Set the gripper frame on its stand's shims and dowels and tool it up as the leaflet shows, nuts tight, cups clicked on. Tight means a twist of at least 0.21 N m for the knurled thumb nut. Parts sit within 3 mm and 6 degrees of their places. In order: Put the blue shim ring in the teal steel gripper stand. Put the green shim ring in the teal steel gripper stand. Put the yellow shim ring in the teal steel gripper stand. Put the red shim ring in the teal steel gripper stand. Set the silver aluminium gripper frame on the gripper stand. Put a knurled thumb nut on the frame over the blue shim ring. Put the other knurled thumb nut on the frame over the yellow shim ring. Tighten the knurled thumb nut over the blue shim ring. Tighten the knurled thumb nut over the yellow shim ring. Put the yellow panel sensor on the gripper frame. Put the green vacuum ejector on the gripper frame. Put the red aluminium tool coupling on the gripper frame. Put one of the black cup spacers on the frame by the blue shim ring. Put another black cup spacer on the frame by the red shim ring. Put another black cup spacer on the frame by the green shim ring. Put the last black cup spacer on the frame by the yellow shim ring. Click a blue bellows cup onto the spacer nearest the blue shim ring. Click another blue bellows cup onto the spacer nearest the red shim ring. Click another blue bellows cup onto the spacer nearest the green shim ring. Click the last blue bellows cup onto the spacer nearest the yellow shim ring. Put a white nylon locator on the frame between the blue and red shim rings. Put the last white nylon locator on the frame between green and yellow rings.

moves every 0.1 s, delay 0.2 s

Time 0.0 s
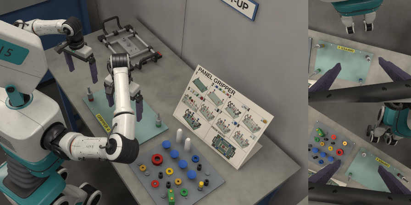C549 R472743447500600499416500554128e477699376 L421746502500600499416500554128e357706530

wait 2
R500501500e501498499 L500501500e500498501
Re502496499 Le499496503
Re504495499 Le499495504
Re505494498 Le499494505
Re505492498 Le499492505
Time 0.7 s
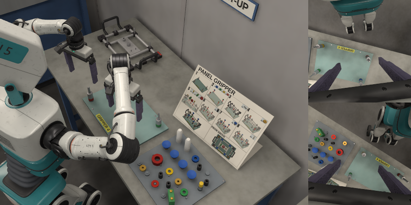C549 R472743447500600500416500554128e478698375 L421746502500600499416500554128e356705530

Re505491498 Le499491506
Re505490498 Le499490506
Re505490498 Le499490506
Re505490498 Le499490505
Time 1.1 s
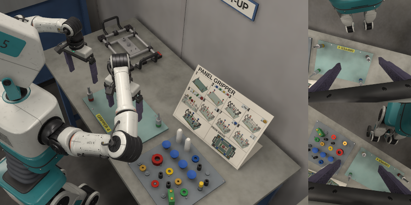C549 R472743447500600499416500554128e480694375 L421746502500600499416500554128e356701533

Re505491498 Le499490505
Re505491499 Le499490504
Re505492499 Le500491504
Re504492499 Le500493503
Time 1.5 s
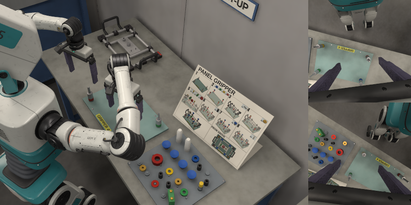C549 R472743447500600499416500554128e482690374 L421747502500600499416500554128e356697535

R500499500e502494499 L500499500e500494502
Re502496500 Le500496501
hold
hold
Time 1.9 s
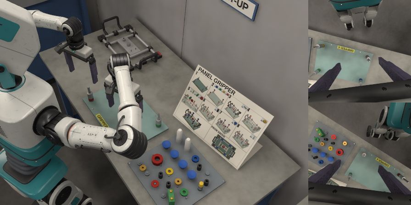C549 R472743447500600499416500554128e484686373 L421746502500600499416500554128e356693536

hold
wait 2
R500500501
R498501502501501502500
R496502505503502504500
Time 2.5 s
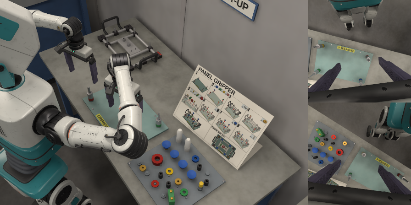C549 R472743447500600499416500554128e484686373 L421746502500600499416500554128e356693536

R495504508504503506500e501504497
R493505512505504508500e501504496
R491505516507506511500e503510497
R490505519508508513500e504513496
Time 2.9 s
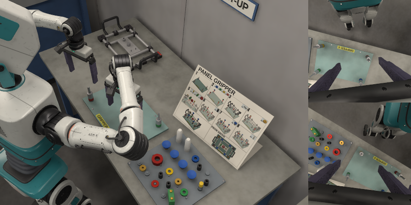C549 R471744449494600503417494556128e484688373 L421746502500600499416500554128e356693537

R489504523510509515500e503514496
R488503526511510517500e504518496
R485500529511513521500e505521497
R478495530509517527500e504519497
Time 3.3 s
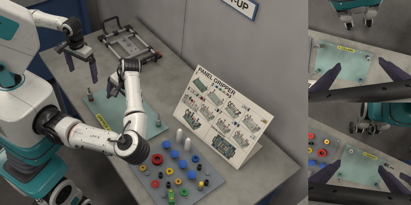C549 R467746457477596516427472563128e486692372 L421746502500600499416500554128e356693537

R469490526504518531500e505520499
R464484520500517533500e504519498
R463478515496516535500e503517498
R466472514493516538500e503517500
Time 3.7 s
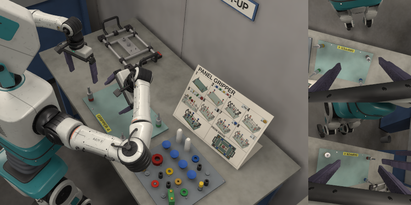C549 R457744469449578536461442571128e488700371 L421746502500600499416500554128e356693537

R472467515491516540500e503519501
R479463516489516542500e502520499
R487460517486515545500e502521499
R497459518484515548500e500520499
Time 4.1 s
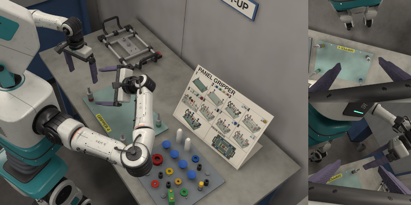C549 R442733476423545546515443581128e489707370 L421746502500600499416500554128e356693537

R509460520481514550500e500522496
R519462520480512552500e499524497
R531469521478511554500e498523497
R541477521477509556500e496521494
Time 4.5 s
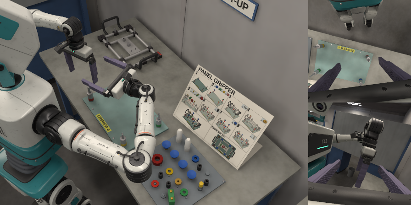C549 R440715484419501559558493581128e489715369 L421746502500600499416500554128e356693537

R549488520477508558500e494524493
R556499518477506560500e493522494
R559512516478504562500e492521492
R560526513479503563500e491521493
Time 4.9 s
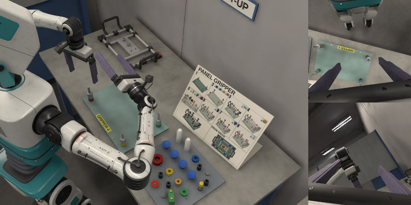C549 R457705493445465576542567562128e488724367 L421746502500600499416500554128e356693537

R558540510480501564500e489522490
R552551505482501566500e487521489
R545560501484501567500
R539561499486500566500
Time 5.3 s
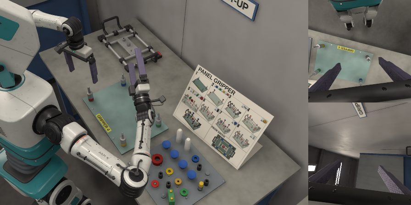C549 R483716499487460591463587533128e484733364 L421746502500600499416500554128e356693537

R534547499488500563500e487518493
R526528500491498557500e488519495
R514513500493496550500e491518498
R504507501492494542500e495514501
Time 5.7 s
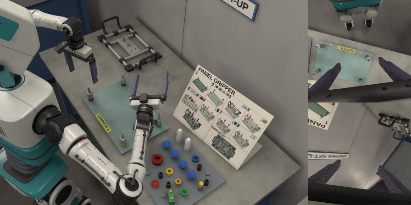C549 R501740499516484597404520519128e479740360 L421746502500600499416500554128e356693537

R492506502490491532500e500507504
R485509502487489523500e506499507
R480517502482488517500e512490509
R480530499476489512500e517481511
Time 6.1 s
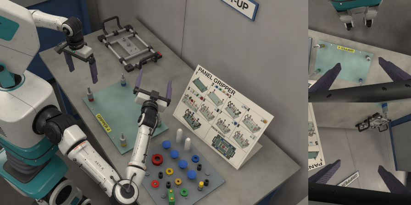C549 R503744500510507599410459512128e476746361 L421746502500600499416500554128e356693537

R484540491471490508500e519472511
R493544481469493506500e518467510
R501540472468497505500e516465510
R507534465469500503500e512466507
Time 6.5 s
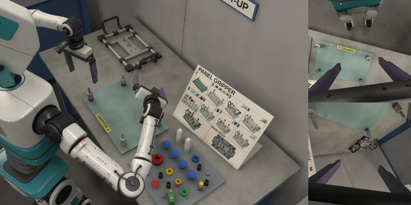C549 R494756499490540591417445515128e483739365 L421746502500600499416500554128e356693537

R513526459470503502500e509465506
R516520454471506501500e506466504
R519512452473507500500e503466502
R519507452476508500500e500469503
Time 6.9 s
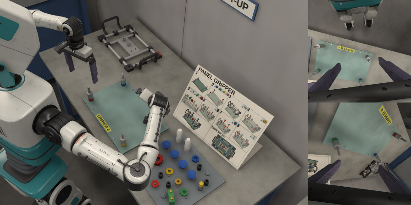C549 R497771485486576564421453538128e488725369 L421746502500600499416500554128e356693537

R518501453478509499500e499471500
R518497455480510499500e498473500
R515495457482510499500
R513493461484509499500
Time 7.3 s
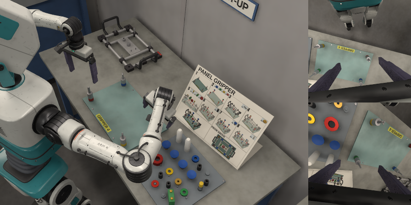C549 R506774464493594534427472562128e489712369 L421746502500600499416500554128e356692537

R511491466486508498500
R508492471488507498500
R507492476491506499500
R505494482493505499500e498494499
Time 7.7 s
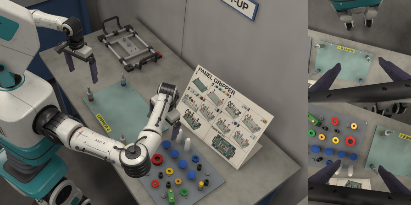C549 R512771447498599511437490577128e487703369 L421746502500600499416500554128e356693537

R503496488495503499500
R501498494497502500500
R501499497
R500500499500500500500
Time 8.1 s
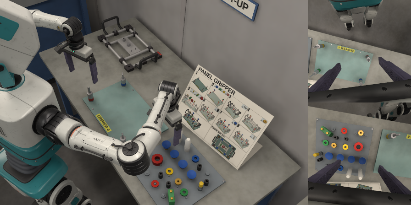C549 R514768439500600500443500582128e486700369 L421746502500600499416500554128e356693537

hold
hold
hold
L500500499499499500500
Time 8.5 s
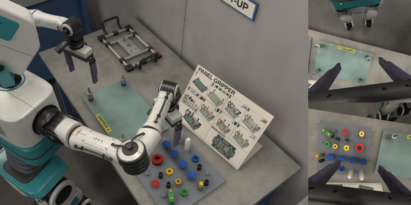C549 R514768438500600499444500583128e486699369 L421746502500600499416500554128e356693537

L500500495498498499500
L501501491495497499500e497498501
L501501487493495499500e494497502
L501500483490492498500e493498503
L502499478487490498500e491498504
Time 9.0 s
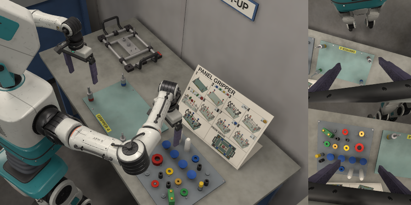C549 R514768439500600500444500583128e486699369 L421747500501600496415503552128e355693537

L502496474485488498500e490498504
L503494470483485499500e490498504
L504490467480483499500e487497505
L505485465477480500500e485497506
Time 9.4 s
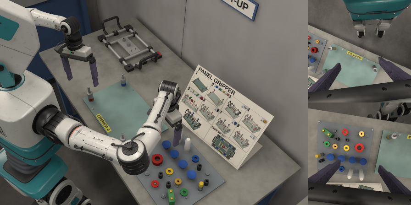C549 R514768439500600500444500583128e486699369 L422746491506597478408514537128e352691538

L507479466474477502500e483497506
L510473467471475504500e482496505
L514467470469472505500e481499506
L518461476466469507500e480499506
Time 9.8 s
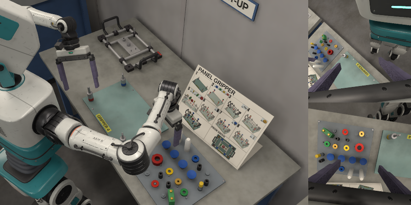C549 R514768439500600500444500583128e486699369 L424739476517585451402520502128e346690540

L522456485464467510500e478497505
L526453496461466512500e479498504
L529452508459465514500e477500505
L531453523457463516500e475499504
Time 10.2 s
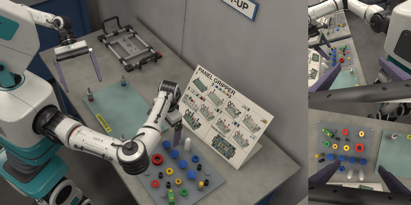C549 R514768439500600500444500583128e486699369 L432723465538557427412497452128e337688542

L531458539455462517500e474501504
L529466554454461518500e474502503
L525477568452461518500e474501502
L518490579451460518500
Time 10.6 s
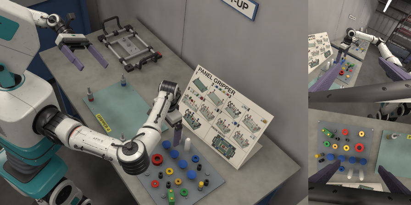C549 R514768439500600500444500583128e486699369 L446703475570522432455440434128e327687543

L509505588451459518500
L497519592451458517500
L484531593452458516500
L470541591454457515500
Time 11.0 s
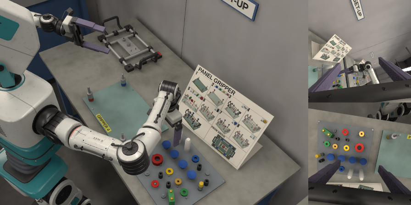C549 R514768439500600500444500583128e486699369 L453698509596510474506401485128e315687544

L456549584457456514500
L444554573459457513500e477503496
L435556561462457512500e478502495
L428554547465458513500e480502495
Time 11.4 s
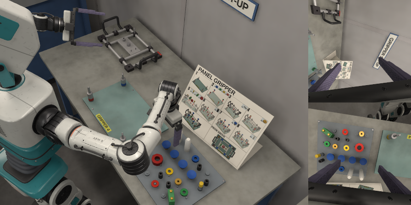C549 R514768439500600500444500583128e486699369 L440715548592531524511421560128e304688543

L424550534468461513500e481502494
L423544521471464513500e481502494
L425538509473467513500e483503494
L430531499475470513500
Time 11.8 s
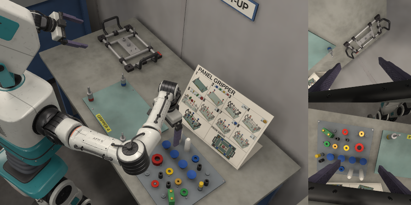C549 R514768439500600500444500583128e486700369 L409739569560565546472463589128e294690540

L436524491477474513500
L443518484478478512500
L451513480480481510500
L459508478482485509500
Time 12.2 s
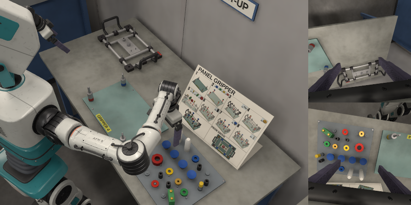C549 R514768439500600500444500583128e486700369 L378754569526590535438488577128e286692537

L466504478485488509500
L472502481487490507500
L478500484489493506500e495499497
L484499488492495504500
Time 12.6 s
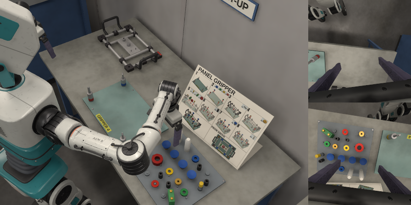C549 R514768439500600500444500583128e486700369 L359758559508599513421498562128e280695535

L490500492495497503500
L495500496497498502500
hold
hold
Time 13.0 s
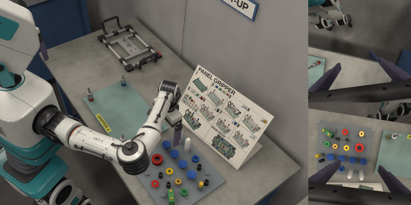C549 R514768439500600500444500583128e486699369 L351758553501600500416501555128e278695534

R495499499500498500460
R487499497500495500460 L500500500
R478498494500491500460
R471498492500488500460
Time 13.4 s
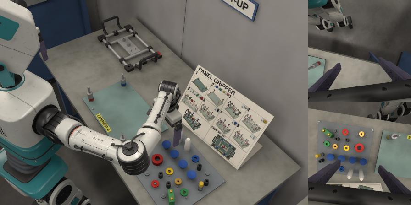C549 R514768438500600499443500582128e486699368 L351758553500600499416501554128e278695534

R466498490500486500464
R463498489500485501500
R464498489500485501500
R468499490500487501500
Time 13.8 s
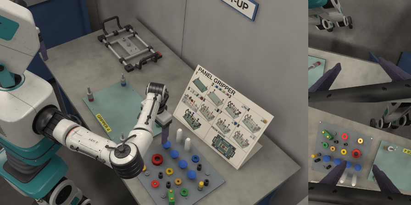C549 R502767435500600500430501571088e481694363 L351758553500600499416501554128e278695534

R476500493500491501500
R484500496500494500500
R492500498
hold
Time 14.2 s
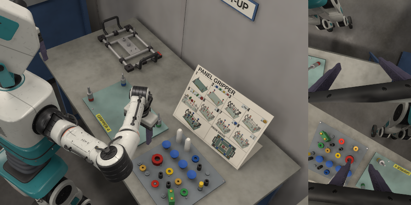C549 R488766431500600500417500556060e474689357 L351758553500600499416501554128e278695534

R500500500500500501500
hold
hold
hold
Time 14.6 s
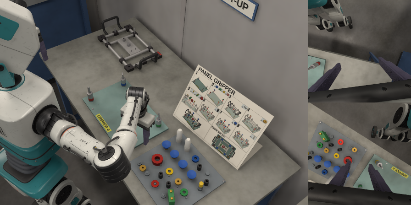C549 R486766430500600500416500554060e473688357 L351758553500600499416501554128e278695534

Re504512498
Re508524497
R500500500e509528497
Re508525498
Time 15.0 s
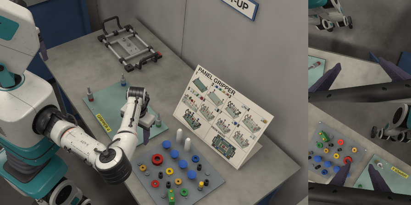C549 R486766430500600500416500554060e474690356 L351758553500600499416501554128e278695534

Re507522500
Re507521502
Re506519502
Re505516502
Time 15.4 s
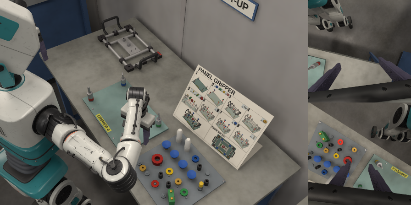C549 R486766430500600500416500554060e477701355 L351758553500600499416501554128e278696534

Re504514502
Re504513503
hold
Re503511502
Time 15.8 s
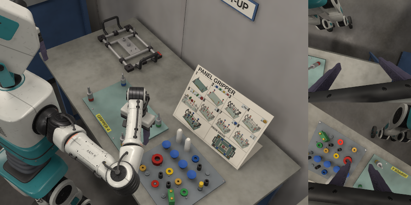C549 R486766430500600500416500554060e479708356 L351758553500600499416501554128e278695534

hold
hold
hold
hold
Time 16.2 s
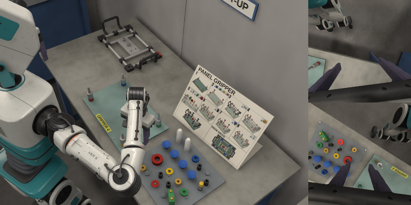C549 R486766430500600500416500554060e480713356 L351758553500600499416501554128e278696534

R508502500500500500486
R518504500
R530507500
R539509501500501500500
R546510501
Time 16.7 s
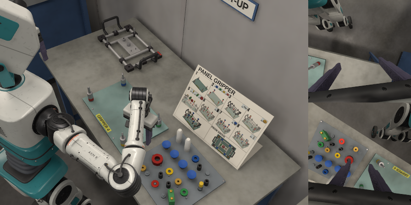C549 R490767430500600500416500554060e480712357 L351758553500600499416501554128e278696534

R549512501500501499500
R550513501
R550513501500501499500
R551513501500502499500
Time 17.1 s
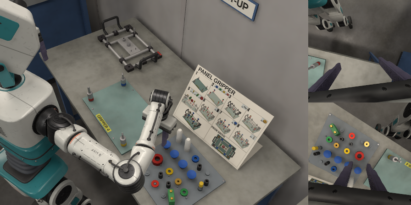C549 R509772431499600500417499555046e483713361 L351758553500600499416501554128e278696534

R551512501
R551512502500501498500
R550515503500501498500
R541523503e512507524
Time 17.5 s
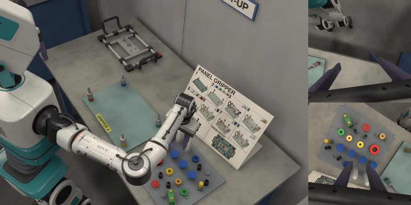C549 R531777431498600500418499557046e489717369 L351758553500600499416501554128e278696534

R529532501500501498500e507505517
R516538500
R504541499
R500533500500500499500
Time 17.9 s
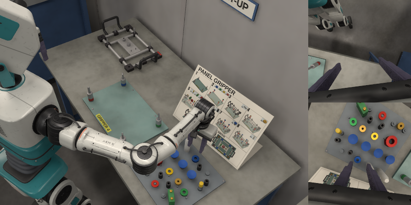C549 R548787432499600500419499558046e494720380 L351758553500600499416501554128e278695534

R500522500
R500511500
hold
hold
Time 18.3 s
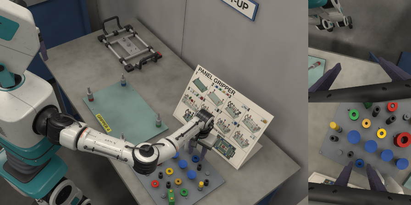C549 R549802432500600499419500558046e494723382 L351758553500600499416501554128e278695534

hold
R501507500
R501514500
R500516501
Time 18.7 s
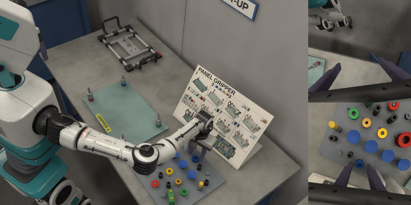C549 R549802432500600499419500558046e494723382 L351758553500600499416501554128e278695534

R500513502
R500508501
hold
hold
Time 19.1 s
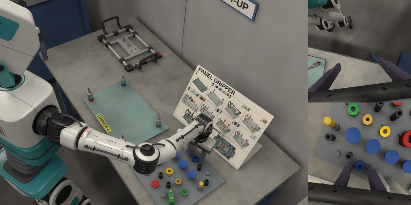C549 R549808432500600499419500558046e495725383 L351758553500600499416501554128e278695534

R500500500500500500460
R500500500500500500460
R500500500500500500460
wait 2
R500500500500500500490
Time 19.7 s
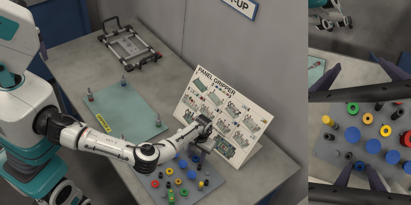C549 R549809432500600499419500558036e495725383 L351758553500600499416501554128e278695534

R500500500500500500490
R500500500500500500490
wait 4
R500492500
R500484500
R500476499
R500471499
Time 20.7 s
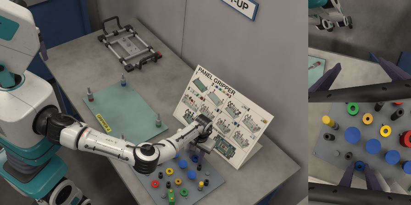C549 R549808432500600499419500558032e495725383 L351758553500600499416501554128e278695534

R500475500
R499484501
R500492500
hold
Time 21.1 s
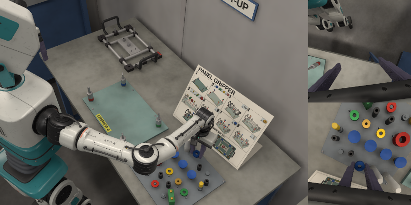C549 R549797432500600500419500558032e494723381 L351758553500600499416501554128e278695534

hold
R500500500
R500499500
R500492500
R499482500
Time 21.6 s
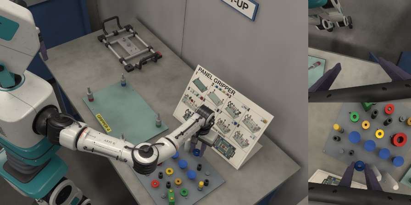C549 R549795432500600499419500558032e494722381 L351758553500600499416501554128e278695534

R498471502
R496466505
R487474517500501500500
R478486529500503500500
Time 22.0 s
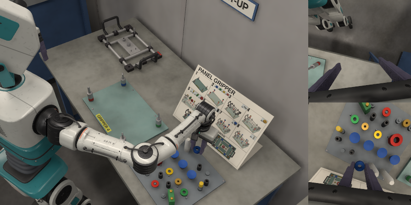C549 R549788432500600500419500558032e494721381 L351758553500600499416501554128e278695534

R472494537499504500500
R470498541500504501500e505500515
R468499542500503501500
R468498542501503501500
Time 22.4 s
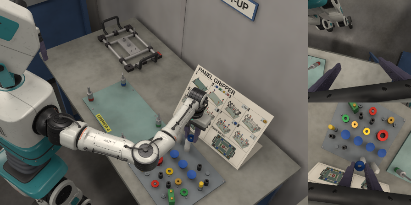C549 R541780443501600499421501561032e495721384 L351758553500600499416501554128e278695534

R468498542501503500500
R469498542500504500500
R468498542500504501500
R467497542500503501500
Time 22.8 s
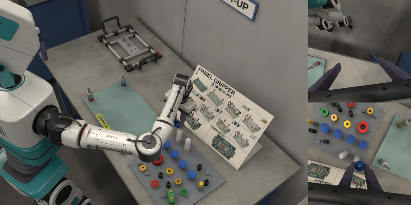C549 R526779462501600499424501565032e497722393 L351758553500600499416500554128e278695534

R468496542501503500500e502500535
R468496542501503500500e500498535
R469498542500503501500
R470500543500504501500
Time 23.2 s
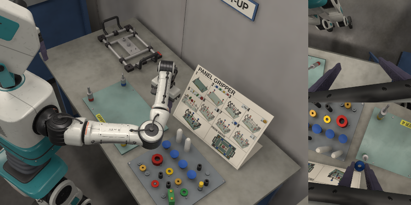C549 R512778480500600499428501569032e499723407 L351758553500600499416500554128e278696534

R470500543501504500500
R469500543501503499500
R469500541501503500500
R469501541500504500500
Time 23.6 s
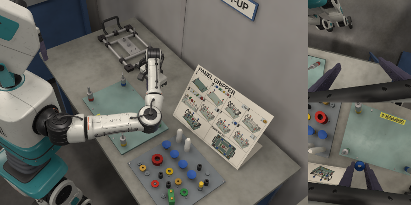C549 R499777499499600499432500573032e496724425 L351758553500600499416500554128e278695534

R469501542500504500500
R468501542501503500500e479495541
R468501542501503499500
R469501542501503499500
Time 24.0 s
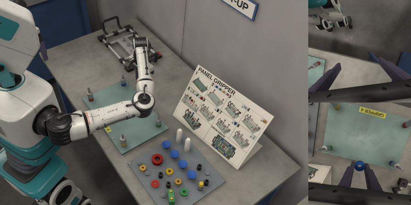C549 R485778517499600498436501577032e489724444 L351758553500600499416500554128e278695534

R469501542501503500500
R469500541501504500500
R471501537501504500500
R475504532501503499500
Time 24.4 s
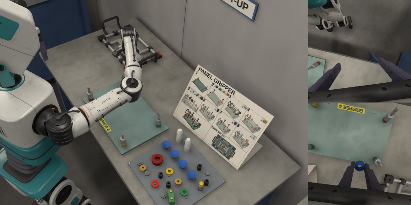C549 R471778535500600498440501580032e476722462 L351758553500600499416500554128e278695534

R484510520
R493514509
R499510503
hold
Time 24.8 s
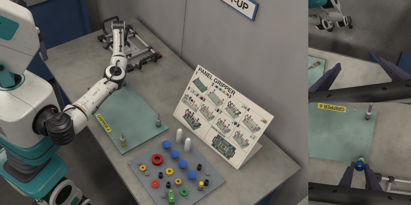C549 R460780548500600498443501582032e460720474 L351758553500600499416500554128e278695534

R500500500
hold
hold
R500502501
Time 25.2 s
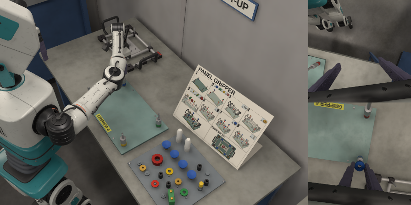C549 R459783549500600499443501582032e460722474 L351758553500600499416501554128e278695534

R500505502
R500510501
R500513500
R500517500
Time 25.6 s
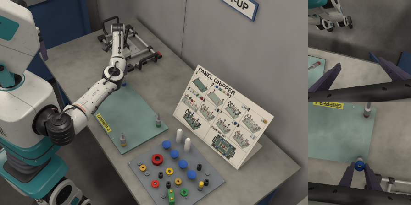C549 R460784549500600499443501582032e459722475 L351758553500600499416501554128e278695534

R500519501
R499518501
R499515500
R500510500
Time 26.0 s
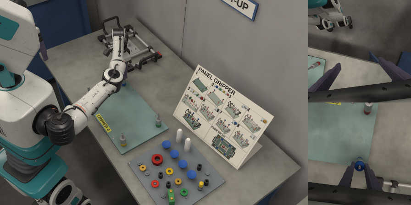C549 R459792550500600499443501582032e458725475 L351758553500600499416501554128e278695534

R500505501500500500514
R500502501500500500510
hold
hold
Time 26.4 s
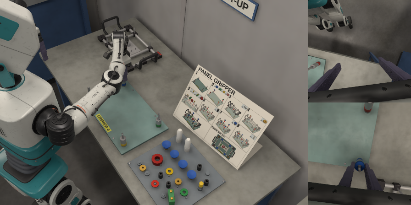C549 R459795549500600499443501582032e457728475 L351758552500600499416501554128e278695534

hold
hold
hold
hold
R501492500
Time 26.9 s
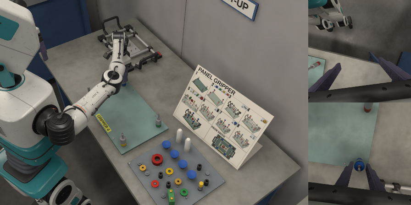C549 R459796550500600499443501582042e457728475 L351758553500600499416501554128e278695534

R501482499
R501471499e506482498
R502465497
R506471485500498501500
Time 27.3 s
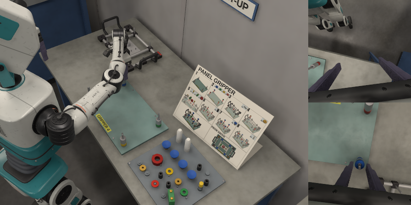C549 R460791550500600499443501582042e458726475 L351758553500600499416501554128e278695534

R512484471500495501500
R519496460500494500500
R521503454499493500500
R522506451499492501500
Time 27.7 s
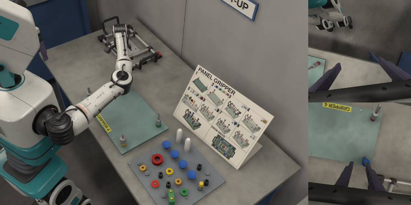C549 R463780541500600500439500580042e468721469 L351758553500600499416501554128e278695534

R523506450499492501500
R524506451499493501500
R523507451499493501500e525503452
R523507451499492500500
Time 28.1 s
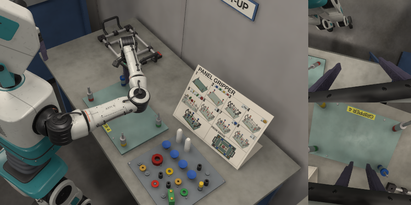C549 R474782520500600500431500572042e486726449 L351758553500600499416501554128e278696534

R522505451499492500500
R521504451499492501500
R521504452499493501500
R522504452499493500500
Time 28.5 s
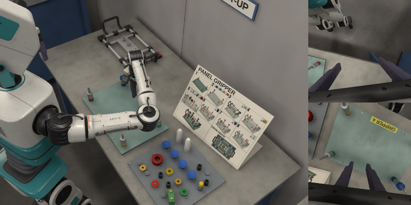C549 R483784499500600500423500564042e495727428 L351758553500600499416501554128e278696534

R522505452499492500500
R522506453499492500500
R523505454499493500500
R523505453499493500500
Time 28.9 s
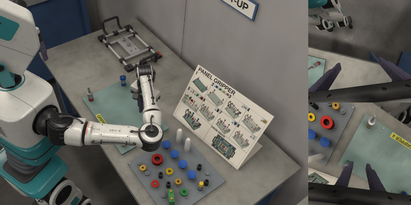C549 R493786478500600500416500554042e498727406 L351758553500600499416501554128e278696534

R523505451500492500500
R523505450500492500500
R523506451499493500500
R523506453499493500500
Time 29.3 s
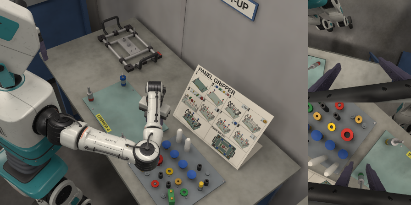C549 R503789457500600500410500544042e495723384 L351758553500600499416501554128e278696534

R523505453500493500500
R522505453500493500500
R522505453500492500500
R522505453499492500500e483489477
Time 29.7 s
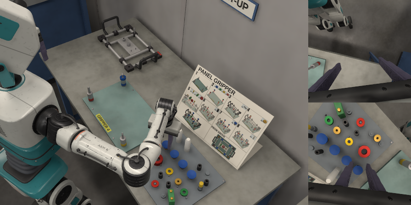C549 R514791436500600500406500534042e488717367 L351758553500600499416501554128e278696534

R523503452499493500500e483493479
R522503452500493500500
R521504452500492500500
R520504452499492499500
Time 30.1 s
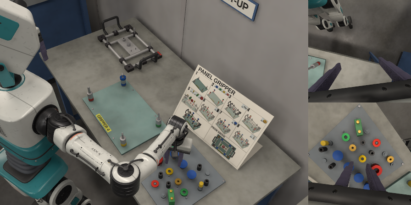C549 R523793415500600500403500523042e480712357 L351758553500600499416501554128e278695534

R520505456500493499500
R515511465500495500500
R510516476499496500500
R505519488
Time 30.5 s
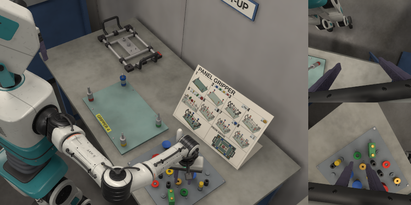C549 R532795395500600500401500512042e475709351 L351758553500600499416501554128e278695534

R502517497
R500510500
hold
R500500500
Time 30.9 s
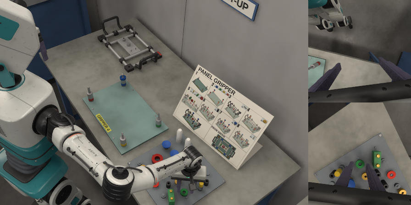C549 R534803391500600499400500510042e475709352 L351758553500600499416501554128e278695534

hold
R500501501
R500506502
R499512503
R499514502
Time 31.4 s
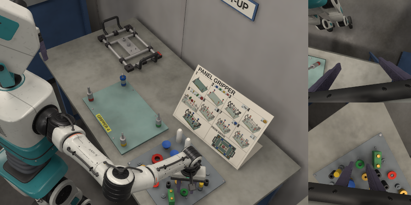C549 R534803391500600499400500510042e476709352 L351758553500600499416501554128e278695534

R500513501
R501508500
hold
hold
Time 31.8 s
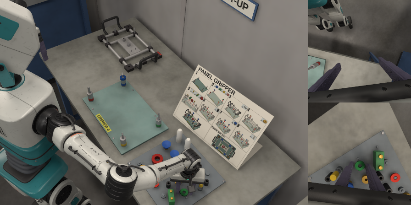C549 R534809392500600499400500510042e477710354 L351758553500600499416501554128e278695534

R500499500500500499460
R500499500500500499460
R499500500500500500460
hold
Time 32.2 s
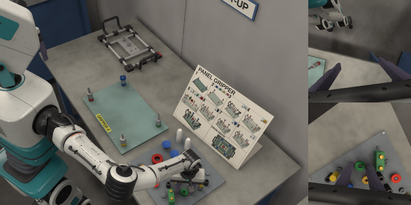C549 R534809392501600499400501510042e477710354 L351758553500600499416501554128e278695534

R500500500500500500463
hold
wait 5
R500493500
R500485501
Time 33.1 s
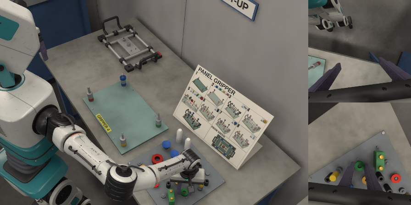C549 R534809392501600499400501510033e477710354 L351758553500600499416501554128e278695534

R500476501
R500471500
R500475500
R500483501
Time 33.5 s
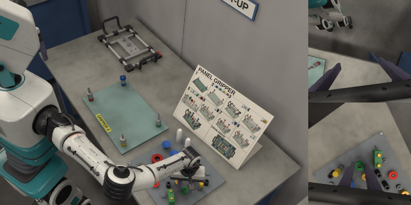C549 R534803392501600499400501510033e476709352 L351758553500600499416501554128e278695534

R500491500
hold
hold
hold
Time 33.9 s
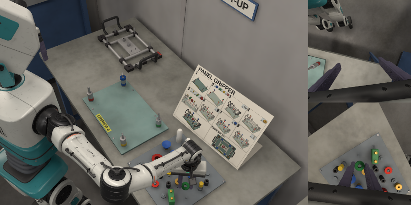C549 R534795392501600499400501510033e474707351 L351758553500600499416501554128e278695534

R498498509500503500500
R495495519500505500500e504506503
R490493533500509500500
R487491544500512501500
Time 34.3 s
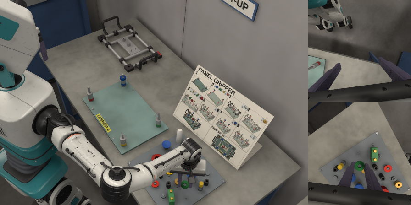C549 R533794394501600499401501513033e474708351 L351758553500600499416501554128e278695534

R485491550500513501500
R485491552500514500500
R485490552500515500500
R485489552501515500500
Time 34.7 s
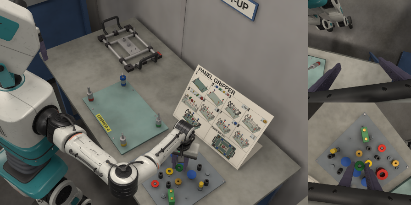C549 R528790414500600499405501530033e479711356 L351758553500600499416501554128e278696534

R485490552501515500500
R485491551500515500500
R484490551500515501500
R483490551500515500500
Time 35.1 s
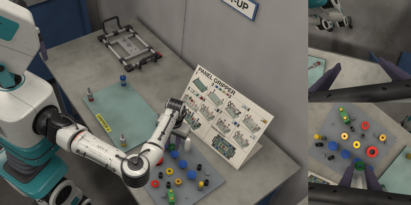C549 R521786436501600499414501551033e487716367 L351758553500600499416500554128e278696534

R483489551500515500500e515509540
R484489551501515500500e513505543
R485489550501514500500
R487490546500513500500
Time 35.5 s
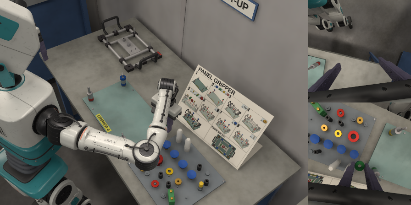C549 R513781459500600499428501569033e495722384 L351758553500600499416500554128e278695534

R490494536500511500500
R493500524501508500500
R496508513501504500500
R498512506
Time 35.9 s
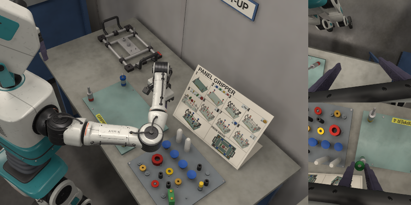C549 R508778477500600498442501581033e498724403 L351758553500600499416501554128e278695534

R499509503
hold
hold
hold
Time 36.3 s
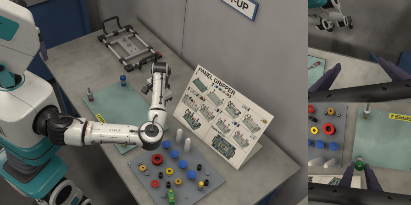C549 R507781479500600499443501582033e498725406 L351758553500600499416501554128e278695534

R500502499
R500505499
R501509499
R501512500
R500517500
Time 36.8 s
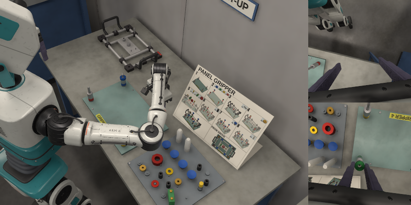C549 R507783479500600499443500582033e498726405 L351758553500600499416501554128e278695534

R500520500
R500519500
R501516500
R500511500
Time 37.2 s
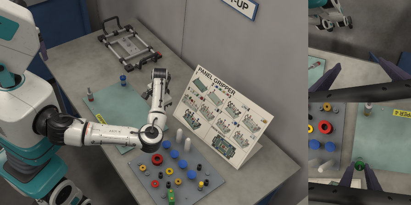C549 R507791479500600499443501582033e498728405 L351758553500600499416501554128e278696534

R500506499500501499514
R500502499500500499510
hold
hold
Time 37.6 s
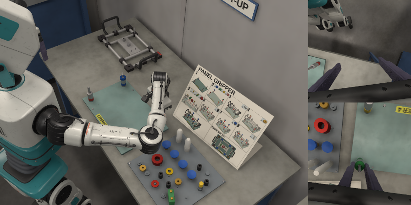C549 R507794479500600499444501583033e498729405 L351758553500600499416501554128e278695534

hold
hold
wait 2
R500492500
R501483500
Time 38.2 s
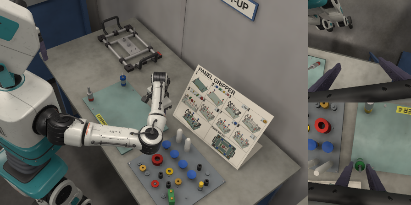C549 R507795479500600499443501582043e498729404 L351758553500600499416501554128e278695534

R500473499
R499468499
R500473496
R501483492500499500500
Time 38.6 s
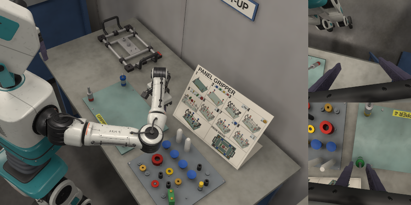C549 R507786479500600500443501582043e498728404 L351758553500600499416501554128e278695534

R503491485500495500500
R505496476499491500500
R507503464499487501500
R508509455500485501500
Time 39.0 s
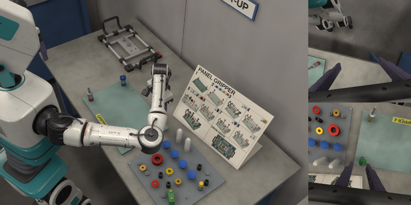C549 R508779474501600500439501579043e498725401 L351758553500600499416501554128e278695534

R508514451500484500500
R508516451500484500500
R508517452500485500500
R508516452500485500500
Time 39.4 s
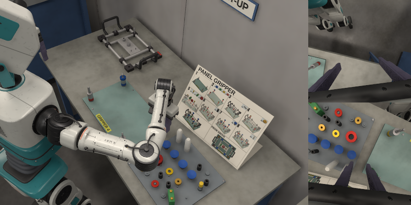C549 R512783454501600499423501563043e495722384 L351758553500600499416501554128e278696534

R509516452500484500500
R510515452500484500500
R509515454499485500500e481488473
R507515459499486500500
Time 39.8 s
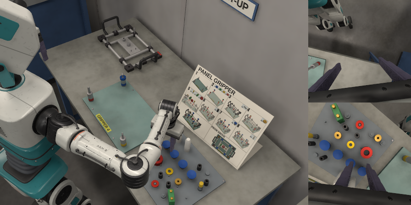C549 R516791433501600500410501543043e487716366 L351758553500600499416501554128e278696534

R505516471500489500500
R503517482500493500500
R502517492
R502516496
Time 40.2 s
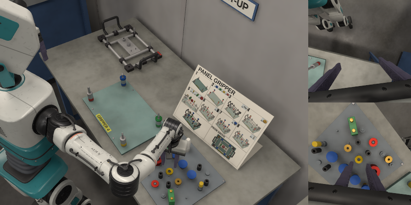C549 R518798418500600500403500526043e480711356 L351758553500600499416501554128e278695534

R501510499
hold
hold
hold
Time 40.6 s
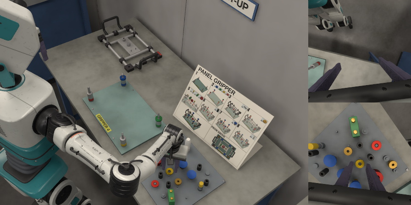C549 R519803416501600500403501524043e480711356 L351758553500600499416501554128e278695534

hold
R500507500
R500513500
R500515500500500501500
R500513500
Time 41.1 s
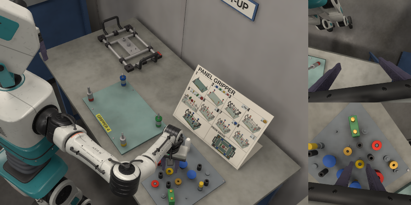C549 R519805416501600500403501525043e480711357 L351758553500600499416501554128e278695534

R500507500
hold
R500500500
R500500500500500500460
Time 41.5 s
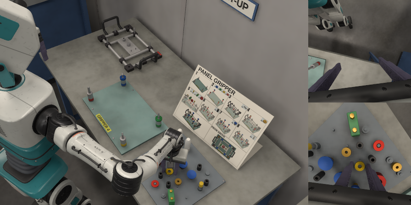C549 R519809416500600500403500525043e481712358 L351758553500600499416501554128e278695534

R500500500500500500460
R500500500500500500460
hold
R500500500500500500468
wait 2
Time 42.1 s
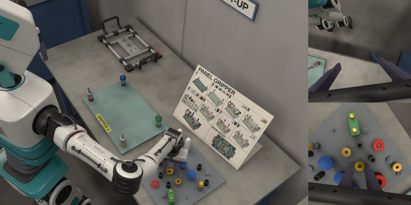C549 R519809416500600500403500525032e481712358 L351758553500600499416501554128e278695534

hold
R500493500
R499485501
R499475502
R500470501
R501474500
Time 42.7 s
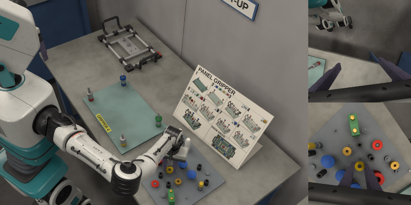C549 R519805416500600500403500524032e481711357 L351758553500600499416501554128e278695534

R501481500
R500490500
hold
hold
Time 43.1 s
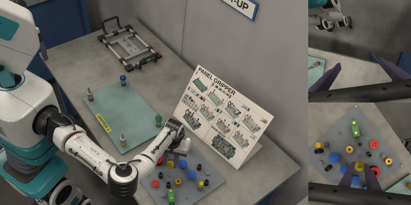C549 R519794417500600500403500525032e479710355 L351758553500600499416501554128e278695534

R494498505500503500500
R485495510500506500500
R473492517499510500500
R464489523500513500500
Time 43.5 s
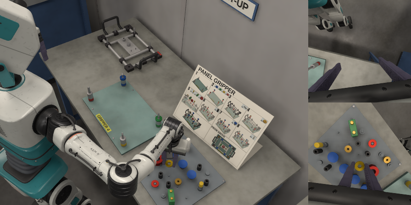C549 R517794418500600500404500528032e479710355 L351758553500600499416501554128e278695534

R460486527500515500500
R458485527500517501500
R457487527500517501500
R457488527500517501500
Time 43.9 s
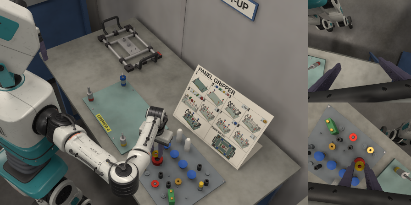C549 R501788428501600499411501547032e479710356 L351758553500600499416501554128e278695534

R457487528500518501500
R458486529500517501500
R459487528501516501500
R462489525501515501500
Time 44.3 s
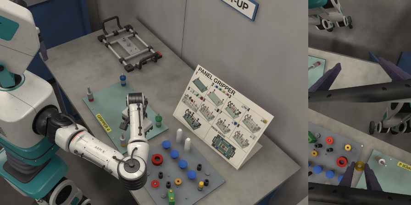C549 R483782440501600499427501568032e485714364 L351758553500600499416500554128e278695534

R471495518500512501500
R482502512500508501500e509504520
R491508507500504501500e504501510
R495511503
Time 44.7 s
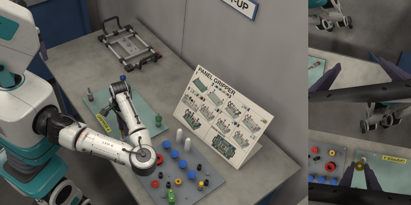C549 R468779449500600499441501581032e493721378 L351758553500600499416500554128e278695534

R498508501
R500503500
hold
hold
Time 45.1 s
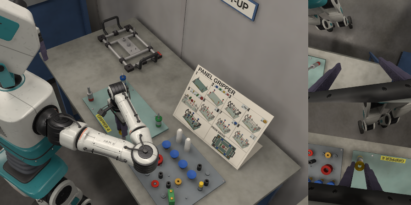C549 R466782451499600499443500582032e494721381 L351758553500600499416501554128e278696534

R499502501
R499506501
R499509501
R499511501
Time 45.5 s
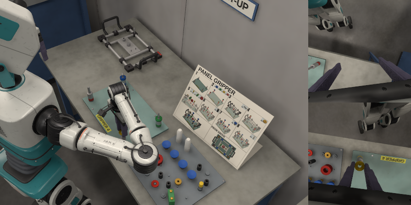C549 R466783451499600499443500582032e494721381 L351758553500600499416501554128e278696534

R499514501
R499517500
R499517500
R500513500
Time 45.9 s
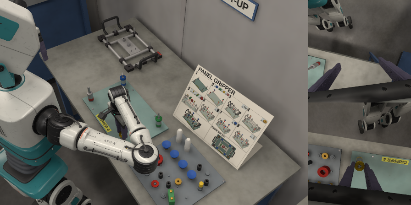C549 R466789451499600499443500582032e494723382 L351758553500600499416501554128e278696534

R500509500
R499505501500500500514
R500502501500500500511
hold
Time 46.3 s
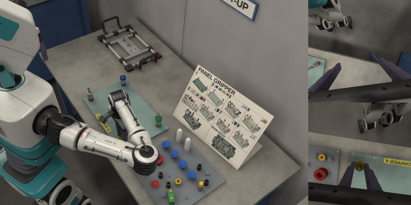C549 R466794451500600499443501582032e494724382 L351758553500600499416501554128e278696534

R500501500
hold
hold
hold
R500500500500500500507
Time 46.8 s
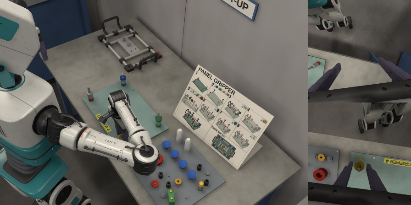C549 R466794451500600499443501582046e494724382 L351758553500600499416501554128e278696534

hold
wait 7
R500492501
R501483501
R502473498
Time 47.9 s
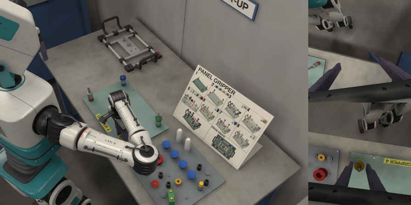C549 R466794451500600499443501582043e494724382 L351758553500600499416501554128e278696534

R505467493
R512475483
R520488472
R525501463500501500500
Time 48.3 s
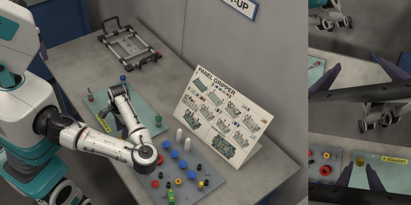C549 R467784450500600499443500582043e494721380 L351758553500600499416501554128e278696534

R528510460
R530515460
R530517462
R529517462
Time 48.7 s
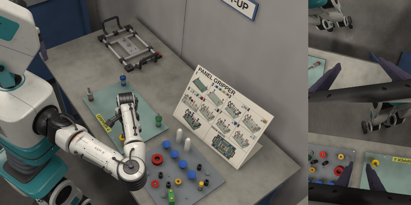C549 R477783435499600500444500583043e483713360 L351758553500600499416501554128e278696534

R528516462e474488478
R528515461e476491481
R528515462
R526516464
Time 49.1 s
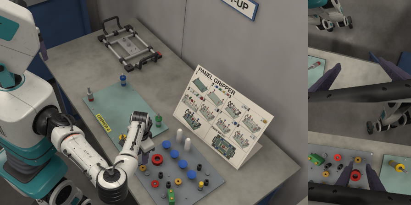C549 R490790419499600500444500583043e470705348 L351758553500600499416501554128e278696534

R523518469
R515518480
R507515491
R502509498
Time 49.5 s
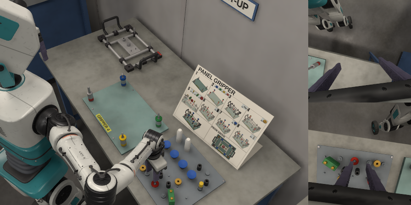C549 R501797403499600500444500583043e464702344 L351758553500600499416501554128e278695534

hold
hold
hold
R499506499
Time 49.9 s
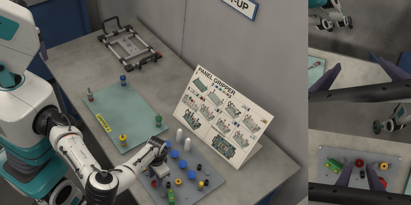C549 R503802401500600500444500583043e465702345 L351758553500600499416501554128e278695534

R499513498
R499516499
R500514500
R500508500
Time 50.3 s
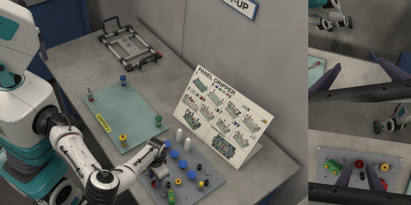C549 R503804401500600499444500583043e466703345 L351758553500600499416501554128e278695534

hold
hold
R500500500500499500460
R500500500500499500460
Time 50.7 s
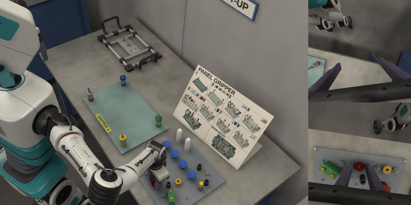C549 R503808401500600499444500583043e467703346 L351758553500600499416501554128e278695534

R500500500500500500460
R500500500500501500467
hold
hold
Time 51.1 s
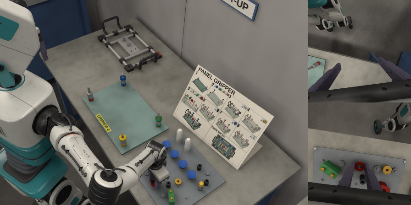C549 R503808401500600499443500582033e467703346 L351758553500600499416501554128e278695534

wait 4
R500493500e495502495
R500485500
R500476500
R500472500
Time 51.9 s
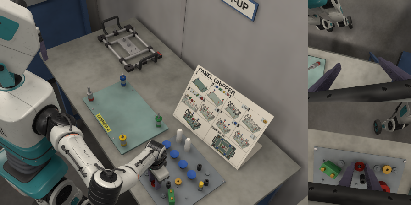C549 R503807401500600500444500583033e467704345 L351758553500600499416501554128e278695534

R500475500
R500482500
R500490500
hold
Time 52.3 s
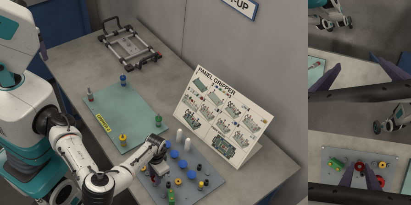C549 R503796401500600500444500583033e463702343 L351758553500600499416501554128e278695534

hold
hold
R496498507
R490496516
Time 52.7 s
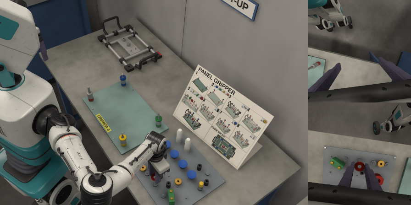C549 R503794401500600499444500583033e462701343 L351758553500600499416501554128e278695534

R482494526
R476492534
R473489539e519512511
R471488540
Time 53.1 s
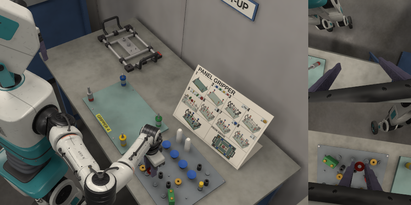C549 R497792409500600499444501583033e464702344 L351758553500600499416501554128e278695534

R471489541
R471490542
R471490542
R471490542
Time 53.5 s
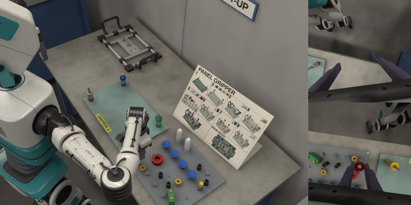C549 R484787427500600499444501583033e475707351 L351758553500600499416501554128e278695534

R471490541
R471490541
R471489541
R471488542e520517563
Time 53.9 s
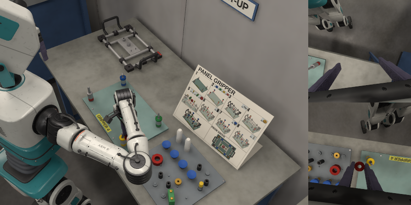C549 R472782445500600499444501583033e489717370 L351758553500600499416500554128e278695534

R470490542e513512567
R470492542e507510566
R471496543e501507563
R471498544e495498562
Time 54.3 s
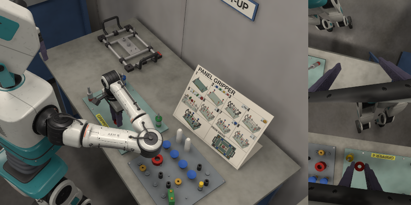C549 R459777463500600499444501583033e498725398 L351758553500600499416500554128e278695534

R470498544e492492557
R469498544e487487555
R469499544e483489552
R470499544e479494549
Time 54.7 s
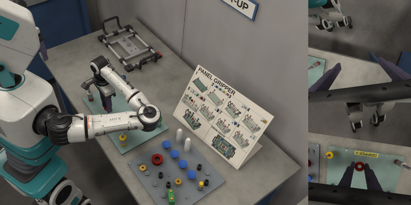C549 R446776482500600498444501583033e496725426 L351758553500600499416500554128e278695534

R471499543e477497544
R471500542
R470500543
R470501544
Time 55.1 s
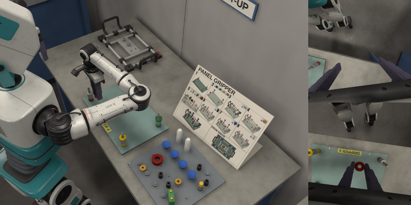C549 R432776501500600498444501583033e487721448 L351758553500600499416500554128e278695534

R473506539
R479511530
R488515518
R496517508
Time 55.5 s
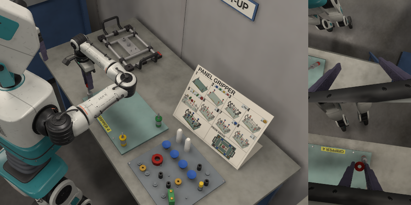C549 R420777518500600498444502583033e473721465 L351758553500600499416500554128e278695534

R500511502
hold
R500500499
hold
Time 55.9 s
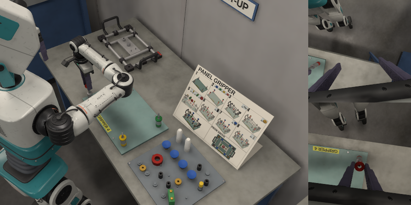C549 R418783521500600499444500583033e469724468 L351758553500600499416501554128e278695534

hold
R501502500
R501504499
R501506499
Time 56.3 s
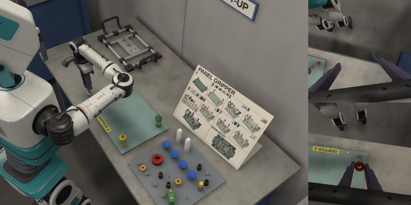C549 R418783521500600500444500583033e469724467 L351758553500600499416501554128e278695534

R501506500
hold
R500501500
hold
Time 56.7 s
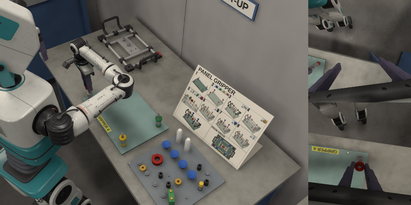C549 R418785521500600499444500583033e470725467 L351758553500600499416501554128e278695534

hold
R500509500
R500518500
R500522500
R500520500e500506499
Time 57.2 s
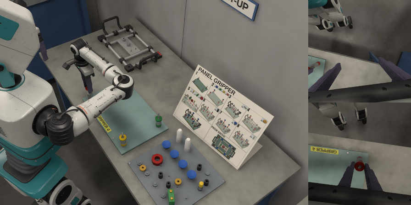C549 R418788521500600499444500583033e470726467 L351758553500600499416501554128e278695534

R500513500
R500505500500500500514
R500502500500499500510
hold
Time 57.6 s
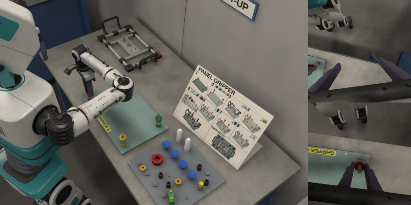C549 R418795521500600499444501583033e469729467 L351758553500600499416501554128e278695534

R500502500500500500500
hold
hold
hold
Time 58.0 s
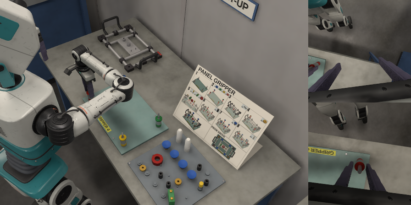C549 R418795521500600499443501582043e469730467 L351758553500600499416501554128e278695534

hold
R500492500
R501482500
R501471499
R501463499
R500458499
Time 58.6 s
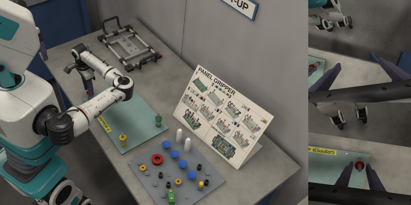C549 R418791521500600499443500582043e470728467 L351758553500600499416501554128e278695534

R499460500
R499470500
R499481500
R499491500
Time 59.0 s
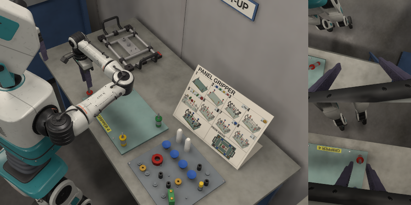C549 R418774521500600500443500582043e470720468 L351758553500600499416501554128e278695534

R500497500
hold
hold
hold
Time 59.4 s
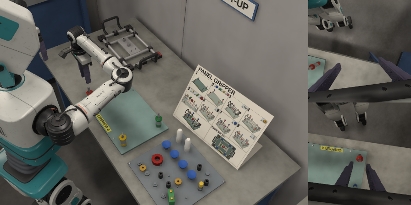C549 R418769521500600499443500582043e469717468 L351758553500600499416501554128e278695534

B500500505
B500500514
B500500523
R499500500 L499500500 B500500532
L499500500 B500500542
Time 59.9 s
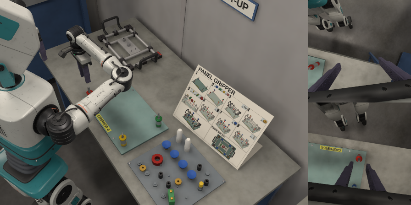C549 R416769522500600499442500581043e468717470 L349758552500600499415500553128e276695533

R499500500 B500500550
L499500500 B500500557
B500500563
B500500569
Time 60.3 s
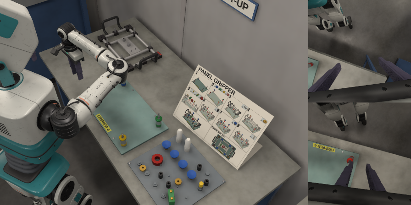C549 R404769527500600499432501574043e462717483 L333758550500600499409501542128e264696521

B500500574
R499500500 B500500577
L499500499 B500500579
B500500580
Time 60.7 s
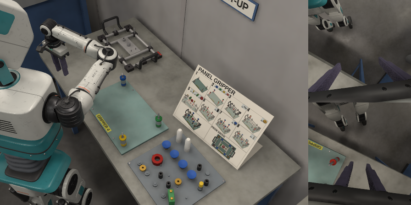C549 R383769534500600499419501558043e449717502 L309758541501600499402501522128e247696499

B500500580
B500500578
B500500575
B500500572
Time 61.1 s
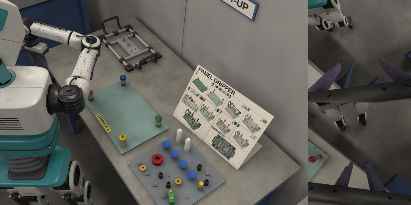C549 R357769535501600499407501537043e429717520 L283758524501600500400501498128e234696468

B500500567
B500500561
L500500501 B500500555
R501500501 B500500547
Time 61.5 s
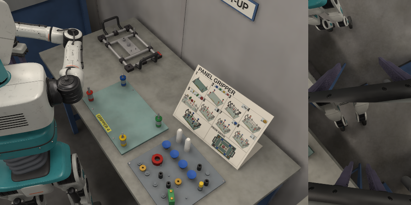C549 R334769531501600499401501515043e407717532 L264758504501600500403501476128e228696438

L501500501 B500500539
B500500530
B500500520
B500500510
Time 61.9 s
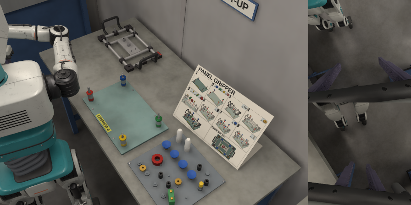C549 R319769526501600500400501500043e391717538 L254758489501600500408501462128e228696419

R501500500 L501500501 B503500503
B513500500
B527500500
B541500500
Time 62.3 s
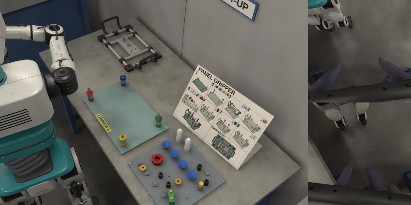C549 R315769524501600500400501496043e387717539 L252758485501600500409501458128e229696414

B551500500
B557500500
B560500500
B559500500
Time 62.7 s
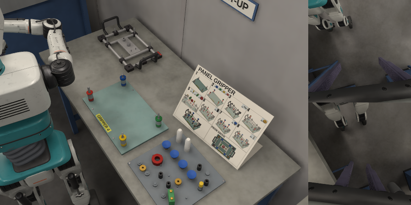C549 R309769539500600500400500497043e380717554 L246758500501600500409501458128e222696429

B553500500
B544500500
B533500500
B520500500
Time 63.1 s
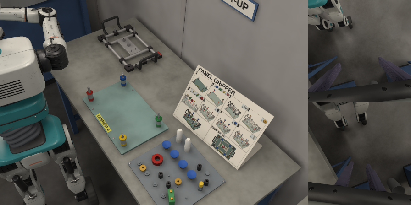C549 R298769563501600499400501497043e370717577 L235758523501600500409501458128e211695452

B507500499
B501500495
B501500488
B504500480
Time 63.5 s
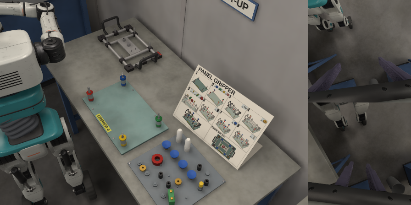C549 R294769572501600499400501497043e366717586 L231758533501600499409501458128e207695461

B507500473
R501500501 L500500501 B508500466
R501500501 B509500460
B511499453
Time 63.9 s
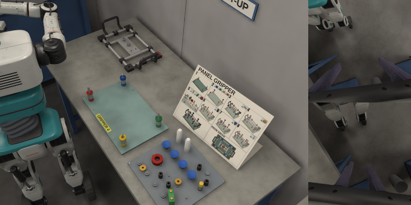C549 R299769575501600500400501502043e371717586 L234758539501600500407501463128e206696470

L500500501 B513499447
B513499441
R501500500 L501500501 B514499437
B515499432
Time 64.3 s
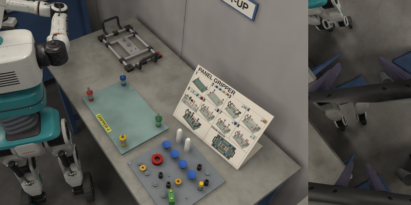C549 R312769585500600500401500516043e385717585 L242758558501600500403501477128e205695494

B516499428
B516499424
B517499422
B518499419
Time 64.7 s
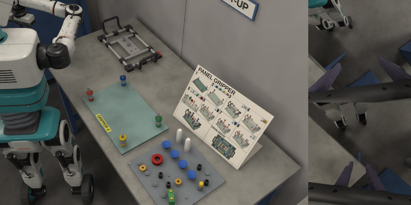C549 R333769595500600499407500536043e405717580 L259758584501600499400501497128e210695528

B518499418
B518499417
B518498417
B518498418
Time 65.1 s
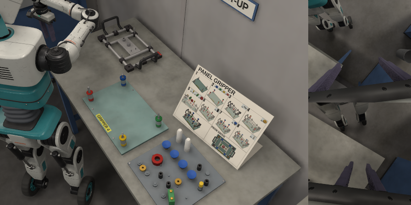C549 R359769601500600499418500558043e426717569 L285758608500600499402501522128e224695566

B518499419
B518499420
B517499423
B516499427
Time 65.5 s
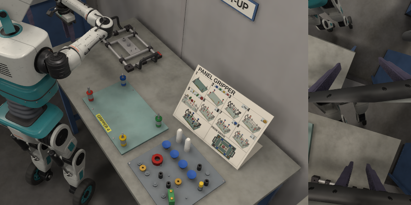C549 R388769600500600499435500576043e444717553 L318758625500600499411500546128e248695600

B515499430
B514499434
B513499440
B512499445
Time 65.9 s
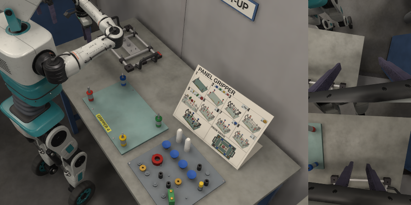C549 R412769593500600499454500589043e456717534 L350758634500600499424500564128e276695625

B511500451
L499500500 B510500457
B508500464
B506500471
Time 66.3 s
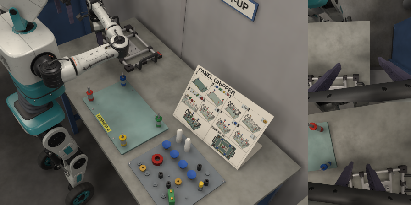C549 R430769584500600500470500595043e463717519 L375758635500600499436500577128e301695639

R499500500 B505500478
B504500485
R499500501 L499500501 B502500492
hold
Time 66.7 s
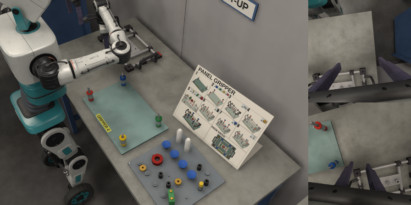C549 R438769579500600500479500598043e465717510 L389758634500600499443500582128e315695645

hold
hold
hold
R501500500500500500495 L500500500500501500460
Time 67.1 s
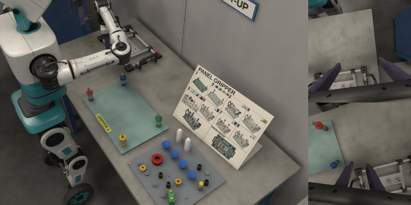C549 R439769578500600499481500598043e465717509 L390758634500600499444501583128e317696646

R502500500 L501501501500503500460
R503501501500499500500e501494497 L503502503499506500460
R505501501500499499505e501490498 L505503505499511500500
R505500501500499499500e501490497 L506504506499516501460
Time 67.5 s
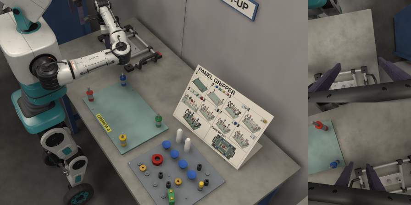C549 R439769578500600499481501598043e465717509 L390758634500600499446501584128e317696646

R505501501 L508504507499518501460
R506501501500499500500 L509504508499519500460
R506501501500498499500 L508504509499519500460
R508502501500498499500 L507505510499519500460
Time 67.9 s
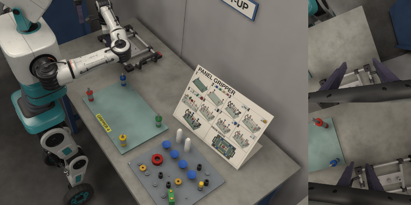C549 R442769578501600499479501598038e466714509 L393760637498600497465502594088e320696647

R510502501500498499500 L508505509499519500477e509498501
R512502502500497499500 L508505509499519500500
R512502502500497499500 L508504509499519501500
R511503501499497498500 L508504509499519500500
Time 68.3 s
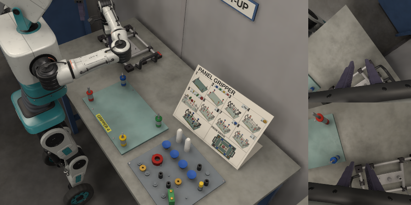C549 R445770579502600499476501597038e466714508 L397762641497600496494504600038e324696647

R512503501500498498500 L509504508499519500500
R513502502500498498500 L508504509499519500500
R514502502500497499500 L508505510499519500500
R513502502500496499500 L508505510499519500500
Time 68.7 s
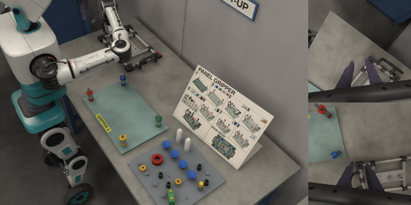C549 R450771580504600499472502596038e466714508 L400764645495600495523506597038e328697648

R513502502500497498500 L508505510499519501500e513498499
R514502503500497498500 L508504510500519501500
R514502503500497498500 L508504509500518501500
R513503503500497498500 L507505509500518501500
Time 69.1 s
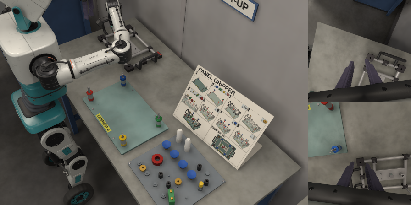C549 R456772581506600499468503595038e466714508 L404766649493600494550509586038e334697648

R513504503500497498500 L507504510500519501500
R514503502500497498500 L507505510500519502500
R515503502500497498500 L508505510500519502500
R515503502500497498500 L508505510500519501500
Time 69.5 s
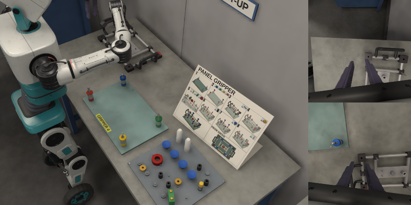C549 R462773582509600499463504593038e466714508 L407768654489599496572510568038e339698647

R515503502499497498500 L509504510500519501500e511499497
R514502502499496498500 L508504509500519501500
R514502502500496498500 L508504509500519501500
R514502503500497498500 L508505510500519501500
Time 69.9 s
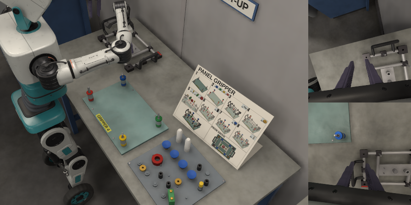C549 R469775583512599499459506591038e466714509 L411770658486599499589513545038e346699647

R514502503500497499500 L508505511501519501500
R514502503500497499500 L508505510501519501500
R515503502500497498500 L508504510501519501500
R514503501500497498500 L508504511501519501500
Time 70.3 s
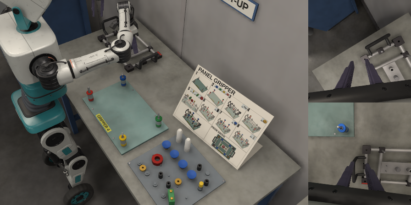C549 R475776584514599499454507589038e465715509 L414772662485599504597515517038e351700646

R514503502500497498500 L509505511501519501500e508501497
R514503503500497498500 L509505511501519500500e507498497
R512503503500497498500 L509504511501519500500e506501498
R511503502500497498500 L509504510502519501500e506503498
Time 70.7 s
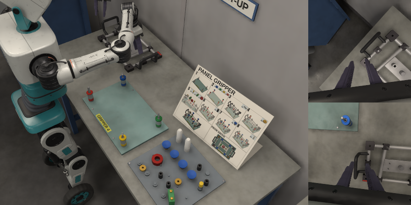C549 R481777585516599500451508587038e465715510 L418774667485598509598516489038e355702645

R511503502500497498500 L509504510502519501500
R511504502500498499500 L509504510501519501500
R510504502500498499500 L509504511501519501500
R510504502500497498500 L508505511501519501500
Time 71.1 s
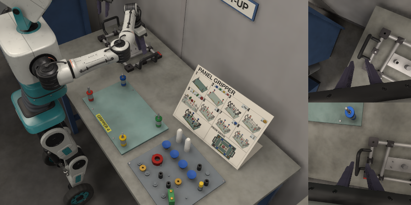C549 R486778586519598500447510584038e465716511 L422776671487598515590518461038e358702644

R508504502 L509504510501519500500
R506505502500499499500 L509504509502519500500
R503505501 L508505509502518501500
R501505500 L508505508501516501500
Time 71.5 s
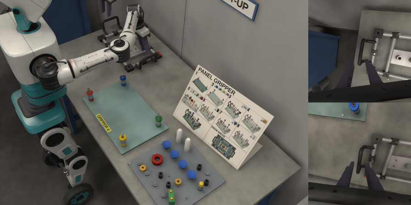C549 R490780587520598501444511582038e464717512 L426777676491598519575520437038e360704643

R501505500 L506505506501512500500e502501500
R502505500 L504507503501508500500
R501504500 L502511502500504500500
R501504500 L502514501
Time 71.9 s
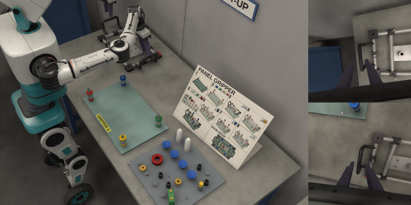C549 R491782587521598501444511582038e464718512 L429780679495597523558522421038e361706643

L501510501
hold
hold
hold
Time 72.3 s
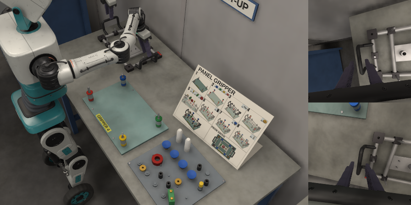C549 R492784587521598501444511582038e464719512 L430784680495597523555522419038e362708643

R502508500 L500508501
R504517500 L500518503
R505526501 L499526505
R506529501 L499528506
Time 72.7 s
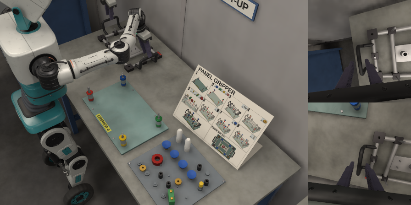C549 R492786587521598501444511582038e464719512 L430787680495597523555522419038e362708643

R506527501501499500500 L499525506e503508498
R505520501501499500500 L499518504e504506499
R503510501 L499509502
L499504501
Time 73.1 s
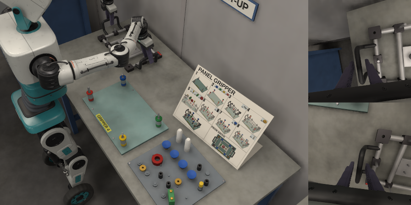C549 R495798587521598501443511582038e463725513 L429798683495597523555522419038e363714643

R500500500
R500500499500500500462 L500499500500500500462
hold
hold
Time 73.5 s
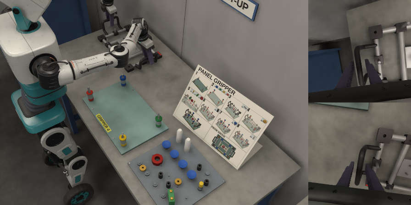C549 R495799588521598502443511582038e462726514 L429800683495597523555522419038e364715642

hold
hold
hold
hold
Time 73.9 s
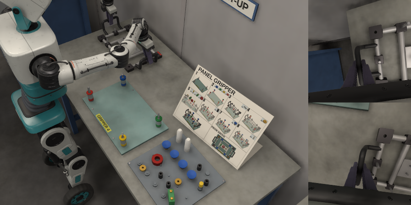C549 R495799587521598501443511582015e462726514 L429799683495597523555522419016e364715642

hold
R500493500 L501493499
R500485500 L501486499
R500472500 L501473500
R499463499 L500464500501500499500
R498464499 L500464499
R498475500 L500474499
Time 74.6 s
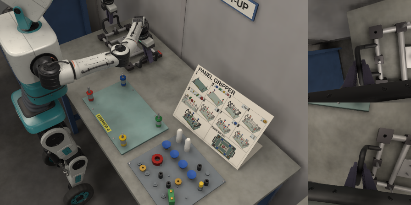C549 R496795587520598501443511582015e463724513 L429796683495597523555522419016e363713643

R499486500 L500484499
hold
hold
hold
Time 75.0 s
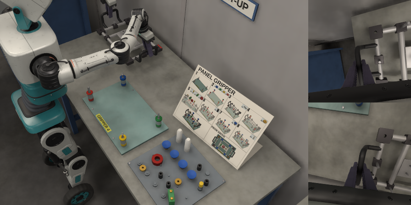C549 R496786587521598501444511582015e463720513 L429786683495597523555522419016e362709643

R498488499 L500488498
R499481499 L500481497
R499476496 L501476494
R499477492 L500476491e498487499
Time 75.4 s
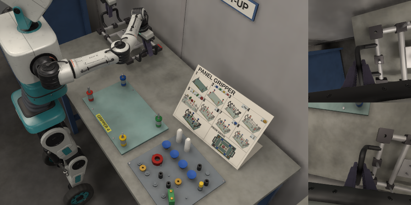C549 R496784587520598501444511582015e463720513 L429784683495597523555522419016e362709643

R501481493500498500500e504490493 L497480488500498499500e495489501
R505485495500496500500e503491495 L493484484500496499500e491491503
R509487493500493500500e503493493 L489486477500493500500e487489503
R513485491500491500500e505494490 L486485468500491500500e485488503
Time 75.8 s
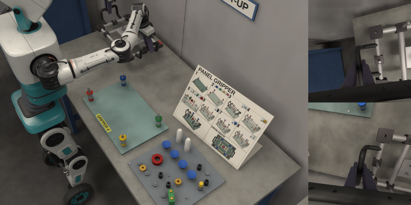C549 R497776585521598502442511581015e465716511 L429776680495597523556522420016e360704643

R515485486500489500500e506495487 L483485457500489500500e483488503
R517486483500488500500e508495483 L482487449500489500500e484489502
R517488482500488500500e508495482 L482487446499488500500e489488500
R517488483500488499500e507496483 L483487445499488500500e494489499
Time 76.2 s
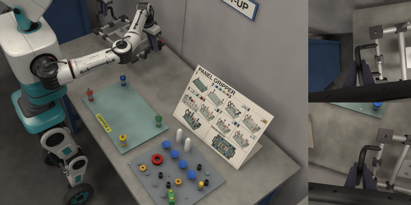C549 R503772581520598504431511572016e467714506 L423772665492597523567522429016e354700645

R516487484501489499500e506496484 L484487446499488500500e498490498
R515487485501489499500e505496486 L485488446499489501500e503490496
R515488485500489499500e504496487 L487489446499489501500e507490494
R514489486500489499500e504496488 L488490445499489501500e511490493
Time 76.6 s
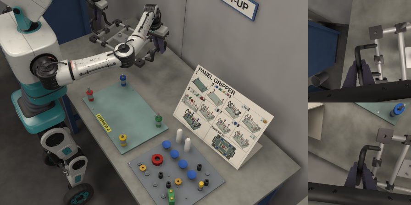C549 R511769574518598508419510558015e470712499 L416768642489597521579522443016e350695644

R512490486501489499500e504497487 L490491445499489500500e514490492
R510491486501489499500e503498488 L490492445499489500500e518489489
R509492487500489499500e503498490 L491493445499489501500e520489487
R508492489500489499500e502498492 L491493445499489501500e521489486
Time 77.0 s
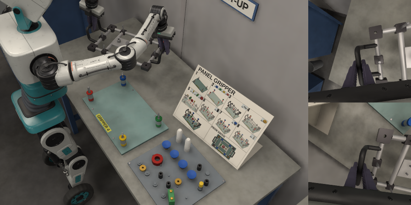C549 R517766568517598512410511543015e471711494 L412766619485597519588522458016e355691642

R507492490501489500500e502498492 L492493444499489500500e524489483
R506494489501489500500e502499492 L493494443499489500500e526490480
R506495489501489499500e502500491 L494496444499489500500e527491478
R505496490500489499500e502500492 L494497445499489500500e526491476
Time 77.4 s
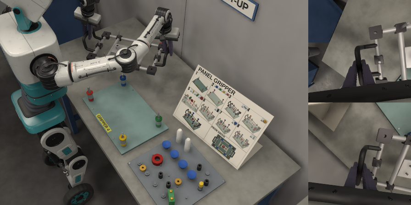C549 R521764563515598514404510527015e472711490 L409764595482597516594522473016e364686635

R504495490500489499500e501499493 L495496445499489500500e527491472
R503496489500489499500e501499492 L497495443499489501500e528492469
R503495489501489500500e501499492 L499495442499489501500e528493465
R502495490501489500500e501499493 L501497442499489500500e527495463
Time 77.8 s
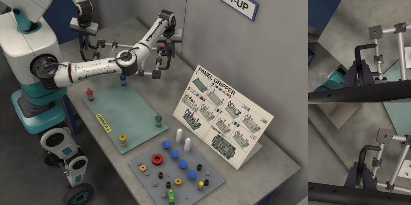C549 R524765559512598517401511510015e473712487 L408764571480597513597521490016e376682624

R500495491500489499500e501500492 L502497443499489500500e524496461
R499495491500489499500e501500493 L502497445499489500500e521497461
R498495492500491500500e501499493 L502497451499491500500e517499465
R498495492500493500500e501499494 L503498459499492500500e513500470
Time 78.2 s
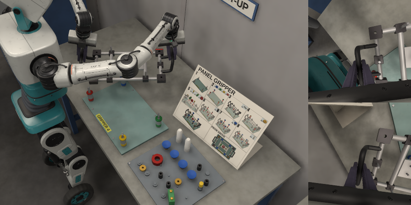C549 R525764555510598519401511493015e474712483 L409764547478597509597522506016e388680608

R497495495500495500500e500499496 L502498470499494500500e508500478
R498495497500497500500e500499497 L501497480499496500500e505500486
R498495499e500498499 L500496490e502500494
Re500498499 Le500500499
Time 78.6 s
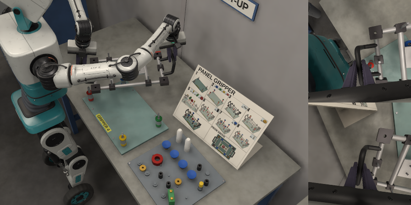C549 R525764552507598519402511483015e474713481 L410764532477597507596522517016e394680594

L499497499
hold
hold
R499495500501501500500
L498496499499501500500
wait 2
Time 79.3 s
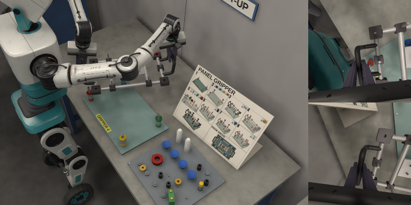C549 R525764552507598519402511482015e474712480 L410764530477597506596522518016e395680592

hold
B500500502
B499500507
B497500514
B495500521
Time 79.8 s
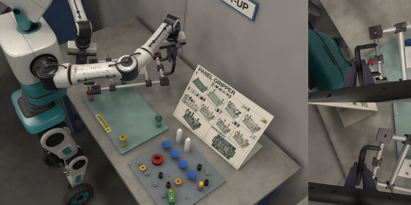C549 R524764552507598519402511481015e474713480 L410764530476597506596522518016e395680593

R498495501 L497496500 B494500528
B492500535
B491500542
B490499548
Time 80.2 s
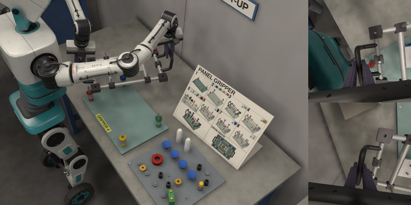C549 R520764562506598520404511476015e475713487 L407764532476597504595522524016e389680594

B489499554
R499495500 B488499559
B487499564
L498496499500500499500 B486499569
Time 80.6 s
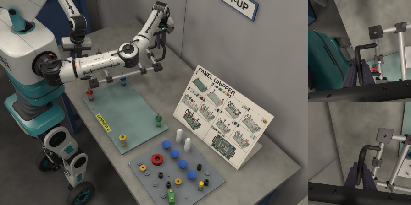C549 R508765583503598520408511462015e474713502 L401764537476597501590522537016e374680596

R499495500 B485499573
R499495500 B484499576
R499495500 B483499578
B483499580
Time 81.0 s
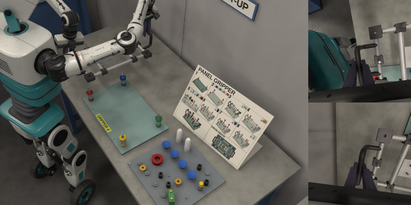C549 R486765610498598521418511444015e469713524 L391764543476597496580522555016e352680594

B483499582
B483499583
B483499583
B483498583
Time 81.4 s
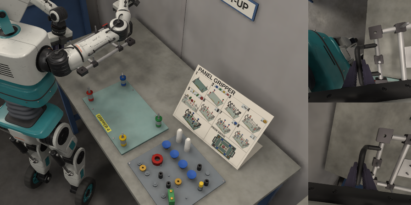C549 R453764635493598520434510425015e458713547 L377764546478597490564522573016e327680587

B483498581
B484499579
B484499577
B485499574
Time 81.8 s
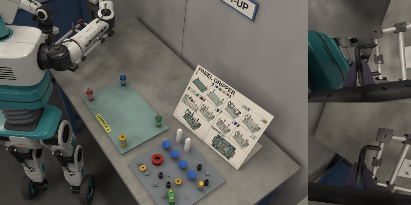C549 R415764651489598517455510411015e441713568 L363764547482597485544522587016e304680573

B486499570
B486499566
B487499561
R501495499 L500496498500501500500 B488500556
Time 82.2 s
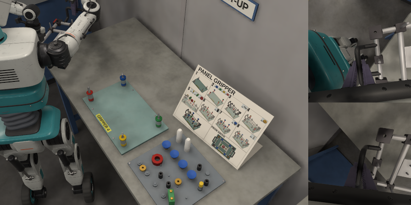C549 R377764657485598514476511403015e422713582 L350764544486597481523522595016e287680556

B490500550
B491500544
L501497498 B492499538
B493499531
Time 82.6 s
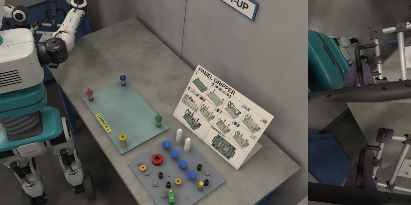C549 R348764656483598512493511401015e406713589 L341764539489597479507522597016e277680541

R502495499 B495500524
B497500517
R502496500 L501496499 B498500510
R501496500 B497500503
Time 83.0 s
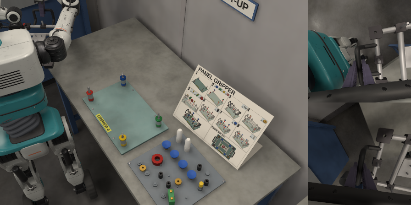C549 R332764653482598510503511401015e396713592 L337764536491597478497522598016e273680531

B490500500
B477500500
B462500501
B451500501
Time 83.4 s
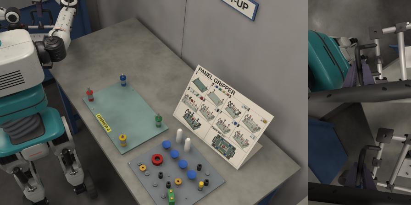C549 R331765651482598509505510401015e395713591 L337764535491597477496522597016e273680528

B443500501
B440500501
B440500500
B444500500
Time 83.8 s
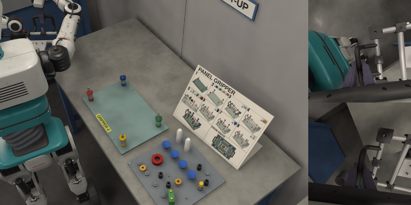C549 R339764633481598510505511401015e404713574 L346764517491597478495522597016e282680510

B451500501
L500497499 B461500501
B474500500
B488500500
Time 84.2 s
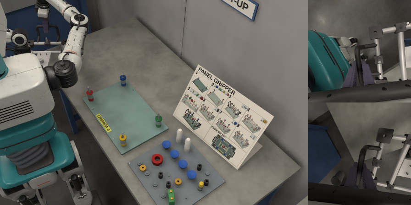C549 R350764610481598510505511401015e415713551 L357764494491597478495522597016e293680488

B498500497
B501500490
B501500480
R503494499 L502496497500501500500 B500500470
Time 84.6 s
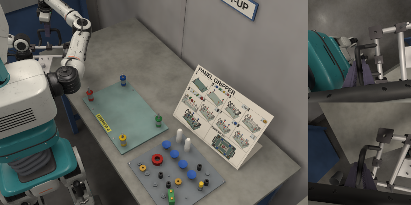C549 R353764604481598510505511401015e418713545 L360764488491597478495522597016e296680482

B499500461
B499500452
B499500445
R501495499 L501496498 B500500438
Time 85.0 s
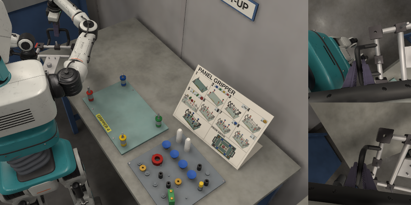C549 R368764605482598511496511401015e428713540 L365764488489597479504522597016e300680488

B500500433
R501495499500501500500 B500500428
R501495499 B500500424
B500500422
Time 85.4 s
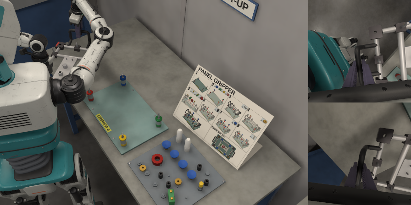C549 R401764602485598515478511403015e448713527 L376764488486597481522522595016e312680499

B500500421
B500500420
B500500421
B500500424
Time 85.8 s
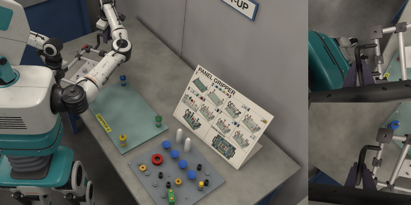C549 R441764588489598518455511411015e468713505 L389764484481597485544522587016e330680510

B500500427
B500500432
B500500438
B500500444
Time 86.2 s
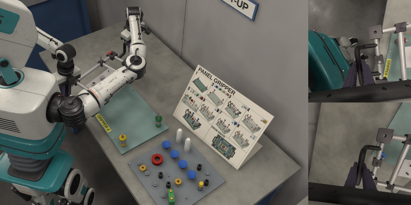C549 R476764567493598520436511424015e483713479 L401764477478597490563522574016e350680516

R498495500 B500500451
B500500459
B500500469
R498495501 B500500478
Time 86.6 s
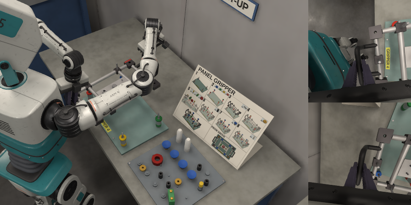C549 R498764545497598521424511436015e490713458 L409764470477597493575522562016e365680517

B500500487
R498495502
hold
hold
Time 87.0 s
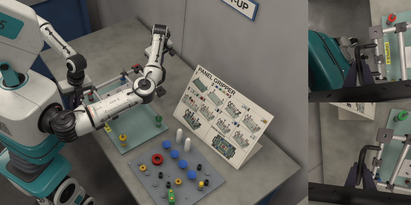C549 R506764536498598521419511442015e491713449 L412764467476597495579522557016e372680517

hold
hold
R500499494 L498501498
R500504490500503500500 L496506497500502500500
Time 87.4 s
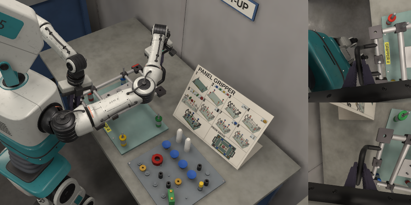C549 R506764536498598521420511442015e491713450 L412764467476597495579522557016e372680517

R501509489 L496511496500502500500
R501512492500502500500 L498514496500502499500
R500520495 L499520498
R500526498 L500526499e508511499
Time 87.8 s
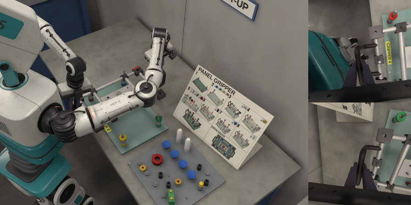C549 R506768533499598521418511443015e493715446 L411768466476597495580522555016e373682517

R499530500 L500530500500500500500e509513498
R499530500 L500530500e509514498
R498526499 L499526499e508513498
R499520499 L499522499e507511498
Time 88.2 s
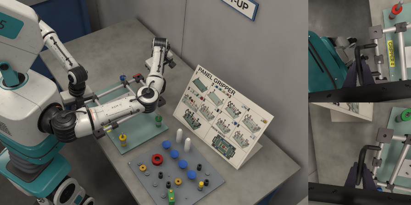C549 R507780532499598521418511444015e494721444 L411780466477597495581522555016e376687518

R499513499 L500515500e505511500
R499508499 L499509499e503511502
R499504499 L499506499e502511503
R499504499 L499505499e502511502
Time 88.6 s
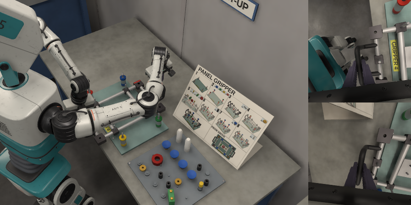C549 R506792532499598521418511444015e494726444 L411792466477597495581522555016e379693517

R499505499 L499504499e502509501
R500507499500500500528 L499507499500500500528e502504499
R500503500 Le501500499
R500503499
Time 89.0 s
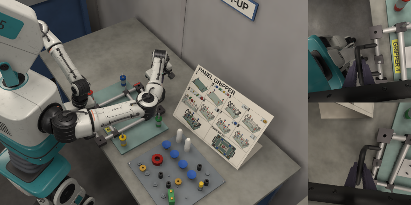C549 R506796532498598521418511444015e494728444 L411796466477597495581522555016e380698519

hold
hold
hold
hold
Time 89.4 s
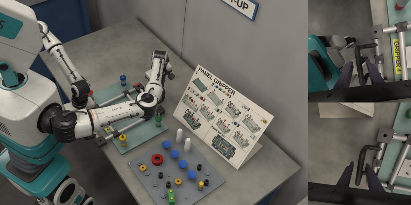C549 R506797532499598521418511444044e494728444 L410797465477597495581522555044e380699518

hold
hold
L500500500
L501500501
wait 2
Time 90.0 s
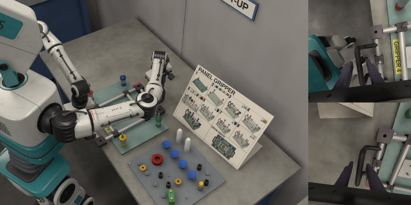C549 R506797532499598521418511444043e494728444 L410797465477597495581522555044e380698518

L500500500
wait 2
R500491498500500500494 L502491501
R501481496 L504481501
R501469494 L506471501
R500463494500500500504 L506465501500500500494
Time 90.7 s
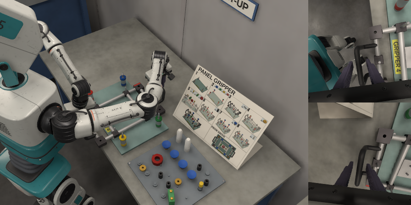C549 R506796532499598521418511444043e494728443 L411796466477597495581522555044e380698519

R499469495 L505470502500501500500e495485499
R498481495499502500500 L504481504500502500500
R496491493499506500500 L505491507500505500504
R493497490498510500500 L506497511500509499500
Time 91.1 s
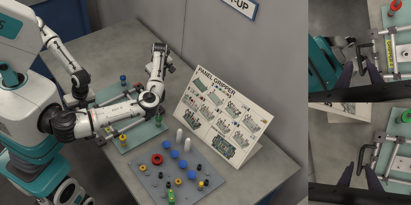C549 R506782529499598522418512444037e496722441 L413782467477597496581522555044e377692519

R490500485498514501500e505496488 L509500516500514498500
R488502481498517501500 L512502520500517497500
R487503479497518501500 L513503522500518497500
R487504479497519501500 L513504522499519497500e497504505
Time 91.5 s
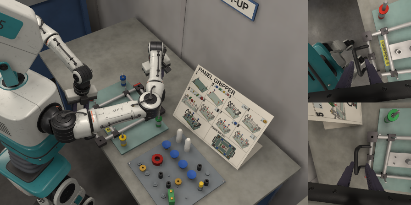C549 R503780525502598519411510456037e497720437 L416780471478598498588520543038e377692520

R487504479497519502500 L514504522499519497500
R487504477497519502500 L514503522500519497500
R487504478497519501500 L514503522500518497500
R487504479497519501500 L514504523500518497500
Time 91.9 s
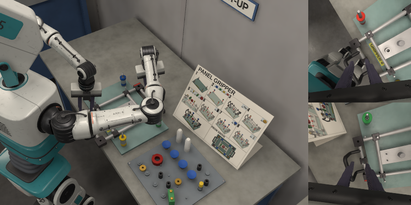C549 R498781516506599515402508483037e499721430 L422782481483598503597517516038e375695522

R487505479497518502500 L514504523500519497500
R487505478498518502500 L513504522499519497500e496504506
R486504478498519502500 L513504522498518497500e496504506
R486503478498519503500 L514504522498518498500
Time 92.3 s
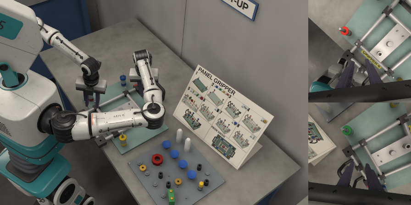C549 R492783506508599509401507511037e501722426 L428783491488599506598513488038e374698525

R485504479498519503500 L514504521498519498500
R486504478499519503500 L514503522498519498500
R485504478499519503500e501498488 L514503521498519498500
R485503479498518503500 L513503521498519498500
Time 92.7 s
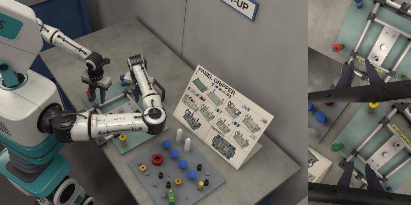C549 R486785496507600505408504539037e501722420 L434785500493600506591509460038e372701528

R485503479498518503500 L513504521498518498500
R485503479499519503500 L513504522498518498500
R486503479499518502500 L512504520498518498500
R487504481498517502500 L511504517498517498500
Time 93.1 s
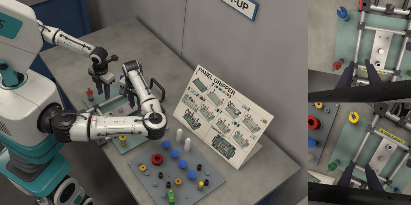C549 R480786487504600502422502563037e502722414 L440787510496600504577505436038e371705529

R491505487498513502500 L509505512499513498500
R495506492499508502500 L506507508499508498500
R497510495 L504510504
R498513497500501500500 L502512503500501500500e502503498
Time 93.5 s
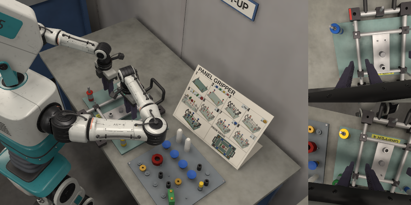C549 R475788479501600500440501580037e502723410 L445788517499600501559501419038e372710530

R499509498 L501509501e504501497
L501503501
R500500500
hold
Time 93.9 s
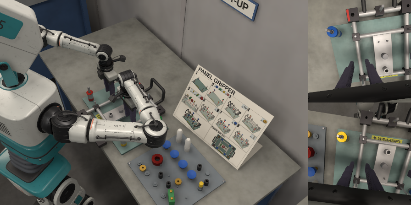C549 R474792477501600499443501582037e502725408 L446793518500600500556500417038e372712529

R500502501 L500501500
R500508500 L500508500
R500516500 L500517500
R500525500500500501500e499506501 L500525500
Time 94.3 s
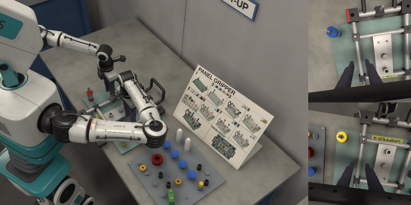C549 R474793478501600499443501582037e502725408 L446793518500600500556500417038e372712529

R500530500e499507501 L499530500
R499526499e499507500 L500527500
R499519499 L501520500
R500511500 L500510500
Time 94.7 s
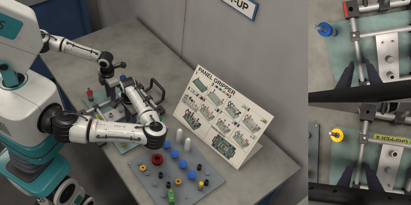C549 R474804477500600499443501582037e502728409 L446805518500600500556500417038e373717529

L500503500
R500500500
R500499499500500500462 L500500500500500500462
hold
R500500500
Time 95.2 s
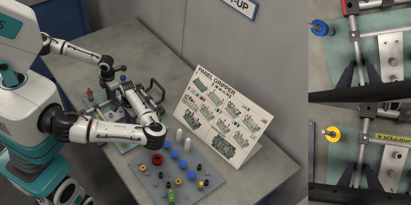C549 R473808477500600499443500582037e501729409 L446809519500600500556500417038e374721528

hold
hold
hold
hold
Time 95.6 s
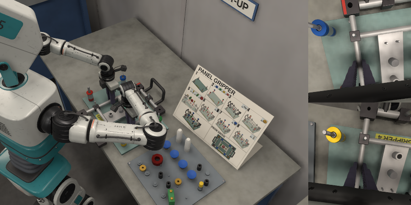C549 R473808477500600499443500582017e501729409 L446808519500600501556500417018e374721528

hold
R500493501 L500493499
R500485501 L500485499
R500473502 L501473500
R499467502 L500467500
R499468502 L500468499
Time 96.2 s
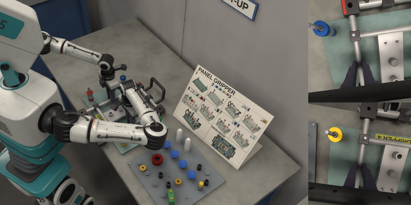C549 R474805477499600498443501582017e501729408 L446806519499600500557501418018e374720529

R500476501 L500476499500500499500e499484501
R500486501 L500486499
L500493499
hold
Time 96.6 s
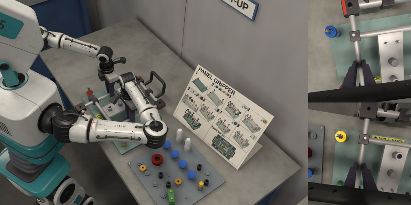C549 R474795477499600499443501582017e502725408 L446795519500600501557501418018e373713529

hold
R499488500 L499488498
R499480500 L499480497
R499474501 L500474498
R500473501 L500473498
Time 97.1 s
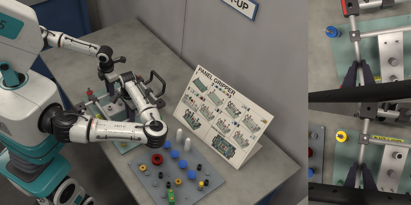C549 R474793477499600499443501582017e502725408 L446794519500600501557501418018e372712530

R501478502501499500500 L499478498500499499500
R503484503501497500500 L498485497500497499500
R505488505501493500500e500495503 L495488495500493500500
R508488507501489500500e500494504 L493488493500489500500
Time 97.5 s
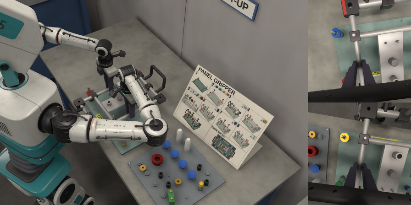C549 R474785478500600499442501581017e502722408 L446785519500600501558501418018e372708530

R510488510501486500500e500494507 L491488490500486499500
R510488511501484499500 L490488489499484499500
R510489513501482499500 L490489487499483500500e495490502
R510490514501482500500 L491489487499482500500e496489501
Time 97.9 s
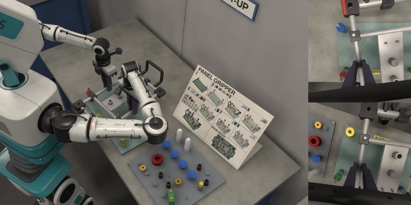C549 R478781480499600499429500571017e502721410 L443782516500600502570501429018e369705531

R509491515500481500500 L491491485499481500500e497490500
R508490516501482499500 L492492486499482500500e497492500
R507490517501482499500 L494492486499482499500e499492499
R507490517501482500500 L495492485500482499500e500492498
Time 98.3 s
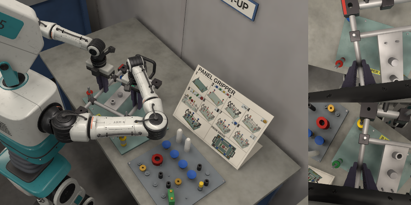C549 R482779486499600499412500548017e502720414 L439779511500600501588501452018e367701532

R505492517501482500500 L497492484500482500500e502493496
R503493518501482500500 L498493484499482500500e504493495
R502493518501482500500 L499494484499482500500e504492494
R501493518501482499500 L500494484500482499500e505494494
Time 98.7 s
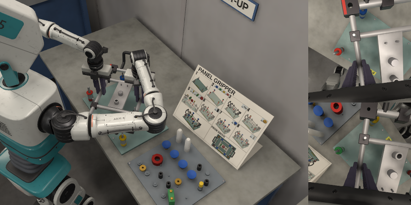C549 R486777493500600499402500521017e502719421 L437777505500600501598500479018e367698531

R500494518501482499500 L502494483500482499500e506495493
R499495517501482500500 L503494484499482499500e507494492
R498495517501482500500 L504495484499482500500e507494491
R496495517501482500500 L505495484500482500500e508495490
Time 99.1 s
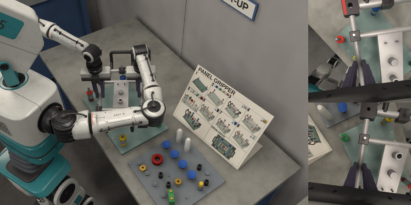C549 R487776501501600499400500492017e500719428 L437776498500600501600500508018e370695528

R495495517501482500500 L505496484500482499500e509496490
R494494516500483500500 L506496486500483499500e507496491
R494494514501485500500 L506497488500485499500e507497491
R494494511501488500500 L505497490499488500500e506497492
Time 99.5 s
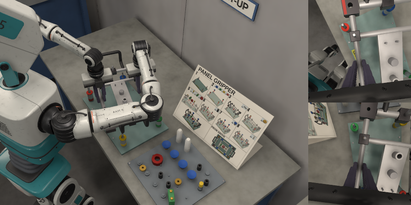C549 R486776508500600499407500463017e498719435 L439776491499600501593500536018e373693524

R495494508501491500500 L504496492499492500500
R496495505500494500500 L503496494500495499500
R497496503 L501497497500498499500
hold
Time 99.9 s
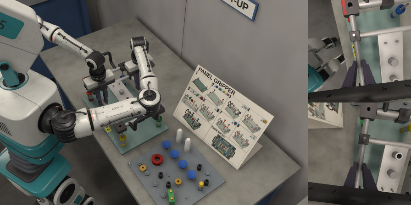C549 R484776514500600499416500445017e496718440 L442776487499600500584500555018e376692520

hold
R499495499501501500500
hold
hold
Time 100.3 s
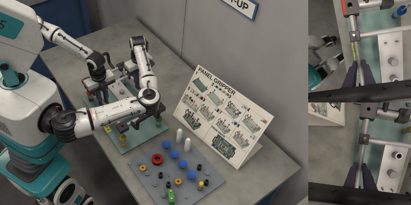C549 R484776514500600499418500443017e496718441 L442776487500600501582500557018e377692520

R498501499500501499500 L498501498
R498506499 L497507498499502499500
R498508499 L497509498
R499506499 L498506498
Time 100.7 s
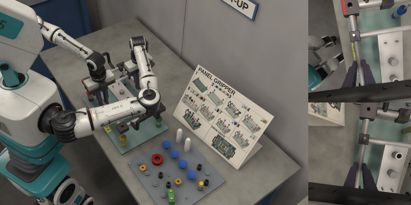C549 R484776514501600500418500443017e496718441 L442777487500600501582500557018e377693520

R499502499 L498502497
hold
hold
hold
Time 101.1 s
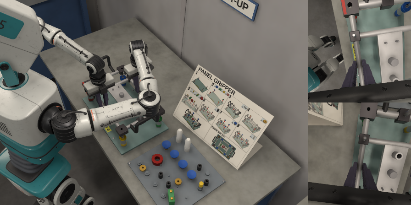C549 R483781514501600499417500444017e496721440 L442782486500600500583500556018e377695521

R499497501500500499500 L499498499
R499499501 L499500499499501499500
R498501501 L499502499
R498502501 L499502499500501500500
R499502501 L499502499
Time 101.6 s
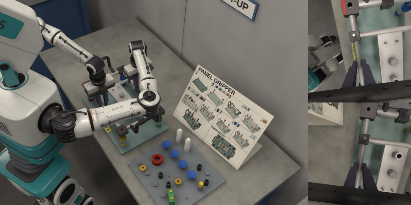C549 R483782514502600498418500443017e496721441 L442783486501600500583499556018e377696521

R498502501 L499503499
L499500499
R498496501
hold
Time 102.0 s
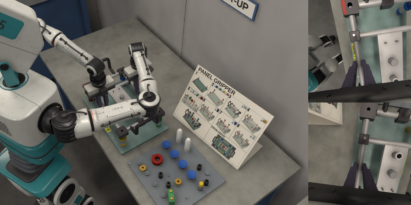C549 R483785514502600498417501444017e496722441 L442785486501600500583499556018e377697521

hold
R498499501 L499500499
R498504500 L499504499
R498507500 L499507499e503502498
R498507500 L499507499e503502498
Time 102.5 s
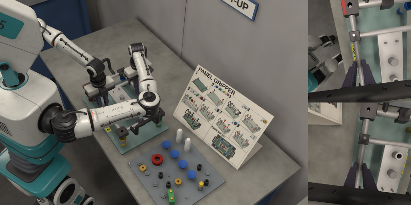C549 R483786514502600498418501443017e496722441 L442786486501600500583499556018e377698521

R498505500 L499506498e502503499
R498504500 L499505499e502504499
R498502500 L499503499e501503500
R498504500501501500526 L499504499500500500526e501503500
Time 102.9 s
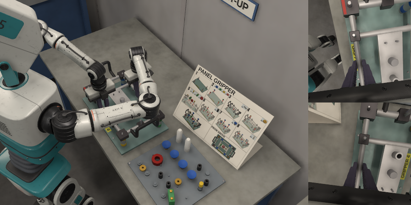C549 R483790514502600499418501443017e496724440 L442791486501600500583499556018e378699521

L499503499e501500499
Le501500499
L499503499500501500500
R500503498
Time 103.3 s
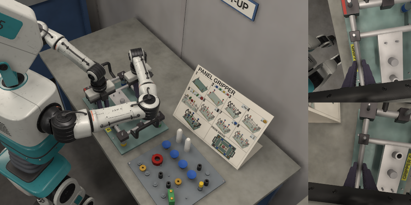C549 R483792514502600500417502444017e496725440 L442793486501600500583499556018e379700521

hold
hold
hold
hold
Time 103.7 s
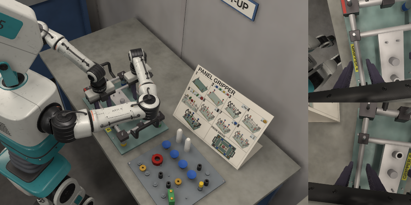C549 R483792514502600500417502444043e496726440 L442793486501600500583499556044e379700521

hold
R500491500 L500491500500500500516
R500480499 L500481500
R500469497500501500500 L500474500
R502464492500503500500 L498472500500499500500
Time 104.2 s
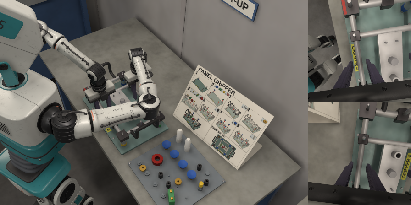C549 R483790514502600500417501444043e496725440 L442791486501600500583499556044e378700521

R509466479500508500500e508483481 L495478502500497500500
R515472465500512500500 L491485506500494500500
R518479456500515501500 L483487510500489501500
R519486452499517501500 L476485515500485501500e478482512
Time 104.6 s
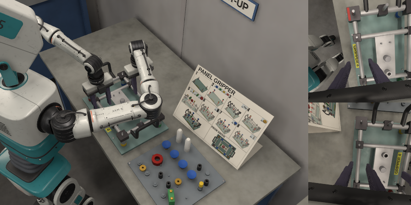C549 R485776507502600500413502451043e498719436 L440781487502600500581498558060e376694522

R520490450499518501500 L475486515500486500500
R520492449499519501500 L477490513500487500500
R521493449499518500500 L477493513500486501500
R521493450499518500500 L475494515500485501500
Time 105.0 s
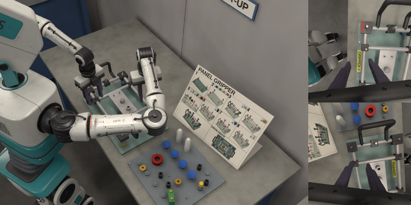C549 R494769486501600500403501475043e502717415 L430775493502600501568498573060e367688527

R520492450499518501500 L472496518499484501500e473489511
R519493450499518501500 L469498519499482501500
R519495450500518500500 L468498519500481501500
R519499451499517500500 L468497518500481501500
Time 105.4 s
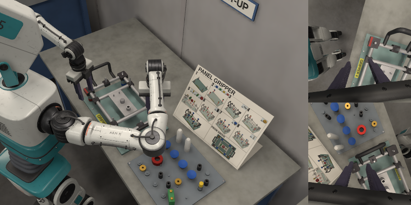C549 R503766464500600499400501503043e501716394 L419773500501600500549499587060e356683532

R518506454499516500500 L467497519500481501500
R517514458499515500500 L467498519500482501500e466493506
R517522459500515500500 L469498520500482501500e466493504
R518527458500515500500 L469497520500481501500e465495504
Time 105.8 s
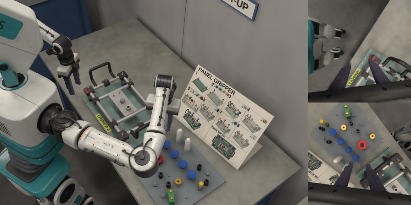C549 R512767443500600499404500528043e494716374 L404772508501600500521500598060e341680537

R518529458500515500500e479500473 L469497520500481501500e465497503
R517529459500515500500 L470497520500481501500e465498501
R517529459500515499500 L470497519500481501500e464500500
R517530458499515500500 L469497519500482501500e463502499
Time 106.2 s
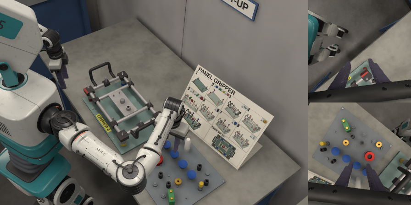C549 R519779425499600500413500550043e485716360 L390770516501600500493500600060e325678538

R516529460500515500500 L468498520500482501500e463503497
R514528465500513499500 L469498520500481500500e463504495
R509524478500508499500 L469497519500481500500
R504519491 L468497519500482501500
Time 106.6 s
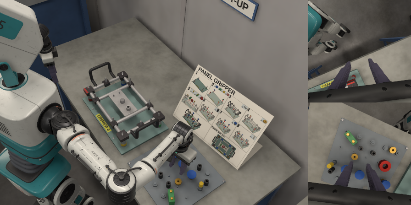C549 R527792407499600500427499568043e477715353 L377769525500600500465500594060e308679538

R501511498 L469498519500482501500e464518495
L469498519500481501500e464522494
L468498519500481501500e465526493
L468497519500481501500e468524491
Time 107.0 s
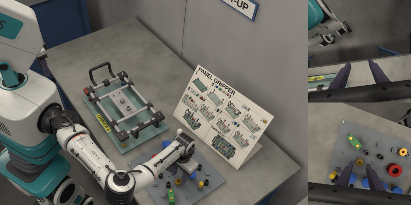C549 R528799403499600500430500571043e476715352 L363768533501600499440501580060e291684535

L470497520500482501500
L473497519500484501500
L479498514501488501500e482516492
L486499508501492501500e490513496
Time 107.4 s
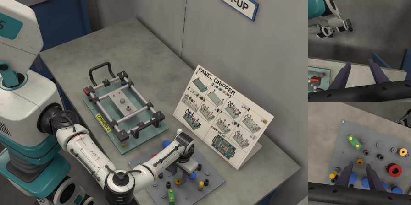C549 R528799403500600500430500571043e476715352 L349767541501600499420501560060e276695531

L494500504500496501500
hold
L500500500500500500500
hold
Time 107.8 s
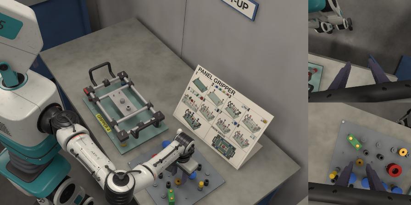C549 R528799403500600500430500571043e476715352 L344767544500600499414500551060e271700528

hold
R500505500
R499510500
R499516500
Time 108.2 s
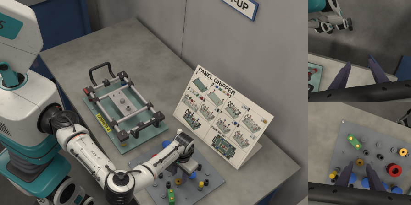C549 R528799403500600500430500571043e476715352 L344767544500600499414501551060e271700528

R499519499
R499517498
R499512499
R500506500
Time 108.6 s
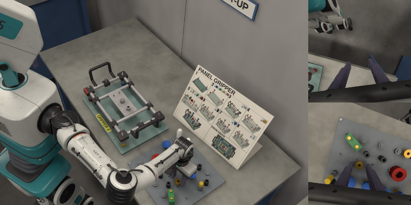C549 R528806403500600500430500571043e477715353 L344767544500600499414501551060e271700528

hold
hold
R500499500500500500460
R500499500500500500460
R500500500500500500460
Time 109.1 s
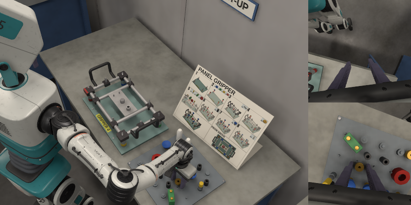C549 R528809403500600500430500571043e478715353 L344767544500600499414501551060e271700528

hold
R500500500500500500469
hold
hold
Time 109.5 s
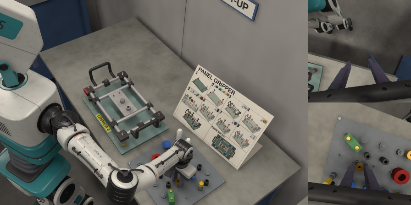C549 R528809403500600500430500571028e478715353 L344767544500600499414501551060e271700528

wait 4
R500493500
R500484501
R500475501
R500471501
R499475500
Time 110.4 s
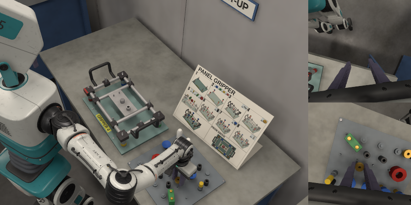C549 R528804403500600500430500571028e477714352 L344767544500600499414501551060e271700528

R500482500
R501490500
hold
R500500500
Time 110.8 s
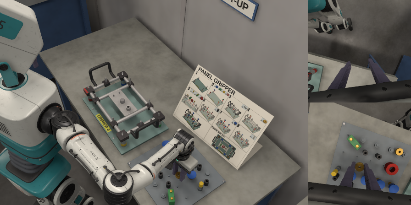C549 R528794403500600500430500571028e475714351 L344767544500600499414501551060e271700528

hold
R499500501
R497496506e502505501
R493490514
R487484525500501500500
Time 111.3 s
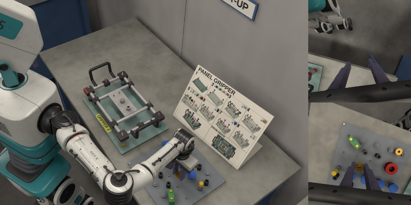C549 R527794404500600500430500571028e475713351 L344766544500600499414501551060e271700528

R483479534
R482474541500501500500
R482472544500502501500
R481473545
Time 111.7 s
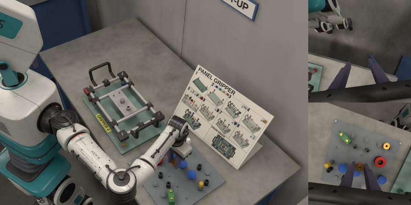C549 R522786416500600499431501572028e478715353 L344767544500600499414500551060e271700528

R480474545500501500500
R480474544500501500500
R480474543500502501500
R479480544
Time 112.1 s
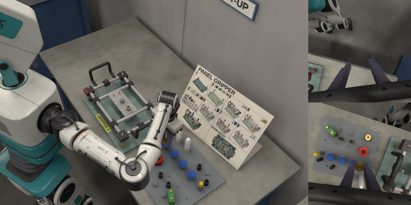C549 R513774435500600499432501574028e487715363 L344767544500600499414500551060e271700528

R478486546501501500500
R478493548501502500500
R479497548
R479501548500501500500
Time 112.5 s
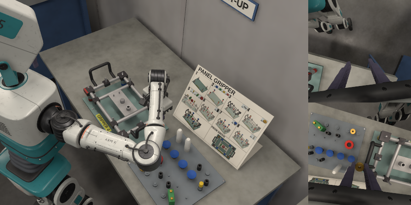C549 R503766455500600499434501575028e496716380 L344767544500600499414500551060e271700528

R478502548500502500500
R477504548e505498548
R477505549501502500500
R477506551
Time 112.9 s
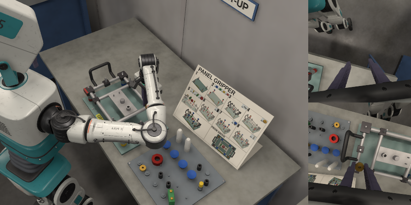C549 R494766476500600498436501577028e502716401 L344767544500600500414500551060e271700528

R476507551501501500500
R476506550501502500500
R476505549
R475506549501501500500e483497547
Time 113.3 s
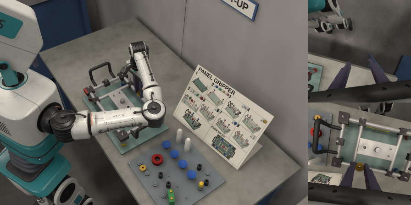C549 R483769498499600498438501578028e501716424 L344767544500600500414500551060e271700528

R475506549501502500500
R477505549
R479504550501501499500
R481505550501502499500
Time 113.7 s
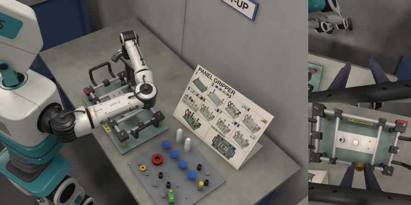C549 R472772520499600498440501580028e493716446 L344767544500600499414500551060e271700528

R481506549
R482511545502501500500
R484516539502501500500
R491519525
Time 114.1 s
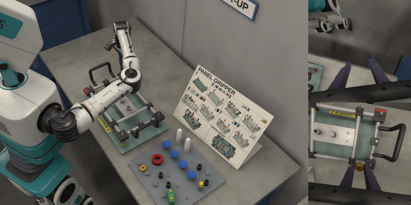C549 R463774541499600498442501582028e478716466 L344767544500600500414500551060e271700528

R497518511
R501511503
R501503500500500500500
hold
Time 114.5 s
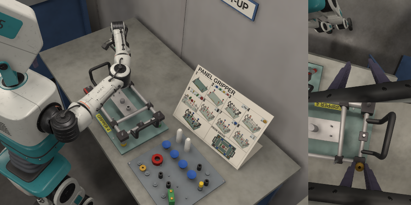C549 R459782550499600499443500582028e466719475 L344767544500600499414500551060e271700528

R500499500
hold
R500502498
R499503497
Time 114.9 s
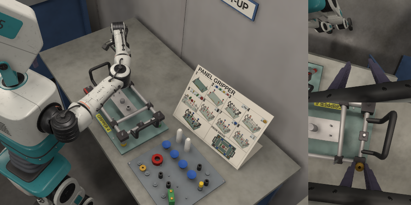C549 R459782550499600499443500582028e466719475 L344767544500600499414501551060e271700528

R499504498
R499503499
R499504499
R499504500
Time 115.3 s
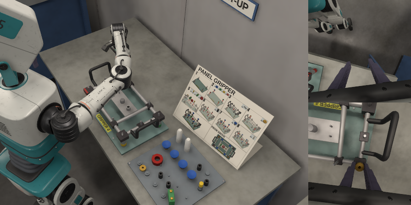C549 R459783549499600499443500582028e467720474 L344767544500600499414501551060e271700528

hold
R499503499
hold
hold
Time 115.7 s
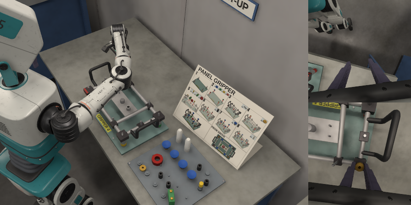C549 R459785549500600499443500582028e467721474 L344767544500600499414501551060e271700528

R499502499
R499504499500504500500
R499504500500523500500e500500500
R499501500500543500500e499498502
R499501500500553500500
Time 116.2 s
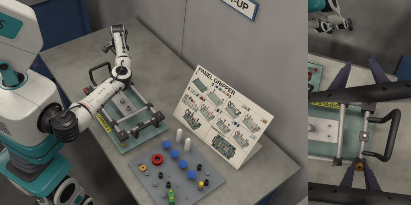C549 R459786549500600500445500583028e468721474 L344767544500600499414501551060e271700528

R499501500500555500500
R500501500500555501500
R500501500500550501514e499500502
R500501500500531500511
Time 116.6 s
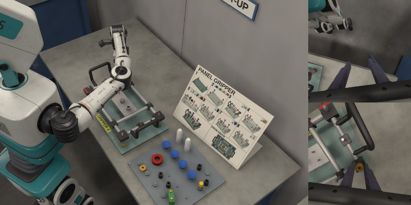C549 R459786549500600500515500599028e467721475 L344767544500600499414501551060e271700528

R500501499500511500500
hold
R500500500500500500500
hold
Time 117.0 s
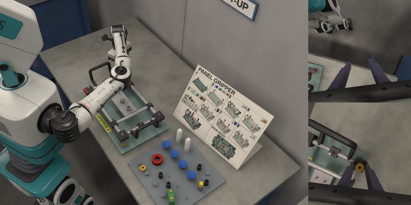C549 R459786549500600500559500581042e467721475 L344767544500600499414501551060e271700528

hold
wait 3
R500491500
R500482499
R501481497500499500500
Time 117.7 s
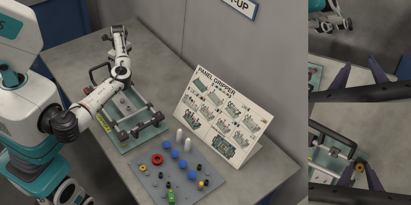C549 R459786549500600500559500581039e467721475 L344767544500600499414501551060e271700528

R502485495500498500506
R502489491500494500500
R502492488500489500500
R504495483499484500500
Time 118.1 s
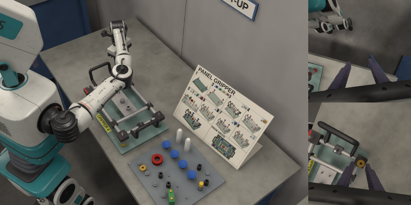C549 R459778548500600500557500582039e469718474 L344767544500600499414501551060e271700528

R504496479499482500506
R505497477500481500506
R505497477500481501497e520497482
R505497476499481501500
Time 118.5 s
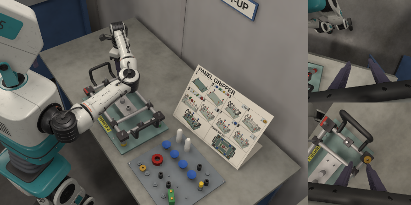C549 R461776540500600500535500593045e476718468 L344767544500600499414501551060e271700528

R505497476499481500500
R505498476499482500500
R505498477499482500500
R505497477499481500500
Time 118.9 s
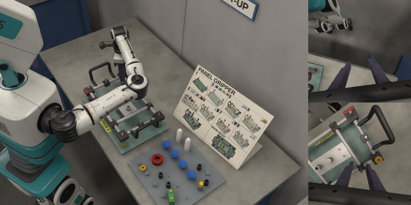C549 R463775529500600500507500600042e484718459 L344767544500600499414501551060e271700528

R505497477499481500500
R506497477500481501500
R506498477500481501500
R506498476499482500500
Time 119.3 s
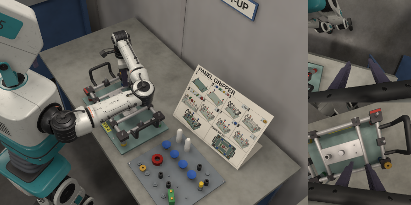C549 R465773519500600500478500598042e490718451 L344767544500600499414501551060e271700528

R506498476499482500500
R506498477499481500500
R506498477499481500500
R506498476499481500500e508496479
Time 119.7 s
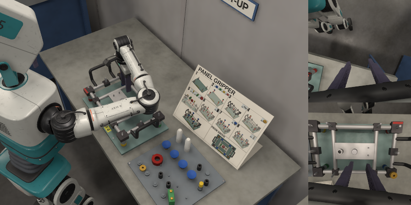C549 R468772509500600500451500587042e496719441 L344767544500600499414501551060e271700528

R506498476500481500500
R505497477500482500500
R505497477499482500500
R505497477499481500500
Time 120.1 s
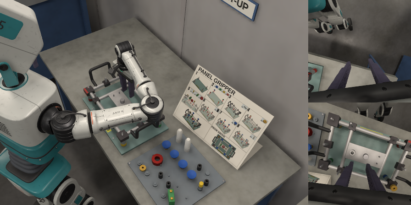C549 R471771499500600500428500570042e499718431 L344767544500600499414501551060e271700528

R505497477499481500500
R506497477499481500500
R506497478500482500500 L501500500500500500480
R506497477500482501500 L508500502500499500500
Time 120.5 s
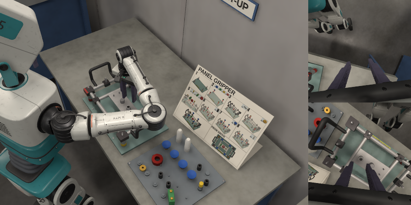C549 R473770489501600500411501546042e501718422 L344767544500600499414501551060e271700528

R506497477499481500500 L517500504500498500500
R506497477499481500500 L528500506500497500500
R506497477499481500500 L538499509500495500500
R506497477500481500500 L544498509500494500500
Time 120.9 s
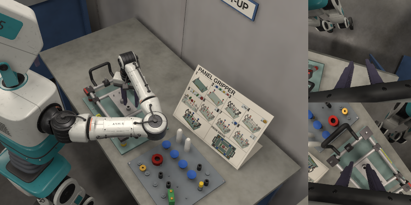C549 R476769479501600500402501519042e502718411 L349766545500600499413501549040e274698530

R505497477500481500500 L548497510501494500500
R505496477499481500500 L549498510501494499500e549483513
R506497477499482500500 L550498510500494499500
R507497477500482500500 L550497510500494499500
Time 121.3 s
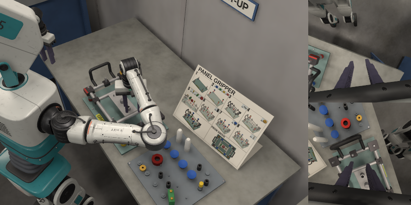C549 R478767468501600500401501490042e502718400 L369766550499600500409500542040e293690539

R506497477500481500500 L550496509500494499500
R505497477499481500500 L548496509501495499500
R505497477499481500500 L548497509501494499500
R505497477500481500500 L549498510501494499500e549500496
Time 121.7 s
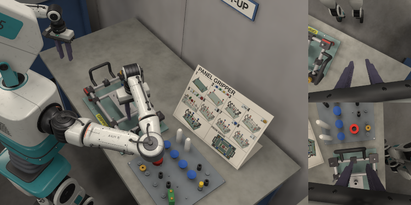C549 R481766458501600500407501462042e499717389 L391764554500600499406500533040e315687542

R506497477500481501500 L549498511501494499500
R506497478499482501500 L546498511500495499500
R505497481499484500500 L541500511500495500500
R503498485500488500500 L530500509501496500500
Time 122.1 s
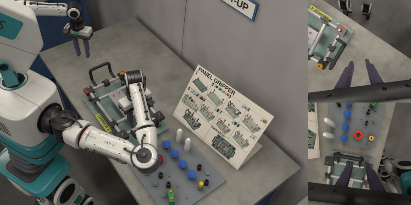C549 R483764448500600500422500437042e495716377 L412764558500600499403500525040e337687541

R502499490500492500500 L520500505501498499500
R501500495500496500500 L509499503501499499500
hold
R500500500 L500500501
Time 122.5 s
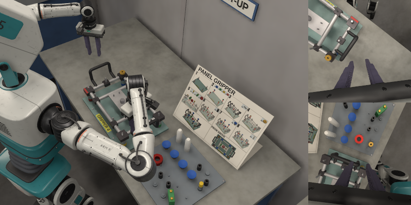C549 R485764442500600500433500425042e491715370 L424764561500600499402500520040e353692538

hold
B500500499
B503500489
B508500472
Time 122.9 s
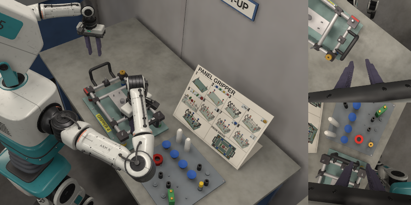C549 R485764442500600500433500425042e491715370 L424764561500600499402500520040e353692537

L502500500 B513500455
R501501499 B515499447
B514499449
B510499461
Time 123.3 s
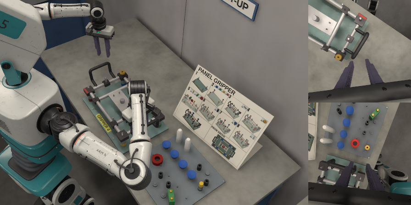C549 R487764434500600500426500432042e488715363 L439763558500600499404500529040e363692541

B505500480
B501500490
R500499501 L498500501 B500500486
B500500478
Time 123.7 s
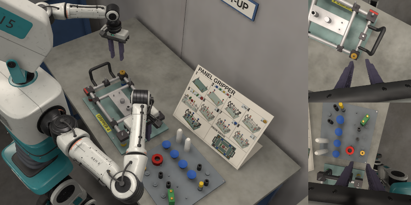C549 R489764425500600500420500440042e481715352 L454763553500600499408500539040e380692544

L501500499 B500500482
hold
R499500501 L499500501
hold
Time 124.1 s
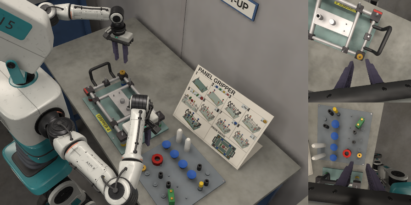C549 R489764419500600500417500444042e477715347 L459763549500600500410500543040e384692544

hold
hold
hold
hold
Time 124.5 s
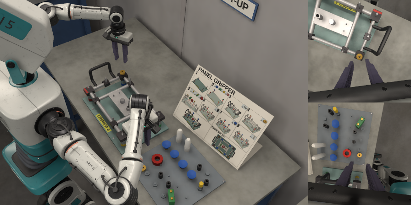C549 R489764419500600500417500444042e477715347 L459764549500600499410500543040e384692544

R500508500500499500500 L500508500
R500517499500497500500 L500516499
R500528500500495500500 L500526498
R501538500500494500500 L500532499
R501546500500493500500 L500530500
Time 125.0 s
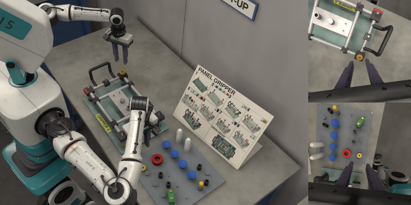C549 R489767419500600500419500442042e477715347 L459767549500600499410500543040e385694544

R501548500500493500500 L501521500
R501546500501493499500 L501510500
R500541500501494499500 L500503500
R499530500
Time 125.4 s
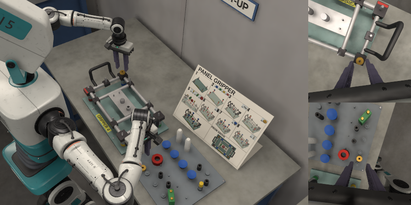C549 R489786419500600499425499434042e476715346 L459779549500600499410500543040e385700546

R499519500500499500500
R500509500
R500503500
hold
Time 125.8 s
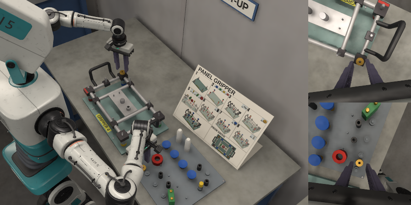C549 R489800419500600499429500430042e477716347 L459780549500600499410500543040e385700546

hold
R501506500
R501512499
R500514499
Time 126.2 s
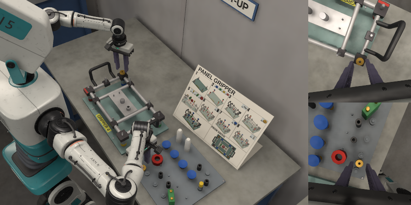C549 R489801419500600500429500430042e477716347 L459780549500600499410500543040e385700546

R500512500
R500507500500500499500
hold
R500500500
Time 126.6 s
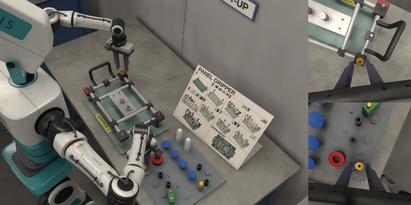C549 R489807419500600499429500430042e478717348 L459779549500600499410500543040e385700546

R500500500500500500460
R500500500500500500460
R500500500500500500460
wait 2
R500500500500500500471
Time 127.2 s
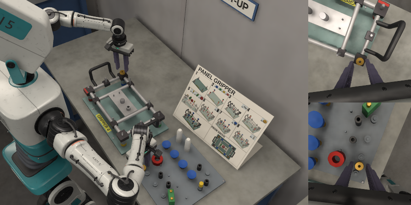C549 R489807419501600500429500430034e478717348 L459780549500600499410500543040e385700546

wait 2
R500492501
R500483501
R500475500
R500471500
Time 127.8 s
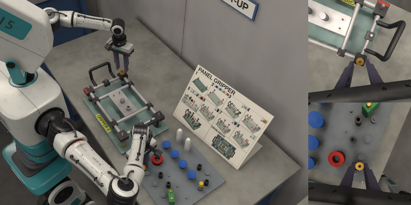C549 R489806419501600500429500430028e478717348 L459780549500600499410500543040e385700546

R501475499
R501483499
R500492500
hold
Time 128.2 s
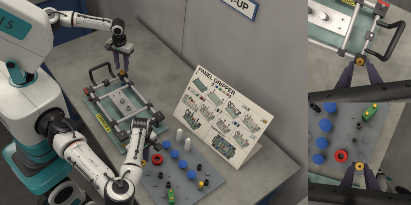C549 R489795419501600500429501430028e476715346 L459780549500600499410500543040e385700546

hold
hold
R497493504500497500500
R494484509500494500500
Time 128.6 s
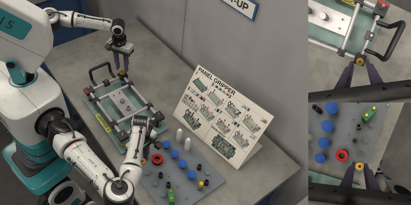C549 R489793419501600500429500430028e476715346 L459780549500600499410500543040e385700546

R489474516500491500500
R485466520500488500500
R483461523500486500500
R483460523500486501500
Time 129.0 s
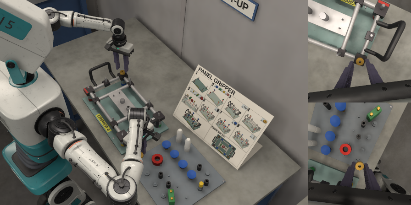C549 R486784424501600500437501423028e478716348 L459780549500600499410500543040e385700546

R485466520500487501500e520498527 Le500500500
R487475516500489501500
R490484512500492500500
R492492510500493500500
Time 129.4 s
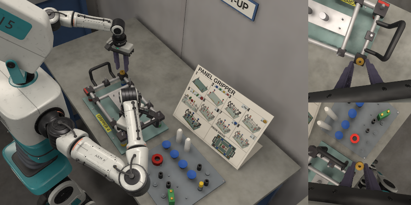C549 R479768433501600500454501411028e487717359 L459780549500600499410500543040e385700546

R491498512500492500500
R490502515500491501500
R489507516500490501500
R488511517500490500500
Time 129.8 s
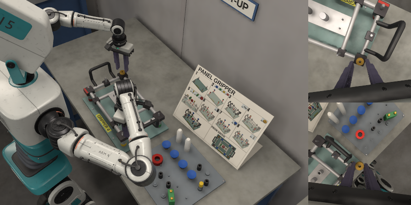C549 R475765438501600500465500406028e492716366 L459779549500600499410500543040e385700546

R486517519500488500500
R484521522501487500500
R488520517501489500500
R493516511501493500500
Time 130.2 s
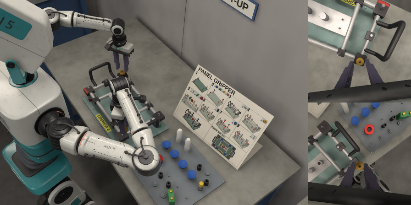C549 R469771446501600500481500402028e496718377 L459779549500600500410500543040e385700546

R497515506500497500500
R499514504
R499509501
hold
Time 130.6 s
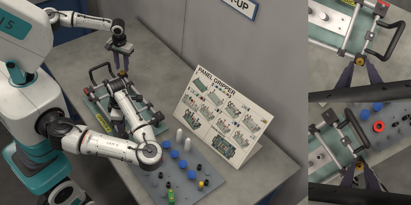C549 R466779451501600500490500400028e498722384 L459779549500600499410500543040e385700546

hold
hold
R500502500
R500505500
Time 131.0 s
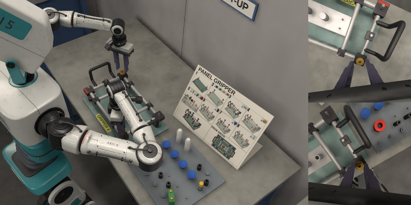C549 R466780451501600500490500400028e498723384 L459779549500600499410500543040e385700546

R500506499
R501506500
hold
R500501500
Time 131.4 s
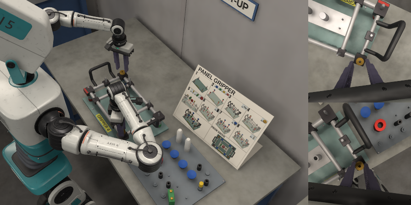C549 R466782451501600500490500400028e498724383 L459780549500600499410500543040e385700546

hold
hold
R500502500 L499506500
R500504500 L499512501e501503500
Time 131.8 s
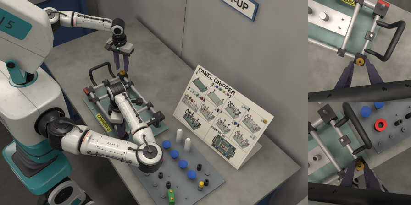C549 R466783451501600500490500400028e498724383 L459780549500600499410500543040e385700546

L500515501e502503499
R501501500 L501513500
L500508500
hold
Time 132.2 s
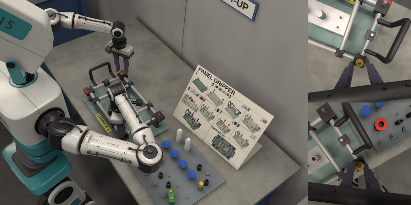C549 R466784451500600500490500400028e498725383 L459784549500600499410500543040e386701546

L500501500
L500501500500500500460
L500500500
hold
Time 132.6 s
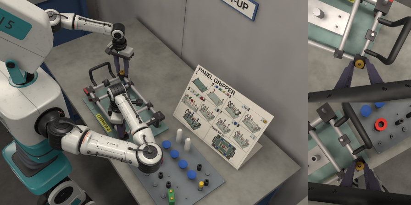C549 R466784451500600500490500400028e498725383 L459786549500600499410500543040e386702546

hold
hold
hold
R501500500500503499500 L500500500500504500500
R501500500500521499500 L500500500500523500500
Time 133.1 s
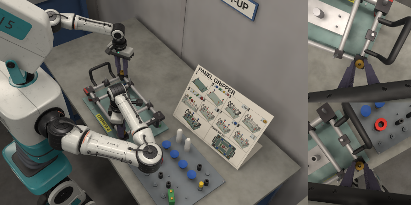C549 R466784451500600500490500400028e498725383 L459786549500600499410500543029e386702546

R500500500501540500500 L500500500500542500500
R500500500501549500500e500497498 L500500500500551500500e499504502
R500500500500551500500 L500500500500553500500
R500500500500551500500 L499500500500553500500
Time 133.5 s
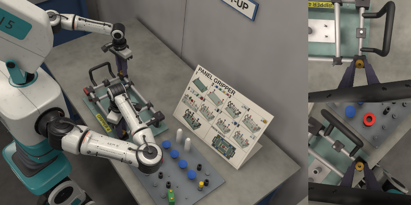C549 R466784451501600500452500412028e497725383 L459786549500600499436500577029e385704547

R500500500500551500500 L499500501500553500500e498503502
R500500500500551500500 L499500501500553500500
R500500499500551499500 L500500501500553500500
R500500499500550500500 L500500501500553500500e500504501
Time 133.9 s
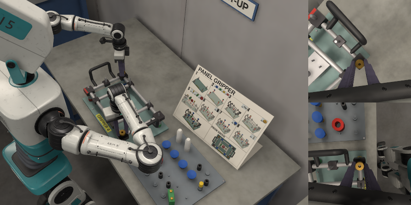C549 R466784451500600500404500471028e498725383 L459786549500600500511500599029e385706547

R500500500500550500500 L500500501500553500500
R500500500500551500500 L500500501500553500500
R500500500500551500500e500498500 L500500501500553500500e500503500
R500500500500551500500 L500500501500553500500
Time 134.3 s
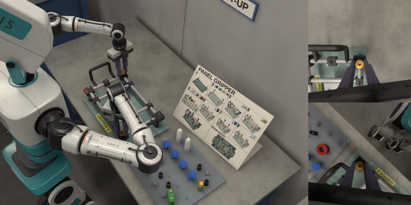C549 R466784451500600499411501545028e497725383 L459786550499600500579501561029e385708548

R500500500500551500500 L500500500500553500500e499500500
R500500500500550500500 L499500500500553500500
R500500500501550500500 L500500500500553500500
R500500500501551500500 L500500500500553500500
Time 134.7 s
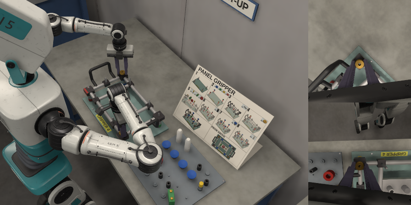C549 R466784451500600499467501595028e498725383 L459786549500600500599501485029e385709548

R500500500500551500500 L500500501500553500500e499501500
R500500500500551500500 L499500501500553500500
R500500500501547500514e499498500 L500500501500550500515
R500500500500530500508 L500500501500531500507
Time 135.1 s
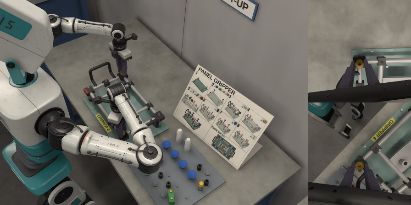C549 R466784451500600500542500591028e497726383 L460786549500600500558500419029e385710548

L500500501500511500500
hold
L500500499
hold
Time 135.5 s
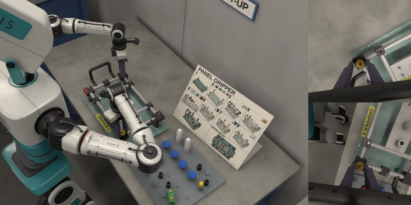C549 R466784451500600500572500570035e498725383 L459786550500600500523500403036e385711549

hold
hold
R500502500 L500500500500477500500
R500504500500496500500 L500500500500454500500e498496500
R500503500500477500500 L500500500500446500500
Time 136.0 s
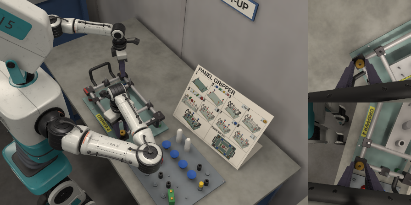C549 R466784451500600500571500570036e498725383 L459786549500600500528500404036e385711549

R500501500500457500500 L500500500501446500500
R500500499500448500500 L500501499500446500500e501495499
R501500499500446500500 L500500499500446500500
R501500500500446500500 L500499500500446500500
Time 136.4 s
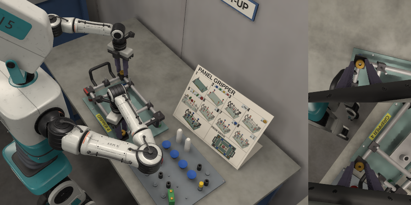C549 R466786451500600500535500594036e497726383 L459786550500600501589501454036e384710548

R500500501500446500500e500497502 L500500500500446500500
R500500501500446500500 L500500500500446500500
R500500500500445500500 L500500499500446500500e501493498
R500501500500445500500 L500500500500445500500
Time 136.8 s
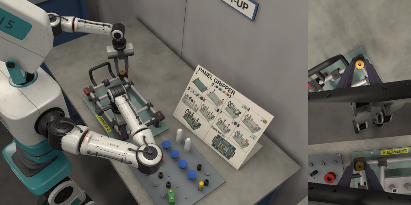C549 R466785451500600500455500590036e497725383 L459786550500600500594500533036e384709548

R499500500500446500500 L500499500500445500500
R499500500499446499500e501498503 L500500500500446500500
R500500500499446499500 L500500500500446501500
R501500500500446500500 L500500500500446500500e501495498
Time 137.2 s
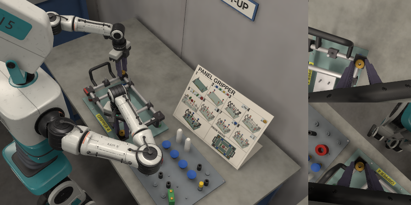C549 R466786451500600500404500528036e497726383 L459786549500600500539500592036e385707548

R500500500500446500500 L500501500500446500500
R500500500500446500500 L500500501500446500500e500495498
R500500500500445500500 L500499501500446500500
R500500500500446500500e500496499 L500499500500446500500e501495498
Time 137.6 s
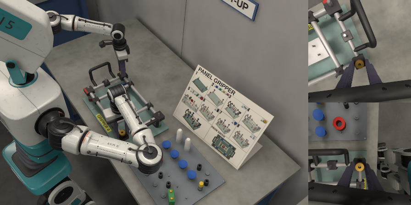C549 R466786451501600500414501449036e497725383 L459786549500600500460500592036e385705547

R500499500500446500500 L500500499500445500500
R500499500500446500500 L500500500500445500500e501493497
R500500500500446500500 L500500500500446500500
R501501500500446500500 L500500500500446500500
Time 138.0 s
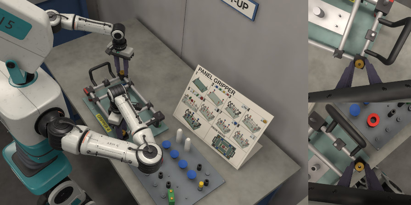C549 R466785451501600500479500402036e498724383 L459786549500600500405500532036e386703546

R501500500500445500500 L500501500500446500500e502493496
R500500500500445500500 L500500500500446499500
R500500500500446499500 L500499500500446499500
R500500500500446500500 L500500500500446500500e502494496
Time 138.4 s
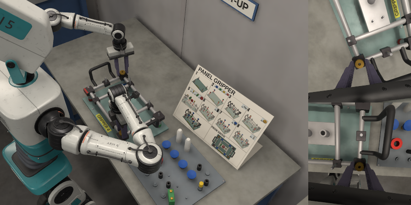C549 R466786451500600500558500418036e497724383 L459786549500600500412500453036e387700545

R499500500500446500500e500496500 L500500500500450500500
R500500500500446500500 L500500500500468500500
R500500500500449500500 L500500499
R500500500500469500500
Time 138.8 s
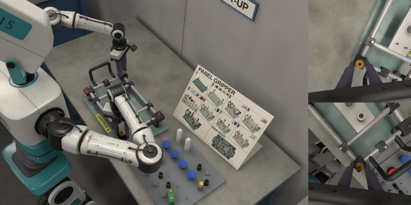C549 R466786451500600501599500487036e498724383 L459786549500600500468500405036e387697543

R500500500500489500500
L500500500
R500500500500500500464 L500500500500500500464
hold
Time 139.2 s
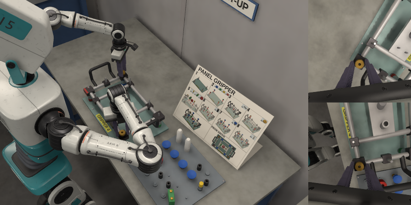C549 R466786451500600501597500525036e498724383 L459786549500600500472500404036e387697543

hold
hold
hold
hold
R500500500500504500500 L500500500500504500500
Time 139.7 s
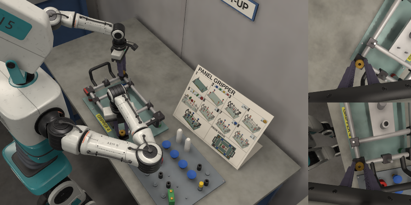C549 R466786451500600501597500525028e498724383 L459786549500600500472500404029e387697543

R500500500500523500500 L500500500500523500500
R500500500500544500500 L500500501500543500500
R500500500500553500500 L500500501500552500500e499505503
R500500500500554500500 L500500500500554500500
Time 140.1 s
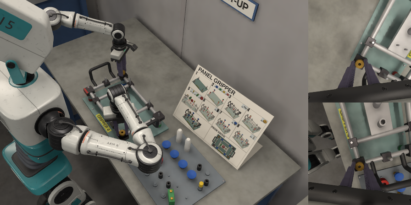C549 R466786451500600501599500511028e498724383 L459786549500600500458500409029e387698543

R500500500500554500500 L500500500500554500500
R500500500500554500500e500498499 L500500501500554500500e499504502
R500500500501554500500 L500500500500555500500
R501500501500554500500 L500500500500555500500
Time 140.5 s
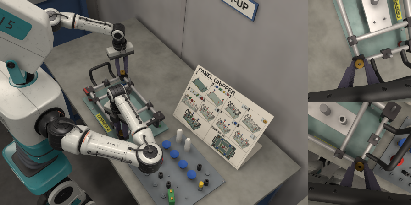C549 R466786451501600500576500435028e498725383 L459786549500600500406500467029e386701545

R501500500500554500500 L500500500500554500500e498506503
R501500500501555500500 L500500500500554500500
R501500500500555499500 L500500500500554500500e499504502
R501500500500554499500 L500500500500554500500
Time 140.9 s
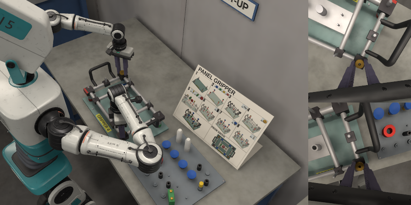C549 R466786451500600500505500400028e497725383 L459786549500600500412500547029e386703546

R501500500500554500500 L500500500500554500500
R501500500500555500500e500499499 L500500500500554500500e500504501
R501500500500555499500 L500500500500555500500
R501500500500554499500 L500500500500555500500e499503501
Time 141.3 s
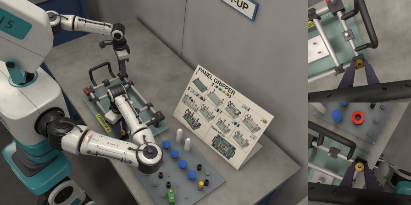C549 R466786451500600500430500428028e497725383 L459786549500600500474500597029e385706547

R500500500500554500500 L500501500500554500500
R500500500501555500500 L500501500500554500500
R500500500501555499500 L500501500500554500500e500504501
R500500500500554500500e500497501 L500501501500554500500
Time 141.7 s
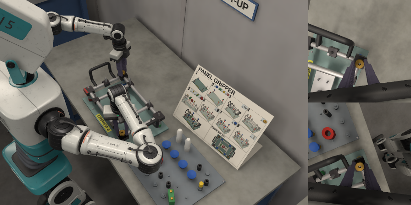C549 R466786451500600499400500503028e497725383 L459786550500600500553500585029e385707548

R500500500500554500500 L500500501500555500500
R500500500500554500500 L499500501500555500500e500502501
R500500499500554500500 L499500501500554500500
R500500499500554500500 L500501501500554500500
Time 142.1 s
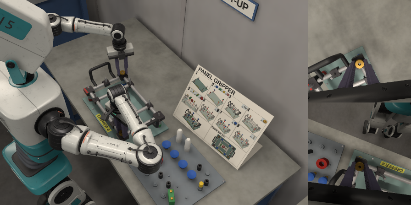C549 R466786451500600500434500575028e497725383 L459786549500600500598500518029e385709548

R500500500500554500500 L500500501500554500500e500502500
R500500500500555500500 L500500501500554500500
R500500500501555500500 L500500501500554500500
R500500500501551500514 L500500501500551500515e499501500
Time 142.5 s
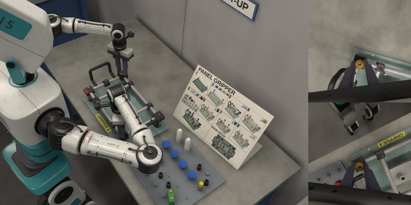C549 R466786451500600500510500600028e497726383 L459786549500600500580500440029e385710548

R500500500500531500508 L500500501500532500507
R500500500500511500500
hold
hold
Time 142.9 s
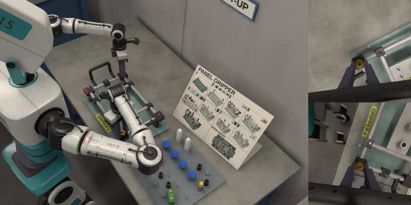C549 R466786451500600500570500571028e497727383 L459786549500600500525500403029e385711548

L500500499
hold
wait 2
R500500500500477500500e500496501 L500500500500478500500
R500500500500454500500 L500500500500455500500
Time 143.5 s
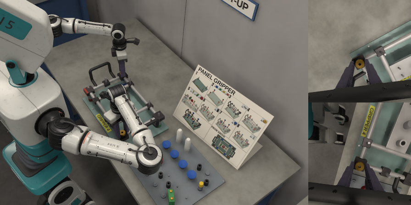C549 R466786451500600500572500570036e497727383 L459786549500600500524500403036e385711548

R500500501500446500500 L500500500501446500500
R500500500500446500500 L500501499501446500500e501496499
R500500500500446500500 L500500499500446500500
R500500500500446500500 L500500500500446500500
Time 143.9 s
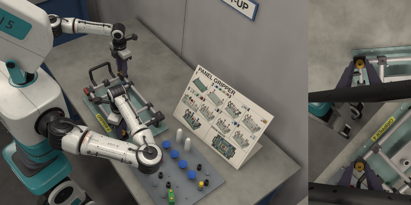C549 R466786451500600500525500597036e497726383 L459786550500600501570501429036e385711548

R500500500499446500500e501497501 L500500501500445500500e501495499
R500500500499446500500 L500500500500445500500
R500500500500445500500 L500499500500446500500
R500500500500445500500 L500500500500446500500
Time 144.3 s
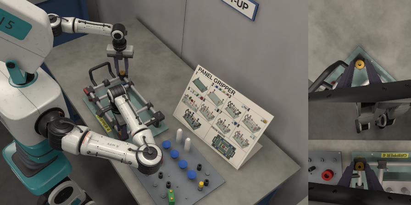C549 R466786451500600500446500584036e497726383 L459787550499600500600501503036e385709548

R500500500500446500500 L500500500500446500500e501496499
R500500500500446500500 L500500500500446500500
R500500500500446500500 L500500499500446500500e502494498
R500500500500446499500 L500500500500446500500
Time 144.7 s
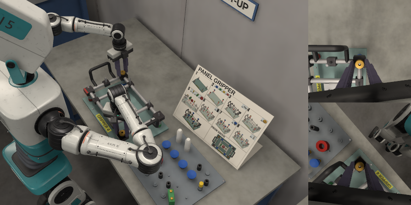C549 R466786451500600500402500518036e497725383 L459786550499600500566500575036e385708548

R500500500500446499500e500496502 L500500500500446500500
R500500500500446500500 L499500500500445500500
R500500500500446500500 L500500499500445500500e502496498
R500500499499446500500 L500500499500446500500
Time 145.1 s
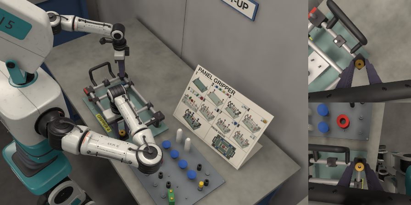C549 R466786451501600500420501440036e497725383 L459786549500600500490500599036e385706547

R501500500499445500500 L500500500500446500500e502494497
R501500501500445500500 L500500500499446500500
R500500500500446500500 L500500500500446500500e502494497
R500500500500446500500 L500499500500446500500
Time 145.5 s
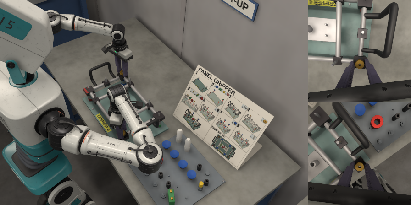C549 R466786451501600500490500401036e498725383 L459787549500600500420500560036e385704547

R500500500500446500500e500496499 L500499500500446500500e501493497
R500500500500446500500 L500500500500446500500
R500500500500446500500 L500500500500446500500
R500500500500446500500 L500500500500446500500e502493496
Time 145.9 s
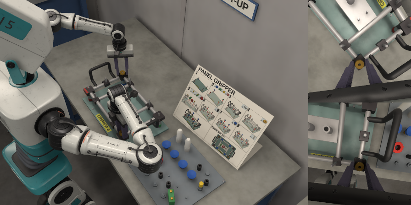C549 R466786451501600500566500425036e498724383 L459786549500600500402500482036e386701545

R500500500500446500500 L501500500500446500500
R500500499500449500500 L501500500500449500500
R500500500500468500500 L500500500500468500500
R500500500500489500500
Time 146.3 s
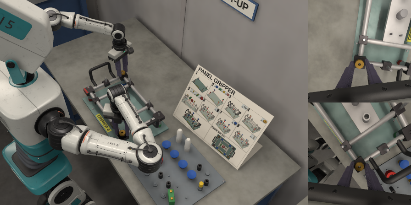C549 R466786451500600500600500497036e498724383 L459786549500600500446500416036e387699544

R500500500
R500500500500500500464 L500500500500500500464
hold
hold
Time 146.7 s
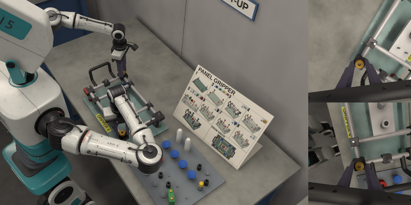C549 R466786451500600501597500525036e497724383 L459786549500600500472500404036e387698543

hold
hold
hold
hold
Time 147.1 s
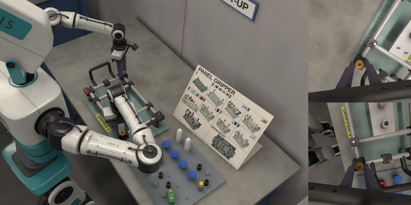C549 R466786451500600501597500525028e497724383 L459786549500600500472500404036e387698543

hold
R501500500500504500500 L499500500500504500500
R501500500500523500500 L500500500500523500500e500500500
R501500500500544500500 L500501500500543500500
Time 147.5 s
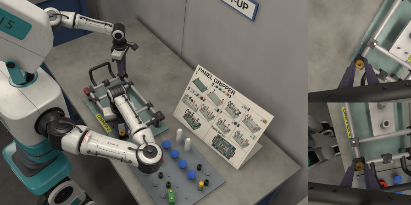C549 R466786451500600501597500525028e497724383 L459786549500600500471500404029e387698543

R500500501500553500500e501499500 L500501500500552500500
R500500501500555500500 L499501500500554500500
R500500500501555500500 L499501500500555500500e496505504
R501500500501555500500 L500501500500554500500
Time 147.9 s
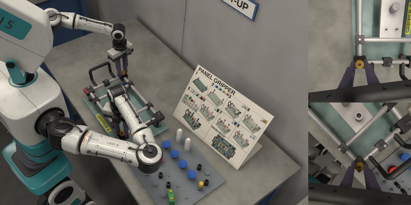C549 R466786451500600500592500462028e498724383 L459786549500600500420500440029e387700544

R501500500500554500500 L500501500500554500500e499505502
R501500501500554500500e501498500 L500501500500554500500
R501500500500554500500 L500501500500554500500
R501500500500555500500 L500501500499554500500
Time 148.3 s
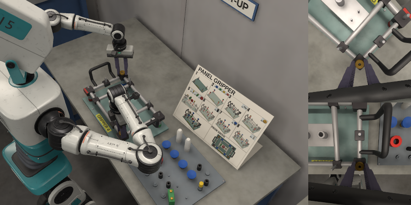C549 R466786451501600500535500406028e497725383 L459786549500600500402500518029e386702546

R501500500500555500500 L500501500500555500500e500504502
R501500500500554500500 L500501500500555500500
R501500500500554499500 L501501500500554500500
R501500499500555499500 L501501500500554500500e501503500
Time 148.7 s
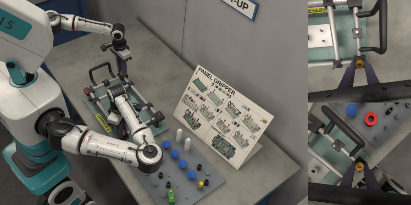C549 R466786451500600500455500411028e498725383 L459786549500600500446500584029e385705547

R501500499501554500500 L501501500500554500500
R501500499501554500500 L501501500500554500500
R500500499500554500500 L501501500500555500500
R500500499499554500500e501498502 L501501500500555500500e499503501
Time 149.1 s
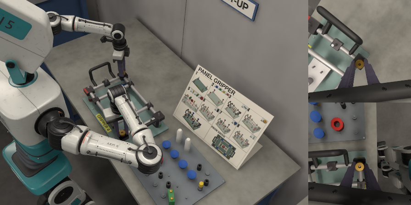C549 R466786451500600500404500472028e497725383 L459786549499600500525501597029e385706547

R500500499500555500500 L500501499500554500500
R500500499500555500500 L500501499500554500500
R500500499500554500500 L500501499499554500500e498503501
R500500500500554500500 L500501499499555500500
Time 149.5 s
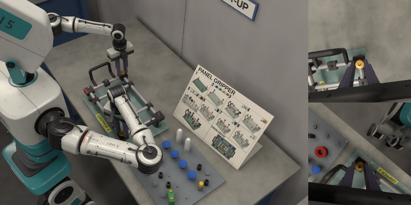C549 R466786451500600500415500552028e497725383 L459787550499600500588501548029e385708548

R500500500500554500500 L500501499500555500500
R500500500500554500500 L499501499500554500500e499501501
R500500499500555500500 L499501499499554500500
R500500499500555500500e501497497 L499501499499554500500
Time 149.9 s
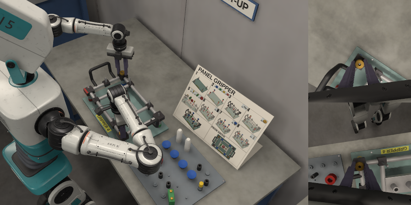C549 R466786451500600500479500598028e497726383 L459787549500600501595501468029e385710548

R500500499501554500500 L499501499500554500500
R500500499501550500515 L499501499500551500514e499503501
R500500499500532500508 L499501499500532500507
L499501499500511501500
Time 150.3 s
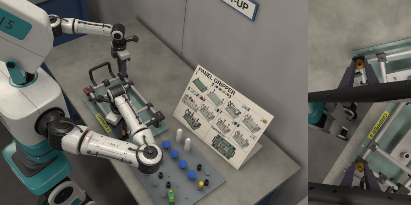C549 R466786451500600500557500582028e497726383 L460787549501600501542501409029e384711549

hold
R500500500
hold
hold
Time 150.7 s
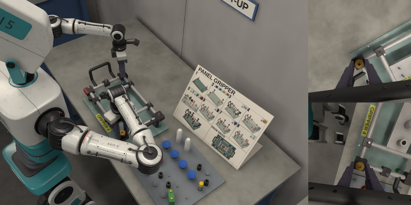C549 R466786450500600500572500570036e497726383 L459787549500600501524501403036e384712549

hold
R500500500500477500500 L500499501500478500500
R500500501500455500500 L500499501500456500500e501496499
R500500501500447500500 L500500500500447500500
R500500501500446500500 L501500500500447499500
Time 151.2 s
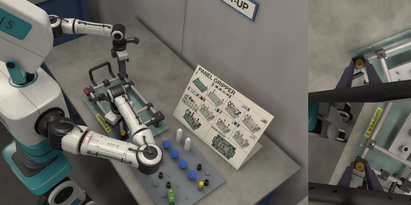C549 R466786451500600500553500585036e497726383 L459787549500600501545501411036e385712549

R500500500500445500500 L500501500500447500500e498497500
R500500500500445500500 L500500500500447500500
R500500500499446500500 L500499499500447500500
R500500500499446500500e501497501 L500500500500447500500e501495499
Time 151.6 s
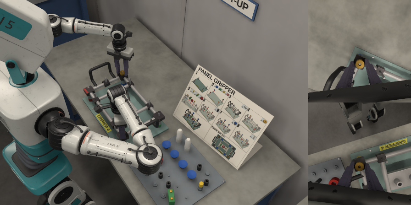C549 R466786451500600500474500597036e497726383 L459787549500600500596501471036e384710549

R500500500500446500500 L500500501500447500500
R500500499500446500500 L501499500500447500500
R500500499500446500500 L500500499500447500500e503495498
R500500500500446500500 L500501500500447500500
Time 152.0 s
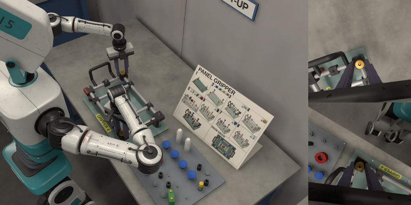C549 R466786451500600500412500547036e497725383 L459787550500600500588500548036e385709548

R500500500500445500500 L500500500500447500500
R500500500499445499500 L499500500500447500500
R500500500499446499500e501496502 L500500500500446500500e502496498
R499500500500446500500 L500500501500446500500
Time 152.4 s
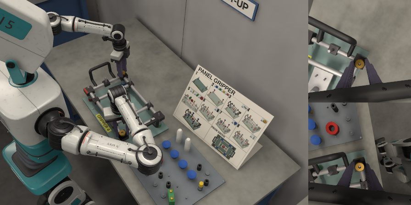C549 R466786451500600500406500467036e497726382 L459787549500600500526500597036e385707548

R500500500500446500500 L501499500499447500500e502494497
R500500500500446500500 L500501500499447500500
R501500500500446500500 L500500500500447500500
R500500500500446500500 L500500499500447500500e502495498
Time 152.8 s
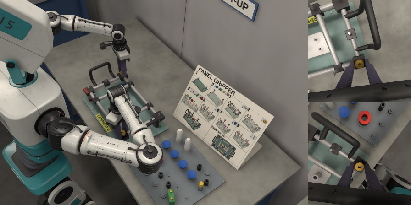C549 R466786451501600500460500408036e497725383 L459787549500600499448501585036e385705547

R500500500500446500500 L500500499500447500500
R500500500500445500500 L500500500500447500500
R500500500500446500500 L500500501500447500500e502494497
R500500500500446500500 L500499501500447500500
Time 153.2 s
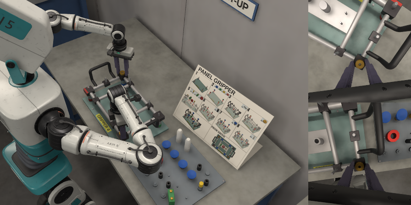C549 R466786451501600501540500408036e497725383 L459787549500600500402500521036e386703546

R500500500500446500500e500497501 L500499500500447500500
R500500500500446500500 L500500500500451500500
R500499500500446500500 L500500500500470500500e502495497
R500500500500449500500 L500500500500489500500
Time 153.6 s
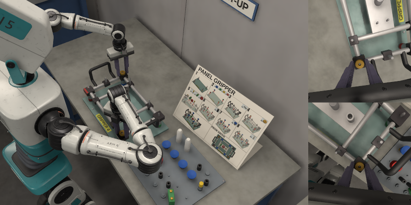C549 R466786451500600500594500466036e497724383 L459787549500600500417500445036e387701545

R500500500500468500500
R500500500500489500500
hold
R500500500500500500464 L500500500500501500464
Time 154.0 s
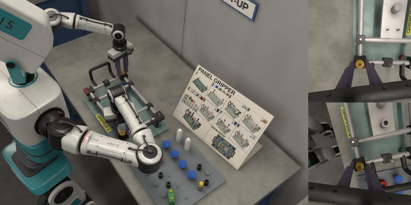C549 R466786451500600500597500525036e497724383 L459787549500600500428500430036e387700544

hold
hold
hold
hold
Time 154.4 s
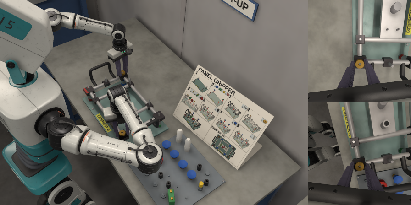C549 R466786451500600500597500525036e497724383 L459787549500600500427500431029e387700544

hold
R500500500500504500500 L501500500500503500500
R500500500500523500500 L501500500500522500500
R500500500500543500500 L501500500500542499500
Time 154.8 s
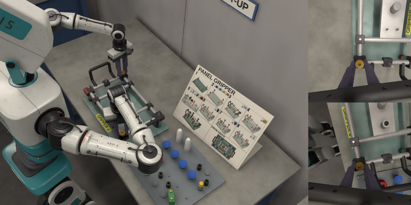C549 R466786451500600501597500524028e497724383 L459787549500600500427500432029e387700544

R500501501500552500500e500498501 L500500500499552499500e498505504
R501500501500554500500 L500500500500554500500
R501501501500555500500 L501500500500553500500
R501501500500555500500 L501500500500553500500e499505502
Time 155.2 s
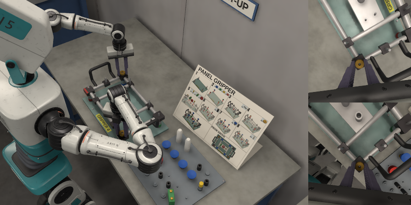C549 R466786451500600500593500462028e497724383 L459787549500600499401500487029e386702545

R501501500500554500500 L501501500500553500500
R501501500500554499500 L500501500500553500500
R501501501500555499500 L500501500500553500500e500503501
R501500501500555500500 L501501499500553500500
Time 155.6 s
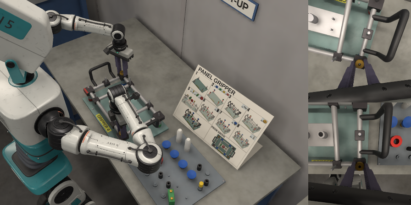C549 R466786451500600500535500406028e497724383 L459787549500600500422500562029e386704547

R501500500501554500500e499499499 L501501499500553500500
R501500500500554499500 L500501500500554500500
R501501500500554500500 L500501500500554500500e500503501
R501501500500555500500 L500501500500553500500
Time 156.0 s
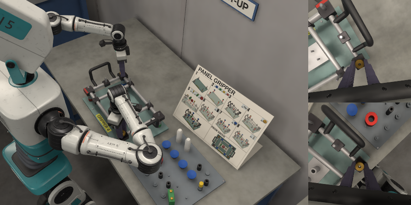C549 R466786451501600500455500411028e497725383 L459787549500600500490500600029e385706547

R501500500500555500500 L501501500500553500500
R501500500500554499500e500498500 L501501500500553500500e500504500
R501500500500554499500 L501501500500553500500
R501501500500554500500 L500501500500553500500
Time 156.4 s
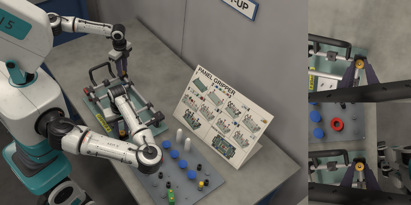C549 R466786451500600500404500472028e497726383 L459787550499600500565500576029e385708548

R501501500500554500500 L500501500500553500500e499502501
R501501500500555500500 L501501500500553500500
R501501500500555500500 L501501500500553500500
R501501500500554500500 L501501500499553500500e501503500
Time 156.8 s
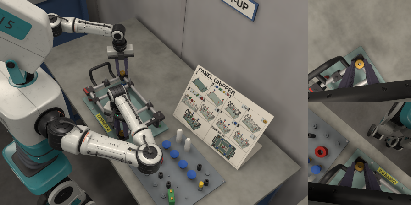C549 R466786451500600499414500551028e497726383 L459787549499600501600501505029e385709548

R500501500500554499500 L501501500499554500500
R500501500500554499500e501498500 L501501500500554500500
R500501500500554500500 L501501500500553500500
R500501500501555500500 L501500500500549499500e500500501
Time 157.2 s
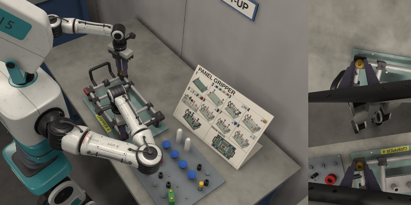C549 R466786451500600500480501598028e497727383 L459787549500600500573501431029e385711548

R500501501501555500500 L501500500500531499500
R500501501501550500515 L501500500500511500514
R500501501501531500508 L501500500500502500507
R500501501501511500500
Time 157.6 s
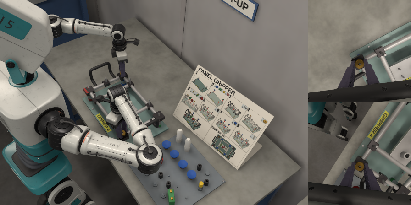C549 R466786451500600500557500582028e497726383 L459787549500600501524501403029e385711549

hold
hold
hold
R500499500500500500500
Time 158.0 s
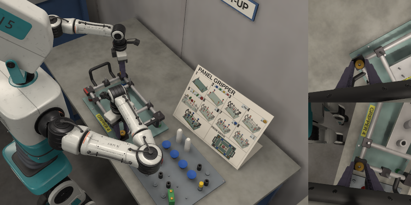C549 R466787451500600500572500570036e497727383 L460787549500600501523501403036e385711548

hold
hold
hold
R500500500500477500500 L500500500500478500500
R500500500500454500500 L500500500500456500500
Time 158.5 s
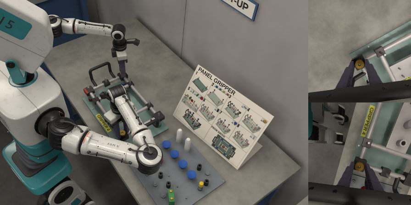C549 R466786451500600500572500570036e497727383 L460787549500600501524501403036e385711548

R500501500500446500500 L500500500500449500500e501496499
R500501500500446500500 L500500500500448500500
R500500500499446500500e502496499 L501500500500448500500
R500500500499446500500 L500501500500448500500
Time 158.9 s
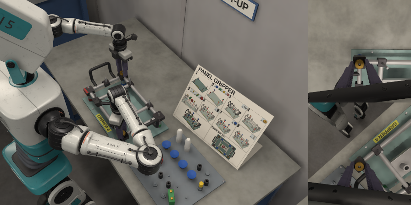C549 R466787451500600500515500599036e497727383 L460787549500600501575501434036e385711548

R500500500500446500500 L500501500500448500500e501495499
R500500500500446500500 L500500500500449500500
R500500499500445500500 L500500500500449500500
R500500499499445500500 L500501500500448500500
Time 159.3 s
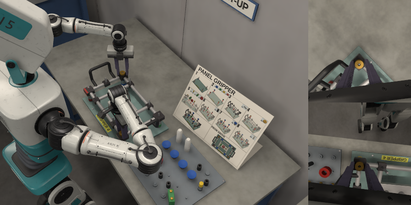C549 R466787451500600500438500579036e497726383 L460787550500600500600500507036e385710548

R500500500500446500500 L499500500500448500500e499496500
R500500500500446500500 L499499500500448500500
R500500499500446499500 L500499500500448500500
R500500500500446499500 L500500500500448501500e502496497
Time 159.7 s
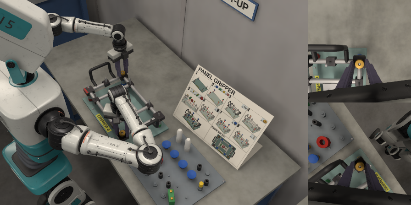C549 R466787451500600500400500508036e497726383 L459787550500600500566500575036e385709548

R500500500500446500500 L500501500500449501500
R500500500500446500500e501496500 L500500500500449500500e501494499
R500500500500446500500 L500500499500448500500
R500499500500445500500 L500500500500448500500
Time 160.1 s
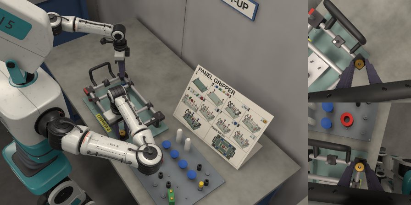C549 R466787451501600500426500432036e497726383 L459787549499600500493500600036e386707547

R500500500500445500500 L500501500500448500500e500495498
R500500500500446500500 L500500500500448500500
R500500500500446500500 L500499500500449500500
R500500500500446499500e500497501 L500500500500449500500e501495498
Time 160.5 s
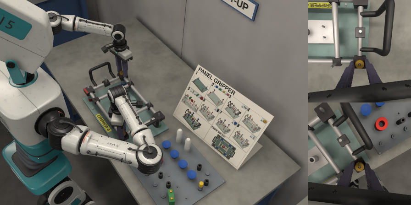C549 R466787451501600500500500400036e497725382 L459787549500600500424500565036e386705547

R500500500500446499500 L500500500500448500500
R500500500500446500500 L500500500500451500500
R500500500499446500500 L500500500500470500500
R500500500500446500500 L500500500500490500500
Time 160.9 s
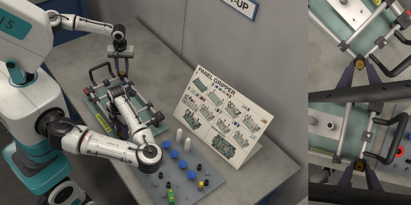C549 R466786451501600501573500432036e497724383 L459787549500600500400500494036e386703546

R500500500500445500500
R500501500500449500500e500497500
R500501500500469500500 Le500495498
R500500500500489500500
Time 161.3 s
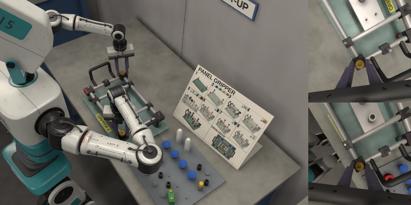C549 R466787451500600501600499507036e497725383 L459787549500600500403500476036e386703546

hold
R500500500500500500464 L500500500500500500464
L500500500
hold
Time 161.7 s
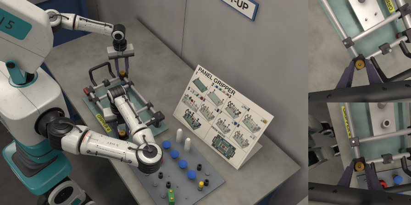C549 R466787451500600501597499525036e497724383 L459787549500600500403500476036e387702545

hold
hold
hold
R500500500500504500500 L501500500500503500500
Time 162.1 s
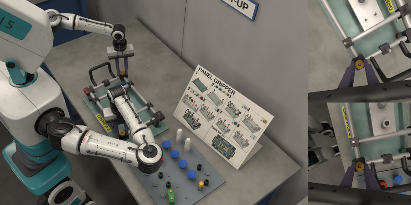C549 R466787451500600501597500525028e497724383 L459787549500600500403500476029e387702545

R500500500500523500500 L501500500500521500500
R500500500500542500500 L501500500500541499500
R500500500500550500500 L501500500500550499500
R500500500500552500500 L501500500500552500500e498505502
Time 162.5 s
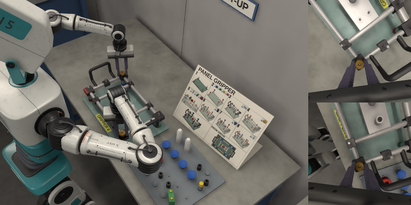C549 R466787451500600501600500502028e497724383 L459787549500600500400500498029e387702545

R500500500500553500500 L501500500500552500500
R500500500500553500500 L501500500500552500500e499503501
R500500500501552500500 L501500500499552500500
R500500500501552500500e499498500 L501500500499551500500
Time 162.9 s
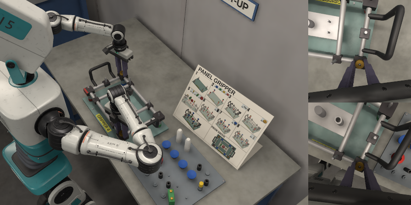C549 R466787451501600500572500430028e498725383 L459787549500600500427500569029e386705547

R501500501500552500500 L501500500500551499500
R501500501500553500500 L501500500500551499500
R501500501501553500500 L501500500500552500500e499502500
R501500500501552500500 L500500500500552500500
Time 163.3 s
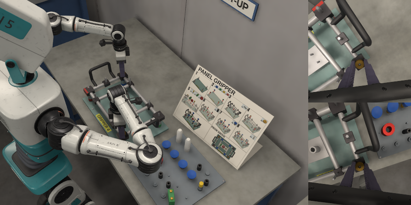C549 R466787451501600500501500400028e497725383 L459787549499600500496500600029e385707547

R501500500500552500500e500498501 L500500500500551500500
R501500500500553500500 L500500500500551500500
R501500500500553500500 L500500500500551500500e499503501
R501500500500553499500 L500500500500551500500
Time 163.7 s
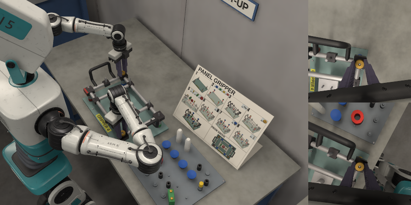C549 R466787451500600500429500429028e497725383 L459787550499600500568500574029e385708548

R501500500500552499500 L500500500500551500500e499502501
R501500500500552500500 L500500500499552500500
R501500500501553500500 L500500500499552500500
R500500500501553499500 L500500500500551500500e500500500
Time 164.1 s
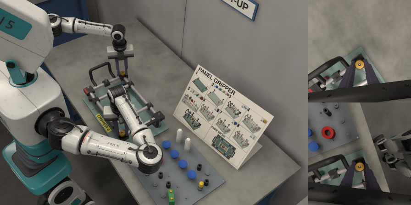C549 R466787451500600499400500501028e497726383 L459787550499600501600500505029e385710548

R500500500500552499500 L500500500500551500500
R500500500500552500500e500499501 L500500499500552500500
R500500500500553500500 L500500499500553500500
R500500500500553500500 L501500499500549499500
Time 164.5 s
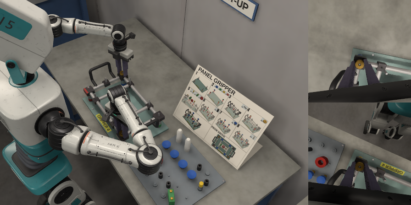C549 R466787451500600500430501572028e497727383 L460787549499600500576501435030e385711548

R500500500501553500500 L501500499500530500500
R499500500501554500500e500499499 L500500499500512500500
R499500501500554500500
R500500500500550501500
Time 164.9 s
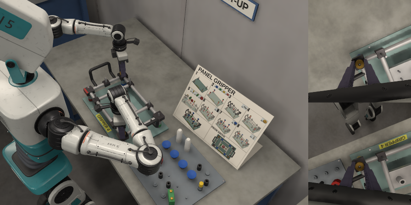C549 R466787451500600500502500600029e497727383 L460787549500600501529501404030e385712549

R500500500501531500500
R500500500501511500500
hold
hold
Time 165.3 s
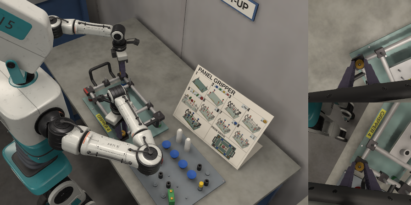C549 R466787451500600500556500583028e497727383 L460787549500600501528501404029e384712549

R500500501500501500514 L500500499500500500514
R500500501500501500508 L500500499500500500507
hold
hold
hold
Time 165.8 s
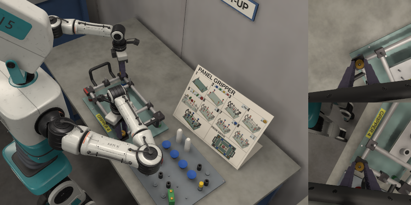C549 R466787451500600500556500583028e497727383 L460787549500600501528501404029e384712549

L500500501
hold
hold
hold
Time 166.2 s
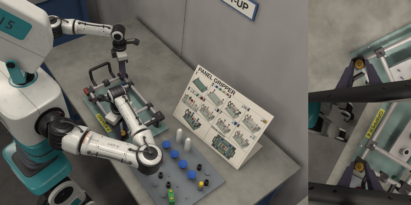C549 R466787451500600500557500582036e497727383 L460787549500600501528501404036e384712549

R500499499500480500500 L500500500500481500500e501495499
R500499499500461500500 L500500501500461500500
R500500500500454500500 L500500501500454500500
R500500500499454500500 L500500500500454500500
R500500500499454500500 L500500500500454500500e501496499
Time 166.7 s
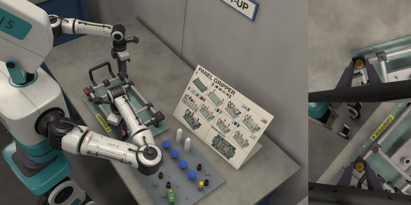C549 R466787451500600500531500595036e497727383 L460787549500600501554501416036e385711548

R500500500500457500500 L500500500500457500500
R500500500500474500500 L500499501500474500500
R500500500500491500500e500497501 L500500500500491500500
hold
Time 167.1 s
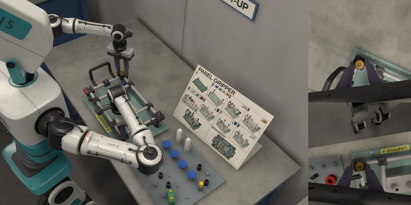C549 R466787451500600500464500593036e497727383 L460787550500600501595501469036e385710548

R500500500500500500464 L500501500500500500464
hold
hold
hold
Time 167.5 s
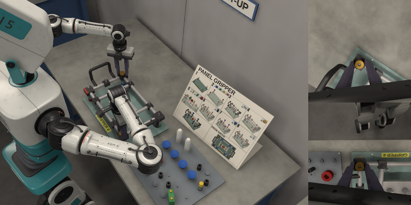C549 R466787451500600500457500590036e497726383 L460787550500600501597501477036e385710548

hold
hold
R500500500500504500500 L500500499500504500500
R500500500500520500500 L500500499500520500500
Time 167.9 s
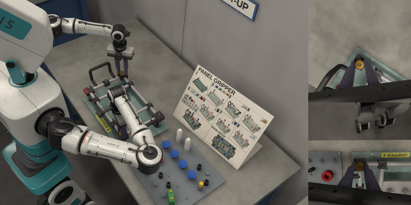C549 R466787451500600500457500590028e497726383 L459787550499600501597501477029e385711548

R500500500500537500500 L501500499499537500500e499502500
R500500500500545500500 L501500500500545500500
R501500500500547500500 L501500500500546500500
R501500500500547500500 L500500500500547500500e500499500
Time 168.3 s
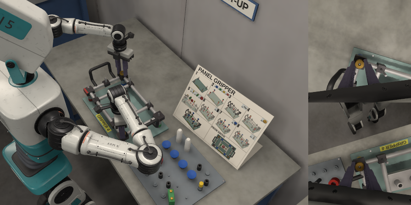C549 R466787451500600500492500600029e497726383 L460787549500600500582500443030e385711548

R501500500500544500500 L500500500500544500500
R500500500500527500500 L500500500500527500500
R500500501500510500500
hold
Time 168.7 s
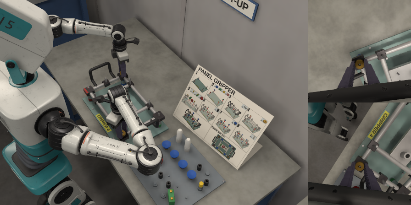C549 R466787451500600500554500584029e497727383 L460787549500600501532501405030e385711548

L500500500500501500500
hold
R500500501501500500515 L500500500500501500515
R500500501501500500512 L500500500500500500511
hold
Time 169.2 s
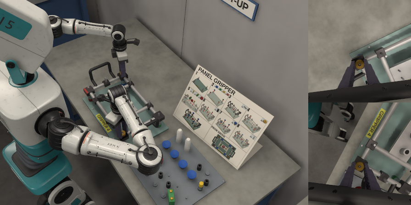C549 R466787451500600500556500583028e497727383 L460787549500600501528501404029e385712548

hold
hold
hold
R500500499500496500500 L500500500500497500500
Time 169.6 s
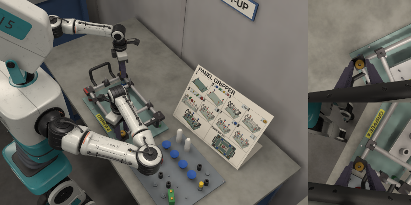C549 R466787451500600500557500582040e497727383 L460788549500600501529501404040e385712548

R500500500500478500500e500497501 L500500500500477500500
R500499500499459500500 L500500500500456500500
R500499500500450500500 L500500500500447500500e499498500
R500500500500448500500 L500500500500446500500
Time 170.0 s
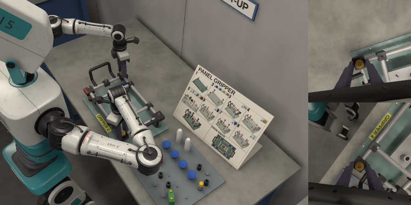C549 R466787451500600500536500593040e497727383 L460788549500600501550501414040e385712548

R499500500500448500500 L500499500500445500500e501495499
R499500500500448500500 L500500500500445500500
R500500500500448500500 L500500500500445500500
R500500500500448499500e501496501 L500500500500445500500e500496500
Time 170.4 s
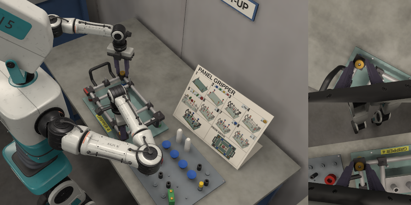C549 R466787451500600500460500592040e497726383 L460787549500600500598500478040e385711548

R500500500500448499500 L500500500500445500500
R500500500499451500500 L500500500500449500500
R500500500499470500500 L500500500500469500500
R500500500500490500500 L500500500500489500500
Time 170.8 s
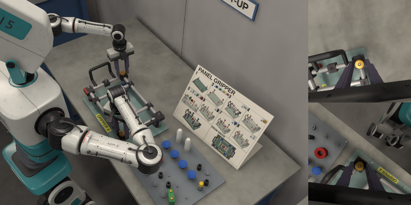C549 R466786451501600500407501537040e497725383 L459787549500600500582500557040e385709548

hold
hold
R500492500 L499491501e501491499
R500481500 L497480501
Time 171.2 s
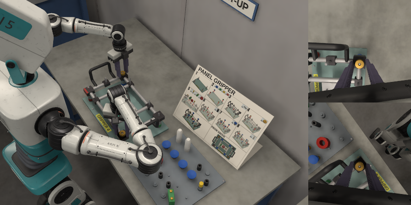C549 R466786451500600500402501520040e497726383 L459787549500600500570500571040e385709548

R501468499 L490468502500495500500
R503459496500501500490 L482461503500490501520
R508458494500502500500 L478464505500489501500
R514465490499503500500 L477473506500489500500
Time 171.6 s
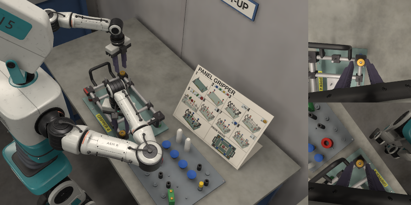C549 R466776451501600500402501520040e498723383 L456777550500600500566500575040e382704549

R525479484499506500500 L481484505500490500500
R534492479499509500500 L485491504499491501500
R540500474500511500500 L482495505499489501500e483493506
R543502473500511500500 L475497507500486500500e475492509
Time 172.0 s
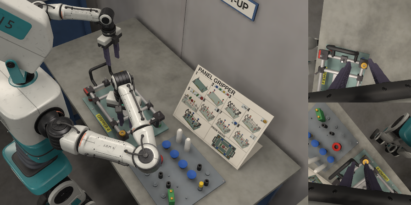C549 R474763445501600500404501527030e496717378 L447767552500600500554500584060e373697553

R543505472500511500500 L468498508500483500500e469494511
R543509472499512499500 L465499508500481501500e466497511
R543513472499511499500 L464500508500481501500e466497509
R542516473500511499500 L464501508499481501500e466496507
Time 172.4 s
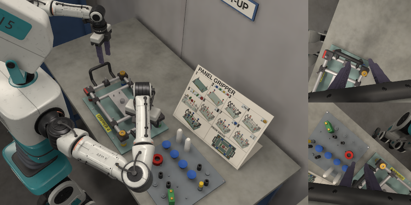C549 R493765433499600500410499543030e489717362 L435765555500600500533500594060e362694557

R542517473500511499500 L465500509499481500500
R543517472500511499500 L465500509500481500500
R543517473500511499500 L465501508500481501500
R543518474500511499500 L464501508500481501500
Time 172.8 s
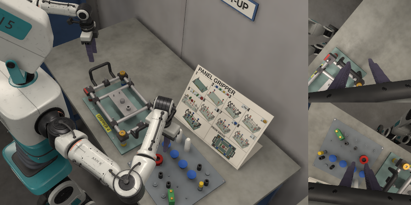C549 R512772421499600500418499557030e483717353 L420765559501600500504500600060e346693560

R543519474499511499500 L464501509499482501500
R542519474499510499500 L464501509499482501500
R542518474500510499500 L465501509500481501500
R542518474500511499500 L465501509500481501500e466504495
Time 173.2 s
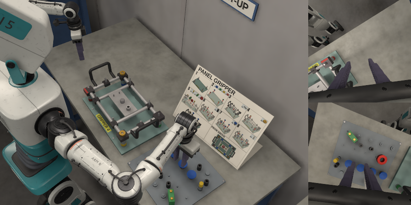C549 R530780409499600500429499570030e482717352 L404766562500600499476501597060e331695561

R539520476500511499500 L464501508500481501500
R533522480500509499500 L464501507500481501500
R520521488499505498500 L466501507500482500500
R509518496 L469501506500484500500
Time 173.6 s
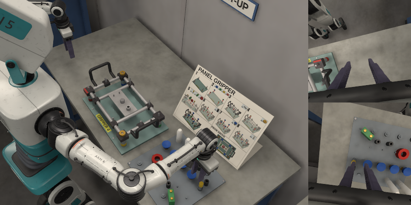C549 R548788398499600500441499581030e485719356 L388766566500600500448500586060e315698559

R503510499 L476501505499487501500
R501503501 L484500505500491501500
R500501501500500500500 L493499503
hold
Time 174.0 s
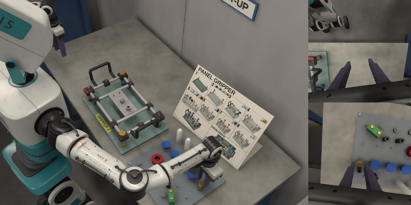C549 R551794396500600500443500582030e486721358 L376767568500600499431501572060e303703556

L500500500
hold
R500501501
R500506501
R500512500
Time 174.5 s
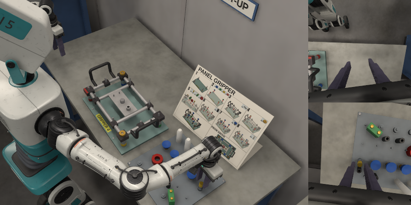C549 R551794396500600500443500582030e486721358 L375766569500600500429500571060e302704555

R499514500
R499513500
R500508500
R500503500
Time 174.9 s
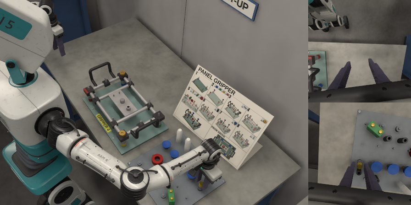C549 R551799396500600500443500582030e487722358 L375766569500600500429500571060e302704555

hold
R500500500500500500470
hold
hold
hold
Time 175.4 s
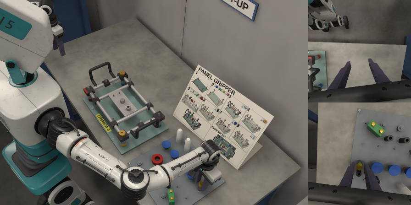C549 R551800396500600500443500582030e487722359 L375766569500600500429500571060e302704555

hold
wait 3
R500493500
R500484500
R500475499
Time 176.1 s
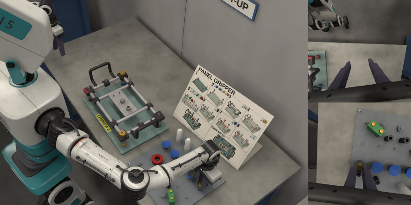C549 R551800396500600500443500582016e487722359 L375766569500600500429500571060e302704555

R500469499
R500473499
R500482500
R500492500
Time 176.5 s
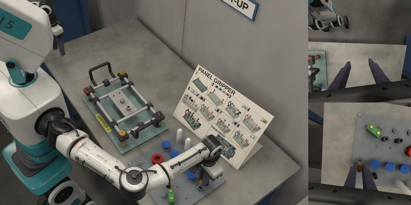C549 R551790396500600500443500582016e486720358 L375766569500600500429500571060e302704555

R500497500
hold
hold
R495497506
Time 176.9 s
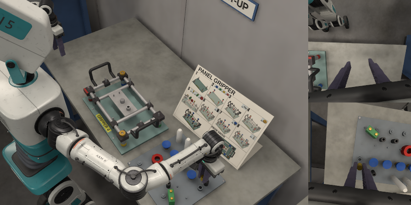C549 R551786396500600500443500582016e486720358 L375766569500600500429500571060e302704555

R488494514
R481488523
R475483530
R470481535
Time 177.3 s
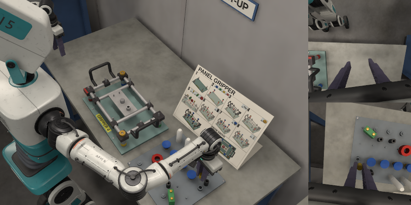C549 R549784398500600499443501582016e486719357 L375766569500600500429500571060e302704555

R467480537e503496504 Le501500500
R467480538e506497507
R468480538e508499511
R469482537e510500514
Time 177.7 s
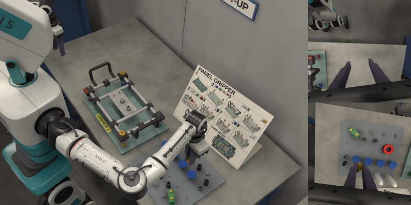C549 R536776413501600499443501582016e486718357 L375766569500600500429500571060e302704555

R470482537e511499517
R469482537e512498520
R469481536
R468481536
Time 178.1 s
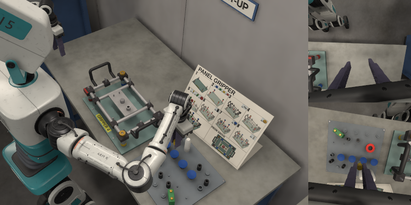C549 R522768429500600499443501582016e490718363 L375766569500600500429500571060e302704555

R467482537
R466484539
R466488540e511491536
R466496540e508486533
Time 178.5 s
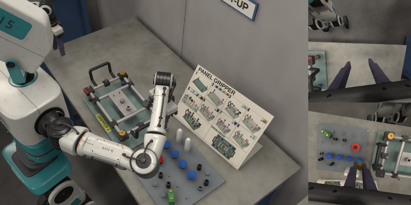C549 R508760445500600499443501582016e495717375 L375766569500600500429500571060e302704555

R466505540
R466511539
R467515539
R468515538
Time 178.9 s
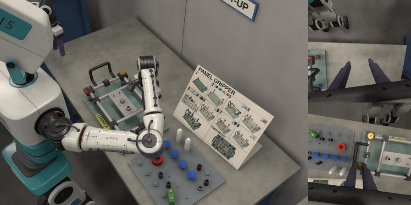C549 R493758462500600499443501582016e499713391 L375767569500600500429500571060e302704555

R468514538
R470516535
R473517531
R483517520
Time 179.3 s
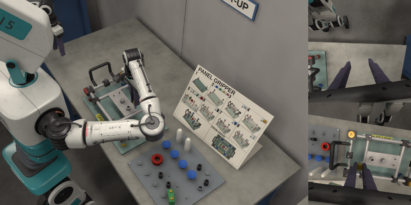C549 R479764479500600499443501582016e500715410 L375766569500600500429500571060e302704555

R493517509e499505506
R499510502 L500500499
hold
hold
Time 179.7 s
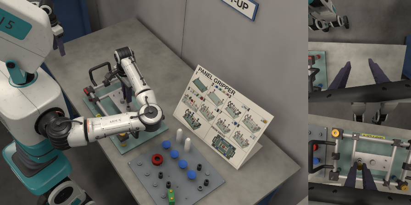C549 R471771488500600499443501582016e498717420 L375766569500600500429500571060e302704555

R500500500
hold
R500502500
R500504499
R500506499
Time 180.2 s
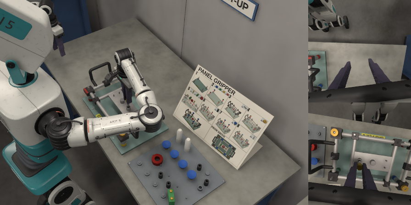C549 R471772488500600500443500582016e498718420 L375767568500600500429500571060e302704555

R501506499
R501504500
hold
hold
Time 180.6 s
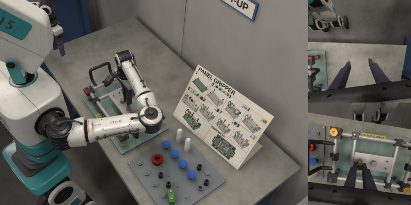C549 R471775488500600500443500582016e498719419 L375767569500600500429500571060e302704555

R500500500
hold
R500503500
R500506500
R500508500
R500508500
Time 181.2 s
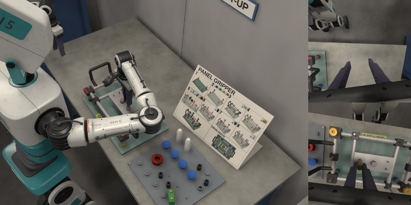C549 R471776488500600499443500582016e498719419 L375767569500600500429500571060e302704555

R500506500
R500504500500500500514
R500502500500500500510
hold
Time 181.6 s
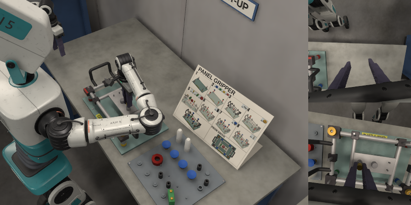C549 R471779488500600499443500582016e498721419 L375767569500600500429500571060e302704555

hold
hold
hold
hold
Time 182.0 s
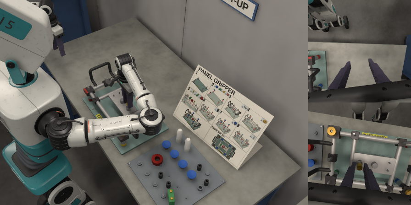C549 R471779488500600499443500582026e498721419 L375767569500600500429500571060e302704555

hold
R500491501
R501482500
R503477496500499500500
R506478488500497500500
R511484475500493500500
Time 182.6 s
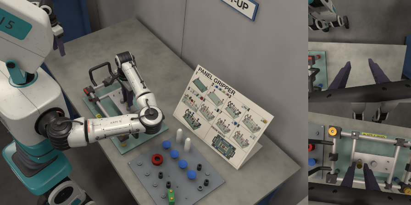C549 R471775488500600500443500582026e498719419 L375767569500600500429500571060e302704555

R517491463500489500505
R521495454500487500500
R523496451500486500500e499498445
R523497451499486500500e495496446
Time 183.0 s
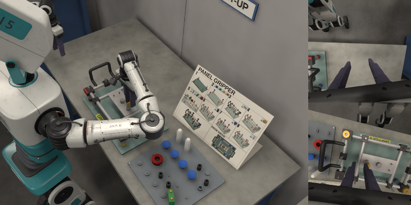C549 R476768478500600500435500576026e500717409 L375767569500600500429500571060e302704555

R523497452499486500500
R524498452499486500500
R524499451499486500500
R524504451499485500500
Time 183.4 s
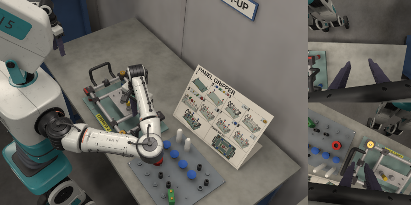C549 R486766457500600501420500561031e498716384 L375767569500600500429500571060e302704555

R523508452499485500500
R522513453499486500500
R521516454499487500500
R520518455499487499500
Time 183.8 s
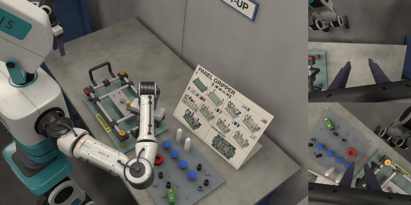C549 R497768436500600500409500542031e489717362 L375767568500600500429500571060e302704555

R520519455500487499500
R520521456500487500500
R520522456500487500500e476497479
R520522456500487499500e478498483
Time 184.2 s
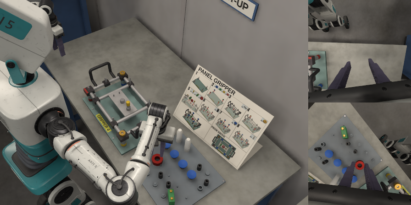C549 R506776416500600500403500523031e477715346 L375767569500600500429500571060e302704555

R521523456500487499500e481498486
R520524458499487499500
R517525463499488499500
R510523476500493499500
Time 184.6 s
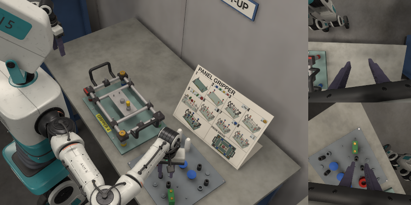C549 R515786396499600500400499503031e467714338 L375766569500600500429500571060e302704555

R504519489
R502511497
hold
R500500500499500500500
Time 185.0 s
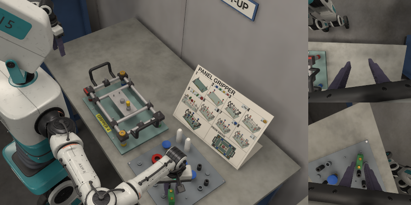C549 R520796385500600500400500492031e464713337 L375767568500600500429500571060e302704555

R499500500
R499501501
R500505501
R500510501
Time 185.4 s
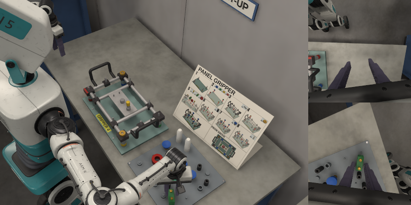C549 R520797385500600499400500492031e464713337 L375767568500600500429500571060e302704555

R499516500
R500520499
R500518499
R500512500
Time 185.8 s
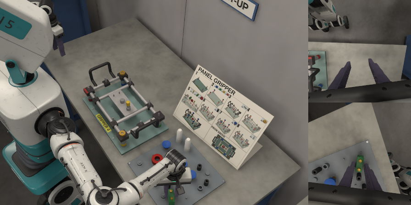C549 R519801385500600499400500492031e465713338 L375767569500600500429500571060e302704555

R500506500
hold
hold
R500501500500501500468
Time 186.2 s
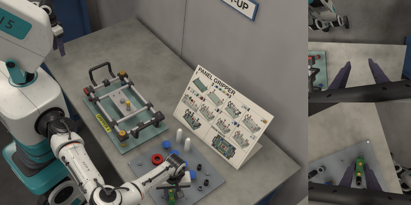C549 R520807385500600499400500492031e467713338 L375767569500600500429500571060e302704555

hold
hold
hold
hold
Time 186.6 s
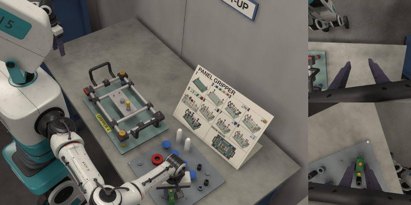C549 R519807385500600499400500493023e467713338 L375767569500600500429500571060e302704555

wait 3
R500494501
R500485501
R500475500
R500470500
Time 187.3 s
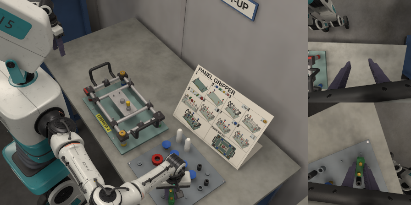C549 R519806385500600499400500493023e467713338 L375767568500600500429500571060e302704555

R500474500
R500481500
R500490499
hold
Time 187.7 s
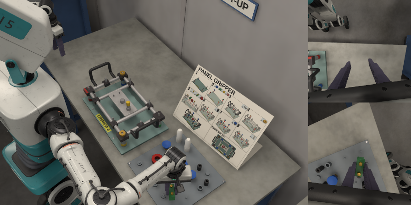C549 R519795385500600499400500493023e464712337 L375767568500600500429500571060e302704555

hold
R497496507500501500500e501505500
R493491515500503500500
R488485526500506500500
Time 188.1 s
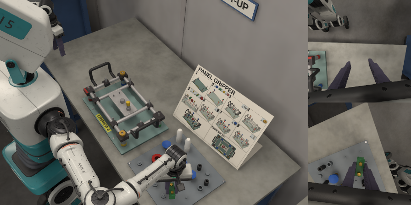C549 R519792385500600499400500493023e464712336 L375767568500600500429500571060e302704555

R483482535500508500500
R480479541500509500500
R479478542500509501500
R478477542500510501500
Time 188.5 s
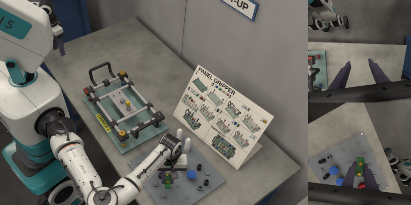C549 R514786396501600499400501501023e466714338 L375766568500600500429500571060e302704555

R478476543500510501500
R478476542501510500500
R479477541501510500500
R478477541500510501500
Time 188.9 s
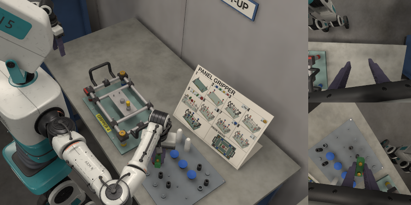C549 R505776414500600499401501516023e476715346 L375767568500600500429500571060e302704555

R477478543500510501500
R478482543500510500500
R477488543500510500500
R477494545501511501500e520496546
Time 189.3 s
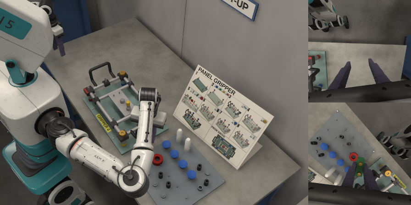C549 R495766432500600499405501531023e488716360 L375767568500600500429500571060e302704555

R476499546501511501500
R476502546501511500500
R477504546501511500500
R477505547501511500500
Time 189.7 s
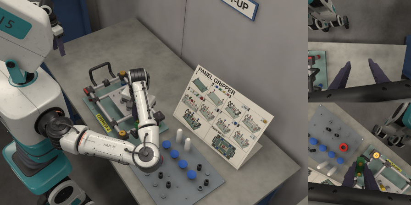C549 R485763452500600499411500546023e497716381 L375766569500600500429500571060e302704555

R476505548501511500500
R476504547501511500500e498497552
R478504546501511500500e495497548
R478505546501511500500e492498546
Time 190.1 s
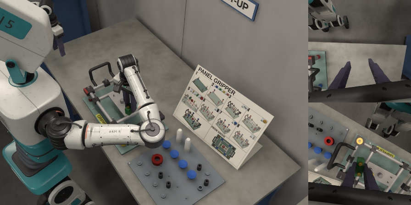C549 R474765472500600499420501560023e500716405 L375767568500600500429500571060e302704555

R477508546501511501500e488501547
R478512546501510500500e485501545
R480515545501510500500
R482518541501510500500
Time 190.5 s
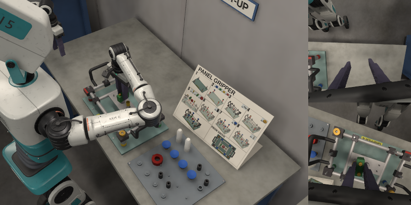C549 R464768493499600499431501573023e496715427 L375766569500600500429500571060e302704555

R484521534501508500500
R490521520501505500500
R496518508
R500511502
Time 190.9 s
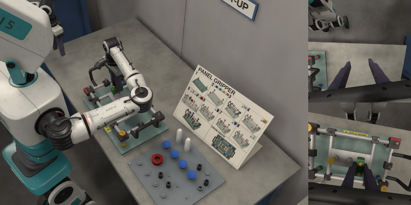C549 R456776510499600498442501582023e488718444 L375767569500600500429500571060e302704555

hold
hold
hold
R500501499
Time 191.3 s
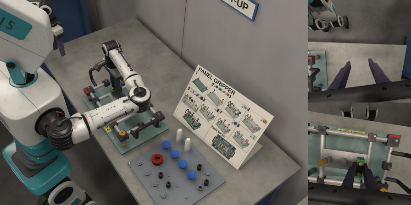C549 R454781512499600499444500583023e487721445 L375767569500600500429500571060e302704555

R500503499
R500505499
R500506499
hold
hold
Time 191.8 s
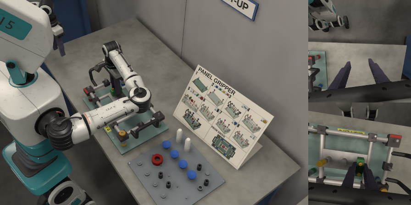C549 R454782512499600499444500583023e487721445 L375767569500600500429500571060e302704555

hold
R499503500
R499506500
R500505500
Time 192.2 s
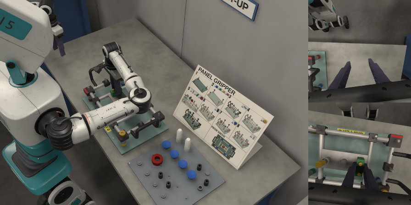C549 R454783512499600499444500583023e487722445 L375767569500600500429500571060e302704555

R500503500500500500515
R500502500500500500509
hold
hold
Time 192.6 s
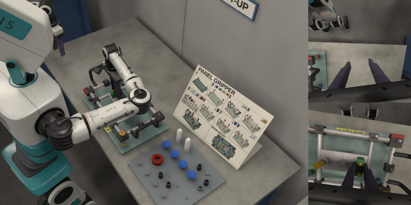C549 R454785512499600500444500583023e487723445 L375766568500600500429500571060e302704555

hold
hold
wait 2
R499491500
R499481500
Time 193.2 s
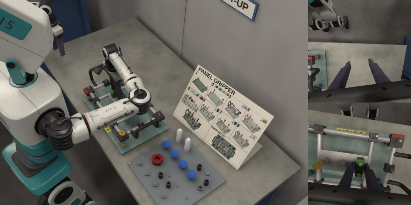C549 R454785512499600499443500583032e487723445 L375767568500600500429500571060e302704555

R500469499
R502463497500499500500
R508469488500496500500
R515480477500493500531e513489478
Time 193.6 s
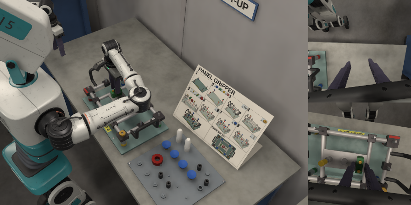C549 R454778512499600500443500582032e487719445 L375767569500600500429500571060e302704555

R522488466500490500500e518494466
R526493458500487500500e519497458
R527497455499486500500
R527497456499486500500
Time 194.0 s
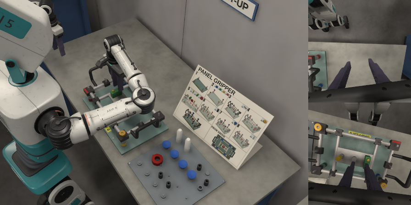C549 R460767503500600500436500576032e493714436 L375766569500600500429500571060e302704555

R527497454499486500500
R528497452499486500500
R529496453499486500500
R528496454499486500500
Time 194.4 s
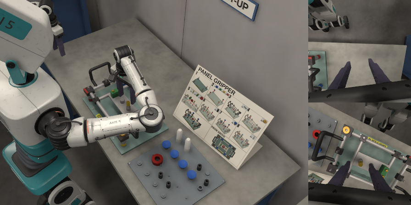C549 R472766483500600500421500561063e499716414 L375767569500600500429500571060e302704555

R528496455499487500500
R529497455499487500500
R528496455499486500500
R526496455499486500500e485495454
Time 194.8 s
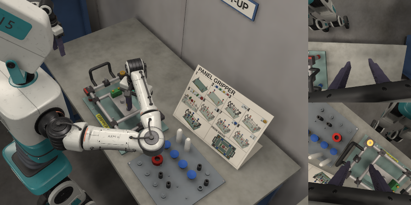C549 R485764463500600500410500543063e499717391 L375767569500600500429500571060e302704555

R525496457499487499500e485497458
R523498461500488499500e484501464
R518506471499491500500e487502474
R512516482499494500500e490502483
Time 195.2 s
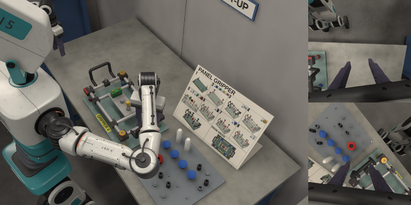C549 R497762443500600500403500524063e494716371 L375766568500600500429500571060e302704555

R508530489
R506541491500498499500
R506548492500497499500
R505550493500497500500
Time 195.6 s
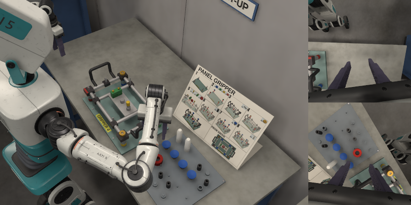C549 R503769434500600500401500514063e489717361 L375767569500600500429500571060e302704555

R504549494500498500500
R503546495
R502535497
R501523499
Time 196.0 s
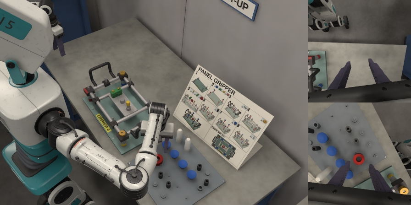C549 R505791431500600499400500510063e486720358 L375767569500600500429500571060e302704555

R501511500
hold
hold
hold
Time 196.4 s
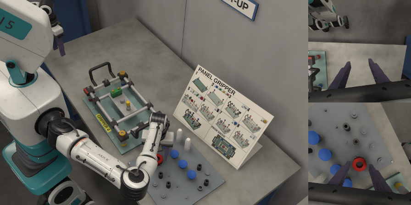C549 R505802430500600499400500510063e486722358 L375767569500600500429500571060e302704555

hold
R500506500
R500512500
R500515500
R500514500
R500508500
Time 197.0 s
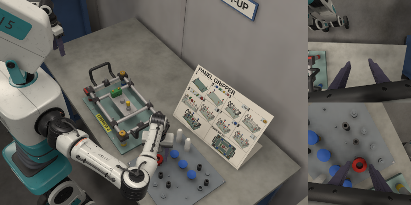C549 R505805430500600500400500510063e487722359 L375767568500600500429500571060e302704555

hold
hold
R500500500500499500460
R500500500500499500460
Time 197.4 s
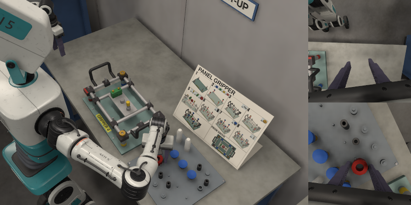C549 R505808430500600500400500510063e487723359 L375767569500600500429500571060e302704555

R500500500500500500460
R500500500500500500460
R500500500500500500490
R500500500500500500490
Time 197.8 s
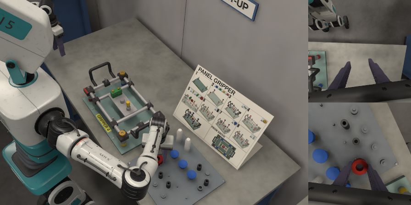C549 R505808430500600500400500509050e487723359 L375767569500600500429500571060e302704555

R500500500500500500490
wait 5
R500492500
R501484500
R501475501
R500470501
R499474501
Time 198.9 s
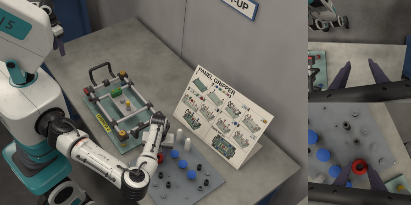C549 R506804430500600500400500509050e487722359 L375767568500600500429500571060e302704555

R500482501
R500491500
R500497500
hold
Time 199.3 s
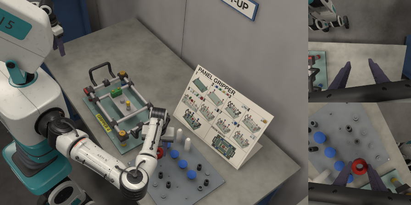C549 R506794430500600500400500509050e486721358 L375767569500600500429500571060e302704555

hold
R499491502
R497481505
R494468509
R492458513
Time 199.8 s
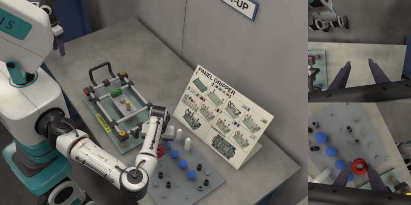C549 R505791431500600500400500509050e486720358 L375767568500600500429500571060e302704555

R489453517e511493516
R487454521e514491522
R482463530e517493532 Le501499500
R476475538e518497540
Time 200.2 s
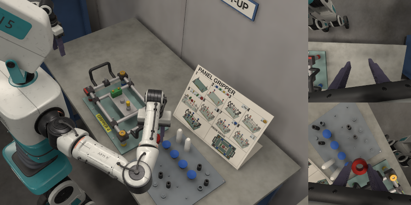C549 R501773437500600500400500509050e489719362 L375766569500600500429500571060e302704555

R473488544e518498547
R471497546e515499548
R470501547e511498550
R470502547
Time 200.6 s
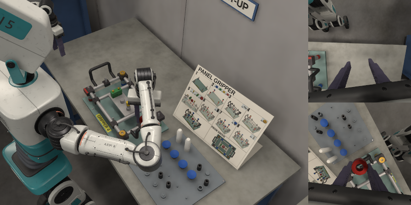C549 R491764454500600499400500509050e497716379 L375766569500600500429500571060e302704555

R471502547
R472503546
R473504546
R472505547
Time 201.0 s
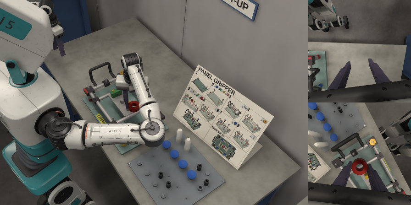C549 R478765474500600499400500509050e500716403 L375767569500600500429500571060e302704555

R472506545
R475509540e488500540
R484521528e491505525
R493531516
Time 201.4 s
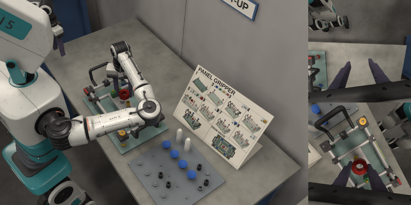C549 R465767494500600499400500509050e497716426 L375767569500600500429500571060e302704555

R498530507
R499522502501500500500
R500512500
hold
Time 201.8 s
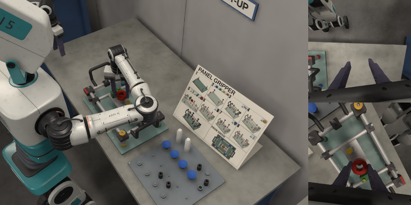C549 R462779501500600499400500509050e494720433 L375767568500600500429500571060e302704555

hold
hold
R501501500
R501503499
R501504499
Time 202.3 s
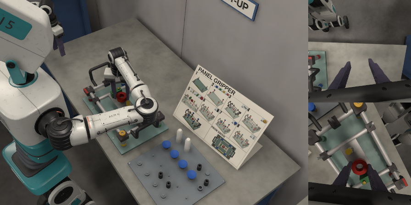C549 R462781501500600500400500509050e494722433 L375767569500600500429500571060e302704555

R500503500
R500503500
R500504500
hold
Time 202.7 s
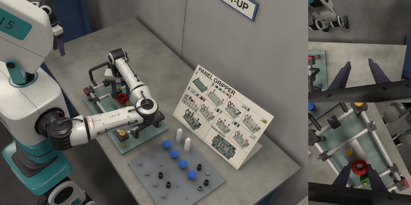C549 R462782501500600500400500509050e494723433 L375767568500600500429500571060e302704555

R500501500
hold
hold
R500505500
R501510499
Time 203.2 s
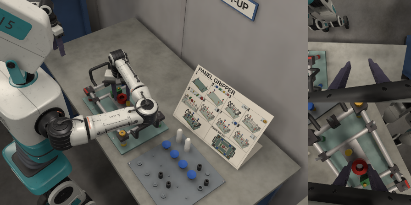C549 R462783500500600500400500509050e494723432 L375767569500600500429500571060e302704555

R501509499
R500505500500500500514
R500502500500500500511
hold
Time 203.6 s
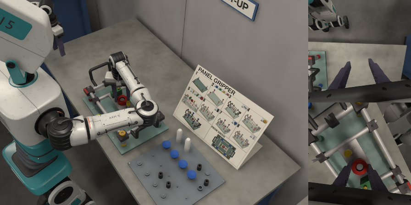C549 R463787500500600500400500509050e494725432 L375767569500600500429500571060e302704555

hold
hold
hold
hold
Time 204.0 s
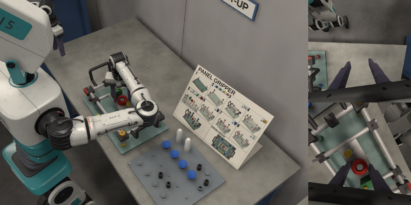C549 R463787500500600500400500509061e494725432 L375767568500600500429500571060e302704555

hold
R501492499
R501481499
R500467499
R501458497500501500500
R506462488500503500500
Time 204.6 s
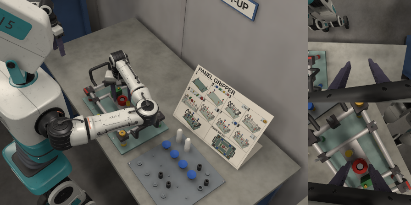C549 R463783500500600500400500509061e494724432 L375767569500600500429500571060e302704555

R512473477500507500471e507485480
R518486465500510500500e511491464
R522494456500512500500
R524498451499513500500
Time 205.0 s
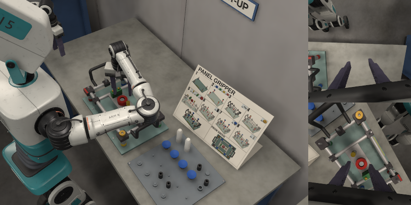C549 R465768495500600500401500514061e496716427 L375767569500600500429500571060e302704555

R525498451499514500500
R524499451499514501500
R524499451499514501500
R525498452499514500500
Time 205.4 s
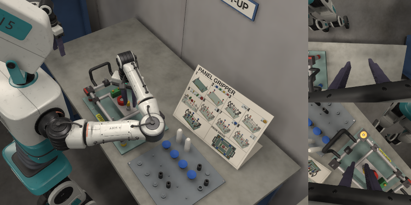C549 R476766475501600501406500533032e500716405 L375766568500600500429500571060e302704555

R525497452499513500500
R524498451499513500500
R524500450499514500500
R524508452499513500500
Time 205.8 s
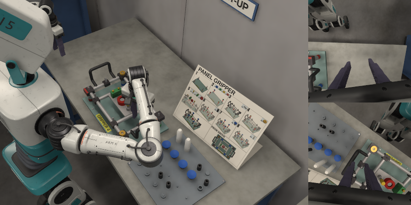C549 R487765453500600501415500552032e497717381 L375767569500600500429500571060e302704555

R523518455499512500500
R521528461499511500500
R518535465500510500500
R517540467500509500500
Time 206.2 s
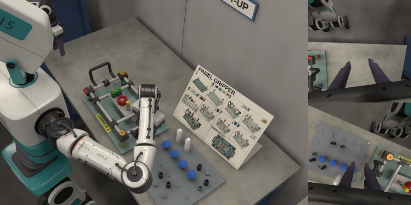C549 R497768432500600500427500568032e487717359 L375767568500600500429500571060e302704555

R517541467499509499500
R516541469499509499500
R513539474500508499500
R508531484
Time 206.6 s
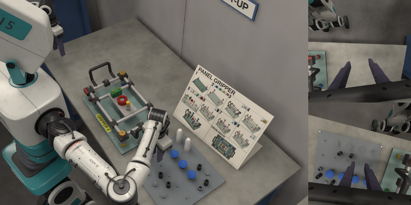C549 R505785418499600500438500578032e478716347 L375767568500600500429500571060e302704555

R503521494
R501511499500500500500
hold
hold
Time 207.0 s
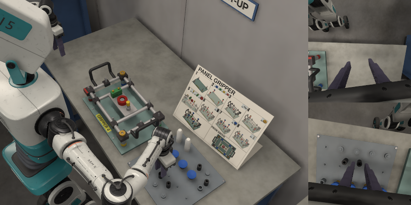C549 R509799410500600500443500582032e475715345 L375766568500600500429500571060e302704555

R500499500
hold
hold
R500507500
R500514500
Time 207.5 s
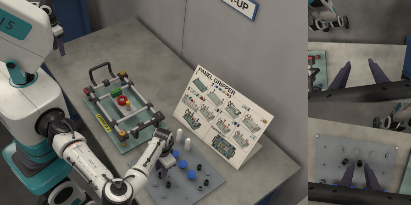C549 R509800410500600500443500582032e475715345 L375767569500600500429500571060e302704555

R500516500
R500514500
R500508500
R500503500
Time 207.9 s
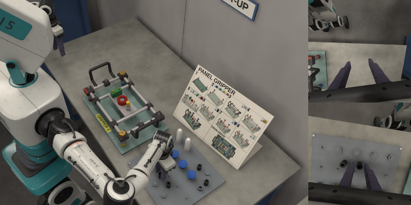C549 R509805410500600500443500582032e476716346 L375767569500600500429500571060e302704555

hold
R500500500500500500468
hold
hold
hold
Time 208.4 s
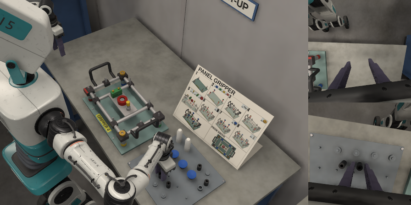C549 R509807410500600500443500582032e476716346 L375767569500600500429500571060e302704555

hold
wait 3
R500493500
R500485500
R500476500
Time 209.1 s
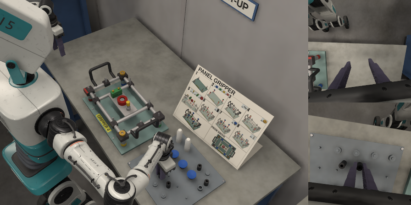C549 R509807410500600500443500582017e476716346 L375767569500600500429500571060e302704555

R501470500
R501474500
R500483500
R500492500
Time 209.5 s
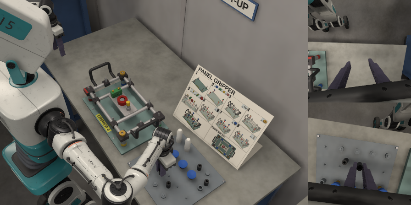C549 R509797410500600500443500582017e474715344 L375767569500600500429500571060e302704555

hold
R500500500
hold
R499499501
R498495506
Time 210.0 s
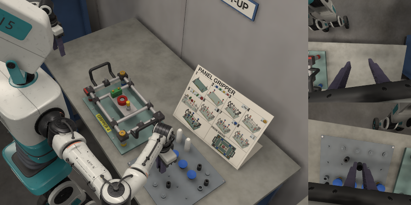C549 R509792410500600500443500582017e474715344 L375767568500600500429500571060e302704555

R495490514
R492482524
R490475532
R488471536
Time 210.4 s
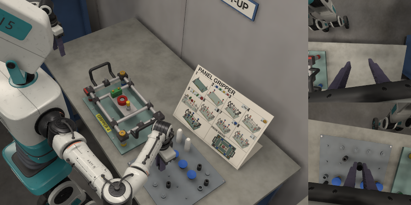C549 R508790413500600500443500582017e475715345 L375766568500600500429500571060e302704555

R487470537e525504528
R487470538e525500531
R487471539e524497536
R488472540e524497539
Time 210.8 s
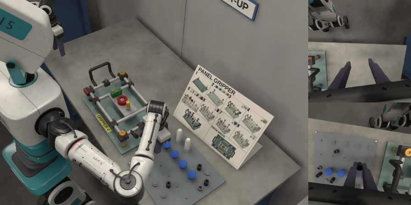C549 R503778428500600500443500582017e484718355 L375766569500600500429500571060e302704555

R487474542e521496543 Le501501500
R486482545e519497548
R486492548e516498550
R485498549e512498549
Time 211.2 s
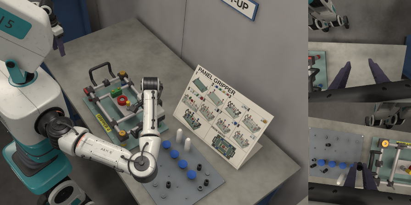C549 R497765445500600500443500582017e494717373 L375767568500600500429500571060e302704555

R485500549e508498548
R485502551e505498550
R485504552e501500550
R486504551e497498550
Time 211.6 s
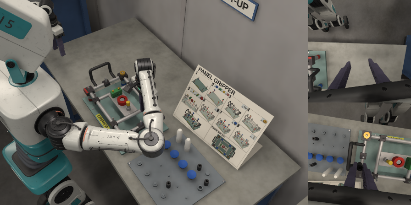C549 R491763467500600499443500582017e500715395 L375767569500600500429500571060e302703555

R486504550
R486503550
R486504550
R486504549
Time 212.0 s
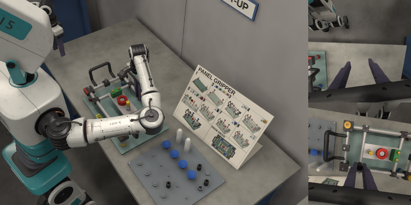C549 R484765489499600499443500582017e499715418 L375767568500600500429500571060e302704555

R485504549
R484504549
R484505548
R487506545
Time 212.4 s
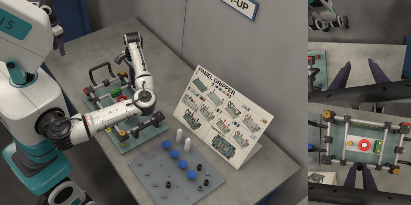C549 R478766511499600499443500582017e491714439 L375767569500600500429500571060e302704555

R489509539e473498531
R494513525e483500518
R498515512
R500511503
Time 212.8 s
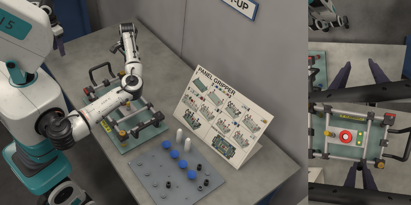C549 R471769530499600499443501582017e478714456 L375767569500600500429500571060e302704555

hold
hold
R501501500
R502503500
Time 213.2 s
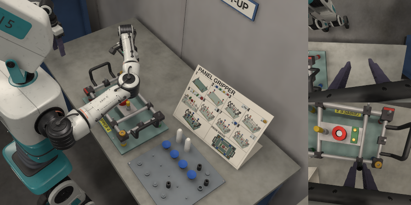C549 R470774533500600500443500582017e477715458 L375767569500600500429500571060e302703555

R502506500
R501506501
R500504501
hold
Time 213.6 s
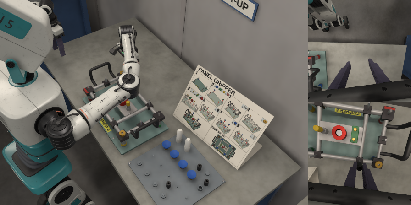C549 R471775533500600500443500582017e477716458 L375767568500600500429500571060e302703555

hold
R501500500
R501501500
R501507500
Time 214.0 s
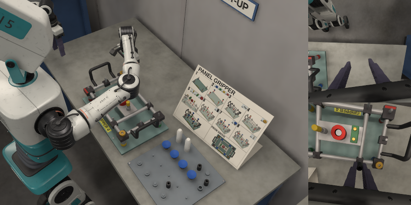C549 R470776533499600500443500582017e476716458 L375767568500600500429500571060e302703555

R500514500
R500519500
R500520500
R500514500
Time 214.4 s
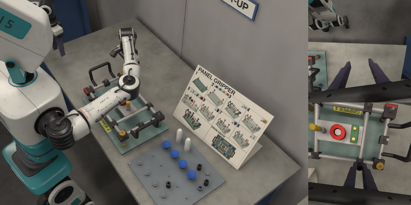C549 R470779533500600500443500582017e477718458 L375766568500600500429500571060e302703555

R500507500500500500514
R500502500500500500511
hold
hold
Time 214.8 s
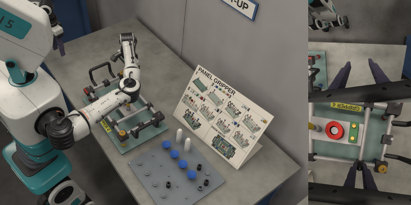C549 R471785533500600500443500582017e477721458 L375767568500600500429500571060e302703555

hold
hold
R500492500
R501483499
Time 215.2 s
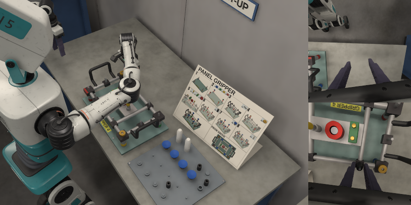C549 R470785533500600500443500582028e477721458 L375767568500600500429500571060e302703555

R501473495
R503469489
R508476475e519488478 Le501500500
R513487461e529494464
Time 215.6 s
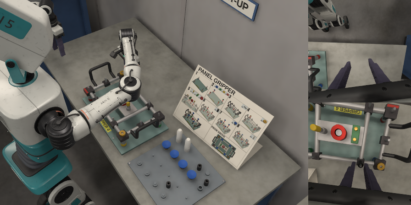C549 R471776531500600500443500582028e478718457 L375767569500600500429500571060e302703555

R516494452
R517498450
R517499450
R517497451
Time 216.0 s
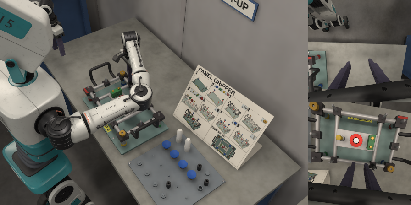C549 R477771514500600501443499582028e489715443 L375766568500600500429500571060e302703555

R518496450
R519497449e513499451
R519498449e508498451
R518497450
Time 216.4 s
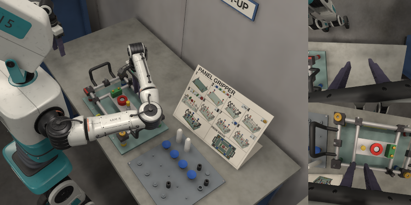C549 R485769493500600501443499582028e498717422 L375767568500600500429500571060e302703555

R517496450
R517497449
R517498449
R517498450
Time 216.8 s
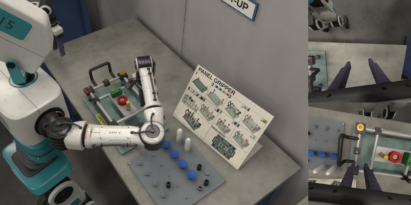C549 R493768471500600501443499582028e500717400 L375766569500600500429500571060e302704555

R517501452
R517505453
R517511454
R516517454
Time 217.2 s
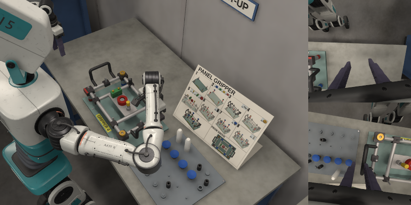C549 R500768449500600501443499582028e496718378 L375767568500600500429500571060e302704555

R515522456
R515525457
R515526458
R515527458
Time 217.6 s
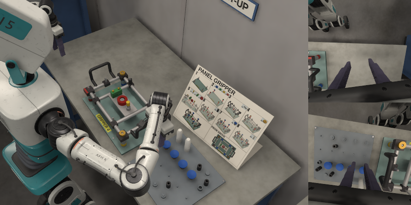C549 R507776430499600500443499582028e487718359 L375767568500600500429500571060e302704555

R514527457
R514527457
R513527462
R511527468e488499488
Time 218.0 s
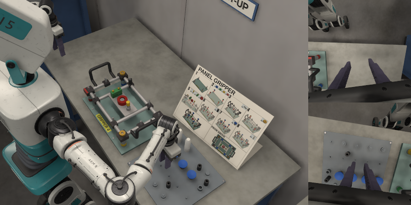C549 R514788411499600500443500582028e477716347 L375767568500600500429500571060e302704555

R506523479
R502518492
R500510497
R500503500
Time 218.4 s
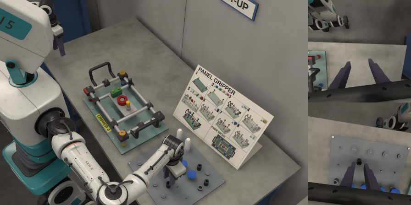C549 R518798399499600500443499582028e472715342 L375766568500600500429500571060e302703555

R500500500
hold
R500501500
R499507500
R499513500
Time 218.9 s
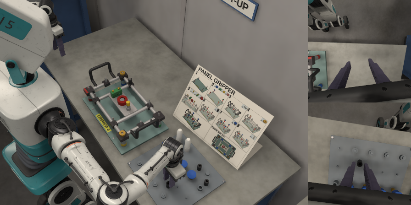C549 R518800399500600500443500582028e472715342 L375767568500600500429500571060e302703555

R499515500
R499513500
R499508499
hold
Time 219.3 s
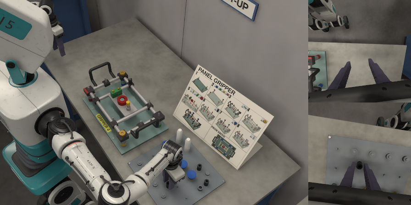C549 R517805399500600500443500582028e472715343 L375767568500600500429500571060e302703555

hold
R500500501500500500471
hold
R500500500
hold
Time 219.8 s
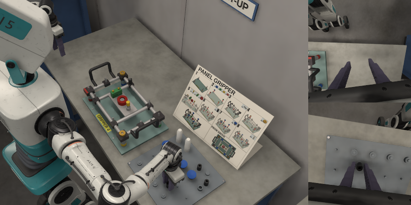C549 R517807399500600500443500582028e473715343 L375767568500600500429500571060e302703555

hold
hold
R500493500
R501485500
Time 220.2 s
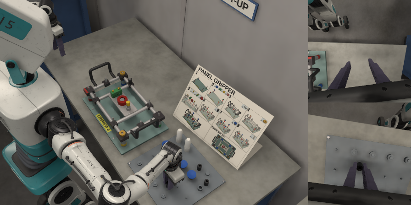C549 R517807399500600500443500582018e473715343 L375767568500600500429500571060e302703555

R500476500
R500470500
R500474500
R500483500
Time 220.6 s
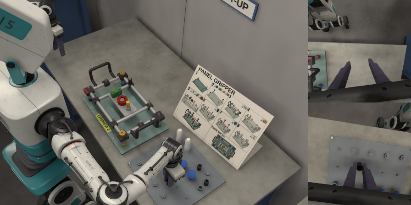C549 R517799399500600500443500582018e471714342 L375767569500600500429500571060e302703555

R500492500
R500497500
hold
hold
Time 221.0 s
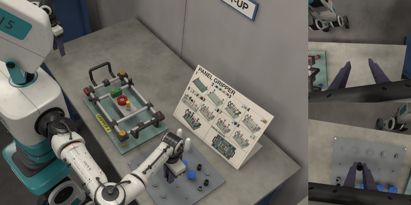C549 R517792399500600500443500582018e470714341 L375767569500600500429500571060e302703555

R496496506
R490491513
R482485522
R476480530
R471476534
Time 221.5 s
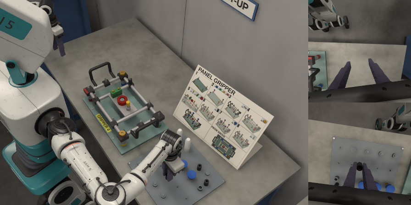C549 R515790401500600500443500582018e471714341 L375767568500600500429500571060e302703555

R469473534
R469472535
R470473536
R471473537
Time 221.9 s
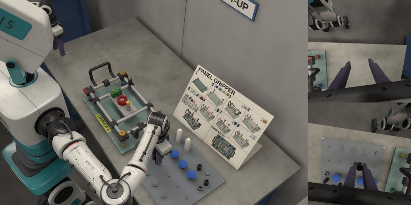C549 R503780415501600500443501582018e475715345 L375767569500600500429500571060e302703555

R471473538
R470477538e528498540 Le500501500
R469482539e526496544
R468491540e523496548
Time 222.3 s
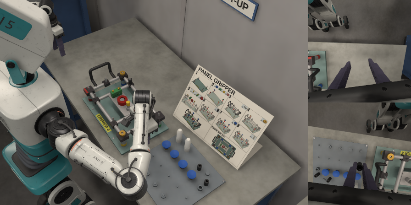C549 R490768431500600500443500582018e486717358 L375767568500600500429500571060e302703555

R465500541
R464503542
R464502542
R465502543
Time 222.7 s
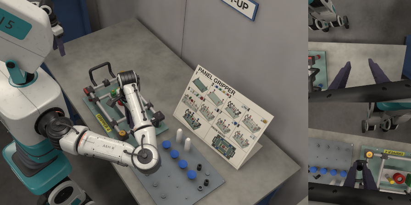C549 R476763449500600499443501582018e497716380 L375766569500600500429500571060e302704555

R466504543
R466504542e497495556
R466504542
R466504542
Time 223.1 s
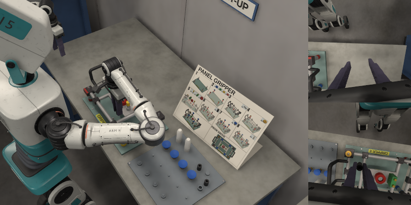C549 R460765467500600499443501582018e500715407 L375767569500600500429500571060e302704555

R466505542
R467504542
R468503542
R470505540
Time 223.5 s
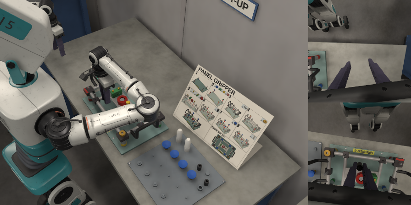C549 R445767485500600499443501582018e494714431 L375767569500600500429500571060e302704555

R474508534
R483513522
R492515510
R498510503
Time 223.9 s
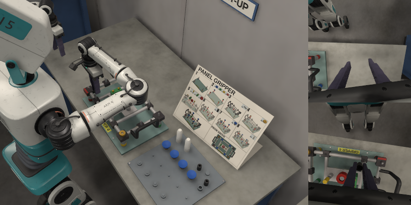C549 R431769502500600499443501582018e484714450 L375767569500600500429500571060e302704555

hold
hold
R500503500
R500506499
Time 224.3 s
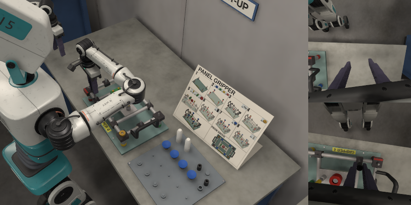C549 R429773505500600500443500582018e482716452 L375767568500600500429500571060e302704555

R500507499
R500507499
hold
R501501500
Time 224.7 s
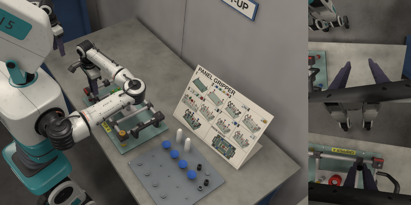C549 R429776505500600500443500582018e482717452 L375767568500600500429500571060e302704555

hold
hold
R500508500
R500516500
R500520500
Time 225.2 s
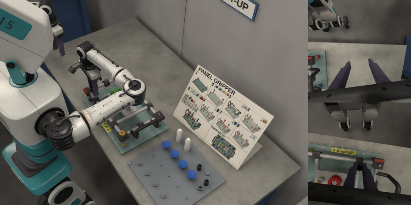C549 R429776505499600500443500582018e482718452 L375767568500600500429500571060e302704555

R500519501
R500513500
R500506500500500500515
R500502500500500500510
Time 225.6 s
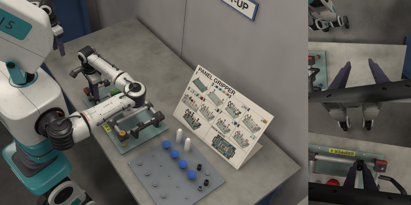C549 R429784505500600500443500582018e482722452 L375767569500600500429500571060e302704555

hold
hold
hold
hold
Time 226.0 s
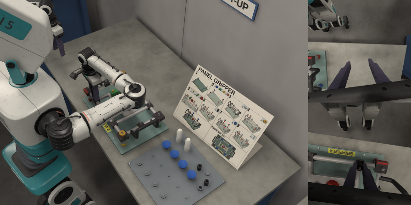C549 R429785505500600500443500582022e482723452 L375766568500600500429500571060e302704555

R500499500
hold
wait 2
R500491500e500492500
R500482499e501486500
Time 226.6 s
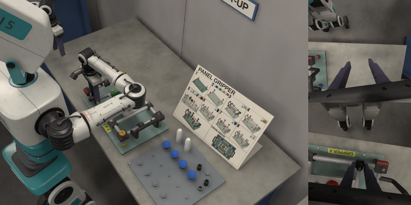C549 R429786505500600500443500582028e482723452 L375767569500600500429500571060e302704555

R503473496
R509469491
R523475481
R535487471
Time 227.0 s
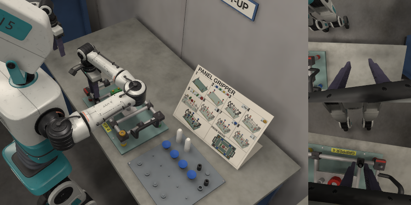C549 R430777503500600500443500582028e483718451 L375767569500600500429500571060e302704555

R542493466
R543496464
R543496464
R542497463
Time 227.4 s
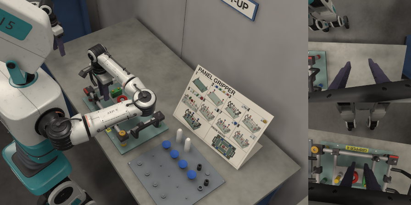C549 R446771491499600500443499582028e492716437 L375767568500600500429500571060e302704555

R542497463e511498446
R543496464
R543495465
R543496466
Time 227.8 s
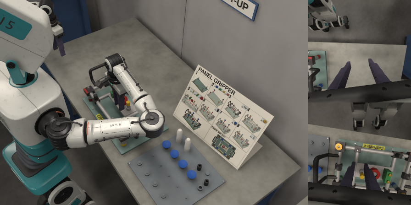C549 R465769475499600501443499582028e500716413 L375766569500600500429500571060e302704555

R542495467
R542495467
R542495467
R542497467
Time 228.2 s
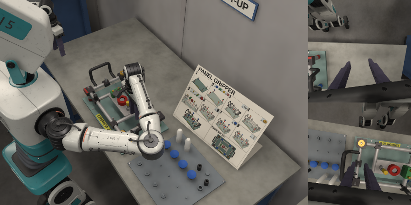C549 R483767460499600500443499582028e499717391 L375767568500600500429500571060e302704555

R543502467
R543508467
R542514467
R541519468
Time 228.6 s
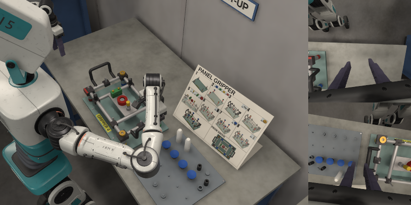C549 R502767446499600500443499582028e495717374 L375767568500600500429500571060e302704555

R540521468
R540522468
R539522469
R539521469
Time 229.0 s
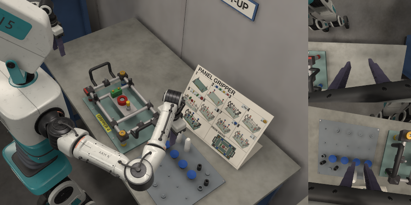C549 R520775432499600500443499582028e490719364 L375767568500600500429500571060e302704555

R539521469
R540522469e501499499
R540522469
R539520470
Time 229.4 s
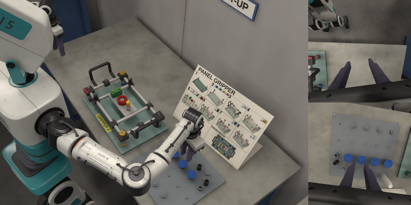C549 R537785418499600500443499582028e488720361 L375767568500600500429500571060e302704555

R536521471
R532521476
R521520485
R510518495
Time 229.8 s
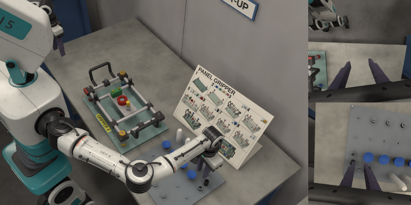C549 R554794404499600500443499582028e490721364 L375767568500600500429500571060e302704555

R503511500
hold
hold
hold
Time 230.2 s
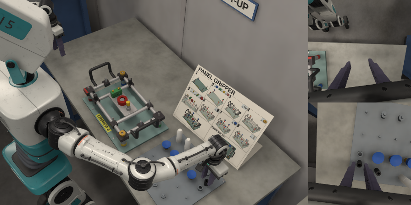C549 R558800402499600500443500582028e492723367 L375767569500600500429500571060e302704555

hold
R500507500
R500513499
R500515500
R501513500
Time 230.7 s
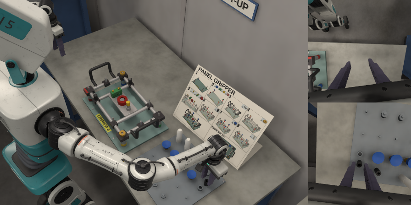C549 R558801402500600500443500582028e492723367 L375767569500600500429500571060e302704555

R500509500
hold
hold
R500499500500500500471
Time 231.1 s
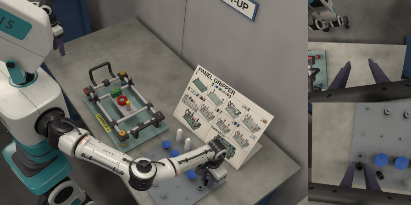C549 R558807401500600500443500582028e492725368 L375767569500600500429500571060e302704555

hold
hold
hold
hold
hold
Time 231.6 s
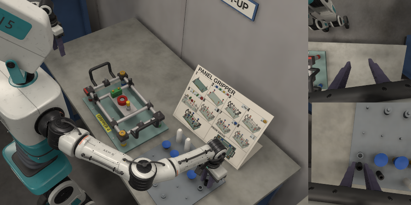C549 R558807402500600500443500582023e492725368 L375767568500600500429500571060e302704555

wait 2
R500494500
R501486500
R501476499
R500471499
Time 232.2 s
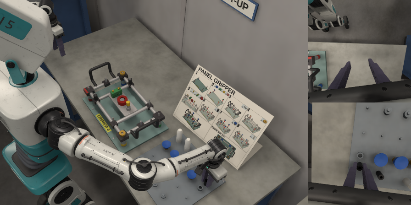C549 R558806402500600500443500582019e492725368 L375767568500600500429500571060e302704555

R500474500
R500482500
R501491500
hold
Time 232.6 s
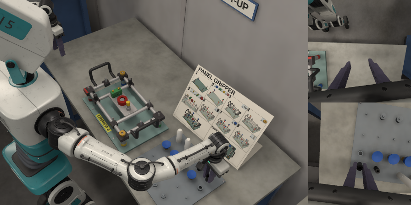C549 R558795401500600500443500582019e491722367 L375767568500600500429500571060e302704555

R500500501
hold
hold
hold
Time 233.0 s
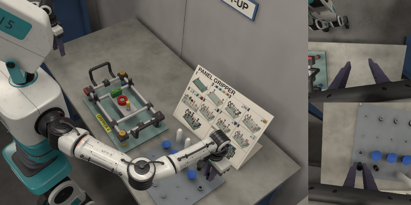C549 R558792401500600500443500582019e492722367 L375767568500600500429500571060e302704555

R496498506
R490496514
R483493524
R478491534e501494500
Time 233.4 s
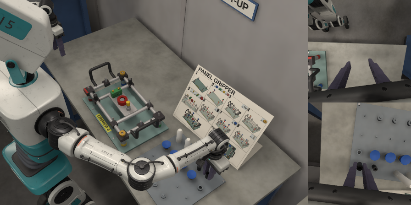C549 R557792403500600500443500582019e492722367 L375767568500600500429500571060e302704555

R474489540e502496504
R472488543e504498507
R471489543
R472489543
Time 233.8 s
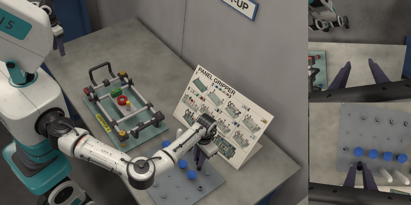C549 R547787419500600499443501582019e492720367 L375767569500600500429500571060e302704555

R472490542
R472490542
R473490543
R473490544
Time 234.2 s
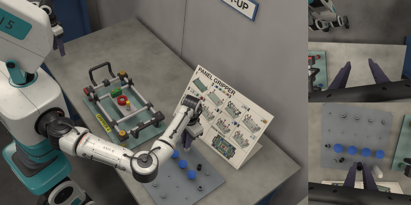C549 R534783437500600499443501582019e494720372 L375767568500600500429500571060e302704555

R472489544
R472488544e508494531
R473488542e507493534
R473489541
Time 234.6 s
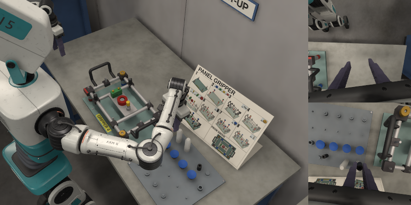C549 R522778456500600499443500582019e498720384 L375767569500600500429500571060e302704555

R472489541
R472489541
R472490542
R472492541
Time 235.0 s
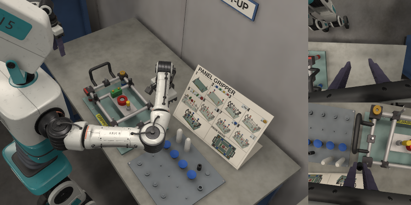C549 R510773474500600499443500582019e500718399 L375767568500600500429500571060e302704555

R475494538
R480498532
R488505521e495499518
R495512509e499501507
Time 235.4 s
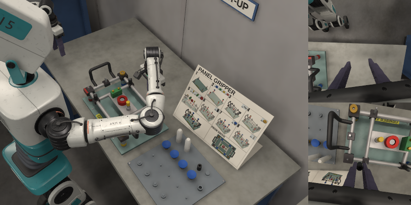C549 R498770492500600499443501582019e499717416 L375767569500600500429500571060e302704555

R499509503
R500504500
hold
hold
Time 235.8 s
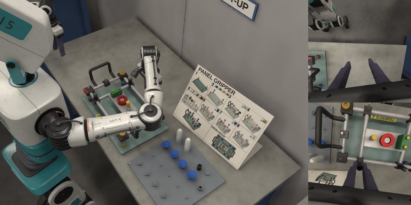C549 R496773496500600500443500582019e498717421 L375767568500600500429500571060e302704555

R499502500
R499504501
R500506501
R500506500
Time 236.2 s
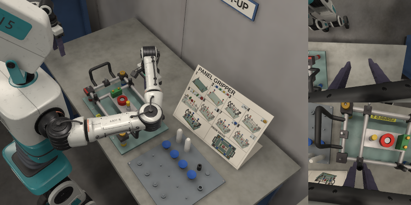C549 R496774496500600500443500582019e498718421 L375767568500600500429500571060e302704555

R500504499
R500502500
hold
R500500500
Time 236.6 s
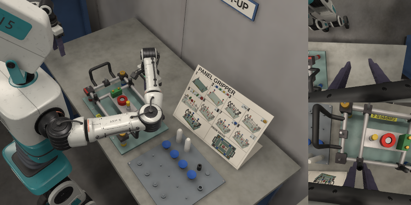C549 R496776496500600500443500582019e498719421 L375767568500600500429500571060e302704555

R500501500
R500508500
R499515500
R499519500
R499519500
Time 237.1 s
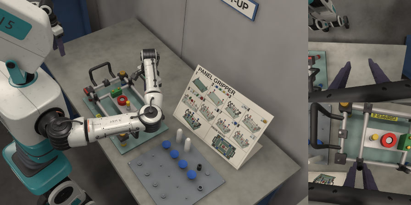C549 R496778496500600500443500582019e498720421 L375767568500600500429500571060e302704555

R499513500
R500506500500500501514
R500502500500500500510
hold
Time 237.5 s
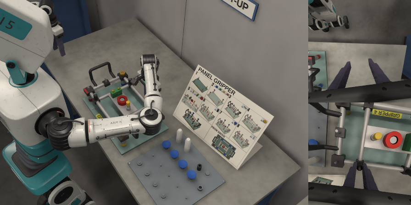C549 R496785496500600500443500582019e498723421 L375767568500600500429500571060e302704555

hold
hold
R500500500
hold
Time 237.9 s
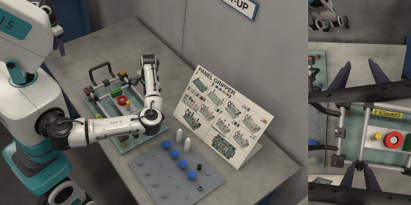C549 R496785496500600500443500582029e498723421 L375767568500600500429500571060e302704555

hold
R500491500
R501481499
R505473495
R511472488
R519483476500499500500
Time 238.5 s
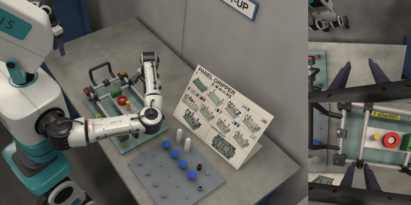C549 R496780495500600500443500582029e498722421 L375767569500600500429500571060e302704555

R527498465500497500500e505498466
R530506457500497501500e504500458
R531507454499497500500e502500459
R532507454499497500500
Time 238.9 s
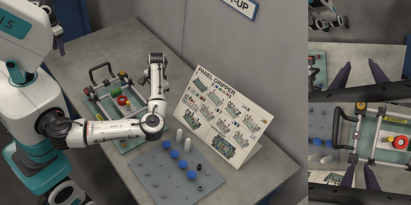C549 R506774483500600500441500581029e500719411 L375766569500600500429500571060e302703555

R533505457500497500500
R533505457500497500500
R532507456499497500500
R532508455499497500500
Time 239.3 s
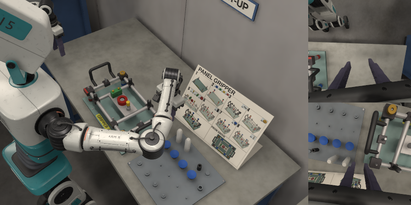C549 R520777464499600500437499578029e500719393 L375766568500600500429500571060e302704555

R532508455
R532509455500498500500e493498476
R532512456500497499500e493498479
R531517458500497499500e495501485
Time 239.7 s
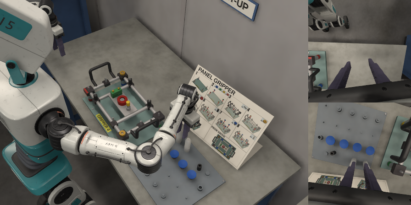C549 R534781444499600500435499576029e497721381 L375767568500600500429500571060e302704555

R529524460499497500500
R526528464
R521530470500498499500
R514526482
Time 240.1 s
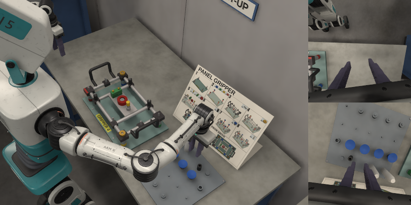C549 R547789426498600499431499572029e495721373 L375767569500600500429500571060e302704555

R506520492
R502511498
hold
hold
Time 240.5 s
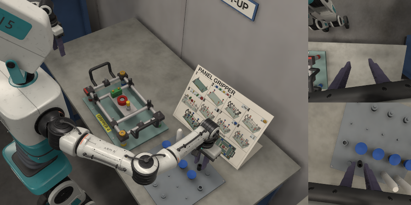C549 R552800419499600500430499571029e494724373 L375767568500600500429500571060e302704555

hold
R499506502
R499513504
R499516503
R500515501
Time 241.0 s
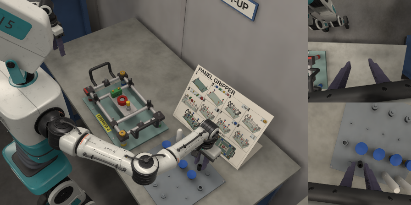C549 R552801419499600500430500572029e494724373 L375767568500600500429500571060e302704555

R500509500
hold
hold
R500500500500500499471
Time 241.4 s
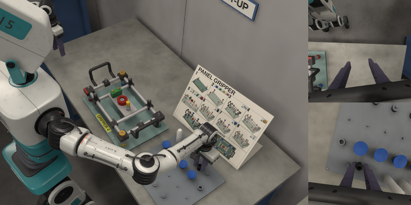C549 R552807420499600500430500572029e494726374 L375767568500600500429500571060e302704555

R500500500
hold
hold
hold
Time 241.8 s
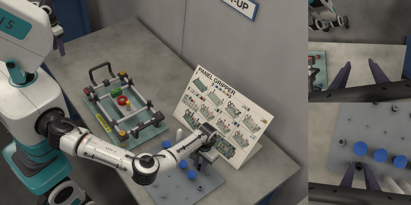C549 R552807420500600500430500572029e494726373 L375767568500600500429500571060e302704555

hold
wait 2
R500493500
R500485501
R500476500
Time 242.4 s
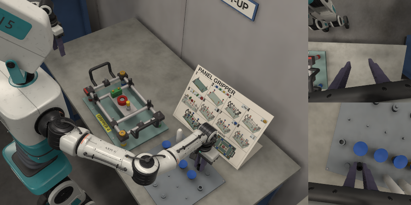C549 R552806420500600500430500572018e494726373 L375767568500600500429500571060e302704555

R500471500
R500474500
R499482500
R499491500
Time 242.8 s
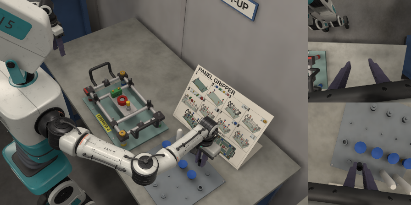C549 R552796420501600500430500571018e494724372 L375767568500600500429500571060e302704555

hold
hold
R500500501
hold
hold
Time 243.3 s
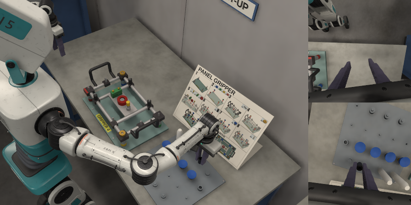C549 R552792420500600500430500572018e494722372 L375767568500600500429500571060e302704555

R493497503
R485492507
R476486512500501500500
R469482517500502501500e497492492
R462480519500502501500
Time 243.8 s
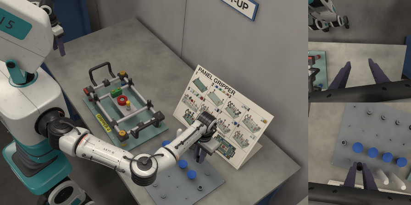C549 R549791422501600500430501572018e493722370 L375767568500600500429500571060e302704555

R458479519500502501500
R458478519500502501500
R458477519500502501500
R458477520500502501500
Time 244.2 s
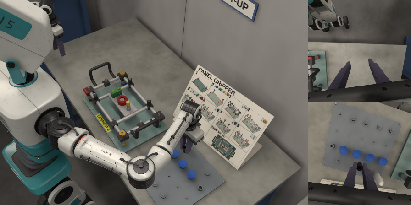C549 R533782430501600500432501574018e491719366 L375767569500600500429500571060e302704555

R458477520500502501500
R458477521500502502500
R457478522500502502500
R456480523500503501500e508492518
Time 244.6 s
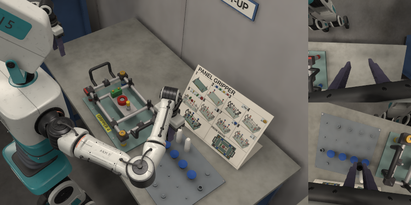C549 R515772438501600500435501576018e492718367 L375767568500600500429500571060e302704555

R455484523
R454491524500502501500
R453499525500502501500
R453504525500502501500
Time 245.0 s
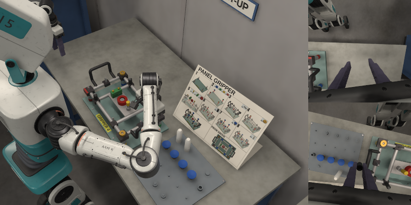C549 R495763447501600499437501578018e495715375 L375766569500600500429500571060e302703555

R454506524500503501500e508498534
R454508523501503501500e505496538
R454509522501502501500
R458510520500502501500
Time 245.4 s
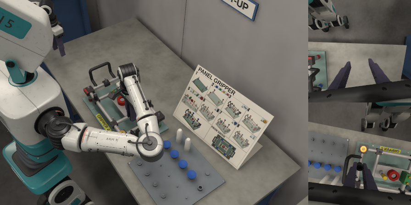C549 R475764458501600499440501580018e499715390 L375767568500600500429500571060e302703555

R465512518500502501500
R478515511
R490516505
R497510501
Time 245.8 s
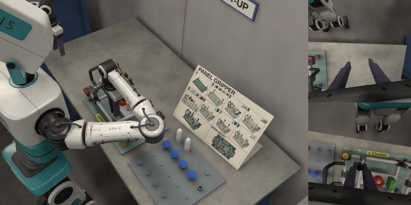C549 R457769467500600499443501582018e500715407 L375766569500600500429500571060e302704555

hold
hold
hold
R501502500
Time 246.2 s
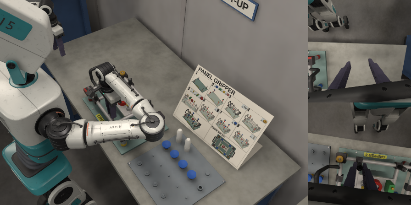C549 R454773468500600499443500582018e500717409 L375767568500600500429500571060e302704555

R501504499
R501505499
R501505500
R500505500
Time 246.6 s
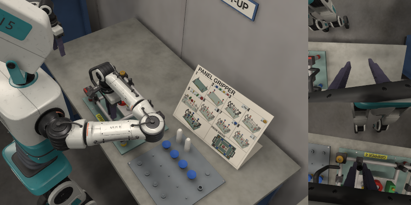C549 R454774467500600499443501582018e500717409 L375767569500600500429500571060e302704555

R500504500
hold
hold
hold
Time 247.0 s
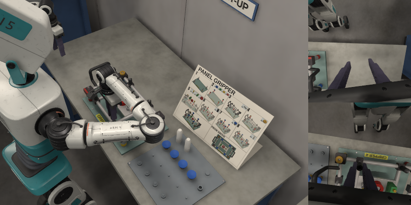C549 R455776467500600499443501582018e500718409 L375767569500600500429500571060e302704555

R501508499
R501516499
R501520499
R501520499
R502514500
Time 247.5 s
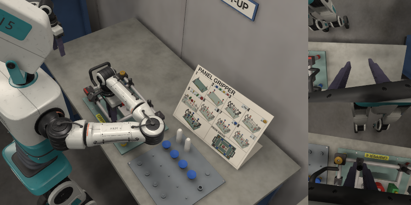C549 R455780467500600499443500582018e500720408 L375767568500600500429500571060e302704555

R502506500500500499514
R502503500500500499510
hold
hold
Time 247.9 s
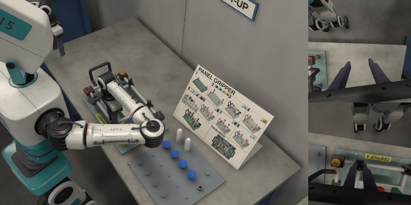C549 R455785467500600500443500582018e500723407 L375766568500600500429500571060e302704555

hold
R499499500
hold
hold
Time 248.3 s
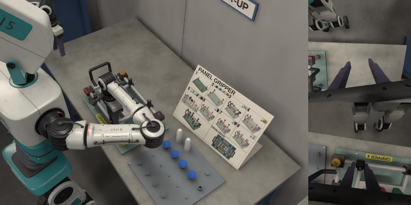C549 R455786467500600499443501582028e500724407 L375767568500600500429500571060e302704555

hold
hold
R500491500
R500481500
R500471500
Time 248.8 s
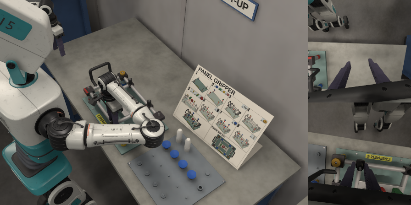C549 R455785467500600499443501582028e500723408 L375767569500600500429500571060e302704555

R501466499
R506472498500502500500e500483496
R512482495500505500525
R525489491499509500500
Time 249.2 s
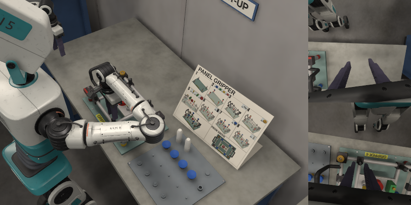C549 R455772467500600500443500582028e500718408 L375767569500600500429500571060e302704555

R538492487500512500500
R547494483500515501500
R551494481500517500500
R552493482500517499500
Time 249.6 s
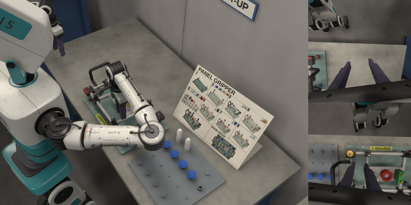C549 R468768463500600500456500590041e500715398 L375767569500600500429500571060e302704555

R552493483500517499500
R552494483499517500500
R551494483499517500500
R548495483500516499500e496497488
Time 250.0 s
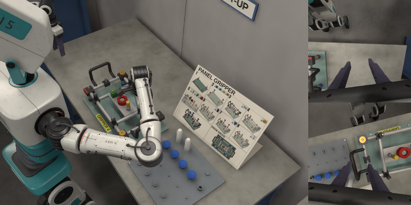C549 R491765455499600500481500598053e498715383 L375767569500600500429500571060e302704555

R544497484500515498500e496496489
R533501489500512499500
R521506494500508499500
R512517498
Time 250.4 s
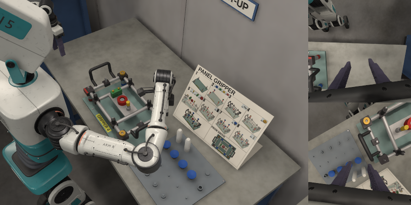C549 R511763448499600500505500600053e496715377 L375767568500600500429500571060e302703555

R506529499
R503542501
R501550501
R500551500
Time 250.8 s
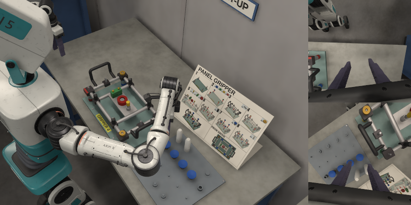C549 R516772447500600500510500600053e496717376 L375767568500600500429500571060e302704555

R499546500
R499536501
R499524501
R500512500
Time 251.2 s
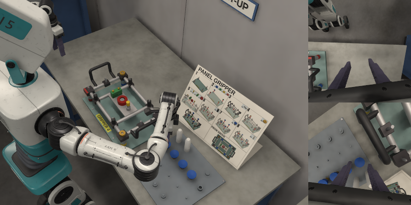C549 R516794447499600499509501600053e495722375 L375767568500600500429500571060e302704555

hold
hold
hold
R500505500
R501512500
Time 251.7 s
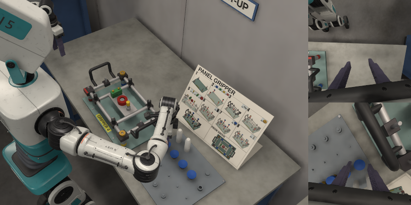C549 R516798447500600500509500600053e495724375 L375767568500600500429500571060e302704555

R501515500e501501503
R501514500
R500508501
hold
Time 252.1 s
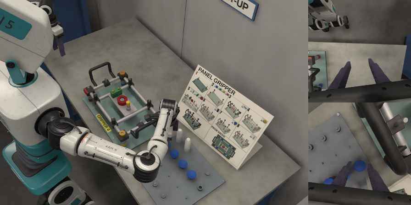C549 R516803447500600500510500600053e495725376 L375767568500600500429500571060e302704555

hold
R500499500500500500460
R500499500500500500460
R501500500500500500460
hold
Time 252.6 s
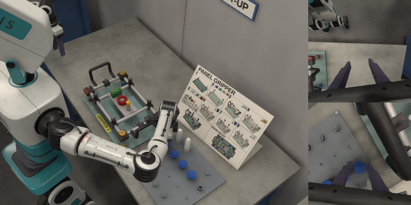C549 R516804447500600500509500600053e495725376 L375767569500600500429500571060e302704555

R500500500
R499500500500500500460
hold
R500500500
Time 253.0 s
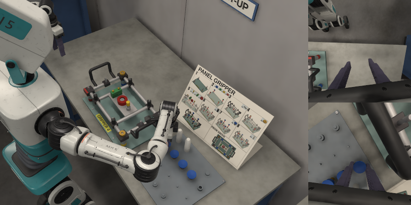C549 R516805447500600500509500600040e495725376 L375767568500600500429500571060e302704555

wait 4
R500493500
R500484500
R500475500
R500470500
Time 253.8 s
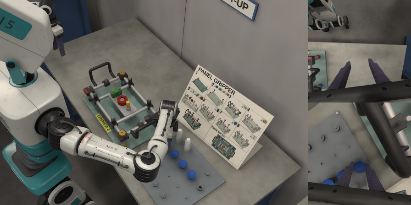C549 R516802447500600500509500600039e495725376 L375767569500600500429500571060e302704555

R500474500
R500482500
R500491500
hold
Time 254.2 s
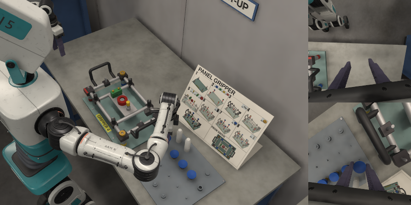C549 R516791447500600500509500600039e495722375 L375767568500600500429500571060e302704555

hold
hold
R500491500
R499480501
R499467502
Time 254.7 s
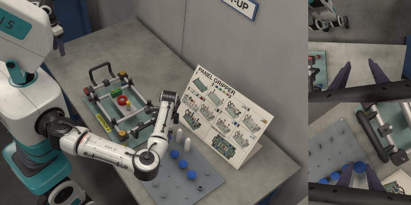C549 R516790447500600500509500600039e495722375 L375767568500600500429500571060e302704555

R498457503500499500500
R497451506e504485509
R495451511499498501500e505483516
R488462524499494501500
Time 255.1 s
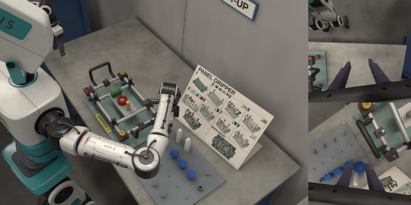C549 R516776448500600500509500600039e496719376 L375767568500600500429500571060e302704555

R480477536500491500500
R476489545500489500500
R475498547500489500500
R475503549500489500500
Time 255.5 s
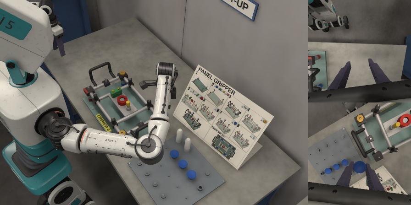C549 R510760458499600500501500600039e499713387 L375767568500600500429500571060e302704555

R475505549501489500500
R476505548501489500500e497496545
R476505548501489500500
R475505549501488500500
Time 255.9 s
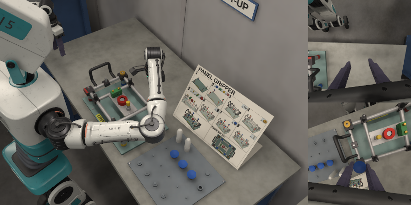C549 R499760479499600499484501599039e500713407 L375767569500600500429500571060e302704555

R474505550501488500500
R473505549501489500500
R473505549501489500500
R474505549501489500500e476496545
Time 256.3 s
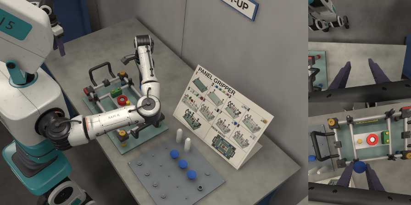C549 R488762500499600499467501594039e496712428 L375766568500600500429500571060e302704555

R475506548501489500500
R477508544501489499500
R480511538501490499500
R488513524
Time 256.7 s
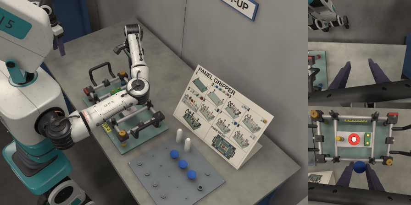C549 R476764521498600499451501587039e485711449 L375766569500600500429500571060e302703555

R496515510501498500500
R501510502
R501503500
hold
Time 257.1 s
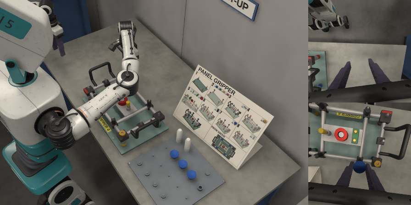C549 R470770533499600499443501582039e476713459 L375767569500600500429500571060e302703555

hold
R500502500
R501504501
R501506501
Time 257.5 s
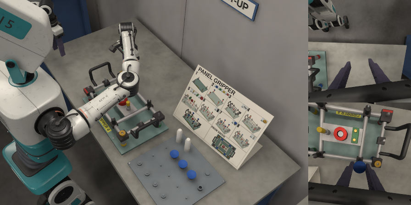C549 R470771533499600499443500582039e476713458 L375767569500600500429500571060e302703555

R500506501
R500504500
hold
hold
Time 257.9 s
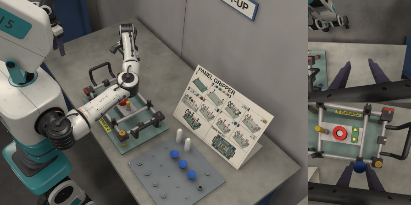C549 R471773533499600499443500582039e476715459 L375767569500600500429500571060e302703555

hold
R500504500
R500508500
R500507500
hold
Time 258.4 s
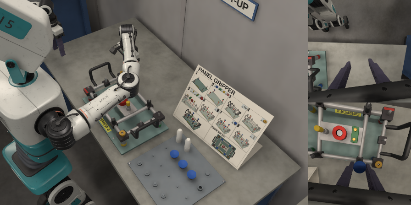C549 R471774533499600499443500582039e476715459 L375767568500600500429500571060e302703555

hold
R500504500
hold
R500505501
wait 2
R500502501
R500499501
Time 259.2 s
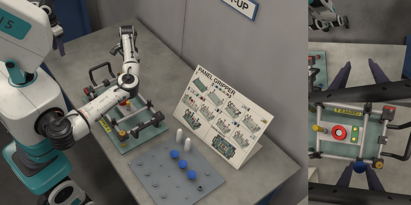C549 R471775533499600500443500582039e476716459 L375766568500600500429500571060e302703555

R500498501
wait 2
R500498501500500500514
R500498501500500500511
hold
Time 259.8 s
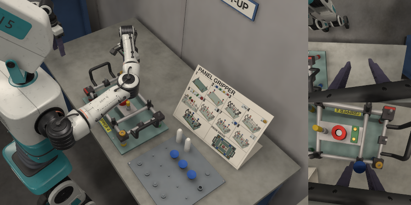C549 R471775533499600499443500582039e476716459 L375766568500600500429500571060e302703555

hold
hold
hold
hold
hold
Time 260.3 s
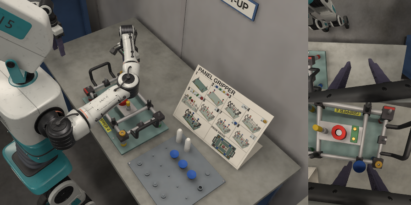C549 R471775533499600499443500582050e476716459 L375767569500600500429500571060e302703555

R500492500
R500483498
R503477492500499500500e505486495
R509476484500497500500e512486487
R517484472500494500500e523493473
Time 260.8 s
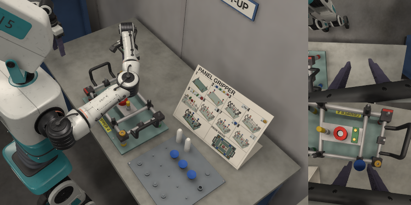C549 R470770533499600499443500582050e476714459 L375767569500600500429500571060e302703555

R522494462500492500500
R525499456500491500500
R525500454499491500500
R524501454499491500500
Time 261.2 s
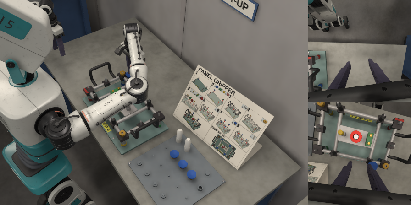C549 R478764519500600500435500576050e485711448 L375766568500600500429500571060e302703555

R524502455499491501500
R525501454499491501500e515500456
R525500453499491500500
R525499453499490500500
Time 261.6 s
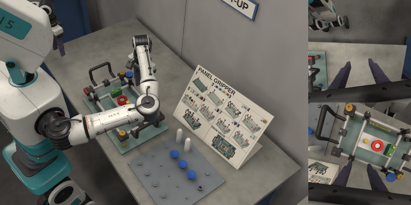C549 R489764499500600500425500567050e496713428 L375767568500600500429500571060e302704555

R525499453499490500500
R525500452499491500500
R525499453500491500500
R525499454500491500500
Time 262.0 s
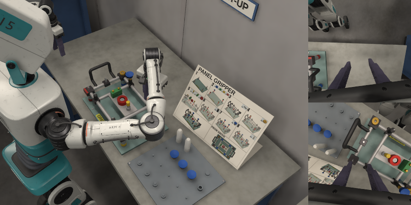C549 R501764479500600500416500555050e500714408 L375766568500600500429500571060e302704555

R524501455499491500500e495500461
R524507457499491500500e493500463
R523514458499491500500
R521524462499492500500
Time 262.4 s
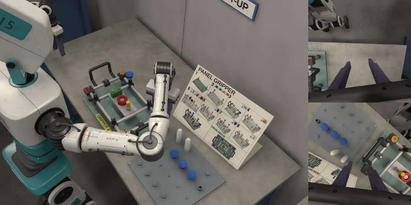C549 R511764459500600500410500543050e499715388 L375766569500600500429500571060e302704555

R519533468500494500500
R516541473500495500500
R513545477500496500500
R510544481500496499500
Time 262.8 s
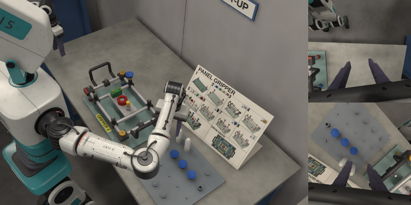C549 R520776443500600500405500532050e495718374 L375767568500600500429500571060e302704555

R508539484500497499500
R505529490
R502520496
R501510499
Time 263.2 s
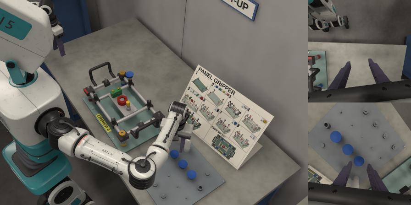C549 R525794435500600500404500527050e492722368 L375767568500600500429500571060e302704555

R500503500
hold
hold
R500506500500499500500
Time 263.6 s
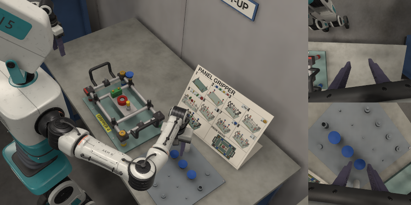C549 R525798435500600500404500527050e492723367 L375767569500600500429500571060e302704555

R500512499
R500514499
R500513499
R500508499
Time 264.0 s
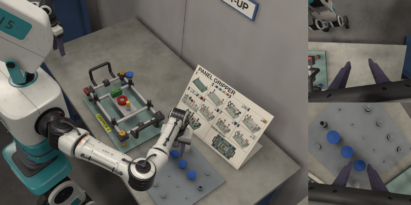C549 R525802434500600500404500527050e492723367 L375767569500600500429500571060e302704555

hold
hold
R500500500500500500460
R500500500500500500460
R500500500500500500460
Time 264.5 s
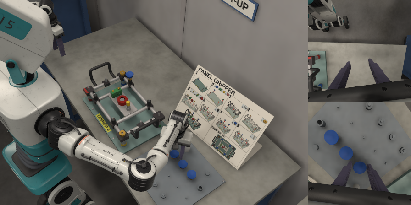C549 R525804434500600500404500526050e492724367 L375767568500600500429500571060e302704555

hold
R500500500499500500460
hold
R500500500500500500500
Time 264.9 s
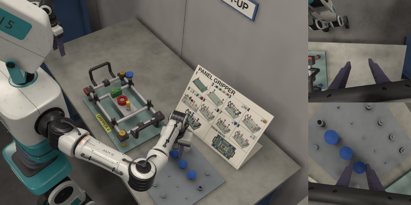C549 R525804434500600500404500526040e492724367 L375767568500600500429500571060e302704555

hold
hold
R500493500
R500485500
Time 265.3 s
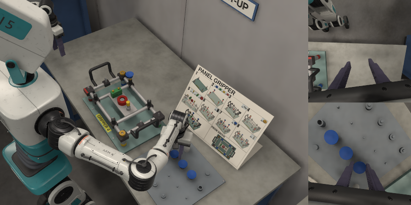C549 R525804434500600499404500526039e492724368 L375767568500600500429500571060e302704555

R500476501
R500471501
R500475500
R500482500e501492500
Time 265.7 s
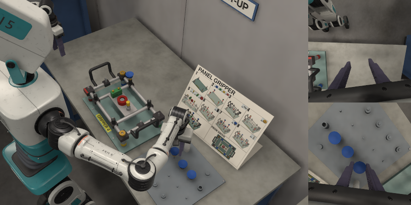C549 R525797434500600500404500527039e492723367 L375767568500600500429500571060e302704555

R499491500e500493499
Re500498500
hold
hold
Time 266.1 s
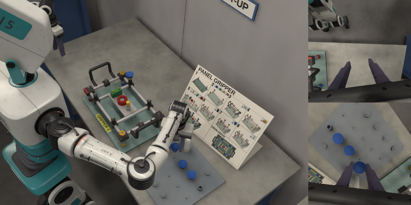C549 R525790434500600499404500526039e492720367 L375767569500600500429500571060e302704555

R496493503500501500500
R490485507500502500500
R482475513500504500500
R476467517500505500500
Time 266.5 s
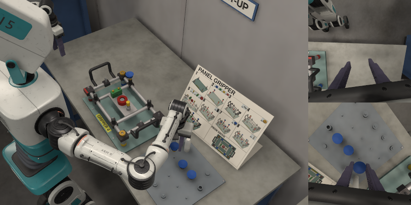C549 R523788435500600500404500528039e492720367 L375767568500600500429500571060e302704555

R473462519500505500500
R473460521500505501500
R470462523500506501500
R467467525500507501500
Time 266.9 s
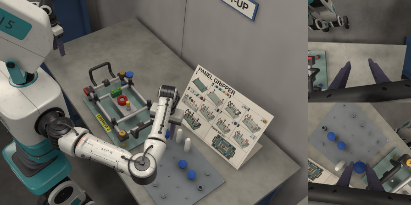C549 R513774442501600500406501534039e493718369 L375767568500600500429500571060e302704555

R463478527499508501500
R459489529499508501500e509493531
R457498531500509500500e508495531
R457502531501509500500e506495534
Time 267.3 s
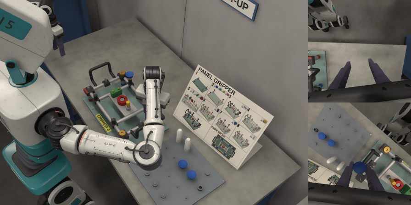C549 R498761454500600499411501545039e497715380 L375767568500600500429500571060e302704555

R458503531501509501500
R458503532501509501500
R457503532500509501500
R457503532500509501500
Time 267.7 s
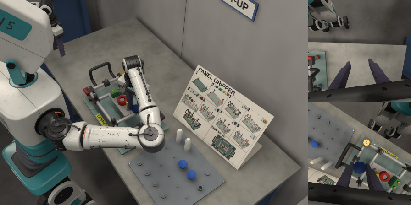C549 R479762467500600499417501556039e500713395 L375767568500600500429500571060e302704555

R457504532501509501500
R458505532501509500500
R458505531501509500500
R457503531501509501500e484494546
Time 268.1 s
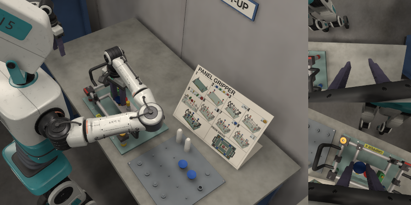C549 R460764481500600499426501567039e499712416 L375767569500600500429500571060e302704555

R456503531501509501500e480493546
R457504531501509500500
R461506529501509500500
R467508526501508501500
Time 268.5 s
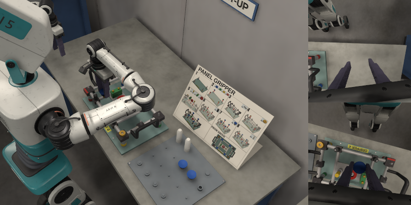C549 R441765495500600499436501577039e492709437 L375766569500600500429500571060e302703555

R479512518
R492515509
R499510503501500500500
hold
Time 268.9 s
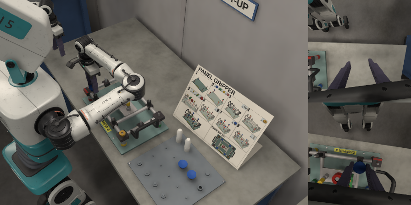C549 R429770504500600499443500582039e482710451 L375767569500600500429500571060e302703555

hold
hold
R501502500
R501504500
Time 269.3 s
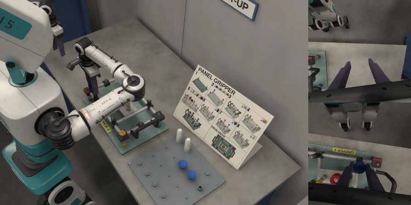C549 R429771504500600500443500582039e482712452 L375767568500600500429500571060e302703555

R500505500
R500505500
hold
hold
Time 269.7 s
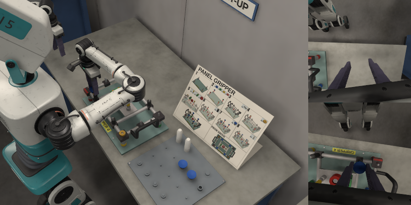C549 R429773505500600500443500582039e482713452 L375767569500600500429500571060e302703555

hold
R500505500
R500509500
R500507500
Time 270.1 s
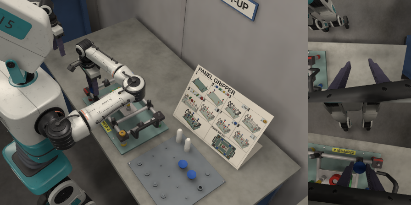C549 R429774504500600500443500582039e482713452 L375767568500600500429500571060e302703555

hold
hold
R500501500
R500499500
R500498500
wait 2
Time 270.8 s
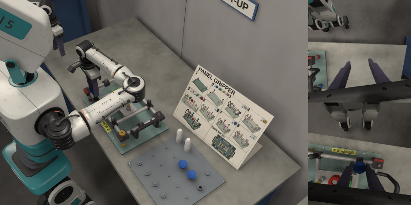C549 R429775504500600500443500582039e482714452 L375767569500600500429500571060e302703555

R500498500500500500514
R500498500500500500511
hold
hold
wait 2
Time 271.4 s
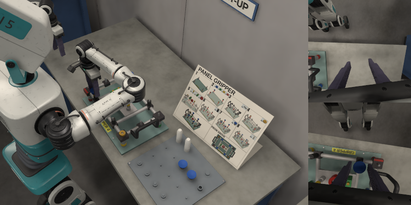C549 R429775505500600500443500582053e482714452 L375766569500600500429500571060e302703555

hold
hold
R500492500
R501482499
R507476494500499500500
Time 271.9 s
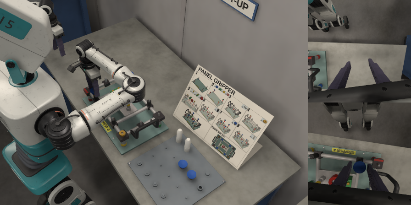C549 R429775504500600500443500582050e482714452 L375767568500600500429500571060e302703555

R515476487500497500500
R527485477500495500500e520492470
R537494470500493500500
R542499466499492500500
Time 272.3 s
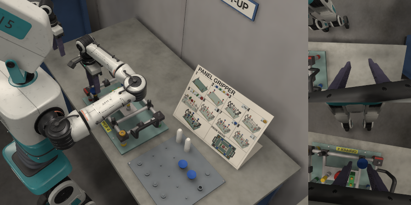C549 R432766502500600500441500581050e485709449 L375767569500600500429500571060e302703555

R542500466499492500500
R540501467499492500500
R539500467499492500500
R541500467499492500500
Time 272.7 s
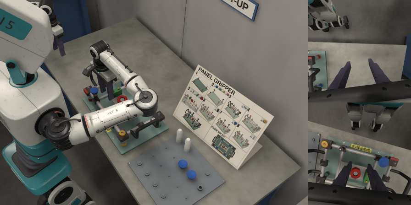C549 R450764488500600501433499574050e495710429 L375766568500600500429500571060e302704555

R542500468499492499500
R542501468499492499500e503502452
R542501467499492500500
R541501466499492500500
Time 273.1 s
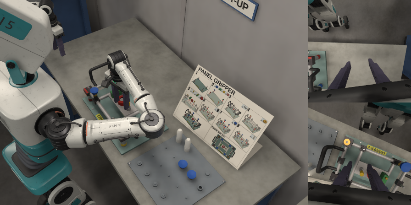C549 R467764474499600500424499565050e500713407 L375767568500600500429500571060e302704555

R541500466499492499500
R542500466500493499500
R542501467500493499500
R541503467499492499500
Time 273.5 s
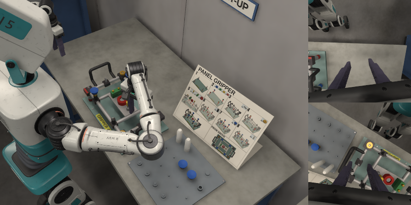C549 R486764459499600500416500555050e499715387 L375767568500600500429500571060e302704555

R540507468499491500500
R538514470500492500500
R536522471500493499500
R534529473499494499500
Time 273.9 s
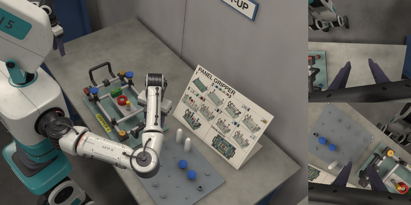C549 R504766445499600500411499545050e494716372 L375767568500600500429500571060e302704555

R532533475499494499500
R532534475500494499500
R532534475500494499500
R529533477500494499500
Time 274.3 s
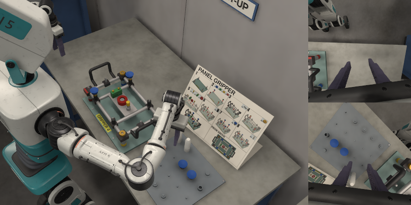C549 R519778433499600499407499536050e490719364 L375767569500600500429500571060e302704555

R524532481500495499500
R515527488
R506520495500499499500
R502510499
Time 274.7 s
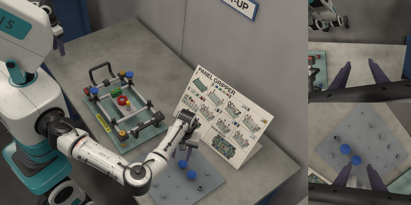C549 R532793423499600499404499527050e489721362 L375767568500600500429500571060e302704555

hold
hold
R499500500
R499501500
R500507500
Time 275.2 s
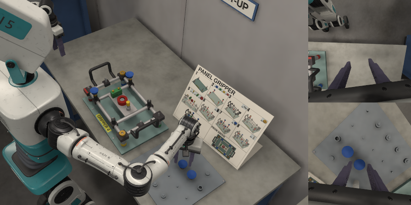C549 R533798421500600499404500526050e489722362 L375767569500600500429500571060e302703555

R500512500
R500514500501500500500
R500513500
R500508500
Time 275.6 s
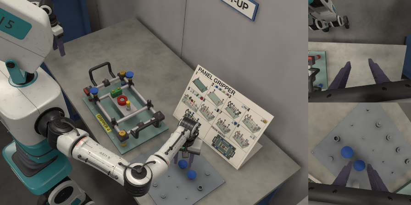C549 R533801421500600499404500526050e489722362 L375767569500600500429500571060e302703555

hold
hold
R500500501500500500460
R500500501500500500460
R500500500500500500460
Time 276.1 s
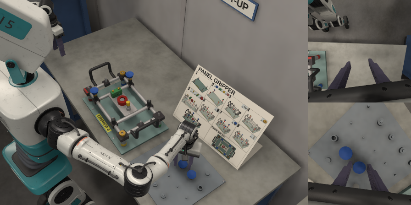C549 R533804421500600500404500526050e489723362 L375767569500600500429500571060e302703555

R500500500500500500460
R500500500500500500490
R500500500500500500490
R500500500500500500490
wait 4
R501493500
R501485500e501492499
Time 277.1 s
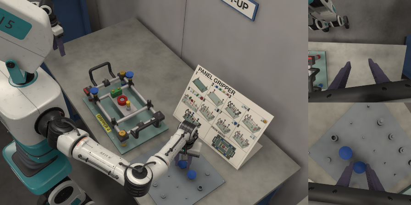C549 R533804421500600500404500526039e489723362 L375767568500600500429500571060e302703555

R501475500e499492498
R500469500
R499474499
R499482500
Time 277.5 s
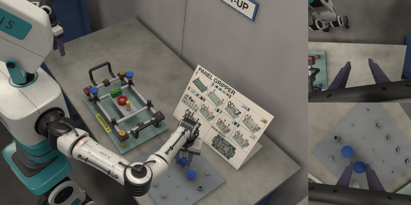C549 R534798422500600500404500526039e489721362 L375767568500600500429500571060e302704555

R500492500
R500498500
hold
hold
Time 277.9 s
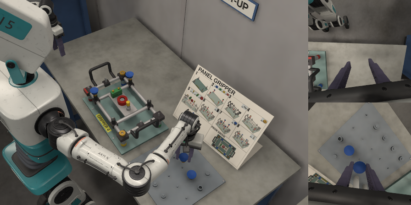C549 R533790421500600500404500526039e488720361 L375767569500600500429500571060e302704555

R497495506500502500500
R493490514500504500500
R488483524500506500500
R484477531500508500500
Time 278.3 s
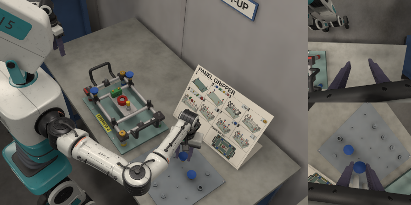C549 R532788423500600500404500528039e489720361 L375766568500600500429500571060e302704555

R482473535500509500500
R481472536500510500500
R481471537500510501500
R481471538500510501500e512491530 Le500500500
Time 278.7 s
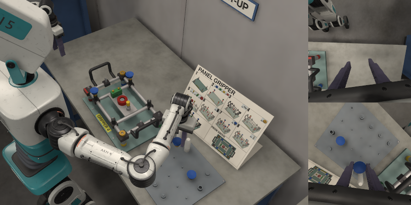C549 R525778437501600500408501540039e492719368 L375767569500600500429500571060e302704555

R481471538500510500500
R480472538500510500500
R480479540500511501500
R479488543501512500500
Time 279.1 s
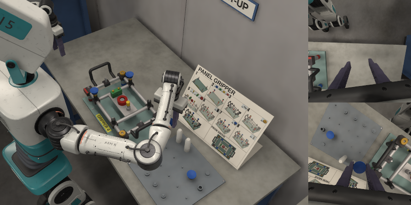C549 R517765453501600499416501554039e497716381 L375767569500600500429500571060e302704555

R477497546501512500500
R475503547501512500500e502497540
R476508546500512500500e500498542
R478509545501512500500e498500541
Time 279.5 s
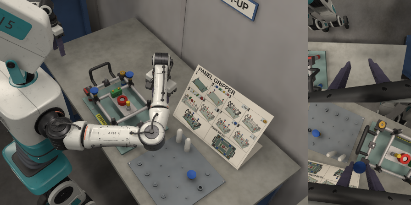C549 R507761472500600500427500568039e500714398 L375767568500600500429500571060e302704555

R481512542501512500500e496502537
R484516536501510500500
R490516523501506500500
R495515510
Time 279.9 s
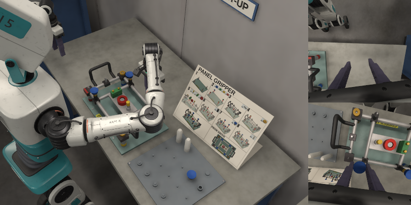C549 R498766491500600499440501580039e499714416 L375767569500600500429500571060e302703555

R499509502
R500503500
hold
hold
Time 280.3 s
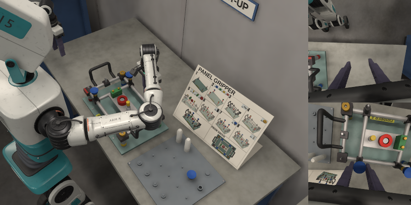C549 R496771496500600500443500582039e498716421 L375767568500600500429500571060e302703555

L500497500
R500502500
R500505500 L500499500
R500506500
R500504500
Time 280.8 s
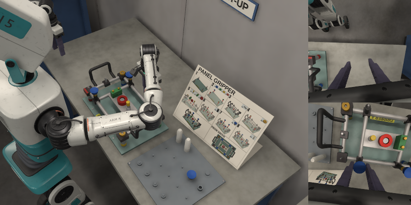C549 R496771496500600500443500582039e498716421 L375766568500600500429500571060e302703555

hold
hold
hold
hold
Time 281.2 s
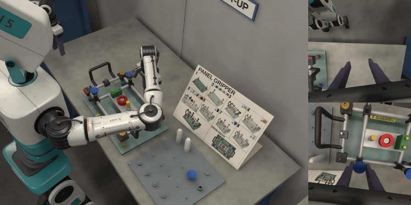C549 R496773496500600500443500582039e498717421 L375766569500600500429500571060e302703555

hold
R501502500
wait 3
R500505499
R501509499
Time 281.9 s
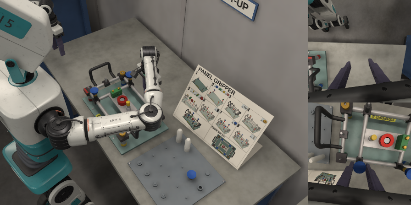C549 R496774496500600500443500582039e498718421 L375766569500600500429500571060e302703555

hold
hold
R501503500
hold
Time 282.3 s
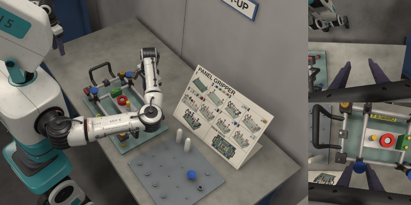C549 R496775496499600501443499582039e498719420 L375766568500600500429500571060e302703555

hold
R501501499
R501498499
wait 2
R501497499
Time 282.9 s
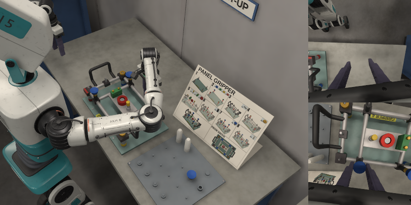C549 R496775496499600501443499582039e498719420 L375766569500600500429500571060e302703555

hold
hold
R500497499499500499515
R500497499499500499511
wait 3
R500498500
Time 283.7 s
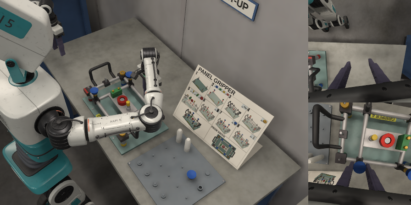C549 R496775496499600501443499582045e498719420 L375766569500600500429500571060e302703555

hold
hold
hold
R500492500
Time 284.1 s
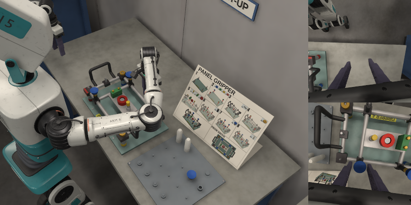C549 R496774495500600500443500582050e498718421 L375766569500600500429500571060e302703555

R501484499
R505480491
R510481481
R516487468
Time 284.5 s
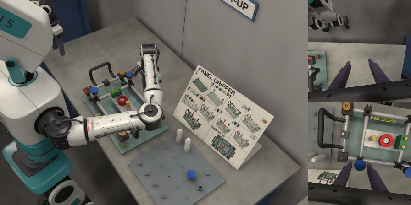C549 R496770495500600500443500582050e498717421 L375766569500600500429500571060e302703555

R520495458
R522499455e503499457
R523499456e500497457
R523500456
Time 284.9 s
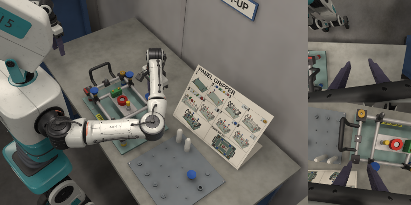C549 R504765480500600500443500582050e500715409 L375766568500600500429500571060e302703555

R524502455
R524505454
R524509453
R523514455
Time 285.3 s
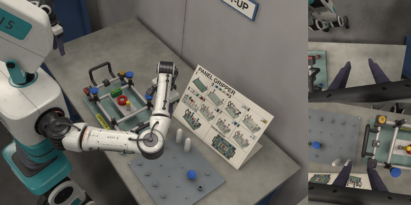C549 R514766460500600500443500582050e499715390 L375766568500600500429500571060e302704555

R523518457
R522520460e488501472
R521522461
R521524461
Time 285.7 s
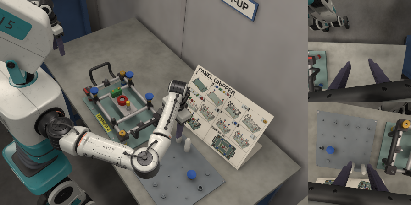C549 R525772441500600500443500582050e495718374 L375766569500600500429500571060e302704555

R522526460
R522526460
R520526461
R519525465
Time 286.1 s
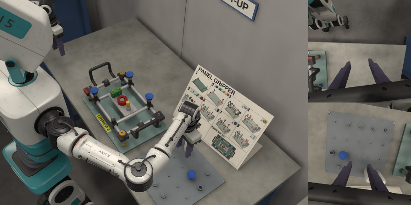C549 R534783424500600500443500582050e490718364 L375766569500600500429500571060e302703555

R517525470
R511522481
R504517493
R501509499
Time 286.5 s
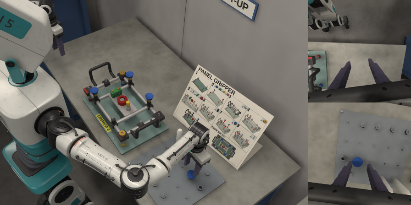C549 R542794409499600500443500582050e487719359 L375766568500600500429500571060e302703555

hold
hold
R500506500
R500513500
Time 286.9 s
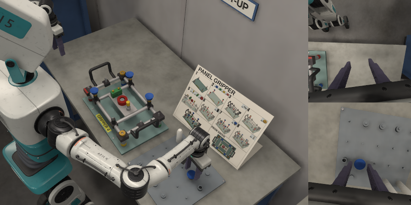C549 R542798408500600500443500582050e487720359 L375766569500600500429500571060e302703555

R500516500
R500515500
R500508501
hold
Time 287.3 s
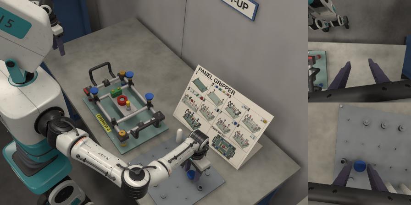C549 R543803408500600500443500582050e487721359 L375766569500600500429500571060e302703555

R500500500
R500500499500501500460
R500500499500500500460
R500500500500500500460
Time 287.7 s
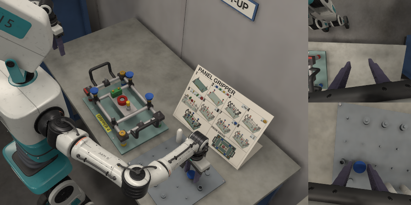C549 R542804409500600500443500582050e487721360 L375766569500600500429500571060e302703555

hold
R500500500500500500490
R500500500500500500490
R500500500500500500490
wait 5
R500493500
R500485500
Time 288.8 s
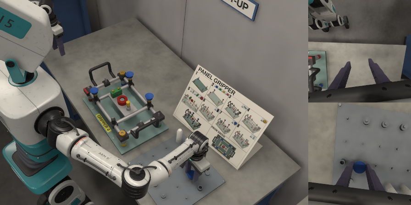C549 R542804409500600500443500582040e487721359 L375766569500600500429500571060e302703555

R499476500
R499471501
R500474501
R500482500
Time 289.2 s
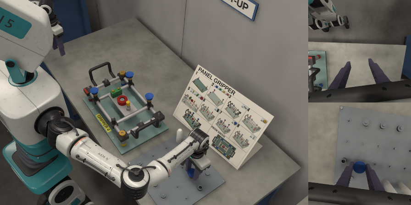C549 R542798408500600500443500582040e487720358 L375766568500600500429500571060e302703555

R500491500
hold
hold
hold
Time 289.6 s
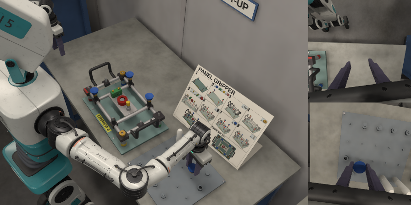C549 R542790409500600500443500582040e486719358 L375766569500600500429500571060e302703555

hold
R493496504
R484491510
R474485517
R466481523
R462477526
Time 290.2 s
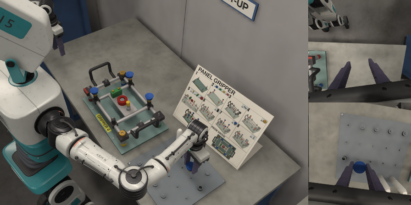C549 R539788411500600500443500582040e486718357 L375766568500600500429500571060e302703555

R460476527
R459476528
R458476528e507496510
R457476529
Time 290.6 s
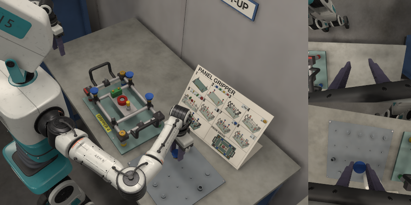C549 R523779421501600500443501582040e485717356 L375766569500600500429500571060e302703555

R458475529
R459477529
R459478529
R458483530
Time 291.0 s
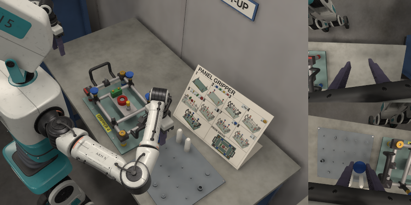C549 R505768434501600500443501582040e489716361 L375766568500600500429500571060e302703555

R456490532e516494536
R454498532e515494540
R452504531e513496543
R453508530
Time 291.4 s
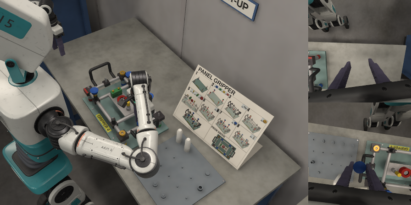C549 R486761447501600499443501582040e495714375 L375766568500600500429500571060e302703555

R455509530
R458512529
R463515527
R476516518
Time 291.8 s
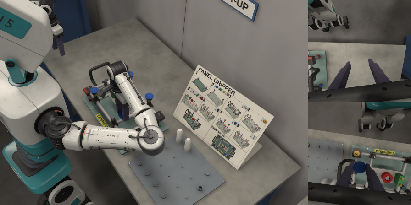C549 R466763460501600499443501582040e500713396 L375766568500600500429500571060e302703555

R490516509
R497510502
hold
R500500500
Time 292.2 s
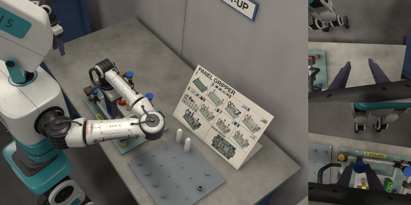C549 R455770468500600499443501582040e500716410 L375766569500600500429500571060e302703555

hold
hold
R501502500
R501504499
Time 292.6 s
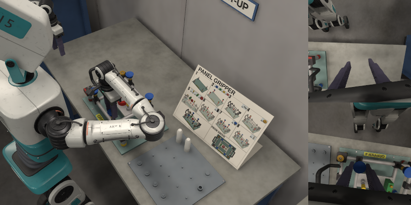C549 R454771468500600500443500582040e500716409 L375766569500600500429500571060e302703555

R501505499
R500506499
R500504499
hold
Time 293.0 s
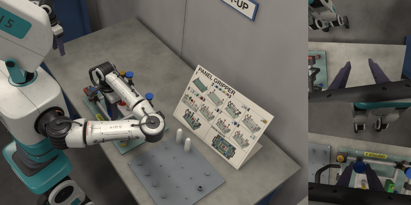C549 R455773468500600500443500582040e500717409 L375766568500600500429500571060e302703555

hold
R500505501
R500508501
R500506500
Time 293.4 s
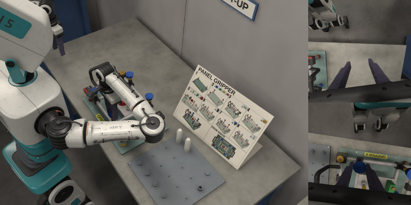C549 R455774467500600500443500582040e500718408 L375766568500600500429500571060e302703555

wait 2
R501501500
R501499500
R501498500
hold
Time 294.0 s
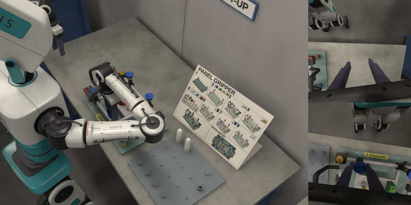C549 R455775467500600499443501582040e500718409 L375766569500600500429500571060e302703555

hold
R501498500500500500514
R501498500500500500511
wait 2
R500500500
hold
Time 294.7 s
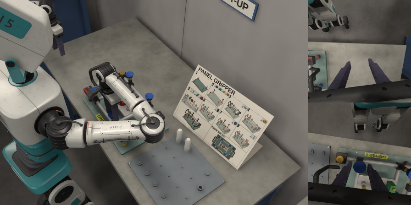C549 R455775467500600499443501582054e500718409 L375766569500600500429500571060e302703555

hold
hold
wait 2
R500492500
R502483499
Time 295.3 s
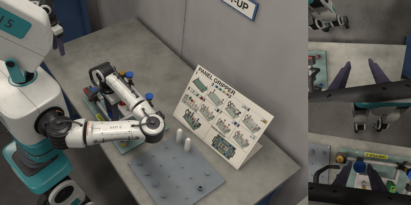C549 R455775467500600499443501582051e500718409 L375766568500600500429500571060e302703555

R511479498
R522481497
R536487495
R546495494500500500487e500497470
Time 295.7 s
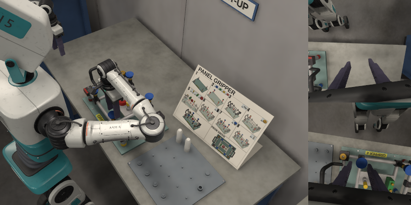C549 R458768467500600499443501582051e500716407 L375766569500600500429500571060e302703555

R550500493
R551501493500500500500
R552500494
R551499494
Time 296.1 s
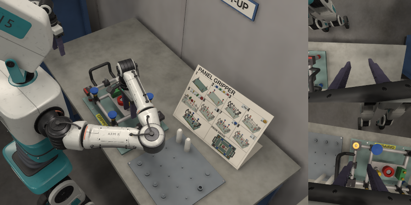C549 R478765464499600500443500582039e500714396 L375766568500600500429500571060e302703555

R551499494
R550500494
R549504493
R547510493
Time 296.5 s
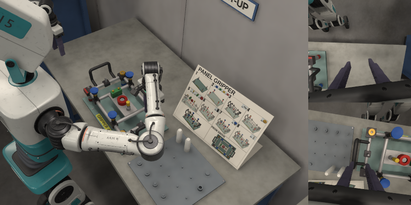C549 R500765462499600499443500582038e499715389 L375766568500600500429500571060e302703555

R545519494
R542527495e500505502
R535532495e500506502
R528532496
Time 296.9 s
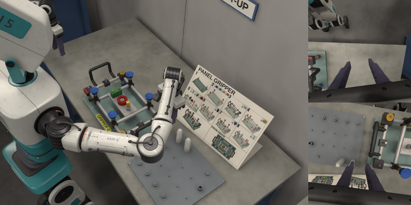C549 R521771459499600499443500582038e499717388 L375766568500600500429500571060e302703555

R516527498
R507519500
R501509501
R500503501
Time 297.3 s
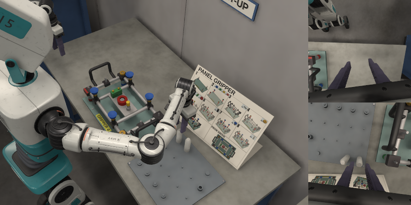C549 R531783457499600499443500582038e499720389 L375766568500600500429500571060e302703555

hold
hold
R500506500
R501513500
R502520500
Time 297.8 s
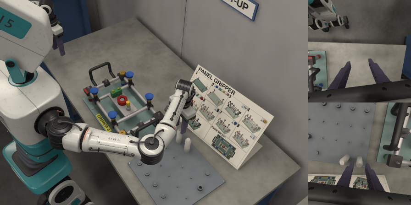C549 R531785457500600499443500582038e499721389 L375766569500600500429500571060e302703555

R501523501
R501521501
R501516501
R501508501
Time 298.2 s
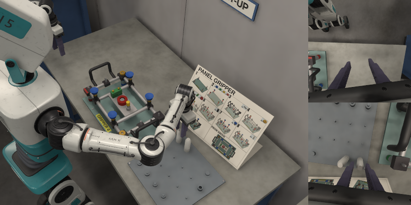C549 R531793457500600499443500582038e499724390 L375766568500600500429500571060e302703555

R500503500
hold
R500500500500500500462
hold
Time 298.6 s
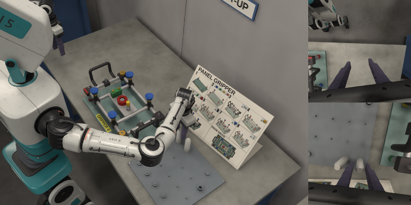C549 R532797458500600499443500582038e499726390 L375766569500600500429500571060e302703555

hold
hold
hold
hold
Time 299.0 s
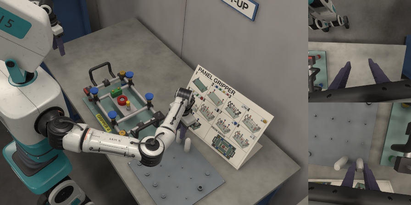C549 R532797458500600499443500582024e499726390 L375766569500600500429500571060e302703555

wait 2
R500493500
R501485501
R501476500
R500471499
R500474499e501487499
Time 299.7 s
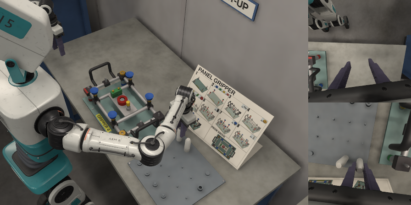C549 R532793458500600500443500582024e499725390 L375766568500600500429500571060e302703555

R499481499e500490500
R500490499
hold
hold
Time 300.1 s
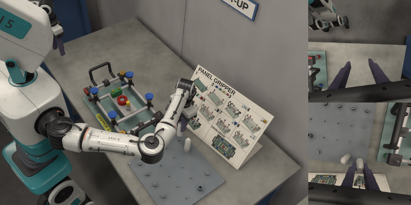C549 R532783457500600500443500582024e499720390 L375766569500600500429500571060e302703555

hold
R494495505
R488489510
R480481517
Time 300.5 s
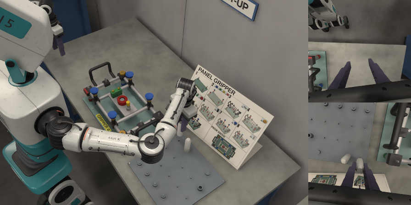C549 R532783457500600499443500582024e499720390 L375766569500600500429500571060e302703555

R472476523
R467473527
R466471528
R467470528
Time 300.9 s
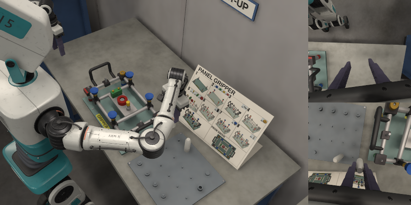C549 R522774466500600500443500582024e500718393 L375766568500600500429500571060e302703555

R467471529e500486527
R466473530e499483529
R464477531e497479529
R461485532e495481530
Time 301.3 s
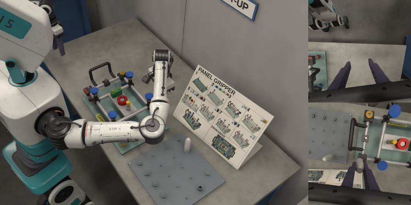C549 R507761478500600499443501582024e500714404 L375766568500600500429500571060e302703555

R460492532
R460497533
R461500534
R461502534
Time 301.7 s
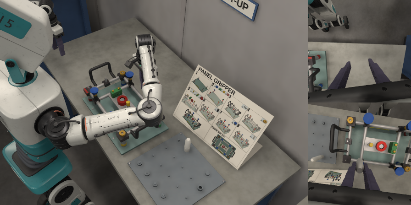C549 R490755492500600499443501582024e498707418 L375766569500600500429500571060e302703555

R461504534
R461505534
R461506534e480497537
R461506533e478497535
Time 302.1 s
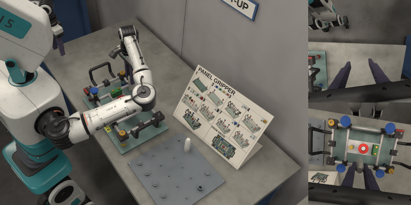C549 R472757507500600499443501582024e493706435 L375766568500600500429500571060e302703555

R461506533e476499534
R460506533e472500535
R460505533e468499535
R463507532
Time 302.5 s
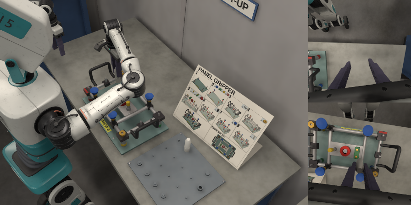C549 R455759521500600499443501582024e482705451 L375766568500600500429500571060e302703555

R468510528
R480514518
R492515508
R499510502
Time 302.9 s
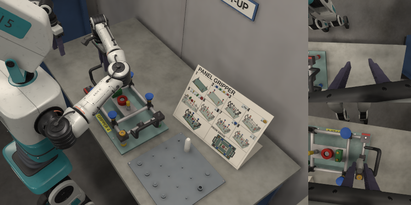C549 R440763534500600499443501582024e468706464 L375766569500600500429500571060e302703555

hold
hold
hold
R500503500
R500506500
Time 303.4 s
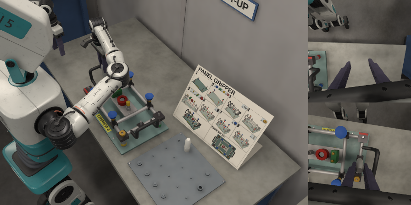C549 R439767535500600500443500582024e466709466 L375766568500600500429500571060e302703555

R499507500
R500506500
hold
R500501500
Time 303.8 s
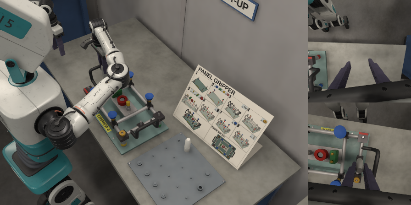C549 R439769535500600499443500582024e466710466 L375766569500600500429500571060e302703555

hold
hold
R500505500
R500510500
R500513500
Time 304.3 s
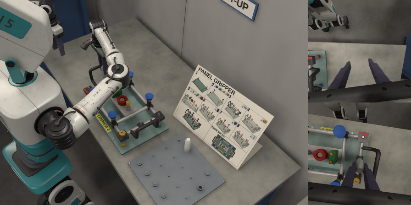C549 R439770535500600499443500582024e467710466 L375766569500600500429500571060e302703555

R500512500
R500509499
R500505499500500500515
R500502500500500500510
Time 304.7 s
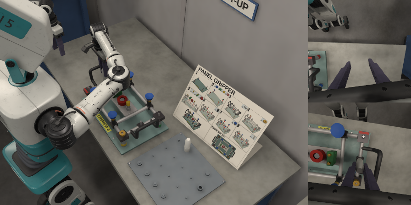C549 R439775535500600499443500582024e467713466 L375766569500600500429500571060e302703555

hold
hold
hold
hold
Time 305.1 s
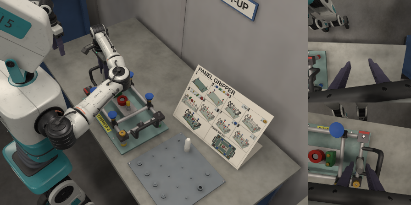C549 R439776535500600500443500582039e467714466 L375766568500600500429500571060e302703555

hold
hold
R499491500
R499481500
R501471499e499482499
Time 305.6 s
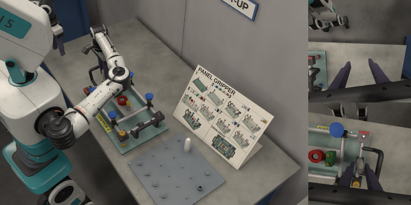C549 R439776535500600500443500582034e467714466 L375766569500600500429500571060e302703555

R506465496e501478497
R516472486
R525485476
R533496469
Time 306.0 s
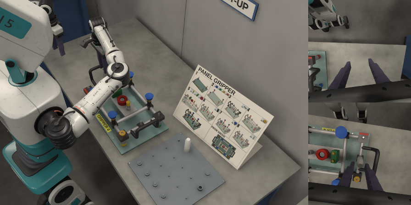C549 R440764535500600500443500582034e467707465 L375766569500600500429500571060e302703555

R538502466
R539503465e532503464
R540502465e528501463
R540503464e525503462
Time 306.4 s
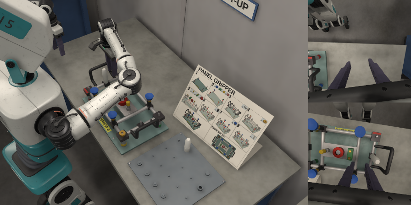C549 R453761522500600500443500582034e480707453 L375766568500600500429500571060e302703555

R540504463e522505462
R540504464e519504460
R540504464
R540504464
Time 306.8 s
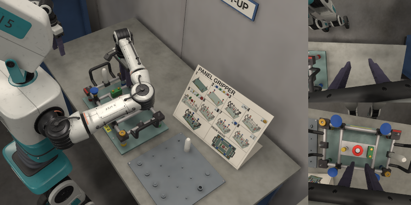C549 R471762507500600500443500582034e492708435 L375766569500600500429500571060e302703555

R540503465
R539503465
R539504465
R540505465
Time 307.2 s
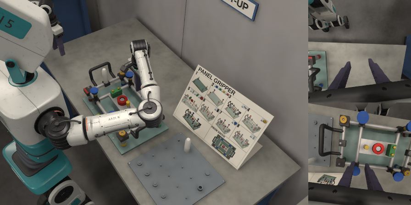C549 R489764491500600500443500582034e499711418 L375766568500600500429500571060e302703555

R541505465e502501468
R541508465e500501469
R539512465e499503471
R537516464
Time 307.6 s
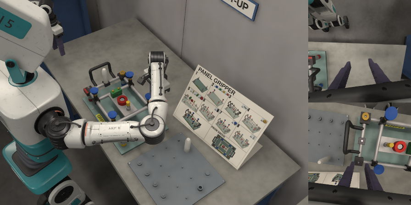C549 R506766476499600500443500582034e500713402 L375766569500600500429500571060e302703555

R536517464
R536517464
R537517465
R535519468
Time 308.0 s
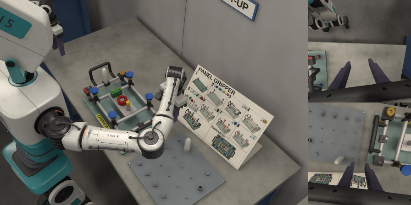C549 R523772460499600500443500582034e499715389 L375766568500600500429500571060e302703555

R531520472
R520519483
R508517493
R502510498
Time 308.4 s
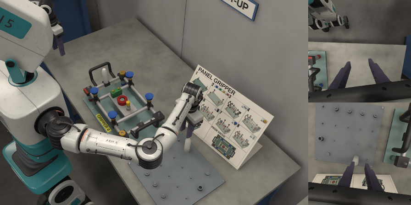C549 R538780446499600500443500582034e498718383 L375766568500600500429500571060e302703555

hold
hold
R500506501
R501513502
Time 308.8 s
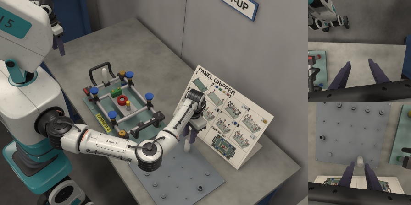C549 R540785444500600500443500582034e498719382 L375766569500600500429500571060e302703555

R500521502e500502502
R499525502
R500522502
R500516501
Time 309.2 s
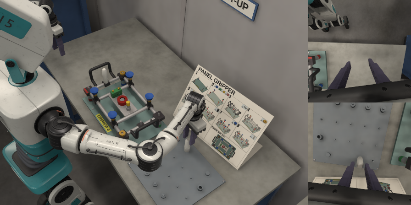C549 R540790445500600499443500582034e498720383 L375766569500600500429500571060e302703555

R500508500
R500503500
hold
R500500500500500500465
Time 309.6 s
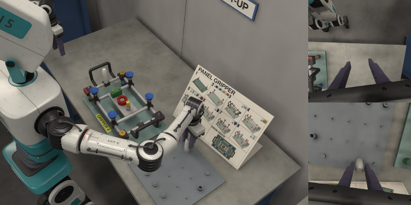C549 R540798445500600500443500582034e498722384 L375766569500600500429500571060e302703555

hold
hold
hold
hold
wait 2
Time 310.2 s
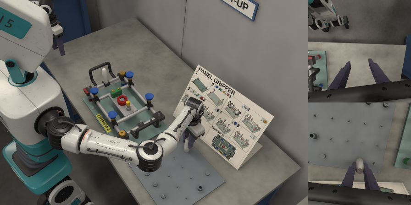C549 R540798445500600500443500582025e498722384 L375766568500600500429500571060e302703555

hold
R500492500
R500483500
R500474500
R499470500
R500474501
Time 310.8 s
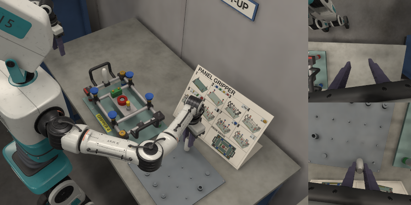C549 R540794445500600500443500582024e498721383 L375766569500600500429500571060e302703555

R500482501
R500491500
hold
R500500500
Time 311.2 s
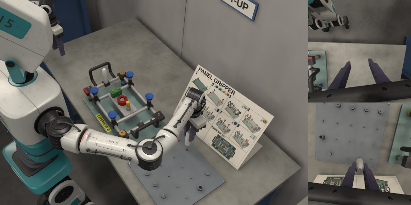C549 R540784445500600500443500582024e498719383 L375766569500600500429500571060e302703555

hold
R499499501
R493495501
R486488501
R475479502
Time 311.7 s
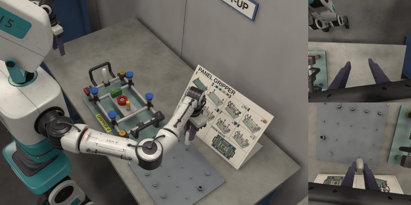C549 R540783445500600500443500582024e498718383 L375766569500600500429500571060e302703555

R466473503
R461469506
R460468508e499489497
R460467510
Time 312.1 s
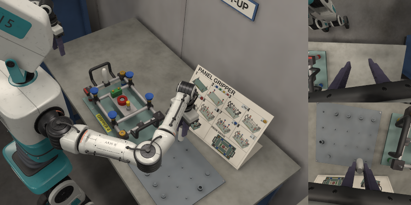C549 R530774446501600500443501582024e497716379 L375766568500600500429500571060e302703555

R461467511
R459471515
R457479519
R457491525
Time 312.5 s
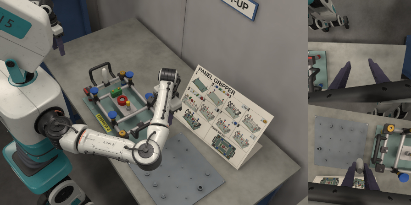C549 R513760450501600500443501582024e497712379 L375766568500600500429500571060e302703555

R459502529e505494525
R466517526e505500522
R476528519
R486529511
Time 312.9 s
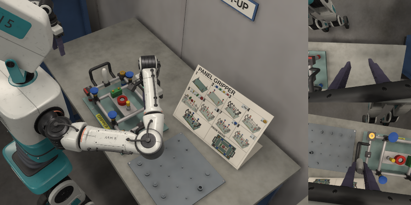C549 R494756460500600499443501582024e499709388 L375766568500600500429500571060e302703555

R494522504
R498511502
hold
hold
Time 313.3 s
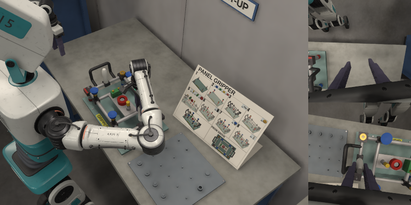C549 R487767466500600499443500582024e500713393 L375766569500600500429500571060e302703555

hold
R500501499
R499503498
R499504498
R500503499
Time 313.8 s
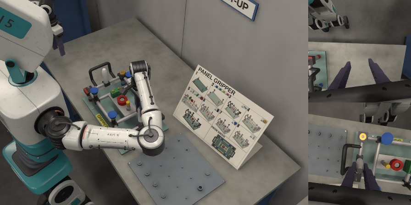C549 R487768466500600500443500582024e500713393 L375766569500600500429500571060e302703555

R500503500
R500504500
hold
hold
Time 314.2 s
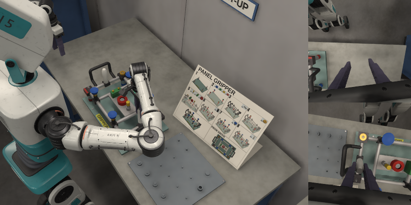C549 R487769465500600500443500582024e500714392 L375766569500600500429500571060e302703555

hold
R500505500
R501510500
R501512500
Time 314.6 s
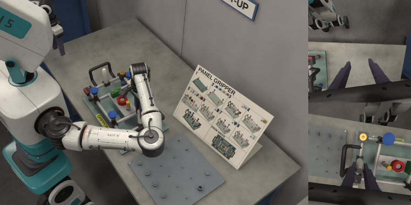C549 R487770465500600500443500582024e500714392 L375766569500600500429500571060e302703555

R500512500
R500509499
R500504499500500500514
R500501499500500500510
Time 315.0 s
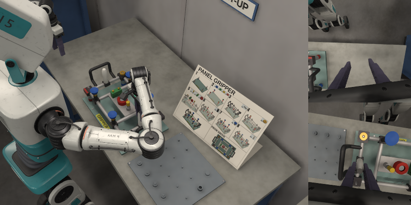C549 R487775465500600499443500582024e500716392 L375766569500600500429500571060e302703555

hold
hold
hold
hold
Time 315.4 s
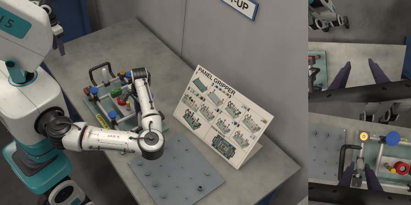C549 R487776465500600500443500582034e499717391 L375766568500600500429500571060e302703555

R500492501
R500483501
R500472500
R501466497
R505472486e498487488
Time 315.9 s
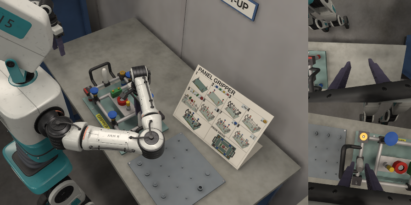C549 R487772465500600500443500582034e500715392 L375766568500600500429500571060e302703555

R508483473500500500525
R510493462
R512499455
R514503452
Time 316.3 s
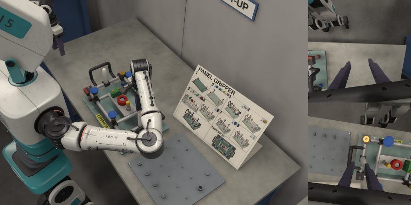C549 R489761459500600500443500582034e498711386 L375766569500600500429500571060e302703555

R514504451
R514504452
R515503452
R517503452
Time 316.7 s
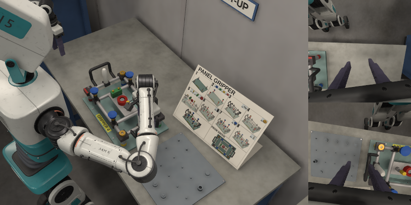C549 R495761439500600501443499582059e491713365 L375766568500600500429500571060e302703555

R517504452
R515504455
R512503459
R509502469
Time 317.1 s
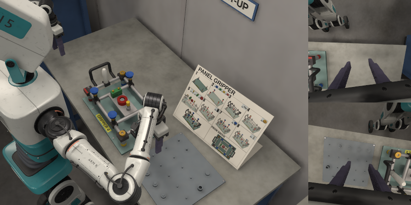C549 R502763418500600501443499582059e478715348 L375766568500600500429500571060e302703555

R507501480e490503491
R504500491e497503496
R501500497e500501499
Re501500500
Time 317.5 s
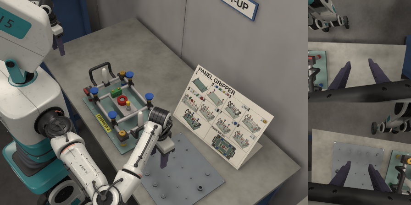C549 R506764404500600500443499582059e470716340 L375766568500600500429500571060e302703555

hold
hold
hold
hold
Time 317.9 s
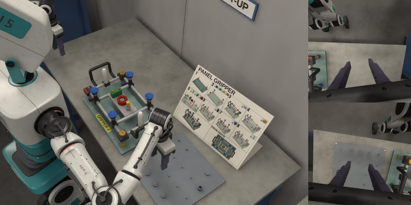C549 R506764403500600500443500582059e469716340 L375766569500600500429500571060e302703555

hold
hold
hold
hold
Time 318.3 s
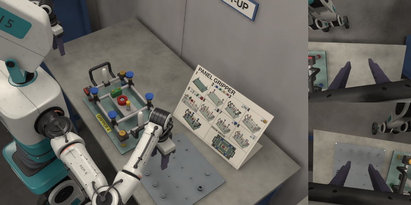C549 R506764403500600500443500582059e469716340 L375766568500600500429500571060e302703555

hold
hold
hold
hold
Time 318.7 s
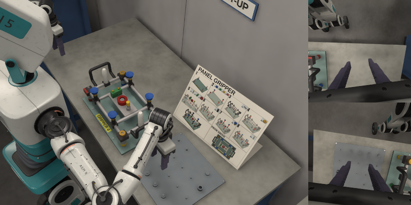C549 R506764403500600500443500582059e469716340 L375766568500600500429500571060e302703555

done
